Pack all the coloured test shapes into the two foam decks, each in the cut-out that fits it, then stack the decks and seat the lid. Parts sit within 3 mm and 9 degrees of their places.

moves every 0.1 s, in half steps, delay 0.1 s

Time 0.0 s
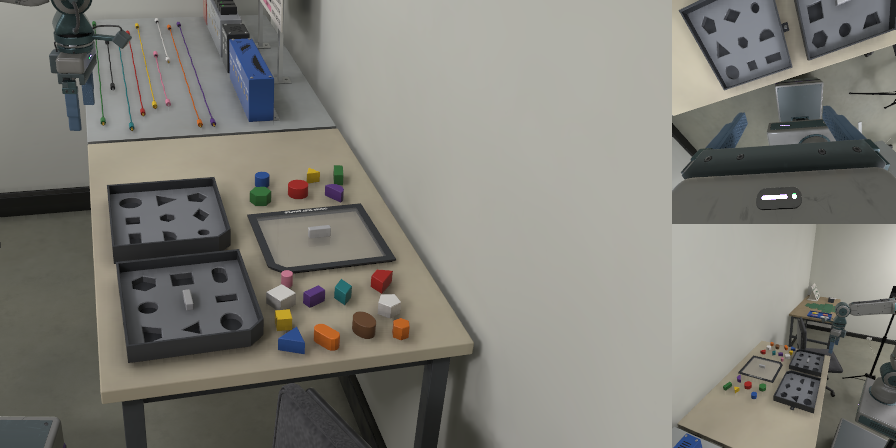C530 R393669625500600501505501400110e312599593

hold
R500496500
R500486500e500486500
R500472500e500472500
R500460500e500460500
R500452500e500458500
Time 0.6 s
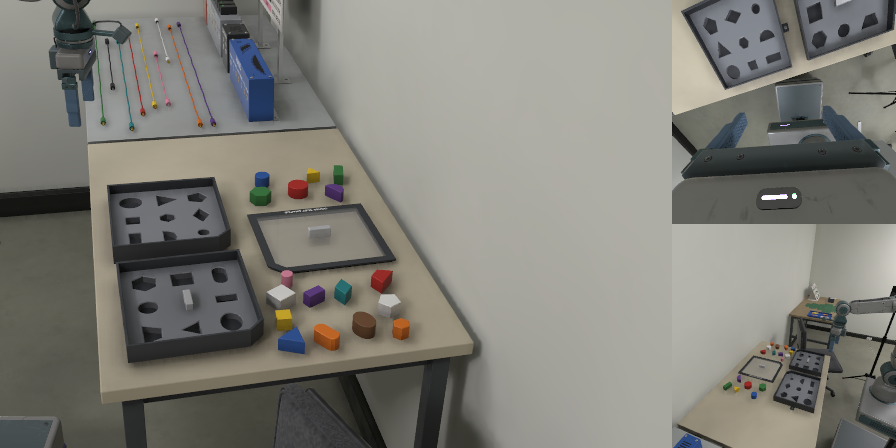C530 R393666625500600501505501400110e312596593

R500446500e500456500
R500450500e500456500
R500456500e500456500
R500458500e500456500
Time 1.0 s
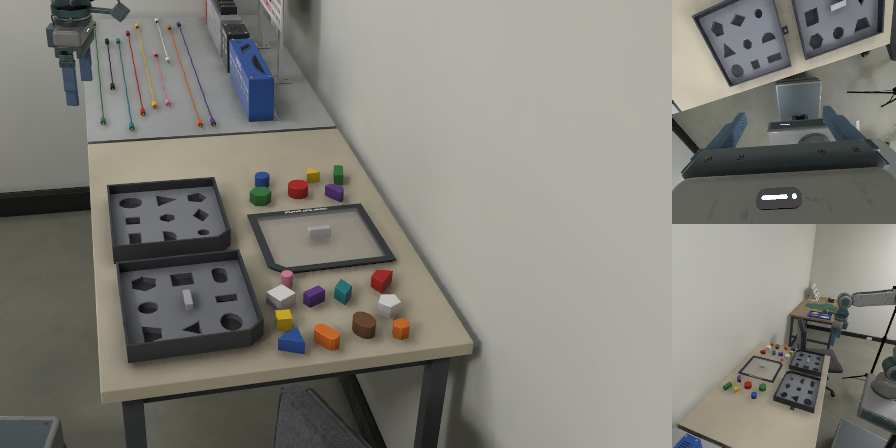C530 R393655625500600501505501400110e311585593

R500458500e500456500
R499456499e500456500
R500456500e500456500
R500458500e500456500
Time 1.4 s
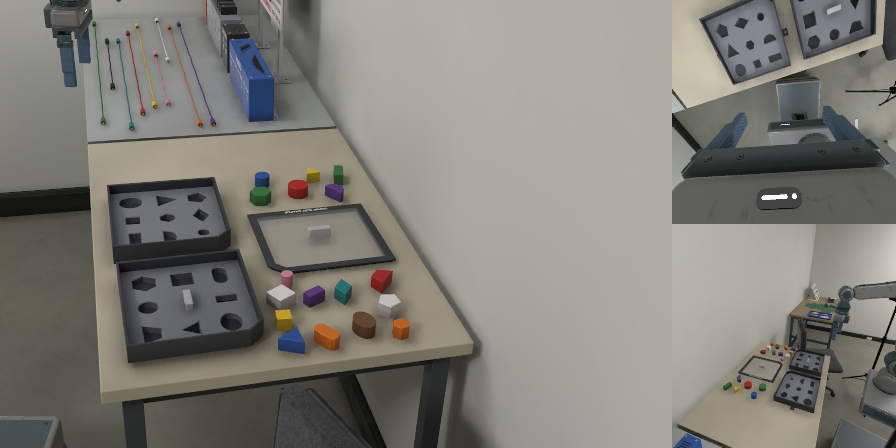C530 R393646625500600501505501400110e311576593

R500458500e500456500
R500458500e500456500
R501454499e500456500
R501456499e500456500
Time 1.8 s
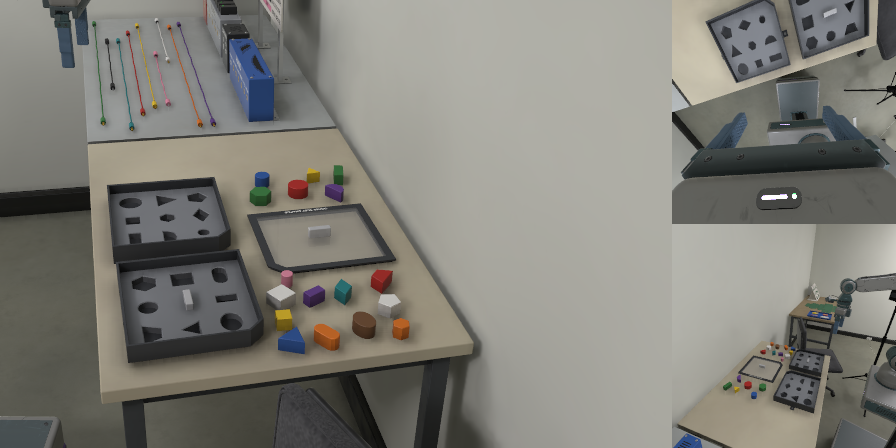C530 R393637625500600501505501400110e311567593

R500464500e500456500
R500478500e500464500
R500490500
hold
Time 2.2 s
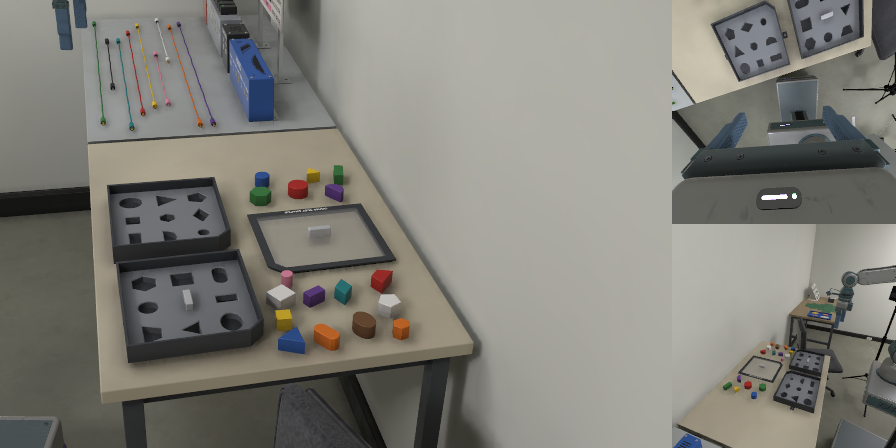C530 R393631625500600501505501400110e312560593

hold
hold
hold
B501500501
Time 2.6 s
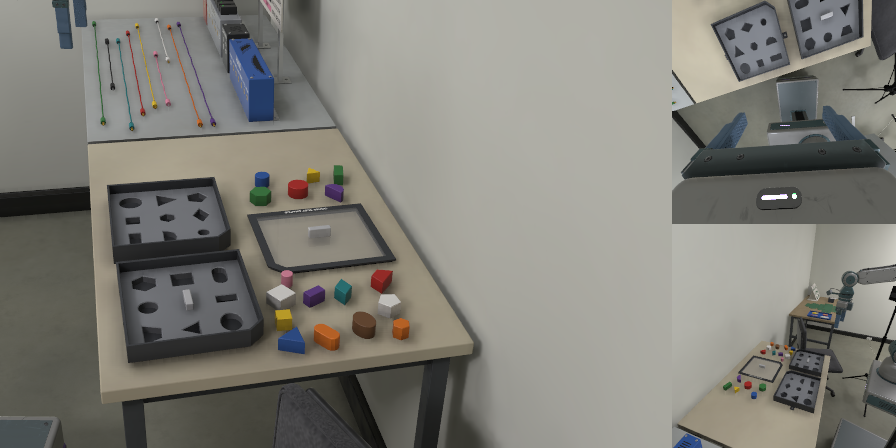C530 R393631625500600501505501400110e312560593

B507500506
B518500516
B530501528
R504502501 B542501538
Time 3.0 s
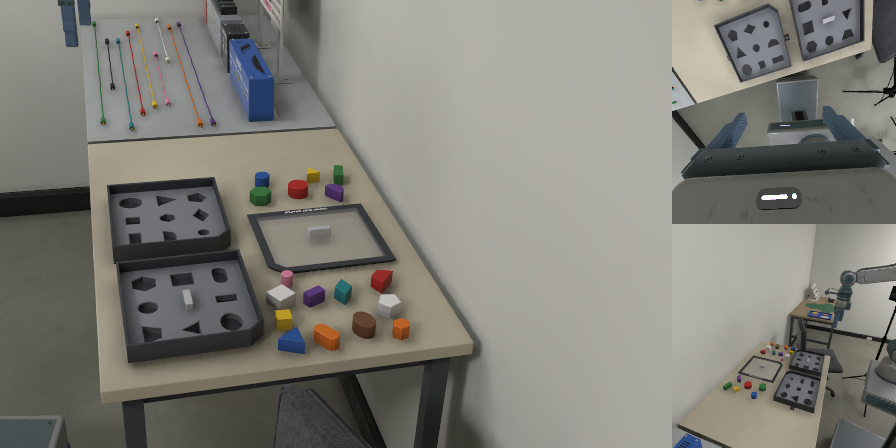C530 R396630628500600501508501400110e314560593

B552502547
R500500503 B560503553
B565504560
B569504560
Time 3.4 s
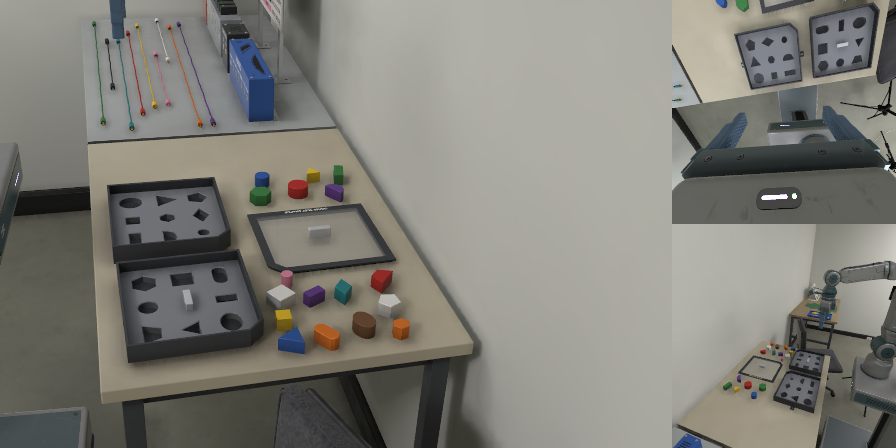C530 R414631646499600501524501403110e340560600

B570504560
B568504559
B564504557
B558503551
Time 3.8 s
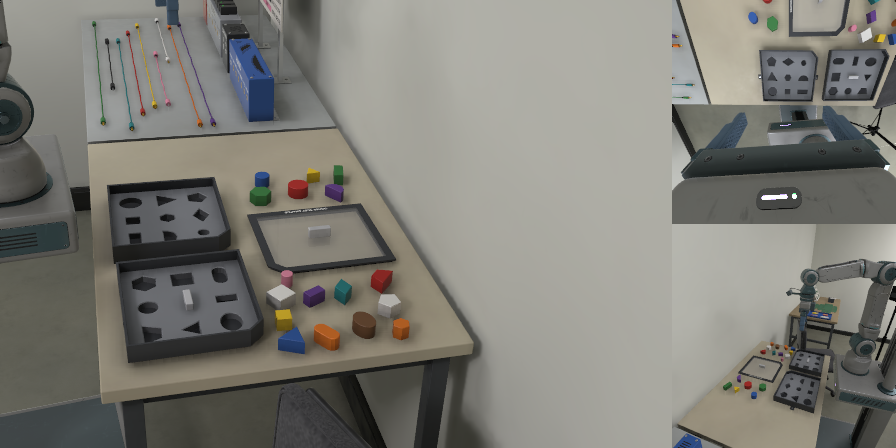C530 R430631669499600501540501408110e366560611

B551502543
B541502534
B529501525
B516501514
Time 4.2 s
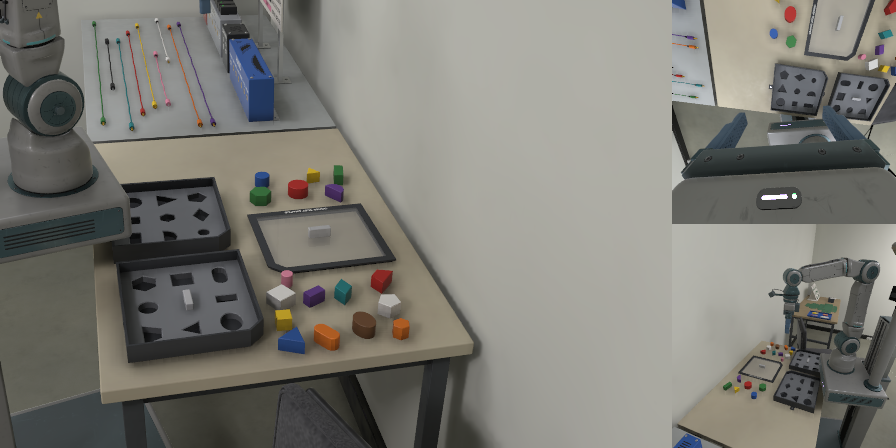C530 R439631686499600501549501413110e381560620

R498498496
hold
hold
hold
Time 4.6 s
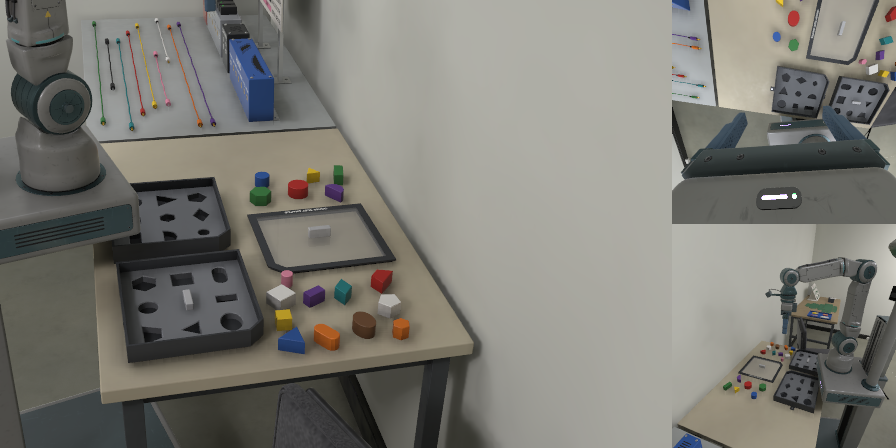C530 R439631686499600501550501413110e382560621

hold
R509500492500500500460 B500500500
R520500483500500500460
R540502466500500500460
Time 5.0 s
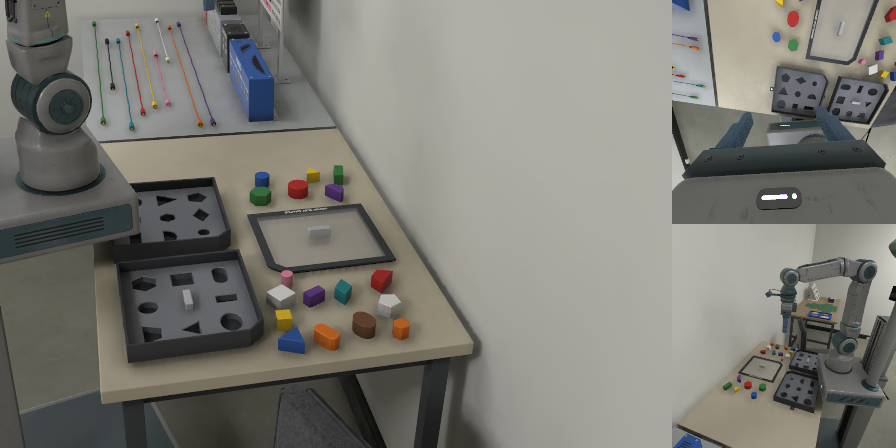C530 R441631685499600501550501413070e382560621

R559502448500498500472
R581502433500494500500
R597502423500488500500
R605506417500486500500
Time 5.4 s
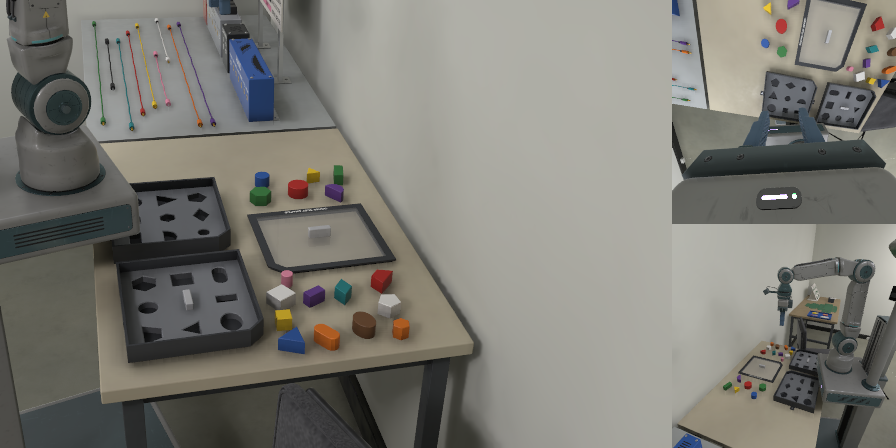C530 R456631672499600501554502416042e385560622

R608510414500486500500
R608516414499486499500
R608520414499486499500
R608526411499486499500
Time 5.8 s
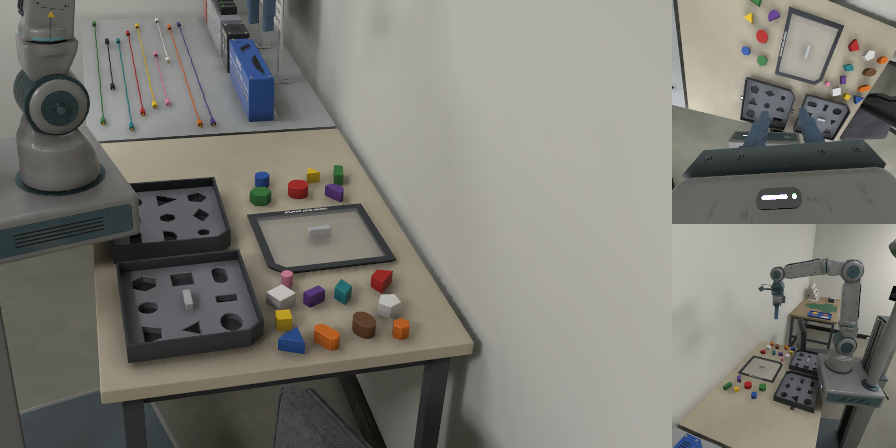C530 R478634655498600501562502421042e397562626

R606532410501488499500
R604542416501488499500
R600550423499486499500
R599564427499486499500
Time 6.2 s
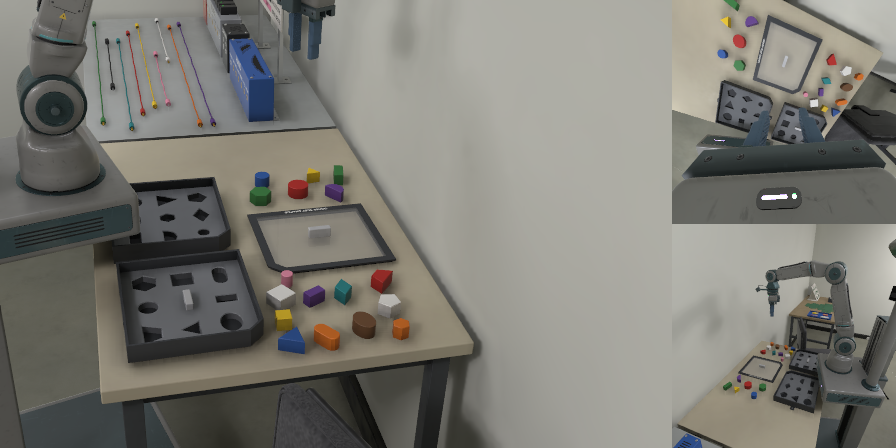C530 R499642637498600501569502428042e414566628

R599574427499486499500
R595584429500486500500
R588590434501486499500
R576600441500486497500
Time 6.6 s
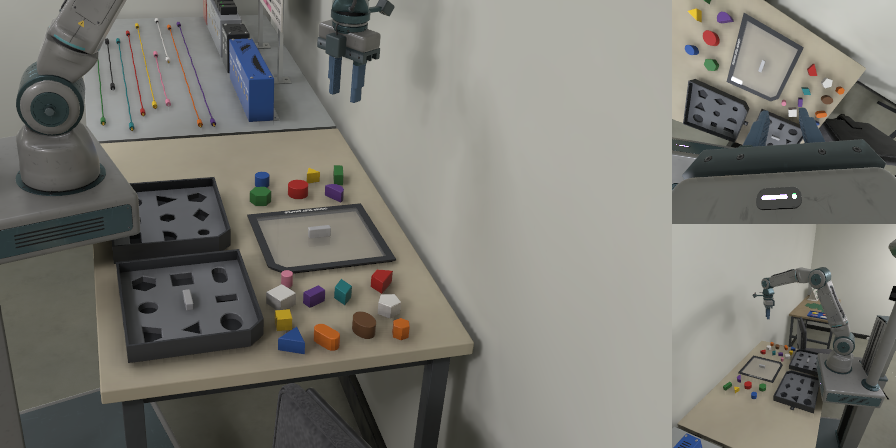C530 R519658623497600501576502435042e434577627

R566608446500486497500
R555616455500486497500
R547624459501486499500
R538632466500486500500
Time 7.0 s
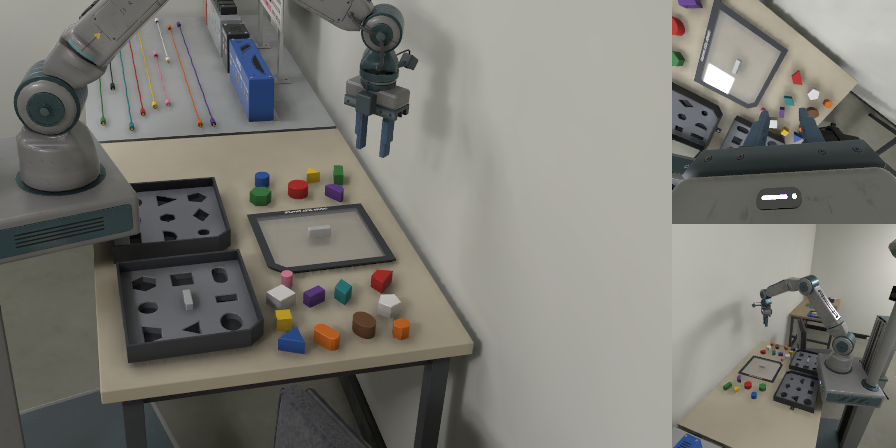C530 R531681612498600501582502443042e450589622

R534636474499486499500
R527638484500486497500
R522636490500486497500
R512628492501488499500
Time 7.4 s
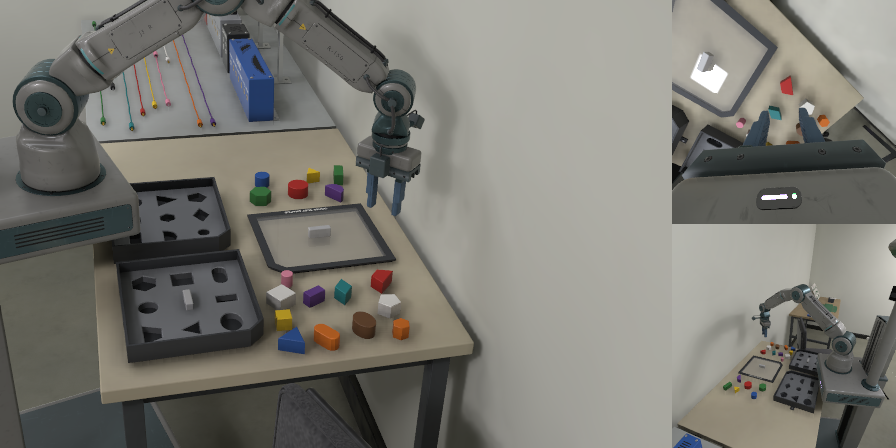C530 R536709607498600500587502451042e462604618

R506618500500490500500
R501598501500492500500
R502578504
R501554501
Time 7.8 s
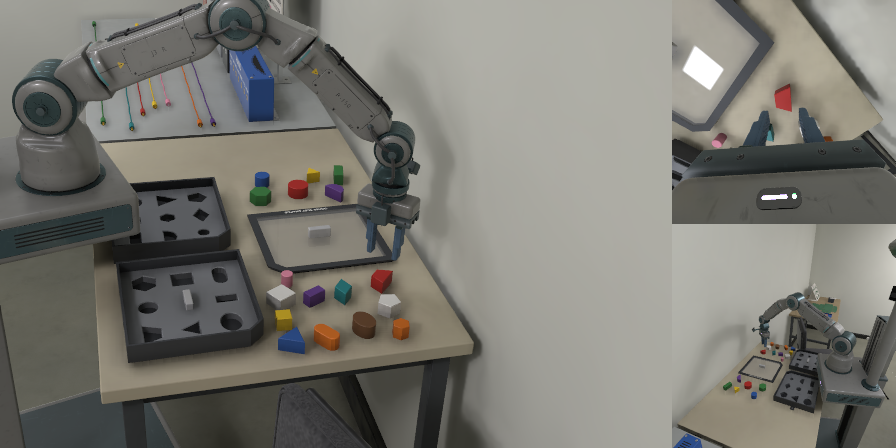C530 R537730607498600500590502456042e469617617

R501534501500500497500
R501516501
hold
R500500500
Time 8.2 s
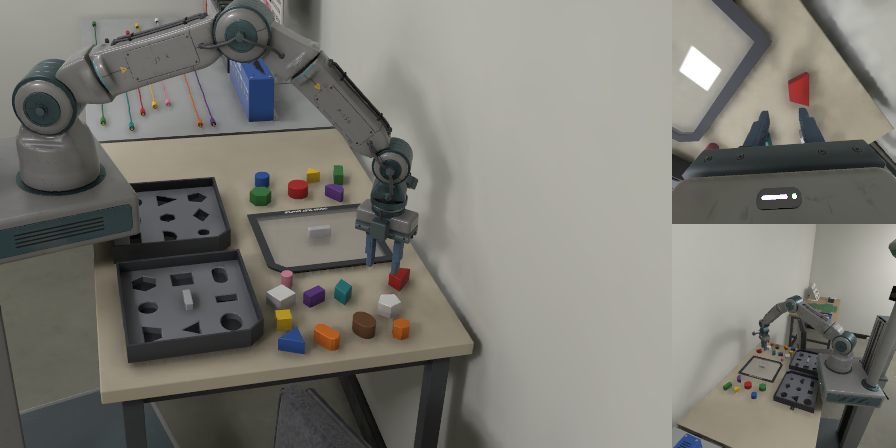C530 R538735607499600500590501457042e470619617

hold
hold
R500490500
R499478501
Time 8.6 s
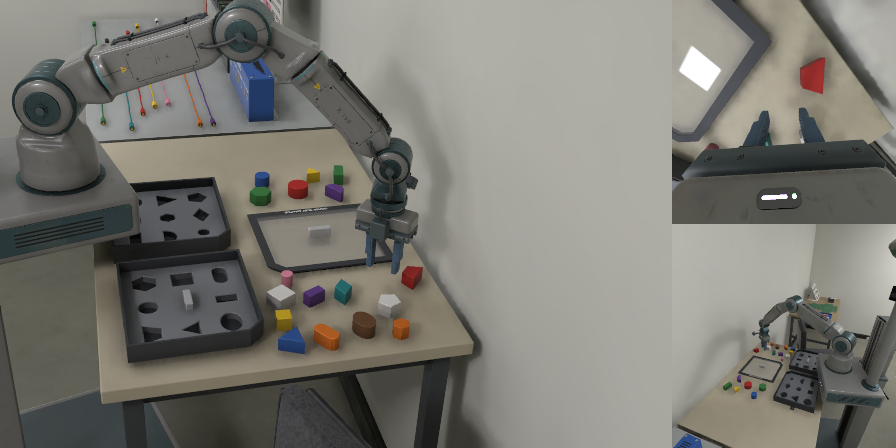C530 R537734607499600500590501456042e470619617

R499456501
R499436504e482462511
R502414510e478454516
R507402522
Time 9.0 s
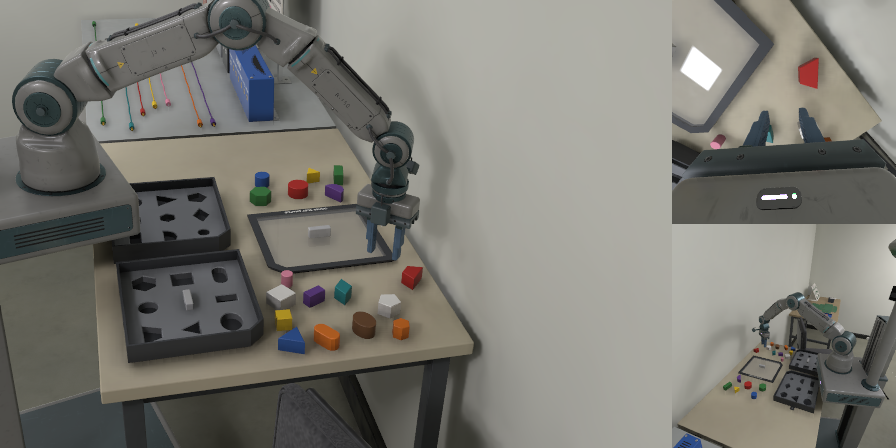C530 R537725607499600500590501456042e467614617

R518410537
R527432551
R530464556
R527484554
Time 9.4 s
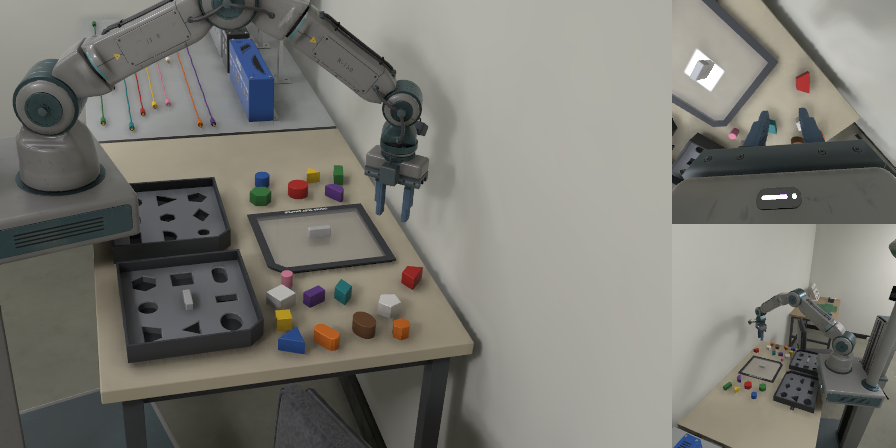C530 R542708617499600500590501457042e464608623

R519498538
R513500525
R506500511
R502498504
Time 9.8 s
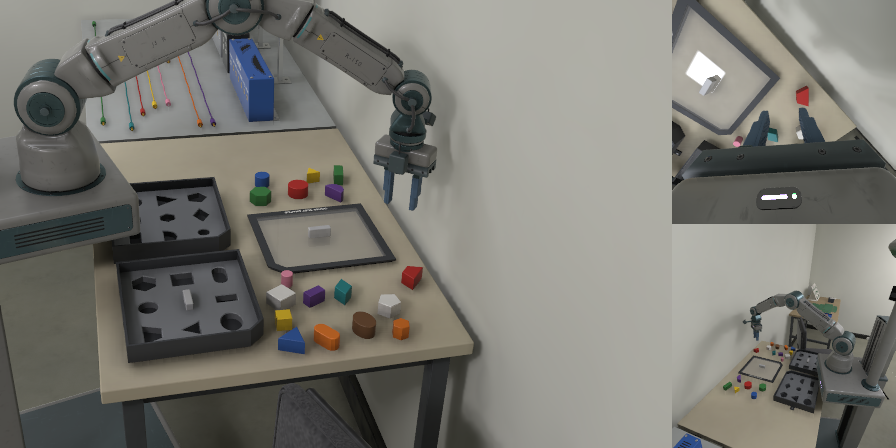C530 R545707623499600500590501456042e465610626

hold
hold
R507500493
R512500484
R522506469
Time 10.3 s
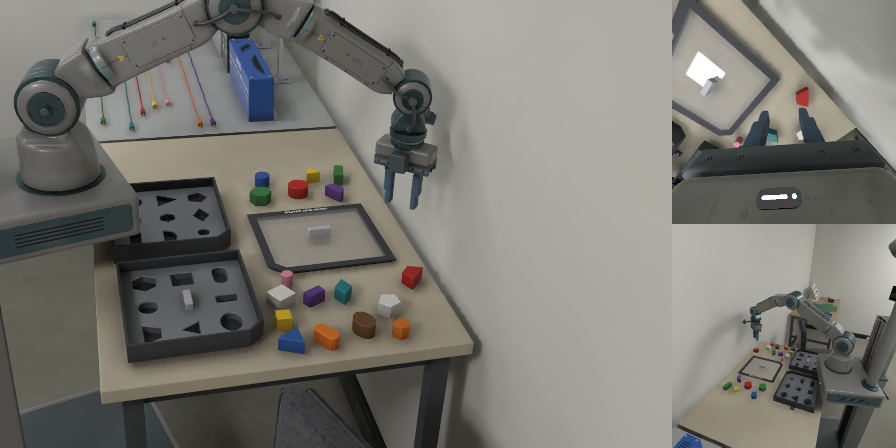C530 R546707622499600500590501457042e466611625

R530518457
R528546456
R523574465
R514590478
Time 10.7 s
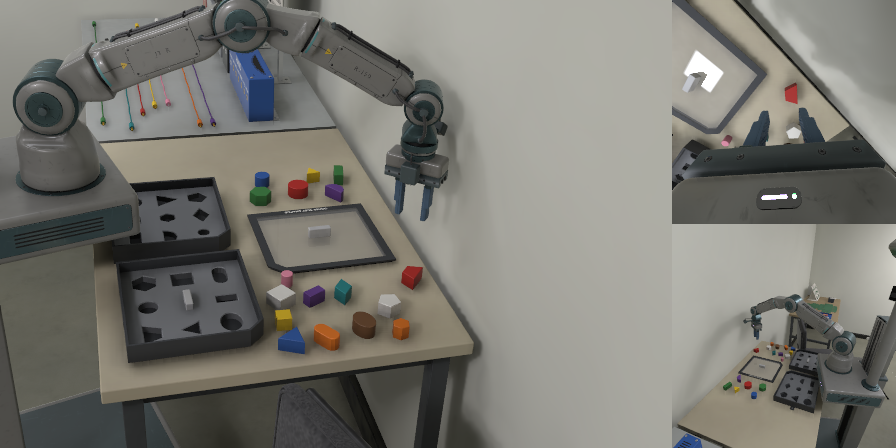C530 R551713614498600500590502456042e471622620

R509588490500498500500
R504574496
R501558499
R500540500
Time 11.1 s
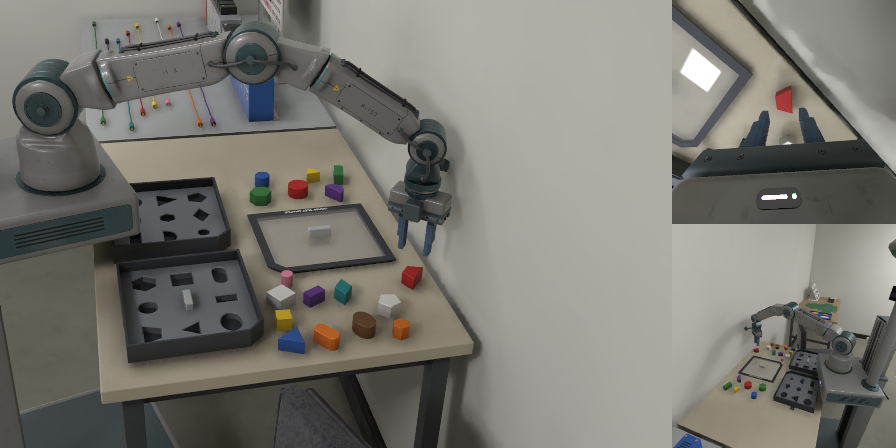C530 R553728612498600500590502457042e474631619

R499524501
R500512500
hold
R500500500
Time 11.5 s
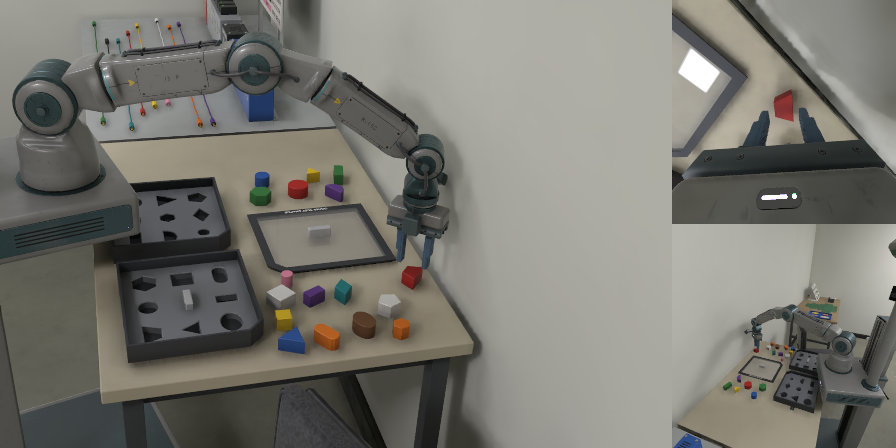C530 R553735612498600500590502457042e475635619

hold
R499500501
R500512503
R500524503
R501532501500502500500
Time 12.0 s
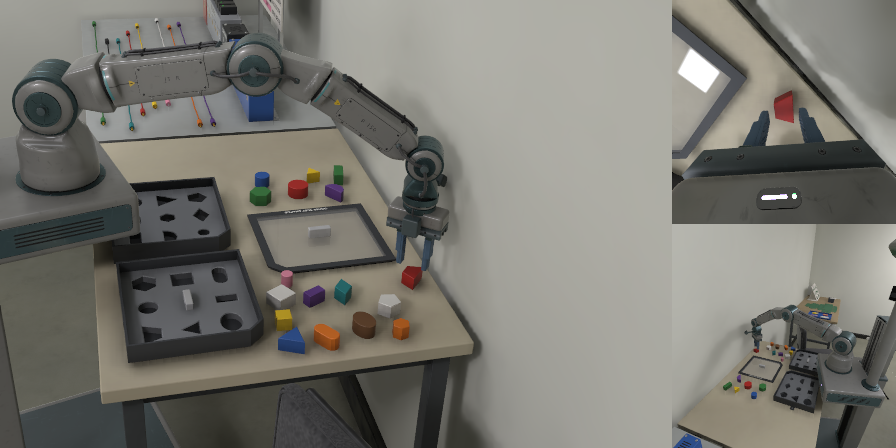C530 R553737612498600500590502457042e475637619

R503530500
R501520499
R500508500500500500478
hold
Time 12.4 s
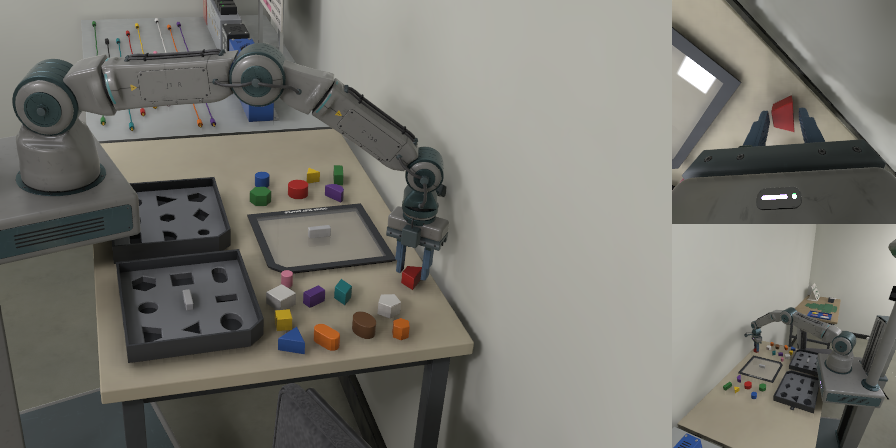C530 R553741612498600500590502457041e476640619

R500502500
hold
R500500500
R500492500
R500478500
R497452497
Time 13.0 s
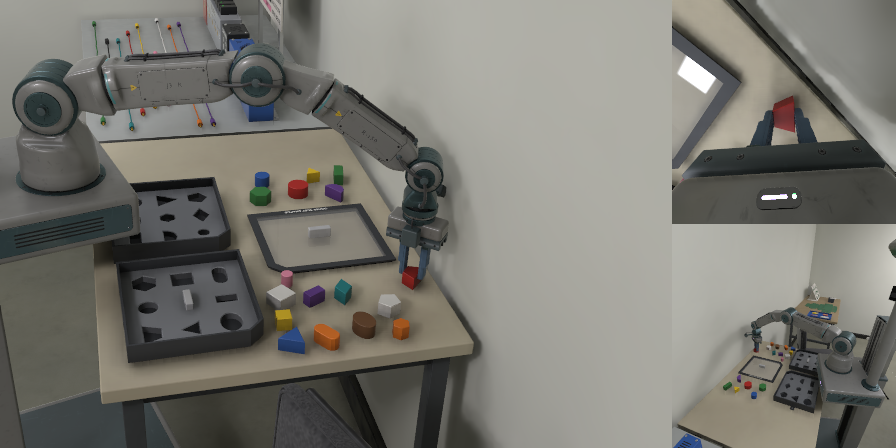C530 R553740612498600500590502457029e475639619

R490434494500506500500
R463432481500522500500
R434444471500540500500
R415458463500552500500e461396505
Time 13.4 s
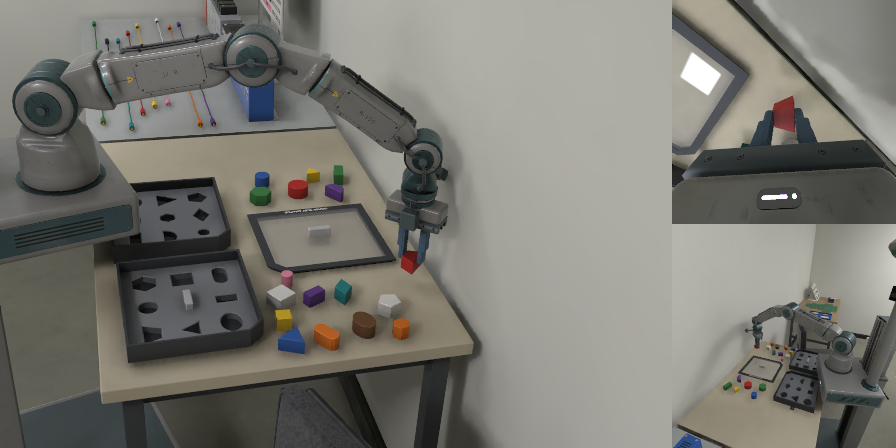C530 R548729610499600500585501448029e471622618

R409472457500556500500e461412505
R406488455499556501500e463428502
R403496452500556503500e466438496
R403498452501556501500e467446495
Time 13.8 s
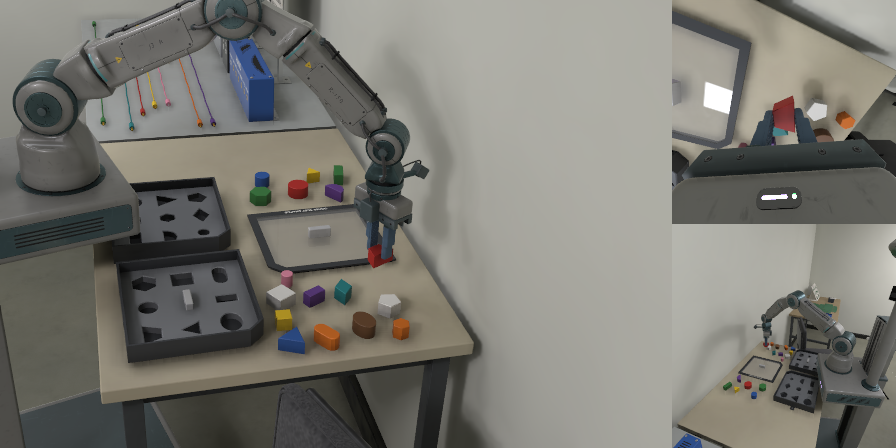C530 R532724603499600501563501422029e465609619

R405500451500556500500e467452492
R405498453499556501500
R405496453500556503500
R405496453500556500500
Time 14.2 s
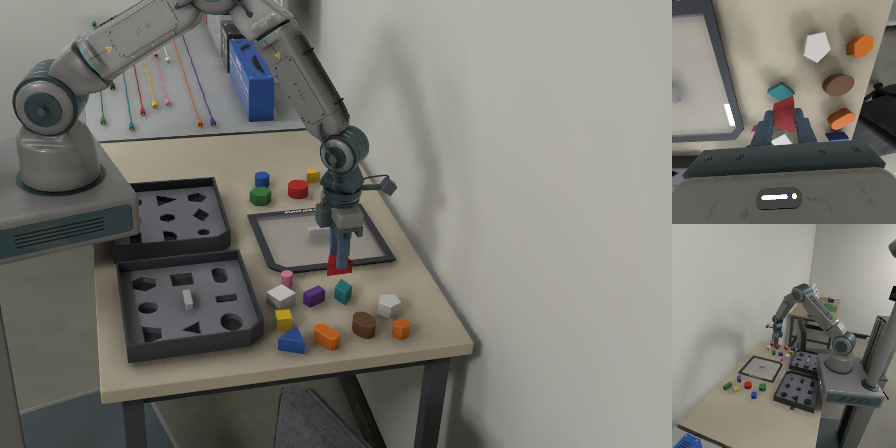C530 R510723592500600501523501403029e456597617

R402498454500556500500
R402498456500556500500
R404500458501556501500
R404500455501556501500
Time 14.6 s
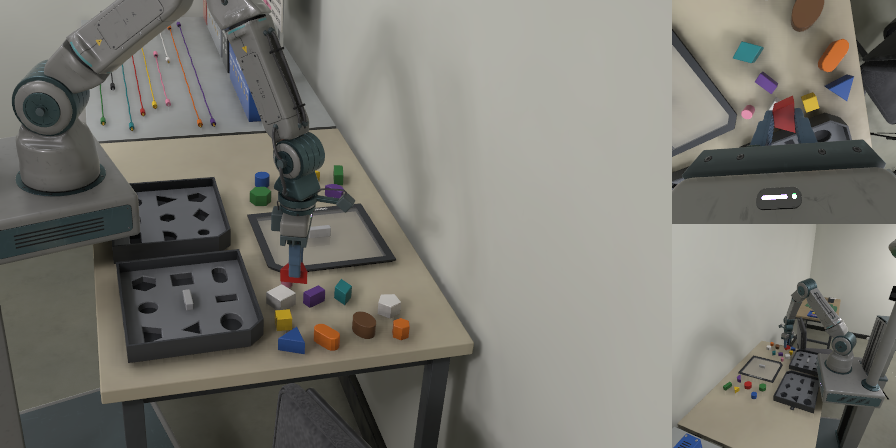C530 R491723583501600501483502402029e450590612

R403502452500556503500
R404500455499556501500
R404500458500556500500
R404498458500554500500
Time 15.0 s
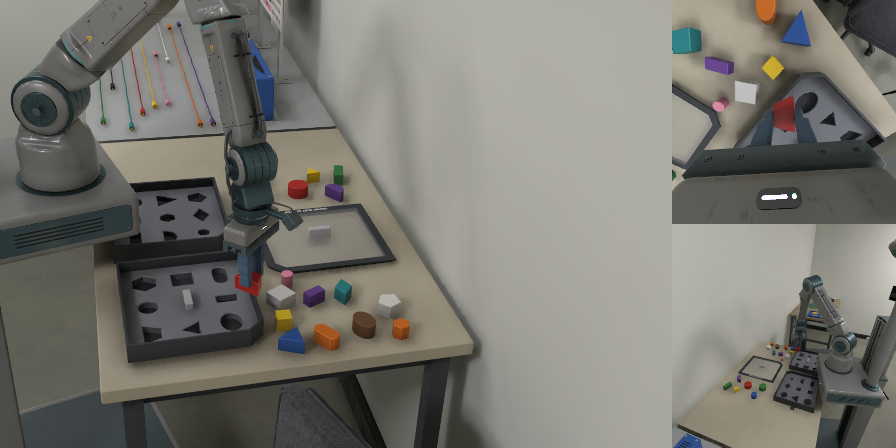C530 R471723573501600501445501416029e444585606

R405500456500554500500
R406502455499556501500e478490462
R406504455501556501500e477494456
R408506456501554501500
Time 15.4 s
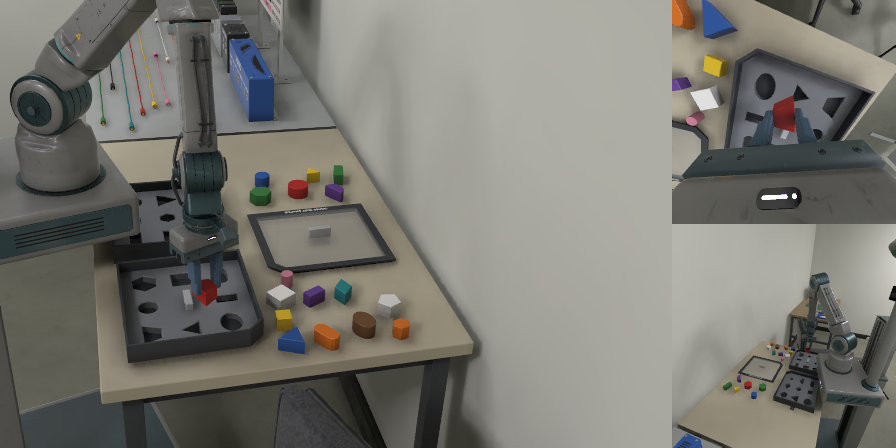C530 R452723564501600501417501444029e439583597

R411512459500550500500
R429522469499534501500
R452532479500518500500
R477532490
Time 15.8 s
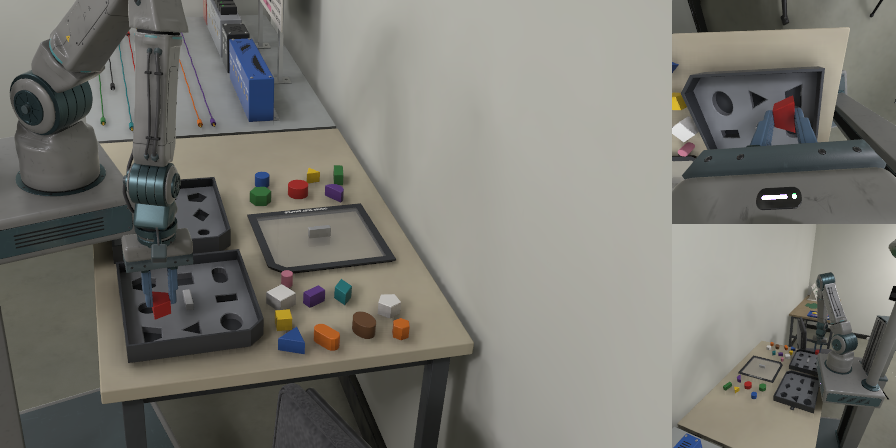C530 R436727557501600501404501470029e433584584

R490526496500502500500
R499516501
R501510501
R501504499
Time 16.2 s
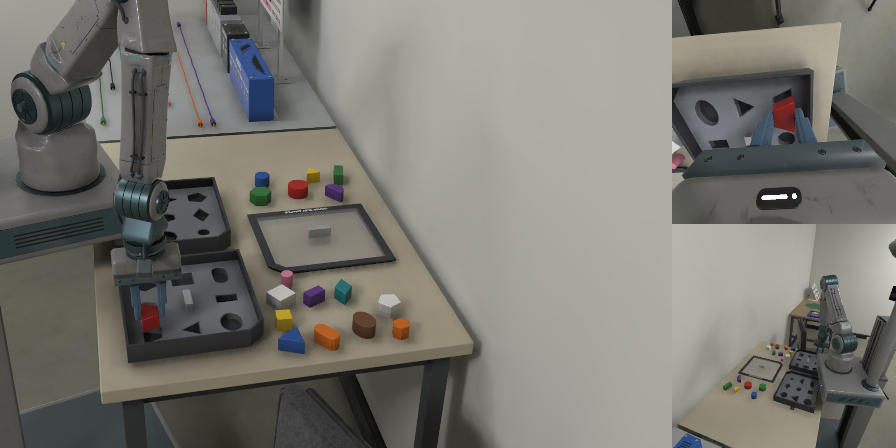C530 R434732556501600501404501472029e432586578

hold
R500500500
hold
hold
R500502500
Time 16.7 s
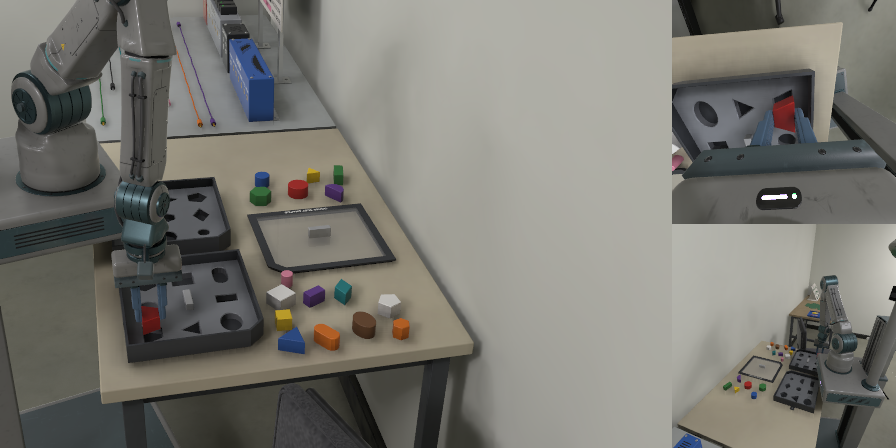C530 R434732556501600501404502472029e432586578

R501508499500498500500
R503510500
R503512500500498500500
R501512501500498500500
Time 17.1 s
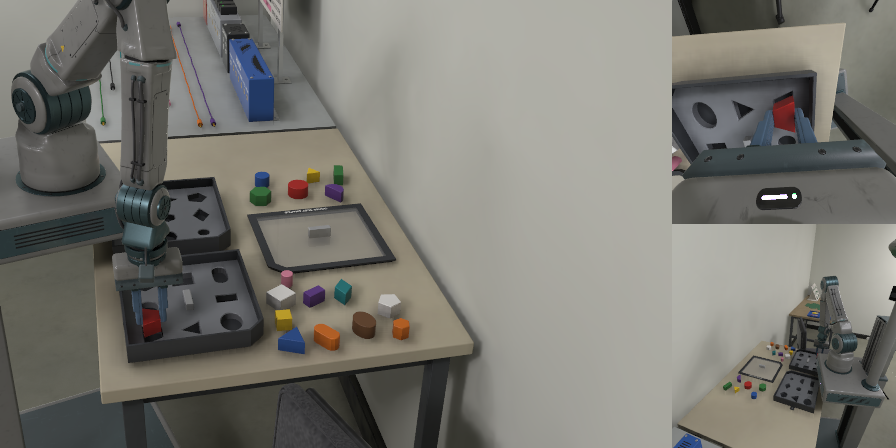C530 R434734556501600501404502471029e432588576

R500512500500498500500
R501510499500498500500
R501508499
R500506500
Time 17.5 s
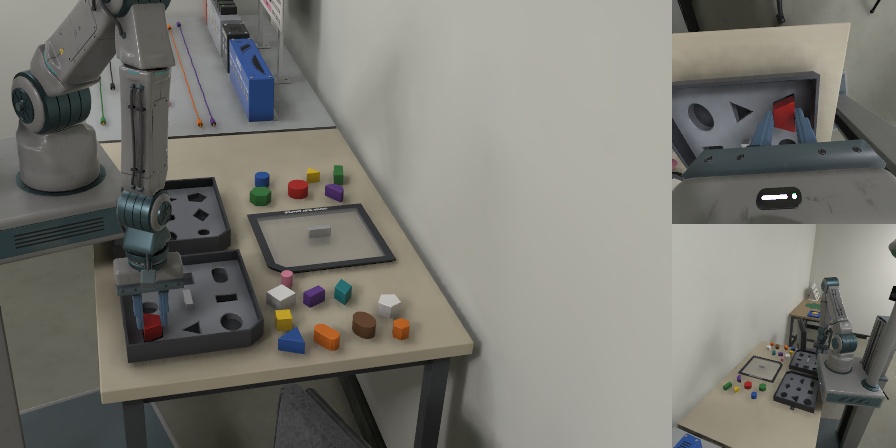C530 R434736556501600501405501470029e432589573

R499506501
R497508500
R500512500
R500512500
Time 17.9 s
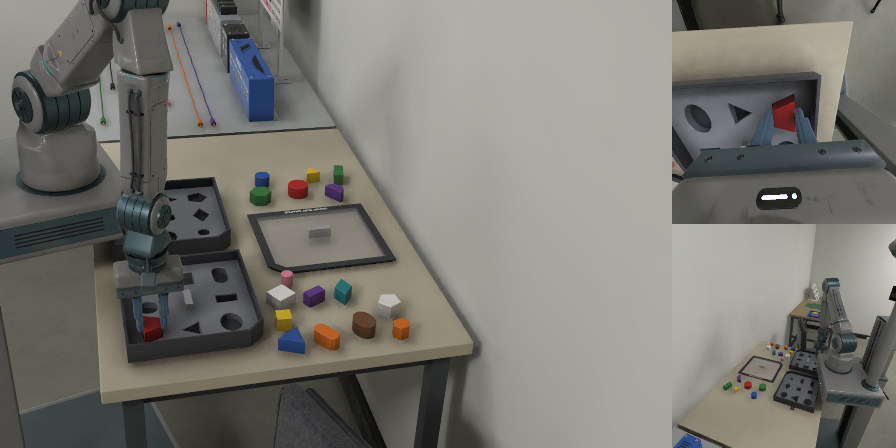C530 R434738556501600501405501470029e431591570

R500512500
R500508500
hold
hold
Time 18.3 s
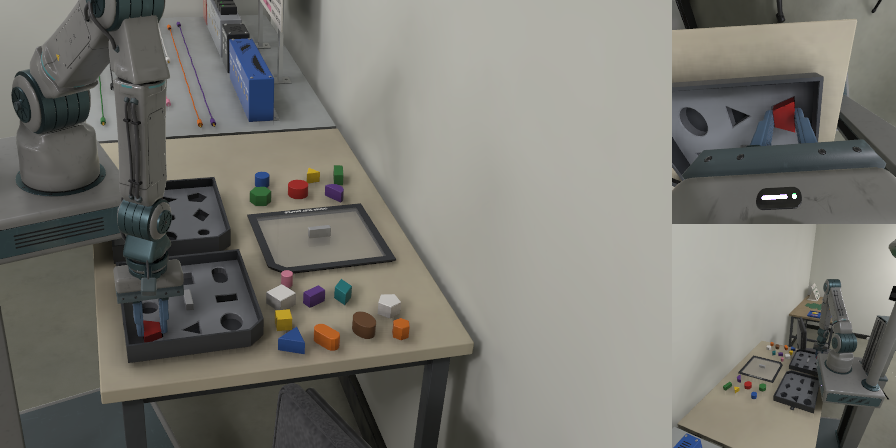C530 R434740556501600501405501470029e430592567

R500500500500500500515
R500500500500500500508
hold
hold
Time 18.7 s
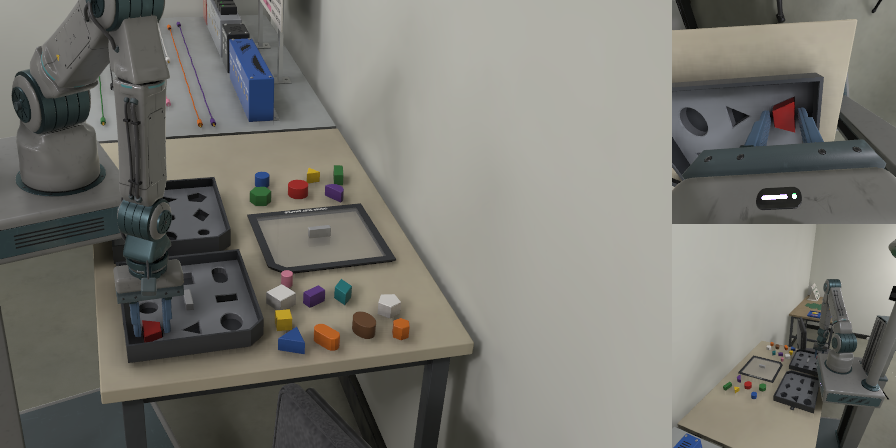C530 R434740556501600501405501470037e430592567

hold
R500490500
R503476500
R510454501
R523442501500498500500
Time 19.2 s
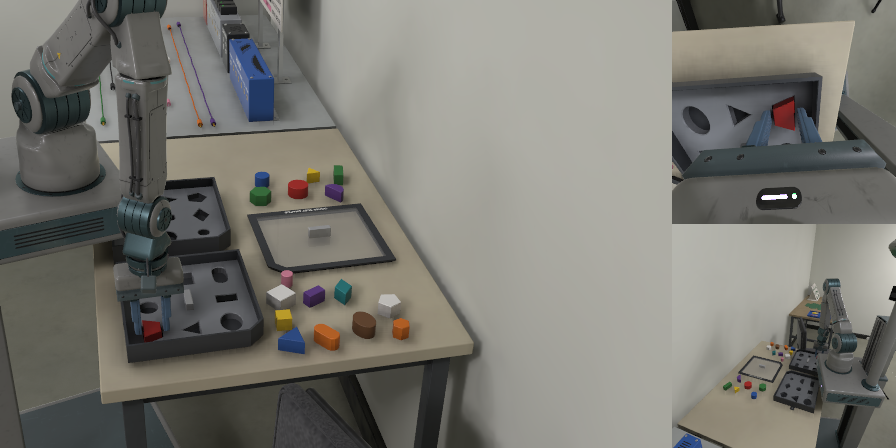C530 R434738556501600501405501470037e431590571

R555442504500492500500
R588454503500486500500
R616474501499478501500
R625490501499474501500
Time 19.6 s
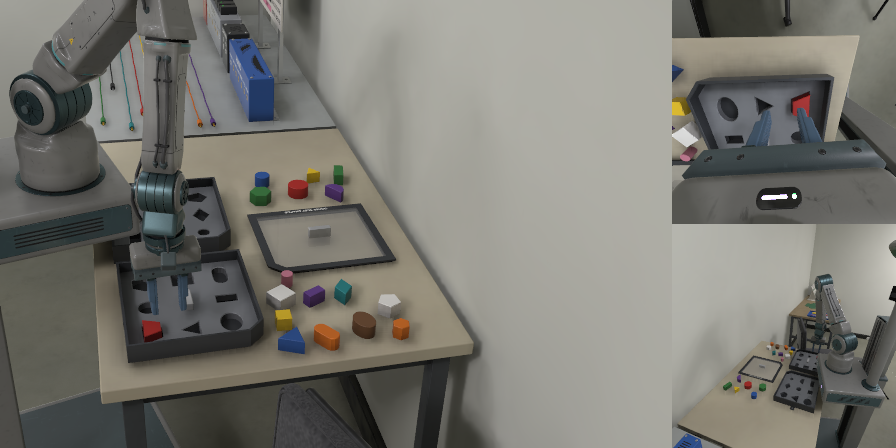C530 R448726556502600501407502463037e442586594

R628496503500472500500
R626498505500472500500e551538542
R628500506500472500500e549542538
R631502509500472500500e547546531
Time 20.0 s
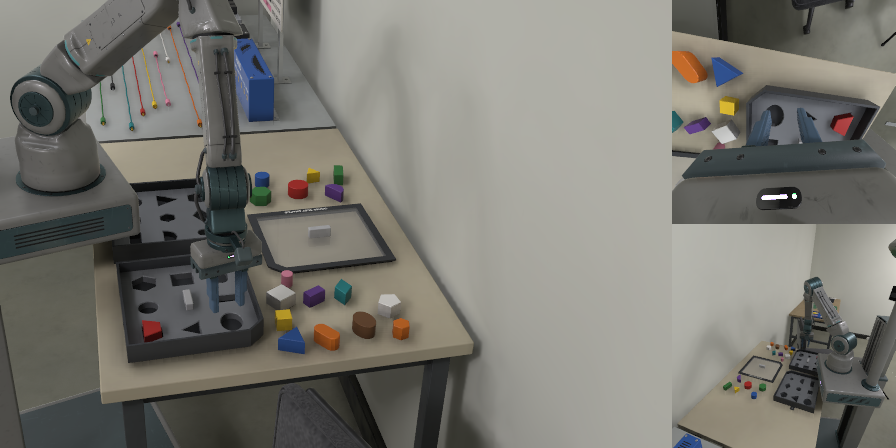C530 R473725557500600501416501446037e453594604

R627502508500472497500e542548521
R622504507500472497500e539550513
R611510507500474500500
R596518510500480500500
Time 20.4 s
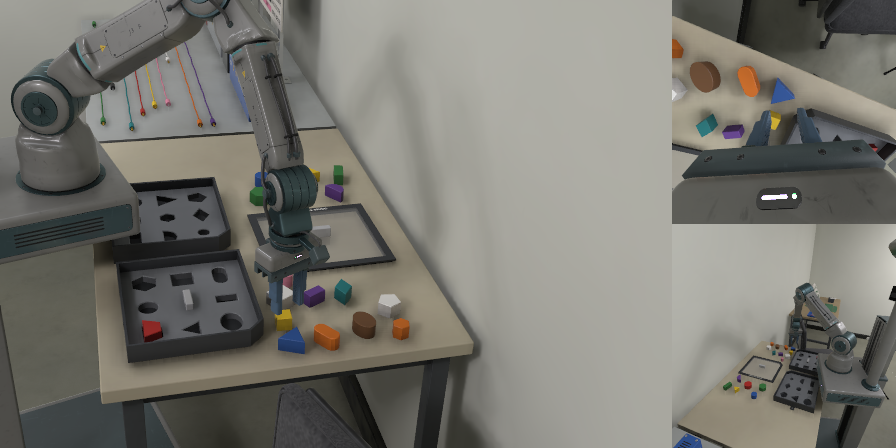C530 R499725559500600501428501430037e461605607

R566532507500488497500
R537542503500494497500
R514538499
R504526498
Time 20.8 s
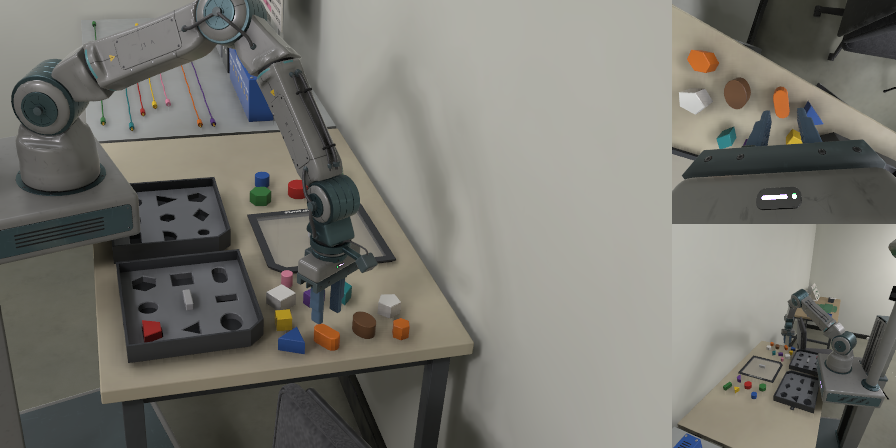C530 R511732560500600501434501424037e466613606

R499512499
hold
hold
R499502501
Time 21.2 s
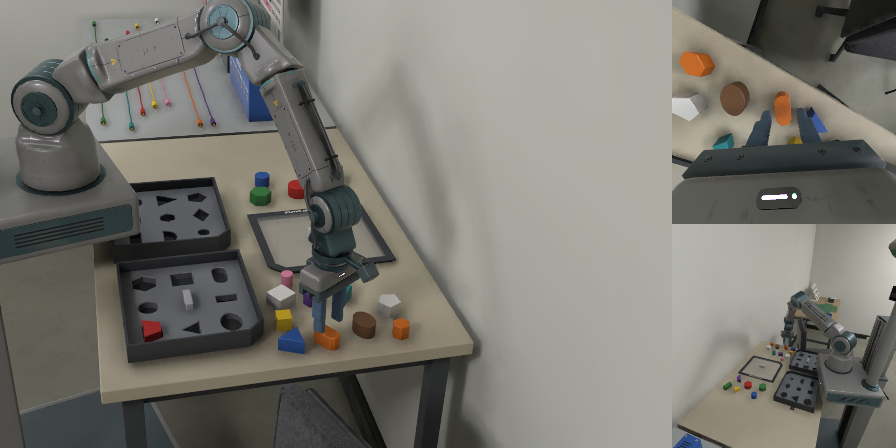C530 R511735560501600501434501425037e466614606

R499514504500498500500
R499526507
R498532506
R497530503
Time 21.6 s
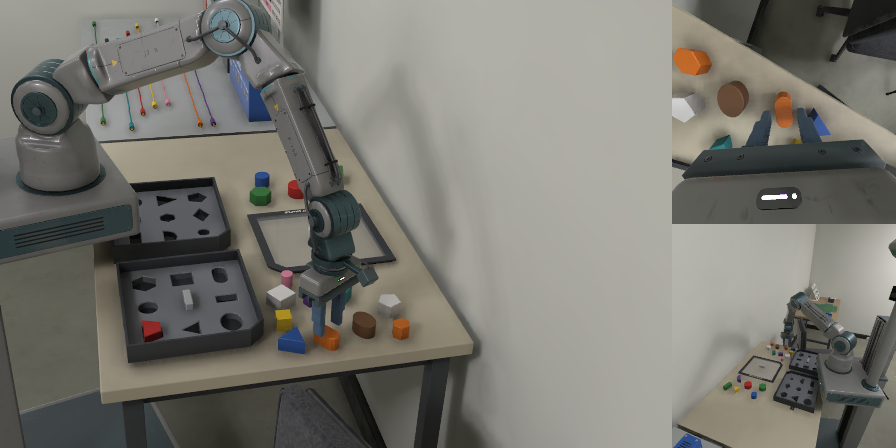C530 R511739561501600501435501424037e467617605

R499520499
R500508500500500500479
hold
hold
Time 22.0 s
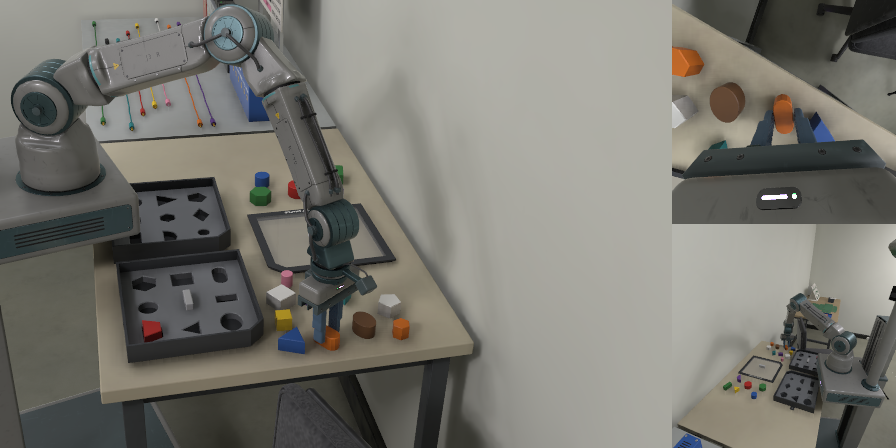C530 R511742561501600501435501424025e468618605

hold
R500498500
R500490500
R499478501
R495456503
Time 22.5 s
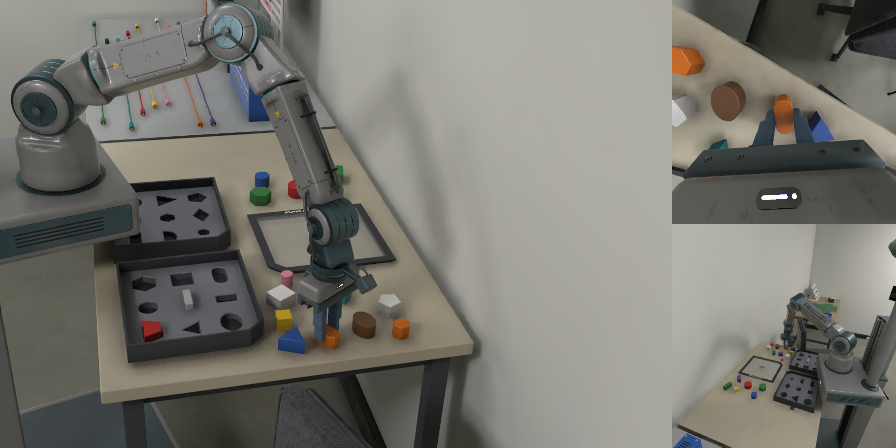C530 R511740561501600501435501424025e468617605

R488438508500502500500
R462432531500512500500
R433442558500522500500
R413460578500530500500
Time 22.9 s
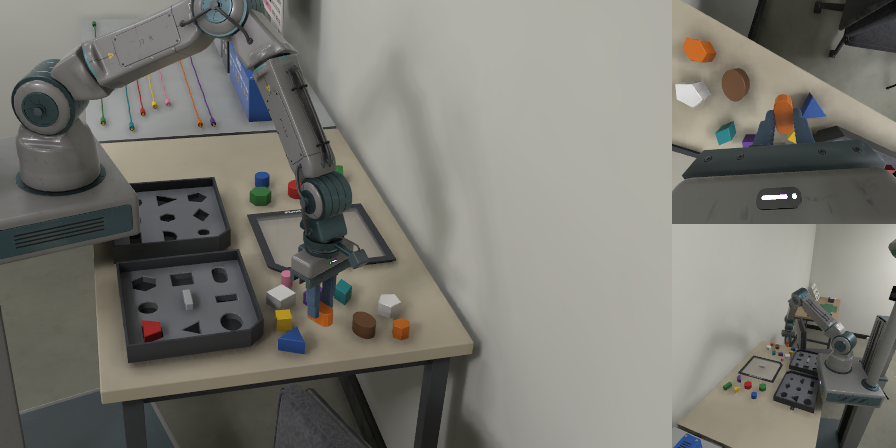C530 R506729565501600501431502428025e464608608

R405478584501534501500e457436561
R402492584500534503500
R400500586500534503500
R400502586500534500500
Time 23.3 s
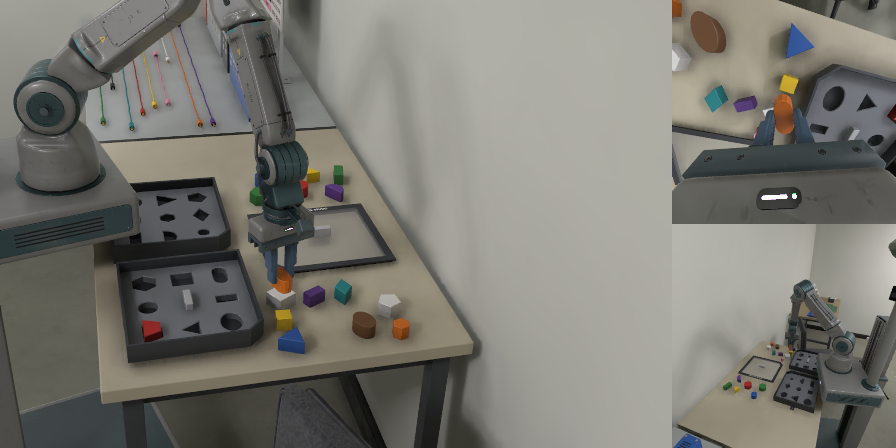C530 R484725584501600501415501448025e452592622

R400504583500534500500
R405506574501530501500
R414512568501526501500
R434518554501518501500
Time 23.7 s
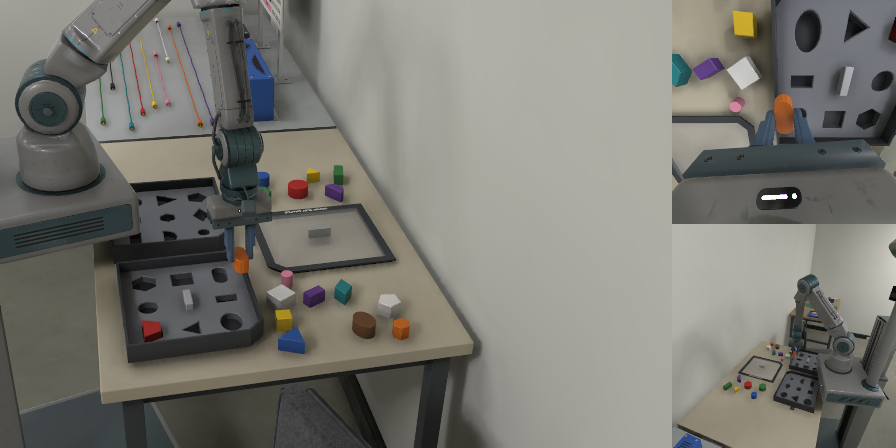C530 R465726599502600501405502468025e444584625

R456524538
R479524521500502500500
R491522508
R497516500
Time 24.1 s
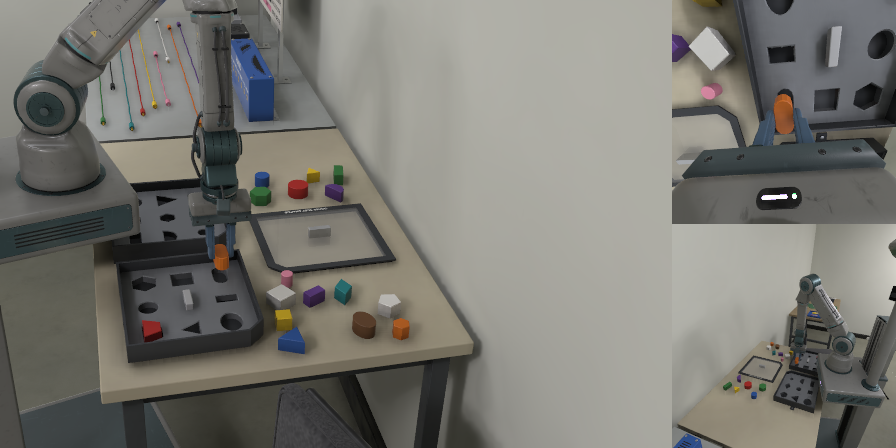C530 R459731605501600500404502471025e445585620

R500510500
hold
R500502500
hold
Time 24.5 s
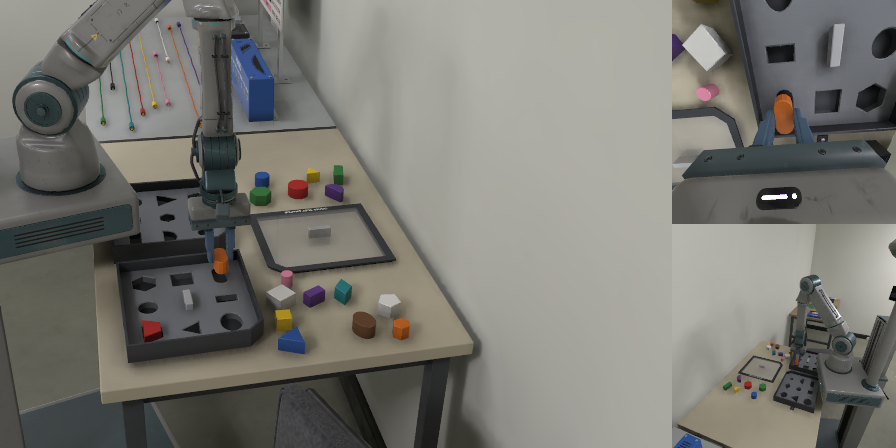C530 R459732605501600501404502471025e446585618

hold
hold
R500502500
R500506500
R499510499
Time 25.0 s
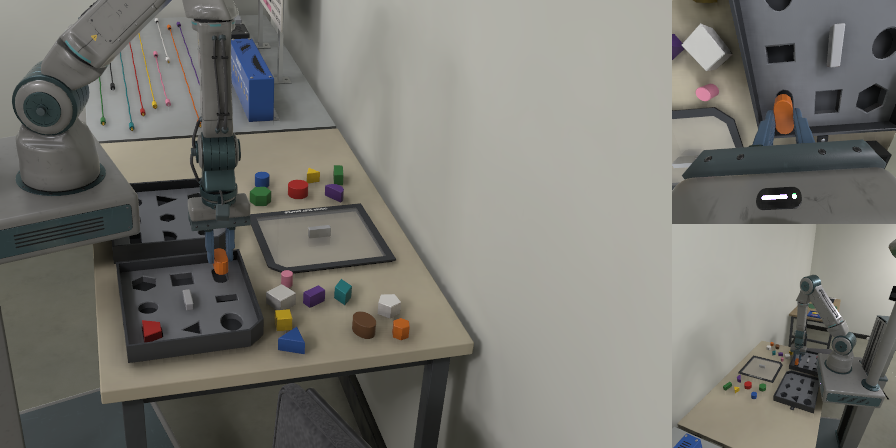C530 R459733605502600501404502471025e446586617

R499512499
R499512499
R500512500
R500510500
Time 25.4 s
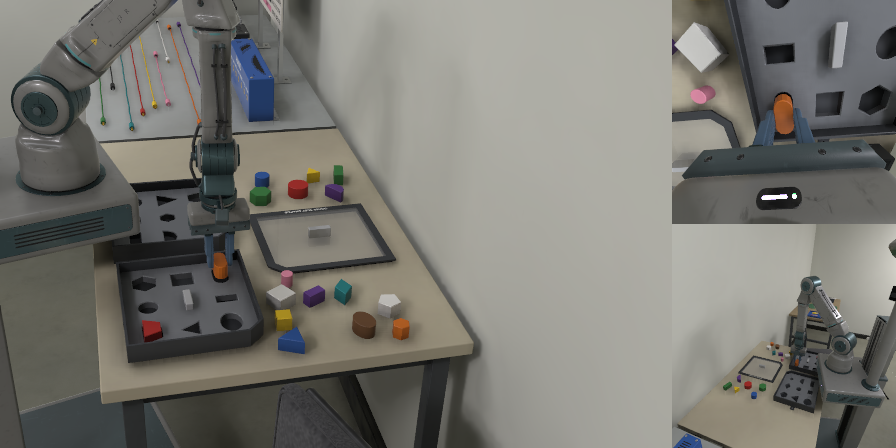C530 R458735605501600501404502471025e448588610

R500508500
R500508500
R500508500
R500510500
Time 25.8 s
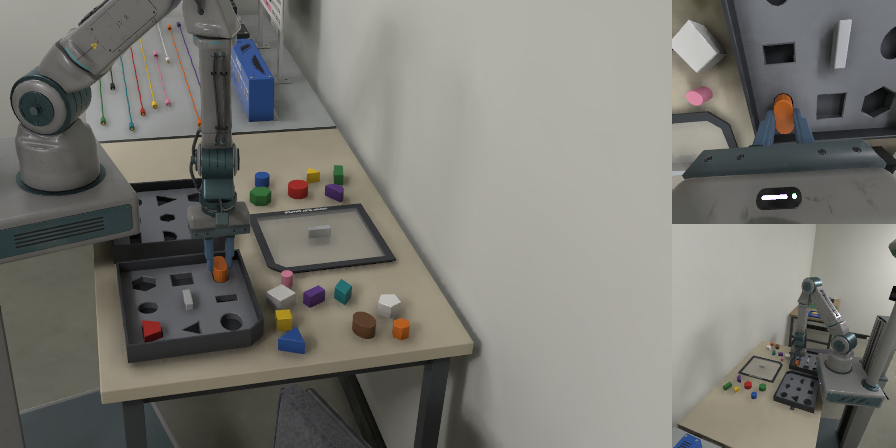C530 R458737605501600501404502471025e448589607

R500510500
R500512500
R499512501e504512469
R499508501e501510472
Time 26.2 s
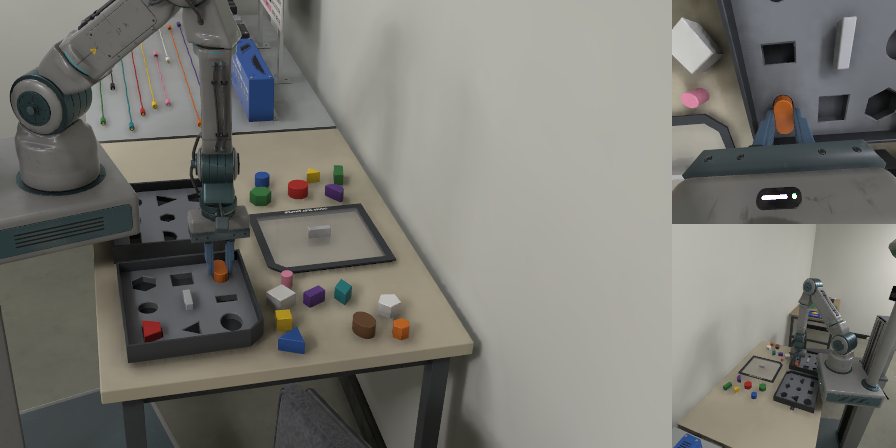C530 R458740605501600501404502471025e449592599

R500504500e500506484
Re500502494
Re500500500
Re500500500
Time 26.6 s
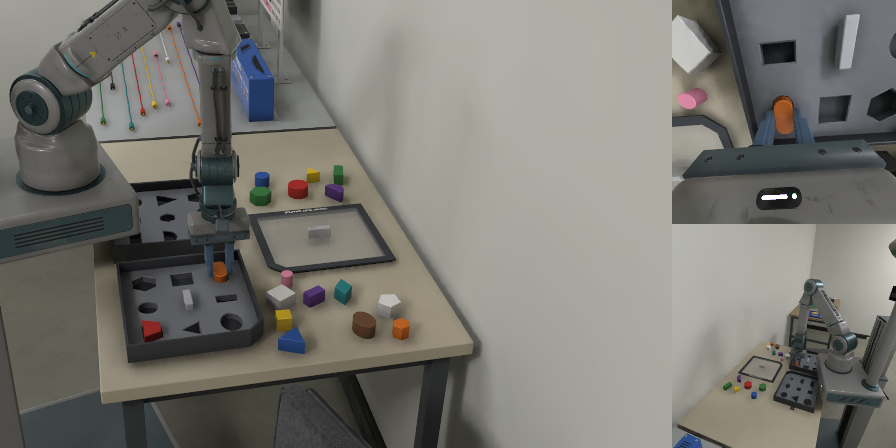C530 R458740605501600501404502471025e449592597

Re500500500
Re500500497
hold
R500500500500502500514
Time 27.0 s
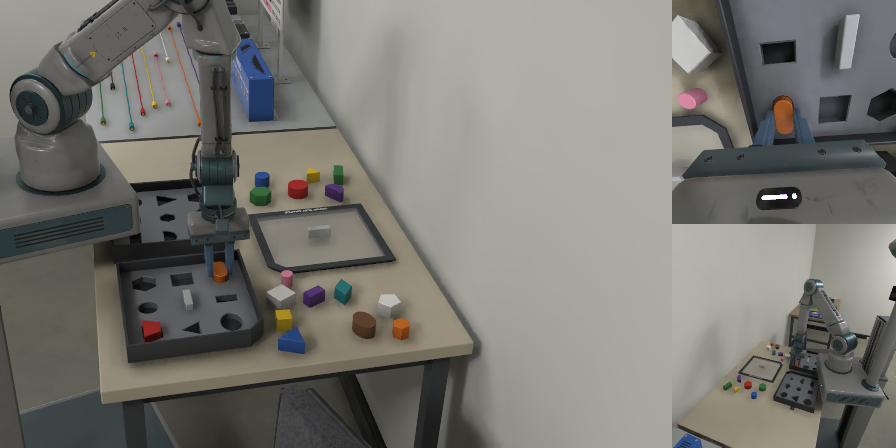C530 R458740605501600501404502471025e449592597

R500500500500500500508
R500500500500500500500
hold
R500496500
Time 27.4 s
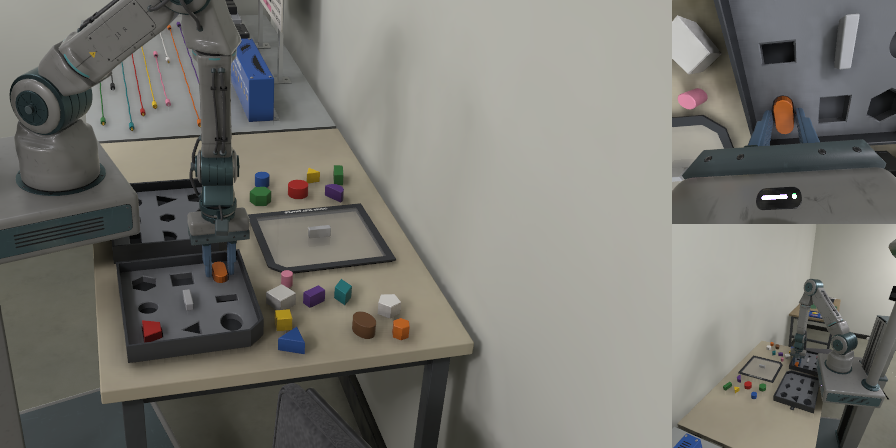C530 R458740605501600501404502472033e449592597

R499486499
R500478500
R508470499
R518468500
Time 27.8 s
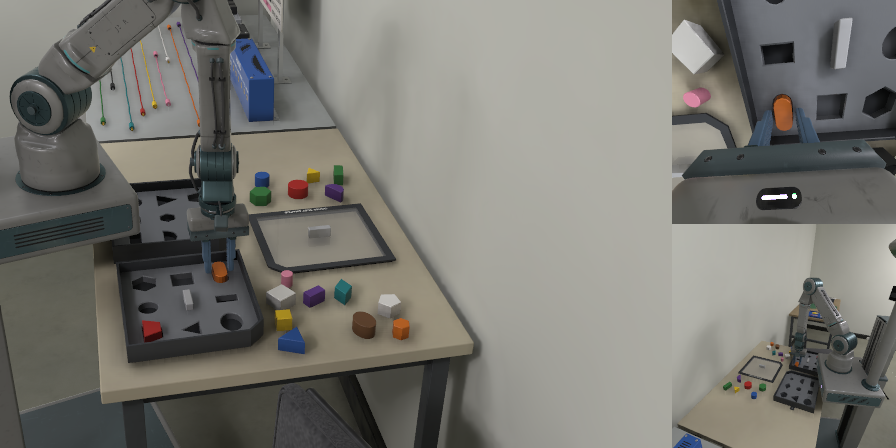C530 R458736604501600501404502472033e449589609

R524466500e490484606
R543470490500498500500e495498578
R578474478499496501521e509514572
R612484473499494501500e525534562
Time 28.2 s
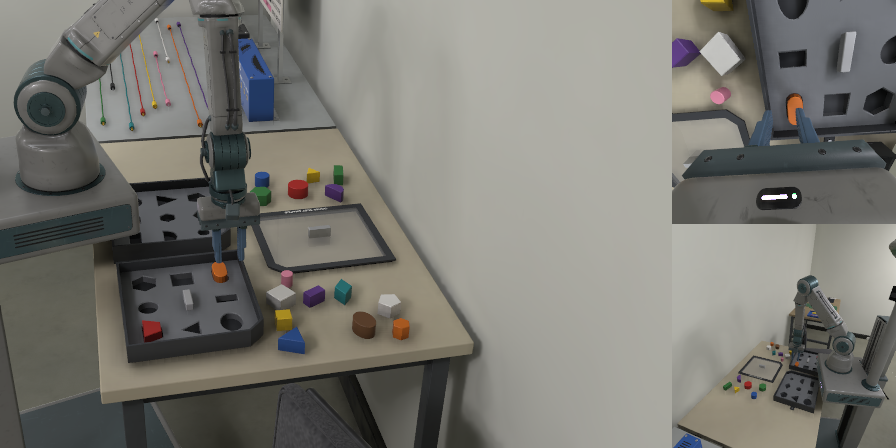C530 R468730603502600501405502470035e448588628

R626492472499494501500
R627498471500494500500
R626498472500494500500
R626500472499494499500
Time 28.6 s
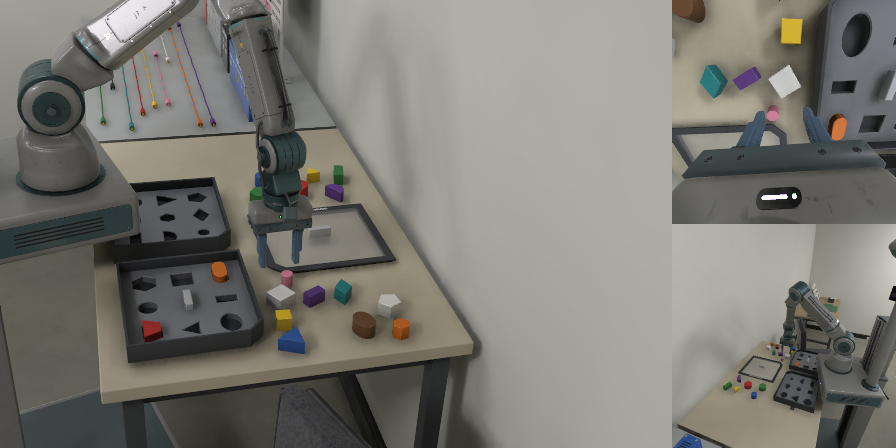C530 R494729597500600501406501466054e456598635

R626500469500494497500
R626500469501494499500
R625498467501494499500
R620502470499494499500
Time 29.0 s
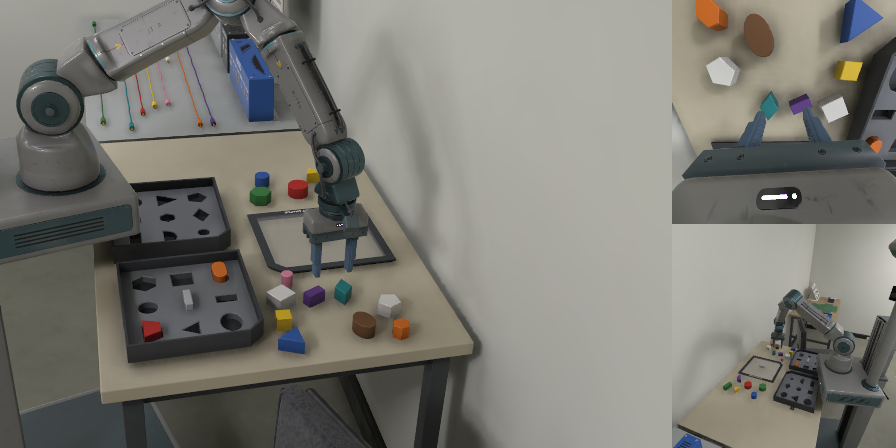C530 R519728591500600501407501462054e465612631

R612506473500494497500
R592514480
R567522484501498499500
R539526492
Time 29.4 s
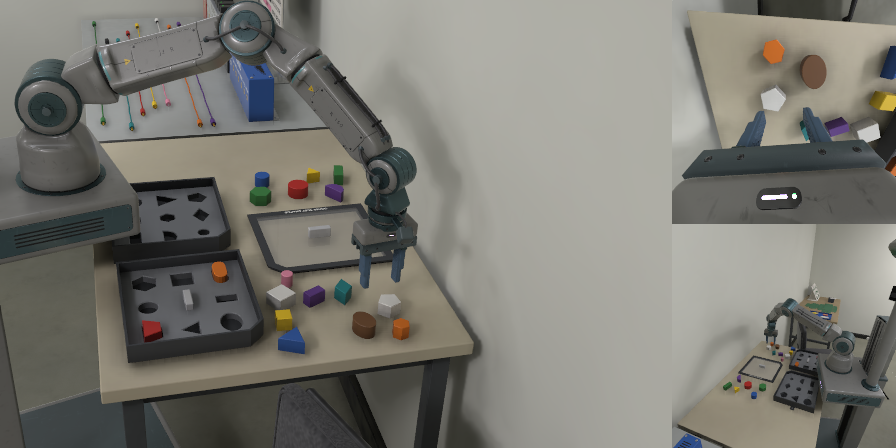C530 R538731586500600501409501460054e472627625

R517524496
R504516498
hold
hold
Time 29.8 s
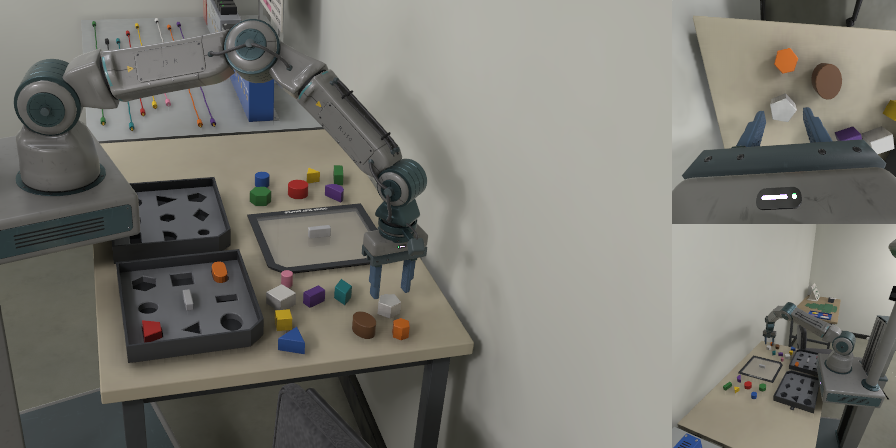C530 R540735586501600501409501460054e474631623

R500500500
hold
R499508501
R497522503
R496532504
R497534503
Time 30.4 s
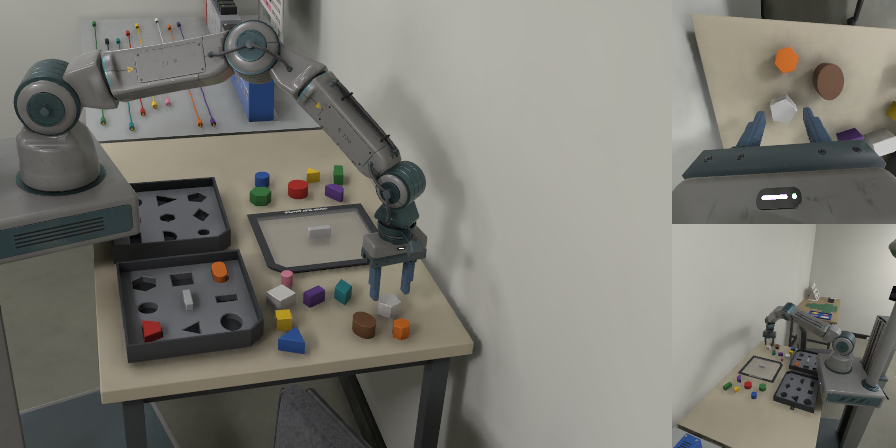C530 R540737586501600501409501459054e474633623

R500526500
R501514499500500500478
R500506500
hold
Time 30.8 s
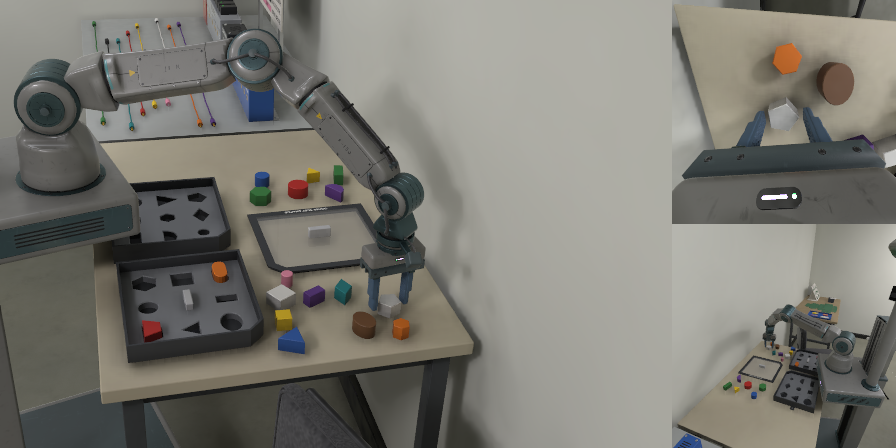C530 R540742586501600501409501459042e475635623

hold
hold
R499494499
R499484499
R497462500e492474512
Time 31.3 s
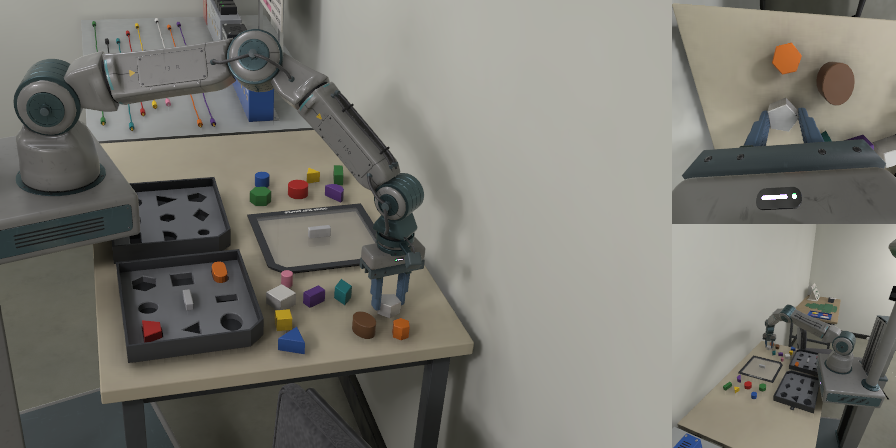C530 R540741586501600501409501459041e474634623

R493438505499498499500e487456521
R472428526499496499500
R440432553500492500500
R416450580500488500500
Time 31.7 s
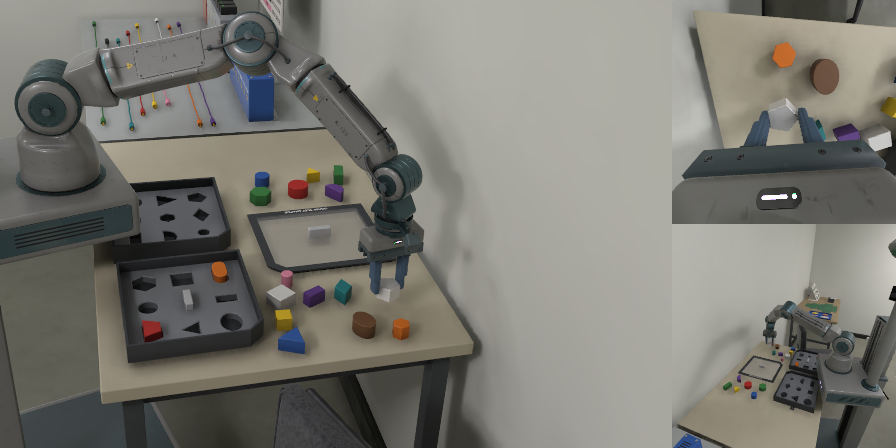C530 R536730589502600501409502458041e470621630

R404470591499486501500
R401486594500486503500
R398494594500486503500
R398496594501486501500e441440558
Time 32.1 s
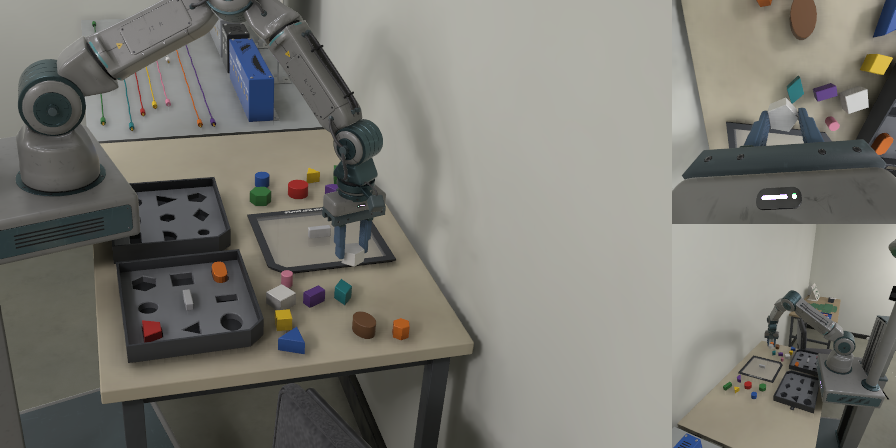C530 R517724608502600501414502449041e458603642

R397496596500486500500e440444553
R400498593499488501500e439450548
R398502591500488503500e440456541
R397504590501486501500
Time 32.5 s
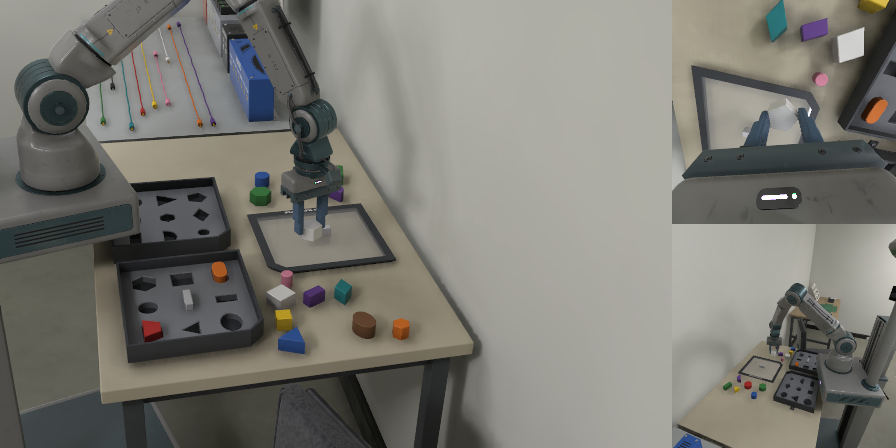C530 R496723627501600501419501442041e445593652

R398502589500486500500
R397500590500486500500
R397500593499486501500
R397498593500486503500
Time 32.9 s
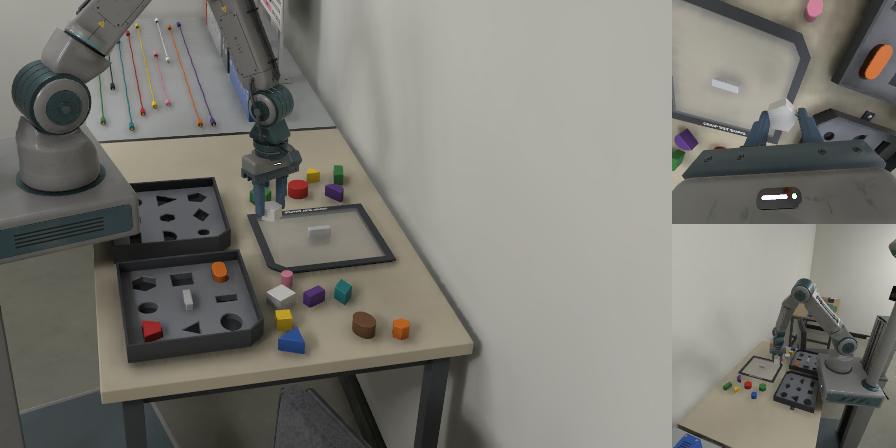C530 R475724645501600501425502434041e432585659

R398496594501488501500
R398498594501488501500
R398502594500486500500
R405508590500486500500
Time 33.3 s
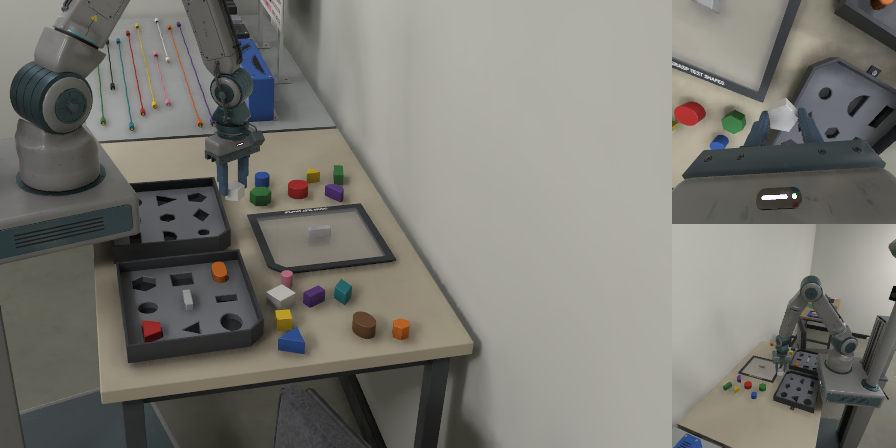C530 R454723664501600501431501427041e418582666

R410514581500488500500
R430526561501492501500
R453540538501494501500
R477542520
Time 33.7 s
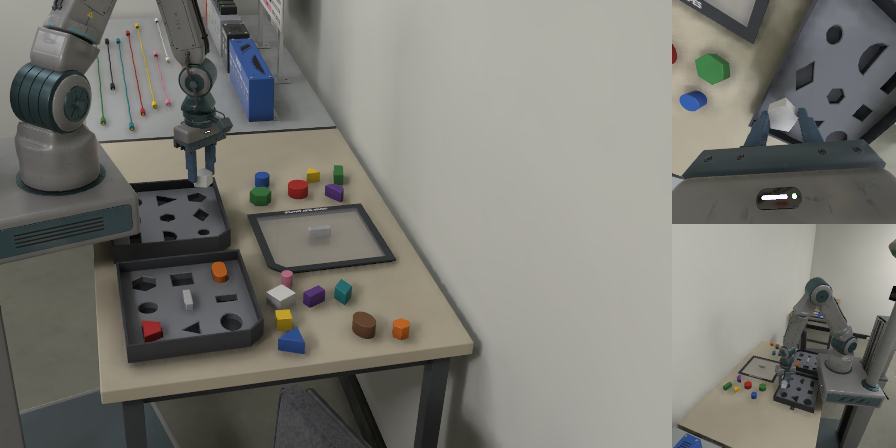C530 R437728679501600501437501422041e413584673

R492534506
R499522501
R501514501
R503508503
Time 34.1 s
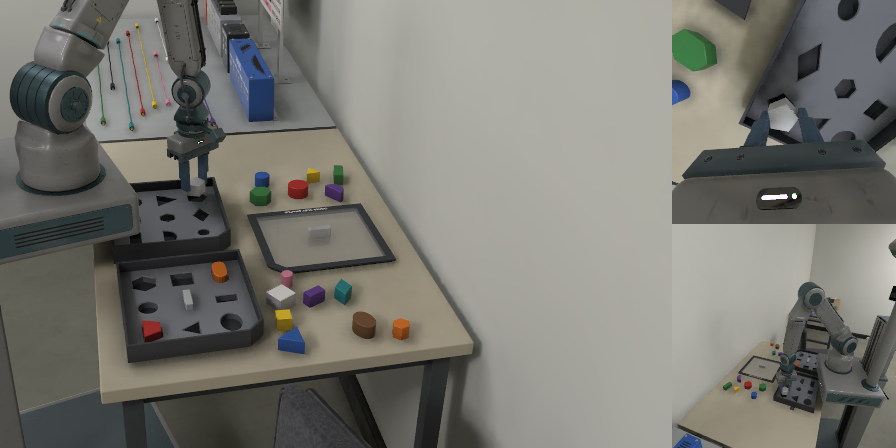C530 R435734680500600501438501422041e418587674

hold
R500500503
hold
hold
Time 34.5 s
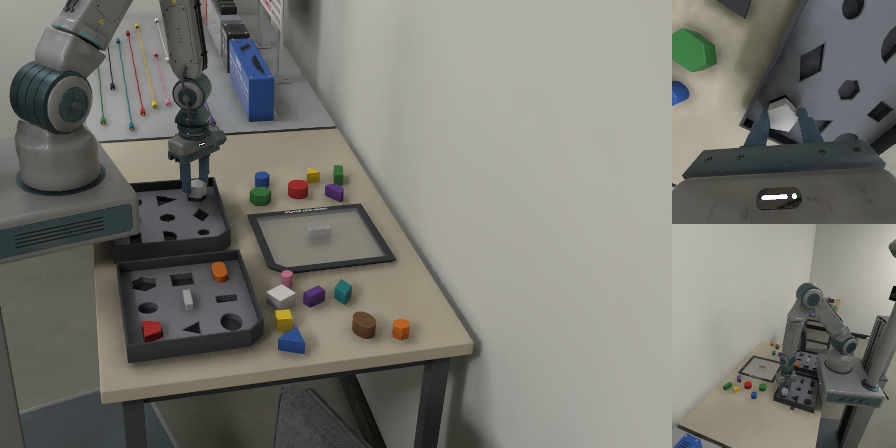C530 R436735681500600502438501422041e419588675

hold
hold
R500504500
R501508501
R501510501
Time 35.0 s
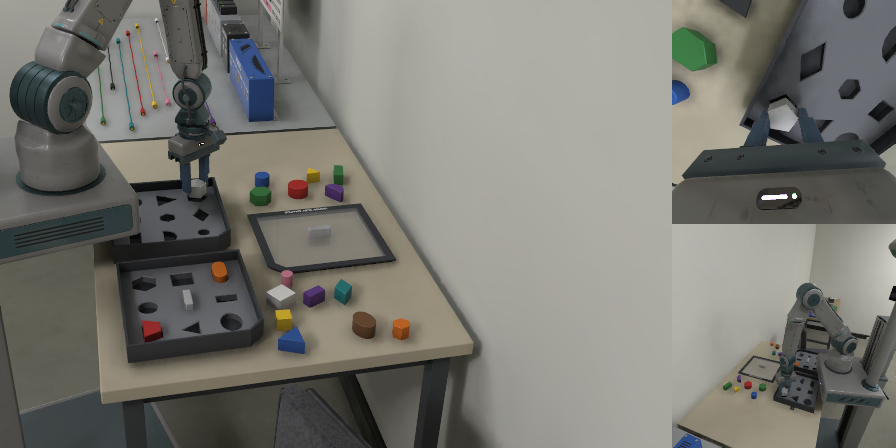C530 R436735681500600501438501422041e420589675

R500508503
R500508500
R500508500
R500510500
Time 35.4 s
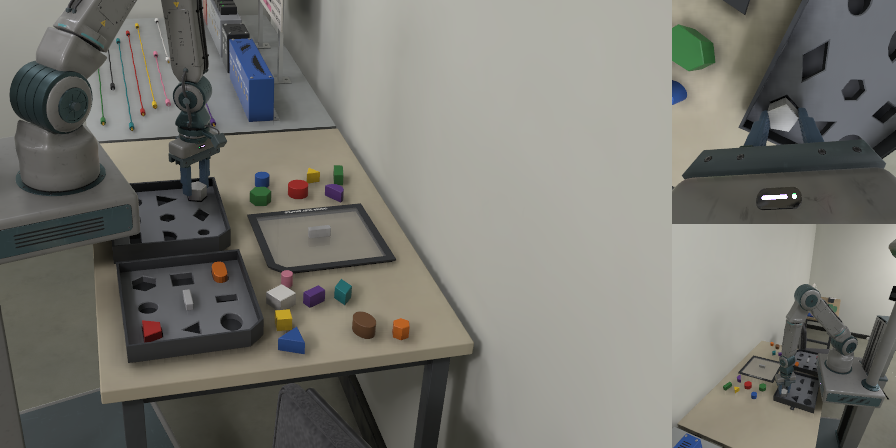C530 R436737681500600501438501422041e423590675

R500510500
R500512500
R500512500
R500508500
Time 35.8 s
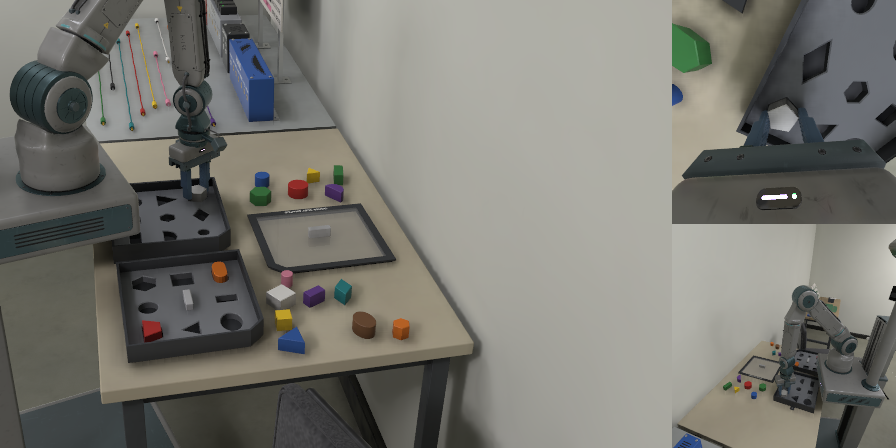C530 R436739681500600501438501422041e426592674

hold
hold
R500500500500500500514
R500500500500500500508
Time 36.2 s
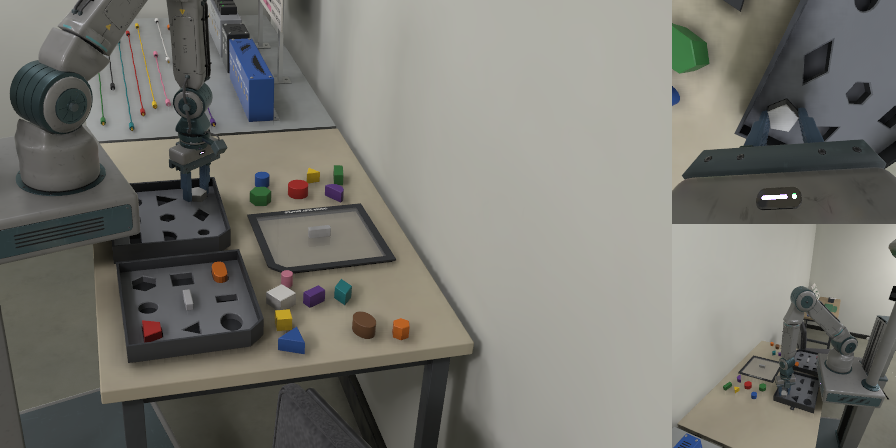C530 R436740681500600501438501422042e427592674

hold
R501492499
R501478499
R506456502
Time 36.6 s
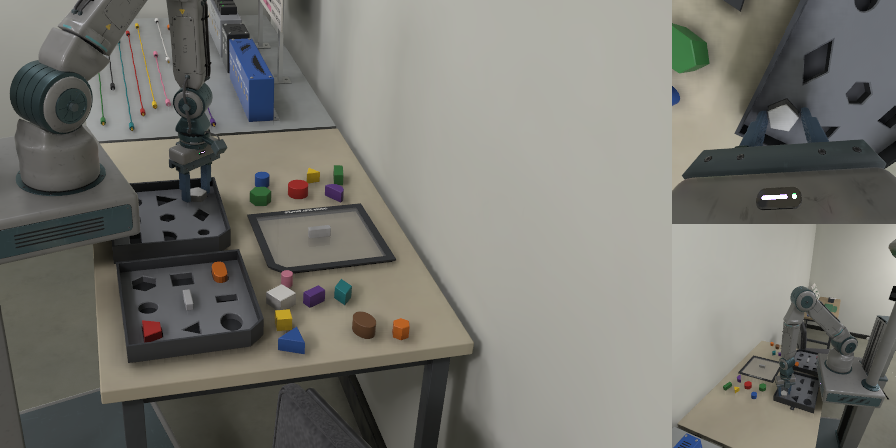C530 R436739681500600501438501422049e424591674

R513436509e398460519
R543430527e401472525
R579438546499500499494
R613456557499498499500
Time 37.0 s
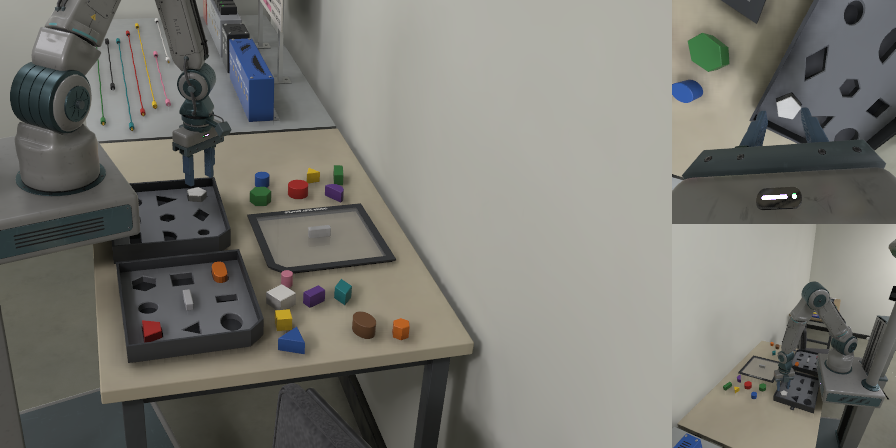C530 R442727685500600502438502422049e407586678

R624474562
R627488564500496500500
R626500566
R623506566500496500500
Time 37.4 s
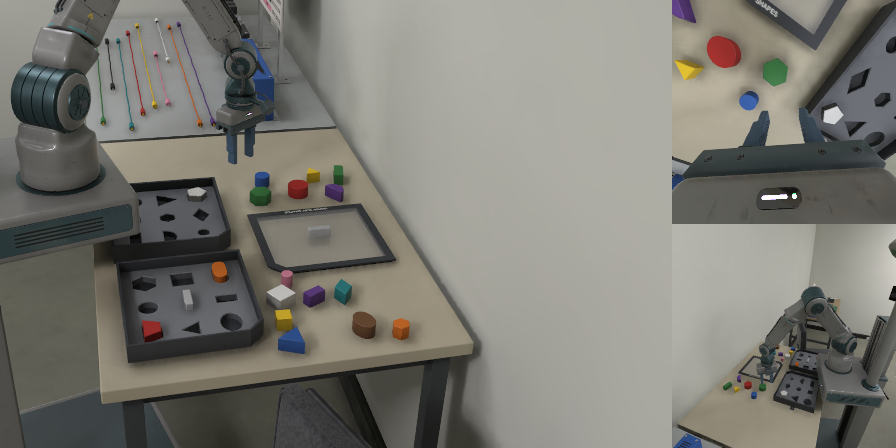C530 R466722698500600501440501420043e414595685

R619506568
R614512564501498499500
R608522558501498499500
R582540543e555582516
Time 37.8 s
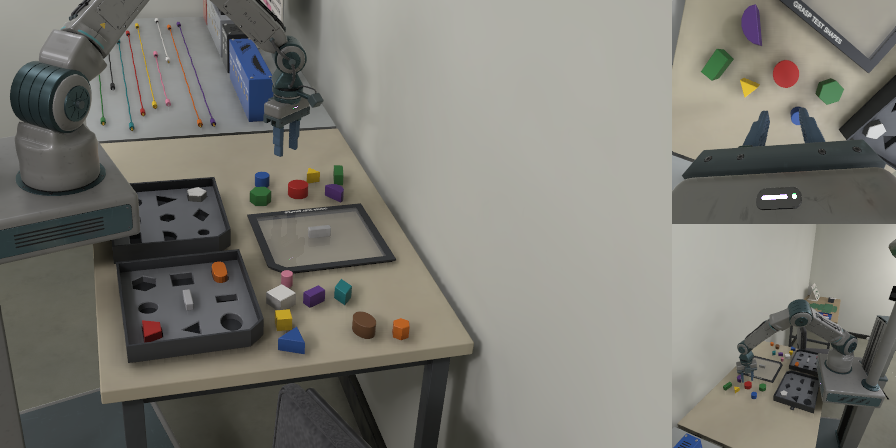C530 R490724711500600500441501419043e426611691

R550554528501498499500e539570513
R521550513e523548510
R506536505
R500520500
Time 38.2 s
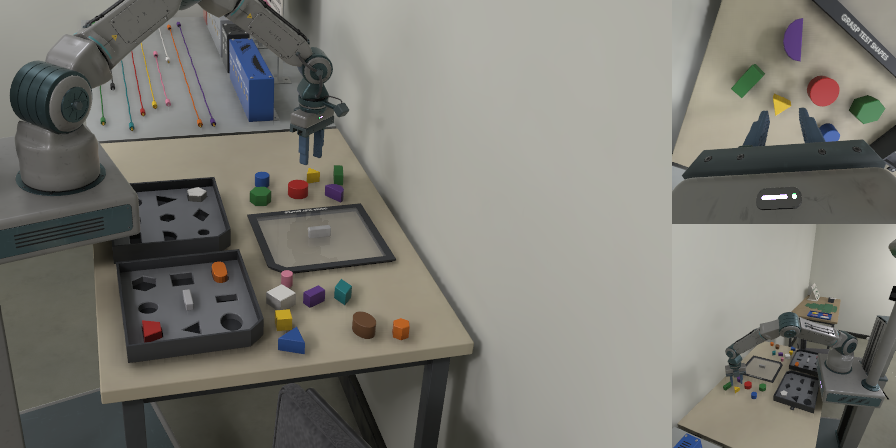C530 R500733716501600500442501419043e432622693

hold
hold
hold
R500512500
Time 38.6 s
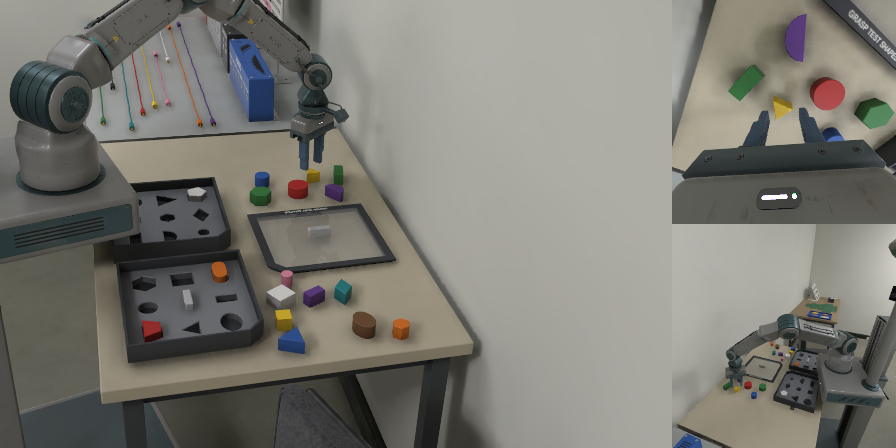C530 R500735716501600501442501419043e432622693

R499524501
R499532499
R499530499
R499520499
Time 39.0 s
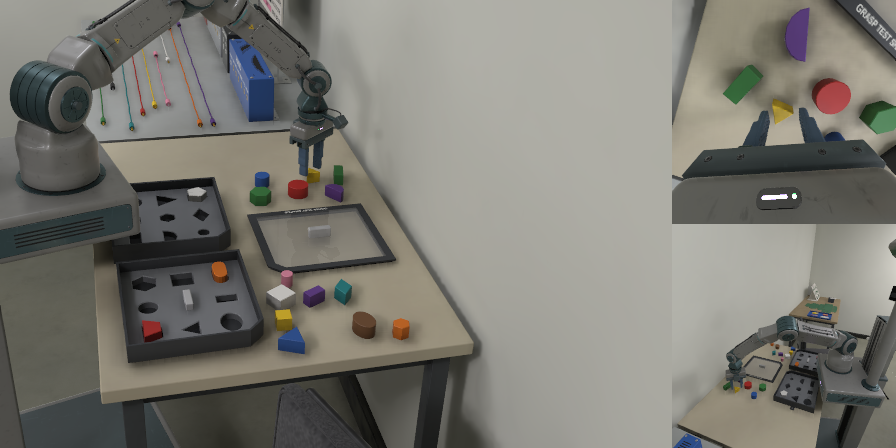C530 R499740716501600501442501419043e433626693

R499510501500500500478
hold
hold
hold
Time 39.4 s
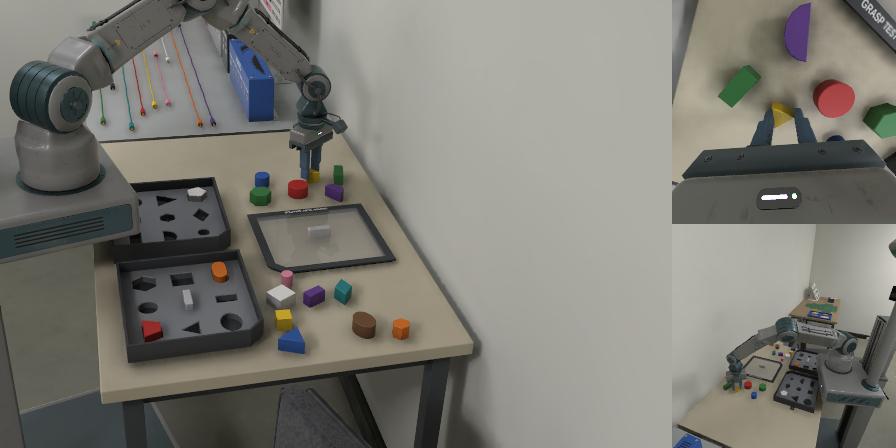C530 R499741716501600501442501419029e434627694

R500498500
R500490500
R500478500
R497456497
R494440489501502501500
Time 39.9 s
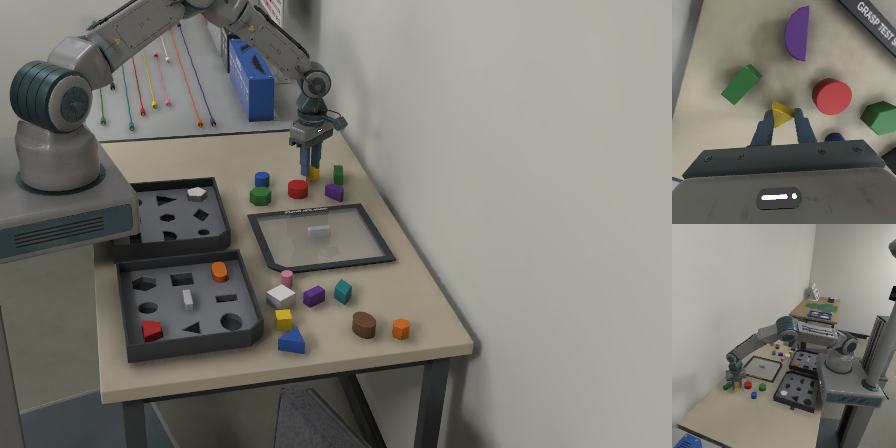C530 R499737716501600501442501419029e433624693

R484434454501506501500
R475442417500512500500
R466458387500514500500
R462472373499514501500e485430460
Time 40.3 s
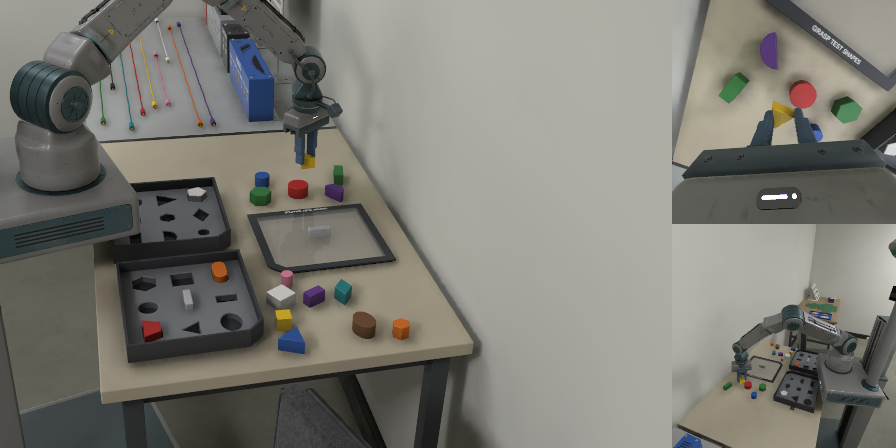C530 R495725702501600502436502423029e429608687

R461486369499516501500
R458492372499516501500
R457496374499516501500
R458498372499516501500
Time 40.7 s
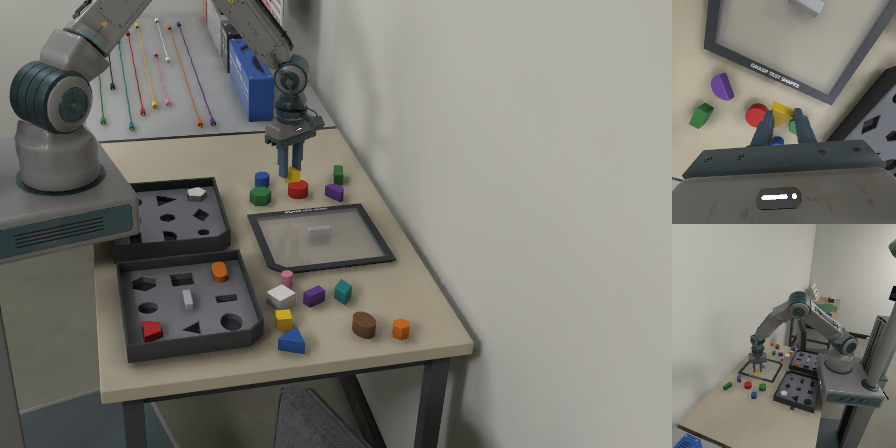C530 R486723676501600502428502430029e429596677

R460500374499516499500
R460500374499516499500
R461500372499516501500
R462500371499516501500
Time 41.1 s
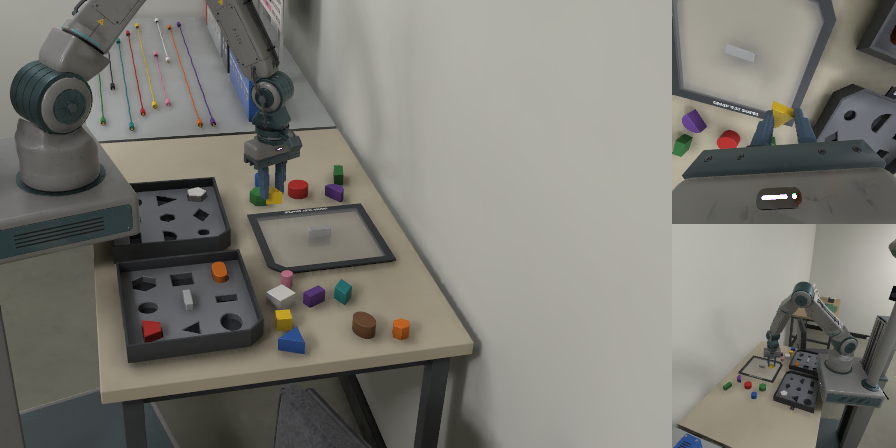C530 R478723650501600501421502439029e433589663

R462500371500516500500
R460500374500514500500
R461500375499514501500
R461500375499516501500e523490419
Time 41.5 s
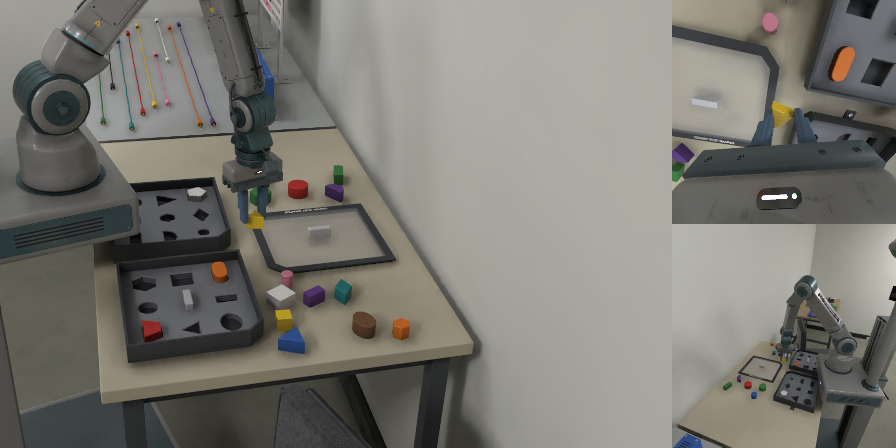C530 R470723624501600501415502447029e438584645

R462500373500516500500e522492415
R461500372500516500500e520494408
R462502371500516500500e517498405
R461502372499516501500e513502407
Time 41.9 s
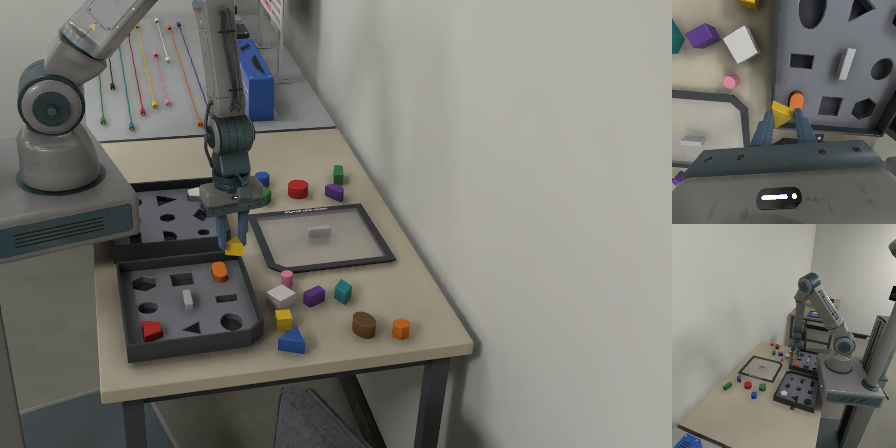C530 R463723598501600501409502458029e442582627

R458502372499516501500e508506409
R458502375500516500500e507510413
R462506383500514500500
R469510396500512500500
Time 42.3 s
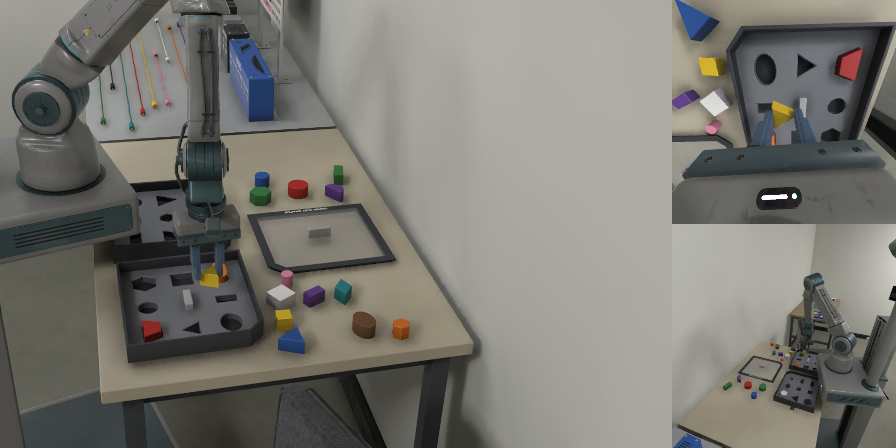C530 R454724572501600501405502468029e444584608

R478522422497508500500
R486530450
R491530476
R497524492500500500500
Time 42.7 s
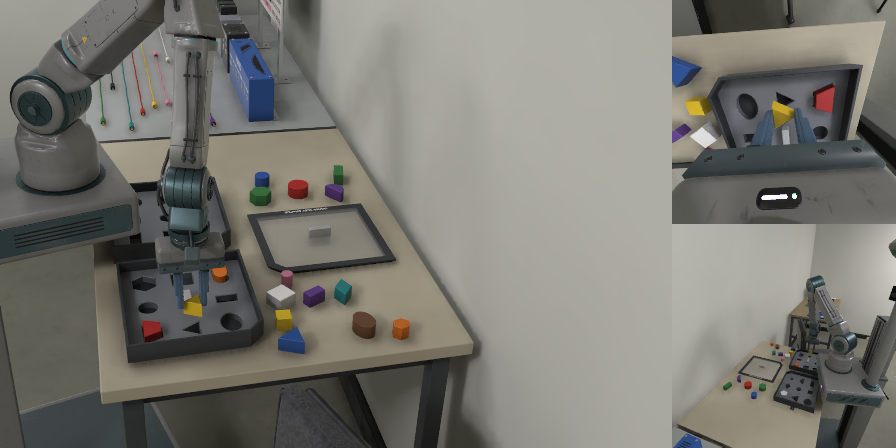C530 R451729560501600500404501471029e446589597

R497518500
R500512503
hold
hold
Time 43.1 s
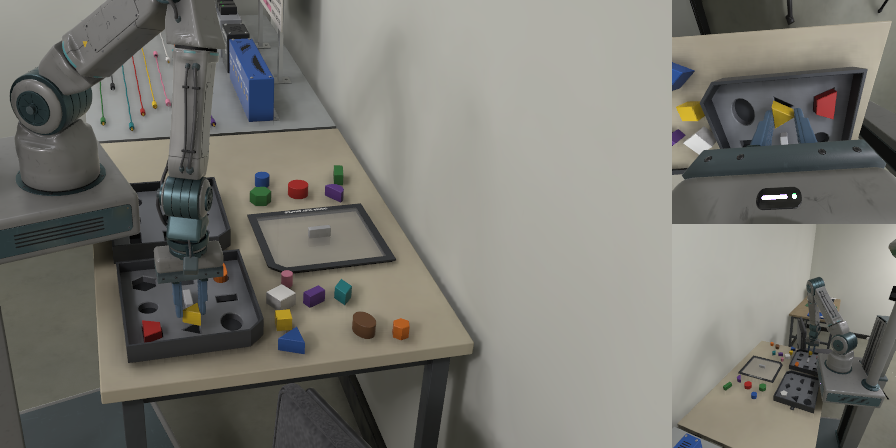C530 R451732560501600500404501471029e447591595

hold
R499504501
R500508503
R500510503
R500512503
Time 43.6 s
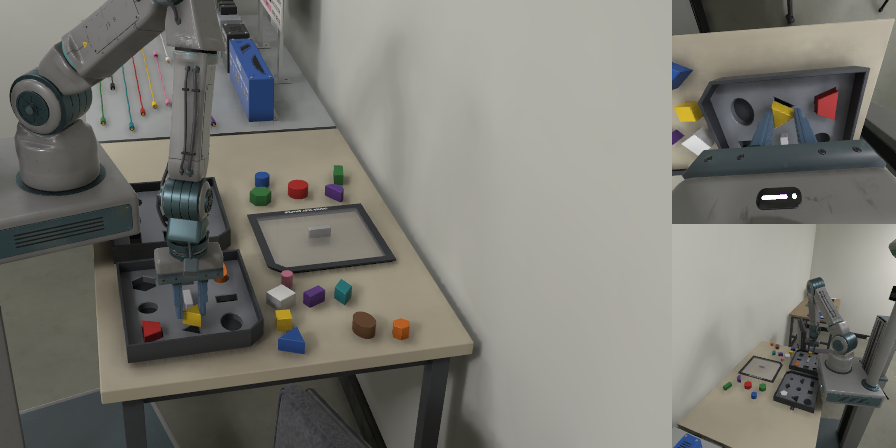C530 R451733561501600501404501471029e447591594

R499512501
R499512501500502500500
R501510501
R501510501
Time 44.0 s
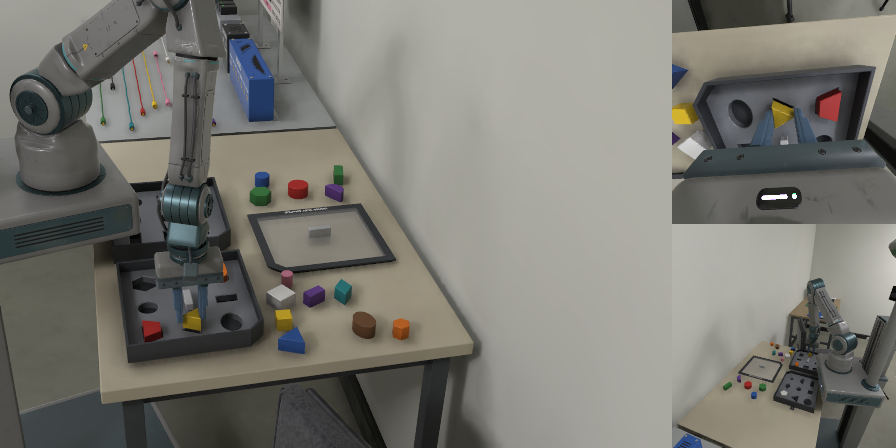C530 R451736561501600501404501472029e448593592

R501508501
R499508501
R500508500
R500514500
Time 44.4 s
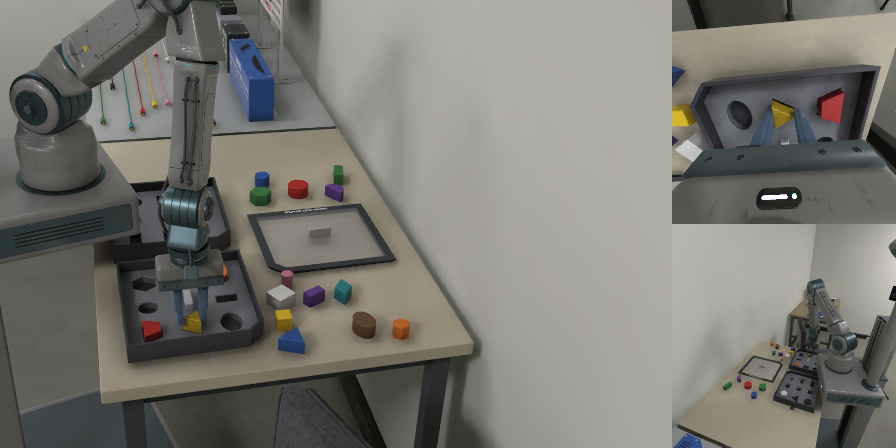C530 R451737561501600500404501472029e448594590

R500514500
R499512501
R497510500
hold
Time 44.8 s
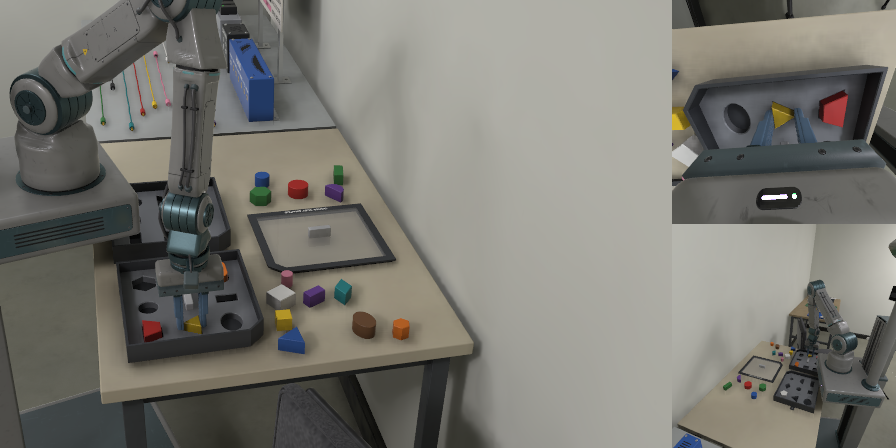C530 R451740561501600500404501472029e448595587

hold
R500500500500500500500
hold
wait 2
R500500500500500500515
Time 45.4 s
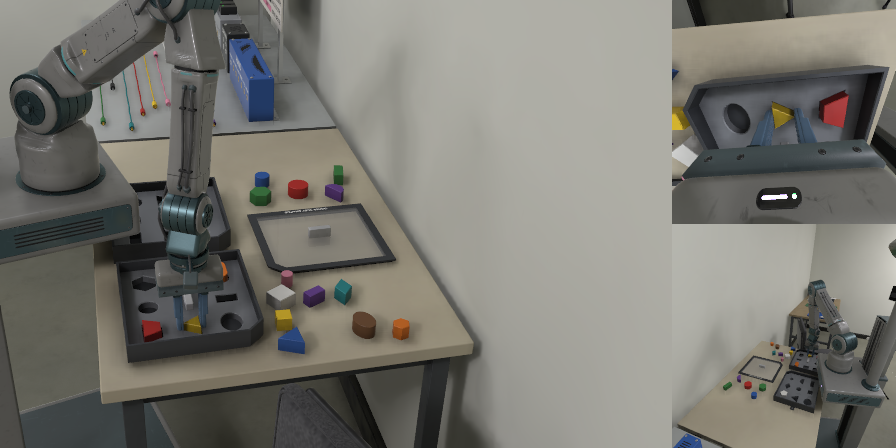C530 R451740561501600500404501472029e448595587

R500500500500500500508
hold
R500494500
R501486499
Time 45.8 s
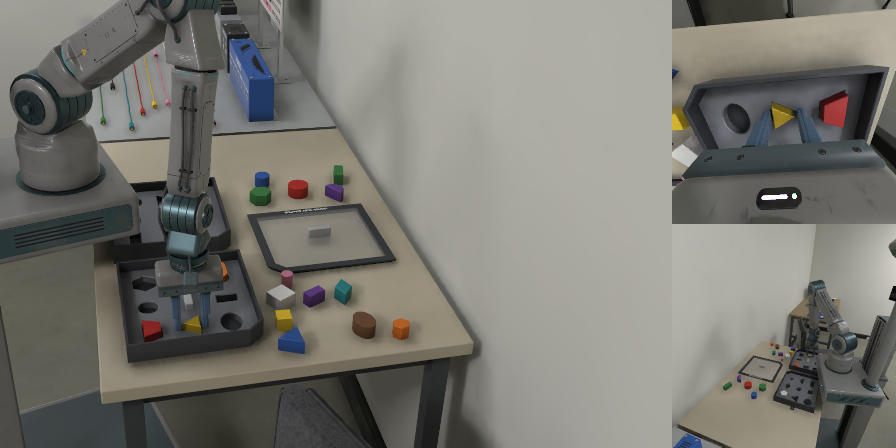C530 R451740561501600500404501472037e448595587

R507466501
R517448505
R547444510500496500500
R583454512500490500513
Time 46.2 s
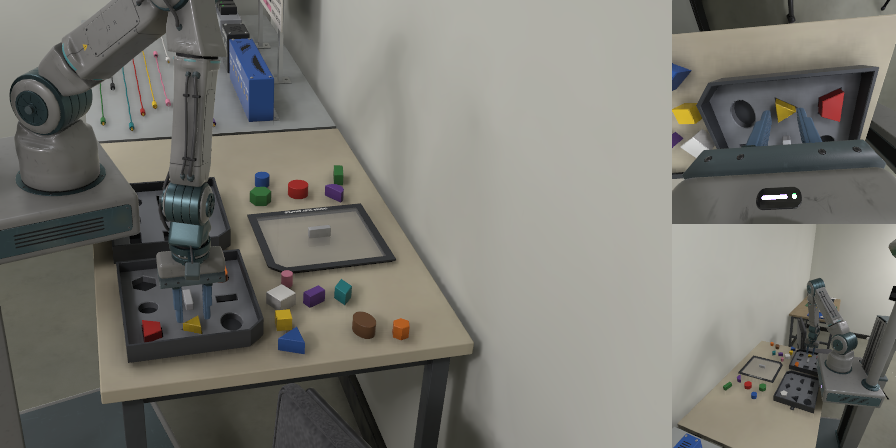C530 R453732562502600500404502472037e448590598

R609470513501486501500
R618484514501486501500
R623496515500486500500
R628504515499484499500
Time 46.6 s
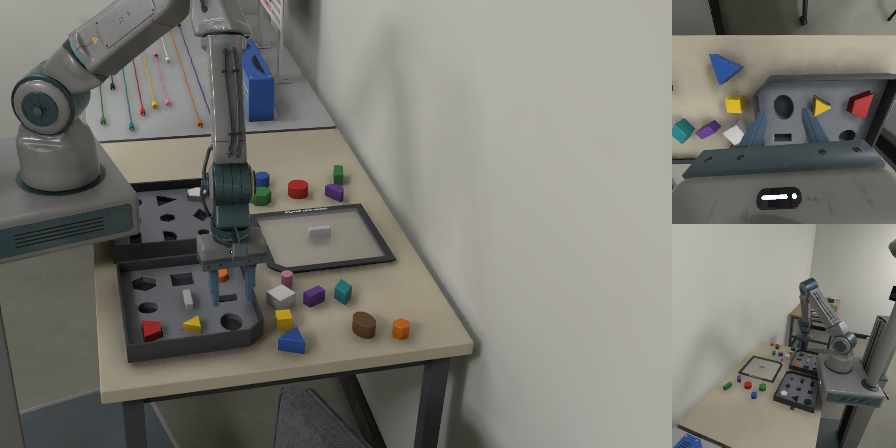C530 R475726565501600501407501463050e455595612

R630504513500484500500
R630502510500484500500
R628502512500484500500e540560522
R626504515500484497500e538564515
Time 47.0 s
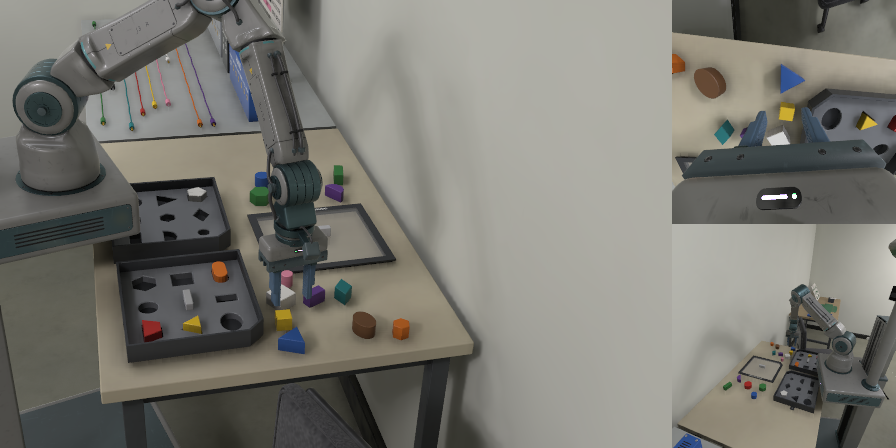C530 R501727567500600501412501453050e464607617

R617508515500484497500
R604512509500488497500
R577522507501492499500
R550532504
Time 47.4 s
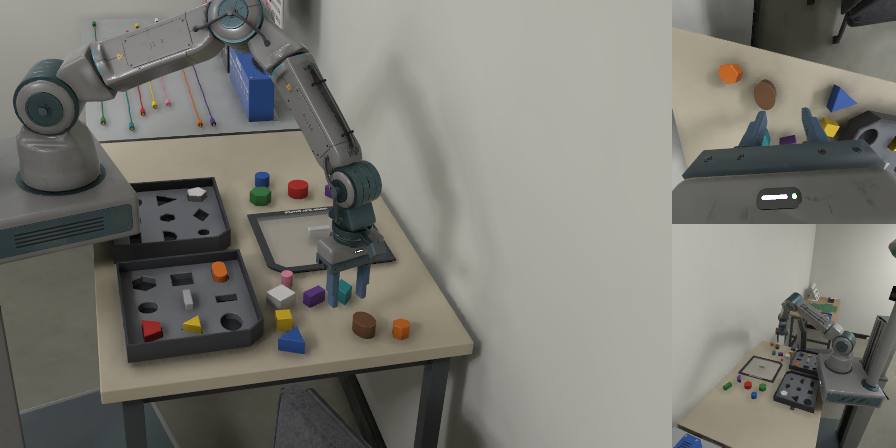C530 R524729570501600501417501444050e470620617

R523532501499498499500
R508526499
R500514500
R500506500
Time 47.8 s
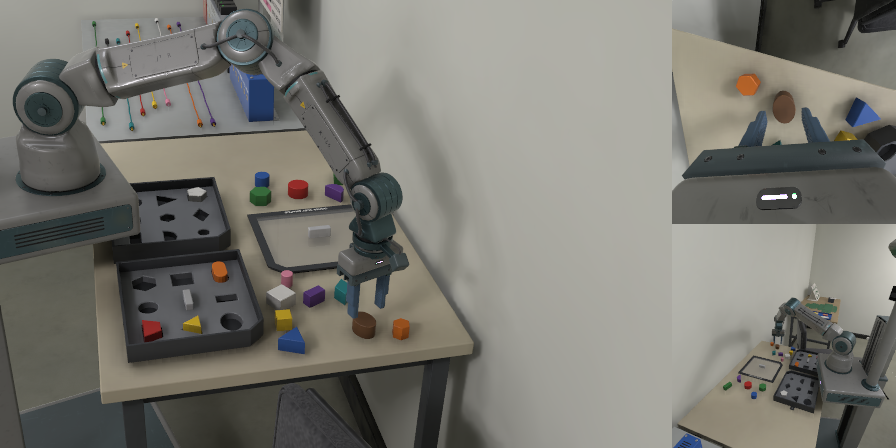C530 R529735570501600501418501443050e472625616

hold
hold
R497510500
R497520500
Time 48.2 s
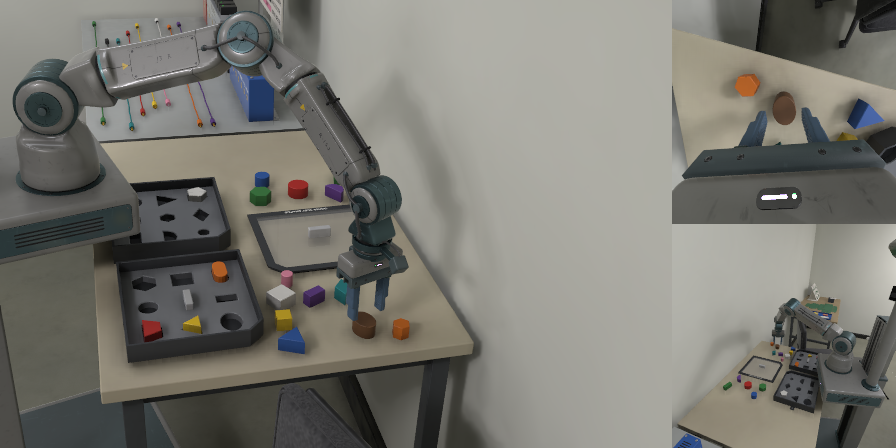C530 R528736570501600501418501443050e472625616

R497528500
R500528500
R500520500
R500510500500500500478
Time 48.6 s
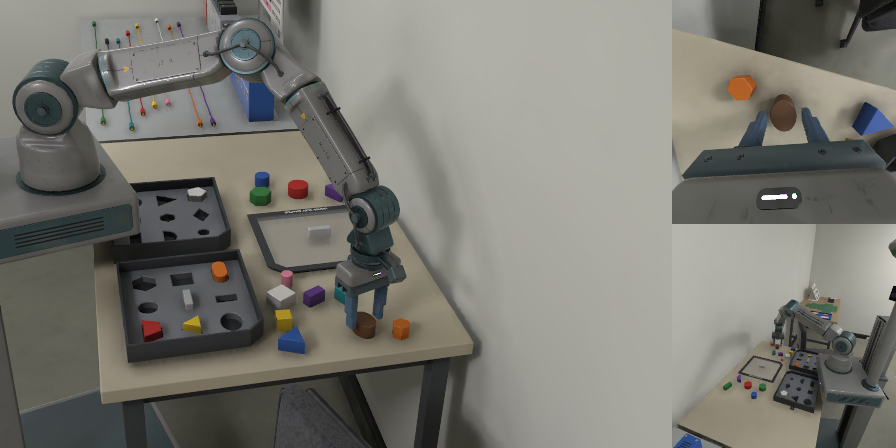C530 R528741570501600501418501443050e473629615

hold
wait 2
R500500500
R500490500
R497476500
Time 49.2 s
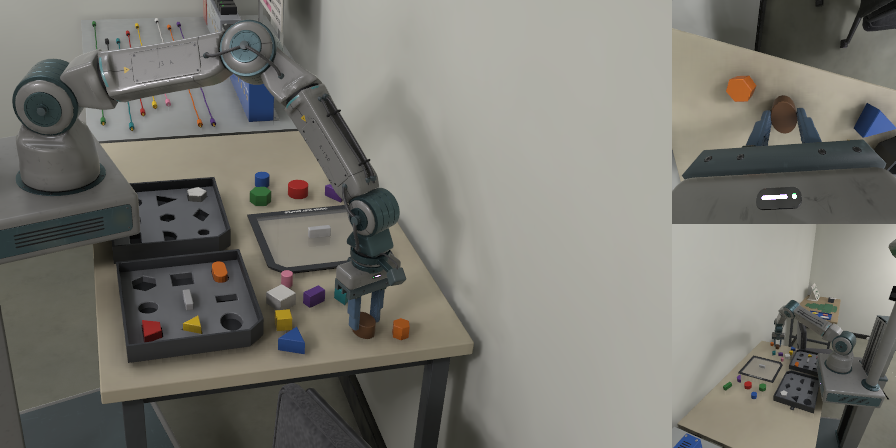C530 R528741570501600501418501443037e473629615

R490450502
R475432502500504500500
R438434498500510500500
R399448496501516501500e462414519
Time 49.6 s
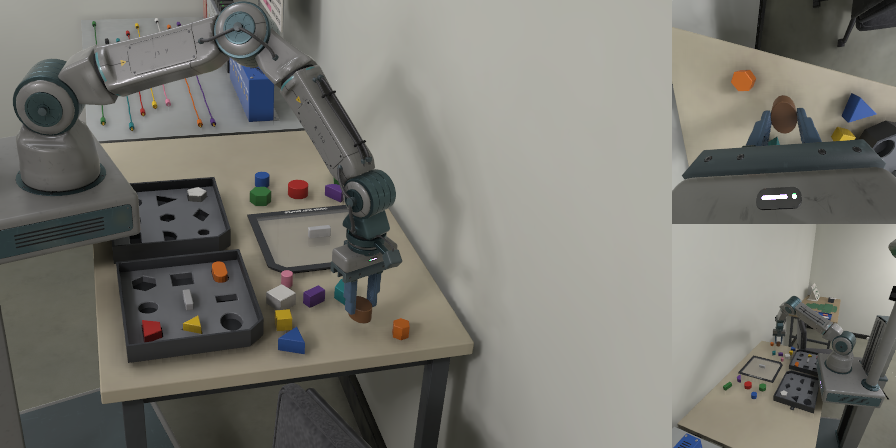C530 R522729570501600501416502446037e469617618

R371466495501520501500e457416515
R362480493500522500500
R359494490500522500500
R362498490500522503500
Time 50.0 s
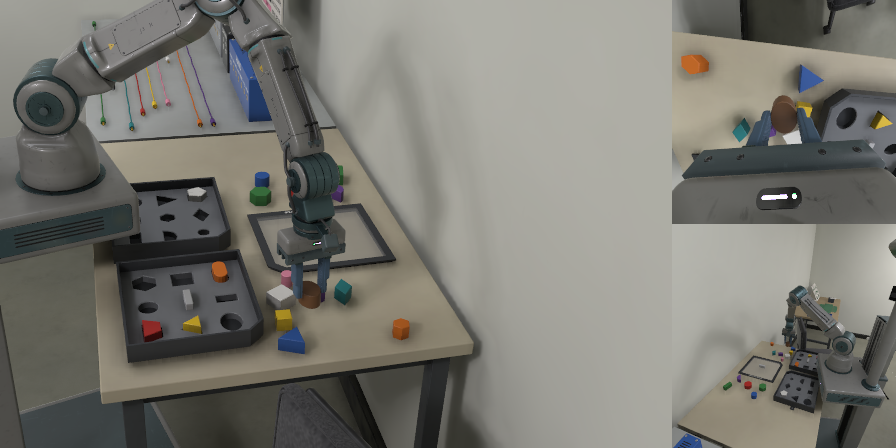C530 R496725569502600501409502459037e459601618

R369504491500522503500
R382510492500518503500
R407520493500512500500
R437526495500506500500
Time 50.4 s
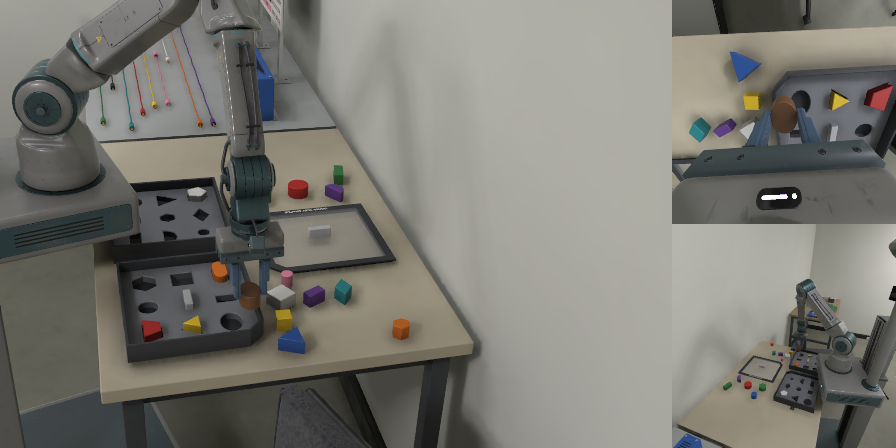C530 R472727567502600501405502470037e453593612

R470528498
R492524501
R499518501
R501512501
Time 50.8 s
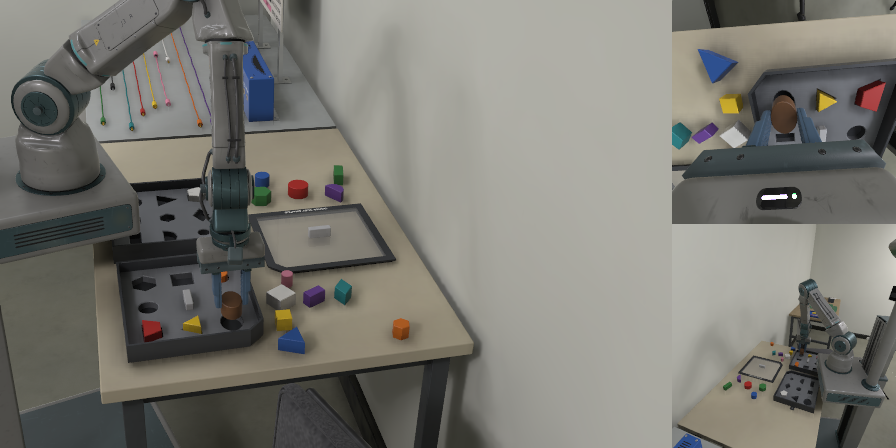C530 R468732567501600500404501471037e454594607

R501506501
R501504501
hold
hold
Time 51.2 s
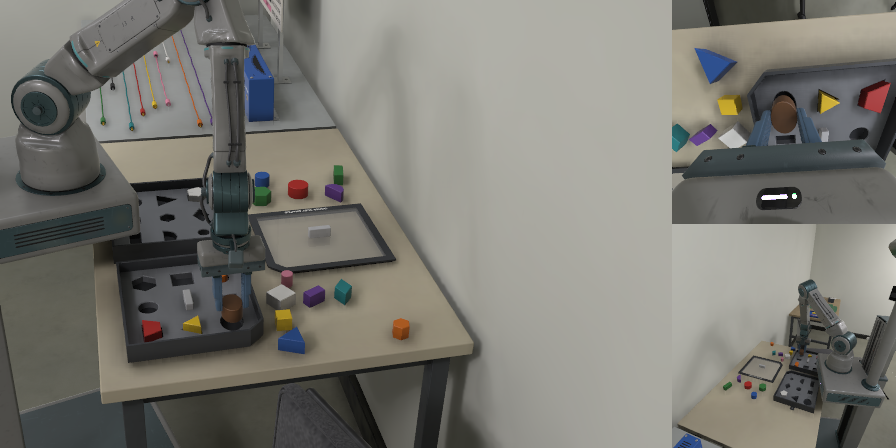C530 R468733567502600501404502471037e454595607

hold
R500502500
R500506500500502500500
R500510500
R499512499
R499512499
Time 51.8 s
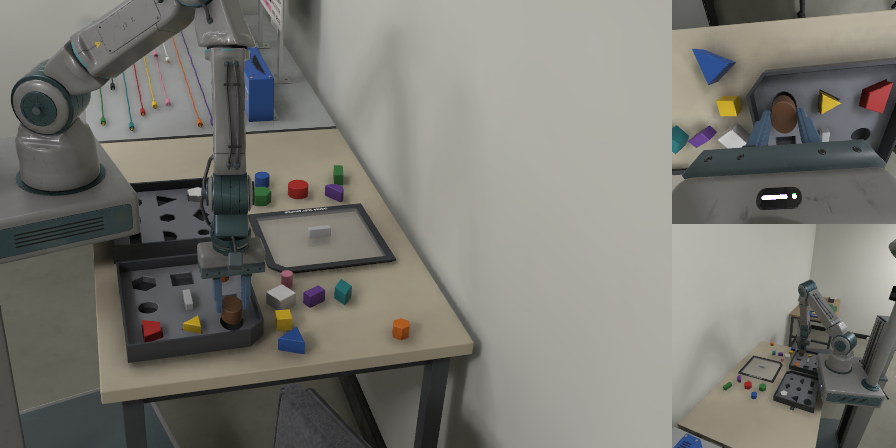C530 R468734567501600501404502472037e455596606

R500510500e508510499
R501508501
R501508501
R500508500
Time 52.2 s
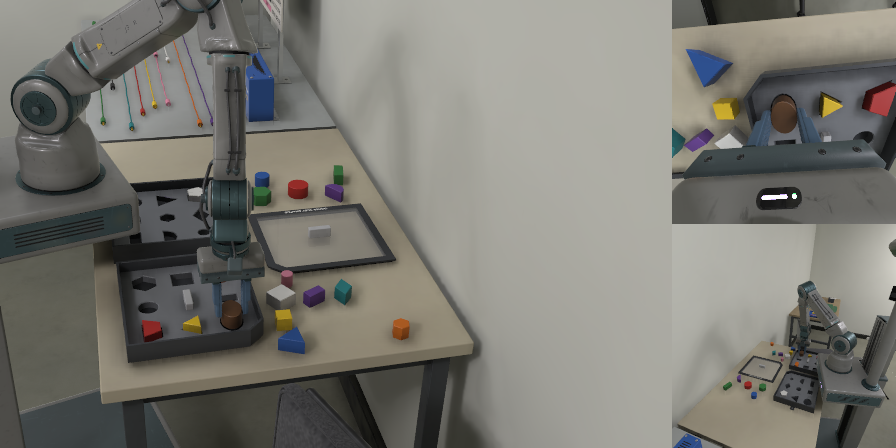C530 R468736567501600501404502472037e456598605

R500510500
R499510501
R499512501
R500512500
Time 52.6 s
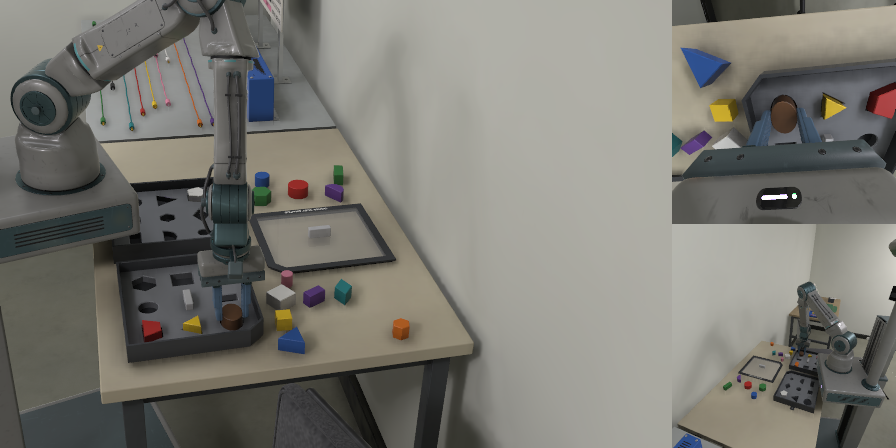C530 R468738567501600501404502472037e457599604

R500510500
hold
hold
R499502501501500501514
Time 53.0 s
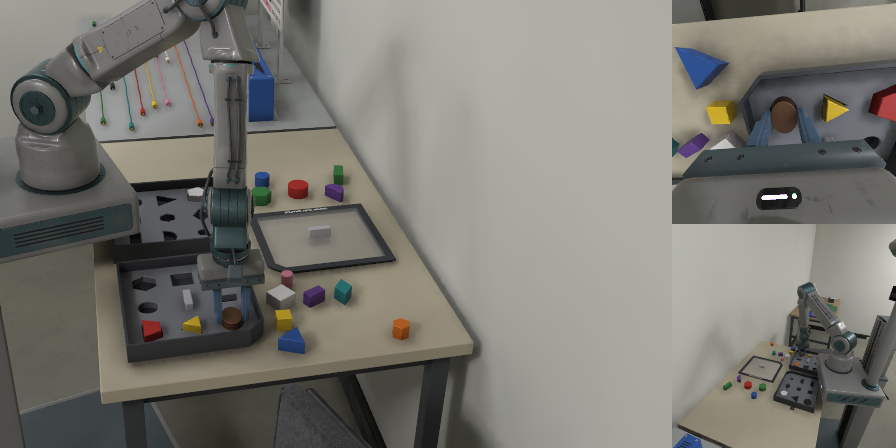C530 R468740567502600500404502472037e457600603

R499502501500500500509
R500502500500500500500
hold
R500498500
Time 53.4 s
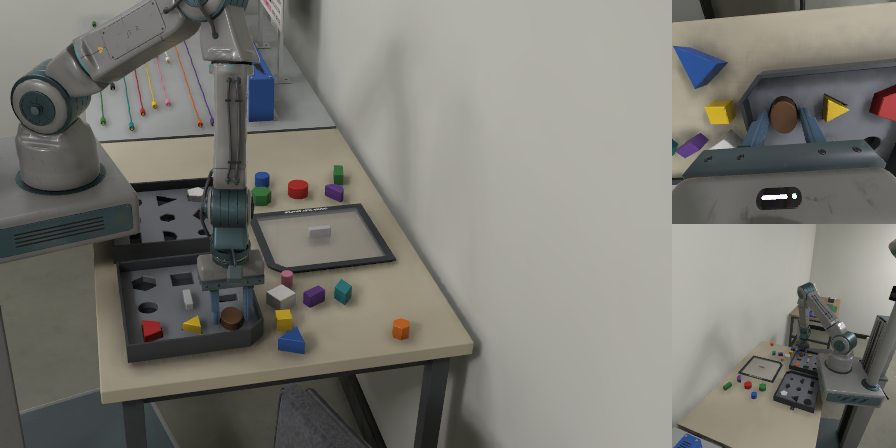C530 R468740567501600501404501472046e457600603

R500490500
R500478500
R504458501
R516442500
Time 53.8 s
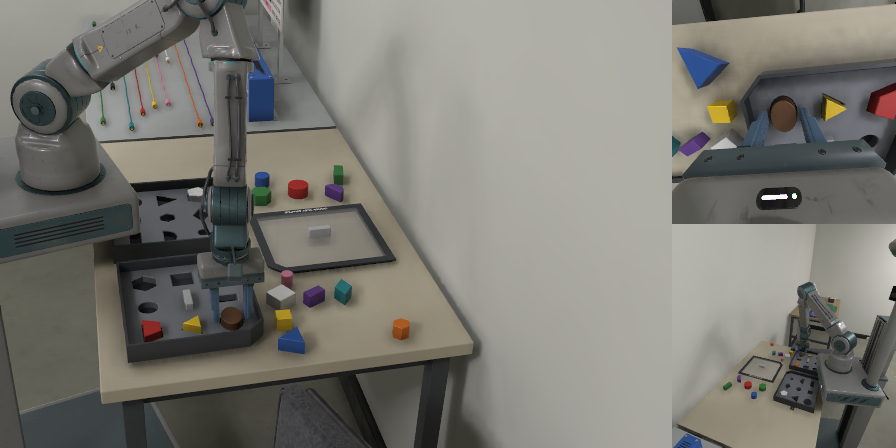C530 R468737567501600501404501472046e456597606

R550440501500504500500
R589452502500508500495
R618472503500510500500
R628486501500512500500
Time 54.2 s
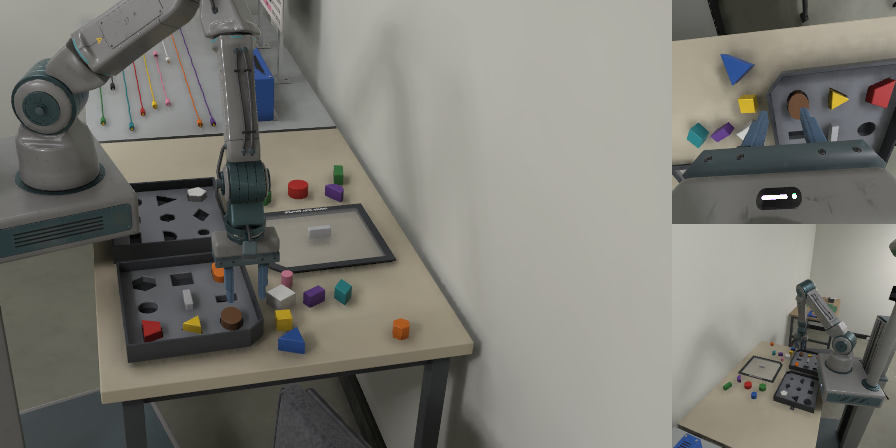C530 R480726568502600501403502475041e457597617

R630496500500512500500
R632500502500514500500
R633502500500514500500
R632500496500514500500e540580500
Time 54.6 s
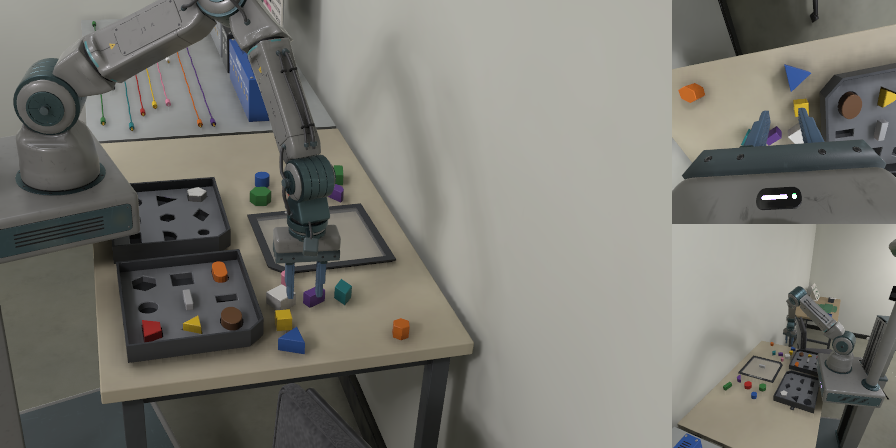C530 R507725568501600501401501484041e466611621

R629500496501512499500e536584492
R626502499500512497500e533584478
R615510500500512497500e529588467
R599522499500510497500e524590460
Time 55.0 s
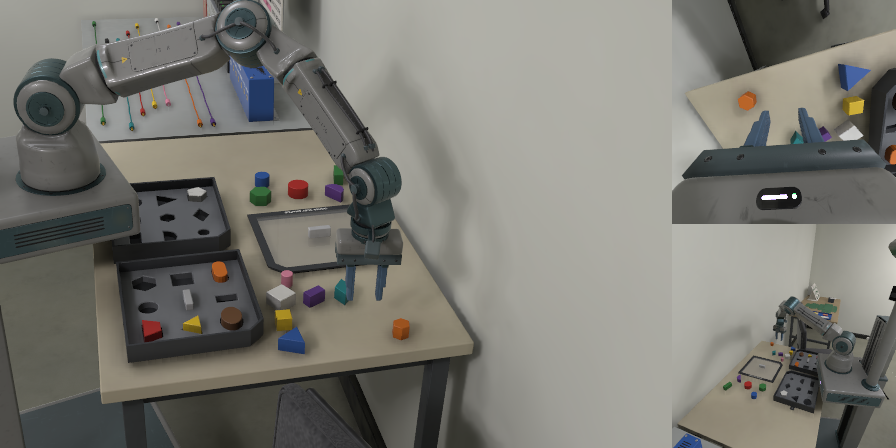C530 R533725568501600500400501493041e473629617

R568536501501506499500
R540544500
R514540499500502497500
R504526498
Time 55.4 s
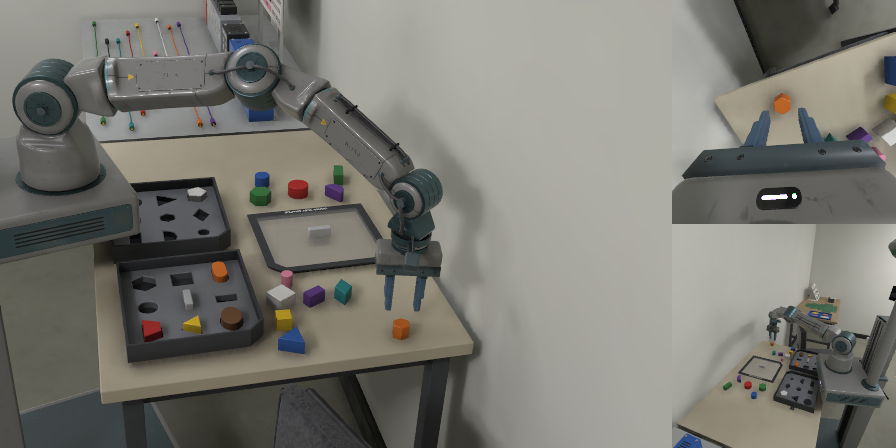C530 R546732568501600501400501497041e476642611

R500512500
hold
hold
hold
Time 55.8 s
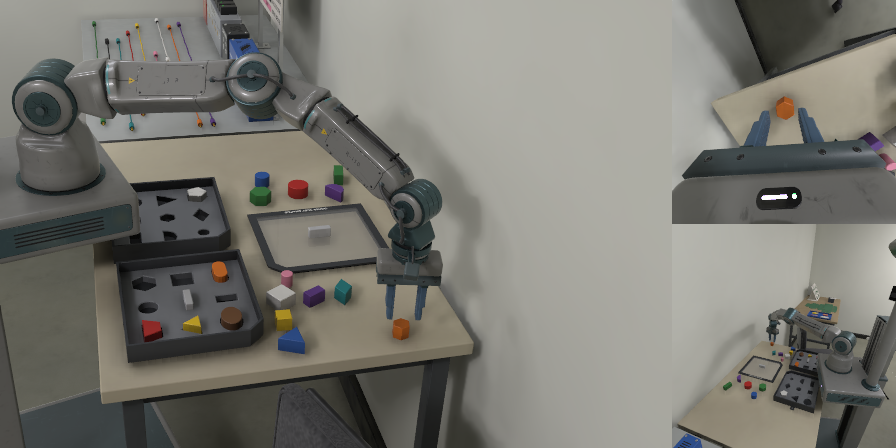C530 R546735568502600500400502498041e476643611

R497510500
R497522500500498500500
R497530500
R500528500
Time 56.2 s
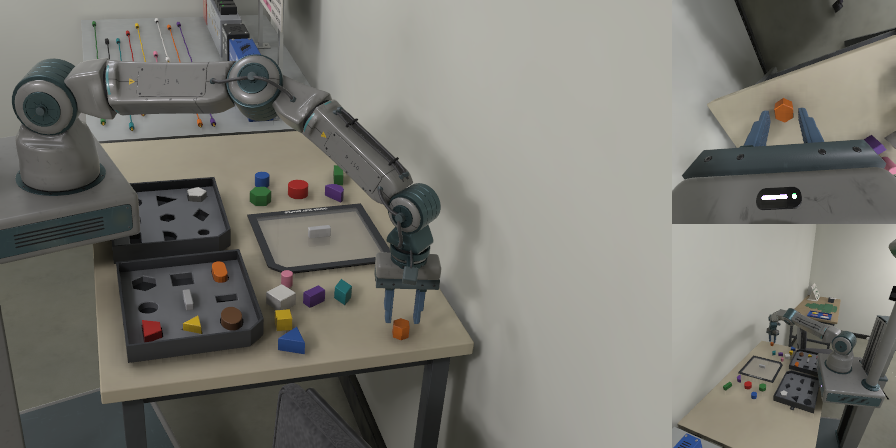C530 R545739568502600501400502497041e476645611

R500520500
R499510501500500500478
hold
hold
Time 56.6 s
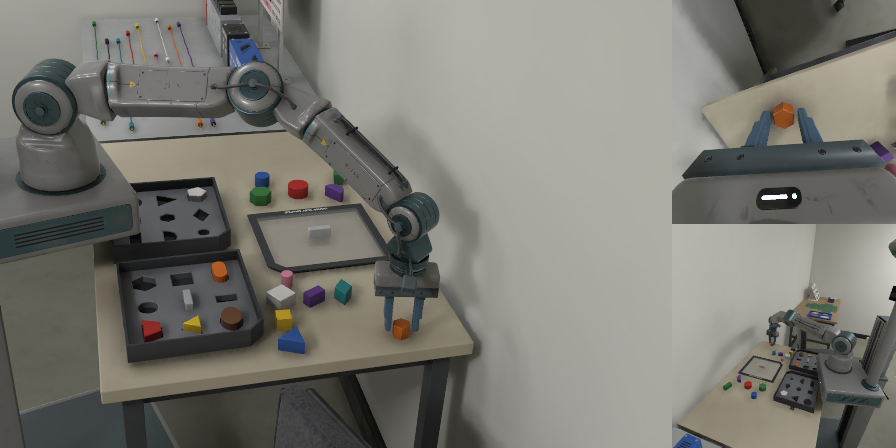C530 R545741568502600501400502497028e476646611

hold
R500498500
R500488500
R500474500
R500450503
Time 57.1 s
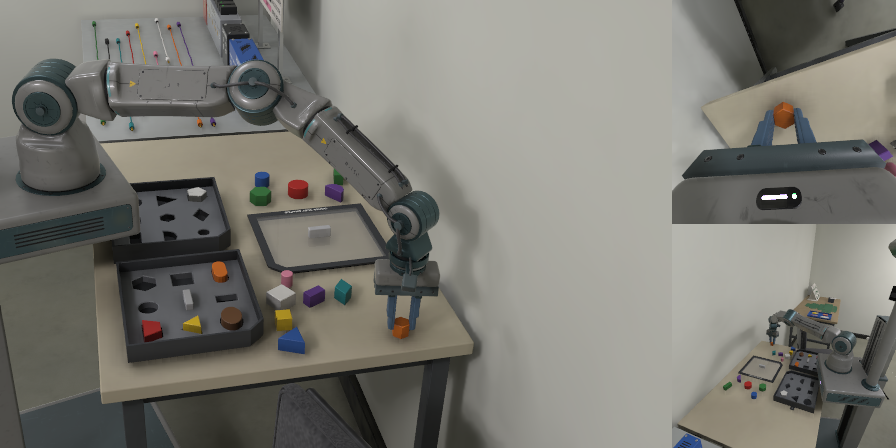C530 R545739568502600501400502497028e476645611

R496432510
R483422538500502500500
R463426572500504500500
R453444602500504500500
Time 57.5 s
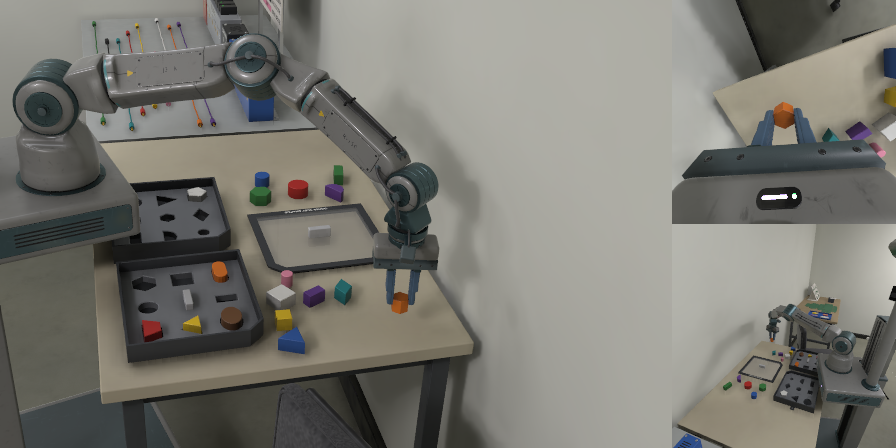C530 R543727573502600501400502498028e475635615

R445466617500504503500e465426606
R445482622500504503500e463442606
R447490624500506503500
R444494624
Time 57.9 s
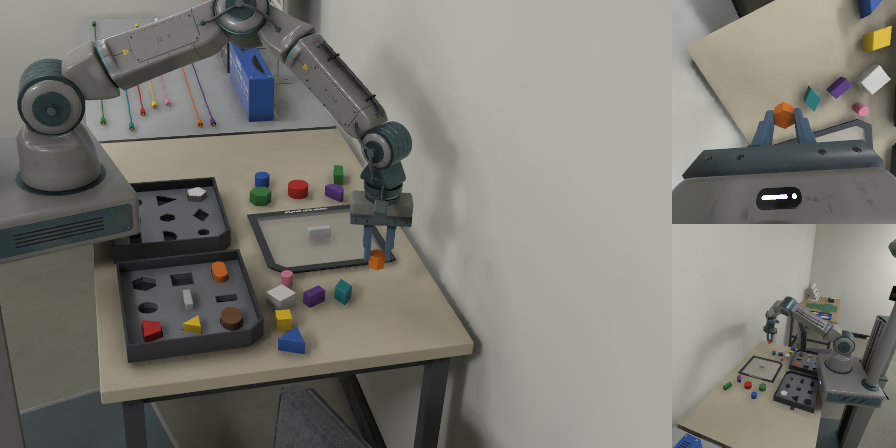C530 R531720600502600501400502501028e466616641

R444498624500504500500
R444500627500504500500
R444500627500506500500e446474583
R445500622
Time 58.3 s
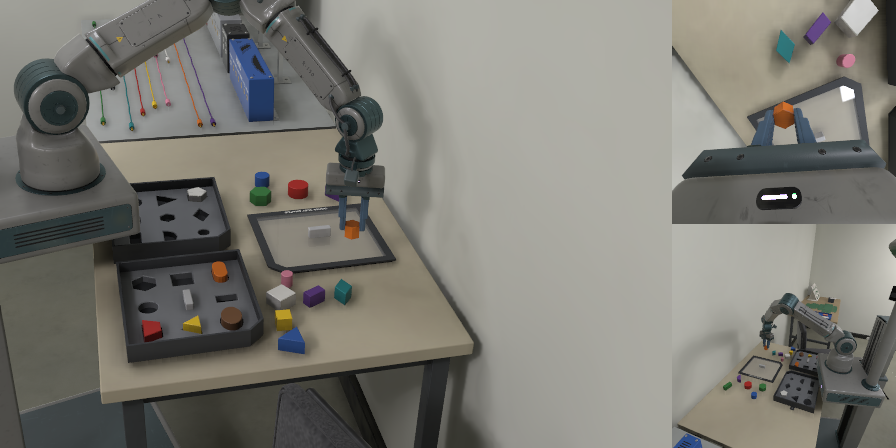C530 R520720625502600500400502505028e455608658

R446500618500504503500
R450498611501504501500
R453500602500504500500
R460498585
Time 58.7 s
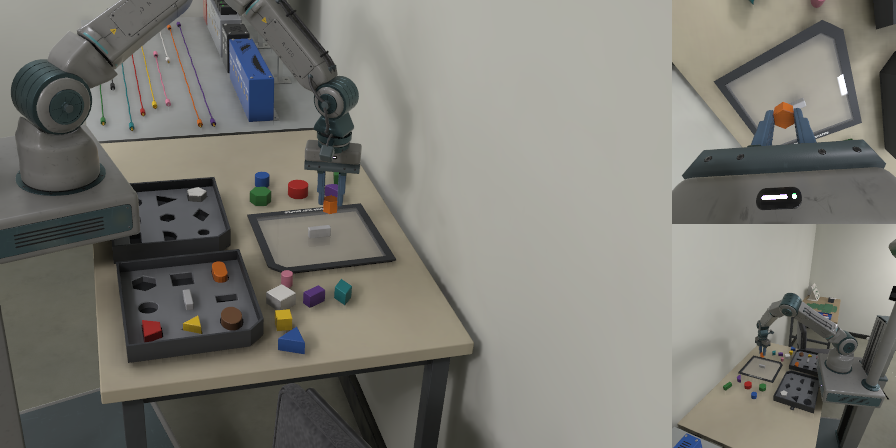C530 R509719648502600500400502507028e444604670

R467498567
R479500545
R488502529
R494500516
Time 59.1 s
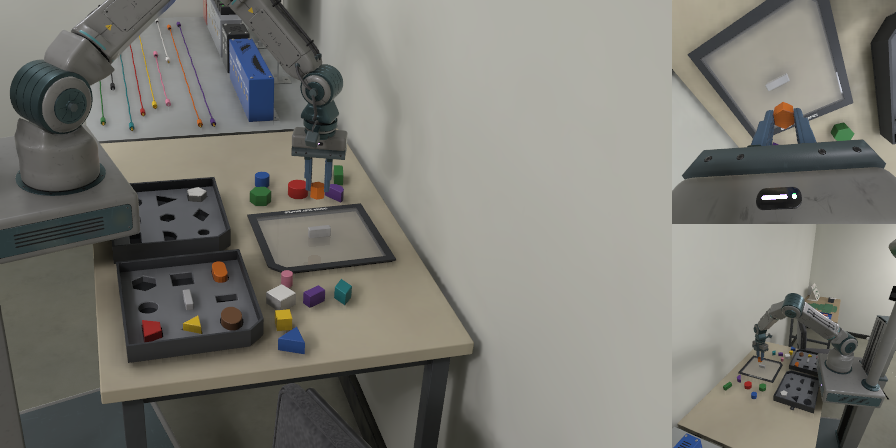C530 R504719658502600500400502508028e438603675

hold
hold
hold
B497500502
B489500508
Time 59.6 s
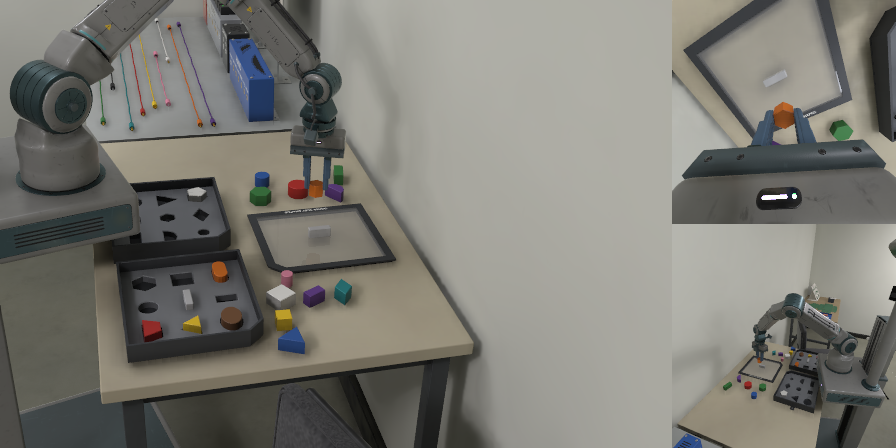C530 R504719659502600500400502508028e437603676

B476500518
B463499528
R496498499 B452498536
R497498500 B443498542
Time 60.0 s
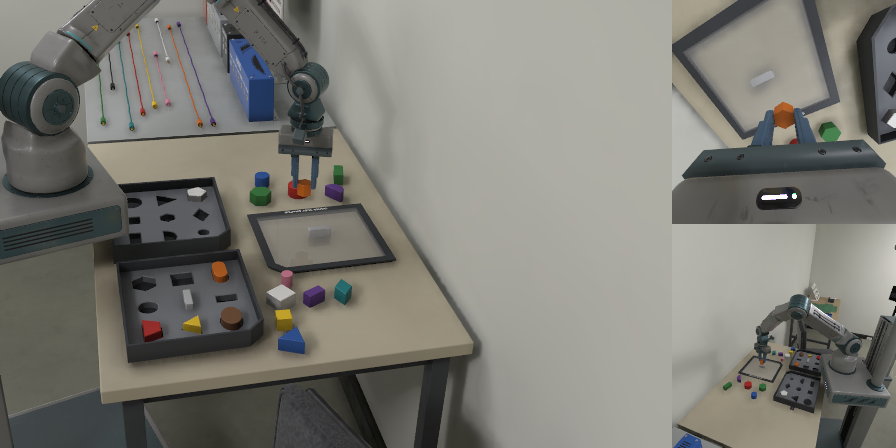C530 R492719661501600500400501502028e421603673

B437497545
R499498499 B433497547
B432497549
B433497547
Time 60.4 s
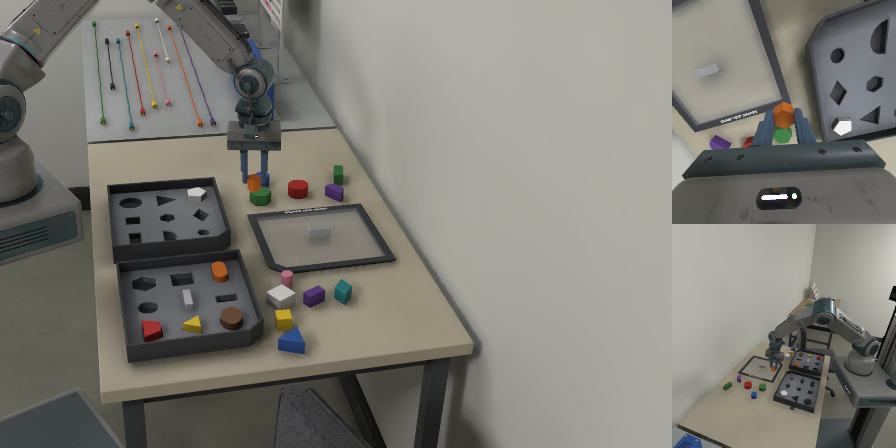C530 R462719663502600501401502489028e390603665

B437497545
B443498540
B453498532
B464499525
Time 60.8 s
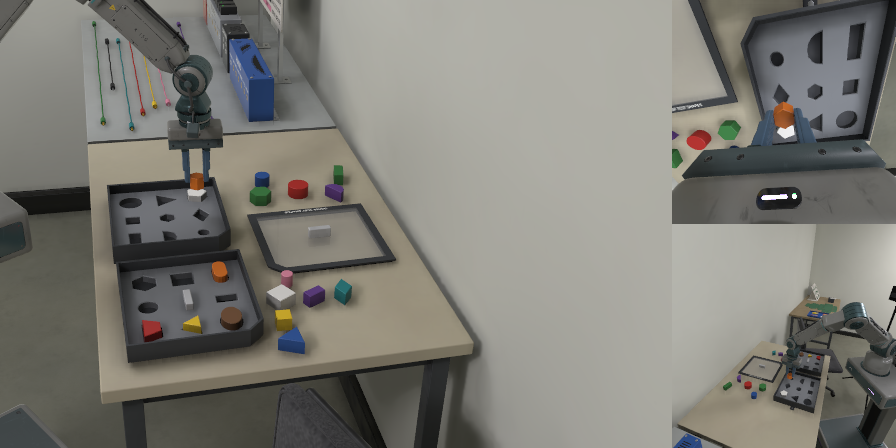C530 R434719660502600501403502477028e364603655

B476499517
R503502500 B489500506
hold
R504502501
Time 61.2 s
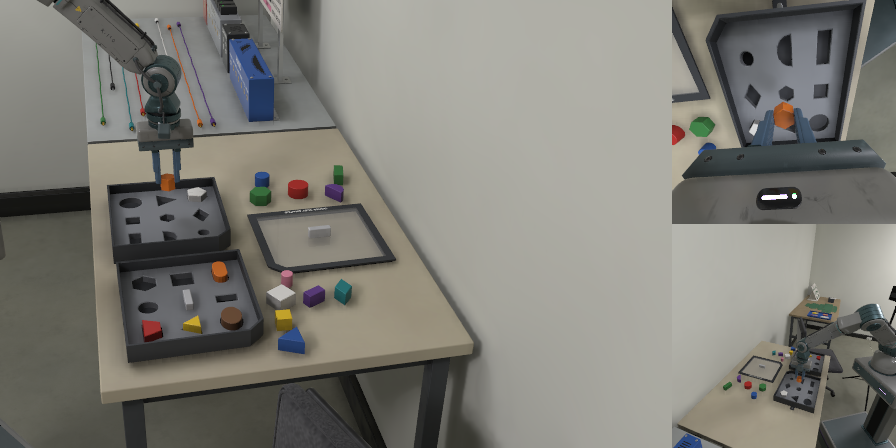C530 R425719658502600501404502473028e357603651

hold
hold
hold
hold
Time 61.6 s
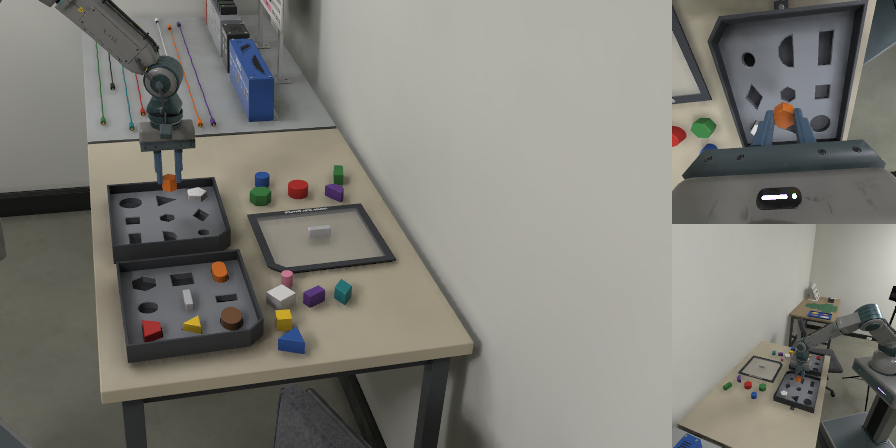C530 R426719659502600501404502473028e358603651

R496504496 B500500500
R493512493
R493530493
R498546496
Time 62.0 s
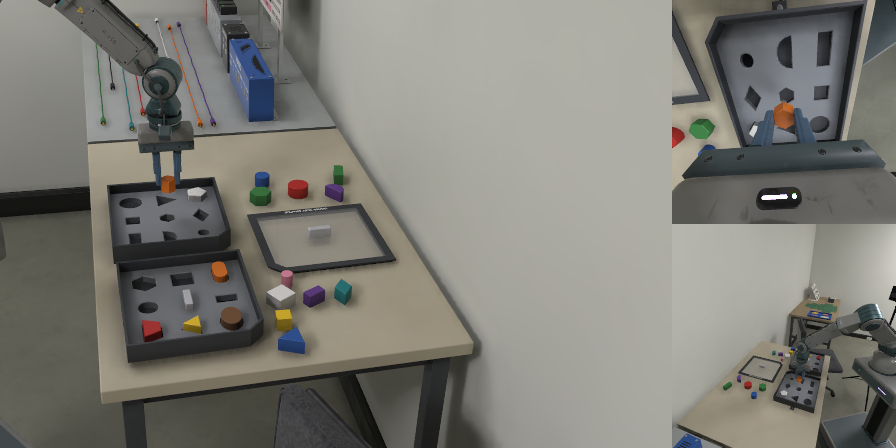C530 R425721658501600501404502473028e358604652

R501554499
R501550501
R499536501
R499524501
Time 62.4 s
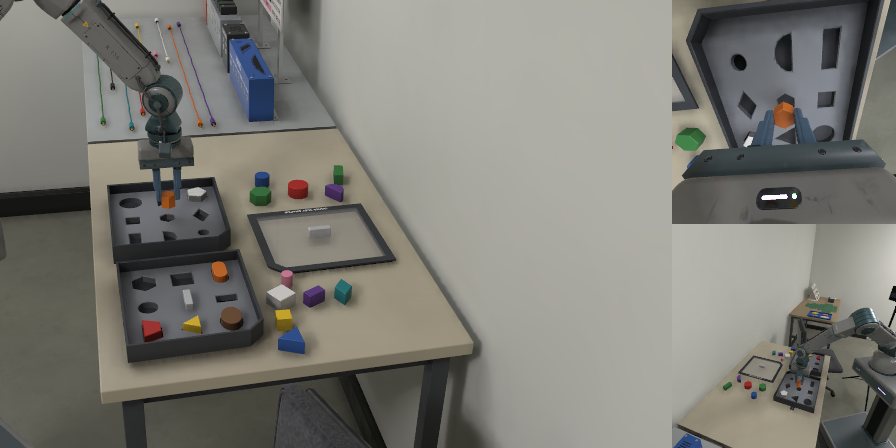C530 R425731658501600501404501473028e362609653

R500514500
R500508500
R500504500
R499502499
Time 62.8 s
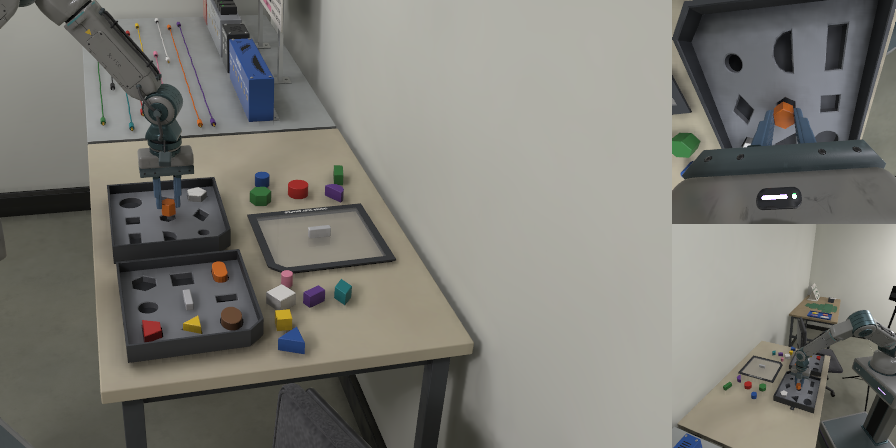C530 R425734658501600501404502473028e363611654

hold
hold
hold
R500502500
R497506497
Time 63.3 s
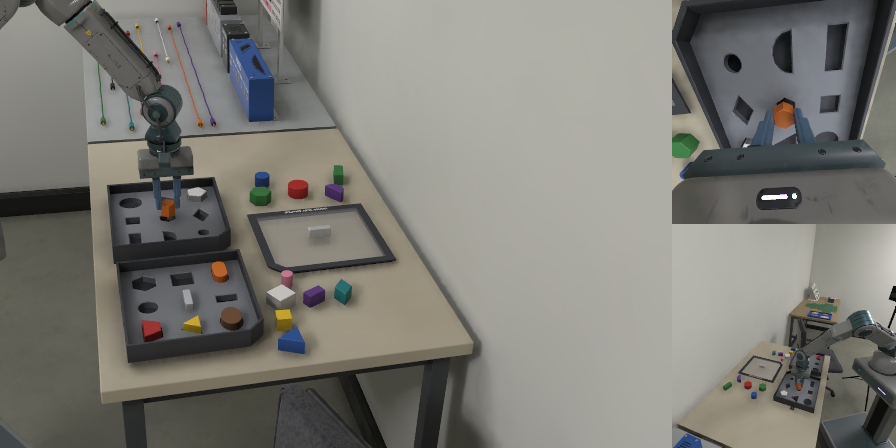C530 R424734658501600501404502473028e363611654

R496508496
R497510495
R500508497
R500508500
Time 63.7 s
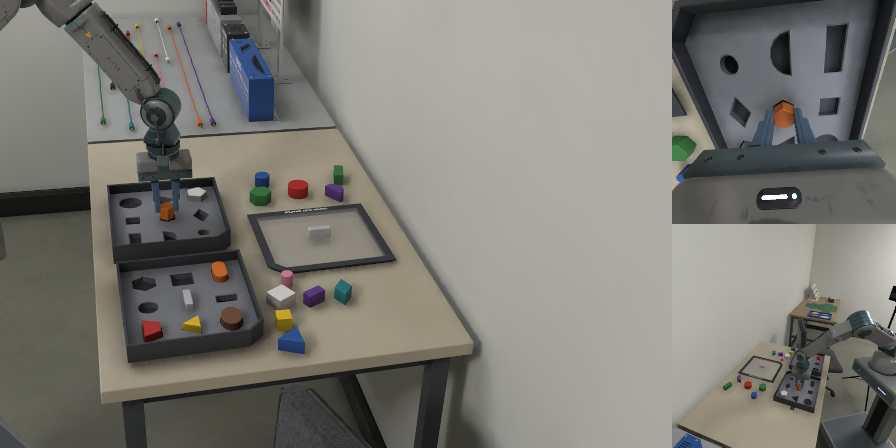C530 R424736657501600501404502473028e364611654

R500508500
R499508499
R499510499
R499512499
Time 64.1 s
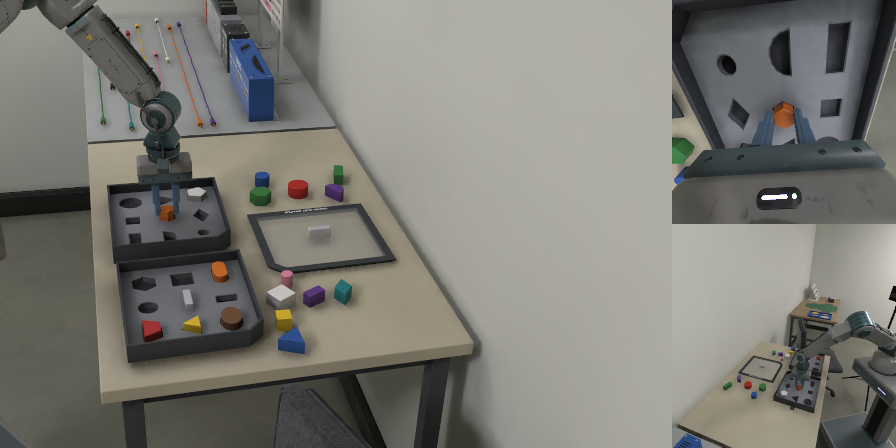C530 R424738657502600501404502473028e364612654

R499514499
R499510499
hold
hold
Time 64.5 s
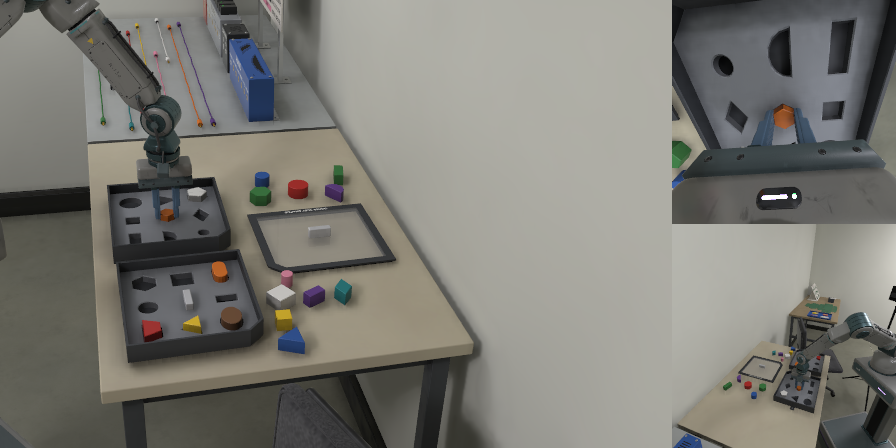C530 R424740657502600501404502473028e365613654

hold
R499500499499500501514
R499500499499500501508
hold
hold
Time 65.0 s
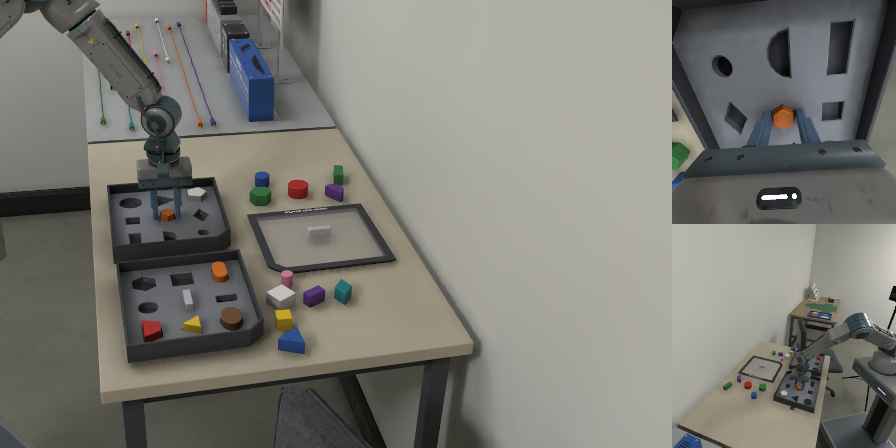C530 R424740657501600501404501473036e365614655

R501494501
R501484501
R505466497
R516450488
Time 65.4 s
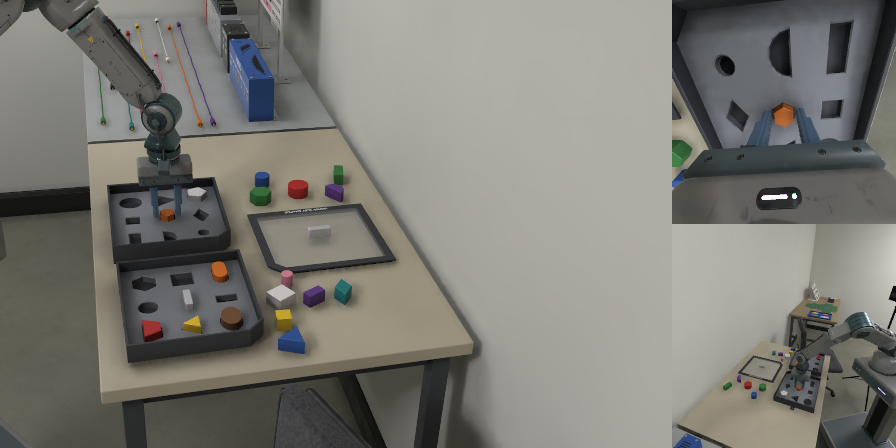C530 R424737657501600500404501473036e364612654

R541450469500496500500
R570462447500492500500e541494472
R592480429500488500500e564510466
R601490421500486500500e575518460
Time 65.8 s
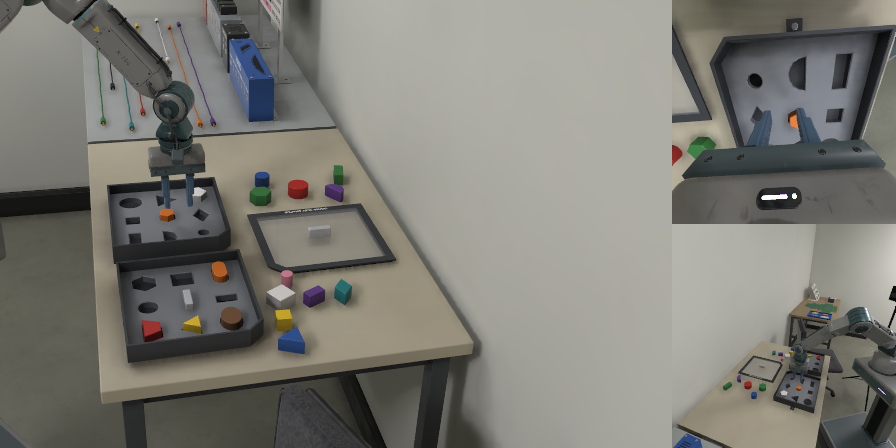C530 R436729648501600501405501468036e371610648

R603496423500486500500e579524455
R603498423500486500500e579532453
R604502424500486500500
R606504423500484500500
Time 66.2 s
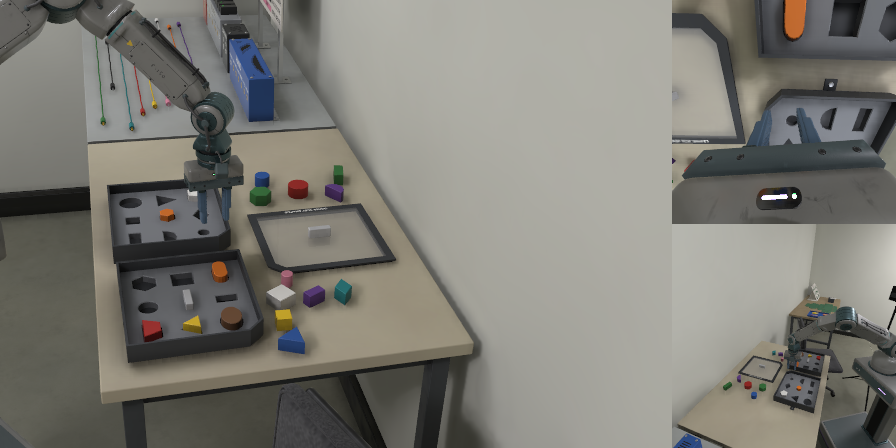C530 R458728632501600501409501459036e387616639

R606504423501484499500
R603502420501486499500
R597502423501488499500
R592504429499488499500
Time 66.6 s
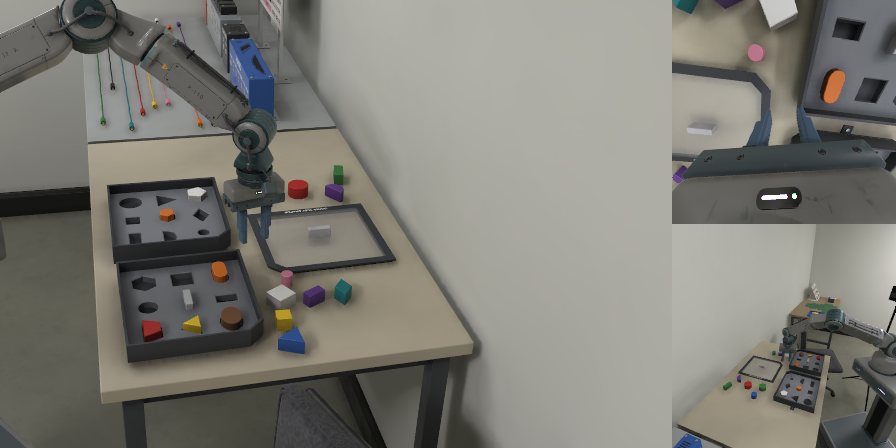C530 R478729616500600501414501450036e402626625

R576510441499490499500
R557520457
R534526474501498499500
R515526489
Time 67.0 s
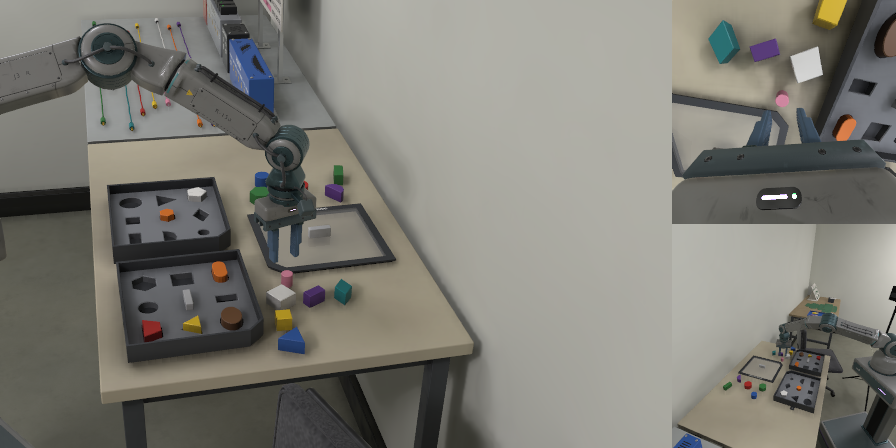C530 R491732606500600501416501446036e411636615

R505516497
hold
R500502500
hold
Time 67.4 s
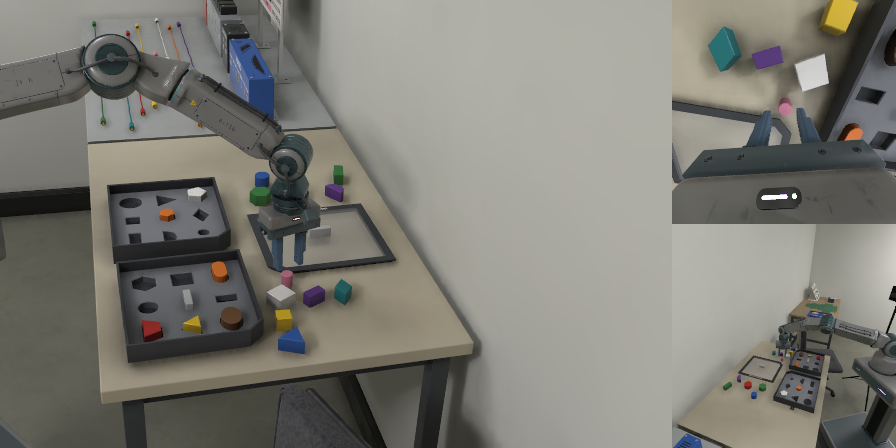C530 R491735606501600501416501446036e411638614

hold
R499512499
R497522497
R497530497
R500528497
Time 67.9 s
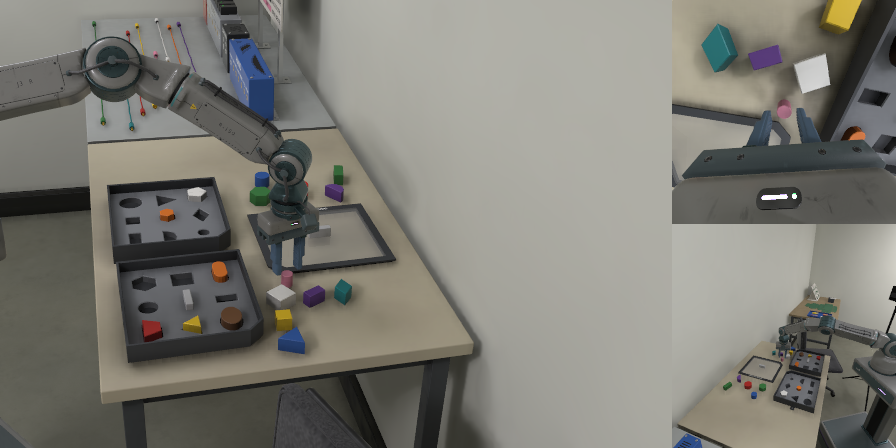C530 R491738606501600501416501446036e412640614

R501520499
R501510499500500500477
R500502500
hold
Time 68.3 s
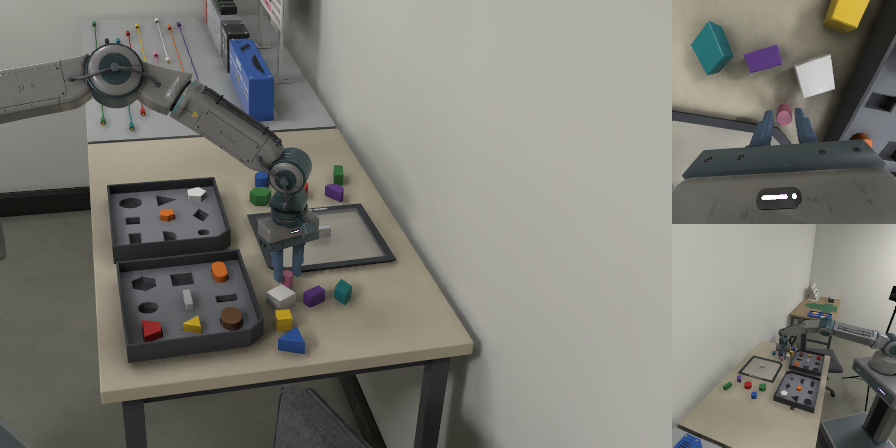C530 R491741605501600501416501446022e412642613

hold
R500498500
R500488500e498496506
R500474500e495488509
R495452506
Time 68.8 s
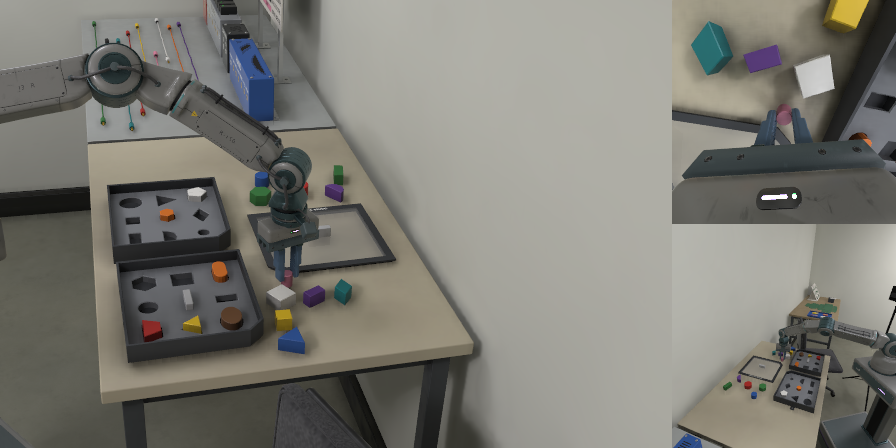C530 R491740605501600501416501446022e412641614

R481436515
R450436541
R421450566
R402468584
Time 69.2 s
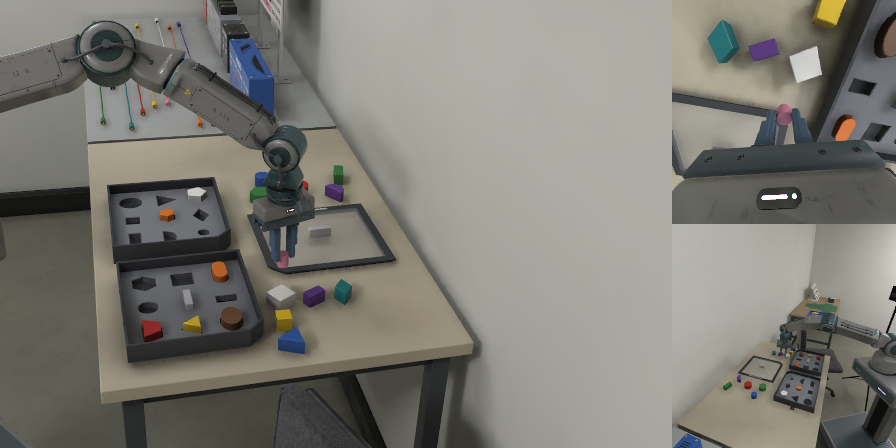C530 R485728611501600501416502446022e404627622

R396480587
R395492589e422448570
R397500590
R401506588
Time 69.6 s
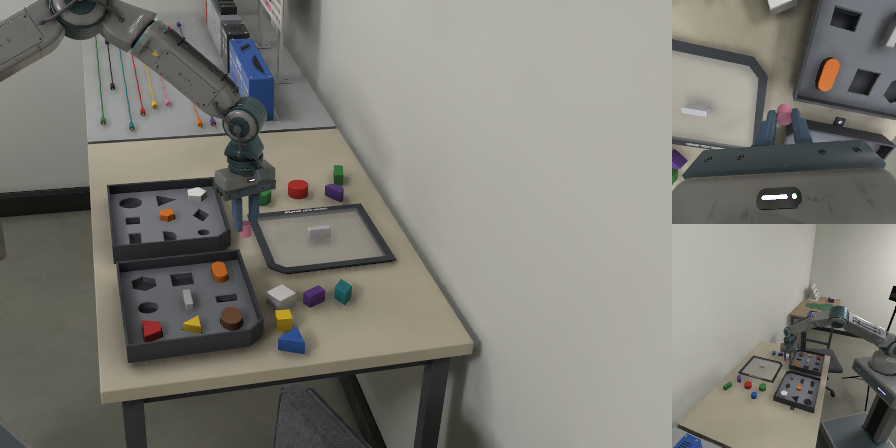C530 R464725628501600501416502446022e389615636

R408512577
R430524558
R453536538
R477536520
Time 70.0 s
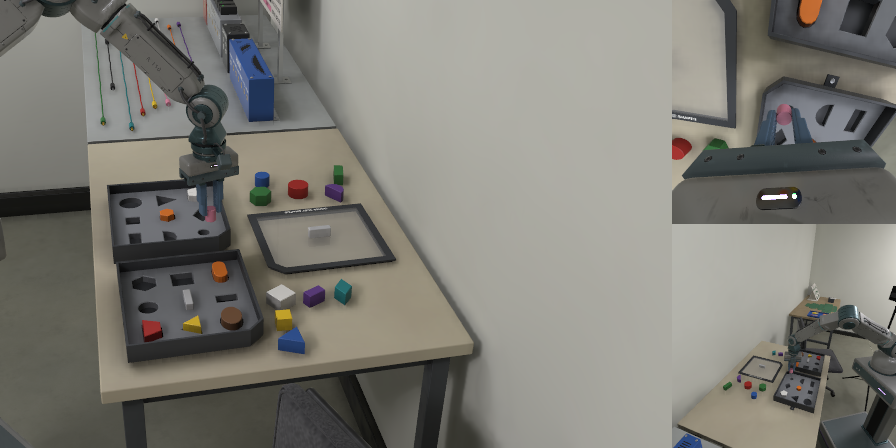C530 R447728643501600501416502446022e379612644

R493528505
R503518500
R503512500
hold
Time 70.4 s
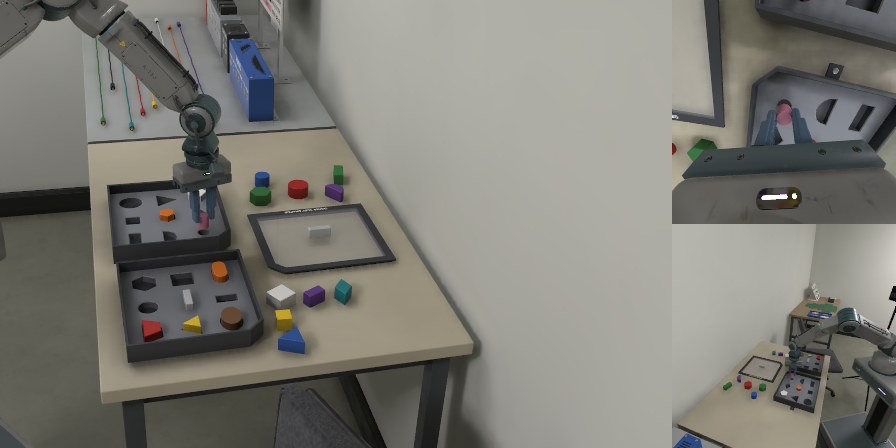C530 R446734644501600501416501446022e380614645

R500502500
hold
hold
R499504499
R497508500
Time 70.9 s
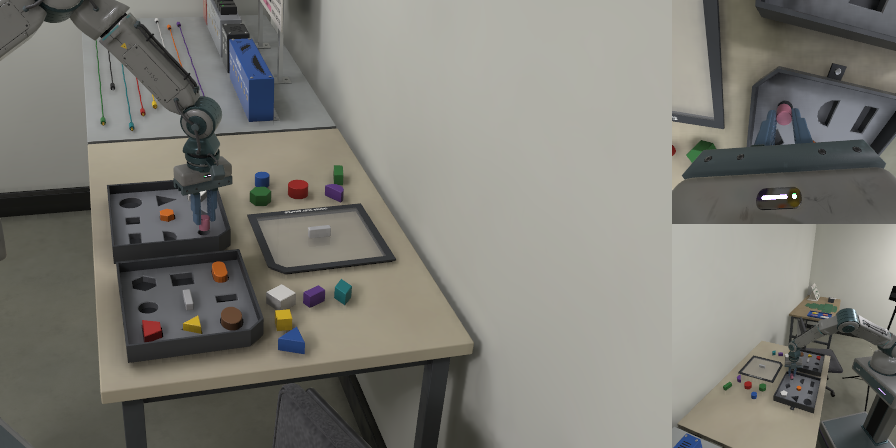C530 R446734644501600501416501446022e380615645

R497512500
R499510499
R500508497
R500508500
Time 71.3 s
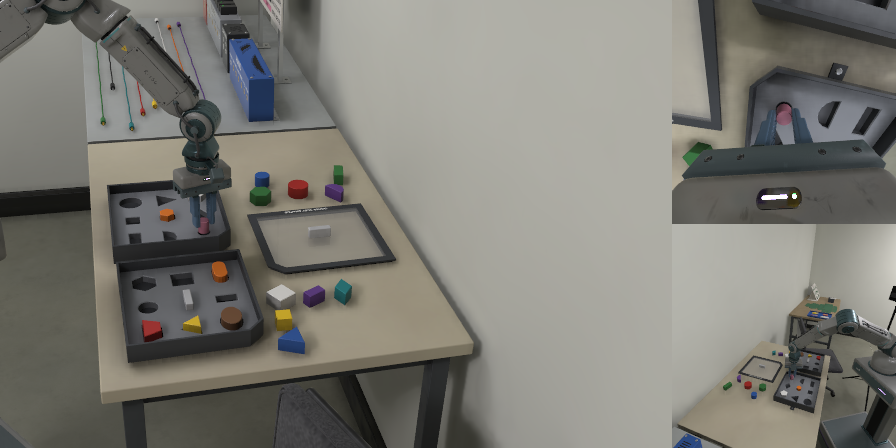C530 R445736644501600501416501446022e381616645

R500508500
R500510500
R500510500
R500512500
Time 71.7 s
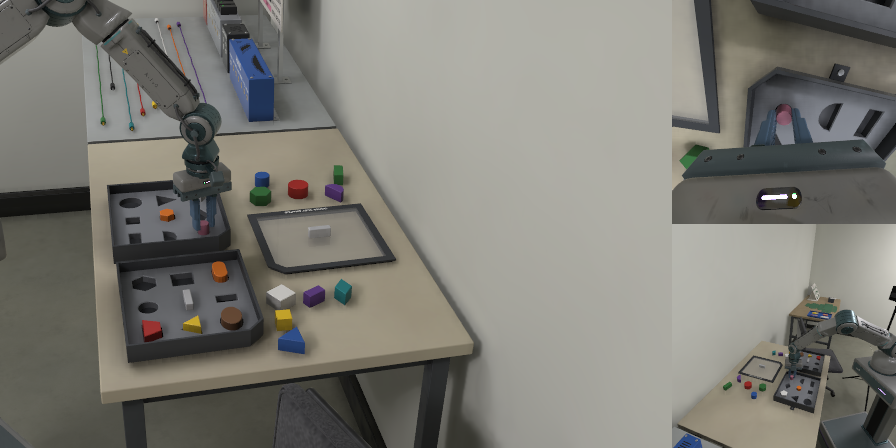C530 R445738644501600501416501446022e382617645

R499512501
R500510500
hold
hold
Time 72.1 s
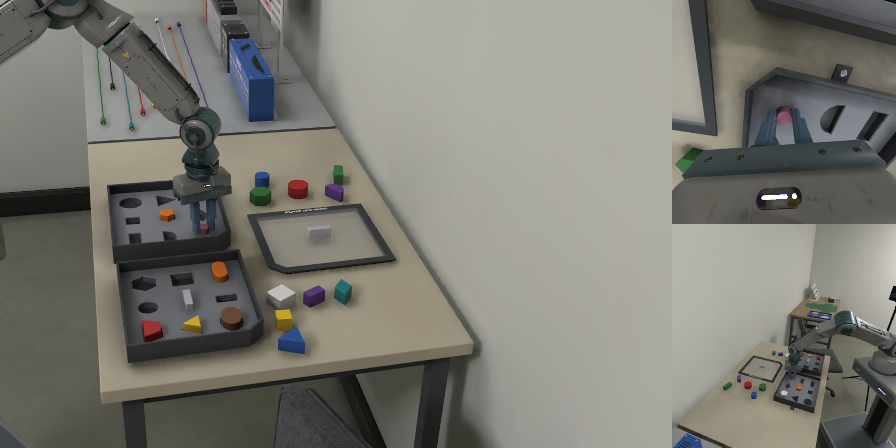C530 R445740644501600501416501446022e382618645

R500500500
hold
hold
hold
R500500500500500500514
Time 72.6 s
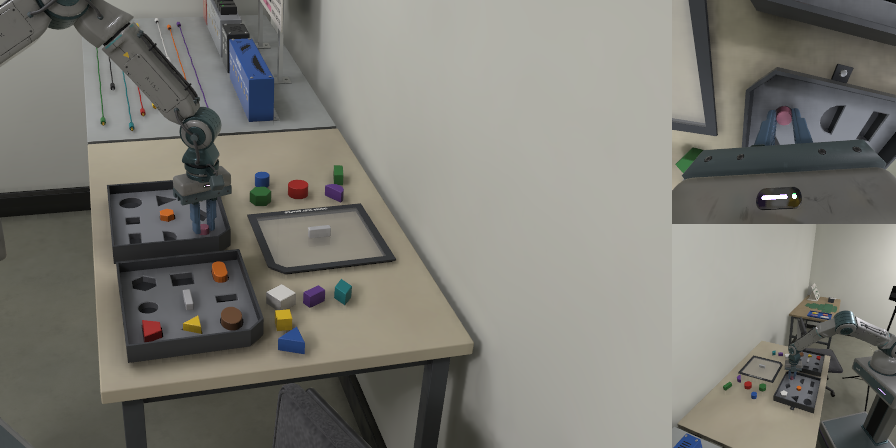C530 R445740644501600501416501446022e382618645

R500500500500500500508
hold
R500492500
R501482499
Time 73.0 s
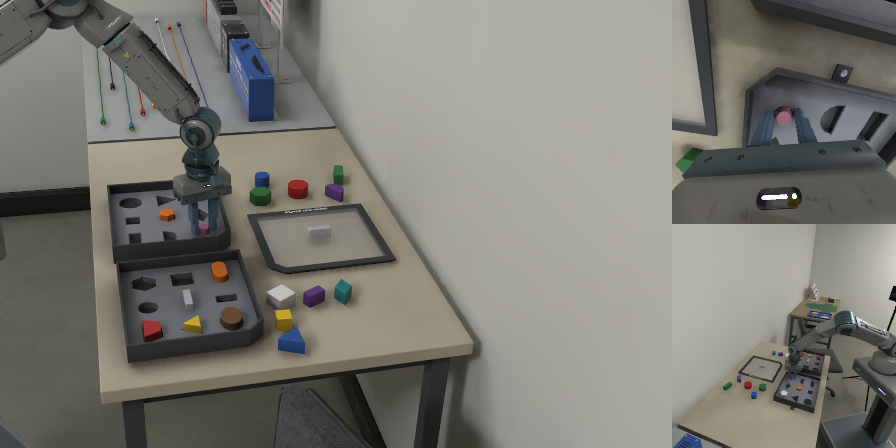C530 R445740644501600501416501446030e382618645

R508464491
R519452479500498500500
R540456452500494500500
R561472425500490500522
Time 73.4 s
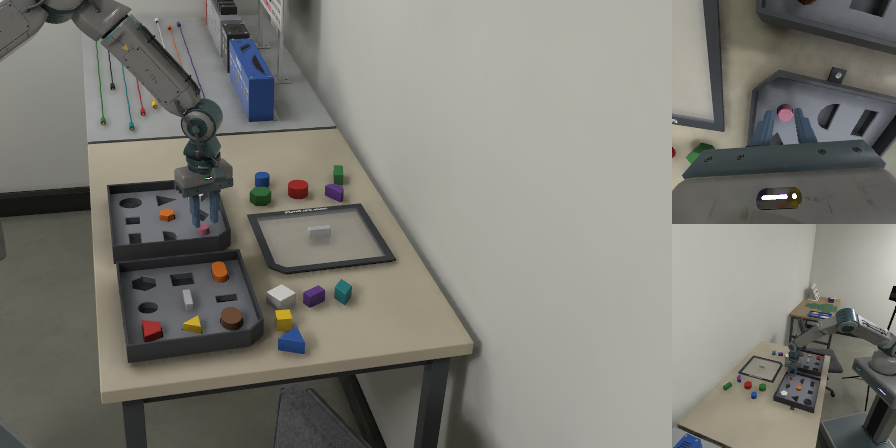C530 R448732641501600501417502445030e382613642

R576486405500488500500
R580494397500488500500
R583496397500486500500
R584498398500486500500e564536436
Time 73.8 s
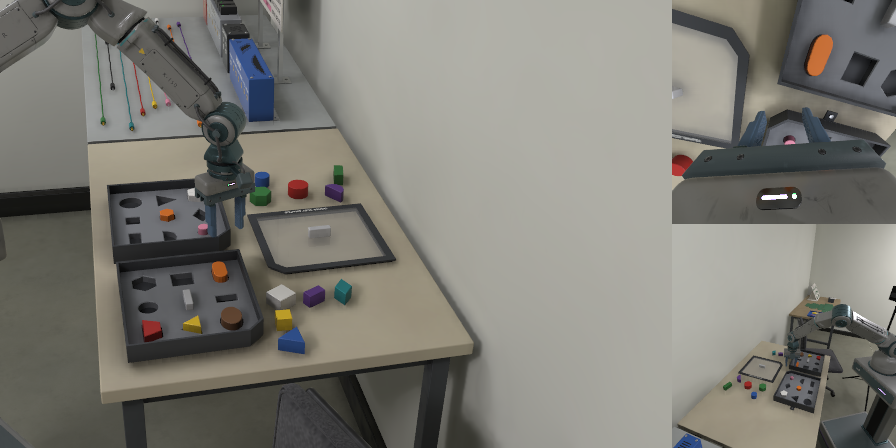C530 R463729622501600501421501438052e395616629

R583498397500486500500
R582500399500486500500
R573502405500488500500
R565508414500490500500
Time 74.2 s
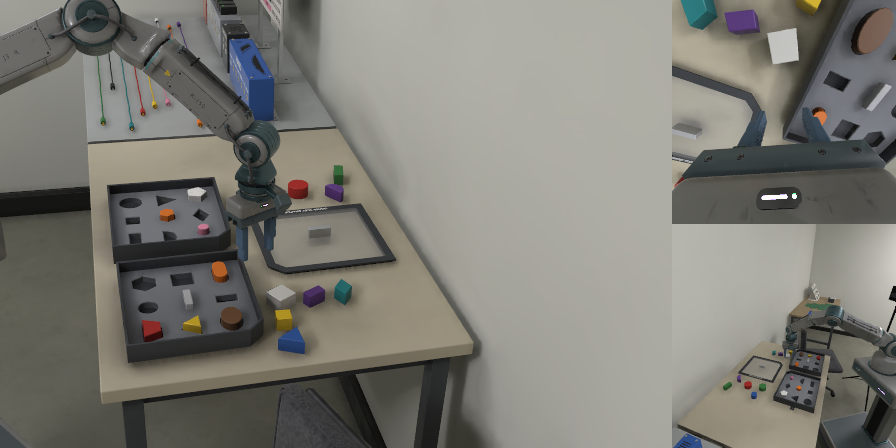C530 R480729602500600501428501430052e407625615

R550514435
R537522455500496497500
R520524478
R507522493
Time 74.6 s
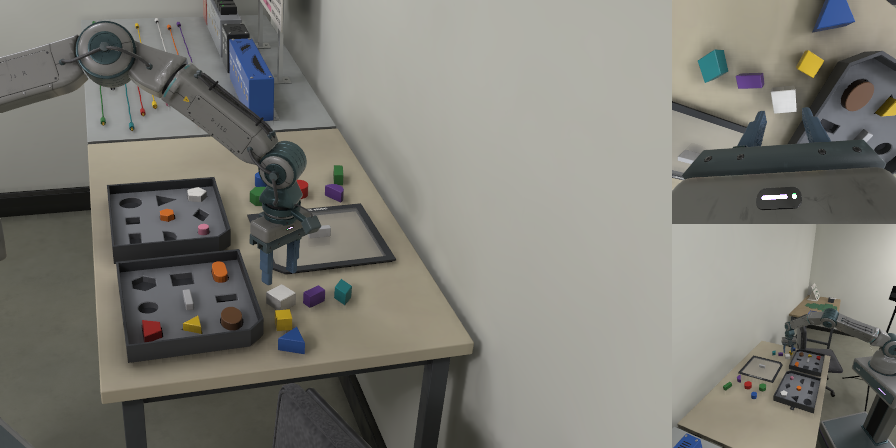C530 R489733589501600501431501427052e413632606

R500514500500500500500
hold
hold
hold
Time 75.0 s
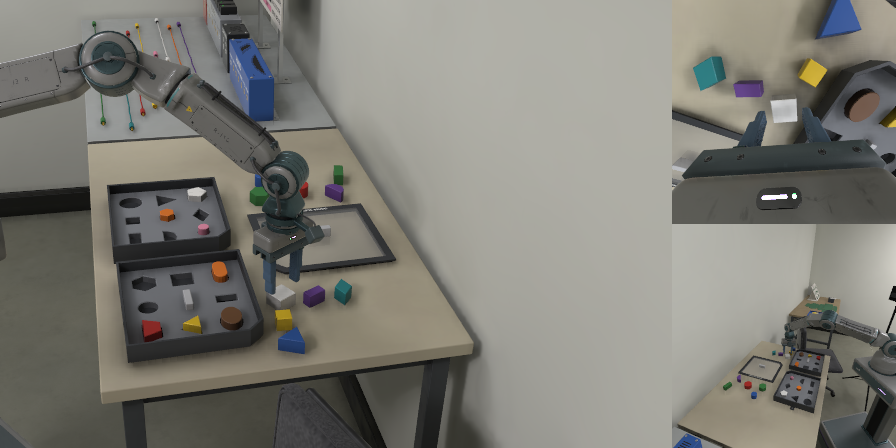C530 R489735589501600501431501427052e413634606

R497512503
R493526505
R493534505
R499530501
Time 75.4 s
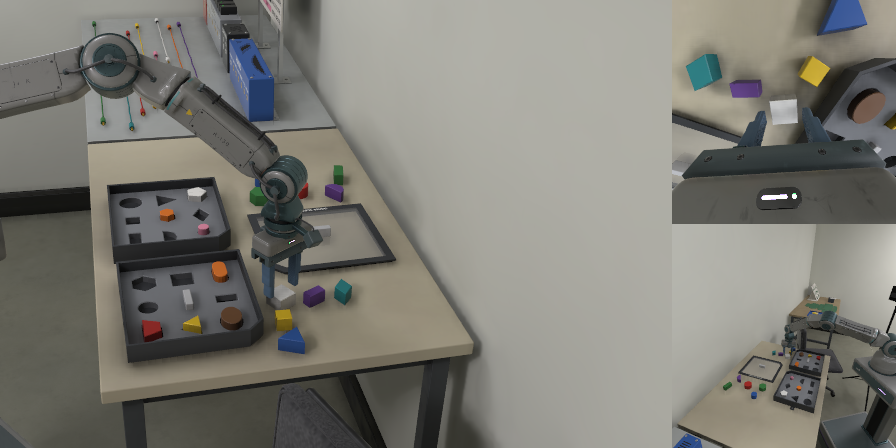C530 R489739590500600501431501427052e414635606

R500520500
R500510500500502500478
R500502500
hold
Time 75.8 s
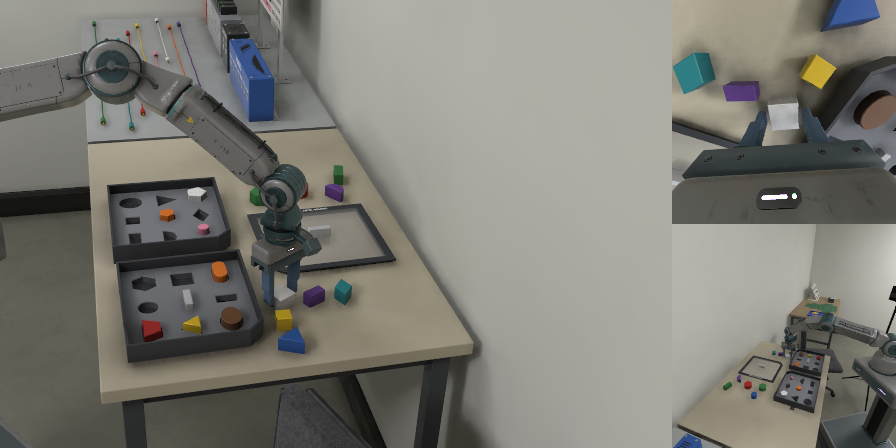C530 R489742590501600501431501428039e414638606

hold
hold
R500490500
R500478500
R500456500
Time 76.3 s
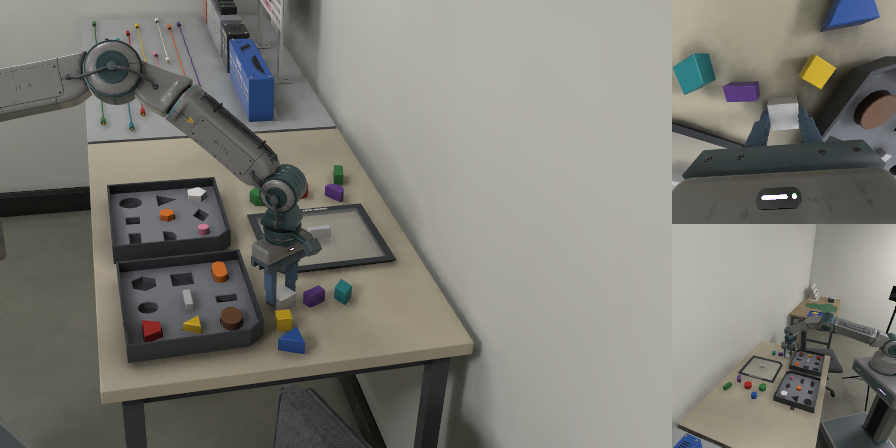C530 R489741590501600501431501428039e414636606

R493438502e485458514
R462430509500510500500
R425434519500522500500
R397452523500534500500
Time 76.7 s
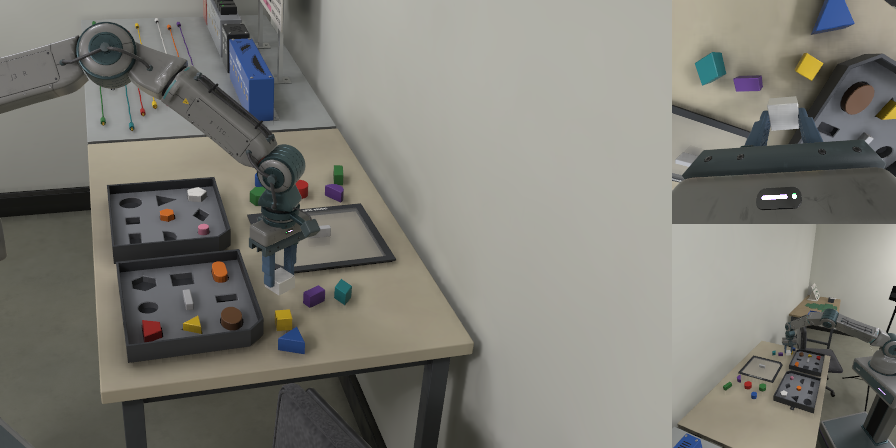C530 R484729591501600501428502431039e408623611

R381472526499538501500
R377490528499542501500
R378496526499542501500
R387504523500538503500
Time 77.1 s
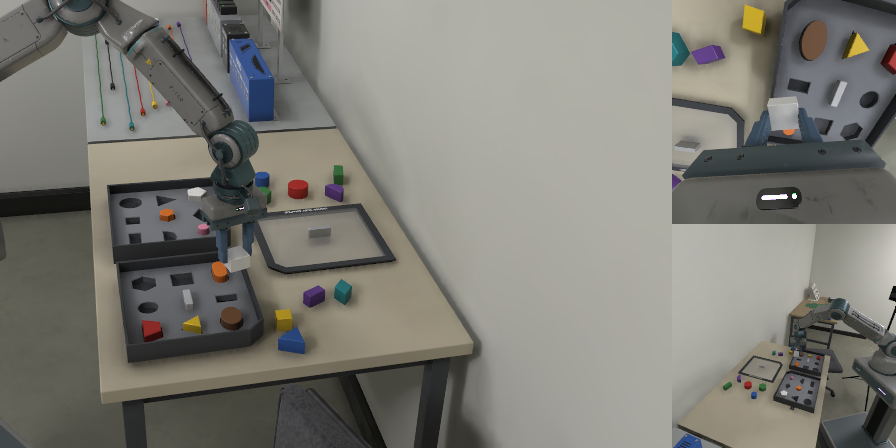C530 R461724596502600501412502453039e395606621

R400514516500532503500e455466530
R426526512500520500500e476488521
R452534509500510500500
R478532504
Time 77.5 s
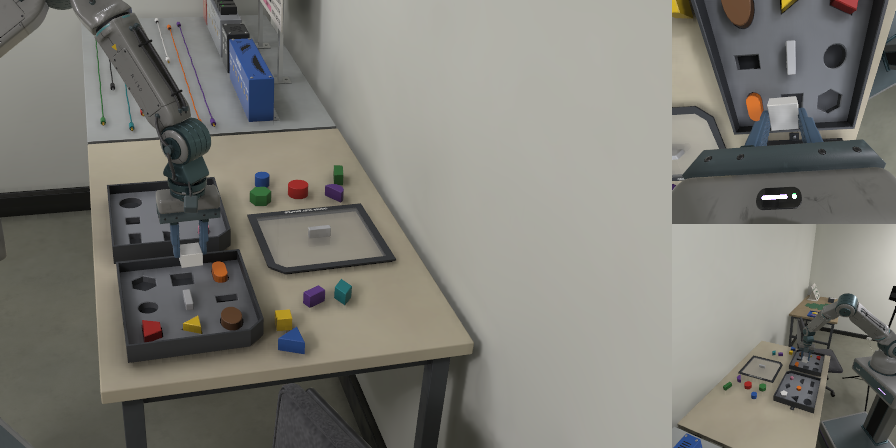C530 R443727599502600501404502471039e389602625

R493526502
R500516500
R501510499
hold
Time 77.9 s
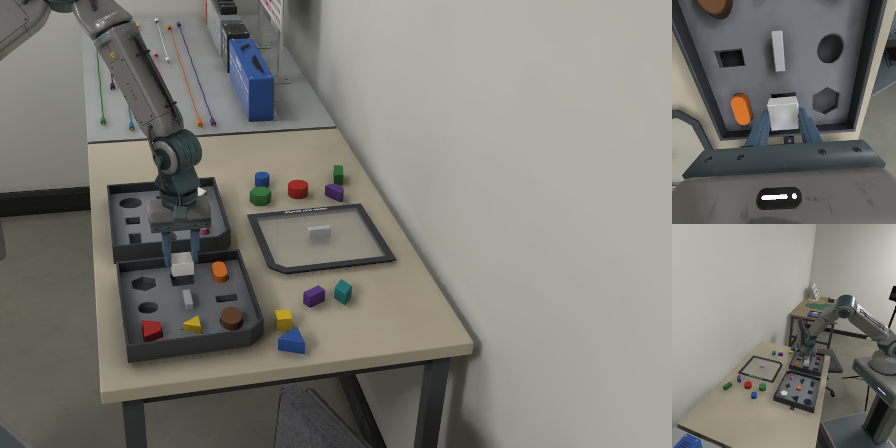C530 R441732599501600501404501471039e390604625

R499502501
R499500501
hold
hold
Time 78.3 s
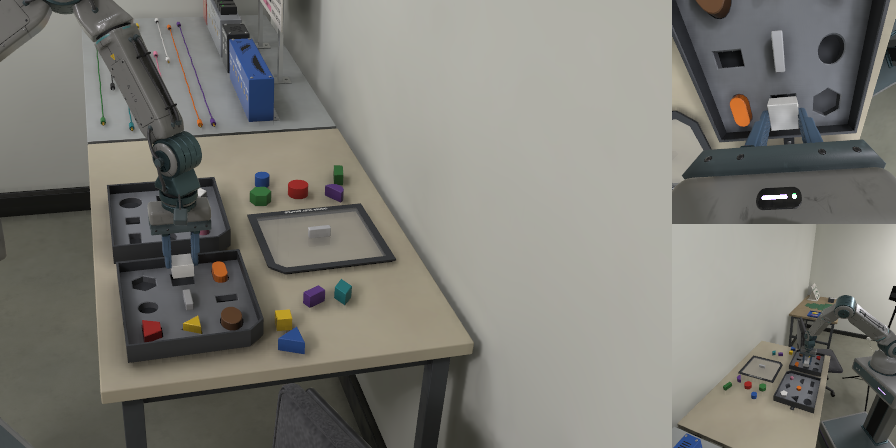C530 R441732600501600501404501471039e391604625

R500502500
R499508501
R497512503
R499512504
R499510504
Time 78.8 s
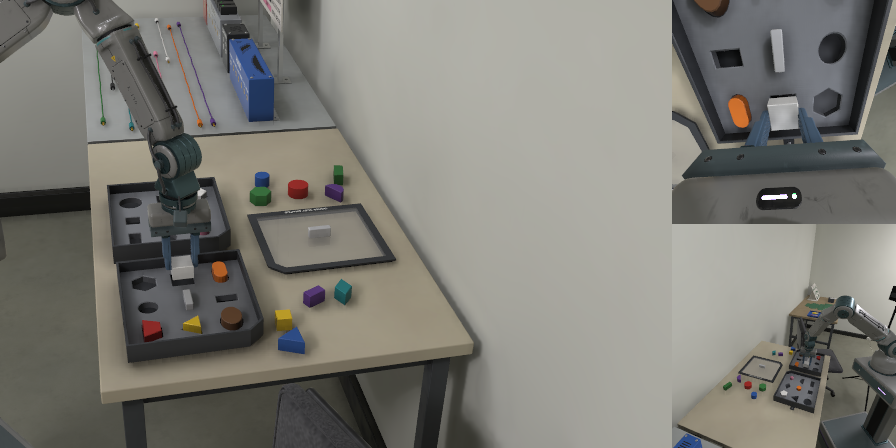C530 R440734600501600501404501471039e391606625

R500510503500502500500
R500510503
R500510500
R500510500
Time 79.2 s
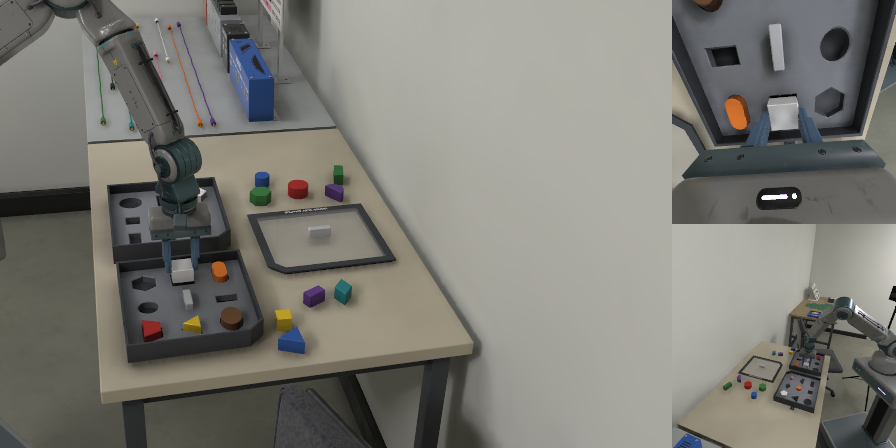C530 R440736601501600501404501472039e392607625

R500508500
R500508500
R500510500
R499512501
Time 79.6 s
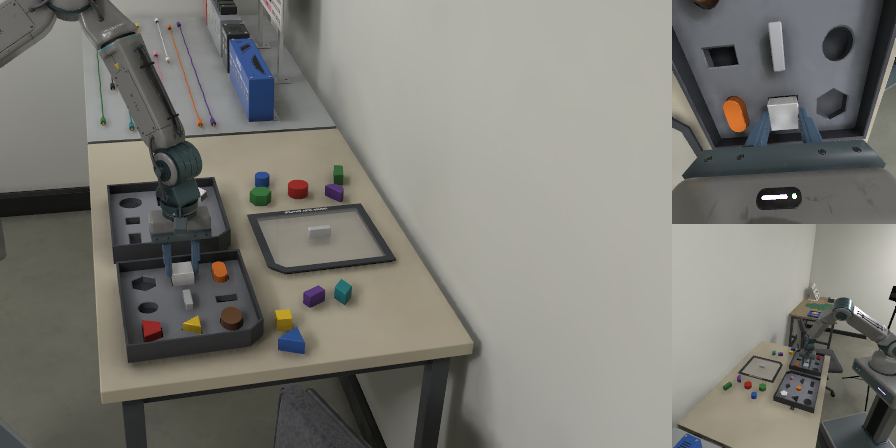C530 R441738600501600501404501472039e393608625

R499512501
R499510501
R500506500
hold
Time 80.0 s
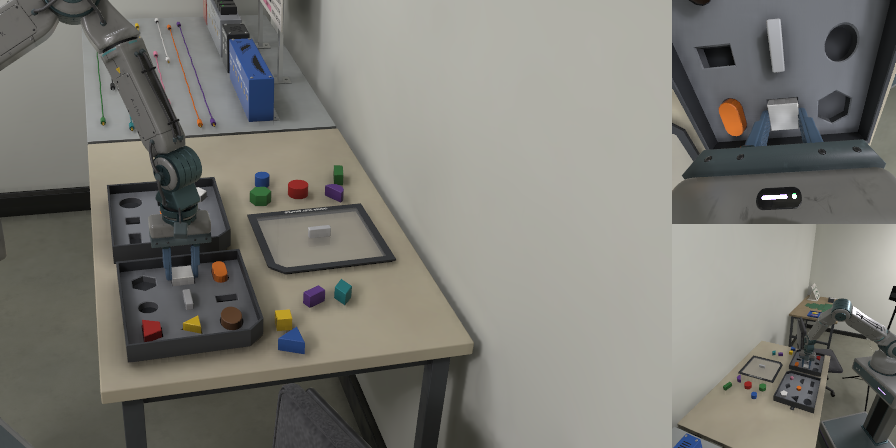C530 R440740601501600501404501472039e394609625

R500502500
hold
R500502500500500500514
R500502500500500500508
R500500500
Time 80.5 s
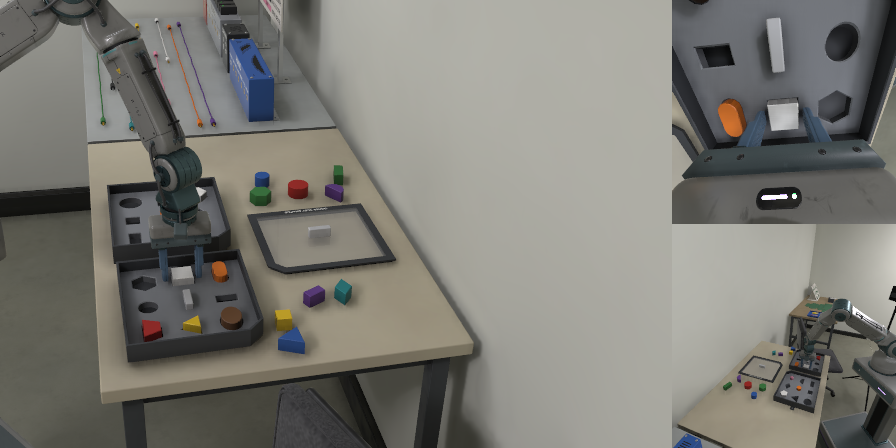C530 R440741601501600501404501472047e394610625

R500490500
R500480500
R500460500
R500446500
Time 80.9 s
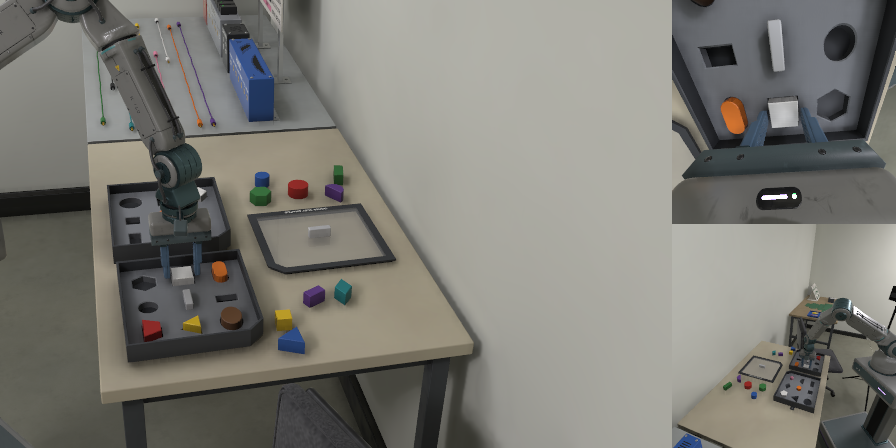C530 R440737601501600501404501472047e392607625

R500440500
R501444499
R501458499
R500474497
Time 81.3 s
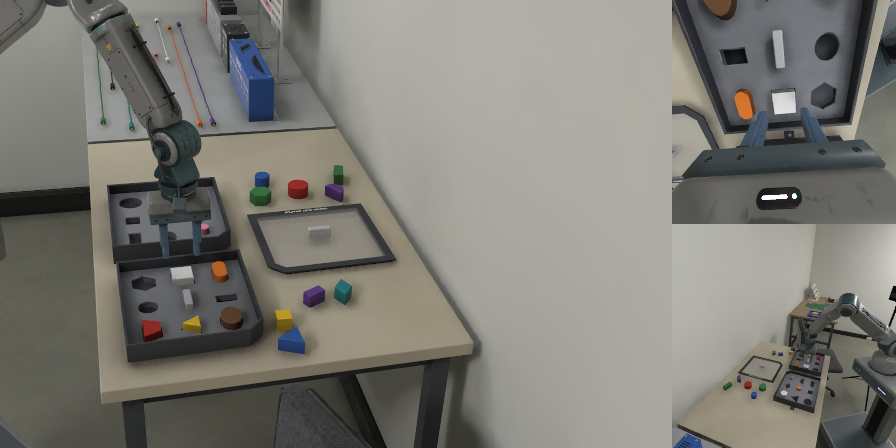C530 R441726601501600501404501472047e387600625

R501488499
hold
hold
hold
B503500502
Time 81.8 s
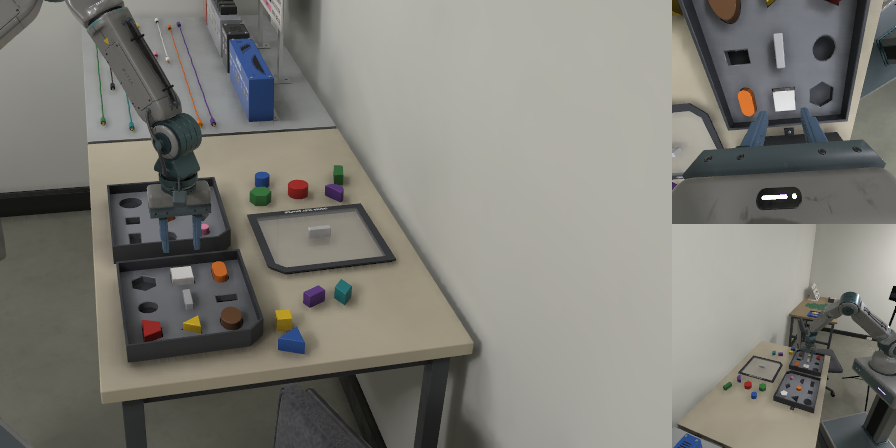C530 R441724600501600501404501472047e386599625

B510500508
B522500518
R500502503 B535501528
R499502504 B546502536
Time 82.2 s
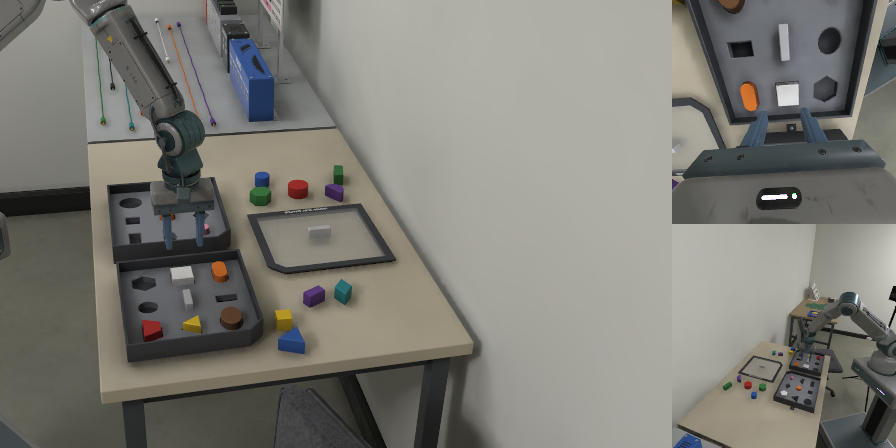C530 R443724608501600501405501469047e389599634

B555502543
R500500503 B562503547
B567503551
B569503553
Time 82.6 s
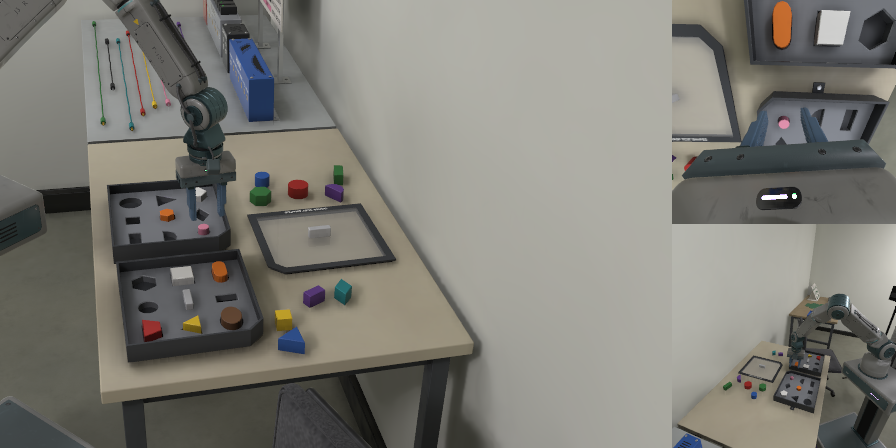C530 R451724643501600501409501458047e394599663

B570503553
B568503553
B564503550
B558503544
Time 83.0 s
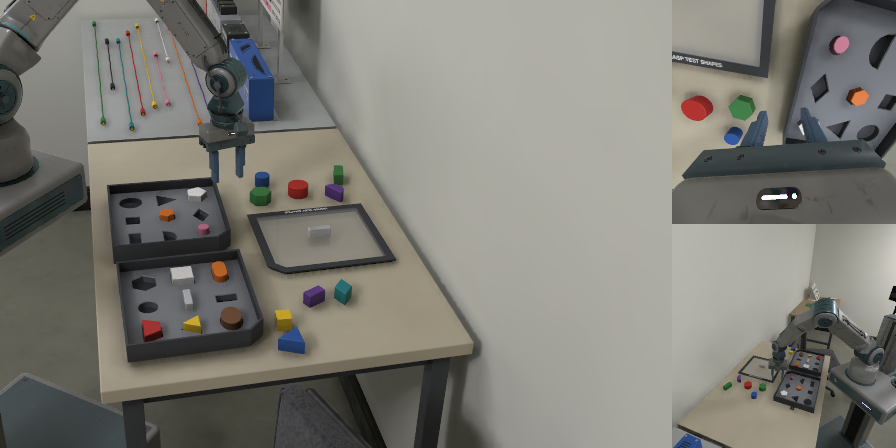C530 R455724685501600501417501445047e395599696

B550502537
B540502529
B528501520
B516501512
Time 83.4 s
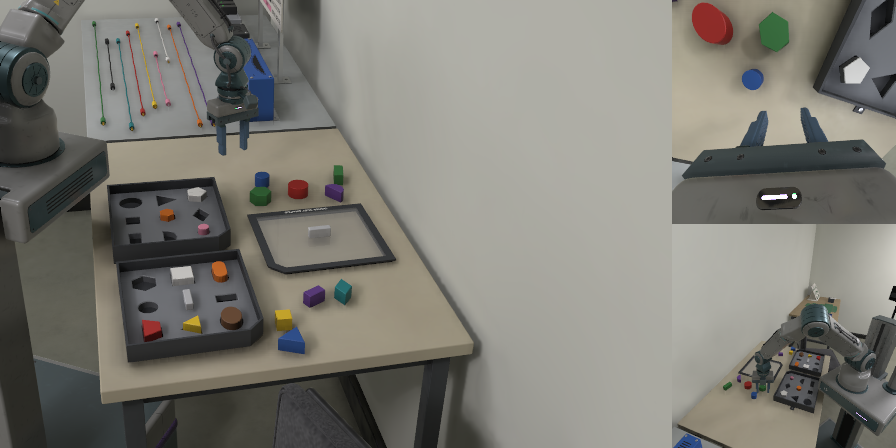C530 R454724714501600501423501436047e393599717

R501498496
hold
hold
hold
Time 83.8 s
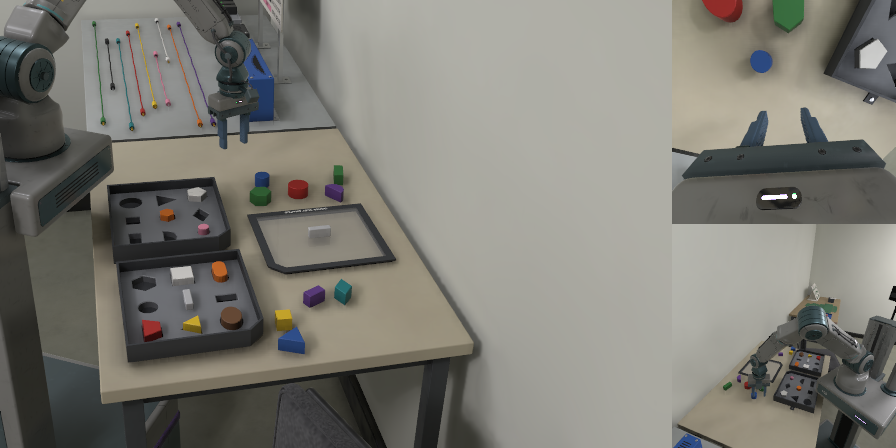C530 R454724717501600501424501435047e394599718

hold
R511500496500500500490 B500500500
R525500493
R547502486
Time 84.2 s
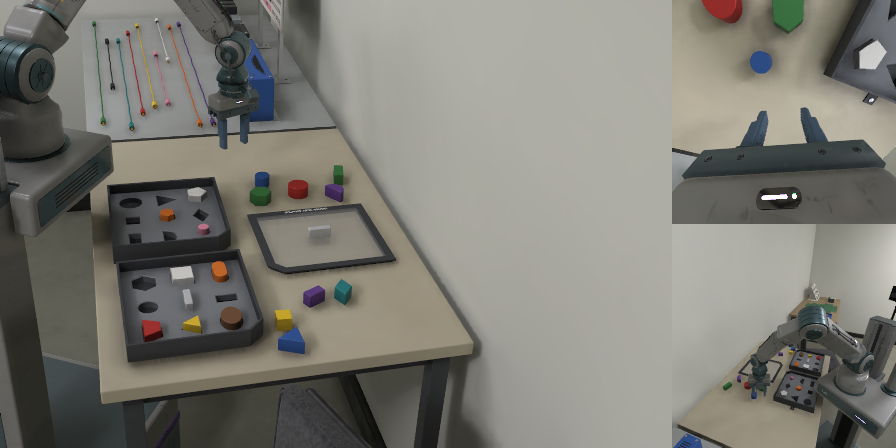C530 R455724717501600501424501435037e395600718

R568502480500498500500
R593500470500494500500
R610498463500492500500
R622496458500490500500
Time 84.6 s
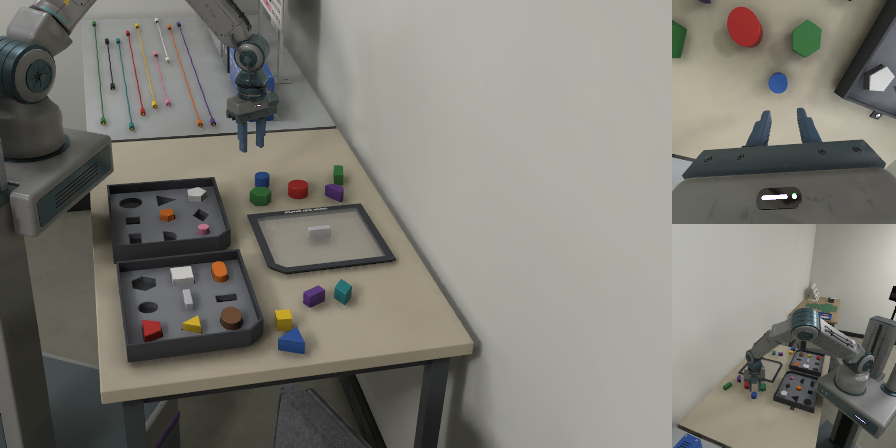C530 R467724713500600501425501434037e403604716

R628498458501488499500
R631500458501488499500
R628506458501488499500e584572457
R619514461500490500500
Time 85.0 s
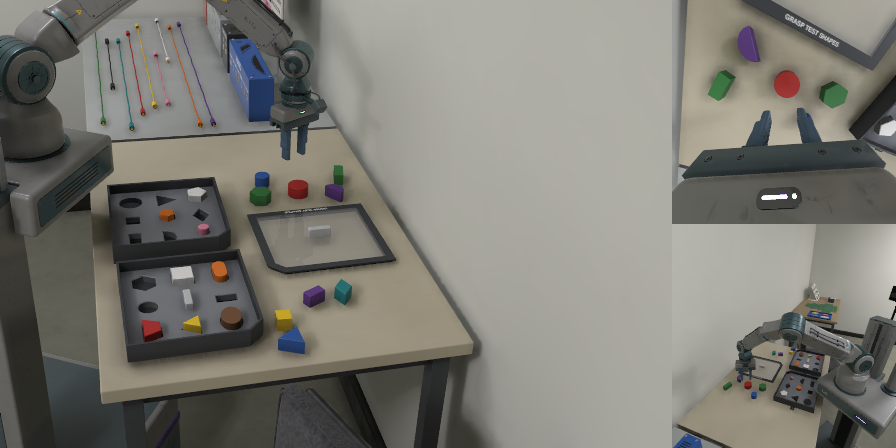C530 R496724704500600501431501428037e424619706

R604526467500492500500
R572538476501494499500
R541548483
R517542493
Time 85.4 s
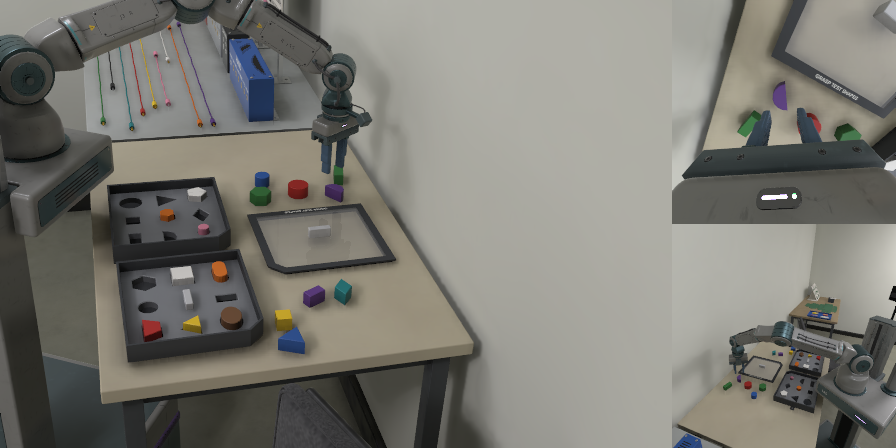C530 R515730697500600501435501424037e436633698

R505530497
hold
hold
hold
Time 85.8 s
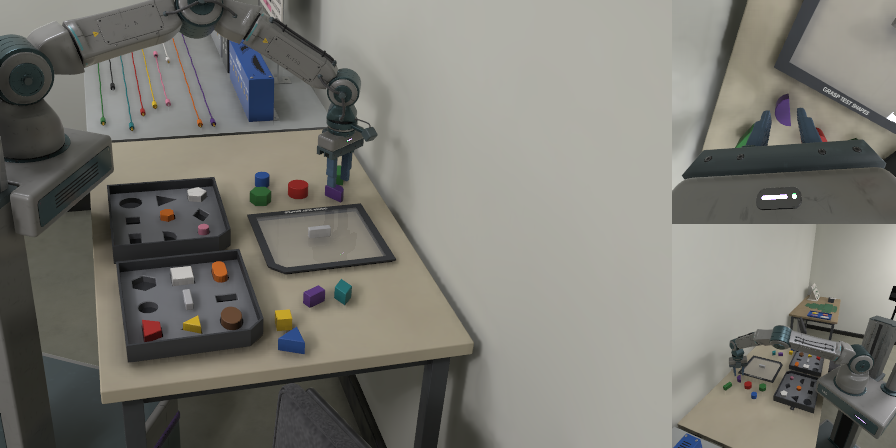C530 R516735696500600501435501424037e437636697

hold
R499510507
R495518512
R494526510
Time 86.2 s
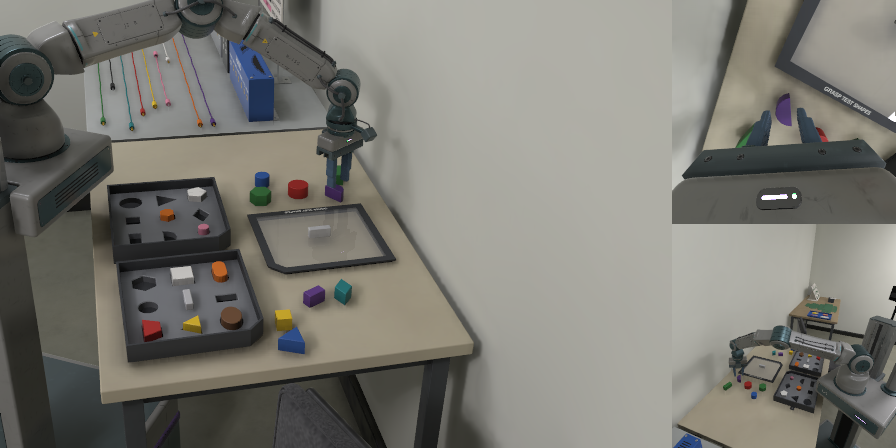C530 R516737698501600501435501424037e437637698

R495526503
R499520499
R501510499500500500478
hold
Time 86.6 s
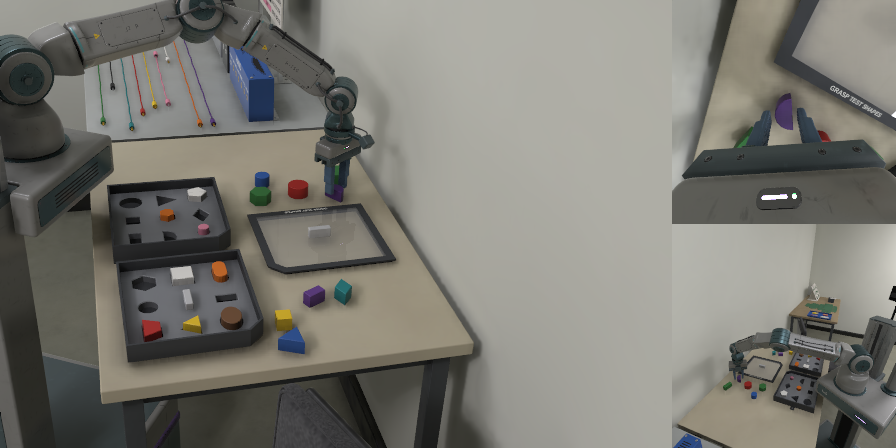C530 R515741698500600501435501424032e437639698

R500502500
hold
R500500500
R500490500
R500476500
R497452497
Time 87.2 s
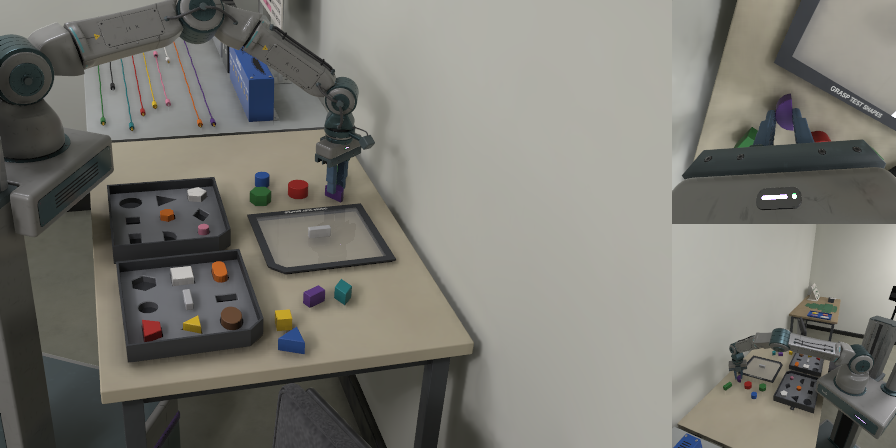C530 R515740698500600501435501424024e437638698

R488436489500502500500
R460432467500508500500
R431444442499514501500e457408513
R409462428499518501500e453410511
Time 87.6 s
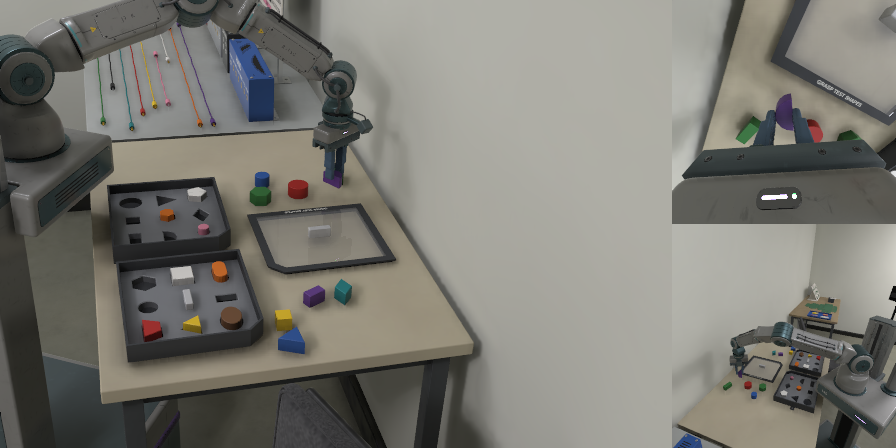C530 R512729695501600502433502425024e434628699

R402478424499520501500
R399490421499522501500
R397496420500522500500
R394502420500522500500
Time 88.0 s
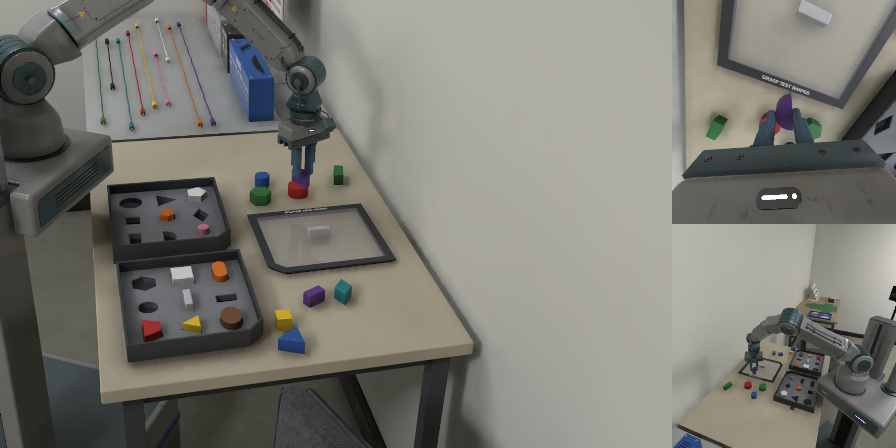C530 R490724678501600501423502437024e423607698

R392502420499522501500
R393502422499522501500
R395500426499520501500
R393498427499520501500e482456460
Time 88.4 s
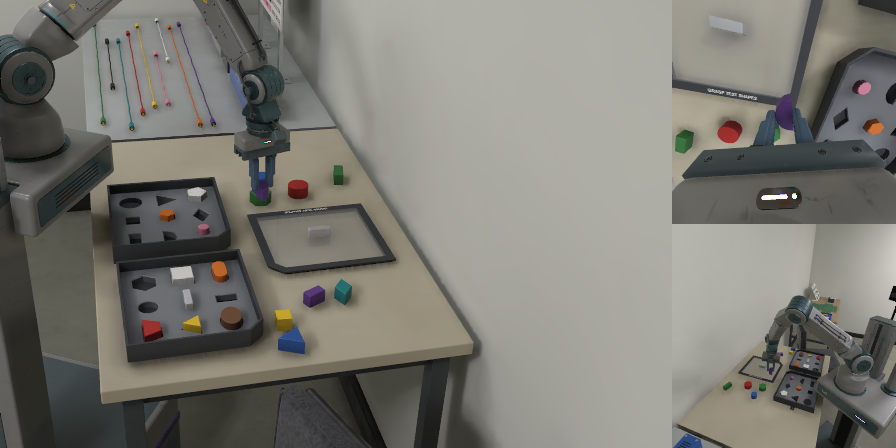C530 R469724662502600501414502449024e419596691

R392496426499522501500e484458454
R389498426500522500500e488458444
R389502429500520500500
R395510437499518501500
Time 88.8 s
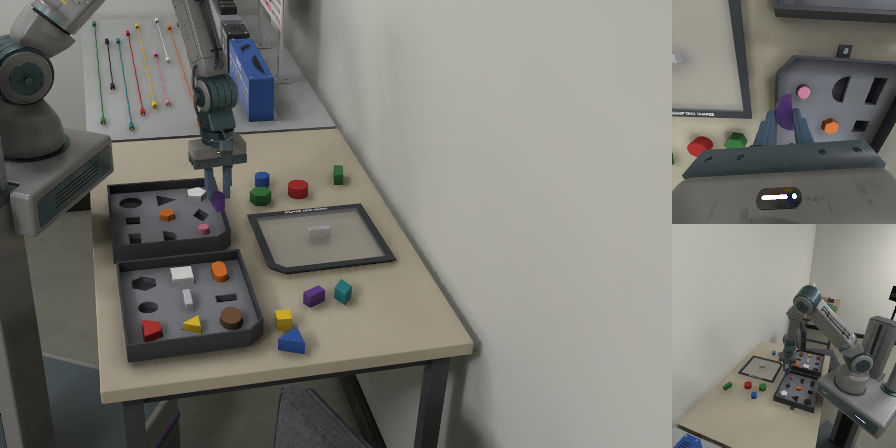C530 R447724647502600501407502463024e416587679

R409520449500516503500
R435534464501512501500
R463542478500506500500
R482538490
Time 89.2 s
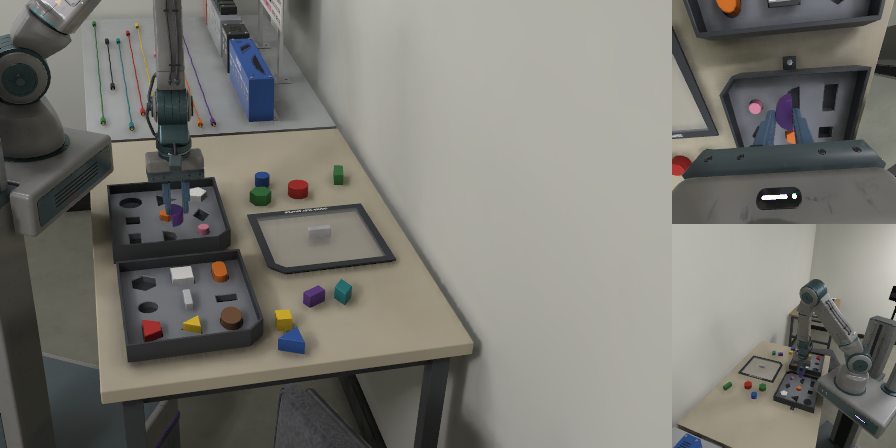C530 R431729638501600501404502472024e421586665

R493526496
R499516499500500500500
R501510499
hold
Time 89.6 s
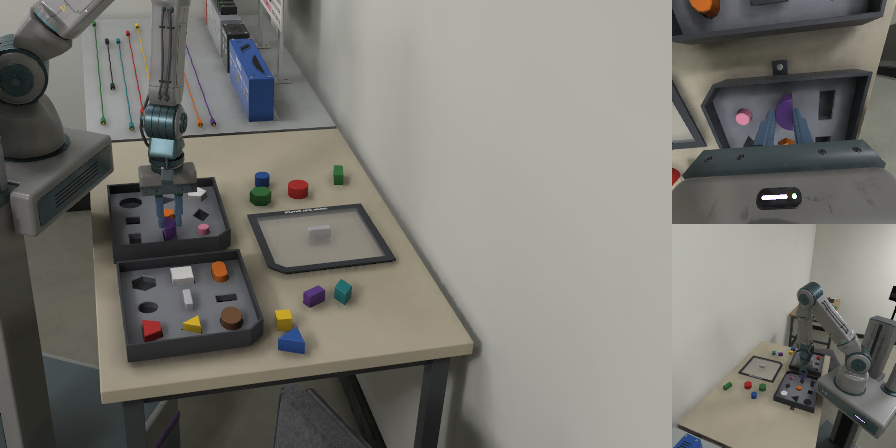C530 R429734637501600500404501472024e424590664

R501502501
hold
R500500500
hold
hold
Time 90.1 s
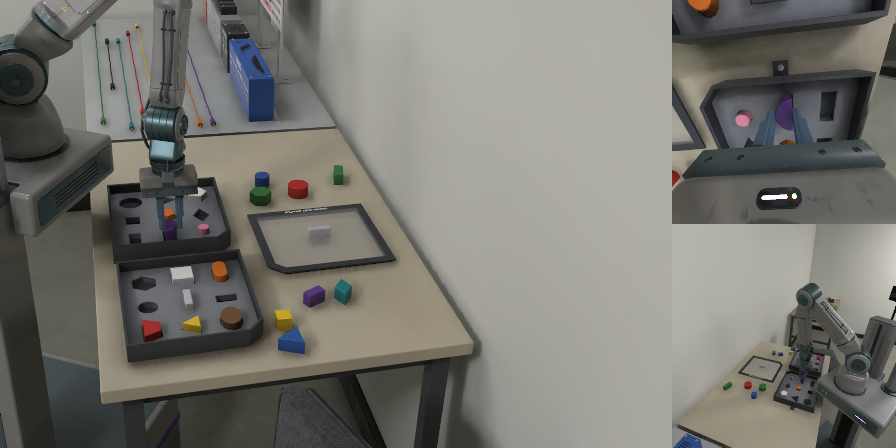C530 R429734637501600500404501473024e425590664

R499502501
R498504506
R496506510
R496506510
R498506506
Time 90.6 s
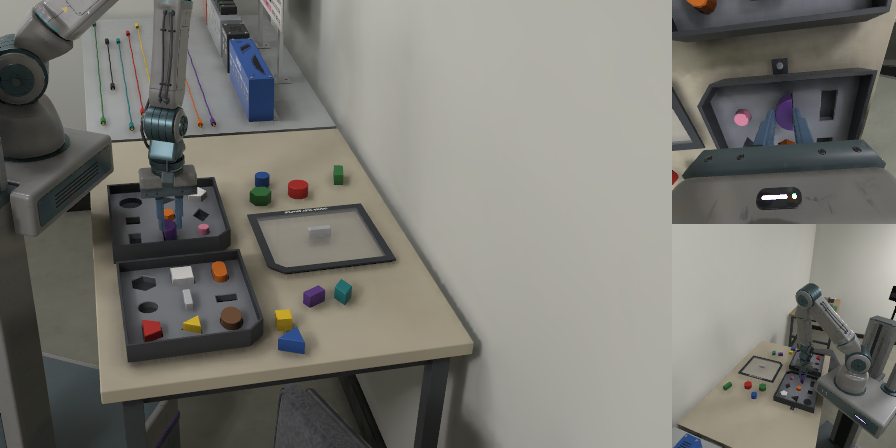C530 R429735638501600500404501473024e425591665

R499506501
R500508500
R501510501
R500510500
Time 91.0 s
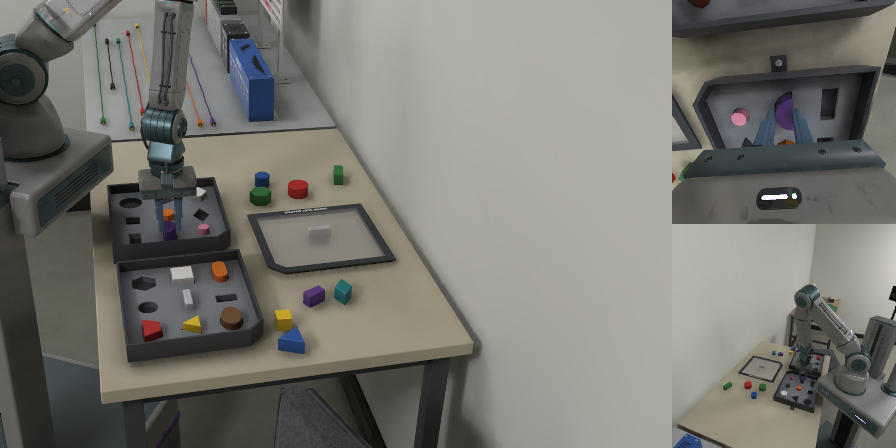C530 R428737639501600501404501472024e427593666

R500512500
R500512500
R500512500
hold
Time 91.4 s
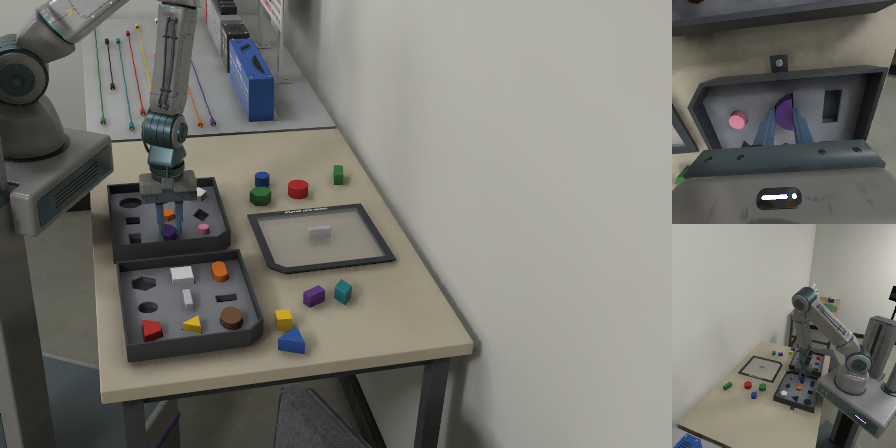C530 R429739639501600500404501473024e429596668

R500500500
hold
hold
hold
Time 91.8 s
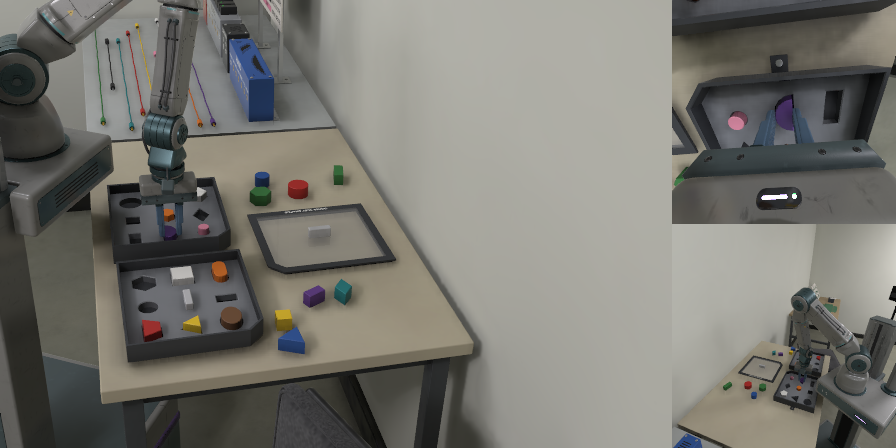C530 R429739639501600500404501473024e429596668

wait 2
R500500500500500500515
R500500500500500500508
hold
R500492500
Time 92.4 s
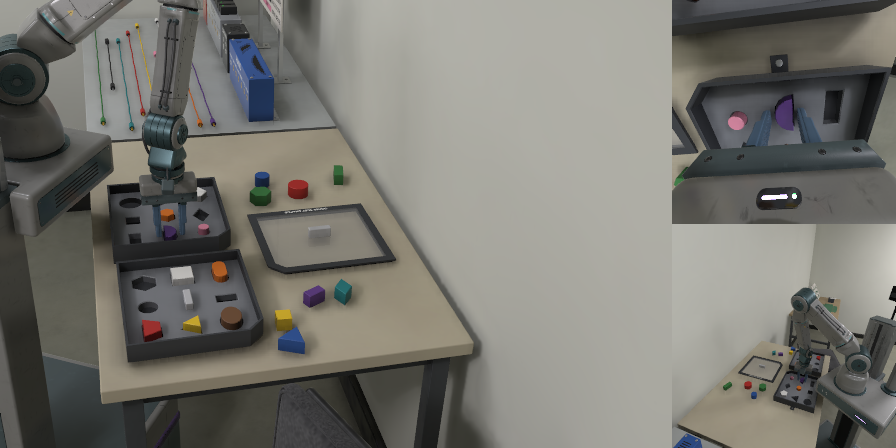C530 R429739639501600501404501473032e429596668

R500480500
R505458497
R514438491
R544436477501506499500e455456506
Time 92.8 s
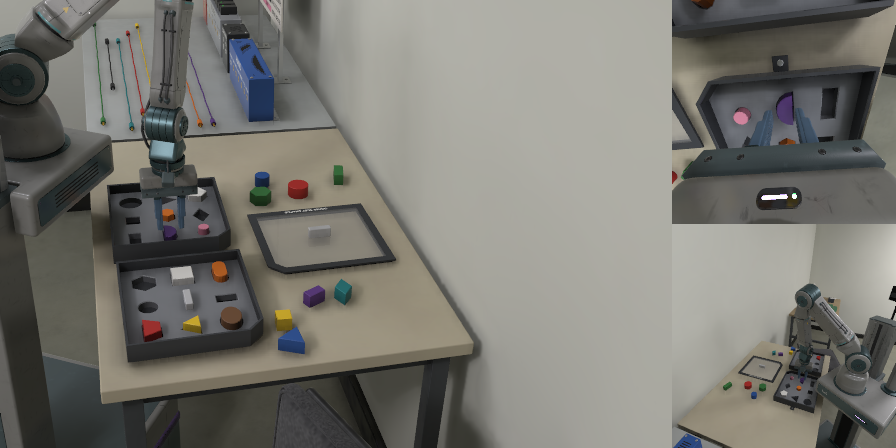C530 R430732638501600501404501473032e422587664

R580448461500516500509e485494538
R609470452499522501500e520530544
R620486443499526501500e543550530
R621496441500528500500
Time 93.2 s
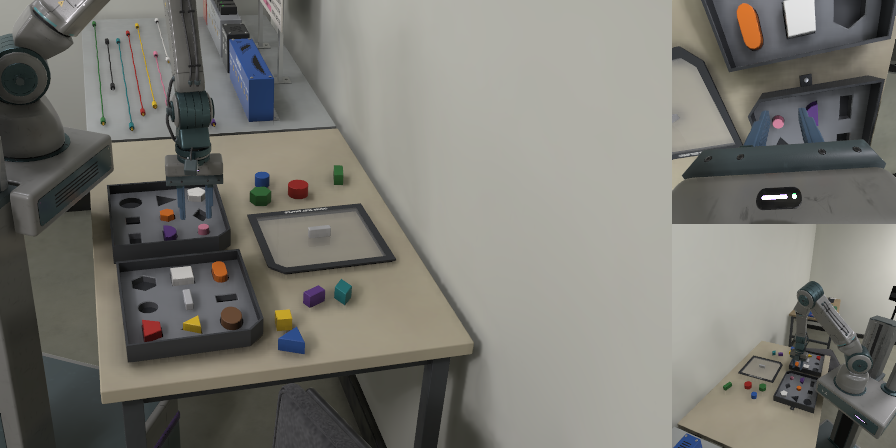C530 R449724629501600500401501486041e424591670

R624500441500528500500
R625502443500528500500
R627502441500528500500
R627500441500528497500
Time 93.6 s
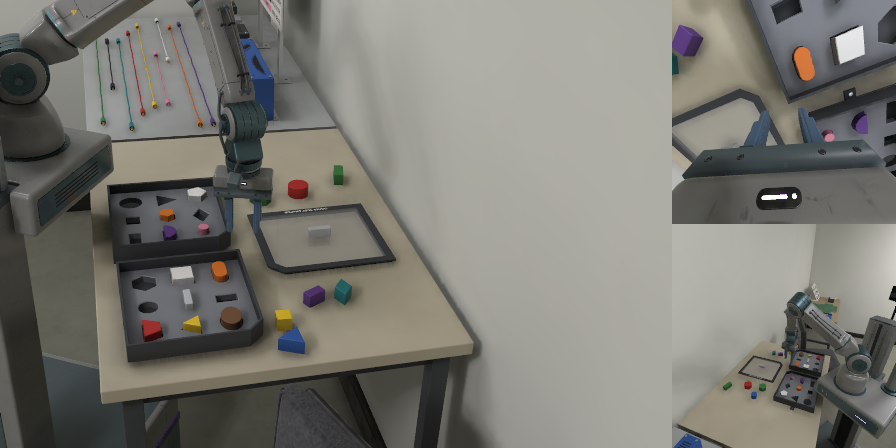C530 R475724617500600500400500506041e435605669

R628498440500528497500
R625498440500528497500
R624500441500528497500
R620506446500526497500
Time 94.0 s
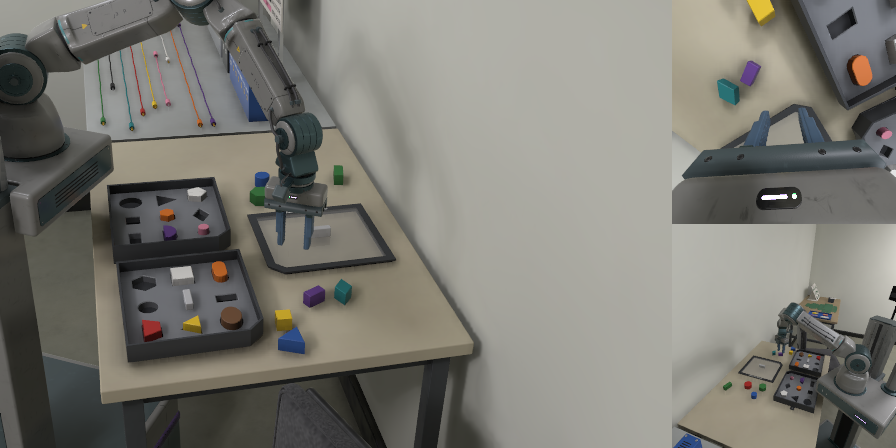C530 R500724605501600500403501525041e445622659

R612516449500524497500
R584532459501518499500
R552546474501510499500
R526546488
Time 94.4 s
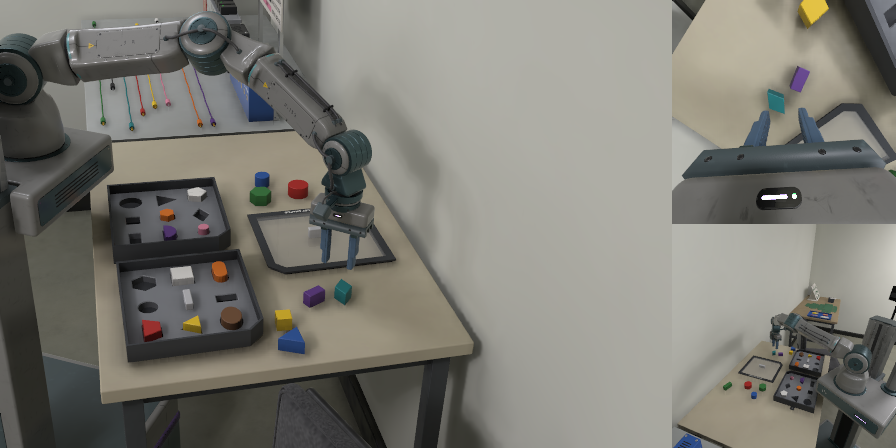C530 R518730596500600500407500538041e450640645

R512536495
R504520498
R501508499500500497500
hold
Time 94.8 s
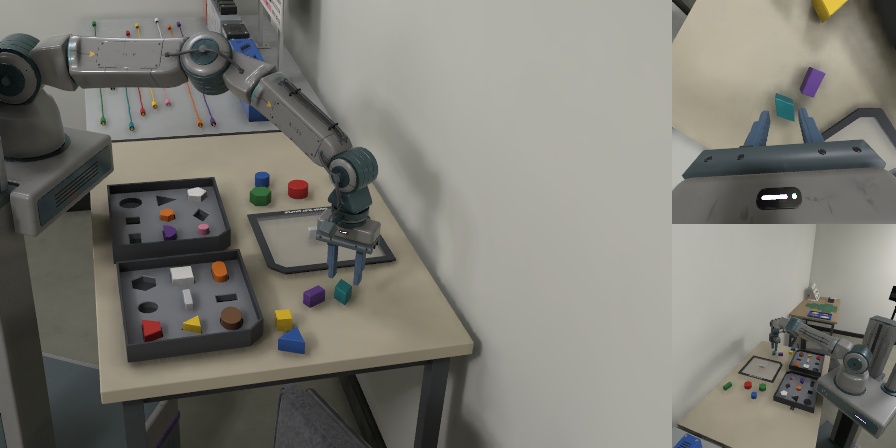C530 R519735596501600500407501538041e451645642

hold
R499510501500502500500e502512507
R497524503
R499532504500502500500
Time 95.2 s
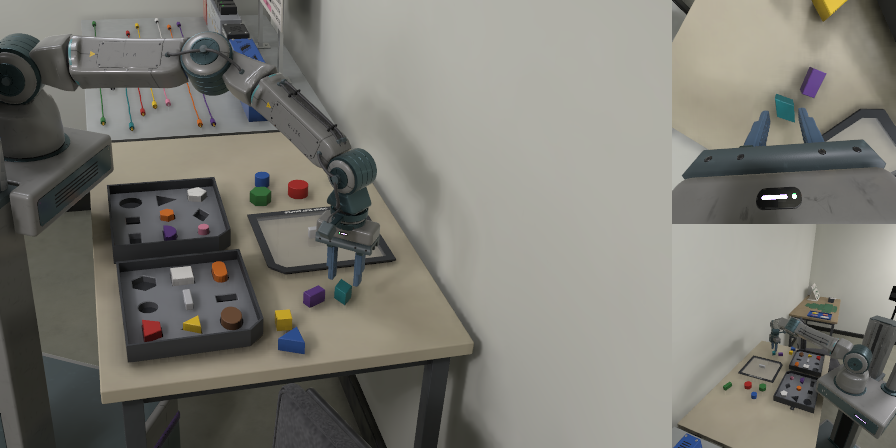C530 R519737596501600500408501539041e451647643

R500530503
R500520500
R500510500500500500478
R500502500
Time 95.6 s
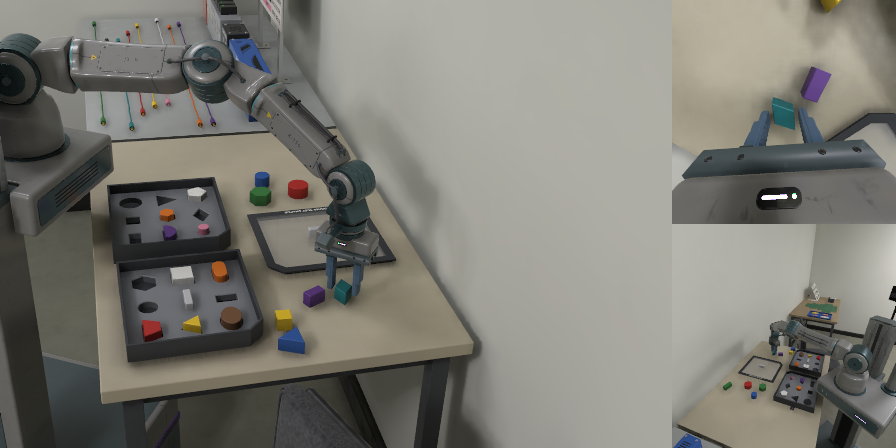C530 R519741596501600500408501539028e451649643

hold
hold
R500498500
R500488500
R500474500
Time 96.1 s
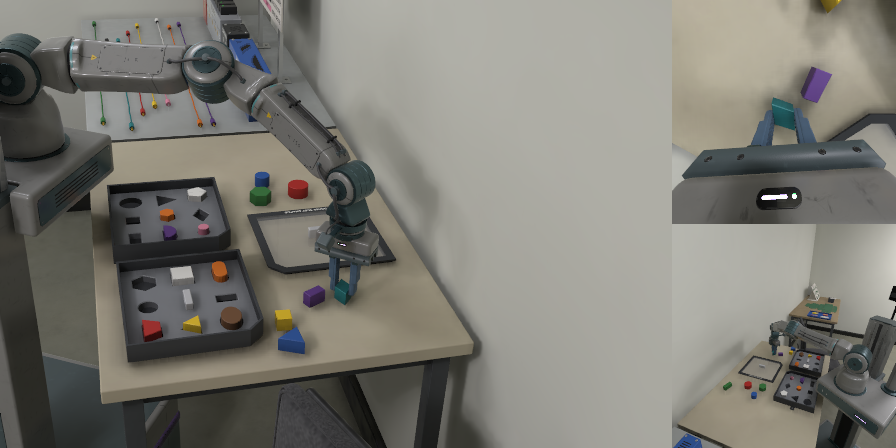C530 R519741596501600500408501539028e451649643

R496450504
R484432512
R456430538500498500500
R423444566500496500500
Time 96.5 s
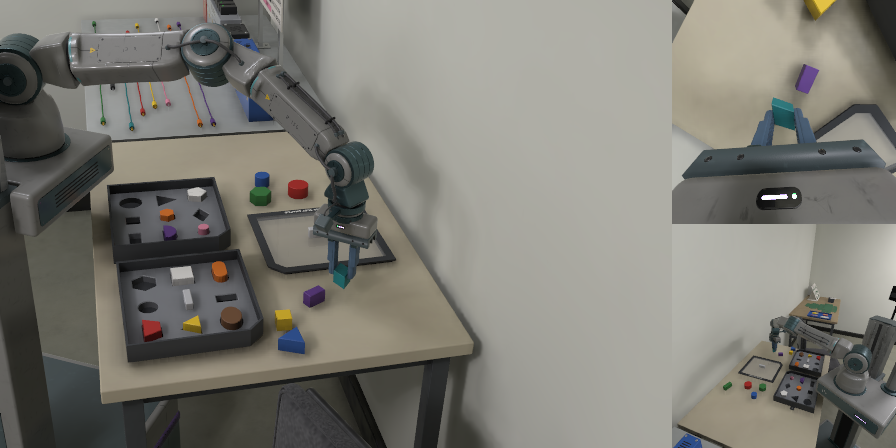C530 R515729599502600500408502539028e450637650

R403464585
R395480592500496503500e458416605
R394494593500494503500
R395500592
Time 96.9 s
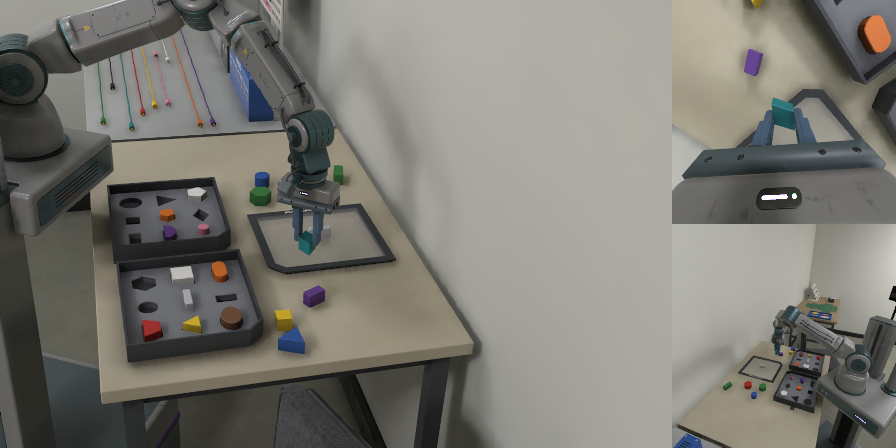C530 R495724617502600500407502536028e442618670

R394500590499496501500
R392500589500496503500
R391500590500494503500
R392500589
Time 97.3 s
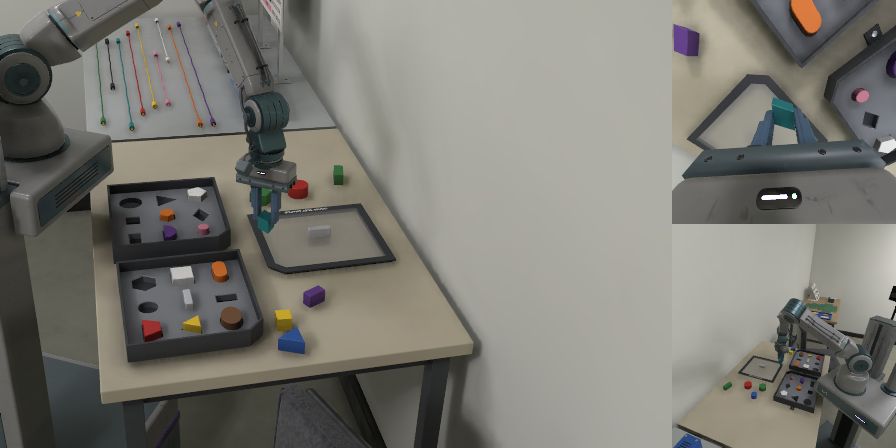C530 R474724635502600500406502533028e430604683

R395500589500496500500
R399502587500496500500e433454545
R403506583500496500500e440464541
R410516575500496503500
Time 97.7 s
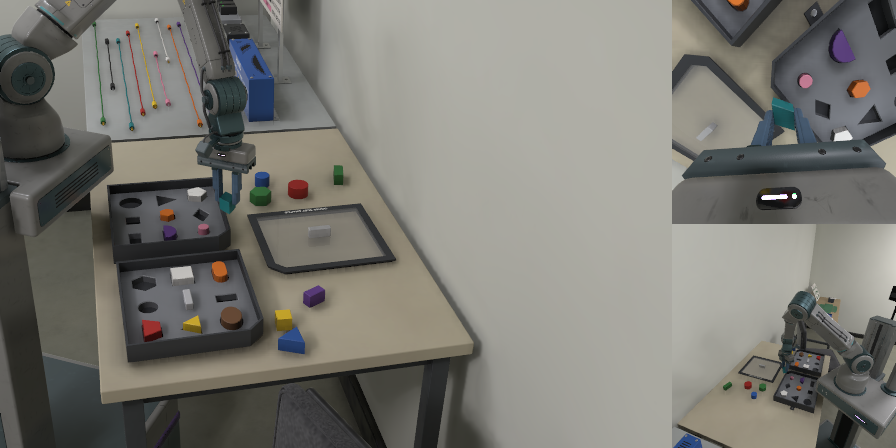C530 R453725653502600500405502530028e416594692

R431530557
R457542537
R478540518
R492530509
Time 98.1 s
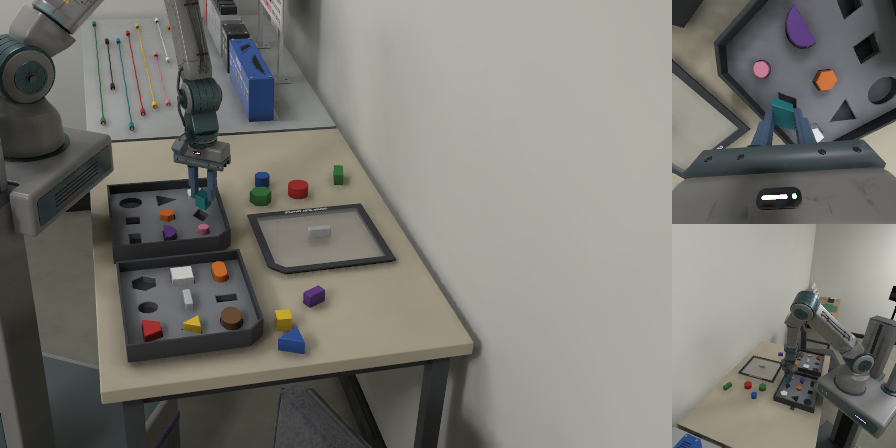C530 R442732662501600500404501529028e415595695

R499516501
R500508500
R500504500
hold
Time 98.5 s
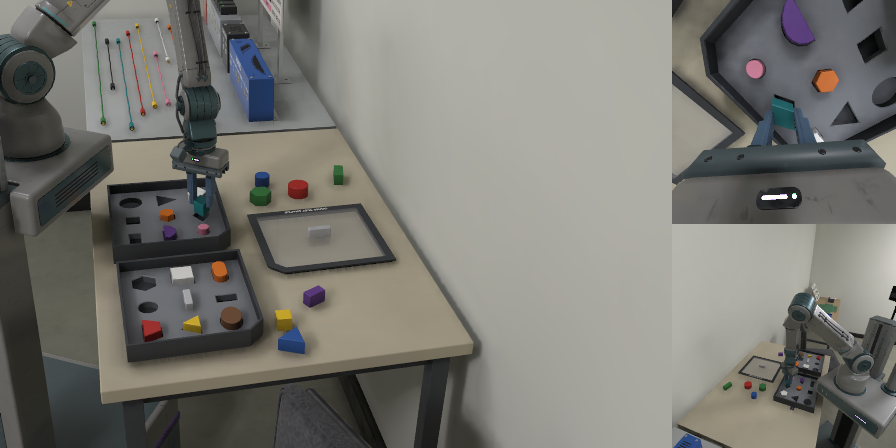C530 R442734662501600500404501529028e417596695

hold
R500500500
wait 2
R499502501
R497506503500498500500
R496510502
R497510500
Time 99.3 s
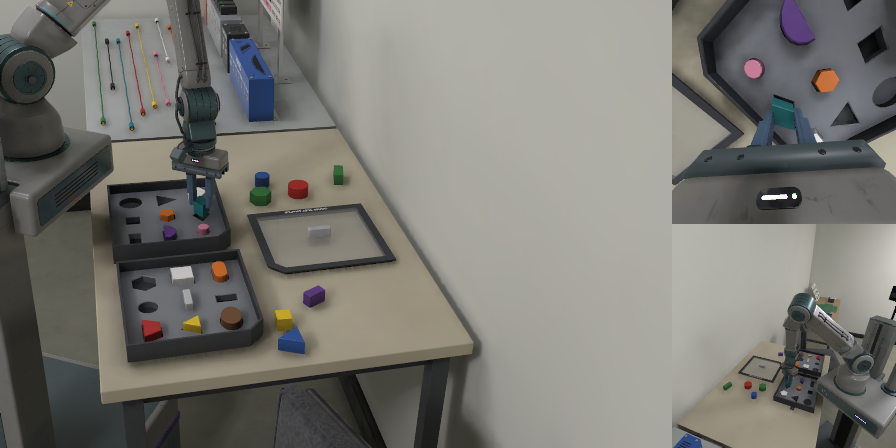C530 R442735662501600500404501528028e417597695

R499508501
R499508501
R500508500
R501508499
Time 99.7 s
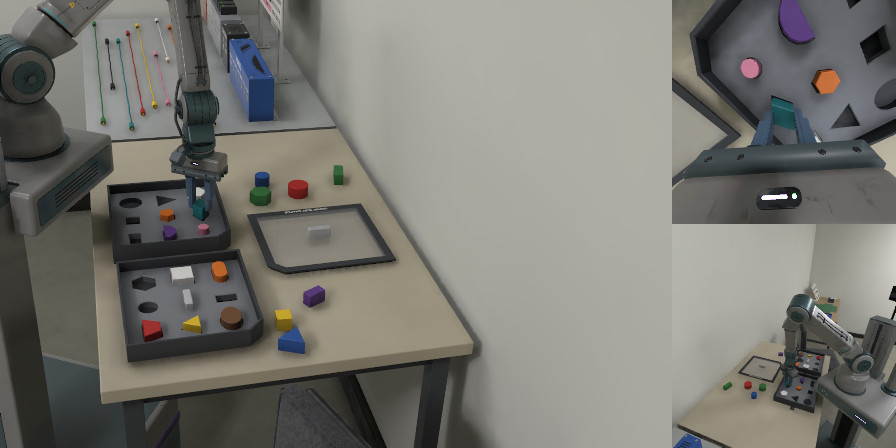C530 R441737663501600500404501528028e418598695

R500512500
R500512500
R499512499
hold
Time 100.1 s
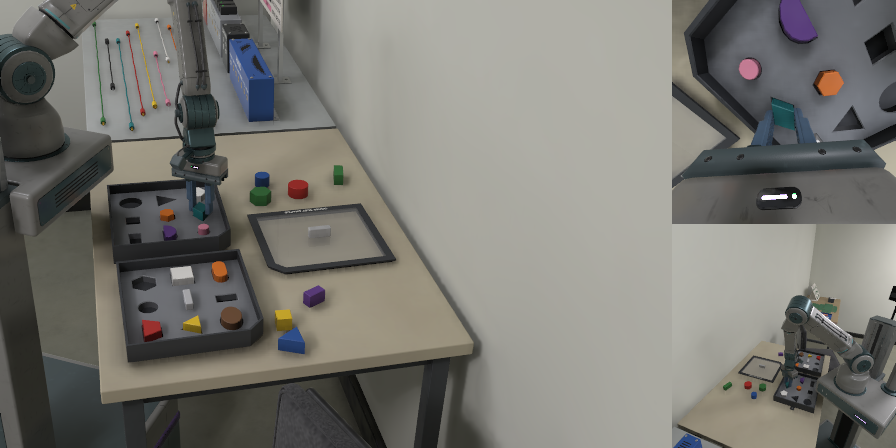C530 R441739662501600500404501528028e420600695

hold
hold
R499500501500500500515
R499500501500500500508
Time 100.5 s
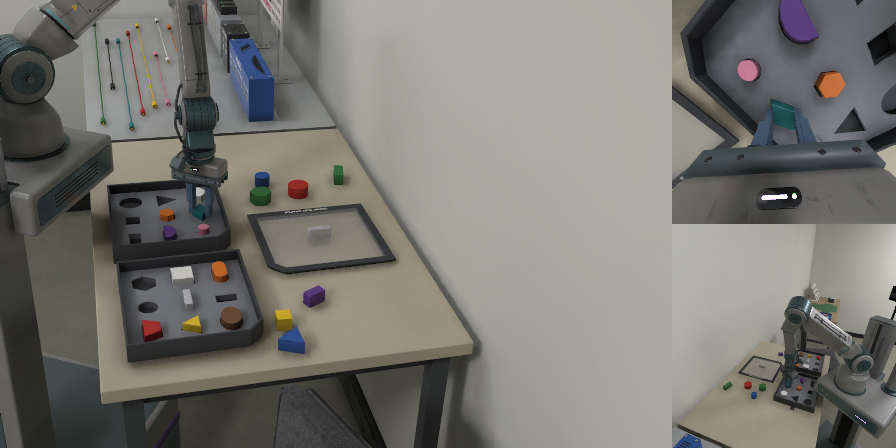C530 R441740662501600500404501528028e420600695

hold
hold
R501498499
R501490499
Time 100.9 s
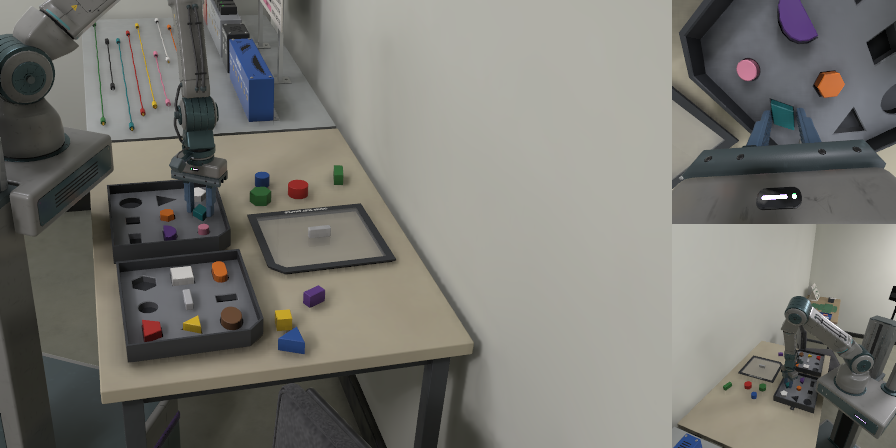C530 R441740662501600500404501528036e420600695

R504476501
R512458508
R528448519500498500500
R555456540500494500500
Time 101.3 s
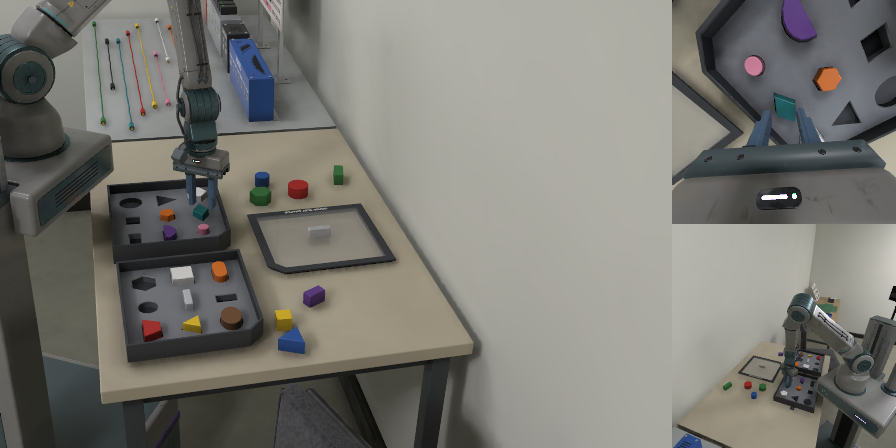C530 R444732664501600500404501528036e415595696

R579474559500490500503
R592490571500488500500
R595496573500486500497
R598498576500486500500
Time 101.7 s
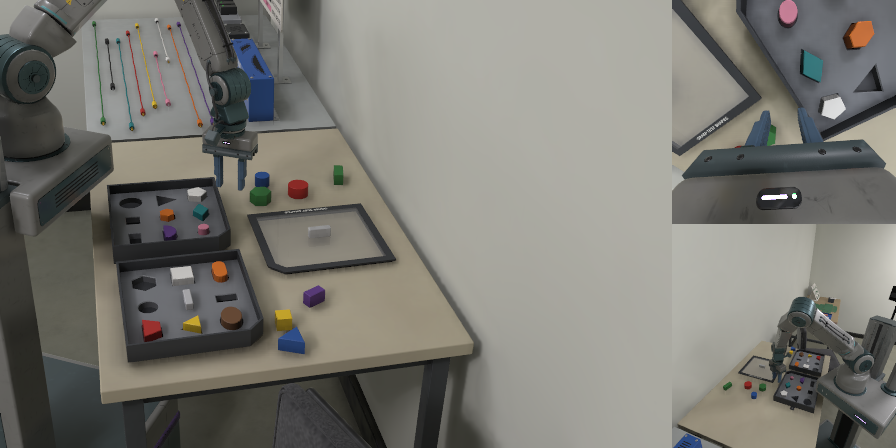C530 R461729677501600500402501520039e412601705

R603500580499486499500
R607500581500486497500
R606500580501486499500e524564524
R603498580501486499500
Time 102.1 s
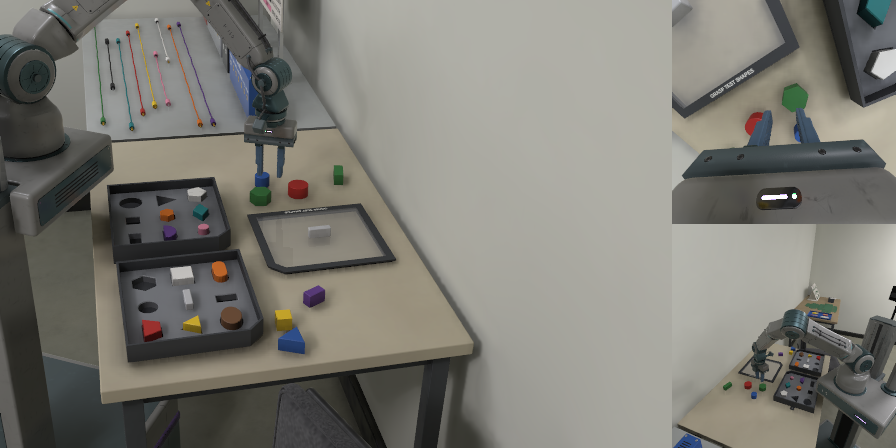C530 R483728694501600500401501510034e416613711

R601500582501486499500
R601500582501488499500
R600502575501488499500
R593504566501488499500
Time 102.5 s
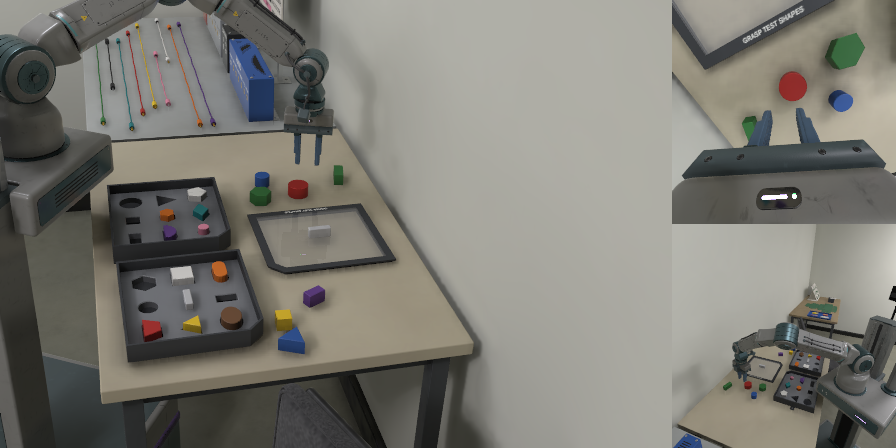C530 R503729710501600499400501501034e424628711

R581510556501490499500
R561520540
R541526529503498500500
R522526514
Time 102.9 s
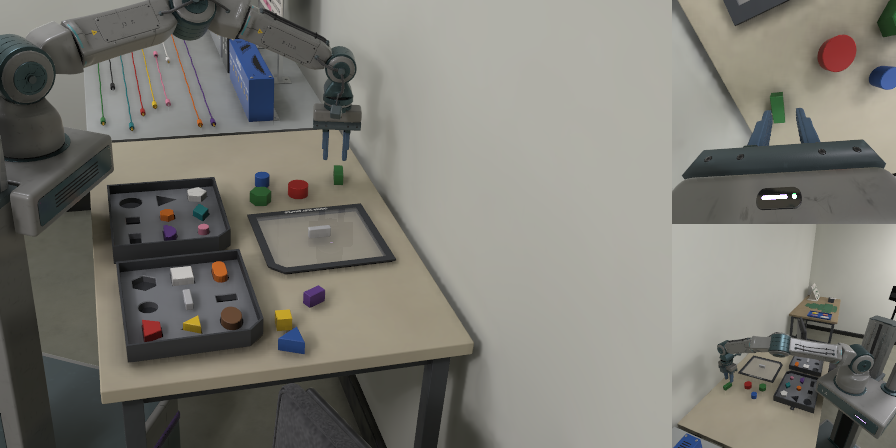C530 R516732719501600499400501496034e433644705

R510520504
R501512501
hold
hold
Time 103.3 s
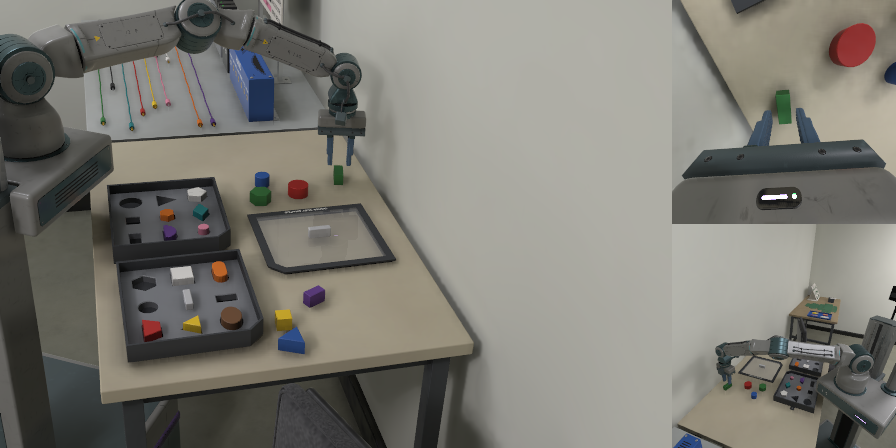C530 R517735720501600500400501496034e435647704

hold
R499512499
R497524497
R497532497
R500530500
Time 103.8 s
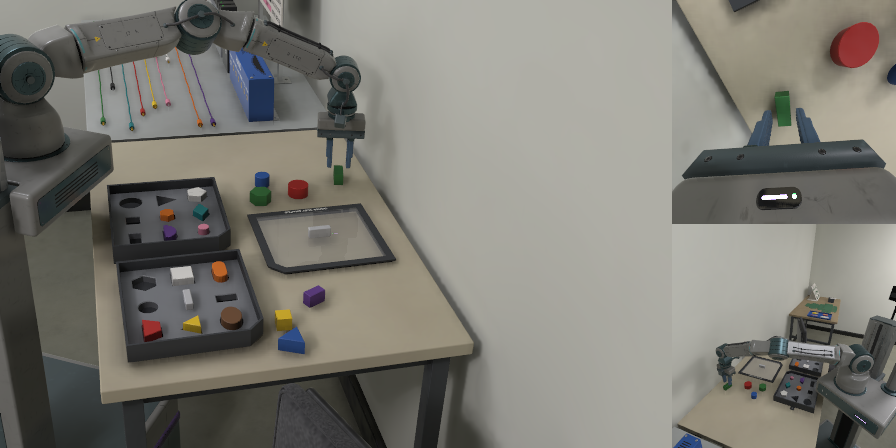C530 R517738720501600500400501496034e435649704

R500522500
R500510500500498500478
hold
R500500500
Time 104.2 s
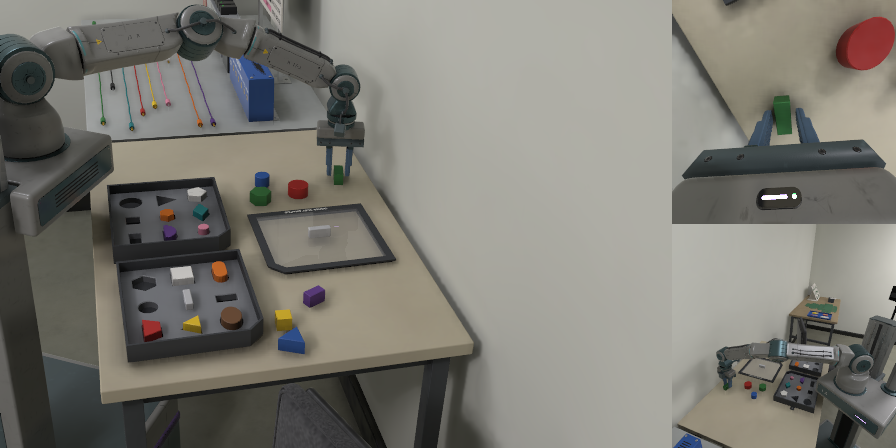C530 R517742720501600500400501496021e435651704

hold
R500498500
R499490499
R497476500
R497454500
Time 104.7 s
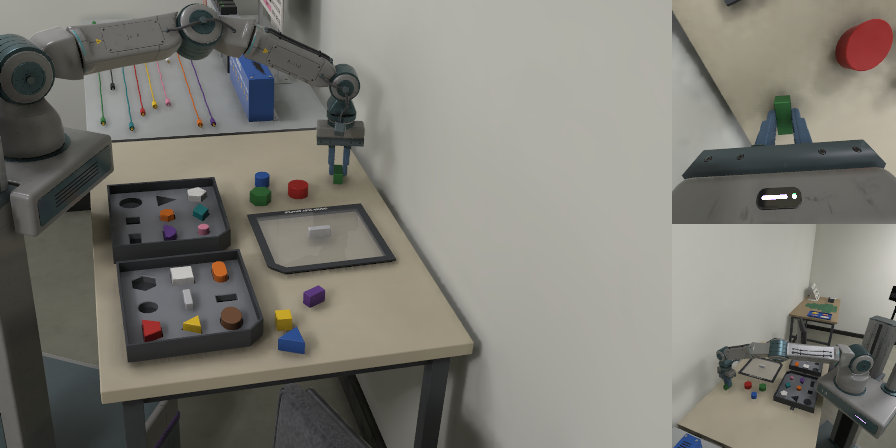C530 R516740720501600501400501495021e435649704

R492434501
R464422495500492500500e460418534
R430422492500484500500
R396440488499478499500
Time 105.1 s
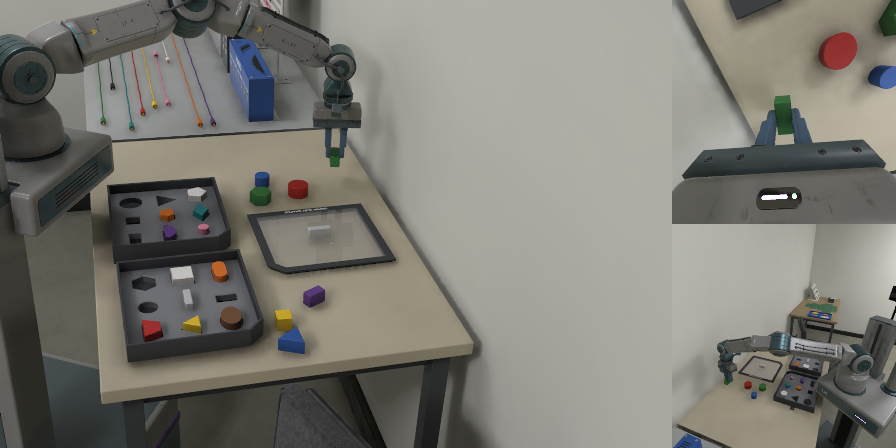C530 R510726719502600501401502490021e428633710

R379462483497478500500
R371484483499476501500
R372492485499476501500
R369496483499476501500
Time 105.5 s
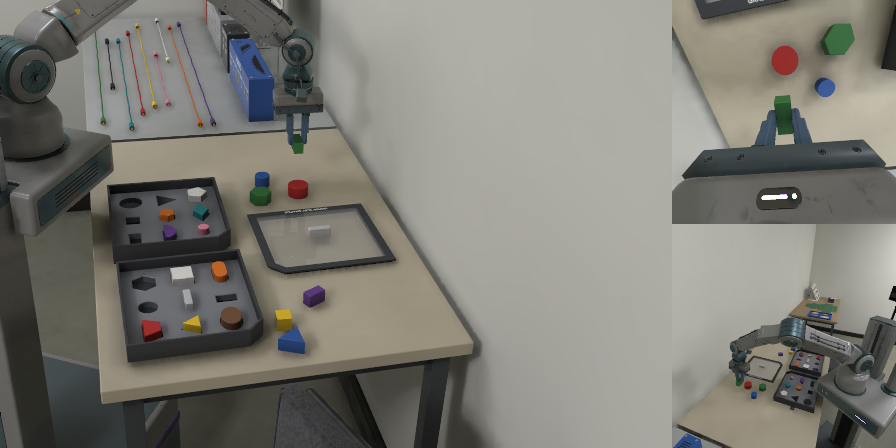C530 R485720716502600501403503474021e410612716

R367496479499476501500
R368498474499476501500
R368500474499476501500e434436487
R371502471499476501500
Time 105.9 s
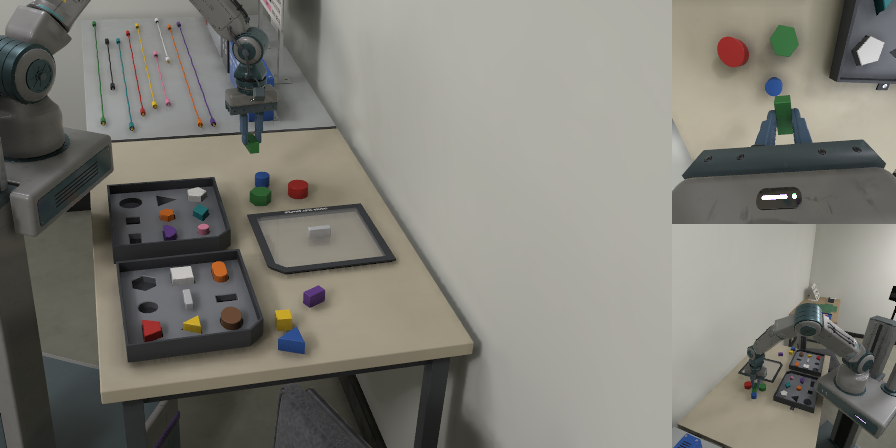C530 R458720711502600501409502458021e396596714

R372502470499476501500
R372500467499476501500
R375498467499476501500
R383498469499478501500
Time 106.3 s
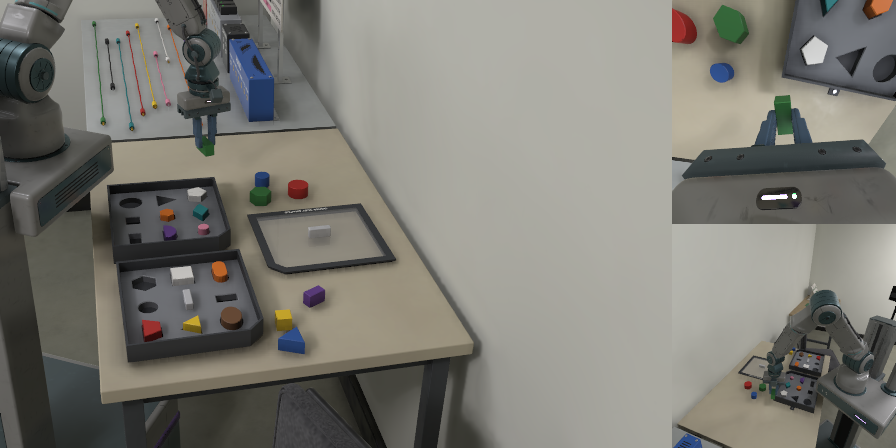C530 R432720705502600501418502443021e386584706

R398498471499482501500
R416500477499488501500
R434500481501494501500
R454500486
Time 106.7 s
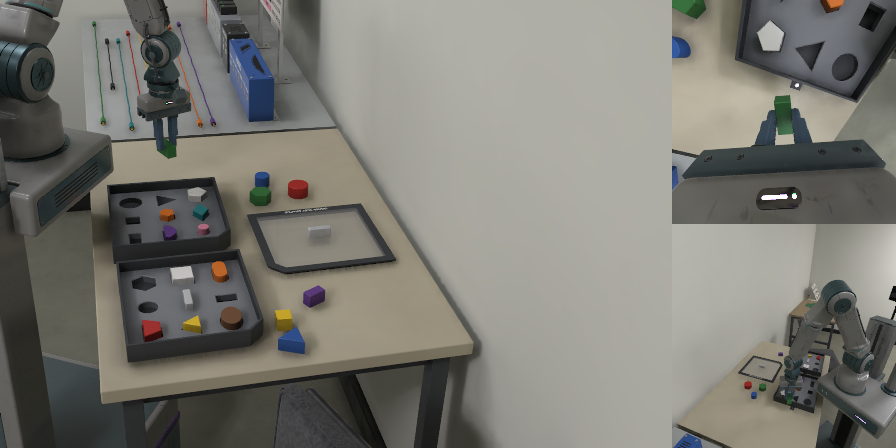C530 R414720700501600501423502436021e381577699

R471500490500500500500
R486502495
hold
hold
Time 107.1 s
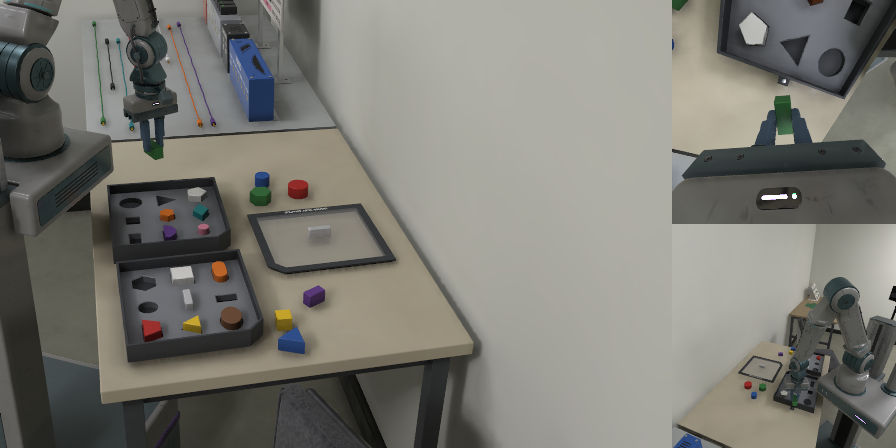C530 R410720698501600501423502436021e381576698

hold
B499500499
B494500492
B485500477
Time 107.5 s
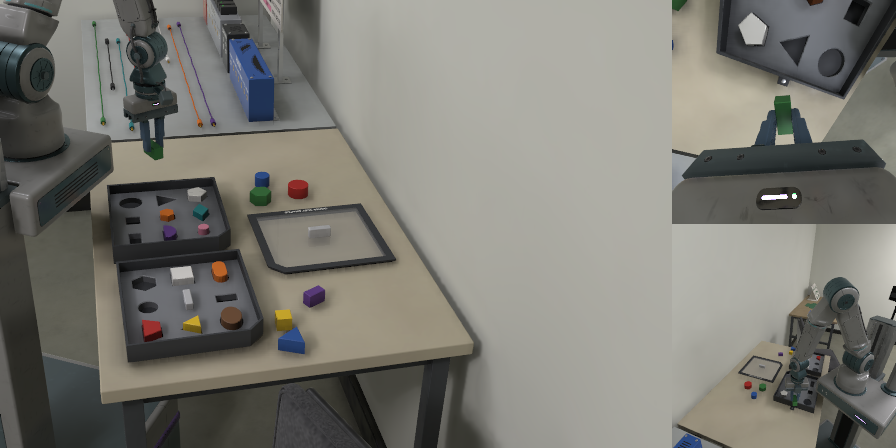C530 R410720698501600501423501436021e381576697

B473501459
R501498496 B463502443
B455503433
B451503428
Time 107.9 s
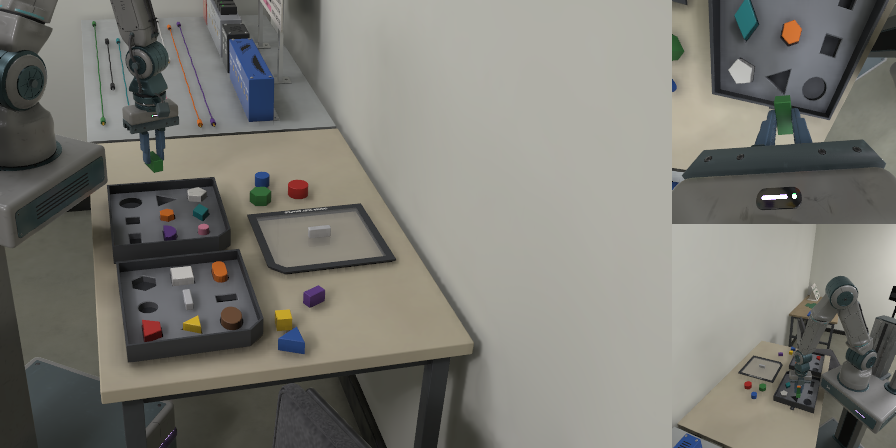C530 R414720676501600501415502448021e385576679

B450503426
B452503429
B457503435
B464502447
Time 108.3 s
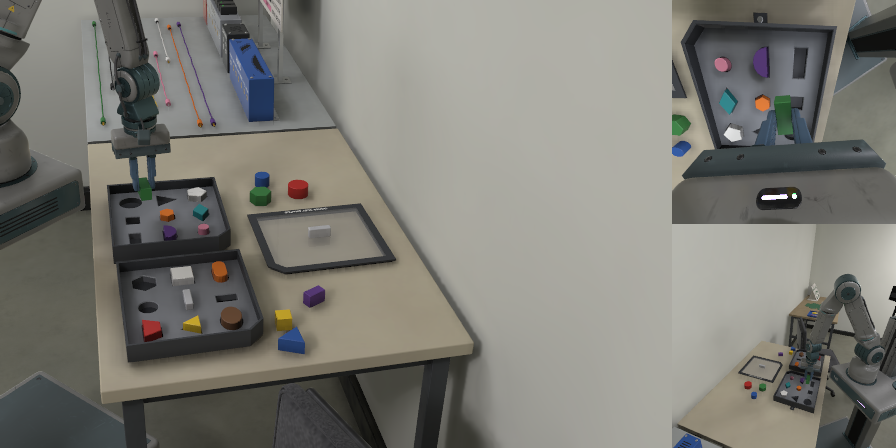C530 R413720644502600501406502466021e385576654

B474501463
B485501481
hold
R502500504
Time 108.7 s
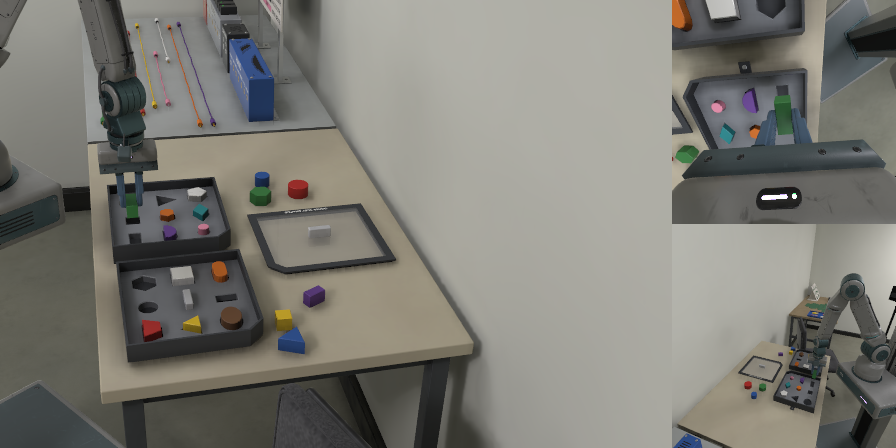C530 R411720632502600501404502473021e384576644

R500500503
hold
hold
hold
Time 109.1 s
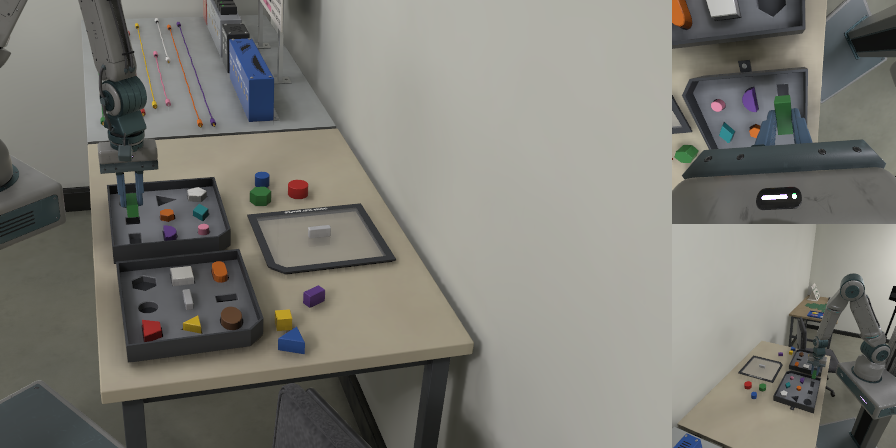C530 R411720633502600500404502473021e384576645

R500508500
R500518500
R503536500
R501550501
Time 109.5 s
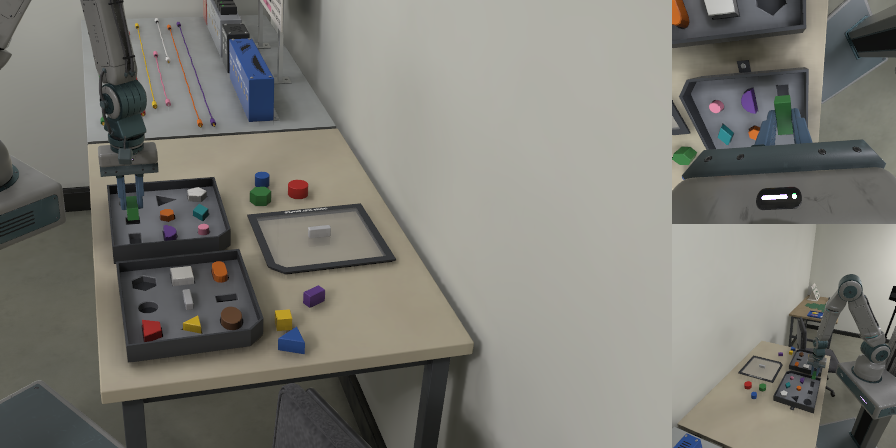C530 R411723633502600500404502473021e389578643

R499552499
R497544497500500500500
R499530499e563528404
R503520503e540522442
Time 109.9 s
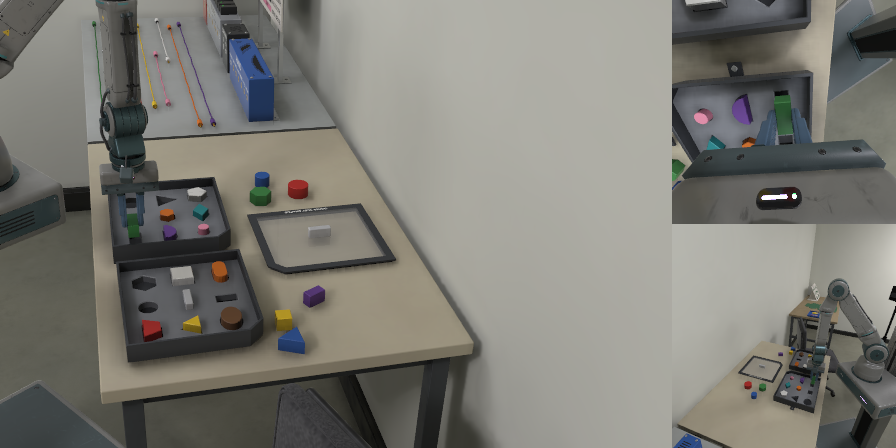C530 R411733633501600500404501473021e405585626

R503514505501500499500e522516472
R501510501
hold
R500502500
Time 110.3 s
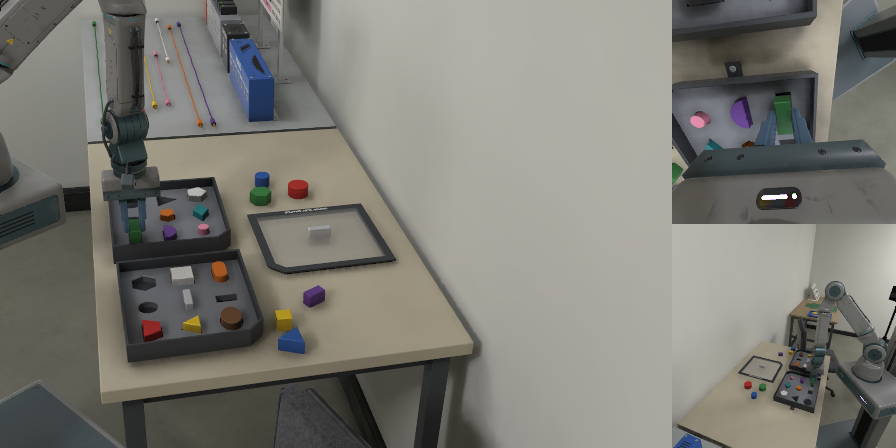C530 R411735633502600500404502473021e408587621

hold
hold
R499500499
hold
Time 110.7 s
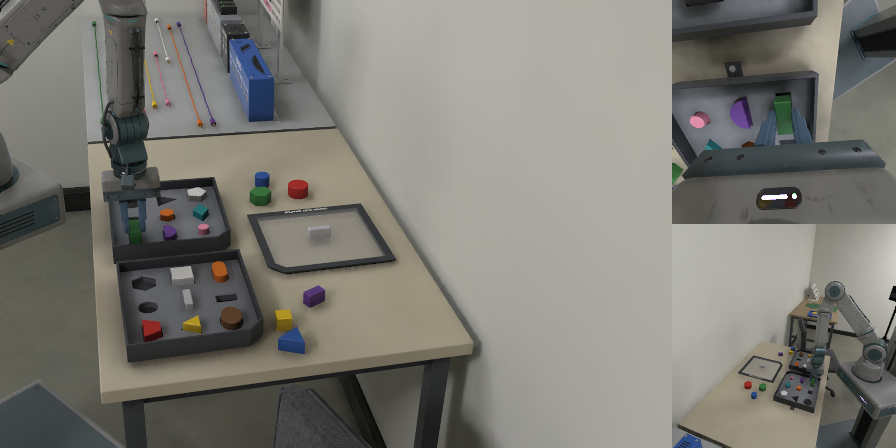C530 R411735633502600500404502473021e409588621

hold
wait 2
R500504500500502500500
R500506500
R500508500
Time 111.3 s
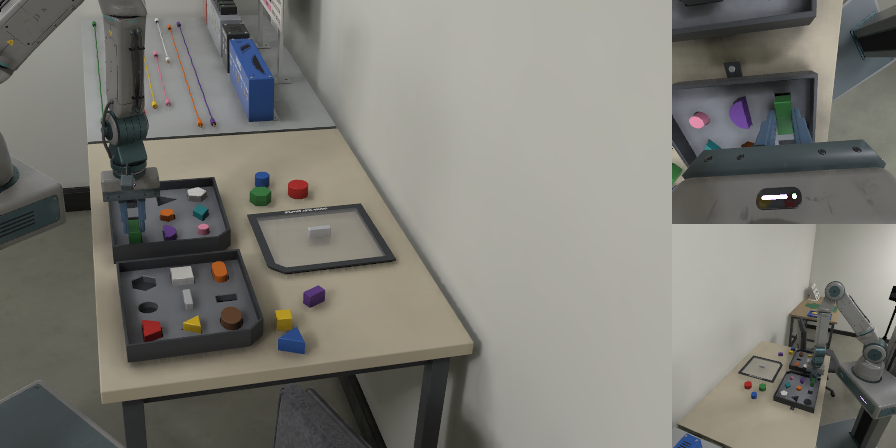C530 R411736633502600500404502474021e410588620

R500506500
R500506500
R500508500
R500512500
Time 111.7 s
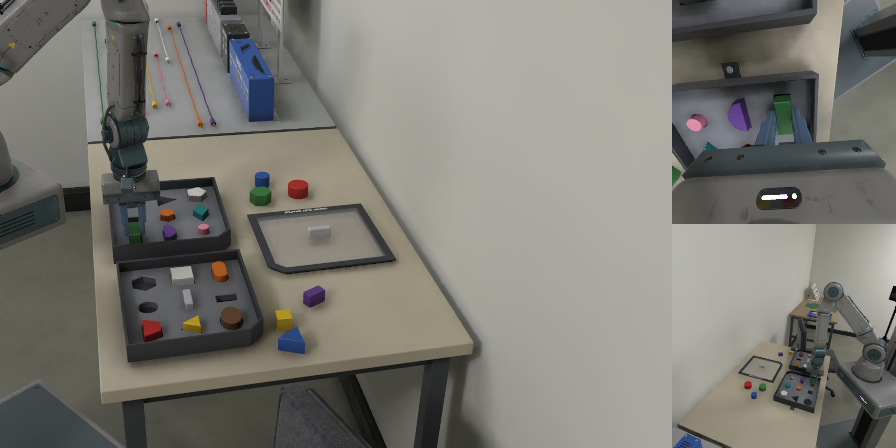C530 R411737633502600500404502474021e411590619

R499512499
R499512499
R500510500
hold
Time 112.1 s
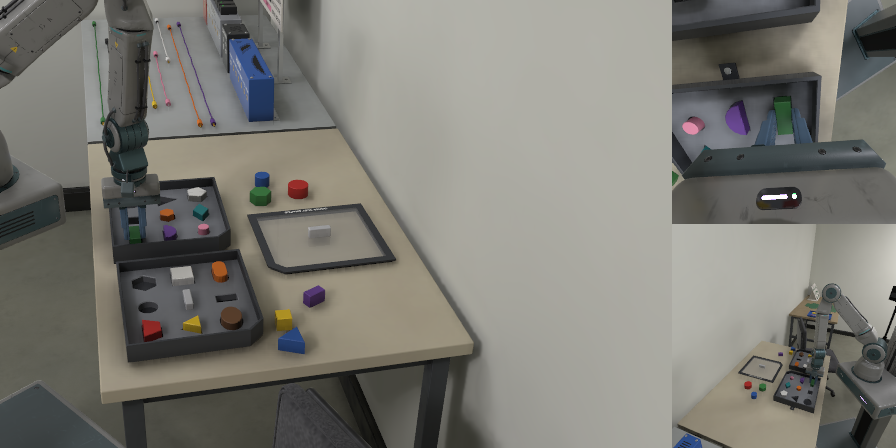C530 R411740633502600500404502474021e414593616

hold
hold
R500500500500500500514
R500500500500500500508
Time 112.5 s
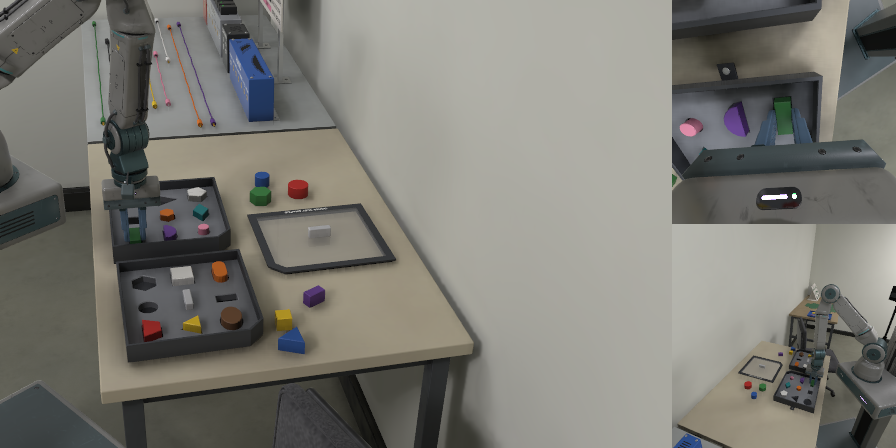C530 R411740633502600500404502474024e415593616

hold
hold
R499494499
R499484499
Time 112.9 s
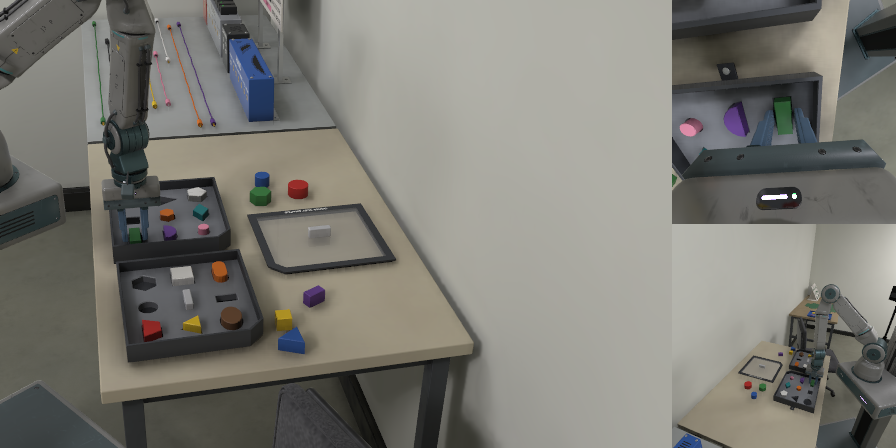C530 R411740633502600500404502474029e414593616

R504474498
R511468496499498501500
R518464495
R530464497501498499500e433470615
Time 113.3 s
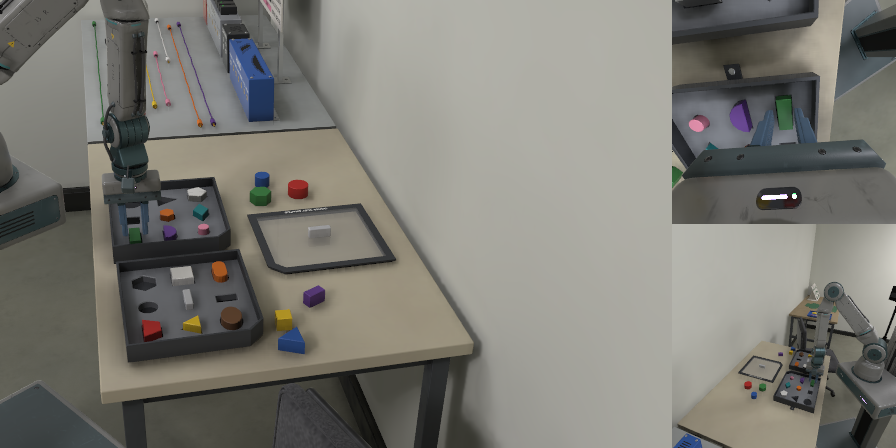C530 R413735632501600500404501473029e405586629

R564466487501494499500e452492597
R600474471500486500521e483512570
R624484460499482501500
R629494457499482501500
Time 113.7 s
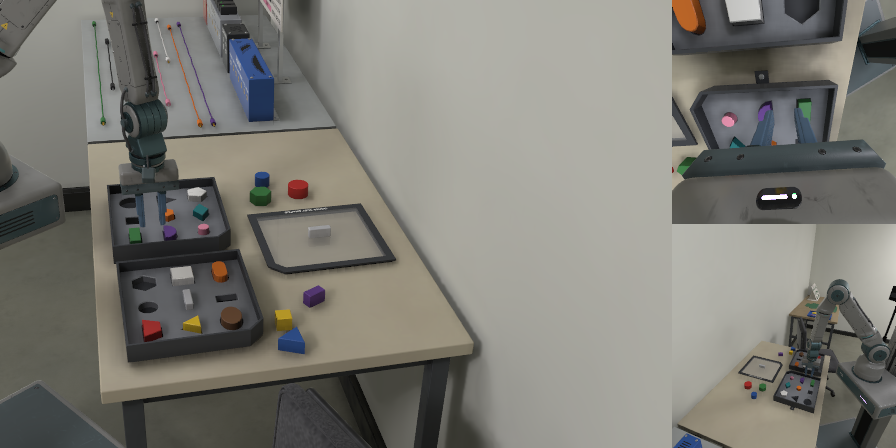C530 R427728629502600501406502466046e400587644

R629498454499482499500
R626498454499480499500
R625500453499480499500
R624500450500482500500
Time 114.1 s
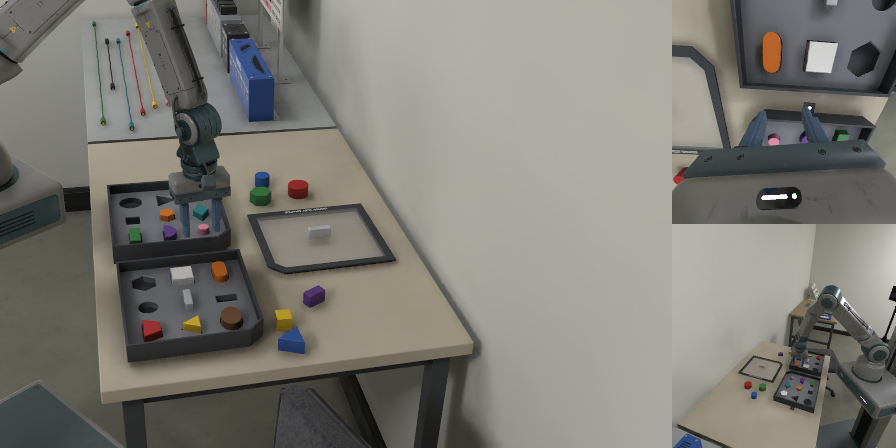C530 R453728620501600501411501454050e410596643

R625500443501482499500
R625500437501480499500
R622500431500480497500
R619502429499482499500
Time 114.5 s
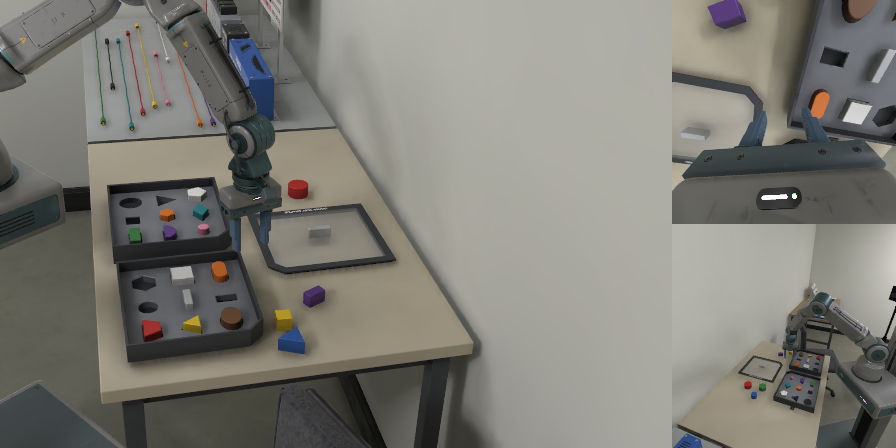C530 R479728608501600501418501442050e422609635

R608506432500484500500
R595512437501484499500
R573518450
R552524466500494497500
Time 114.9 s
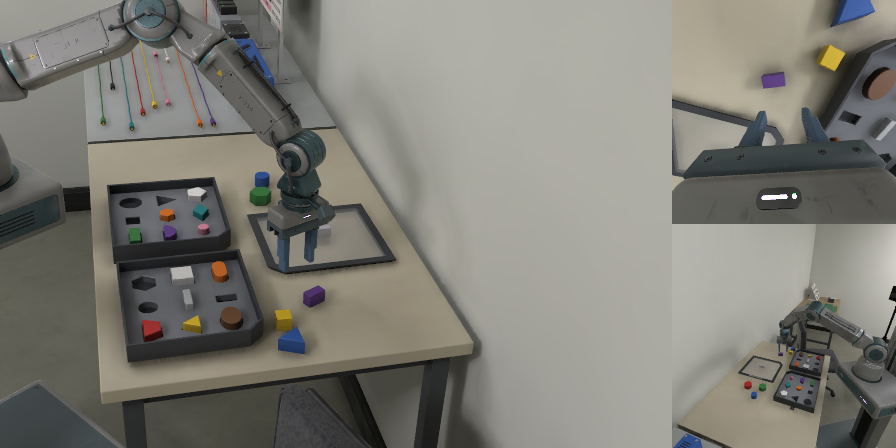C530 R500729594500600501426501433050e432624622

R529526485
R511524496
R501514499
hold
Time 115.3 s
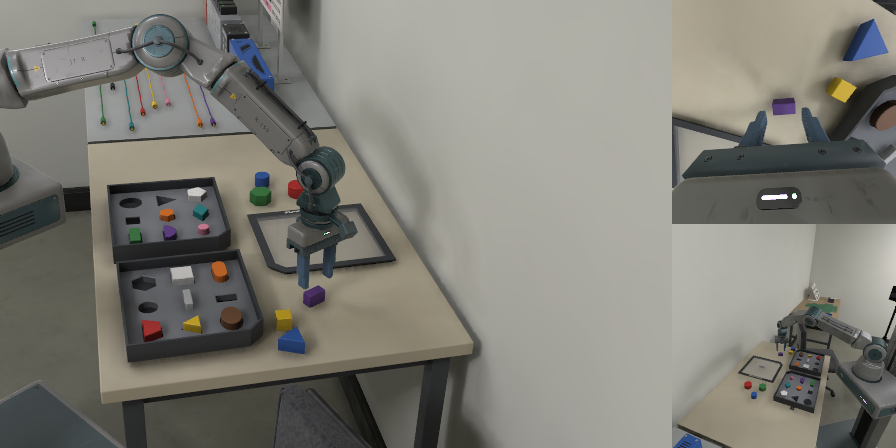C530 R505734591501600501426501432050e434630620

hold
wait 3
R501498501
hold
hold
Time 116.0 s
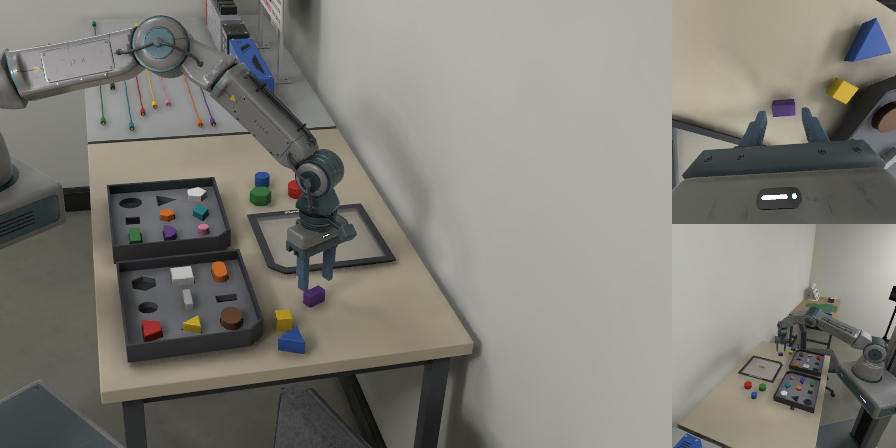C530 R505734591501600501426502432050e434630620

hold
R499514501
R497526503
R497534503
R499528501
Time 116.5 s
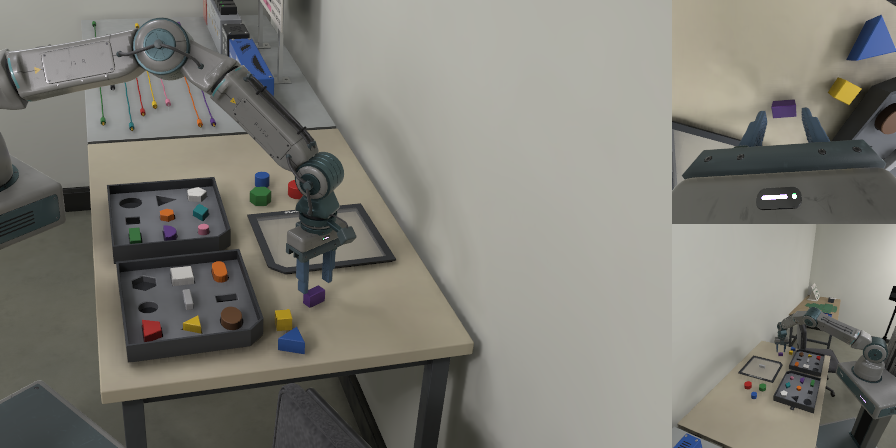C530 R505738592501600501426501432050e435632620

R500520500
R500510500500500500478
hold
hold
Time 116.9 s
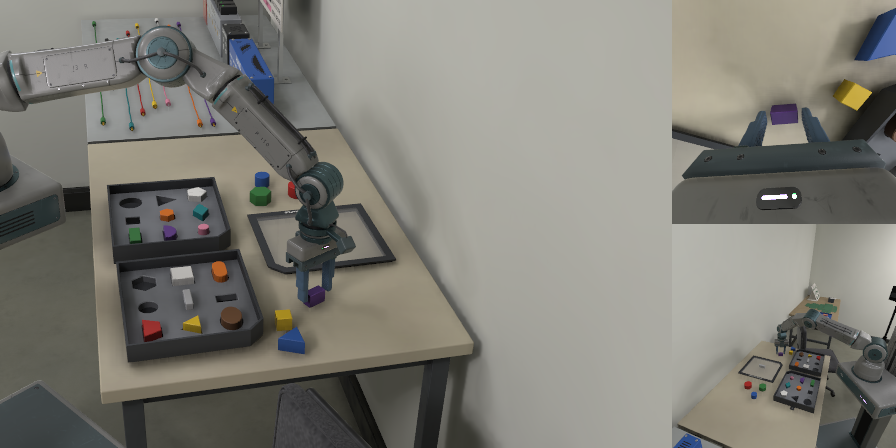C530 R505741592501600501426501432037e435634619

hold
R500498500
R500490500
R499476499e495486509
R494454500
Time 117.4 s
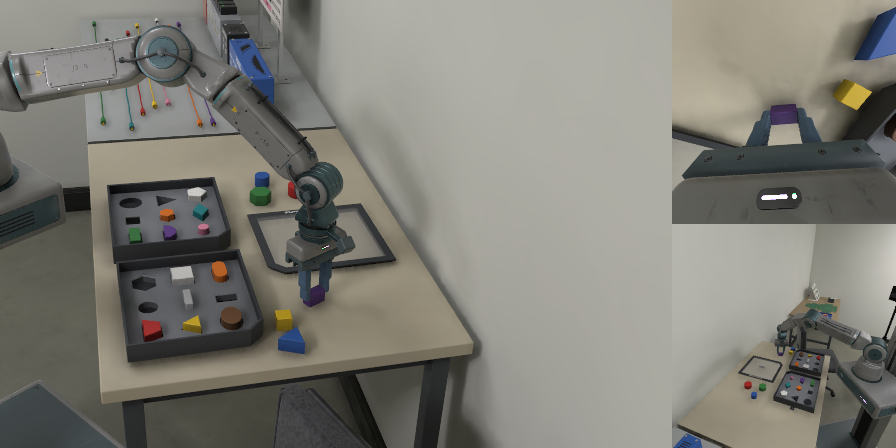C530 R505740592501600501426501432037e435633620

R483436498500504500500
R450434493500518500500
R414446486501530501500
R387466483501540501500
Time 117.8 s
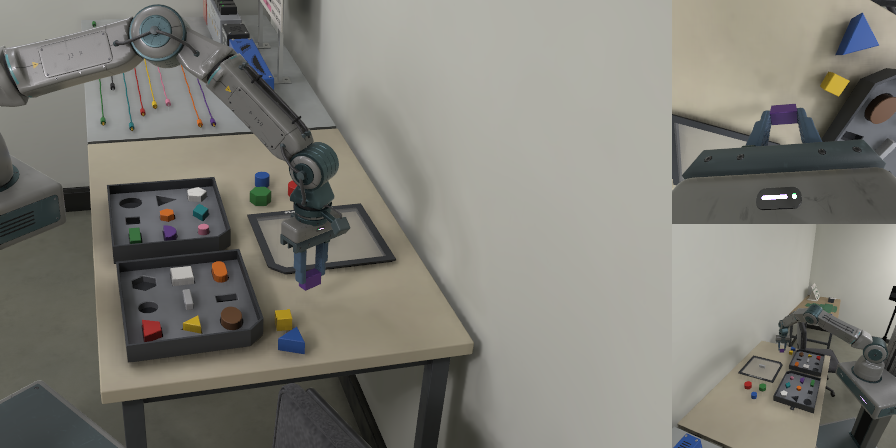C530 R498728591502600501421502438037e429618623

R378484481501544501500
R381500483499542501500
R391508484499536501500
R416518487499524501500
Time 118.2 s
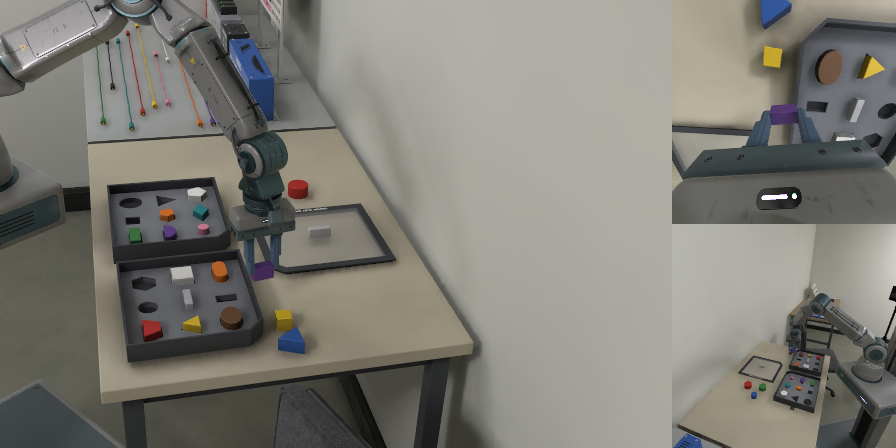C530 R475726587502600501407502463037e422604626

R441524491500514503500
R470526495
R489522498
R497516500
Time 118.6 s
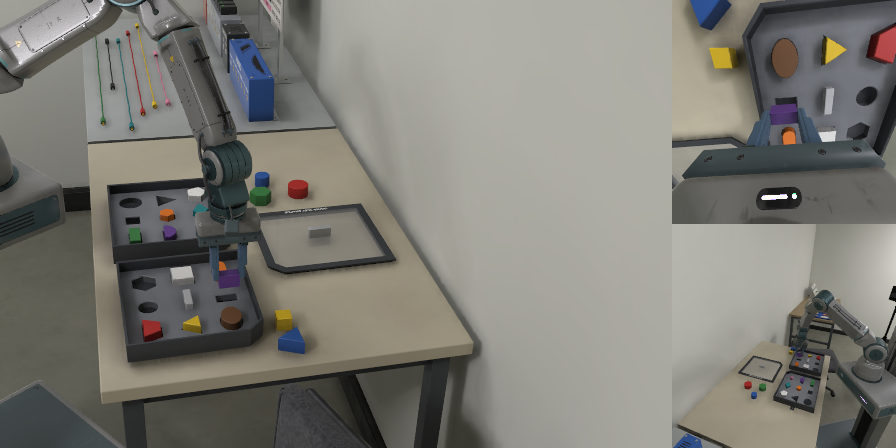C530 R464730585501600501404501472037e422604624

R500510500
hold
hold
hold
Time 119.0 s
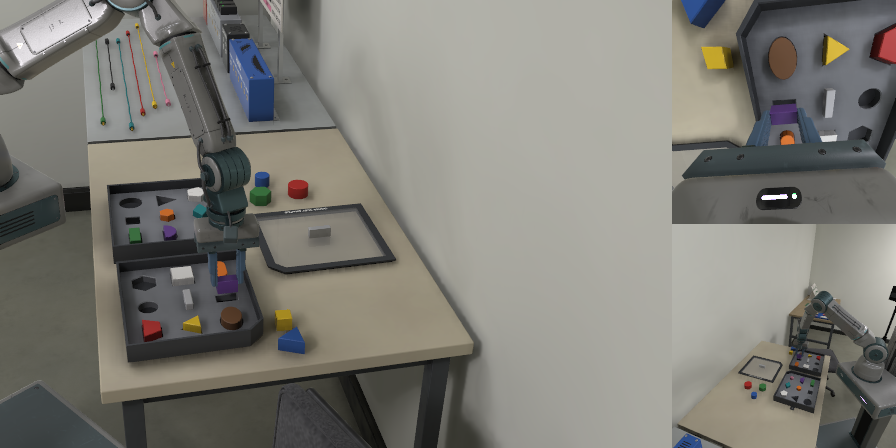C530 R464732585501600500404501472037e422605624

R500502500
R501506501
R500512503
R500512503
R500512503
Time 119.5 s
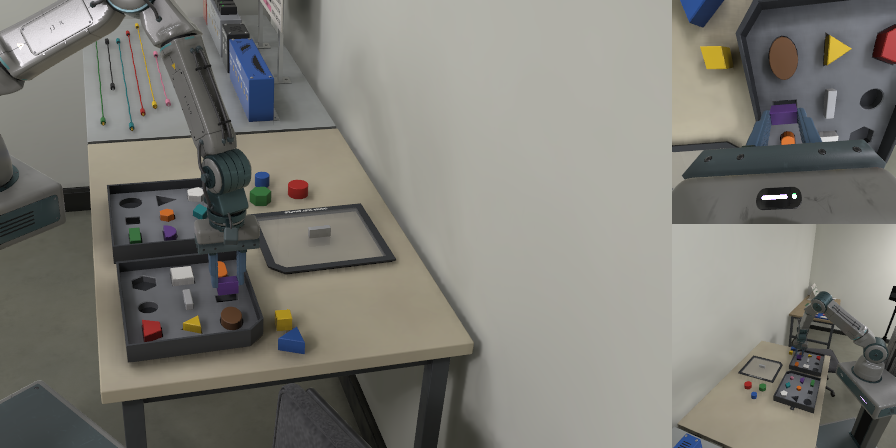C530 R464734586501600500404501472037e423606624

R501512501
R501510501501498499500
R500508500
R499506499
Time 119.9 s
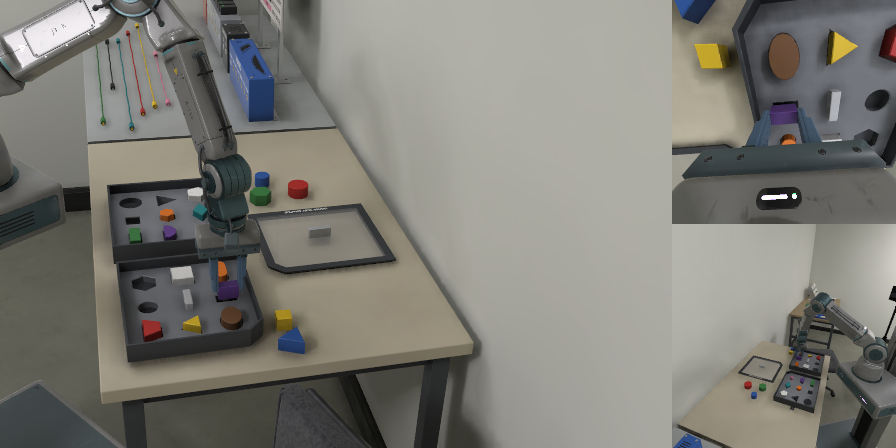C530 R464736586501600501404501471037e424607623

R497508500
R499508501
R499512501
R501516501
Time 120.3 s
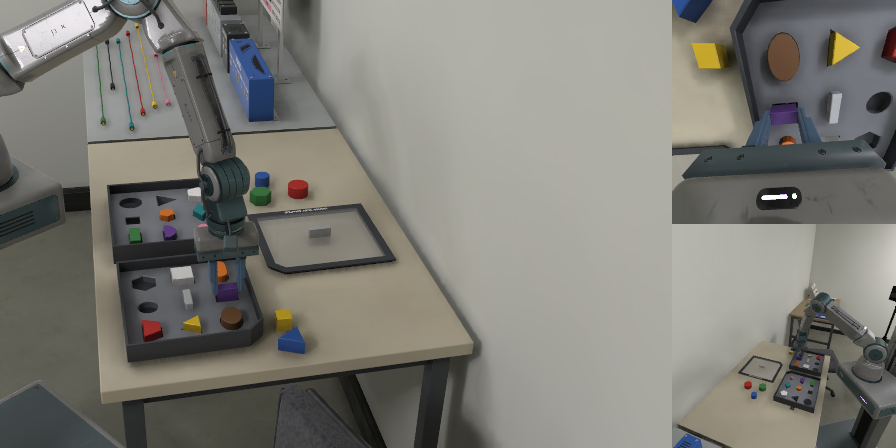C530 R464737586502600501404502471037e424607622

R500500500500500500500
R501494501
hold
hold
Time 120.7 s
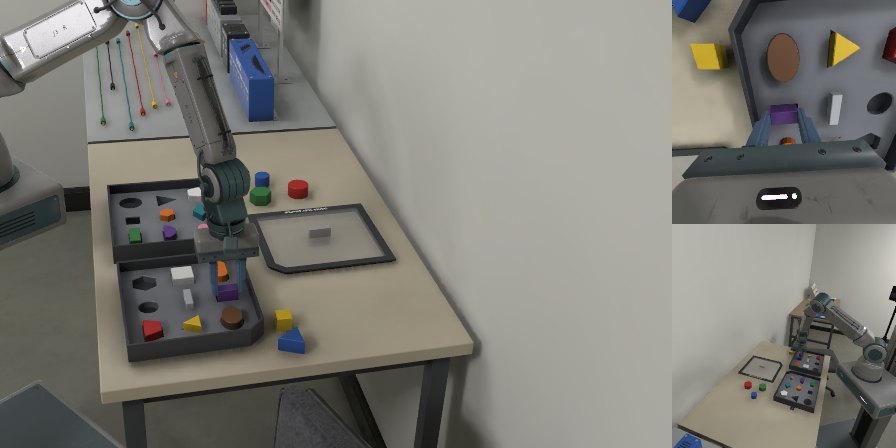C530 R464737586502600501404502471037e424607622

hold
hold
hold
R501502501
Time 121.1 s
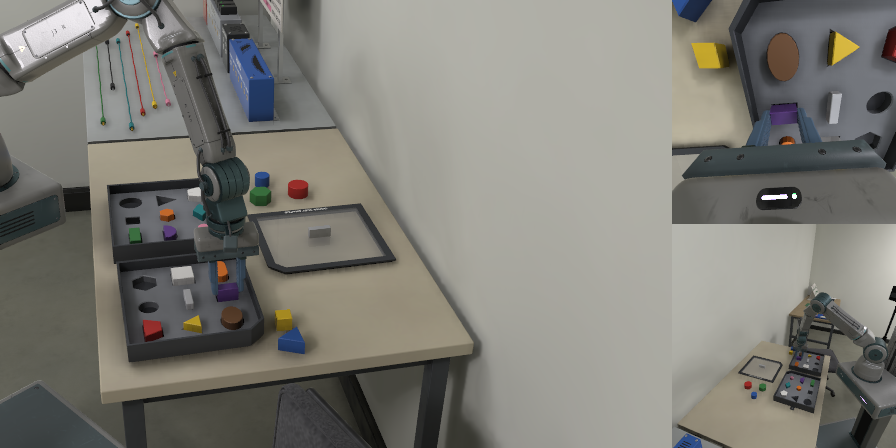C530 R464737586502600501404502471037e424607622

R501504501
R501506501
R501506501
R500508500
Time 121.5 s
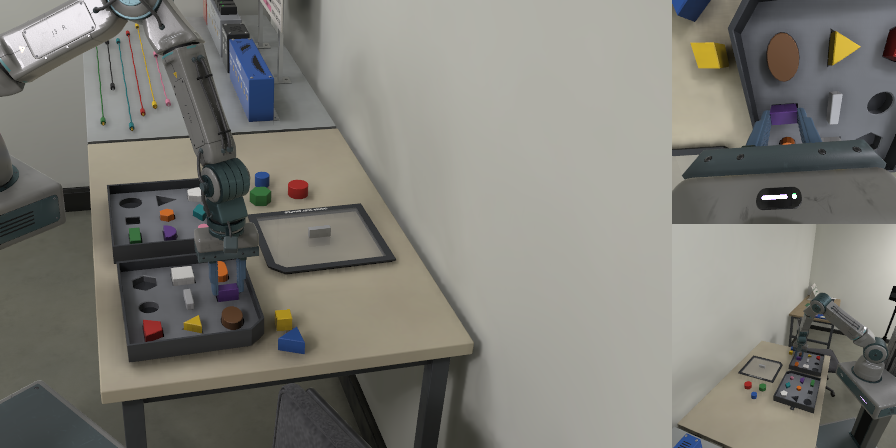C530 R464738586502600501404502471037e424608622

R500510500500500500500
R500512500
hold
R500502500
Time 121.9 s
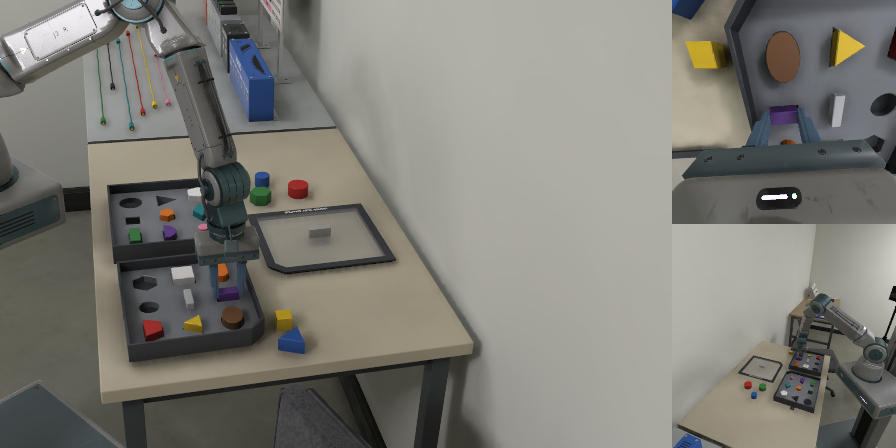C530 R464740586502600501404502471037e425609622

hold
hold
R500502500500500500514
R500502500500500500508
hold
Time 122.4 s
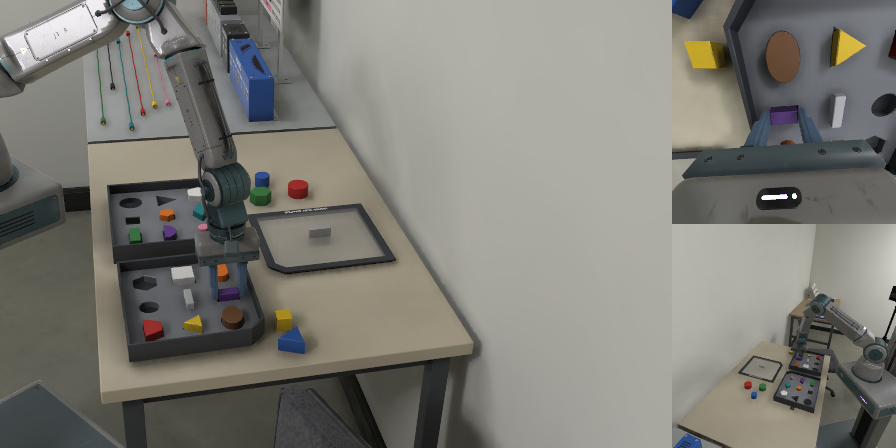C530 R464740586502600501404502471051e425609622

hold
R500492500
R500482500
R505466497
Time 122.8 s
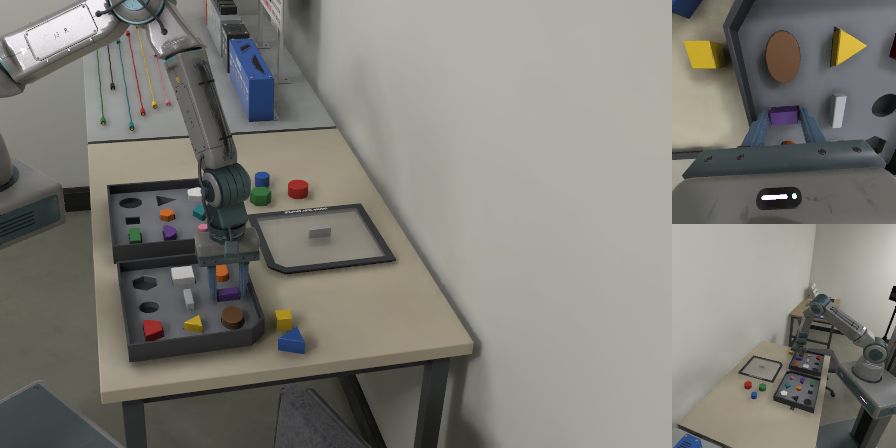C530 R464739586502600501404502471045e425608622

R517450493
R543448482500502500500
R577458464500506500500
R597478450500510500495
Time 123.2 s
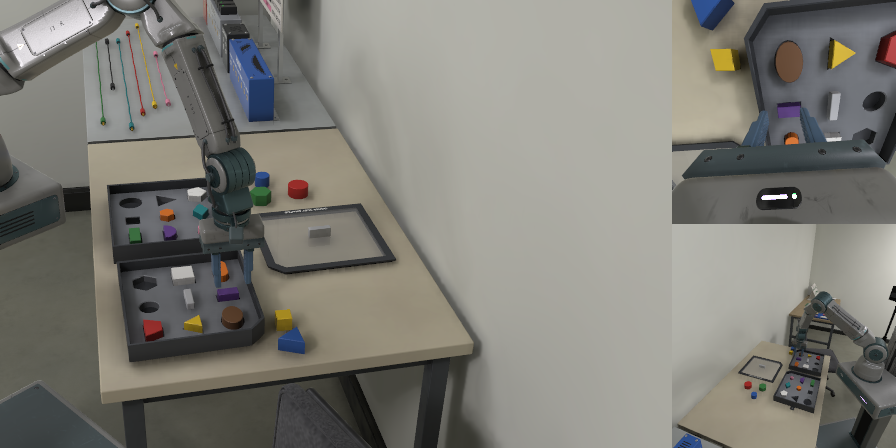C530 R470730584502600501404502472045e424607623

R602496448500510500500
R585512455500508500500
R563524468
R538530481
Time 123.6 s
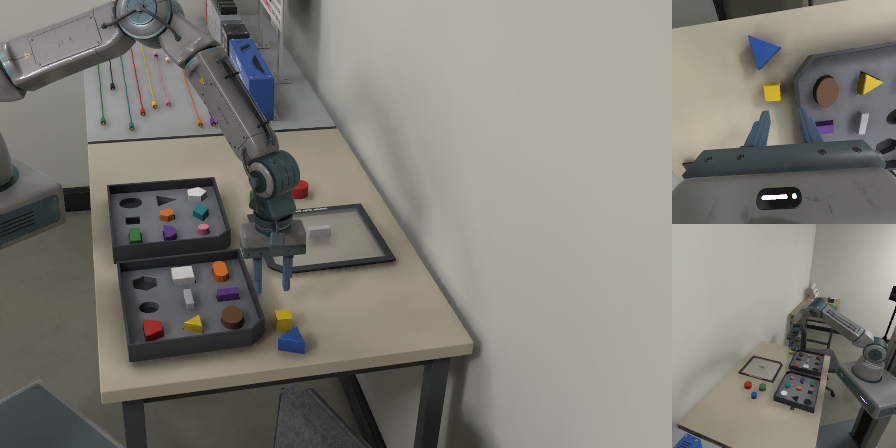C530 R489729574501600501402501478040e431621616

R515528492
R503520500
R499510499500502500500
R500502500
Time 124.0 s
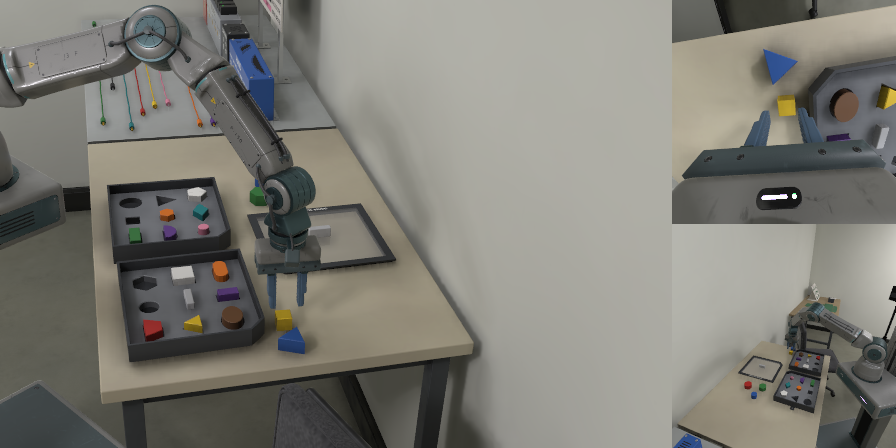C530 R492734572501600501402501478040e433625614

hold
hold
R496514496
R493528493
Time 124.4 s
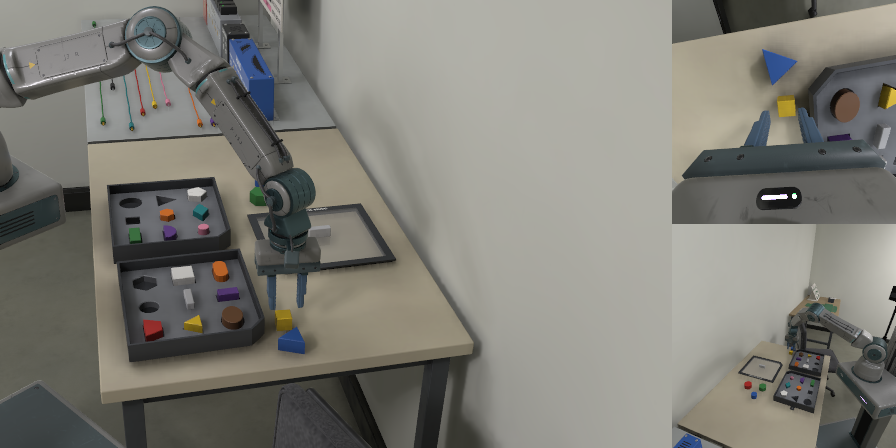C530 R492735572501600501402501479040e433625614

R491534495
R494530498
R496520499
R499510499499500499478
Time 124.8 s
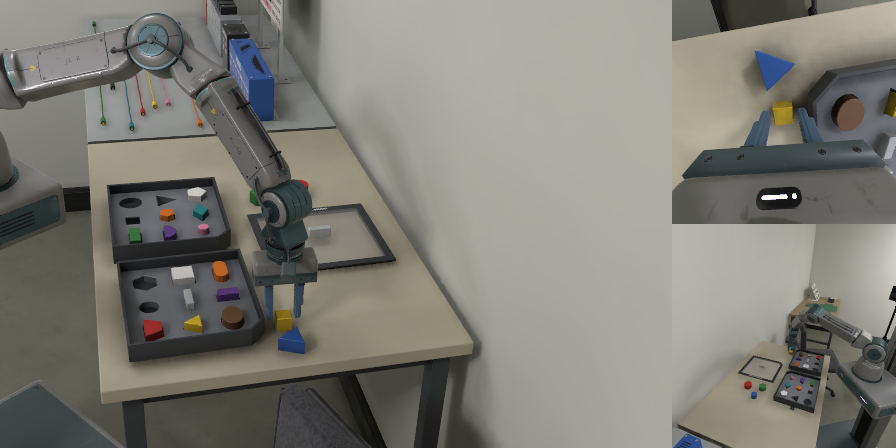C530 R491740571501600501402501479040e434628613

hold
R499500501500500500500
hold
hold
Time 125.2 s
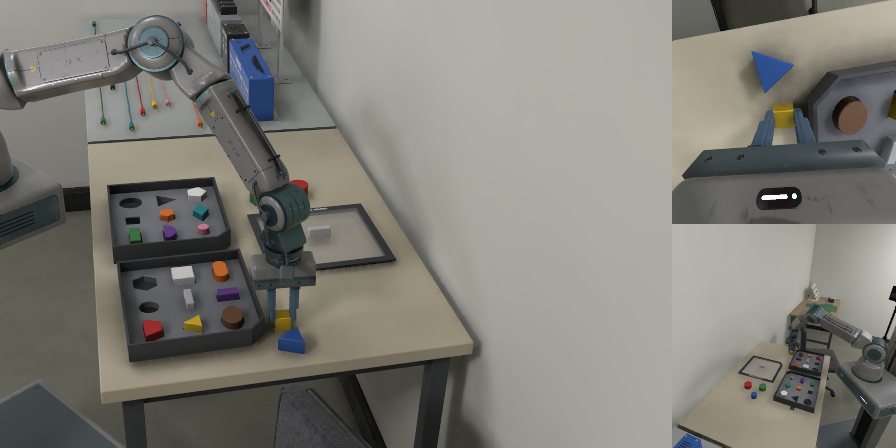C530 R491742571502600500402502479027e434628613

R500490500
R500476500
R497454503
R489438509
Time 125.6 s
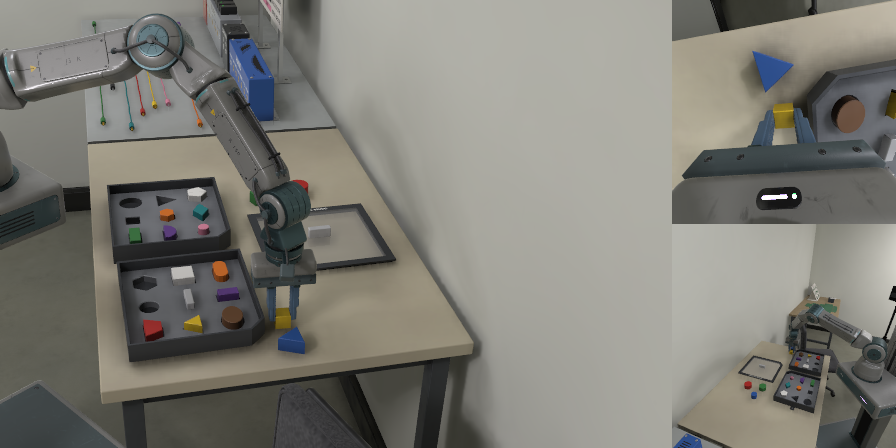C530 R491739571501600500402502479027e433625614

R464432529e473432537
R435440555e460418555
R418458577500498500500e450416563
R410476586e449426561
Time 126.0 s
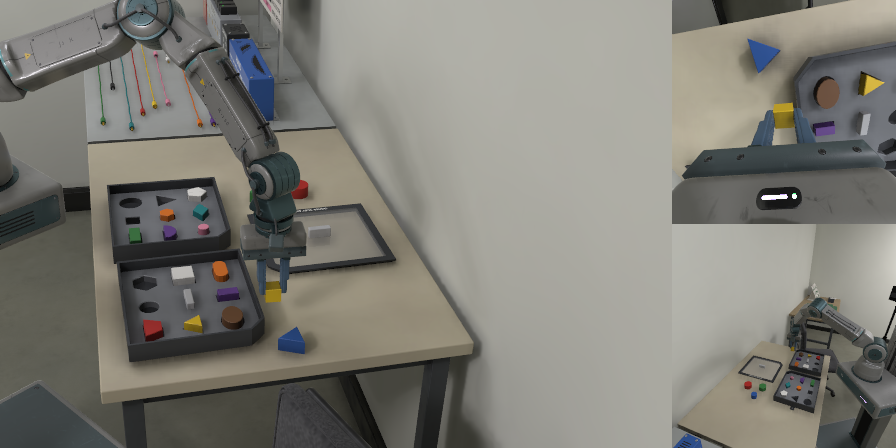C530 R482726579502600500402502479027e425609623

R406490591500498503500
R405496592500498503500
R404498594
R404498594500498500500
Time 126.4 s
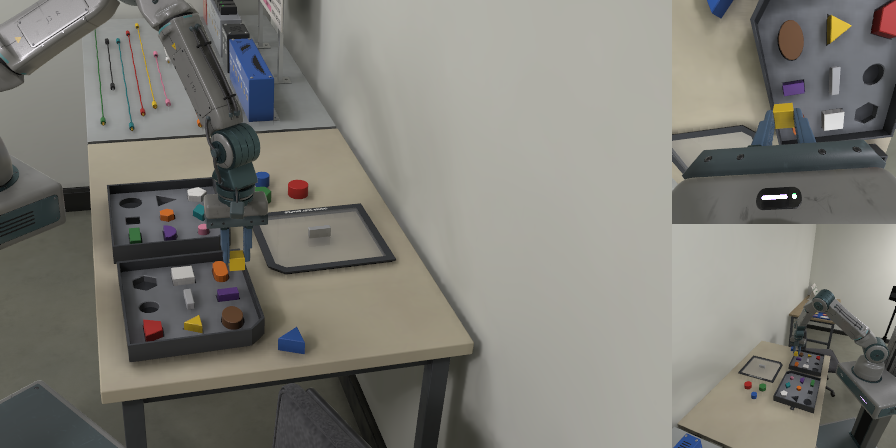C530 R465724595502600500403502477027e417600632

R404500594
R405500592501498501500
R405500590
R406500588501498501500
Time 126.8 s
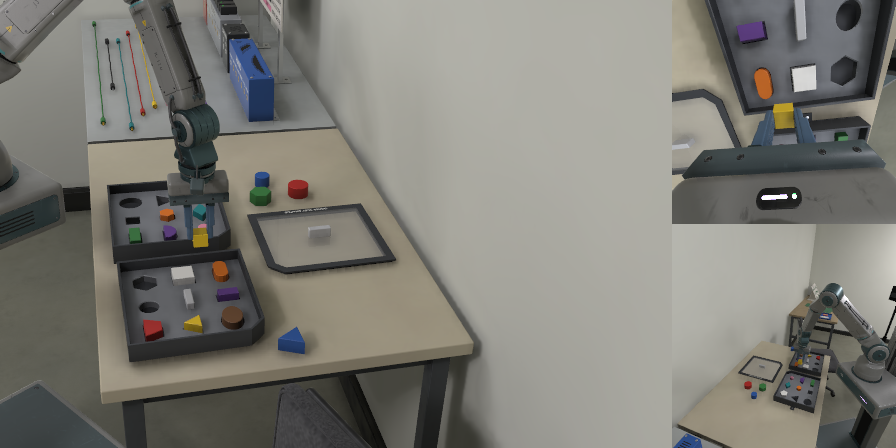C530 R443724616502600501403502476027e402588642

R408500587499498501500
R409498588499498501500
R408500592500498500500
R408506592
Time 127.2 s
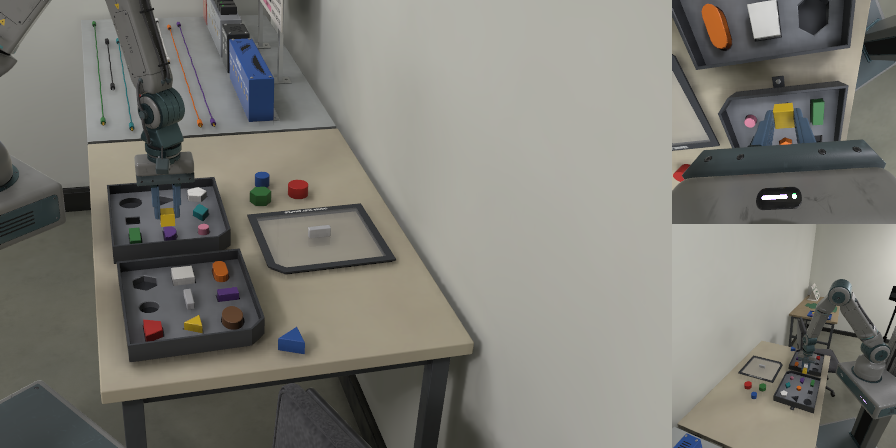C530 R425724634502600500403502475027e390582649

R416512583500498500500
R428520573
R449534549501498501500
R469544526
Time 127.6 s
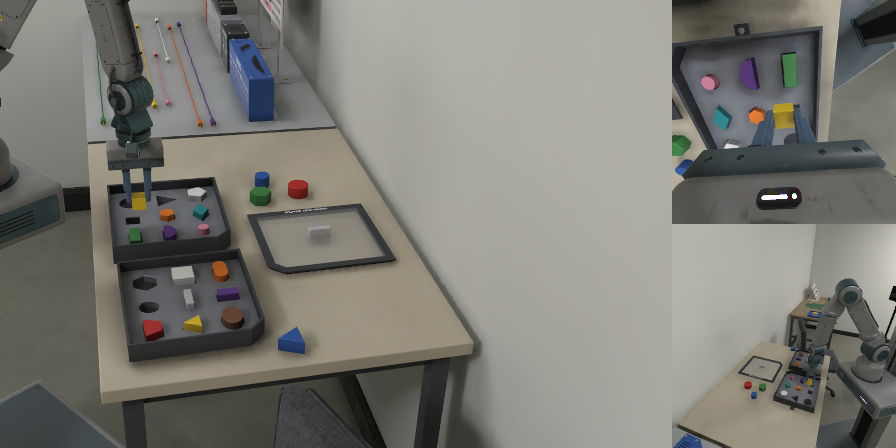C530 R408727651502600500404502474027e386582654

R488540508
R497528503
R501514501
R501508501
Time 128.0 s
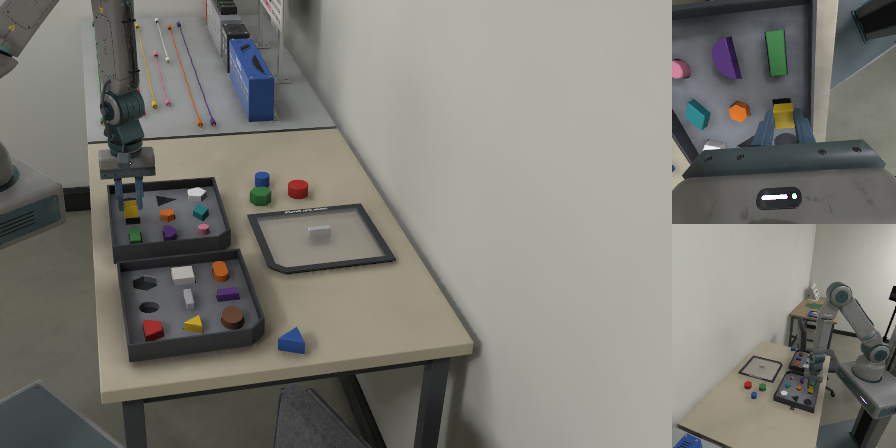C530 R406734653502600501404502473027e398586647

hold
R500502500
hold
hold
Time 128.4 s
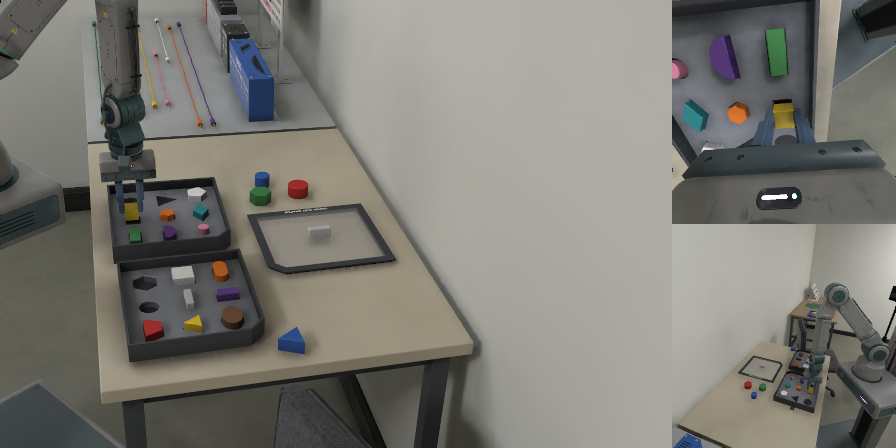C530 R406735653502600501404502473027e399587645

hold
hold
hold
R500500497
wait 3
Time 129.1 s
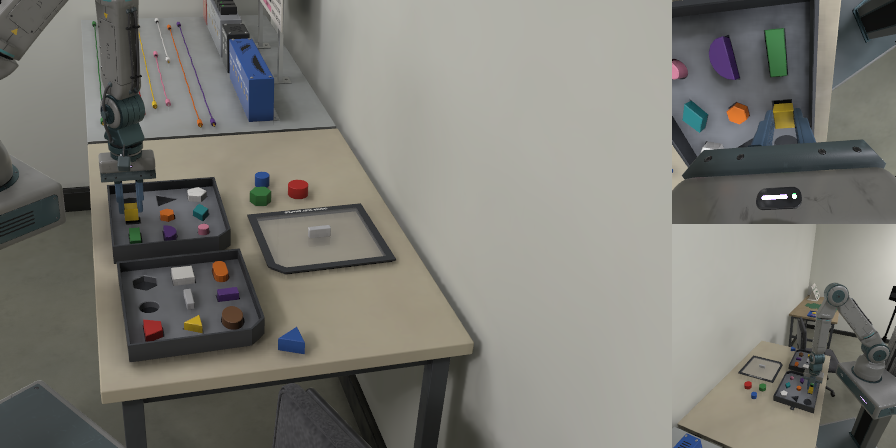C530 R406735652502600501404502473027e400587645

hold
R501504499
R504506498
R504508498
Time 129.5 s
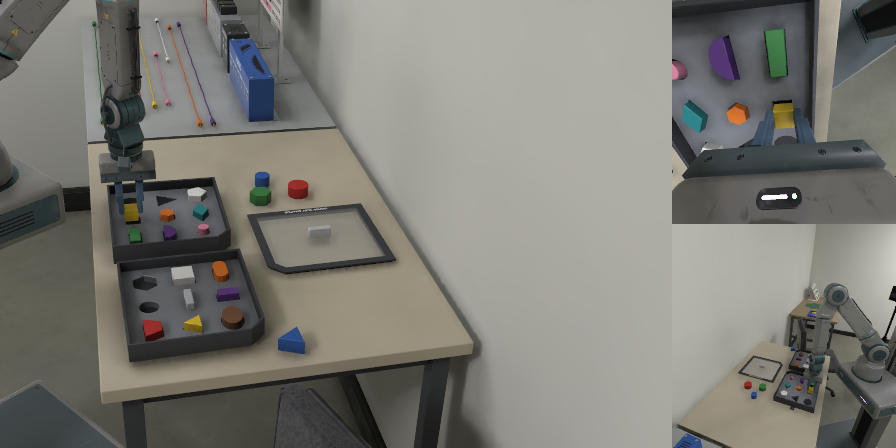C530 R406736652502600501404502473027e401588644

R503506500e516508488
R501506499e516508485
R501508499e515508486
R501510499e516512488
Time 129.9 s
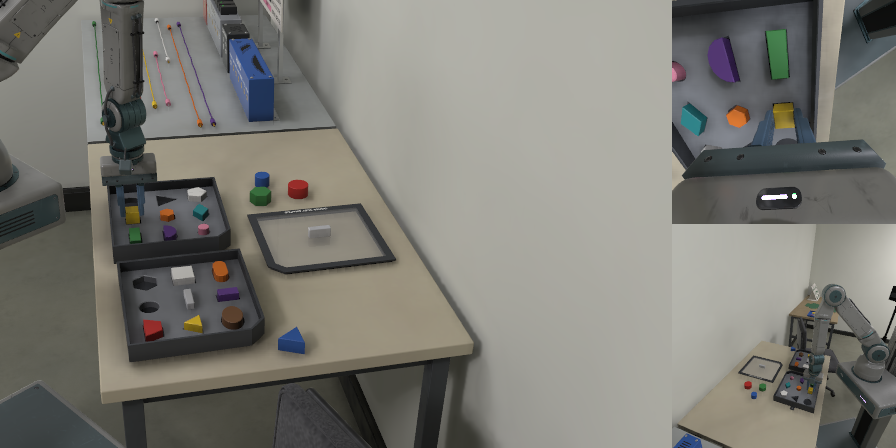C530 R406737652502600501404502473027e404589641

R500512500e519512487
R501514499e523516486
R500512500e519514487
R500506500e514508491
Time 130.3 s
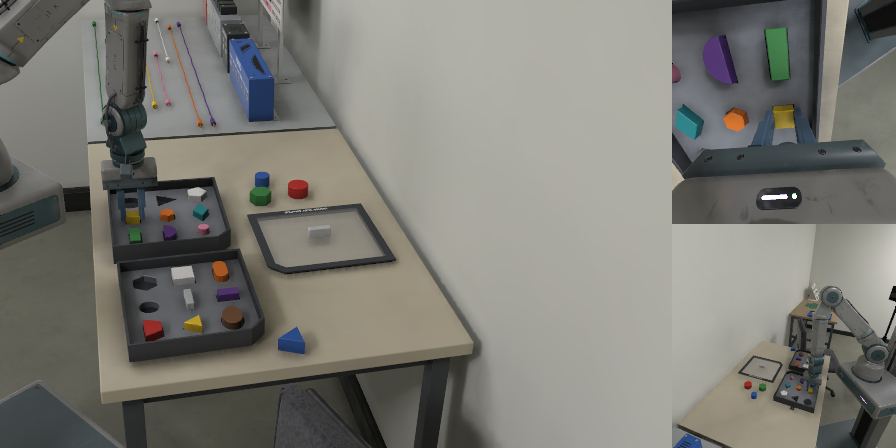C530 R406739652501600501404502473027e407591640

Re505504497
hold
R500500500
R500500500500500500515
R500500500500500500508
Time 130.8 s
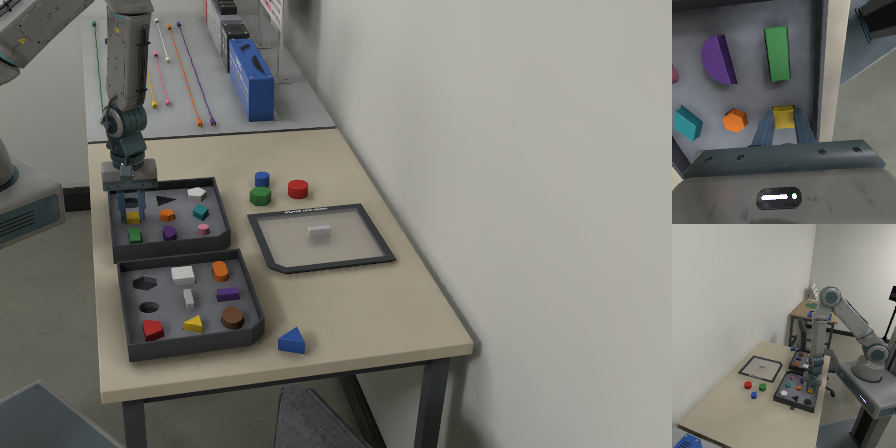C530 R406740652502600501404502473027e409592638

hold
hold
hold
R499492499
R499482499
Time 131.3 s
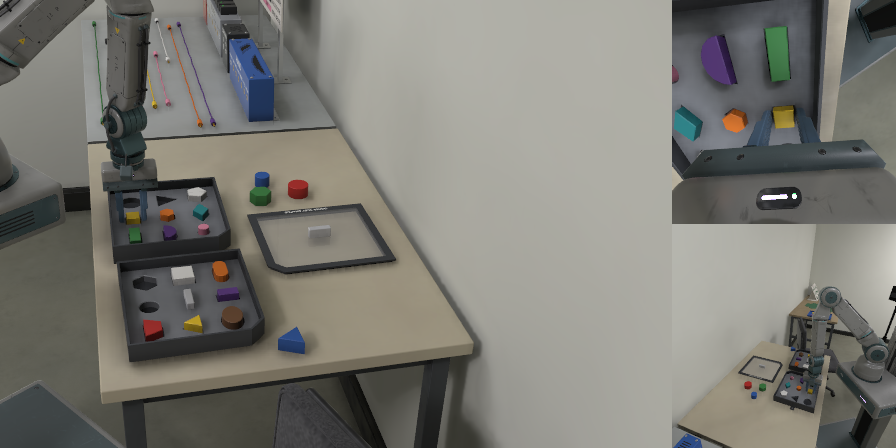C530 R406740652502600501404502473035e408592639

R500472500499500501500
R503468503500500500500
R505462507
R509460505e408476574
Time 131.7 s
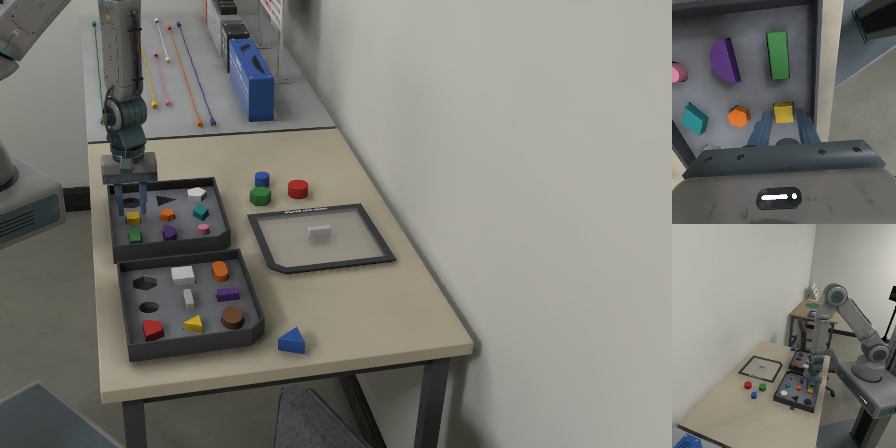C530 R407734653502600501404502473035e395585649

R537456525500496500500e404486581
R568454541497492500520e425500570
R597462551497486500500e458518559
R610476554499482499500e493532547
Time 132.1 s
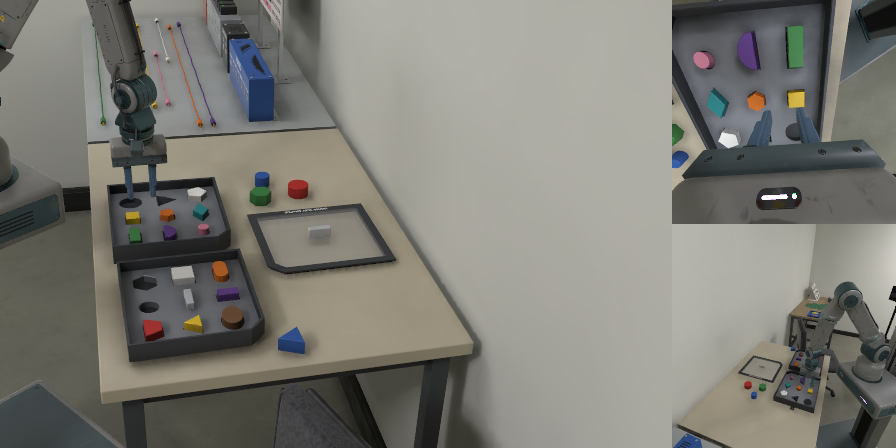C530 R416725658501600501405501470052e380585663

R613488560500480500500
R613494562500480500500
R614498564500480500500
R616502565501478499500
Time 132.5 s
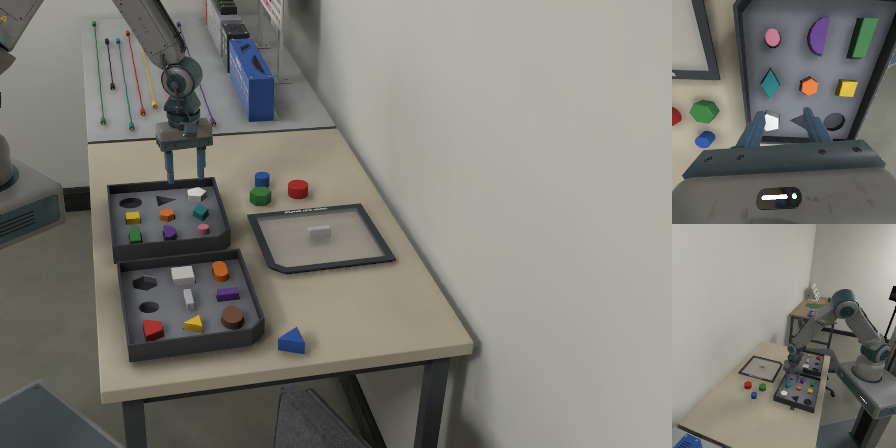C530 R439722670501600500410501457055e385595671

R619506565501478499500
R616510562501480499500
R603518556501482499500
R582530546501484499500
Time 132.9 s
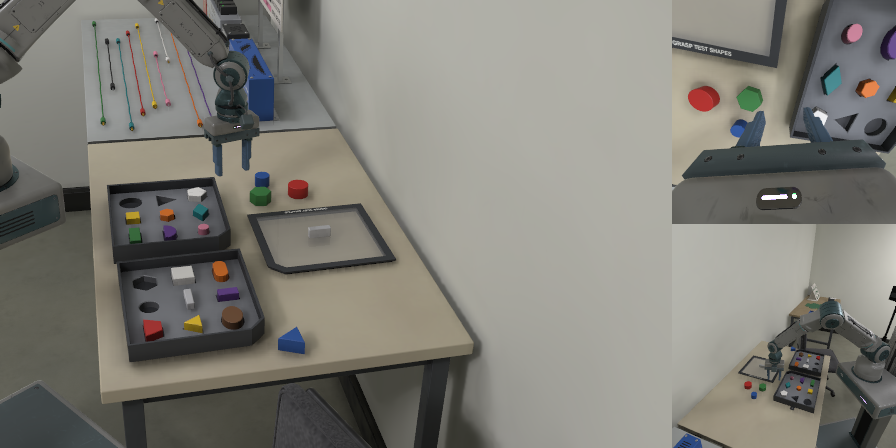C530 R462724683501600500417501444055e396609675

R551544529501490499500
R525550514
R507542504501498499500
R500528500
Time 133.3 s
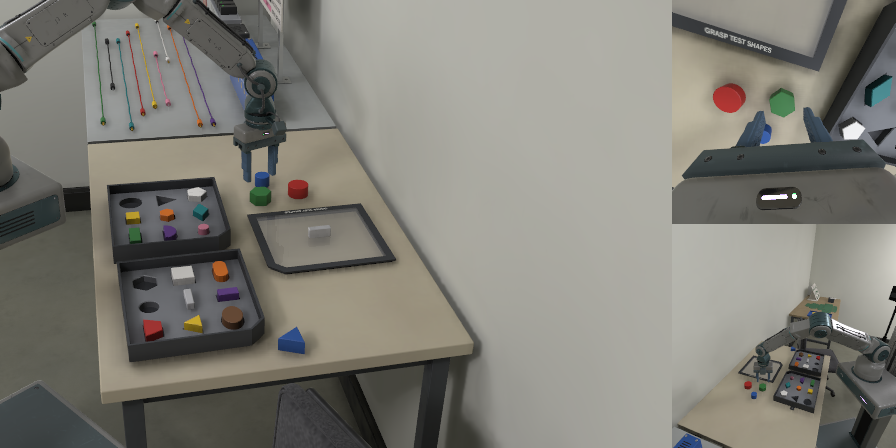C530 R472732689501600500421501439055e403619676

R499514499
hold
hold
hold
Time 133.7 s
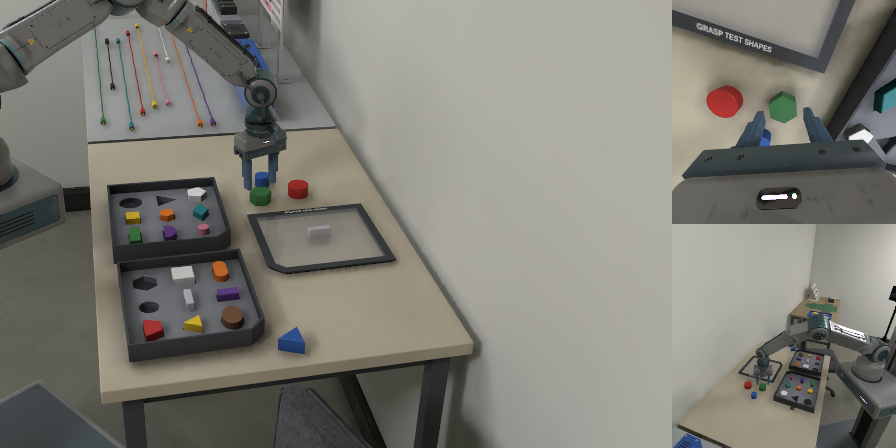C530 R471735688501600501421502438055e403620676

R501512501
R501524501
R500532500
R500530500
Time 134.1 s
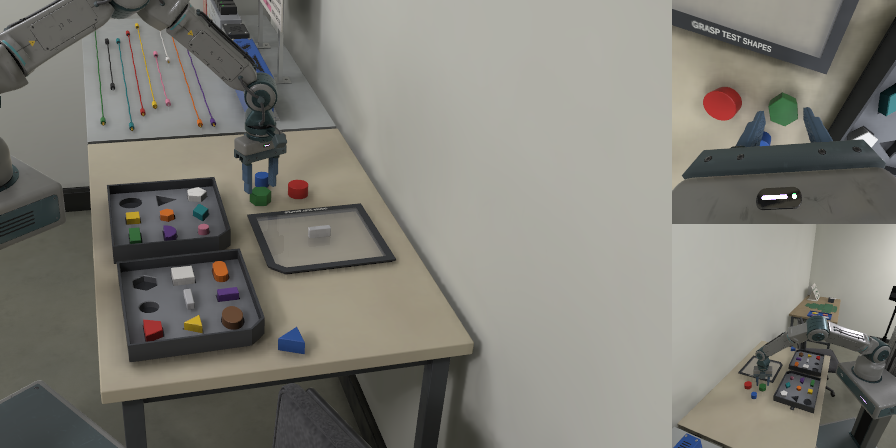C530 R472739689501600501421501438055e404623676

R499520501
R499510501500500500478
hold
R499500499
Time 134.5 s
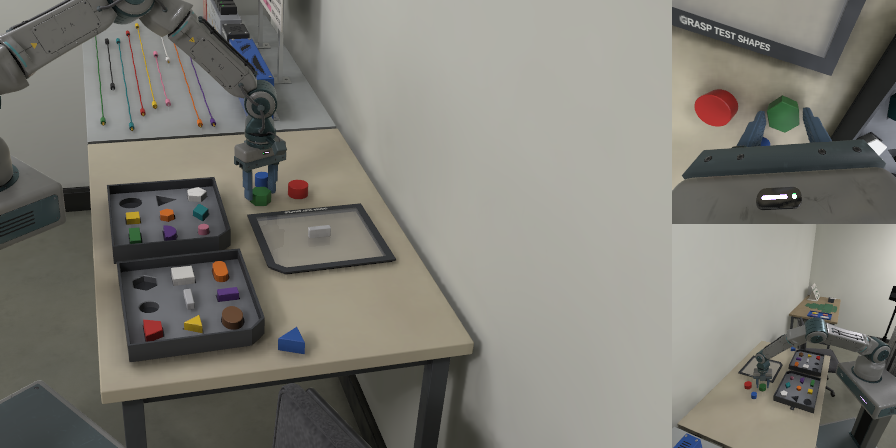C530 R472742689501600501421502438042e405625677

hold
hold
R501490501
R501476501
R499454499
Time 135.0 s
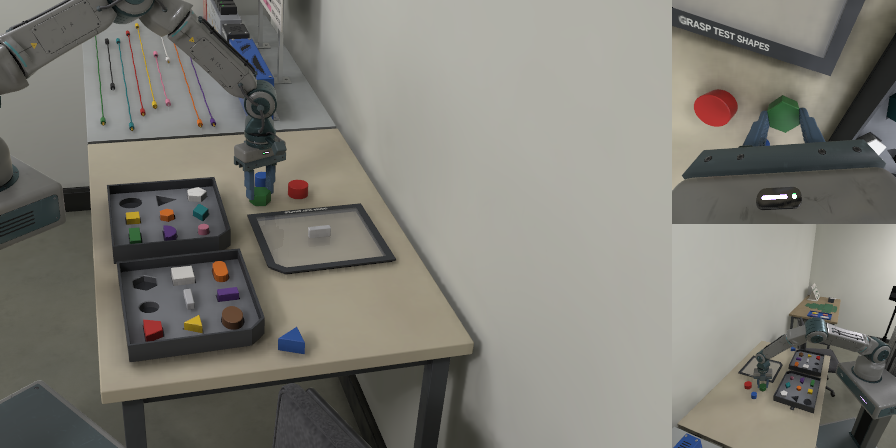C530 R472740689501600501421501438042e404623676

R492440488500502500500
R480434459500506500500e475438486
R463442424500510500500e473426476
R450458400501512501500e477424466
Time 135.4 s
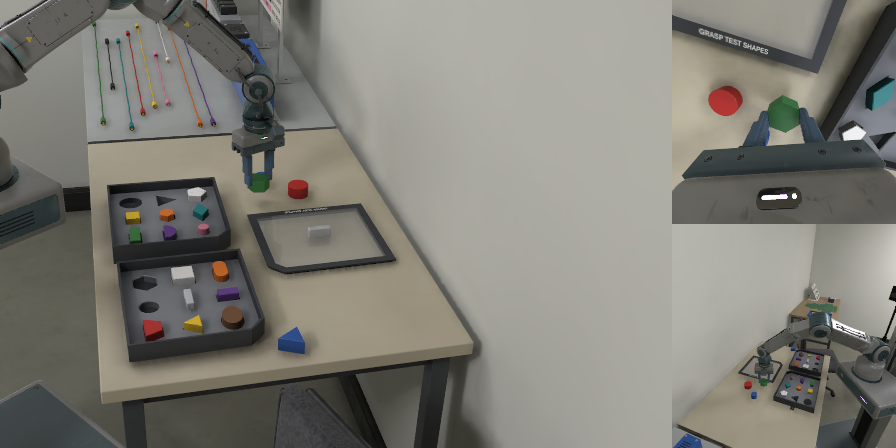C530 R469729683502600501420502440042e400611673

R443474389499512501500e483430459
R440490386499514501500e492440455
R438496386499514501500
R437500383499514501500
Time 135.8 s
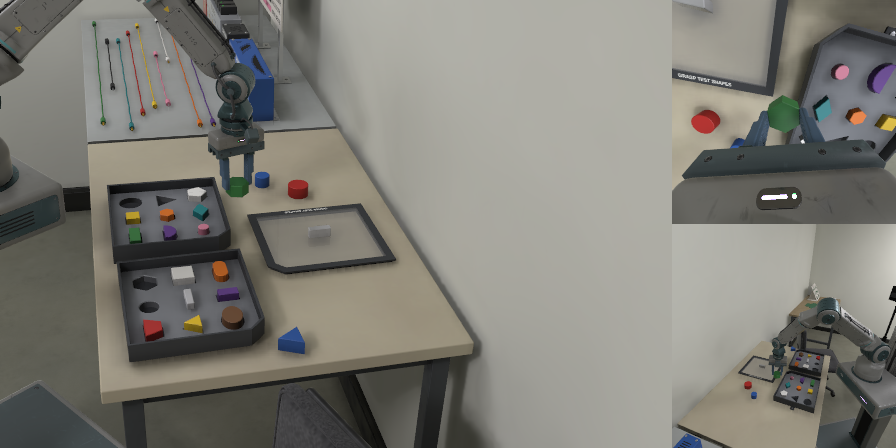C530 R457724661501600501414502448042e397598664

R440500380499514501500
R441500379500514500500
R439500379500514500500
R437500383500512500500
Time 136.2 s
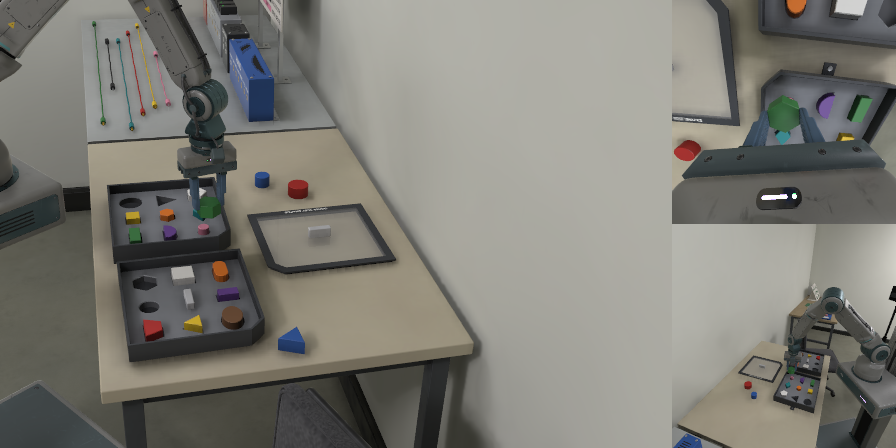C530 R445724637502600501410502457042e400589650

R439498388499514501500
R439498388499514501500
R439498388499514501500
R444502394500512500500
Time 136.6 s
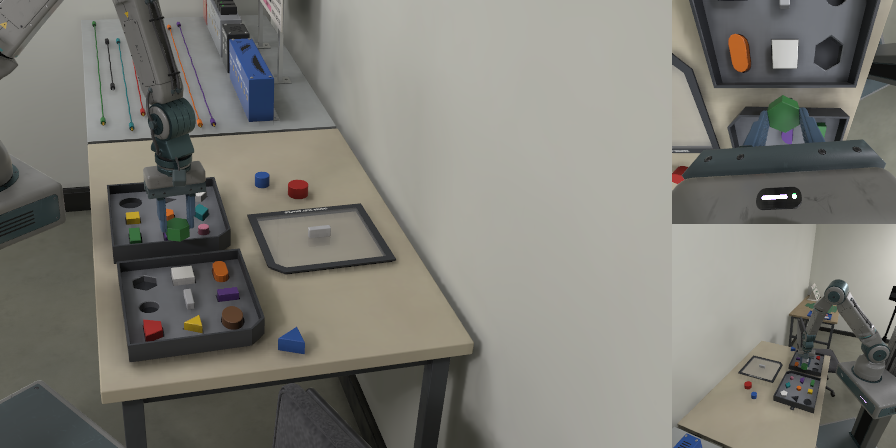C530 R433724614501600501406502465042e402583632

R453508405500510500500
R469522430
R479532455499504501500e526518443
R490532478e525520463
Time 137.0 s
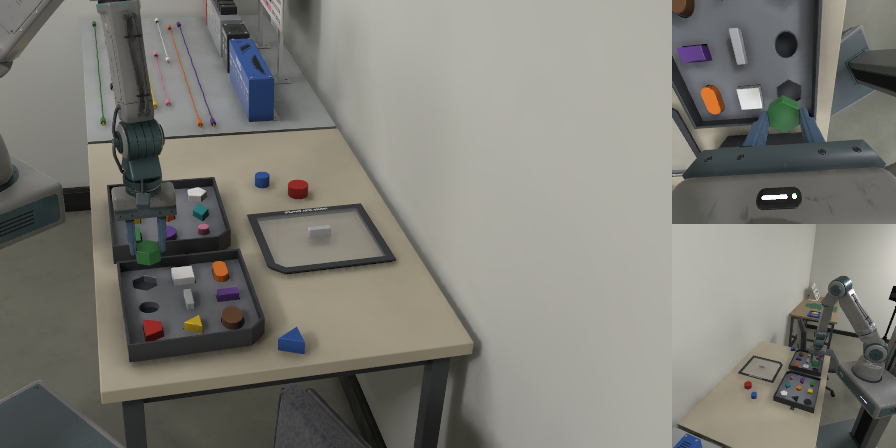C530 R424727596501600501404502471042e406584616

R497524495500500500500e518516473
R500516500e512510481
R501510501e506506487
R500504500e502504494
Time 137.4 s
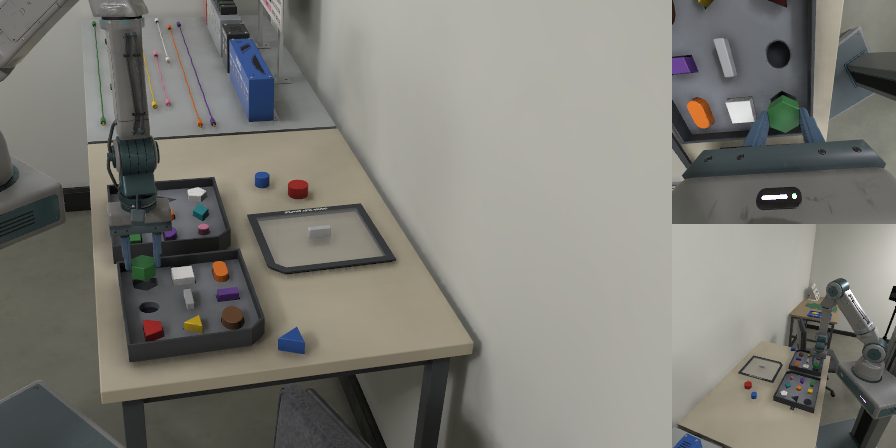C530 R423732595501600500404501471042e408586612

hold
hold
hold
R501502501
R501508501
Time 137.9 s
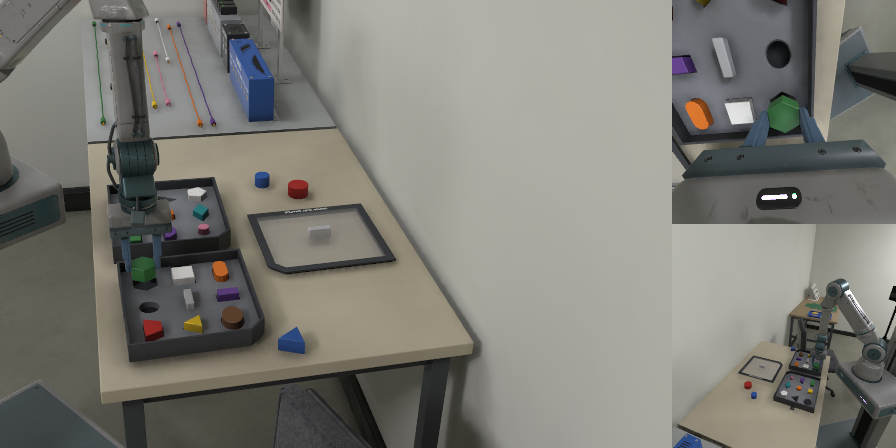C530 R423732595501600500404501471042e408587612

R500512503
R500512503
R501510501500502500500
R501510501
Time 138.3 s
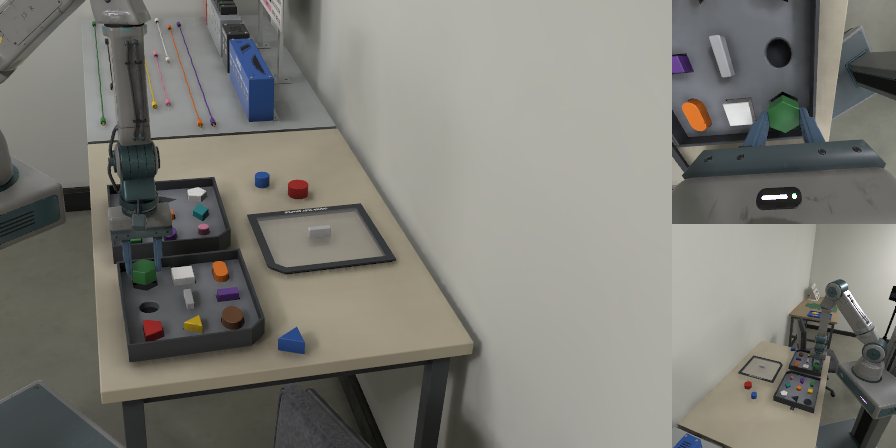C530 R423734595501600500404501471042e410588610

R501510501
R500510503
R499510501
R500508500
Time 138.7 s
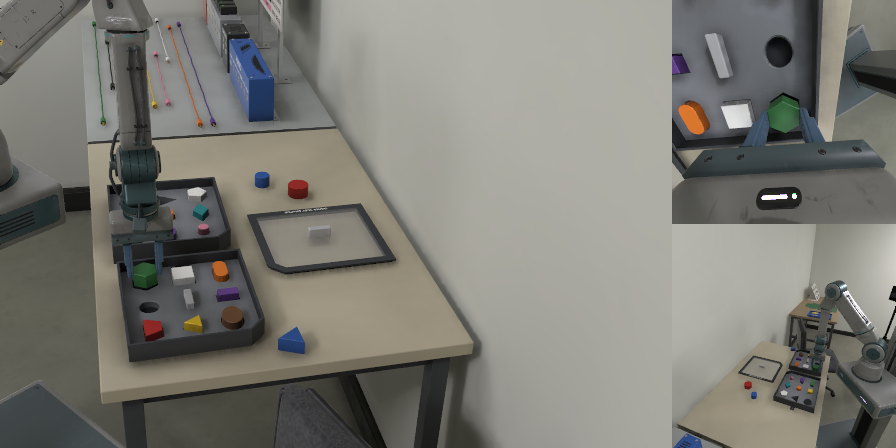C530 R424736596501600500404501472042e412590607

R500508500
R500510500
R500512500
R500512500
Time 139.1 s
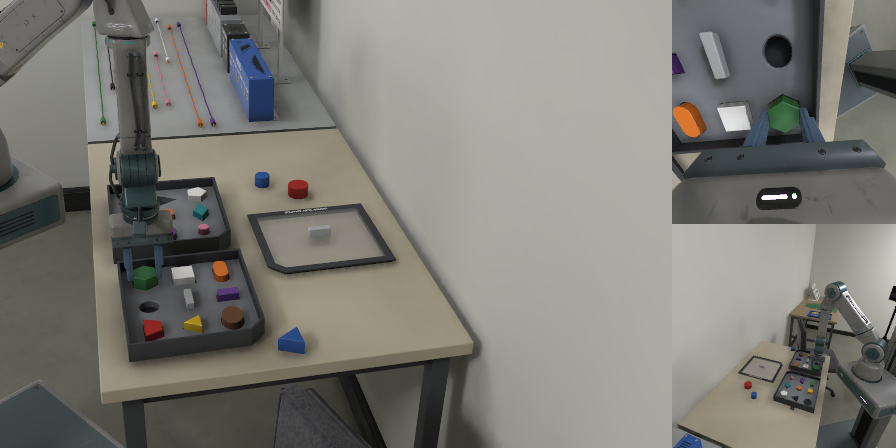C530 R423739596501600500404501472042e413591604

R500510500
R500506500
hold
hold
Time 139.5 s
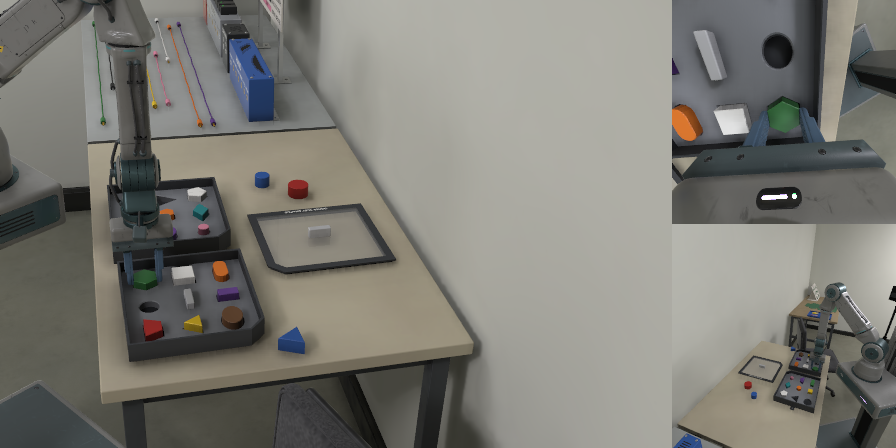C530 R423740596501600500404501472042e413592601

R500502500500500500514
R500502500500500500508
hold
hold
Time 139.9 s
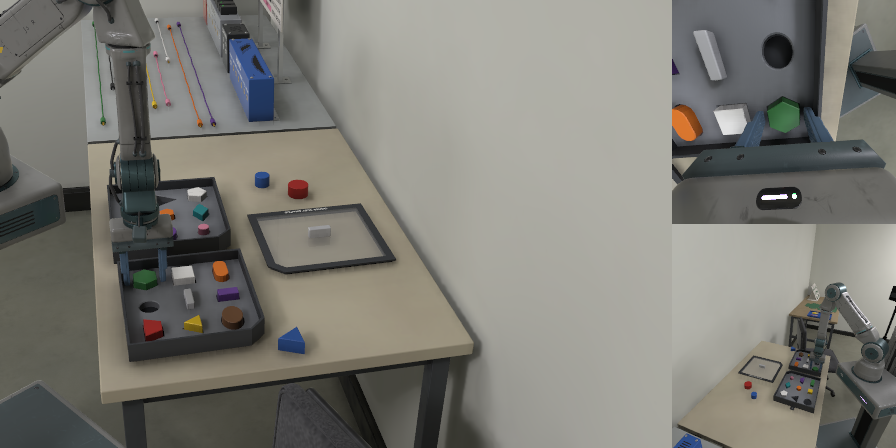C530 R423740595501600500404501472050e413593600

R500496500
R500488500
R501472499
R508450497
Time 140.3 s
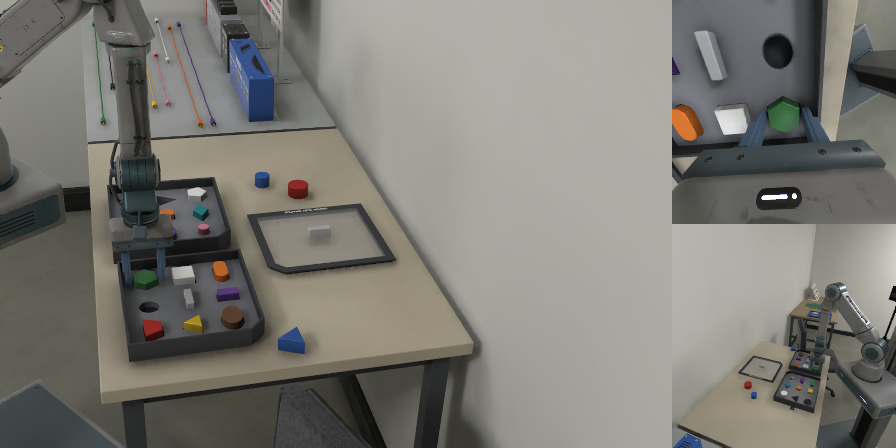C530 R424739595501600500404501472050e412591605

R525436490
R556440472500498500500
R586456451500498500503
R608476438500498500500
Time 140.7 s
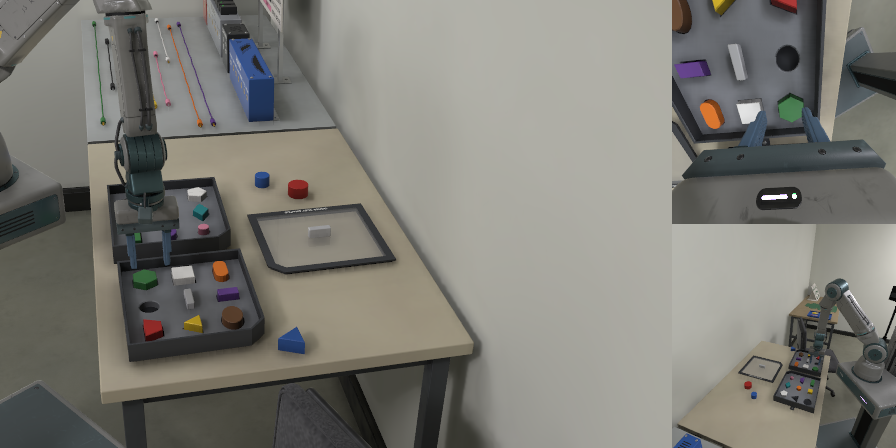C530 R431727592502600501404502471050e408587620

R616490435500496500500
R616498435
R615500433500496500500
R613500432
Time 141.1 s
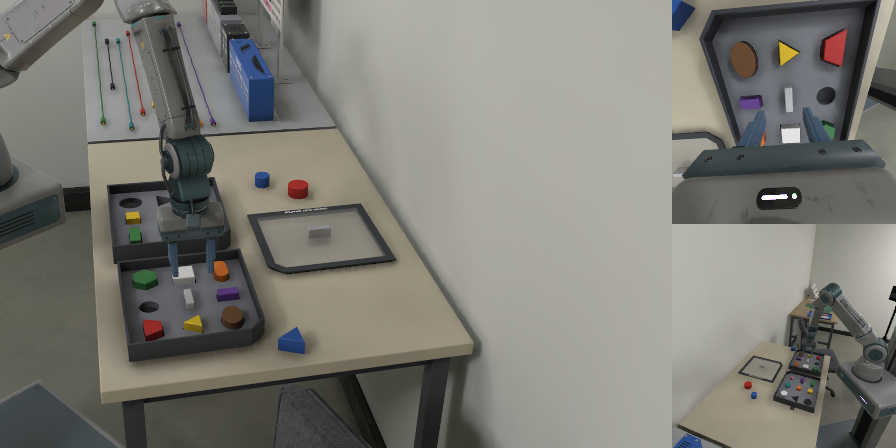C530 R455725579501600501405501470053e418598619

R613502432499496499500
R613502432499496499500
R614504435
R608510441501496499500e541588454
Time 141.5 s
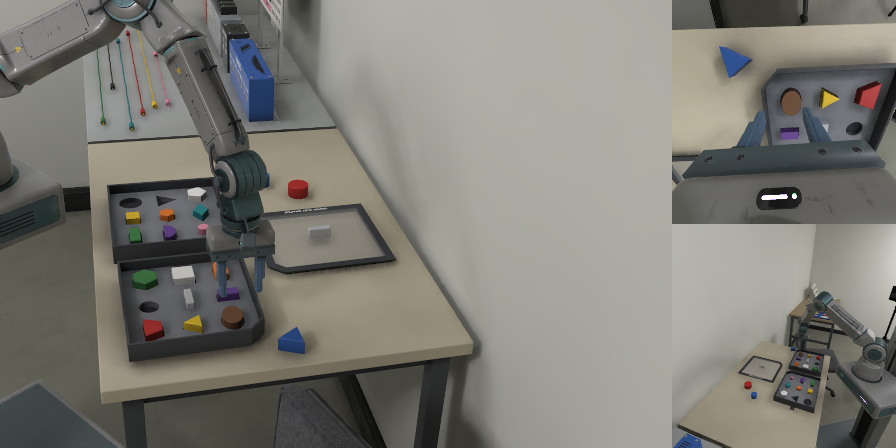C530 R478725565500600501406501467053e428613611

R592522450
R563538468
R536544484500500497500
R514538493
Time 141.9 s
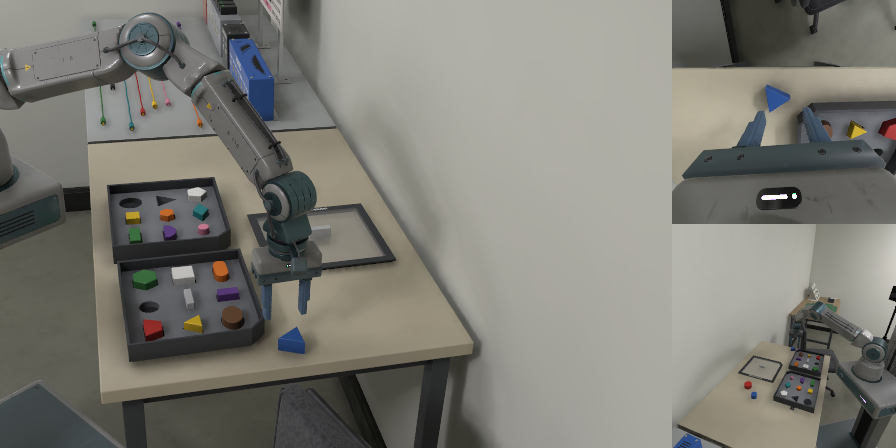C530 R494730556500600501406501465053e434629603

R504524498
R500512500
hold
hold
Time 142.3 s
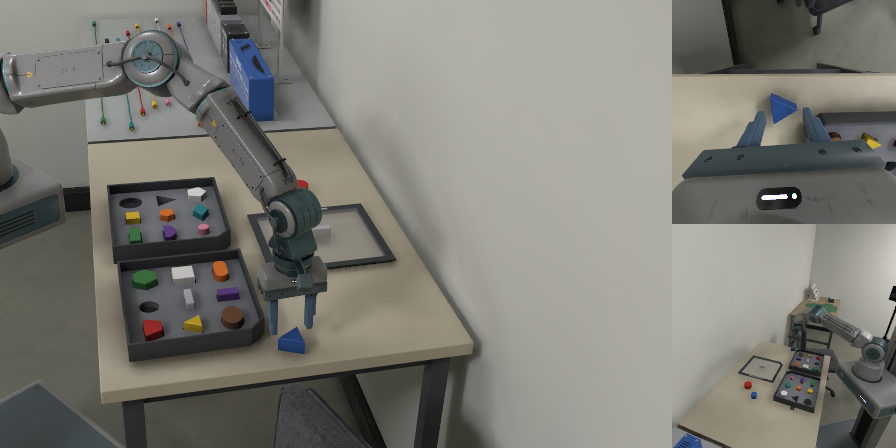C530 R495735555501600501406501465053e434631602

hold
R497510503
R495522503
R495530503
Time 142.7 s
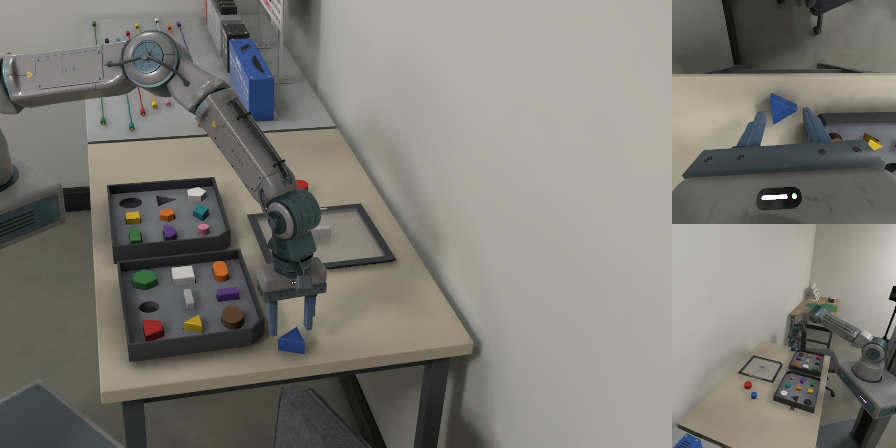C530 R495737556501600501406502465053e434632602

R497530500
R500520500
R500510500500500500478
hold
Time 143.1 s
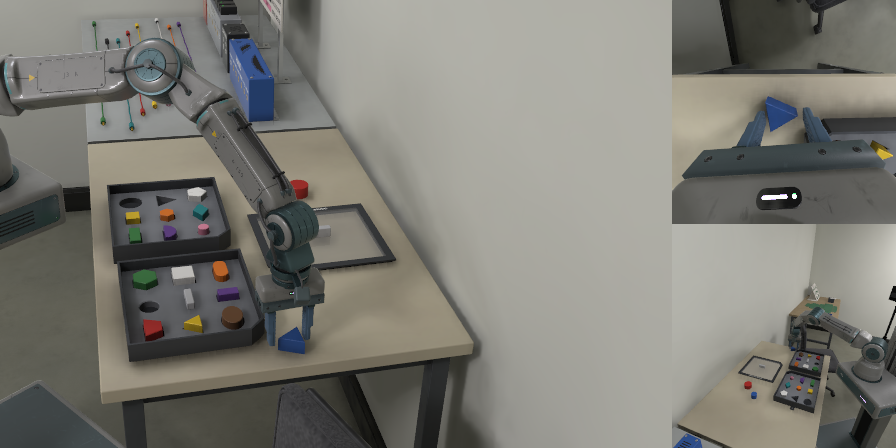C530 R494741556501600501406502465041e435635602

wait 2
R500498500
R500490500
R500474500
R498448506
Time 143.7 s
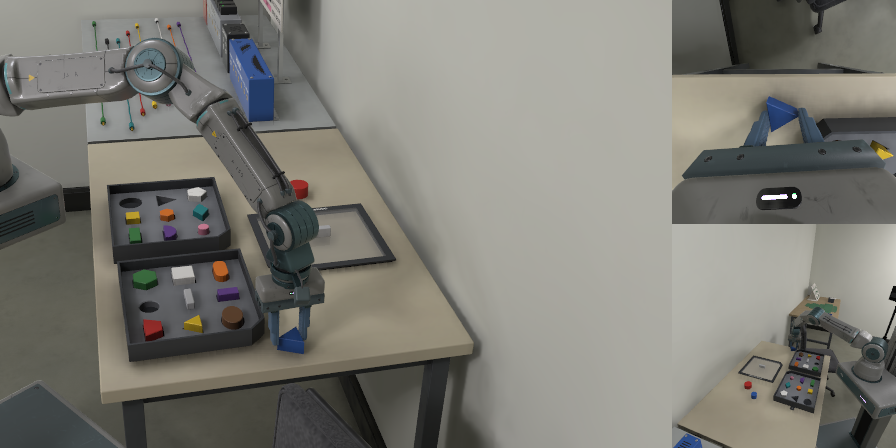C530 R494741556501600501406502465041e435634602

R493430517500496500500
R472430547500488500500
R450444581500480500500
R434464605499476501500
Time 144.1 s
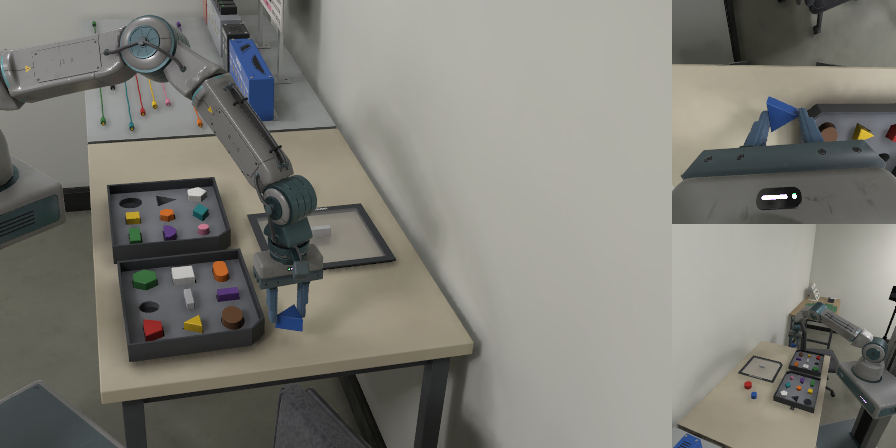C530 R491728562502600501408502460041e430618610

R428480612499474501500
R425492612500474503500
R422496615501472501500e453440568
R422500618501472501500e453448565
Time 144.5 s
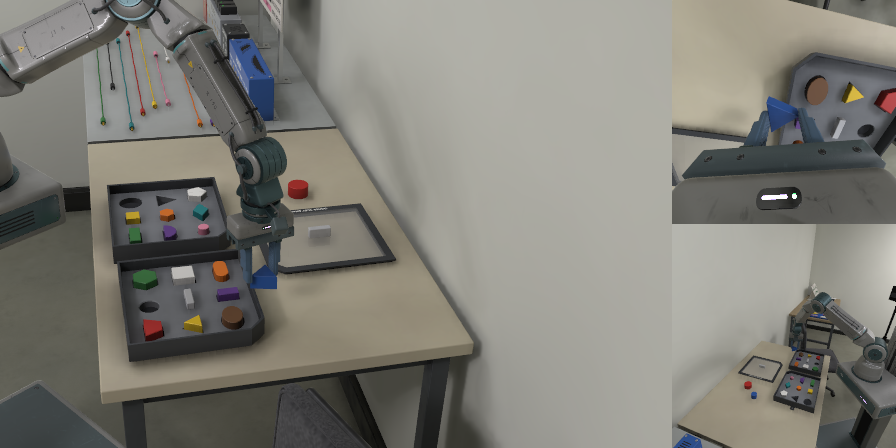C530 R476724585501600501417502444041e421603624

R424500617500474500500
R424500617499474501500
R425500618499472501500
R425500618500472500500
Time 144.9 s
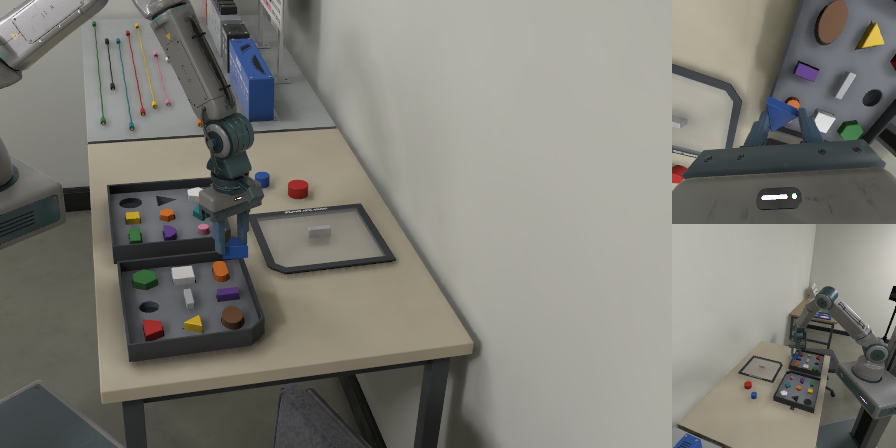C530 R460724609501600501429501429041e410593636

R425502615501472501500
R426498617501474501500
R429496619501474501500
R428496621500472500500
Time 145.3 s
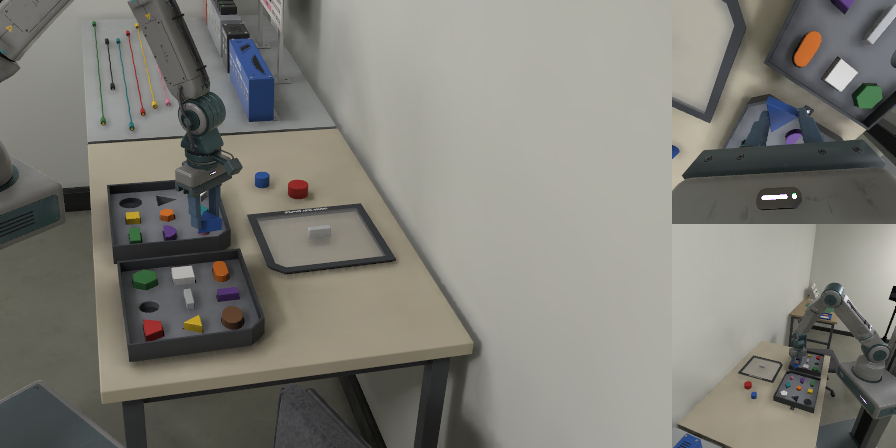C530 R447724629501600501442501418041e402589643

R427500619500472500500
R426502617500472500500
R428504612501474501500
R431508605501476501500
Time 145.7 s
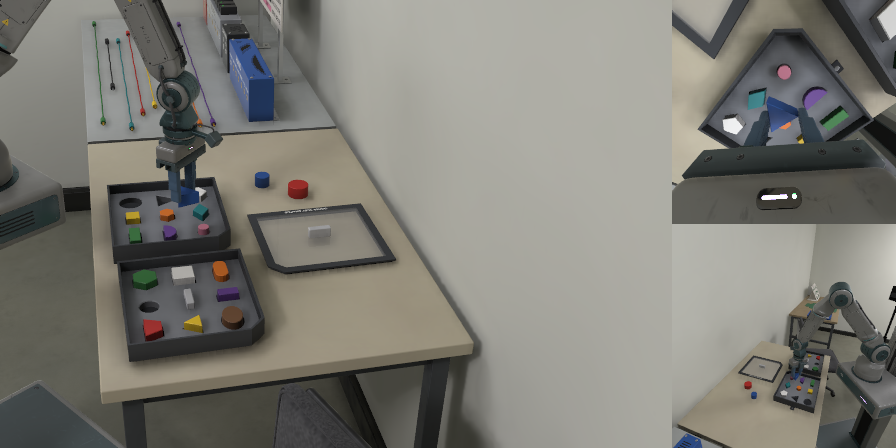C530 R430724657501600501462501408041e388585657

R438516595500478500500
R455532569500484500500
R470544543
R488542516501498501500
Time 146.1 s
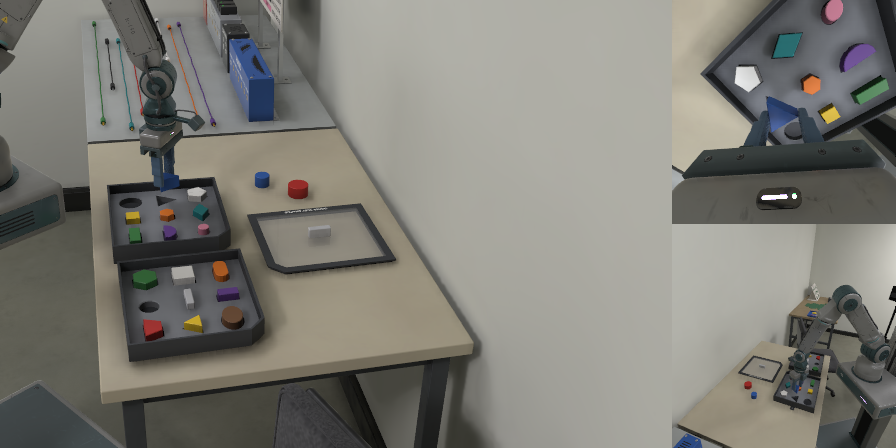C530 R419728674500600501474501403041e384589666

R497530503
R501518499
R501510499
hold
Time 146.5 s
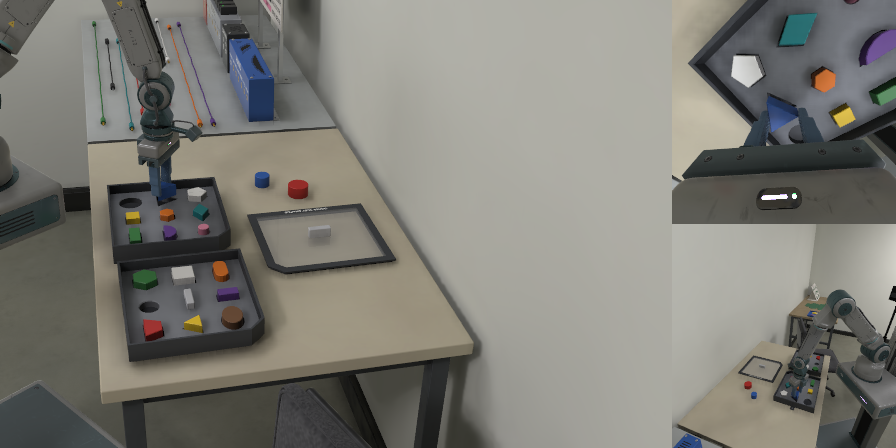C530 R418734675500600502475502403041e387592666

R500502500
hold
hold
hold
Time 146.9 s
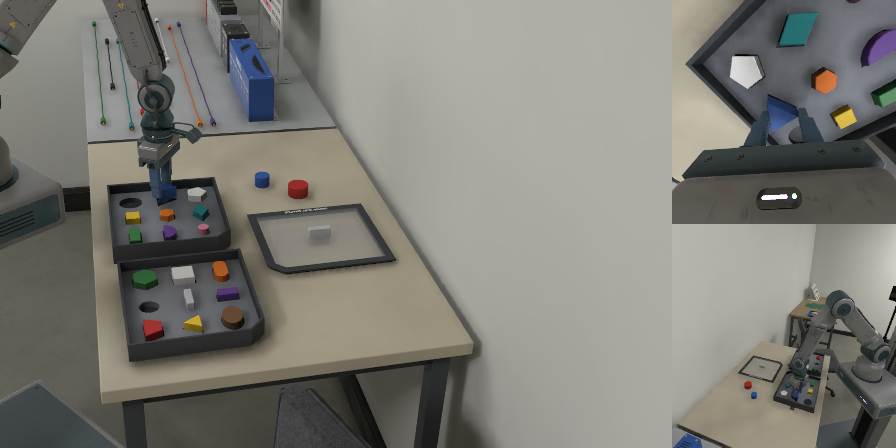C530 R418735675500600502475502403041e388592667

R499500501
R499504501
R499508501
R500508500
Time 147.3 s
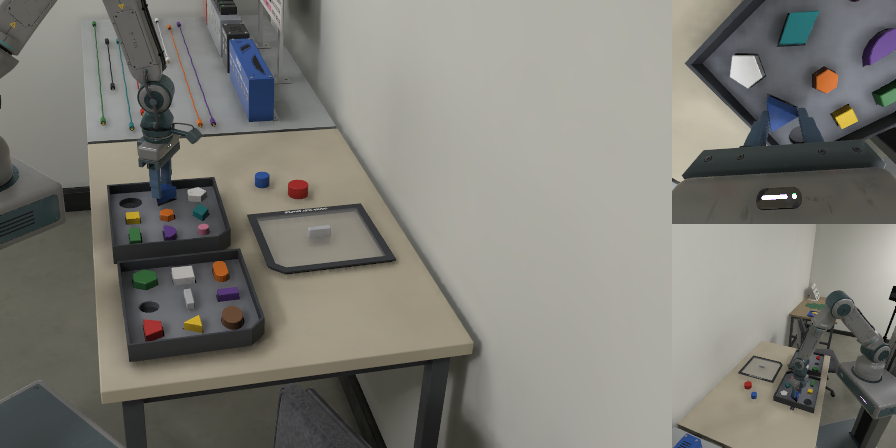C530 R418735675500600502475502403041e388593667

R500508500
R500508500
R500510500
R500510500
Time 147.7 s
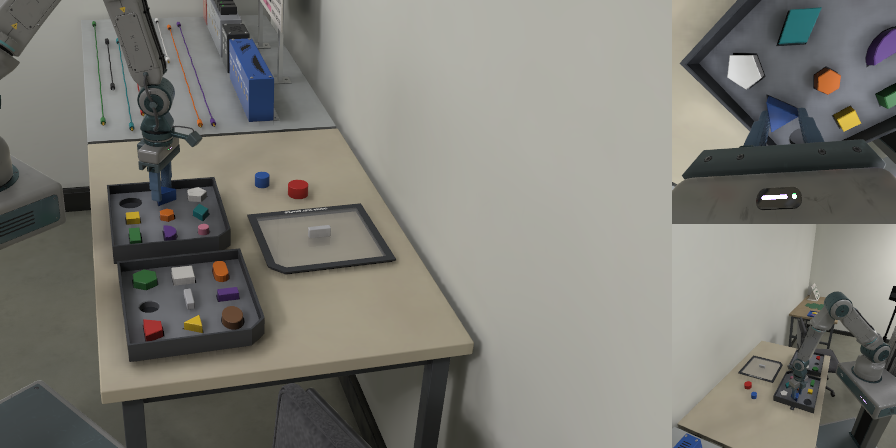C530 R418737675500600502475502403041e389594667

R500512500
R500512500
R500510500
hold
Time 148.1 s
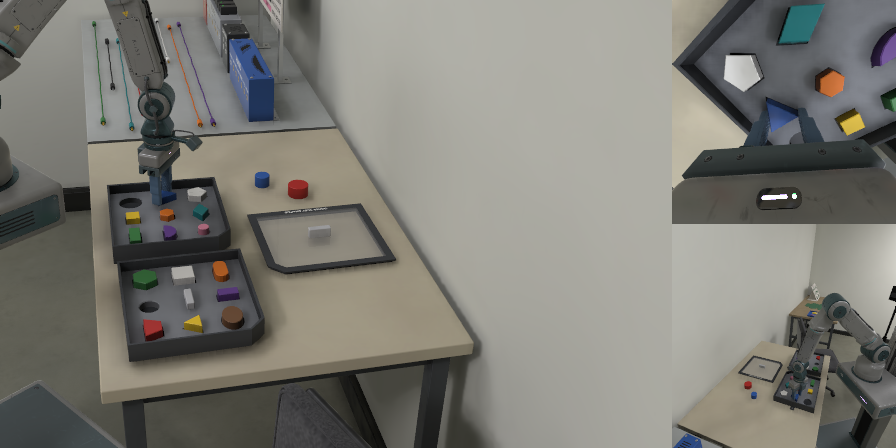C530 R418740675500600502475502403041e391596667

hold
R499500499500500500514
R499500499500500500508
hold
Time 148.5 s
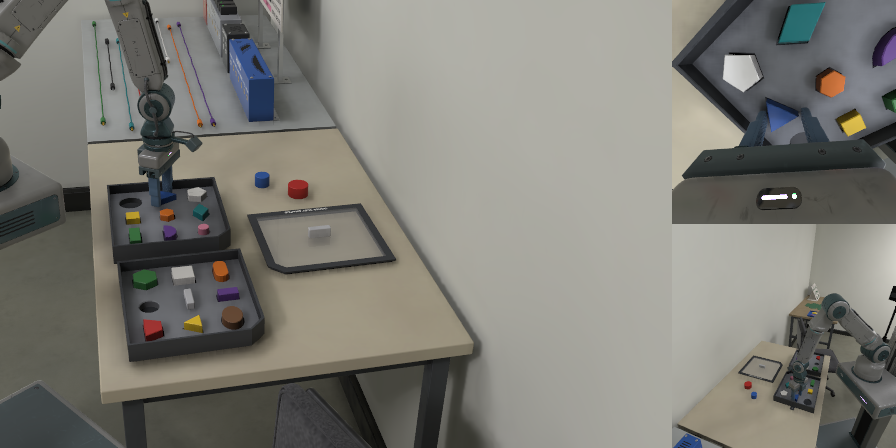C530 R417740675500600502475502403049e391596667

hold
hold
R501490501
R501478501
R514462505
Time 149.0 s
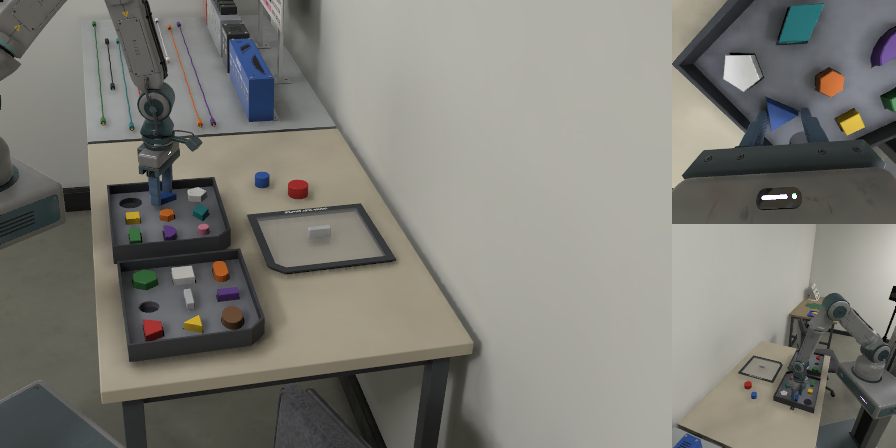C530 R418738675500600502475502403049e390594667

R533450511
R571458523499504499500
R601474533499508499511
R623492539499512501500e525550532
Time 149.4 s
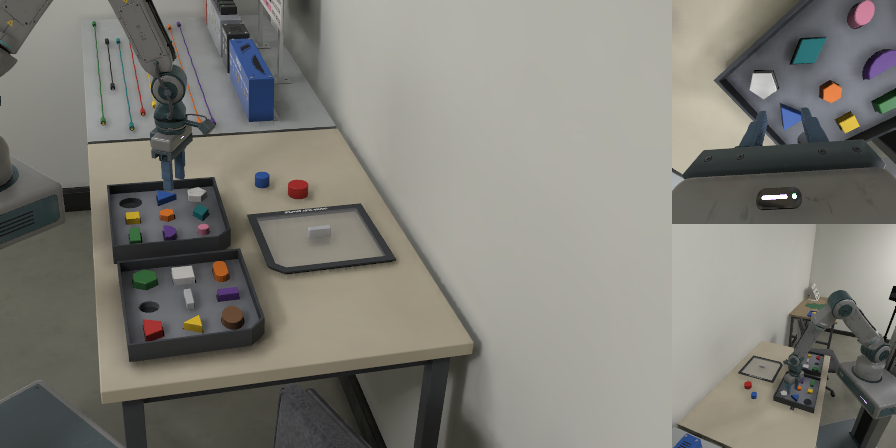C530 R427730678500600501473502404049e386592668

R632498541500512500500
R636500543500512500500
R639500545501512499500
R638502547501512499500
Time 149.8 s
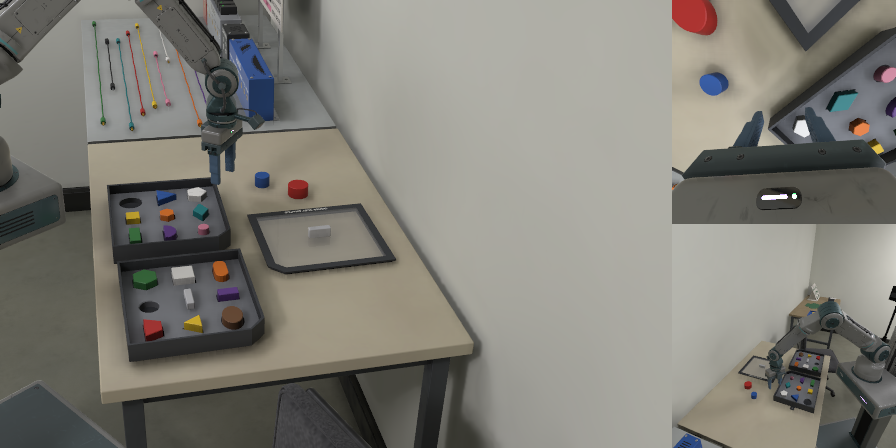C530 R454729687500600501465501406060e393604674

R635500547501512499500
R627500543501512499500
R619504538501510499500
R595514528501508499500
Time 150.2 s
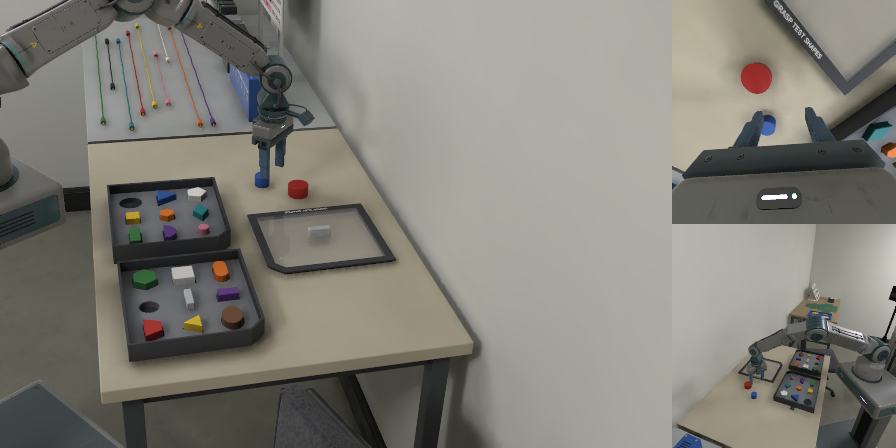C530 R484730697500600501456501410060e410628673

R569522521
R538524512
R514522505
R501516501
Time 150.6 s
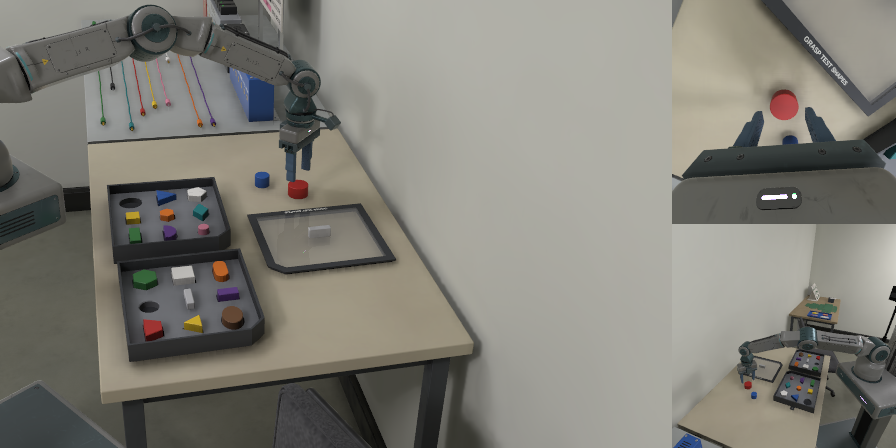C530 R493734700500600501455501411060e416642670

R499508499
hold
hold
R499510499
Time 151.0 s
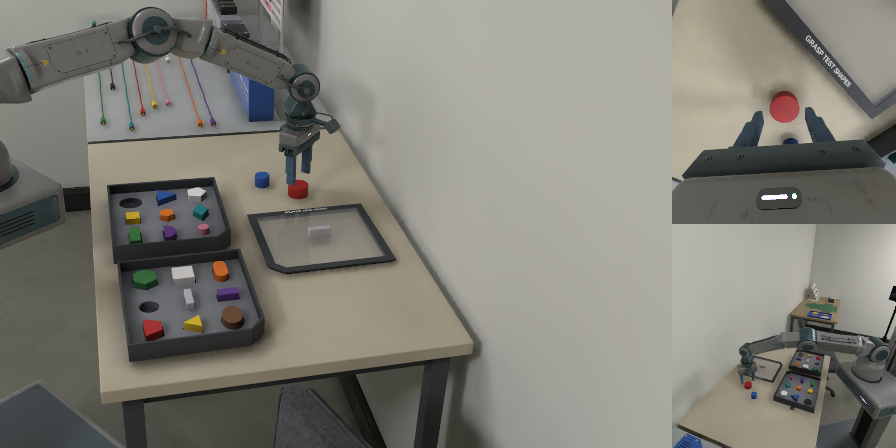C530 R493735700501600501455501411060e416642670

R498522496
R498530496
R499528499500502500500
R500520500
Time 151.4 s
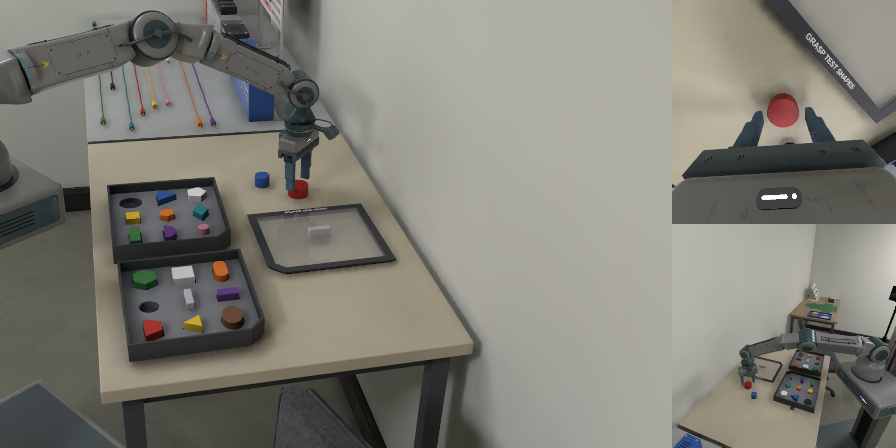C530 R492740699500600501455501411060e417645670

R500510500500500500478
hold
R500500500
hold
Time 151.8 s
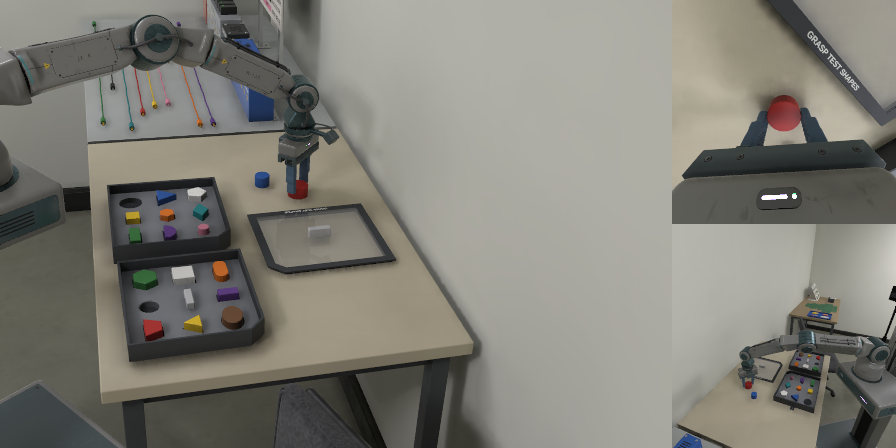C530 R492741699500600501455501411047e417646670

hold
R500490500
R499476499
R494452500
R483434498
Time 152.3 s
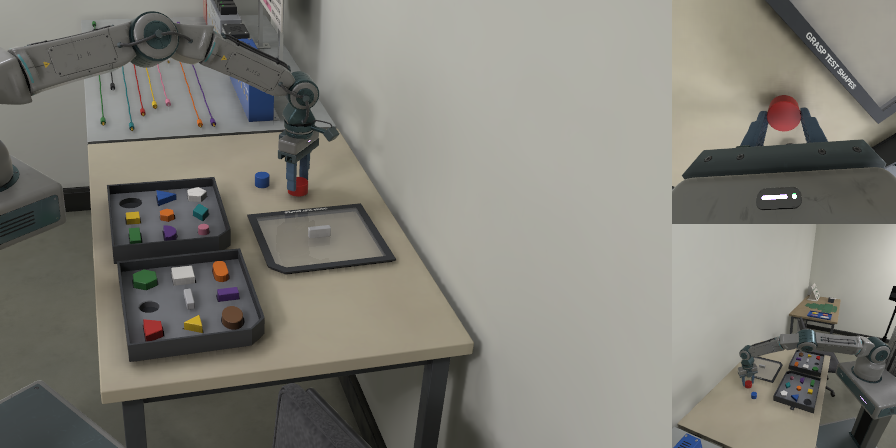C530 R492737699500600501455502411047e416642670

R450430488
R412442476e431378527
R385462468
R373480463
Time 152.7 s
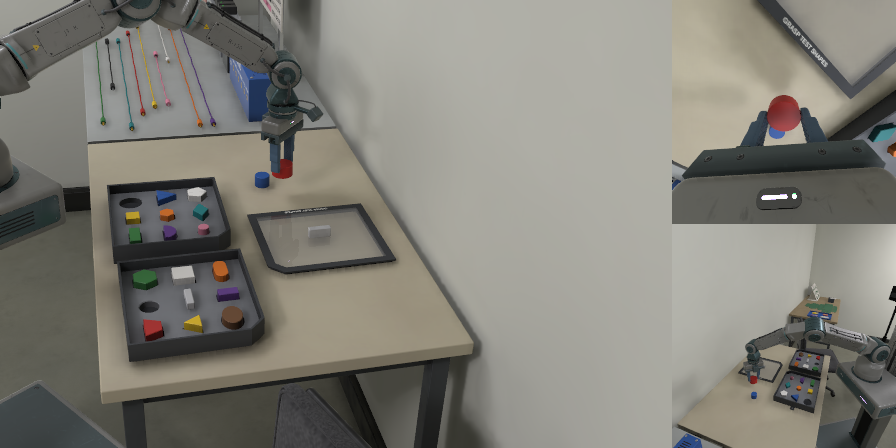C530 R477725695501600502455502411047e404619674

R367492460
R364498460
R366502464
R370502466
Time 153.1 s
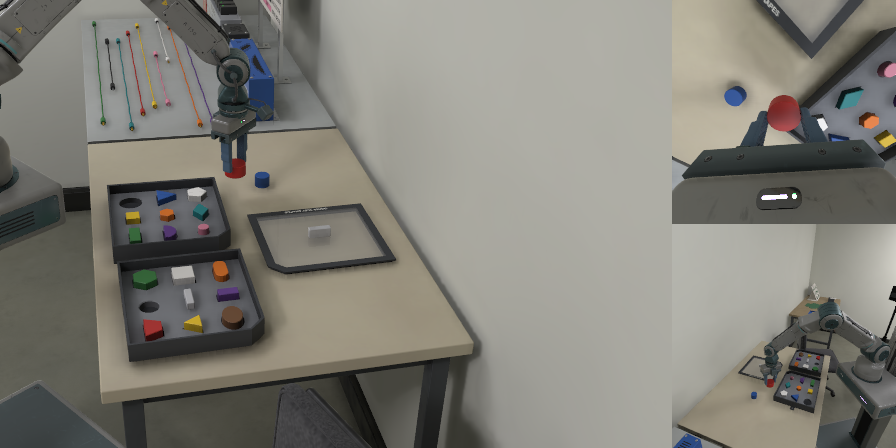C530 R450724687501600502455502411047e390601674

R374502461
R373500457
R373500457
R376500462
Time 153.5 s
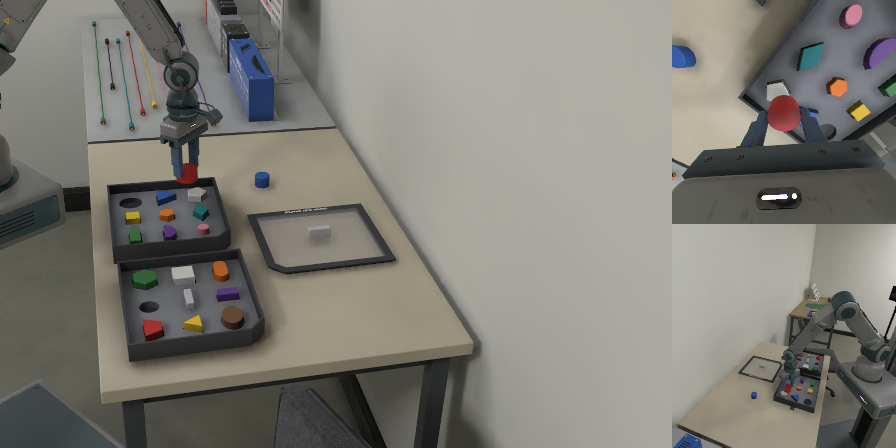C530 R424724679501600502455502411047e379589669

R385506468
R398516471
R426530478
R454542486
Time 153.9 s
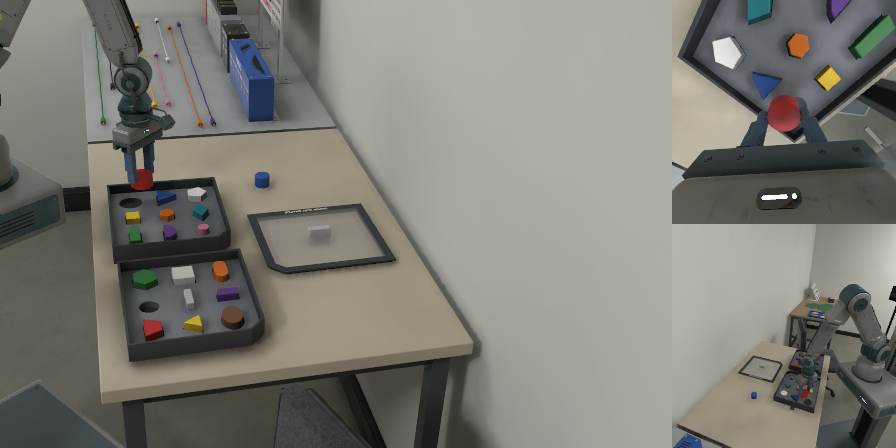C530 R404728673501600501455502411047e375584665

R478538494
R490528496
R499516499
R500510500
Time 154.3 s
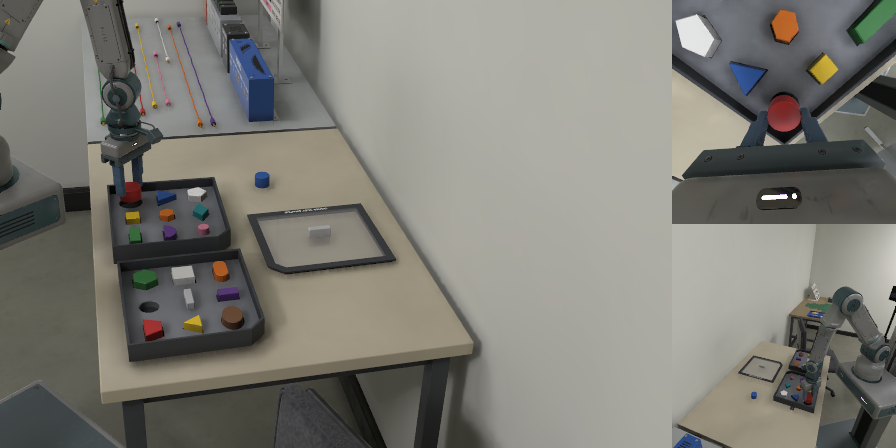C530 R400734672500600501454501411047e382588665

R501506501
hold
hold
hold
R500502500
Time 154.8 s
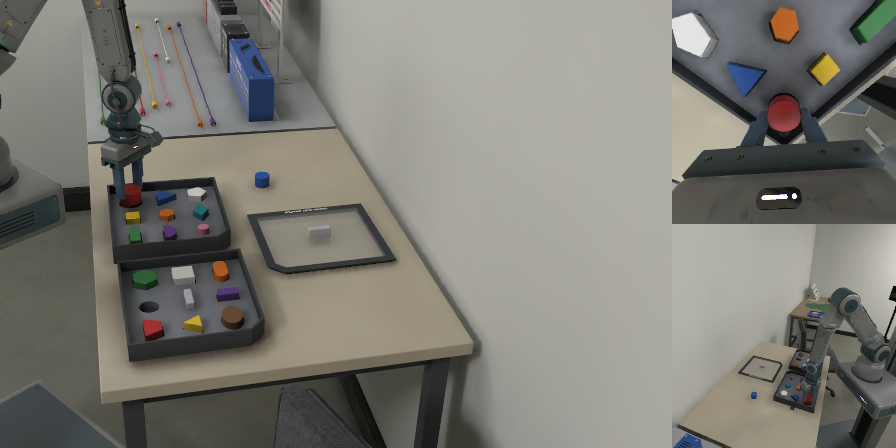C530 R401735672500600501454501411047e383588665

R500506500
R500508500
R500508500
R499508499
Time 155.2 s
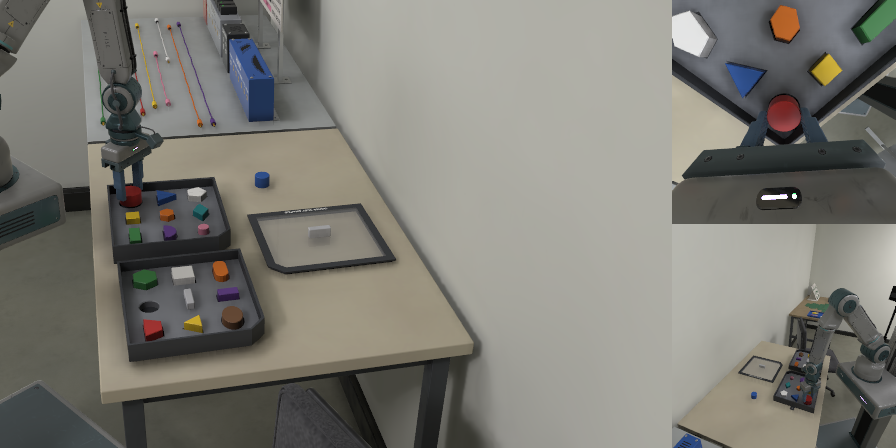C530 R401736672500600501455501411047e385589665

R499508499
R500508500
R499510501
R500512500
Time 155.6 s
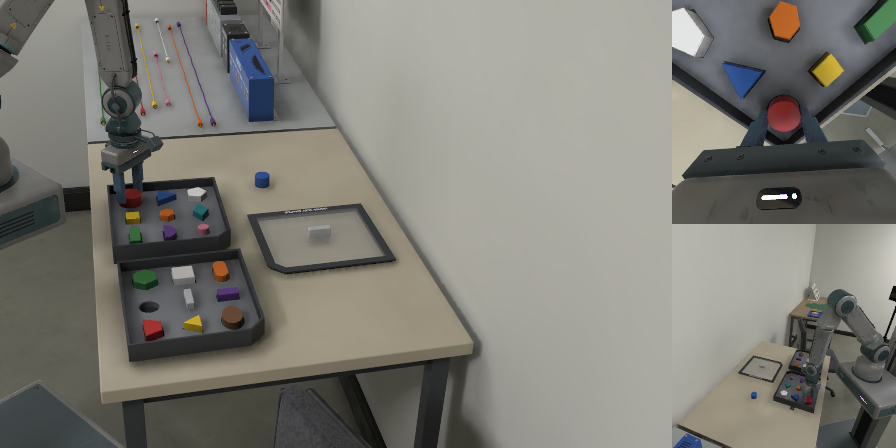C530 R400738672500600501455501411047e387591666

R500512500
R500510500
hold
hold
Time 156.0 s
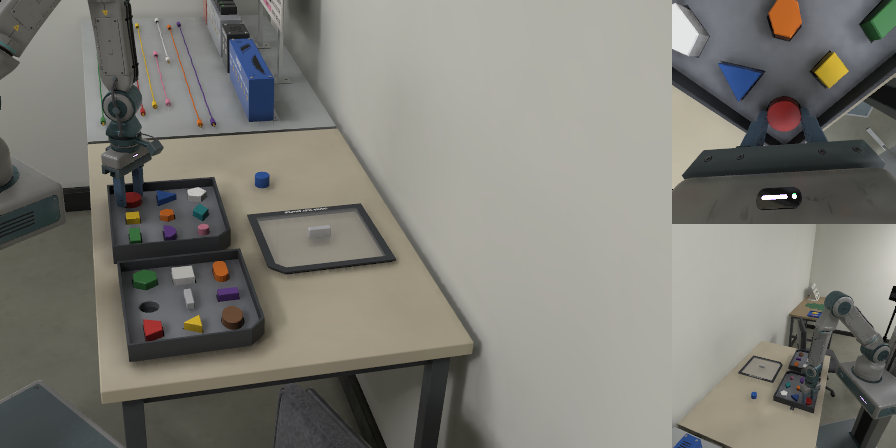C530 R400740672501600501455501411047e389592666

R500504500500500500515
R500504500500500500508
hold
hold
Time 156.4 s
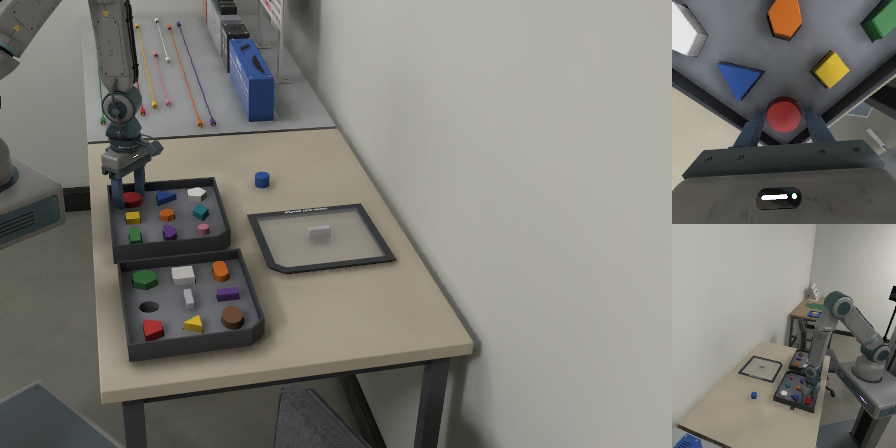C530 R400740672500600501455501411055e389593666

R499498499
R500490500
R501480501
R504460504
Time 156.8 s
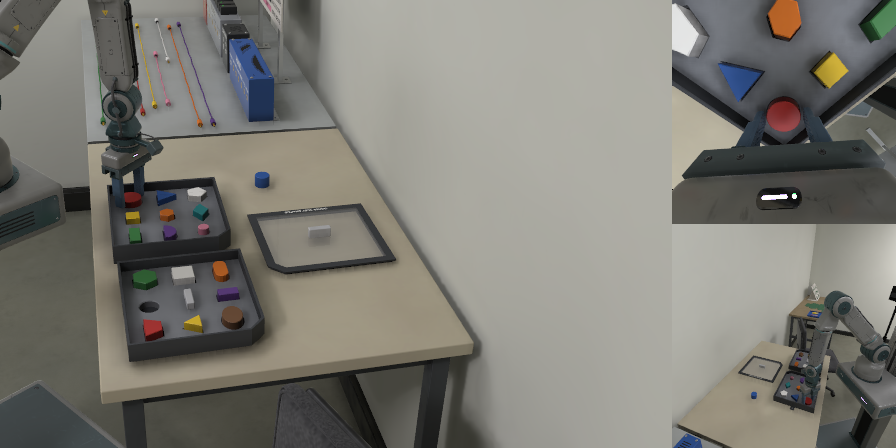C530 R401739673501600501455501411055e389592666

R513446509
R541446523
R575460539500500500492
R601476552
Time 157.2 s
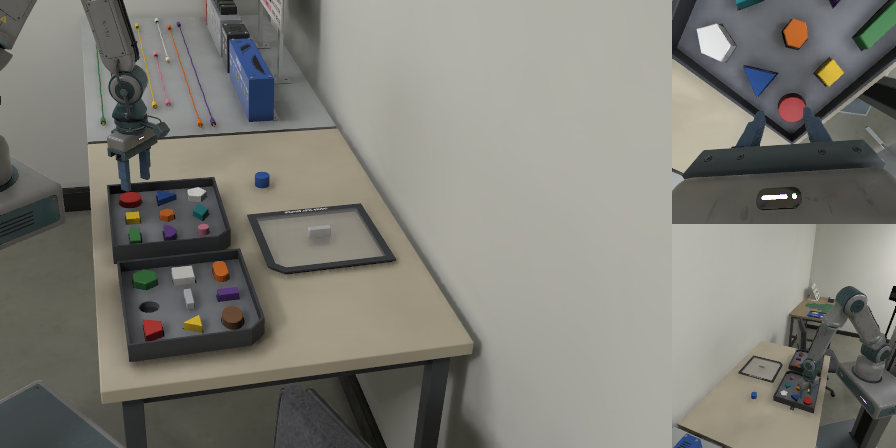C530 R408728677500600502455502411055e376587668

R613488557e508540542
R616496559
R617498561
R617500561
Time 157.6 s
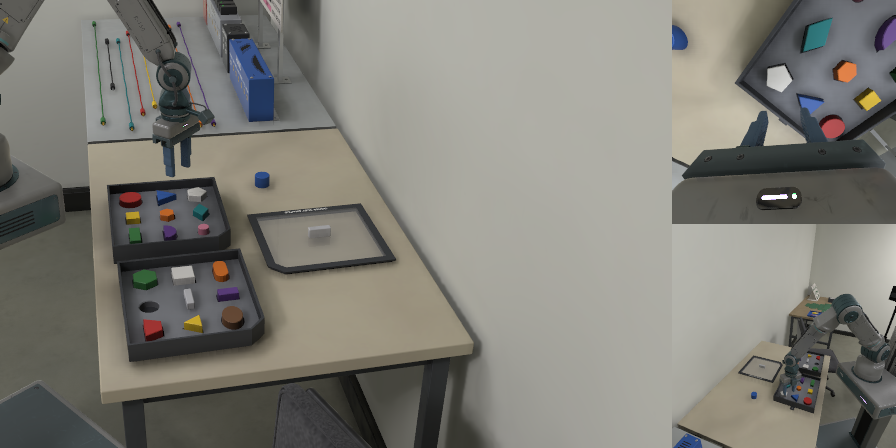C530 R432727689500600501455501411047e380596676

R613500560
R611502558
R611502558
R605506553
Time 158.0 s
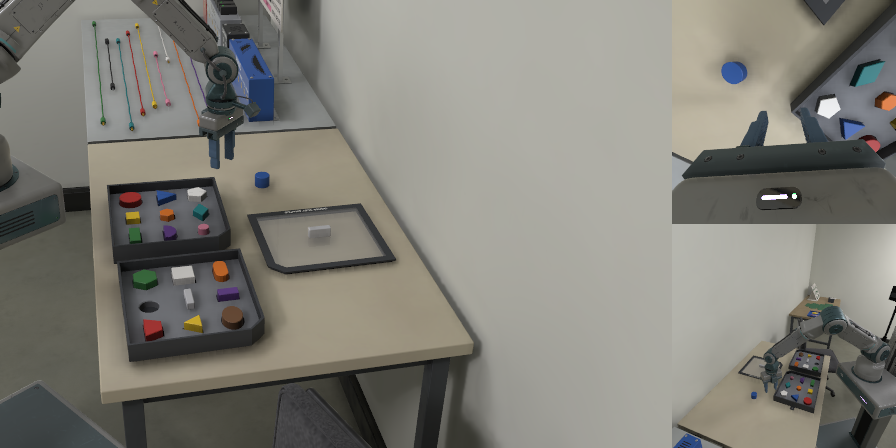C530 R455727701500600501455501411047e390610680

R594510545
R570522535
R547534525
R525536514
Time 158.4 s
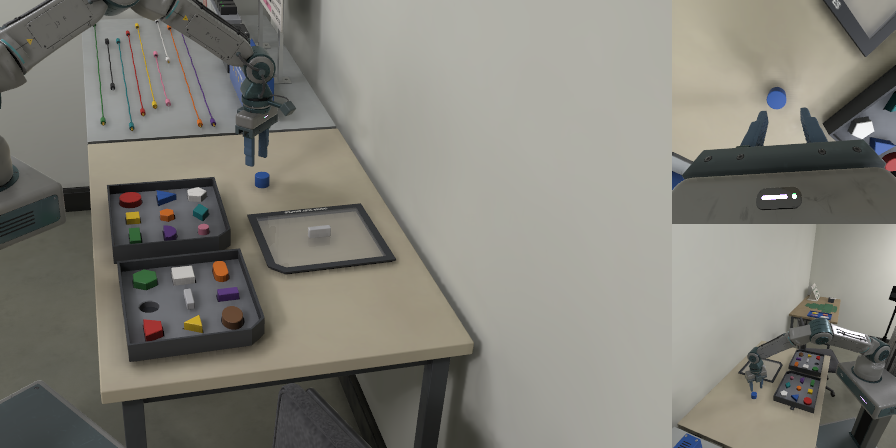C530 R470731709500600501455501411047e400625681

R510528504
R503514500
hold
R499500501
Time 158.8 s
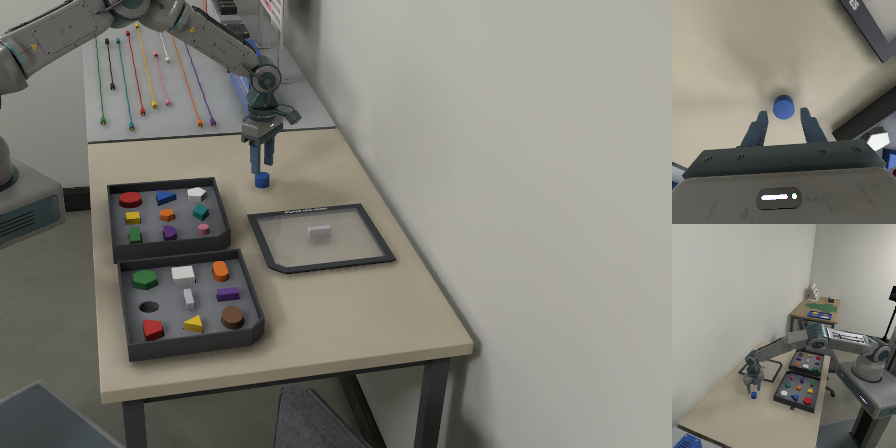C530 R471735709500600501455501411047e402628681

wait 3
R501512499
R500522497
R501530499
R500530500
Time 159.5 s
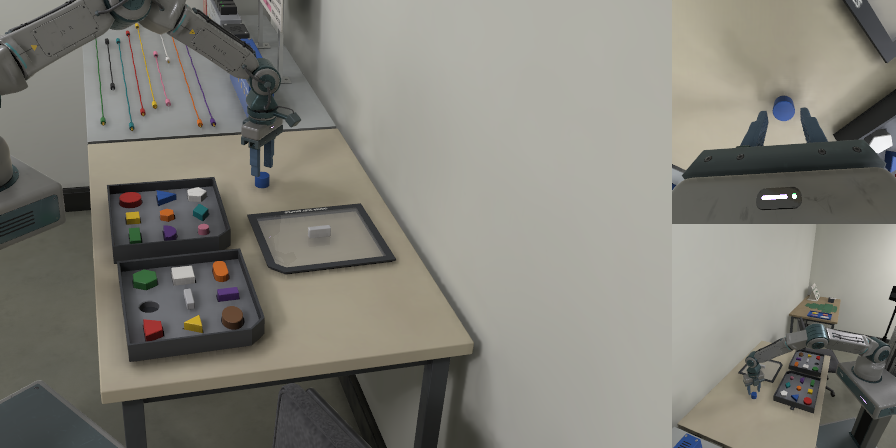C530 R471738709500600501455502411047e402630681

R500522500
R500510500500500500478
R500502500
hold
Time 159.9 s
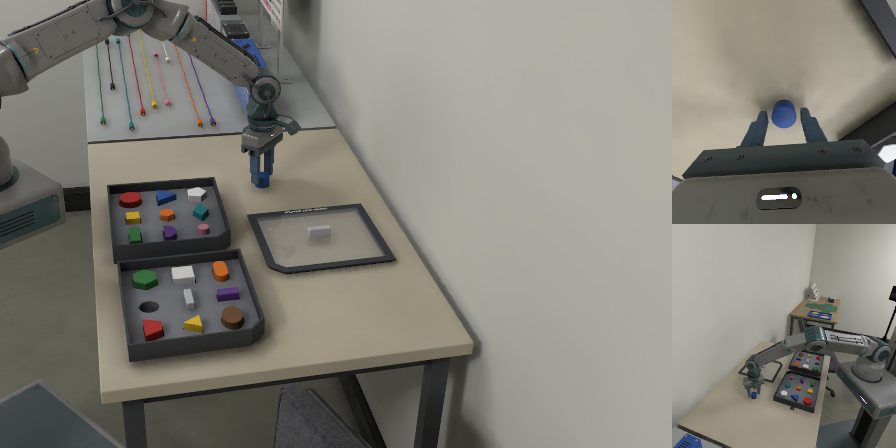C530 R471741709500600501455501411034e403633682

hold
R500498500
R500490500
R499476499
R498452496
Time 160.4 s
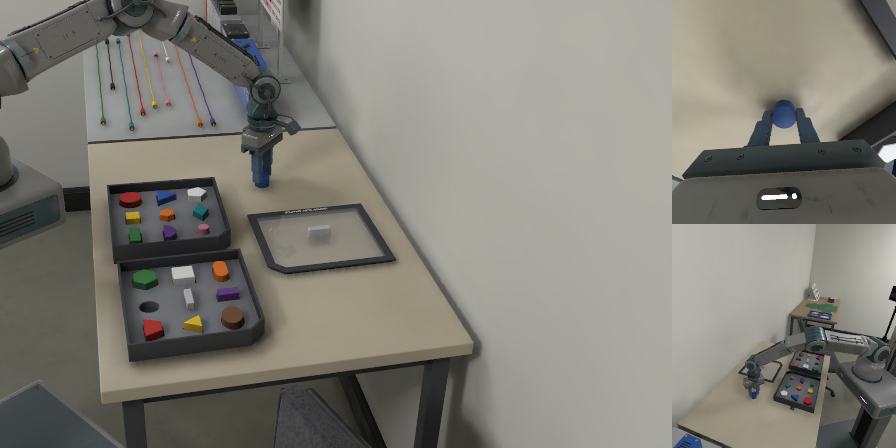C530 R471740709500600501455501411034e402631681

R495432485
R486430450e478426486
R473440412e476412476
R466458385e481412464
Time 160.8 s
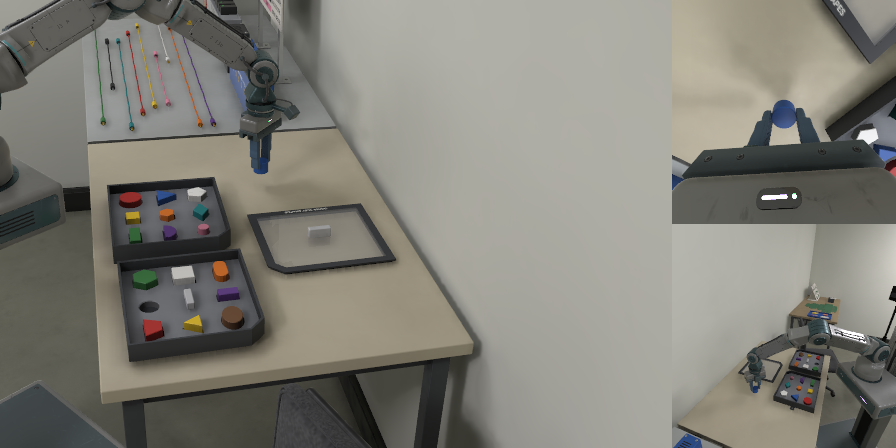C530 R470729705501600502455502411034e400621680

R462474373
R458490369
R454498371
R455502370
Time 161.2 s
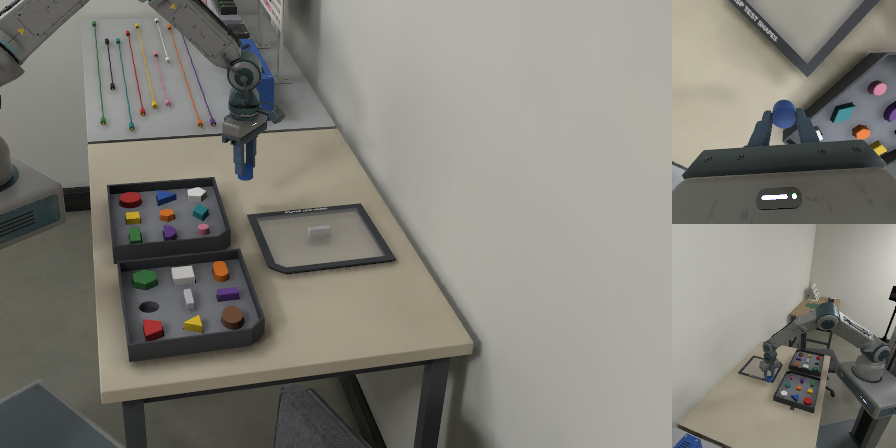C530 R461723677501600502455502411034e397601668

R458502369
R461504369
R462504371
R462502371
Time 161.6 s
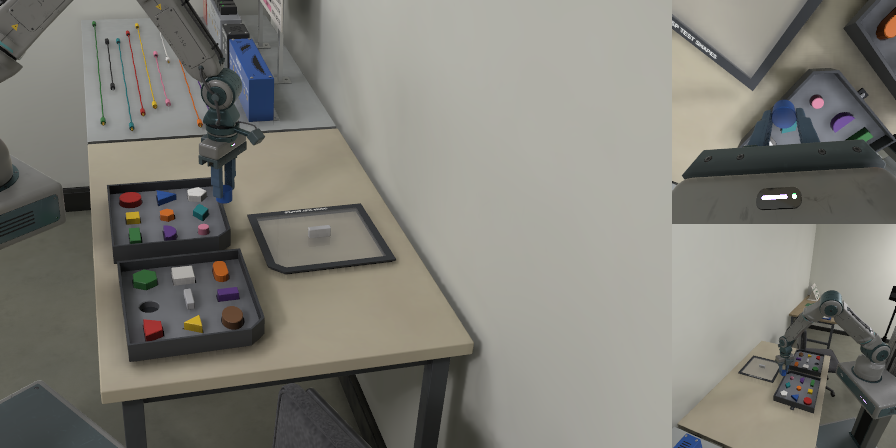C530 R452724651501600502455502411034e400593654

R461498369
R458500369
R459502371
R461502369
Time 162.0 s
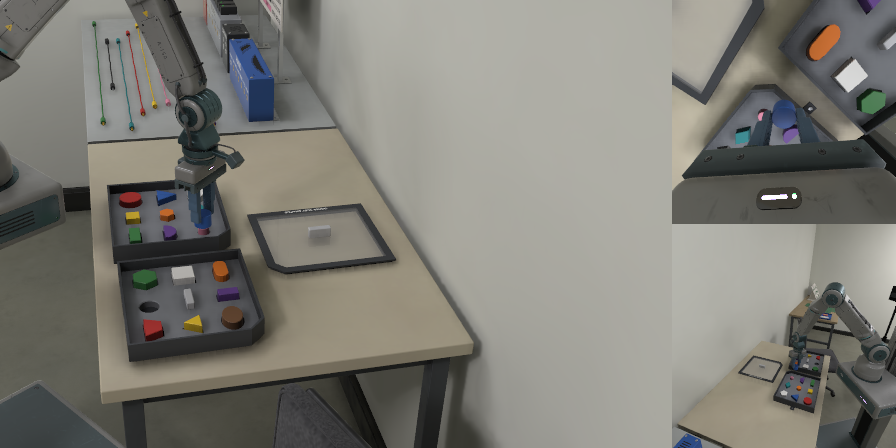C530 R444724624501600502455502411034e404587636

R459500368e511486411
R455500370
R455502375
R459506384
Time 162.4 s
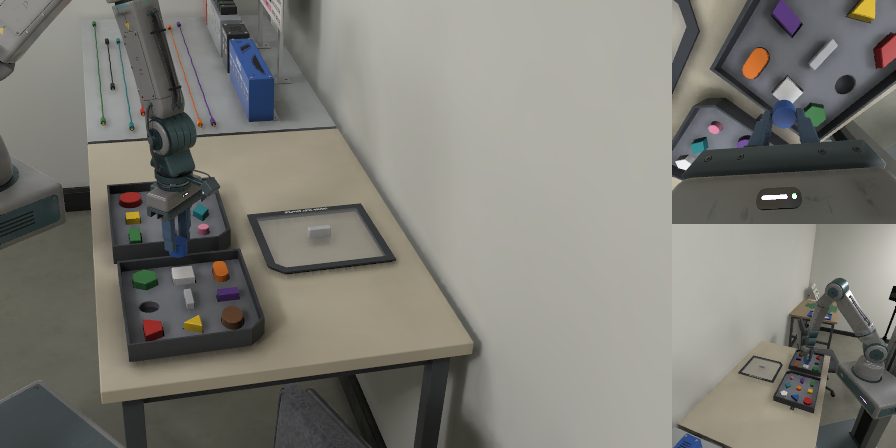C530 R436724598501600502455502411034e406584617

R462512395
R472522420
R481530446
R491530474
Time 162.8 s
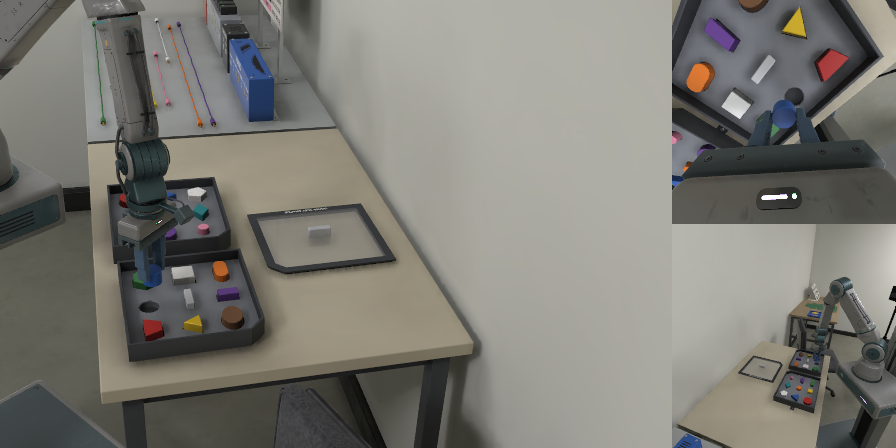C530 R429728578500600502455502411034e407586601

R498522493
R500514500
R501508501
R501504499
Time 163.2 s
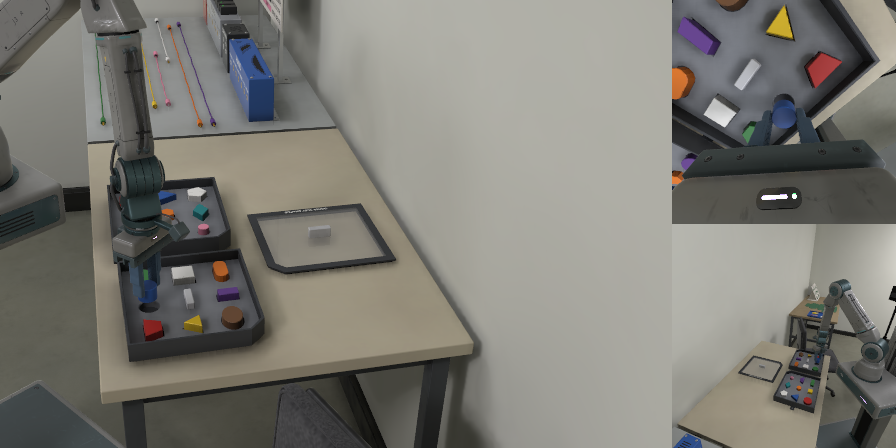C530 R428732576500600501455501411034e409589598

hold
hold
hold
R500502500
R500508500
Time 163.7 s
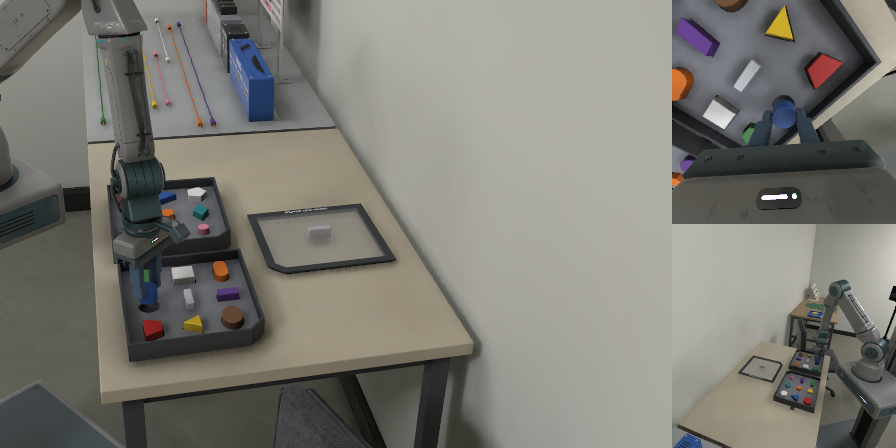C530 R428733576500600501455501411034e410589598

R500512500
R501512501
R503510500
R503510500
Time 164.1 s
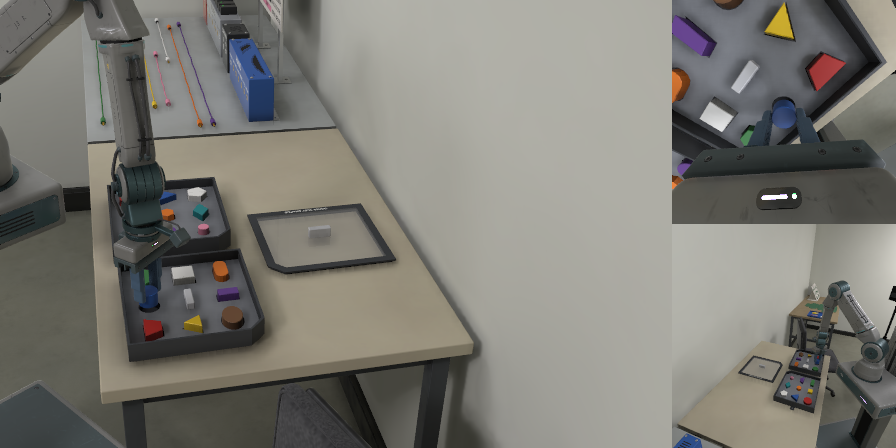C530 R429735576500600501455501411034e411591596

R501510499
R500508500
R500508500
R500508500
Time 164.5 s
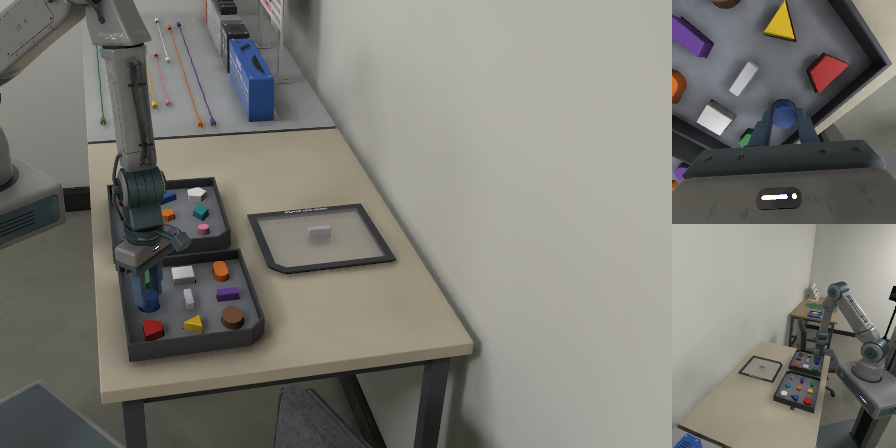C530 R429737576500600501455501411034e412592595

R500510500
R500510500
R500512500
R500512500
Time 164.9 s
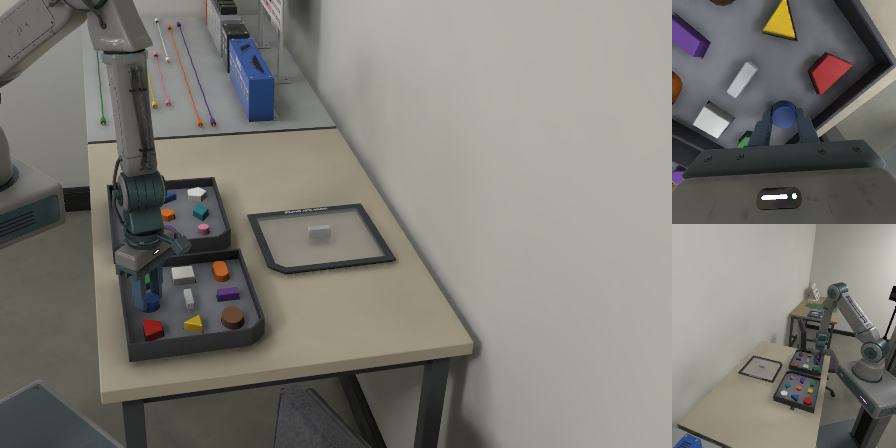C530 R429739576500600501455501411034e413594593

hold
hold
hold
R500500500500500500515
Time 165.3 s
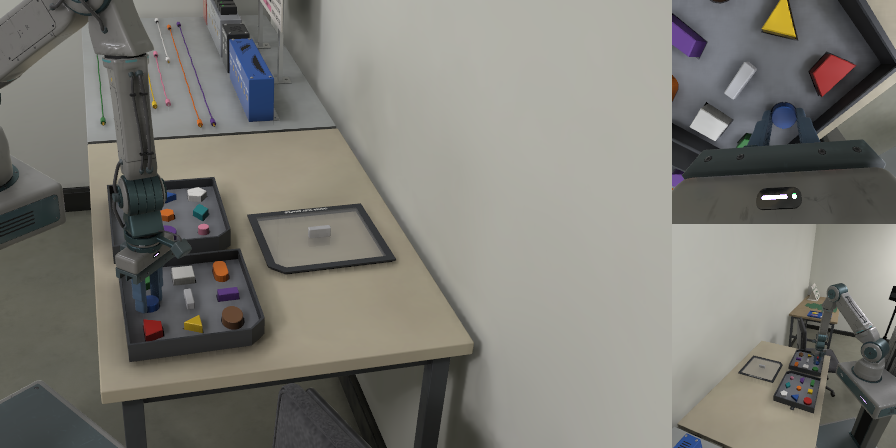C530 R429740576500600501455501411034e413595592

R500500500500500500508
R500498500
R499488501
R500476503
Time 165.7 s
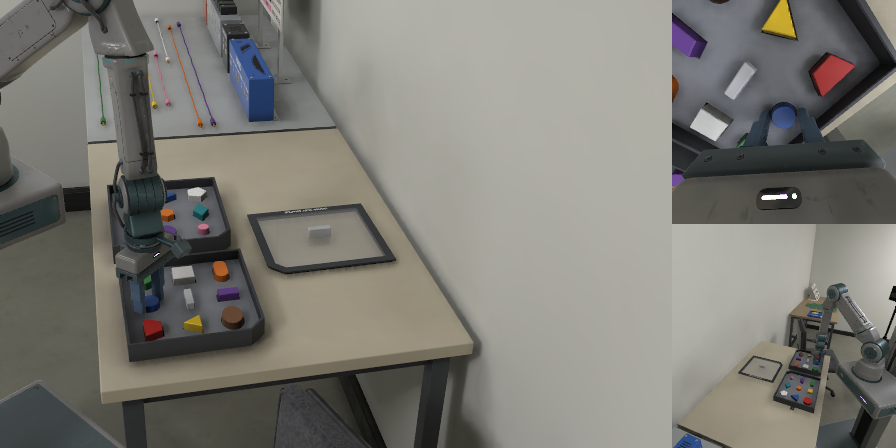C530 R429739576500600501455501411042e413594593

R504460504
R511450502500504500500
R523456504500520500500
R530470505500538500490
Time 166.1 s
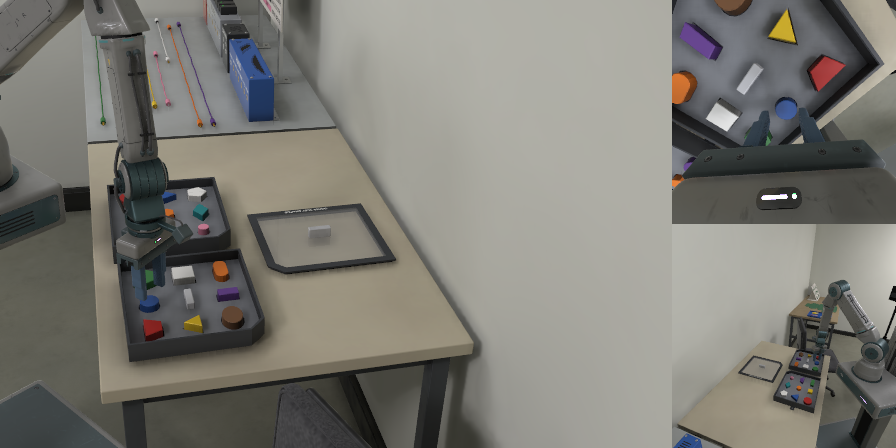C530 R431730577501600501450502413042e410588601

R532484507500548500500
R529492507500552500500
R529498507500554500500
R530500508500554500500
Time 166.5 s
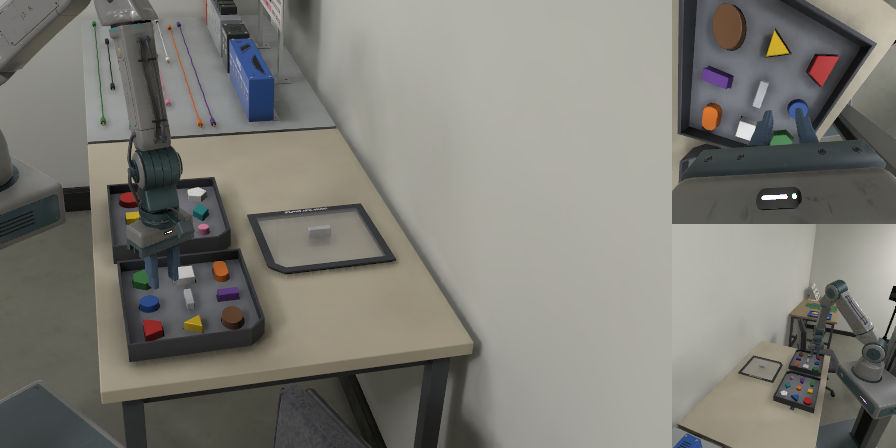C530 R437728578501600501423502437032e412590610

R533500508500552500500
R533504508500550500500
R533510508500540500500
R532518507500526500500
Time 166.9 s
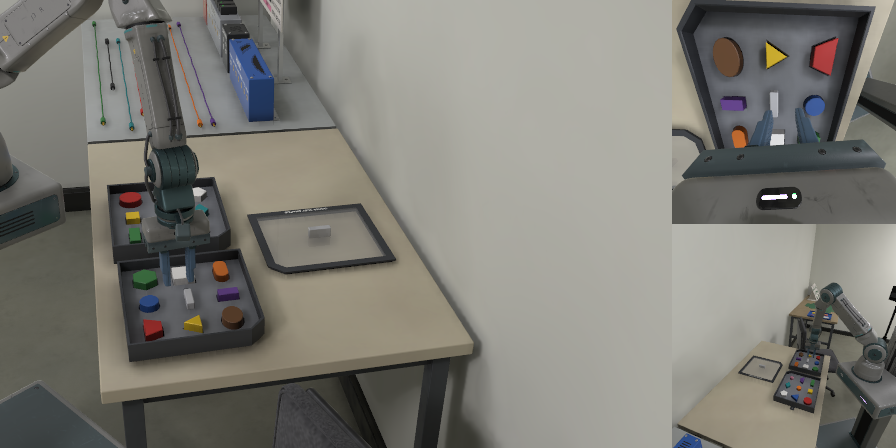C530 R444729580501600501406501466032e416594617

R520520504500512500500
R507520501
R501512499
hold
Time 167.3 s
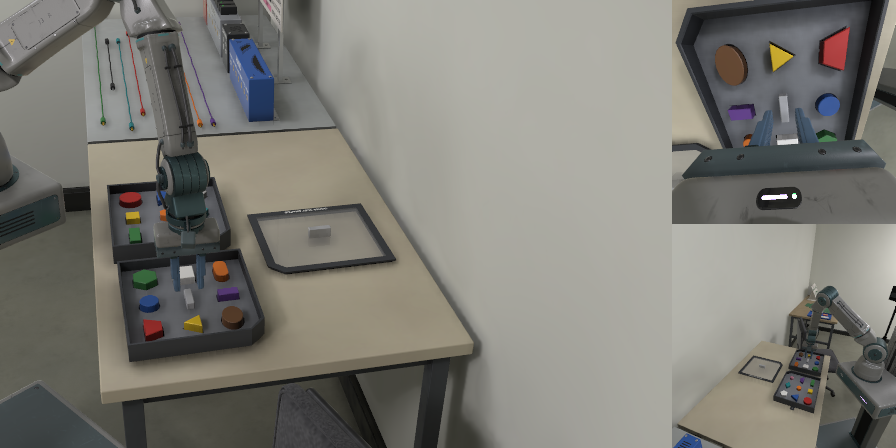C530 R447733580501600501404501472032e418598618

hold
R499502501
R499512501
R500524503e513518501
R501532501
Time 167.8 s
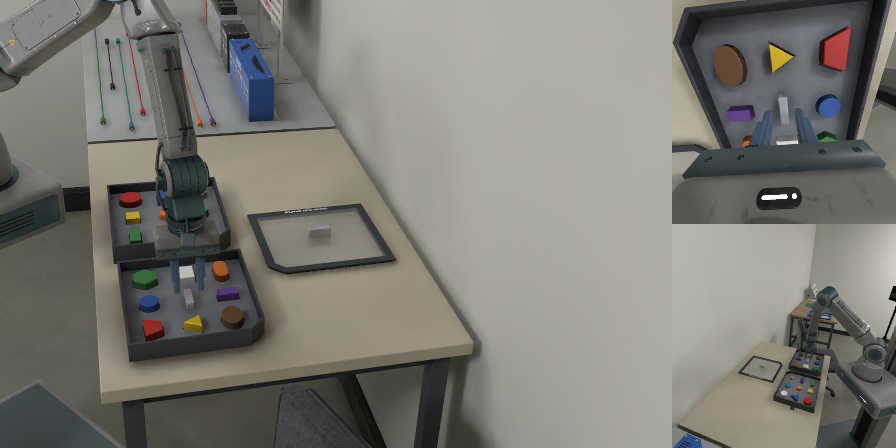C530 R447734580501600501404501472032e420600617

R500532500
R499524499
R499512499
hold
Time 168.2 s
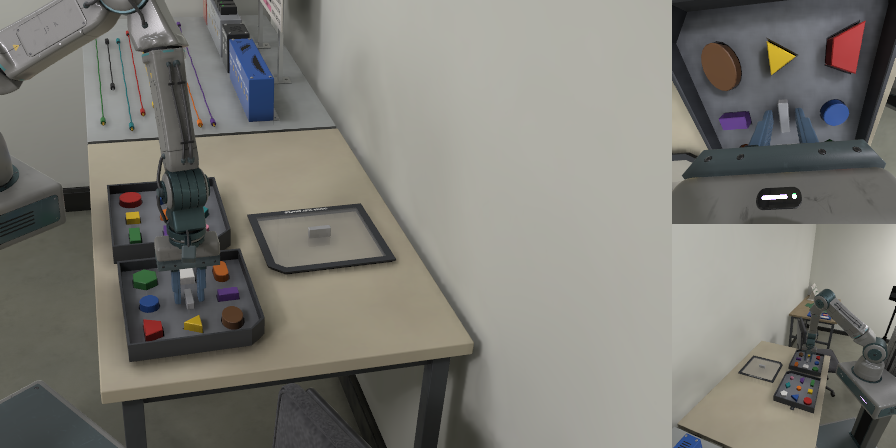C530 R447740580501600501404501471032e422603616

R500500500
R500500500500498500468
hold
R500500500500500500500
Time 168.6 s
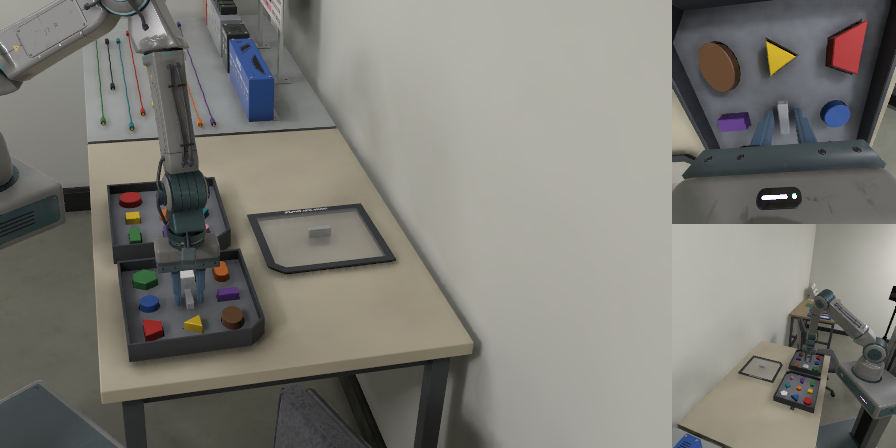C530 R447740580501600501404501471014e422603615

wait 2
R500492500
R500480500
R500460500
R498444506
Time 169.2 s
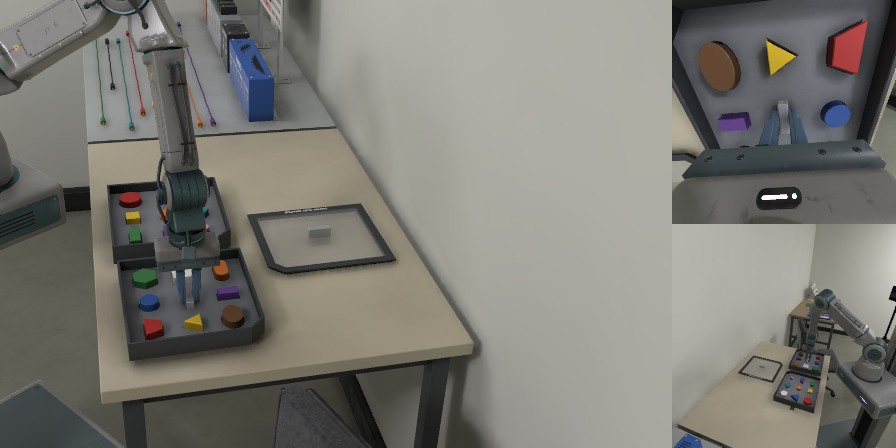C530 R447738580501600501404501471014e420601617

R492432527
R485432556
R477446584
R474464599
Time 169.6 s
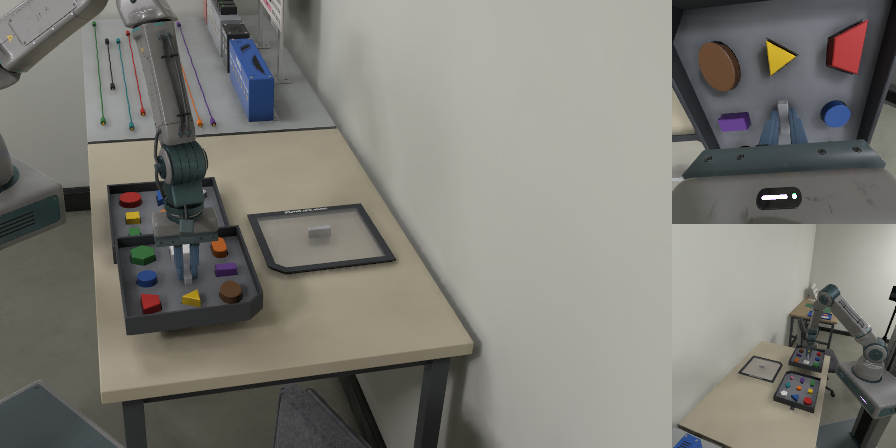C530 R445725588501600501404502471014e411591626

R470480607
R467486610500502500500
R464492607
R467496604
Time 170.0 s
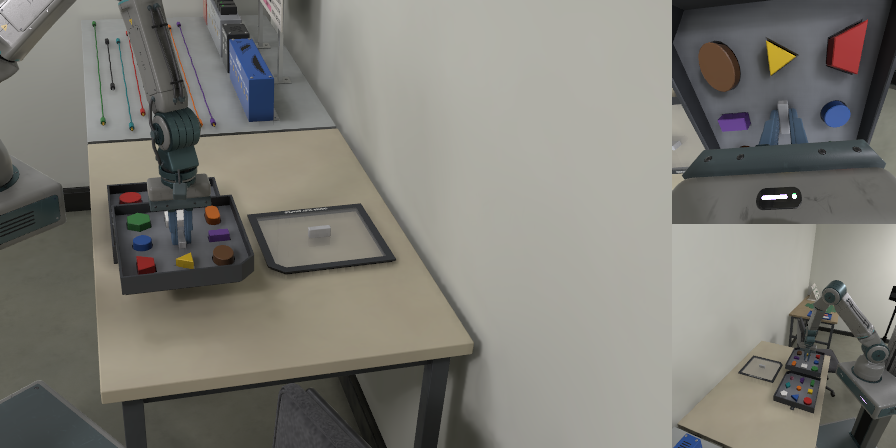C530 R439722609502600500404502472014e401586640

R468498605501500501500
R470498607
R467498610
R467500607
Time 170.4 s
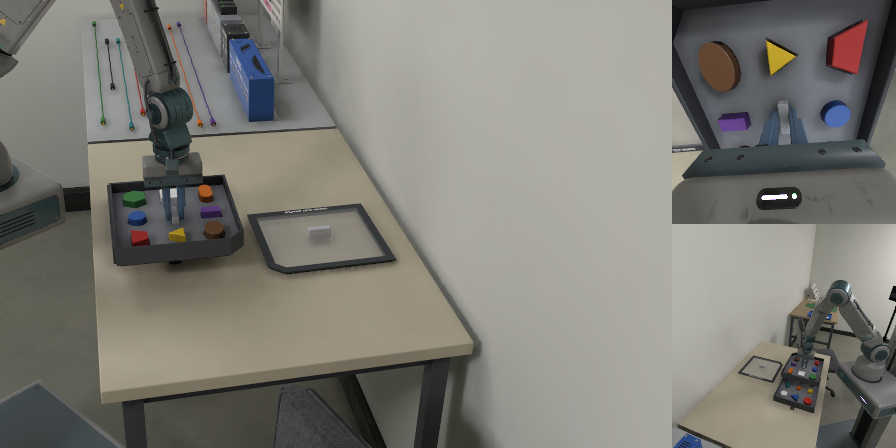C530 R432722631501600500404501473014e392585652

R468500603
R471500597500500500500
R477506581
R484512561
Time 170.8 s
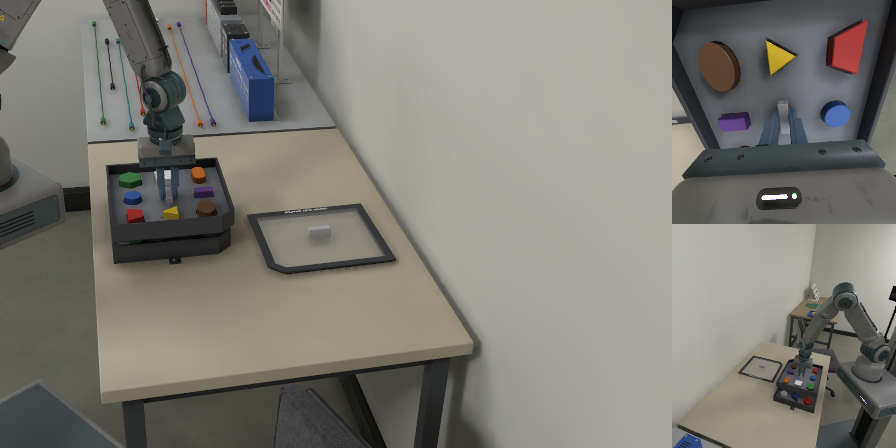C530 R426723652501600500404501473014e383586663

R493518532
R498518511e512516511
R499514499e513512503
R500506497e507508501
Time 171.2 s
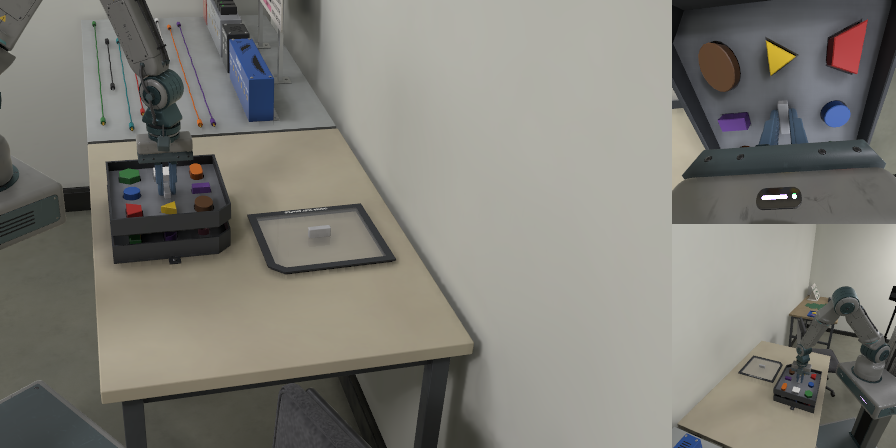C530 R424727658501600500404501473014e384589666

R501502499e503504500
Re501502499
hold
hold
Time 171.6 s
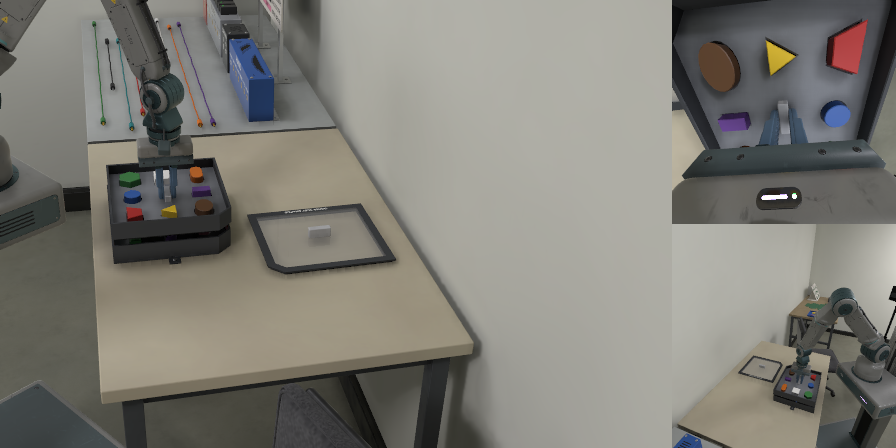C530 R424728658501600500404501473014e384589666

R499496499
R497500497
R497504495
R497506495
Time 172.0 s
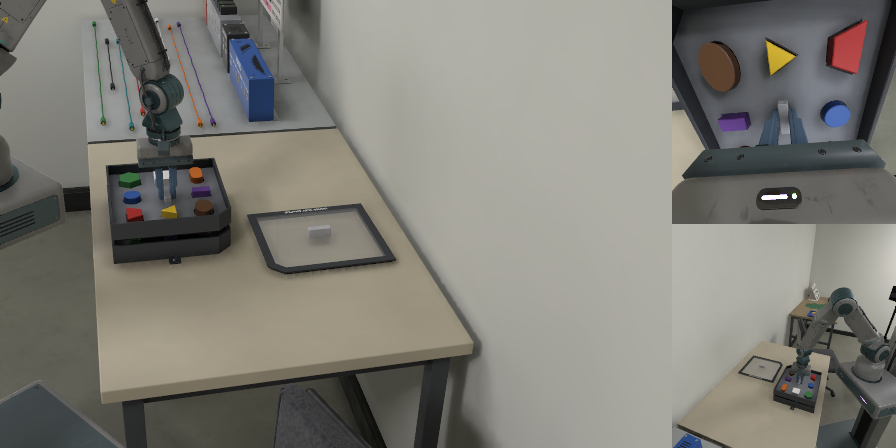C530 R424729657501600500404501473014e385589665

R500506497501502501500
R500506500
R500506500
R499506499
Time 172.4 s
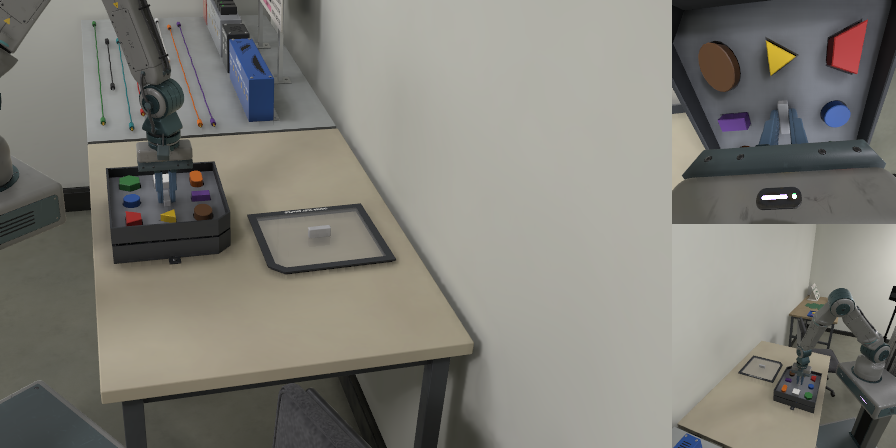C530 R424730657501600501404501474014e387591665

R500506497
R501506499
R500506500
R500496500500500500500
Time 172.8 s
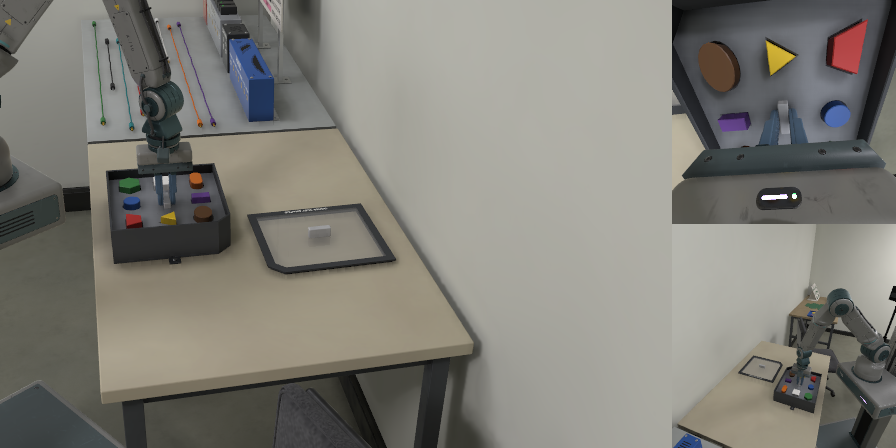C530 R424731657501600501404501474014e388591665

hold
hold
hold
hold
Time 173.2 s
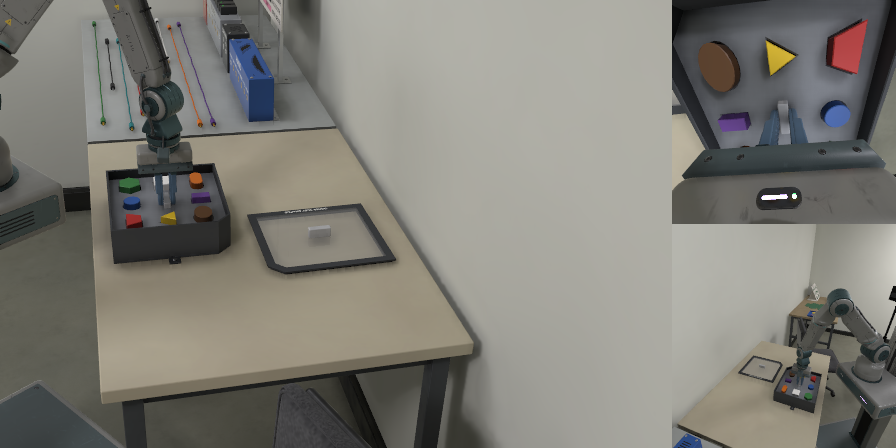C530 R424731657501600501404501474014e388591665

hold
R500500500500500500516
hold
R499500499
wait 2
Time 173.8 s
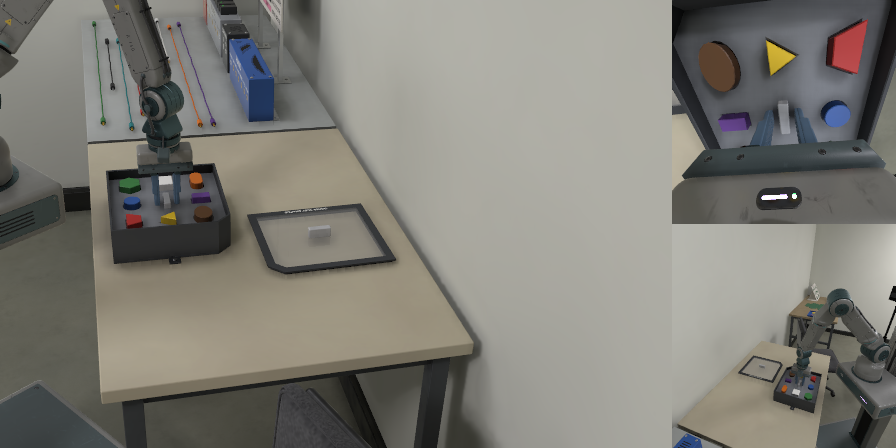C530 R424731657501600501404501474030e388591665

R500492500
R501482499
R510464498500498500500
R524448497500494500500
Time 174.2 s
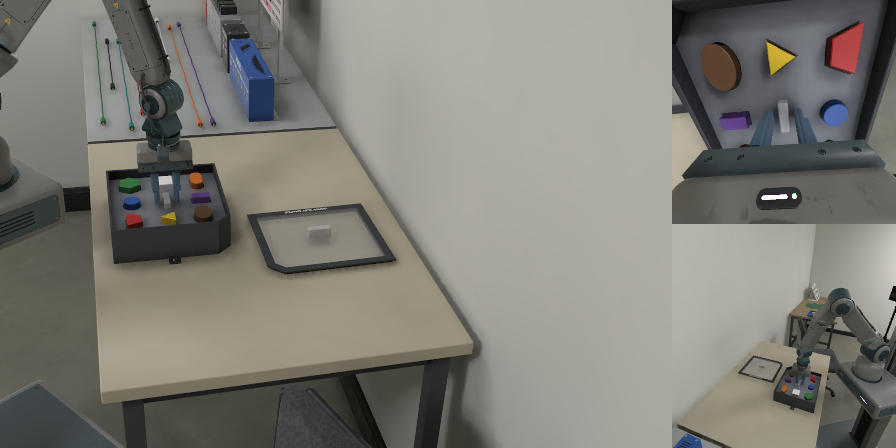C530 R424729656501600501404501473030e385589664

R549450496500478500500
R573466493500462500505
R593482491500450500500
R599492491500446500500
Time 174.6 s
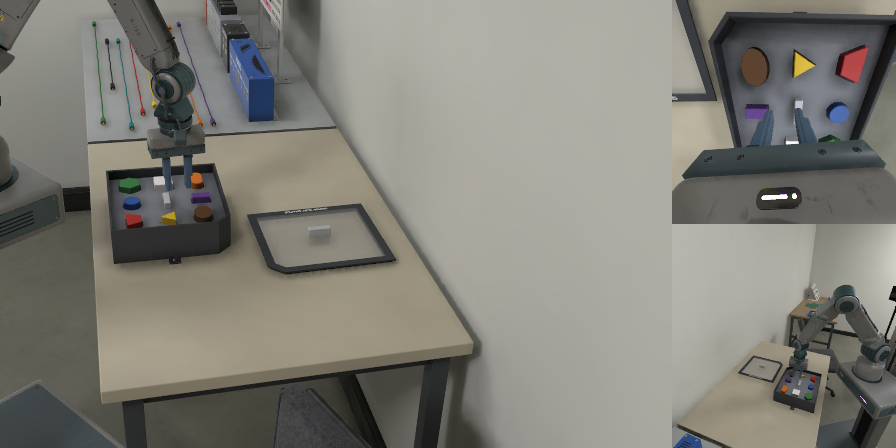C530 R435720655501600501410501456035e387588662

R599496491500444500497
R599498491500444500500
R600500490500446500500
R600500490501446499500
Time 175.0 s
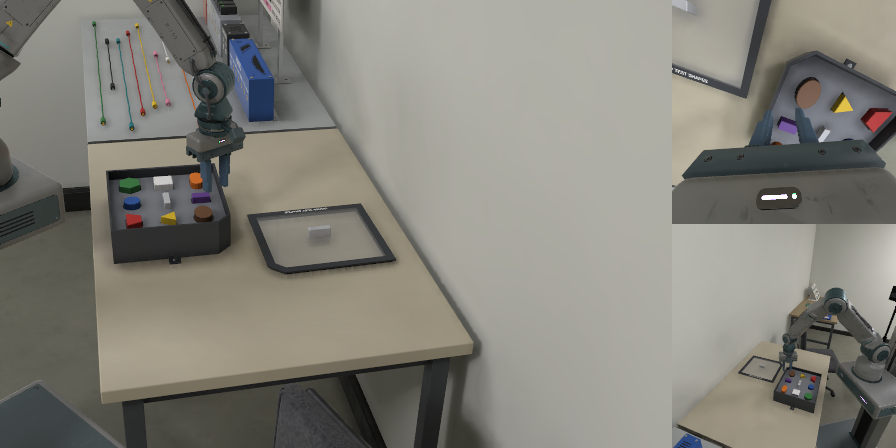C530 R456719654500600501434501425032e399594658

R601502491501444499500
R601502491500444500500
R600502492499446499500
R599500494501446499500
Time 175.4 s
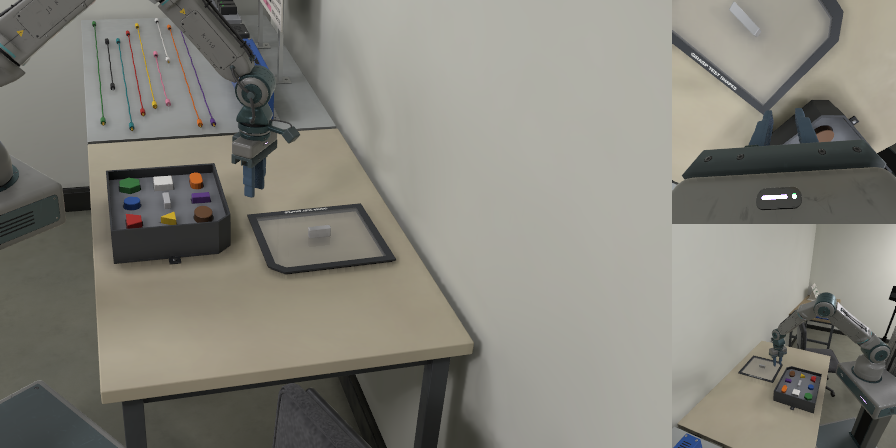C530 R474720652499600501464501407032e408601654

R597502493501446499500
R597510490501446499500
R590522494500446500500
R580534494500448500500
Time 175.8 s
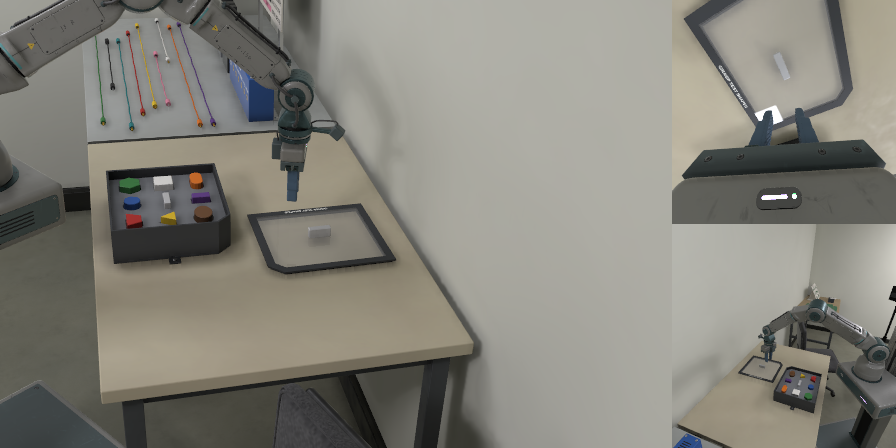C530 R496721650499600501506501400032e423617645

R555548495501462499500
R528556498501480499500
R507548504
R500534503
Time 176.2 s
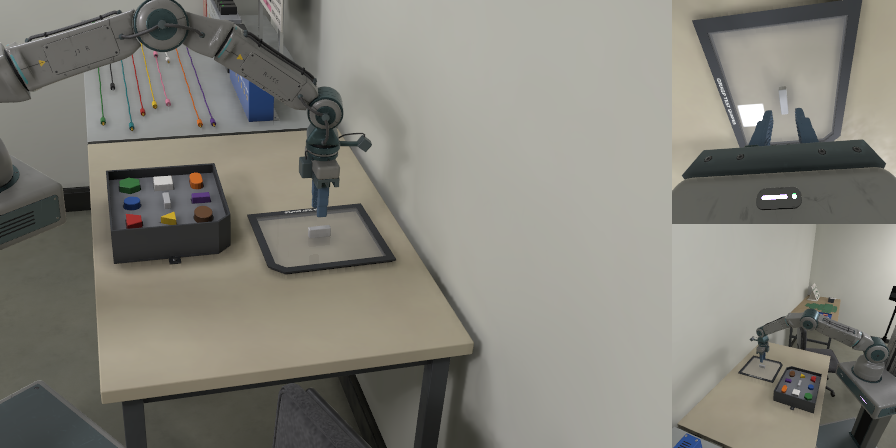C530 R505729649498600501529502404032e428628642

R500516500500500497500
hold
hold
hold
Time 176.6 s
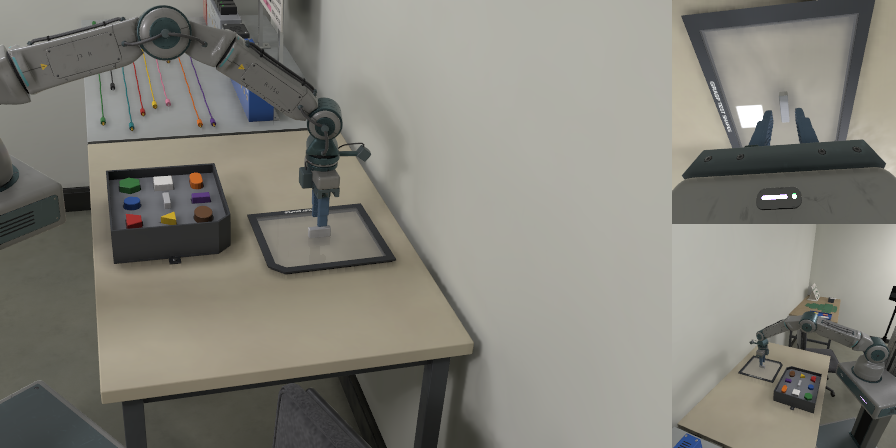C530 R506734649499600501529501404032e429631642

R501512499
R504524498
R503538500
R501538501
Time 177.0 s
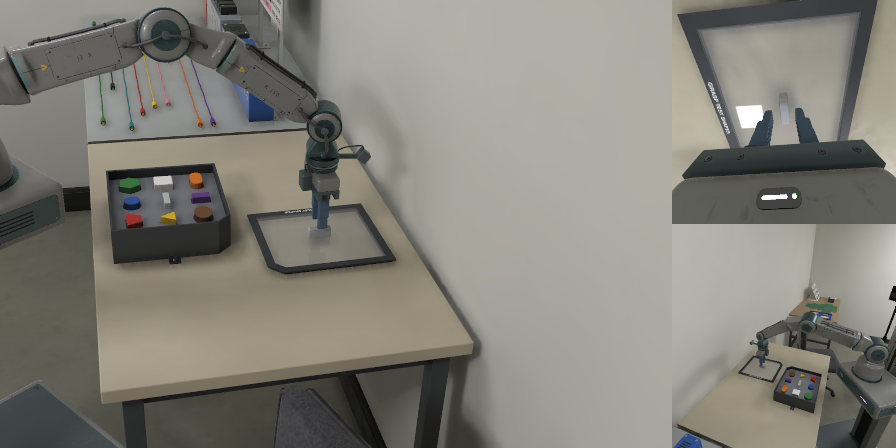C530 R506737649499600501529501404032e430634642

R500528500
R501512501500500500468
hold
hold
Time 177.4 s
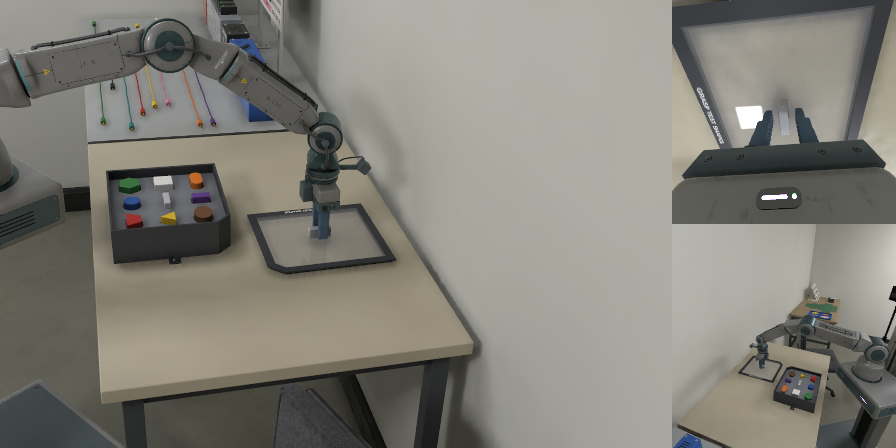C530 R506742649499600501529501404014e431637642

R500500500
R500498500
R500490500
R500478500
R500456500e492472506
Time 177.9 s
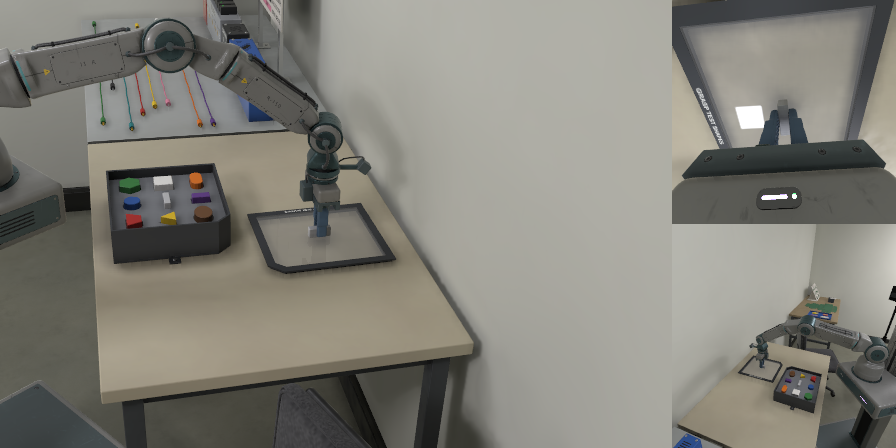C530 R506740650499600501529501404014e431636642

R496438499e488458508
R482416503500490500500
R463406505500478500500
R441414509500462500500
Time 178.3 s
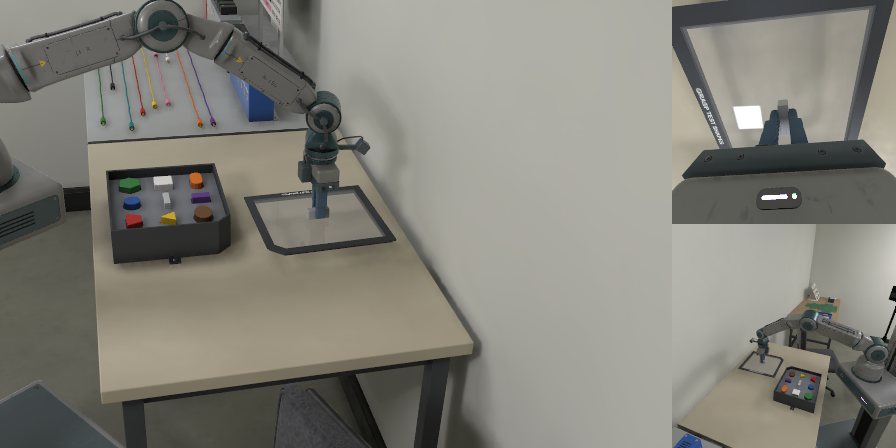C530 R503725650500600501536501407014e426622644

R423432509500450500500
R409450510499444501500
R400460510499444501500
R394474511499444501500
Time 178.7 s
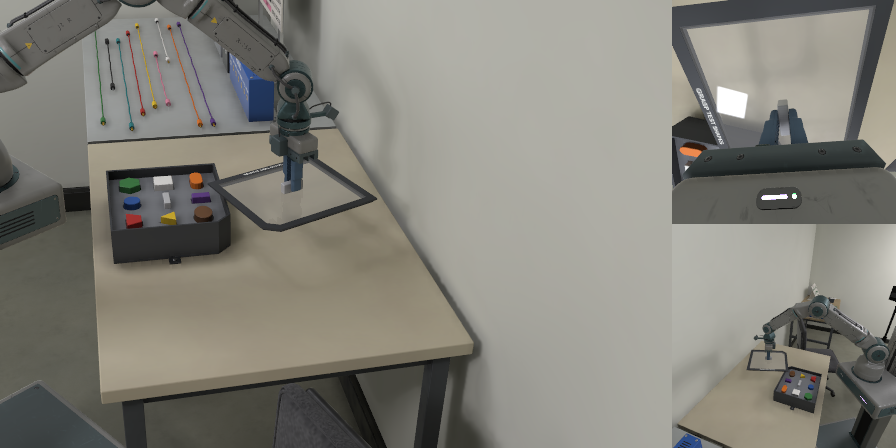C530 R485714652499600500568501426014e415602643

R393482510501444501500
R391486508500444503500
R391488508499444501500
R392492511499444501500
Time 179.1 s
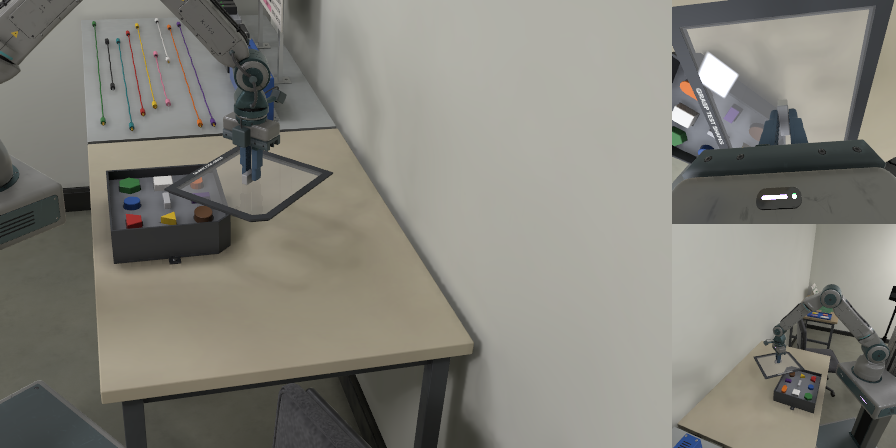C530 R464711653499600500591501459014e403588640

R392494511500444500500
R393496510501444501500
R392498511500444503500
R394504511499446501500
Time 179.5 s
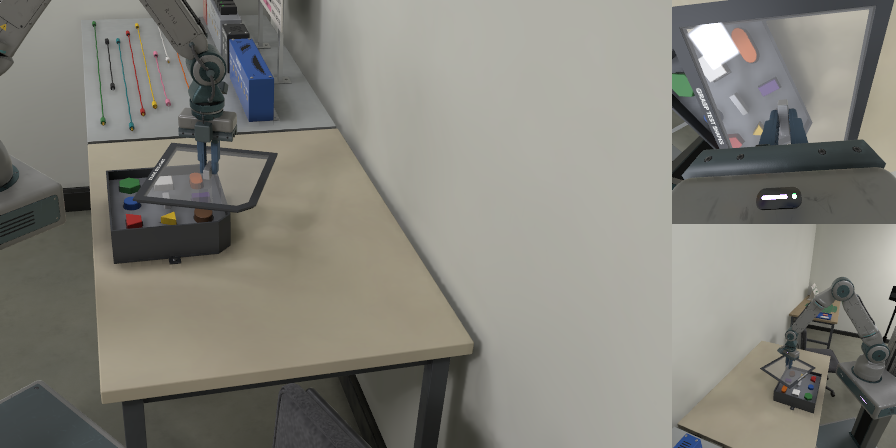C530 R442711655499600500600501498014e394579637

R400512508500448500500
R420524506500462500500
R444534504499480501500
R470536503499492501500
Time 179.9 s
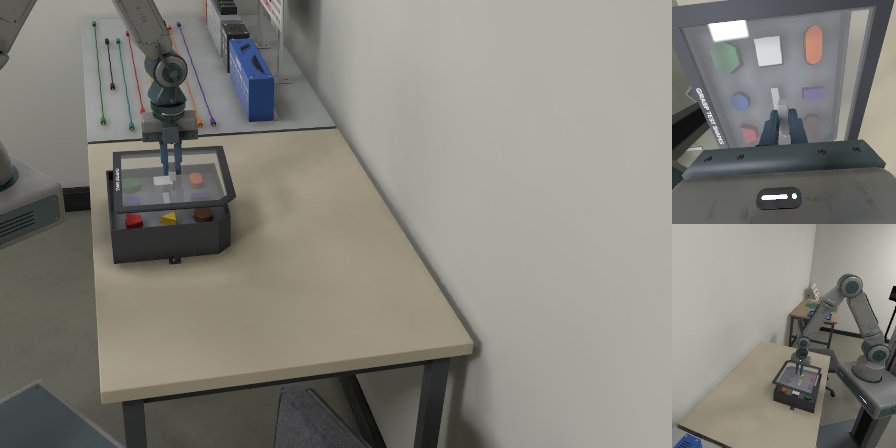C530 R425716657499600499597501526014e390577638

R490530499
R499518499
R501508499
R501502501
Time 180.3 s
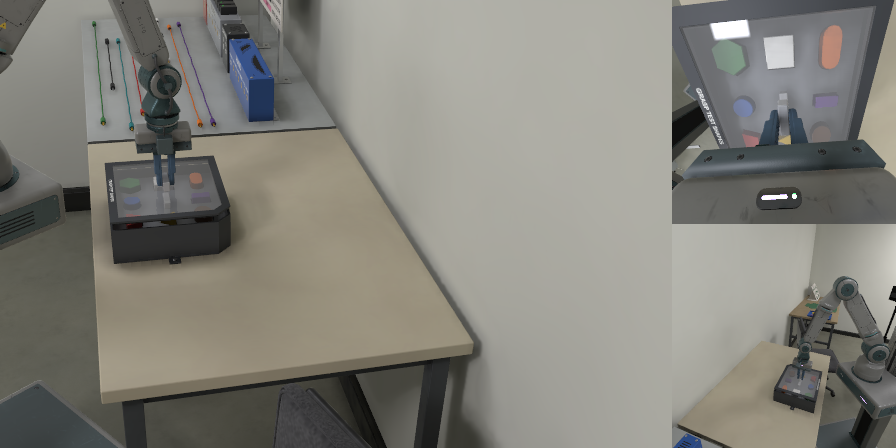C530 R424720657499600499596501527014e393579639

hold
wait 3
R500502497
R500506497
R500508497
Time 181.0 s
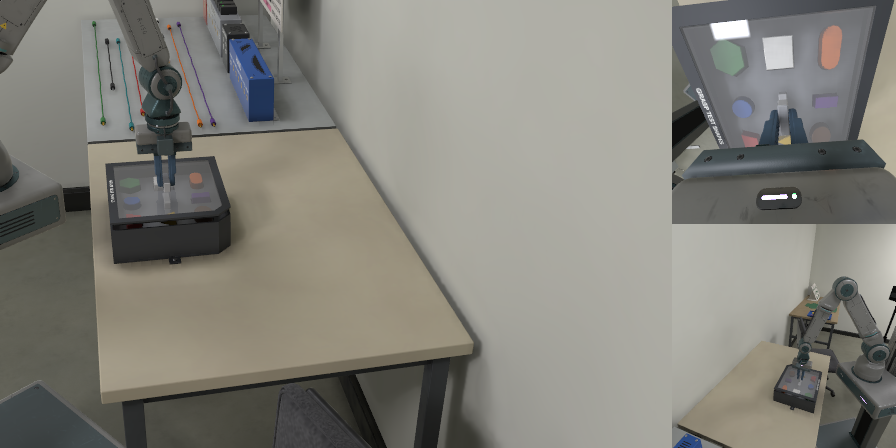C530 R424721657499600499596501527014e393580640

R501508501
R501508501
R500510500
R501508499
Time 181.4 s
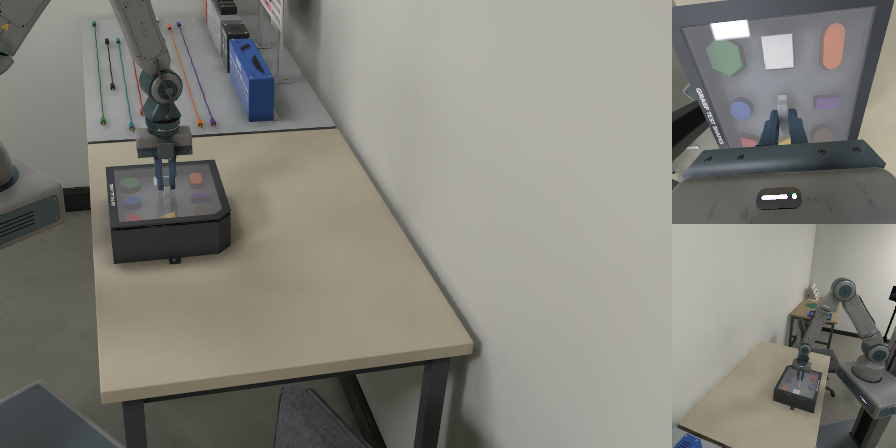C530 R424723657499600499596501527014e394581641

R501508499
R503508497501502501500
R503508497
R500498500500500500500
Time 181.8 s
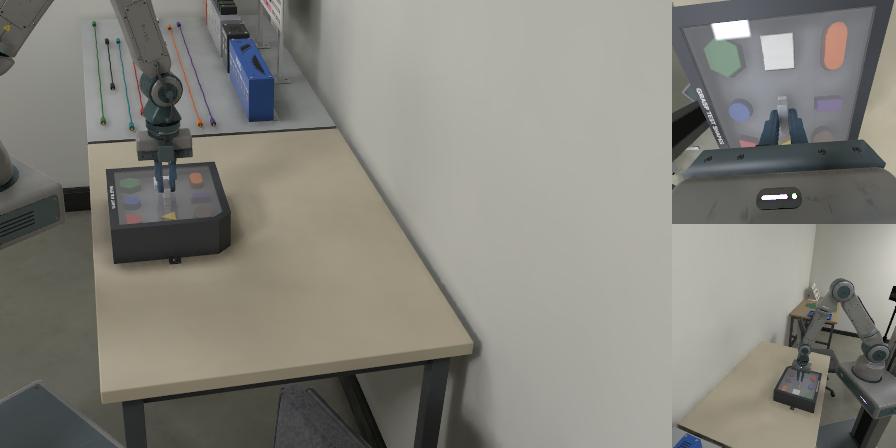C530 R424724657499600499596501527014e396582640

hold
hold
hold
hold
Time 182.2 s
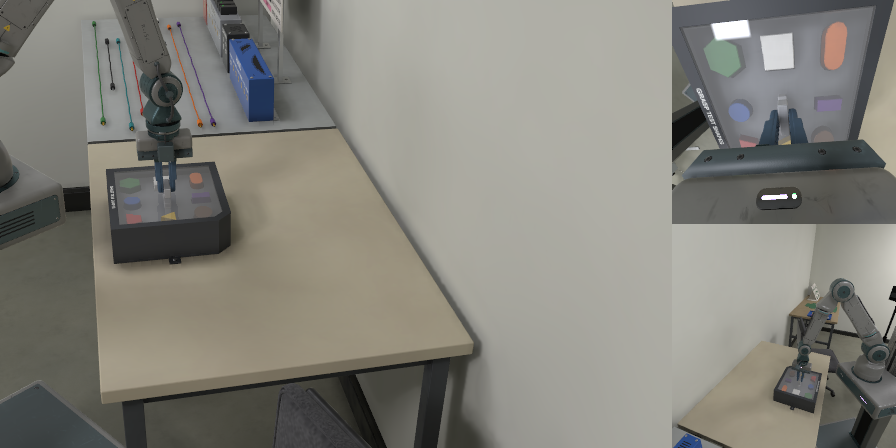C530 R424724657499600499596501527014e396582640

hold
R501500499500500500516
hold
hold
hold
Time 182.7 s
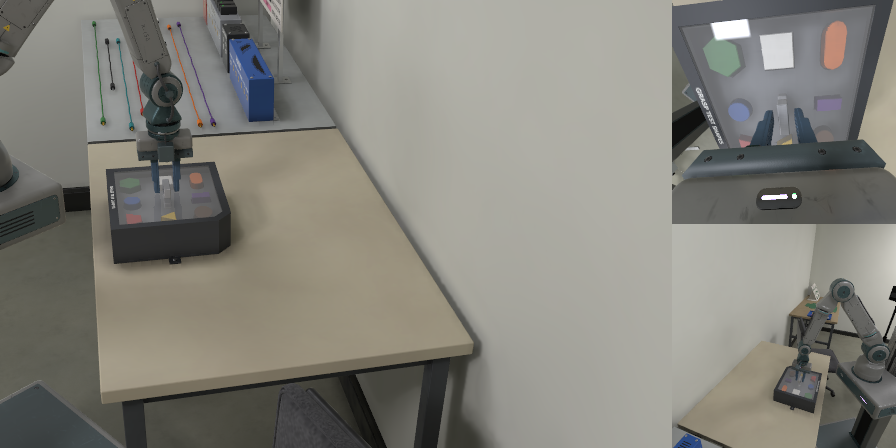C530 R424724656499600499596501527030e396582640

R500496500
R500486500
R500468500
R500446500
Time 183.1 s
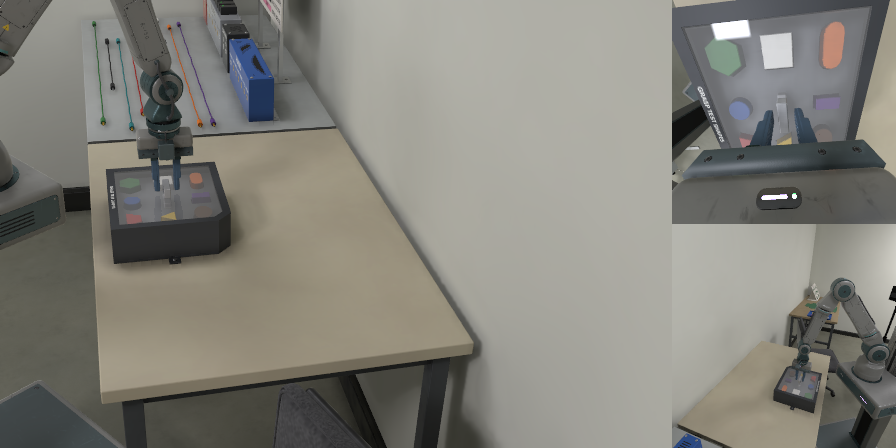C530 R424722656499600499596502527030e395581640

R497424500
R494410500
R490408496500500500540
R484422491
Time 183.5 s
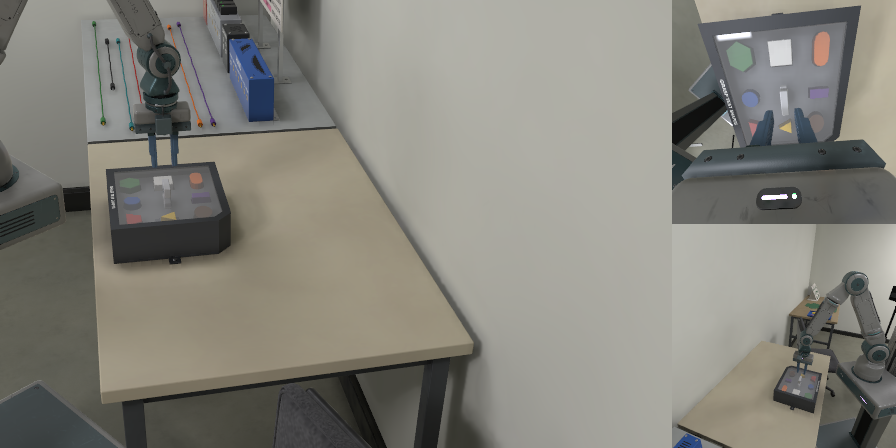C530 R423706656499600499596501527032e385573634

R479444487
R477472487
R481492491
R490500496
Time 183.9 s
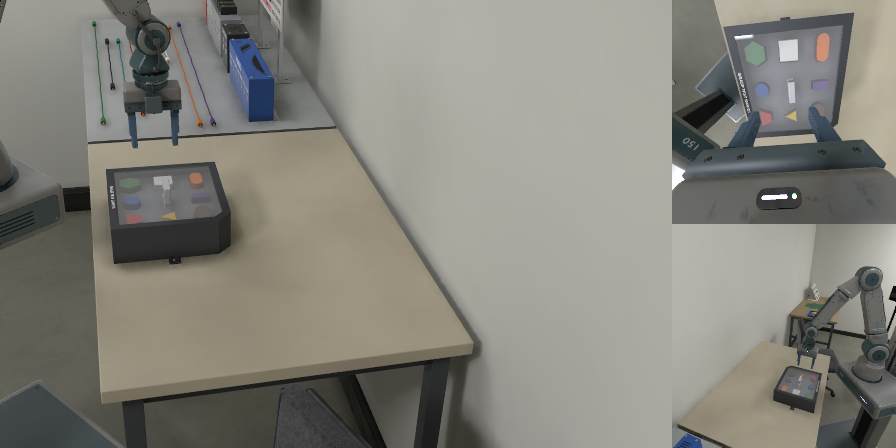C530 R419696654499600500596501527070e372566627

hold
hold
hold
hold
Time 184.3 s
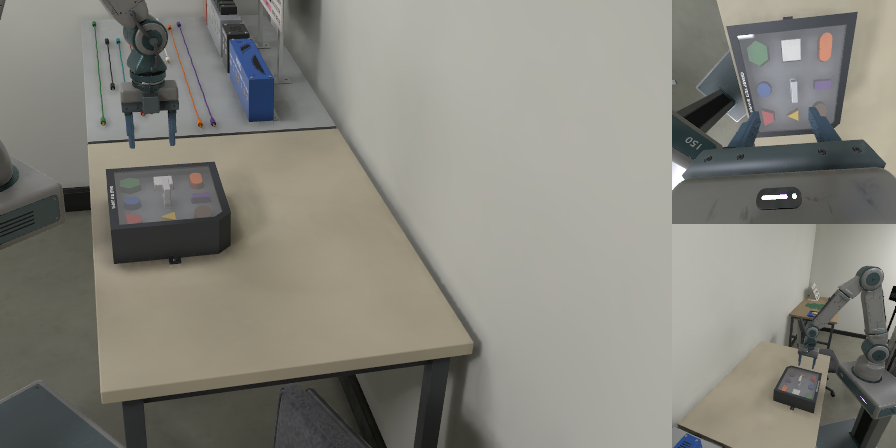C530 R418696654499600499596501527070e372566627

hold
hold
hold
hold
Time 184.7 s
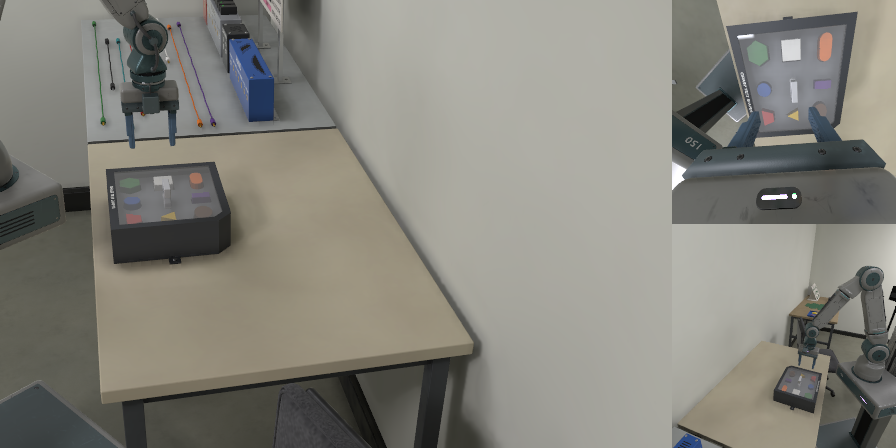C530 R418696654499600499596501527070e372566627

done
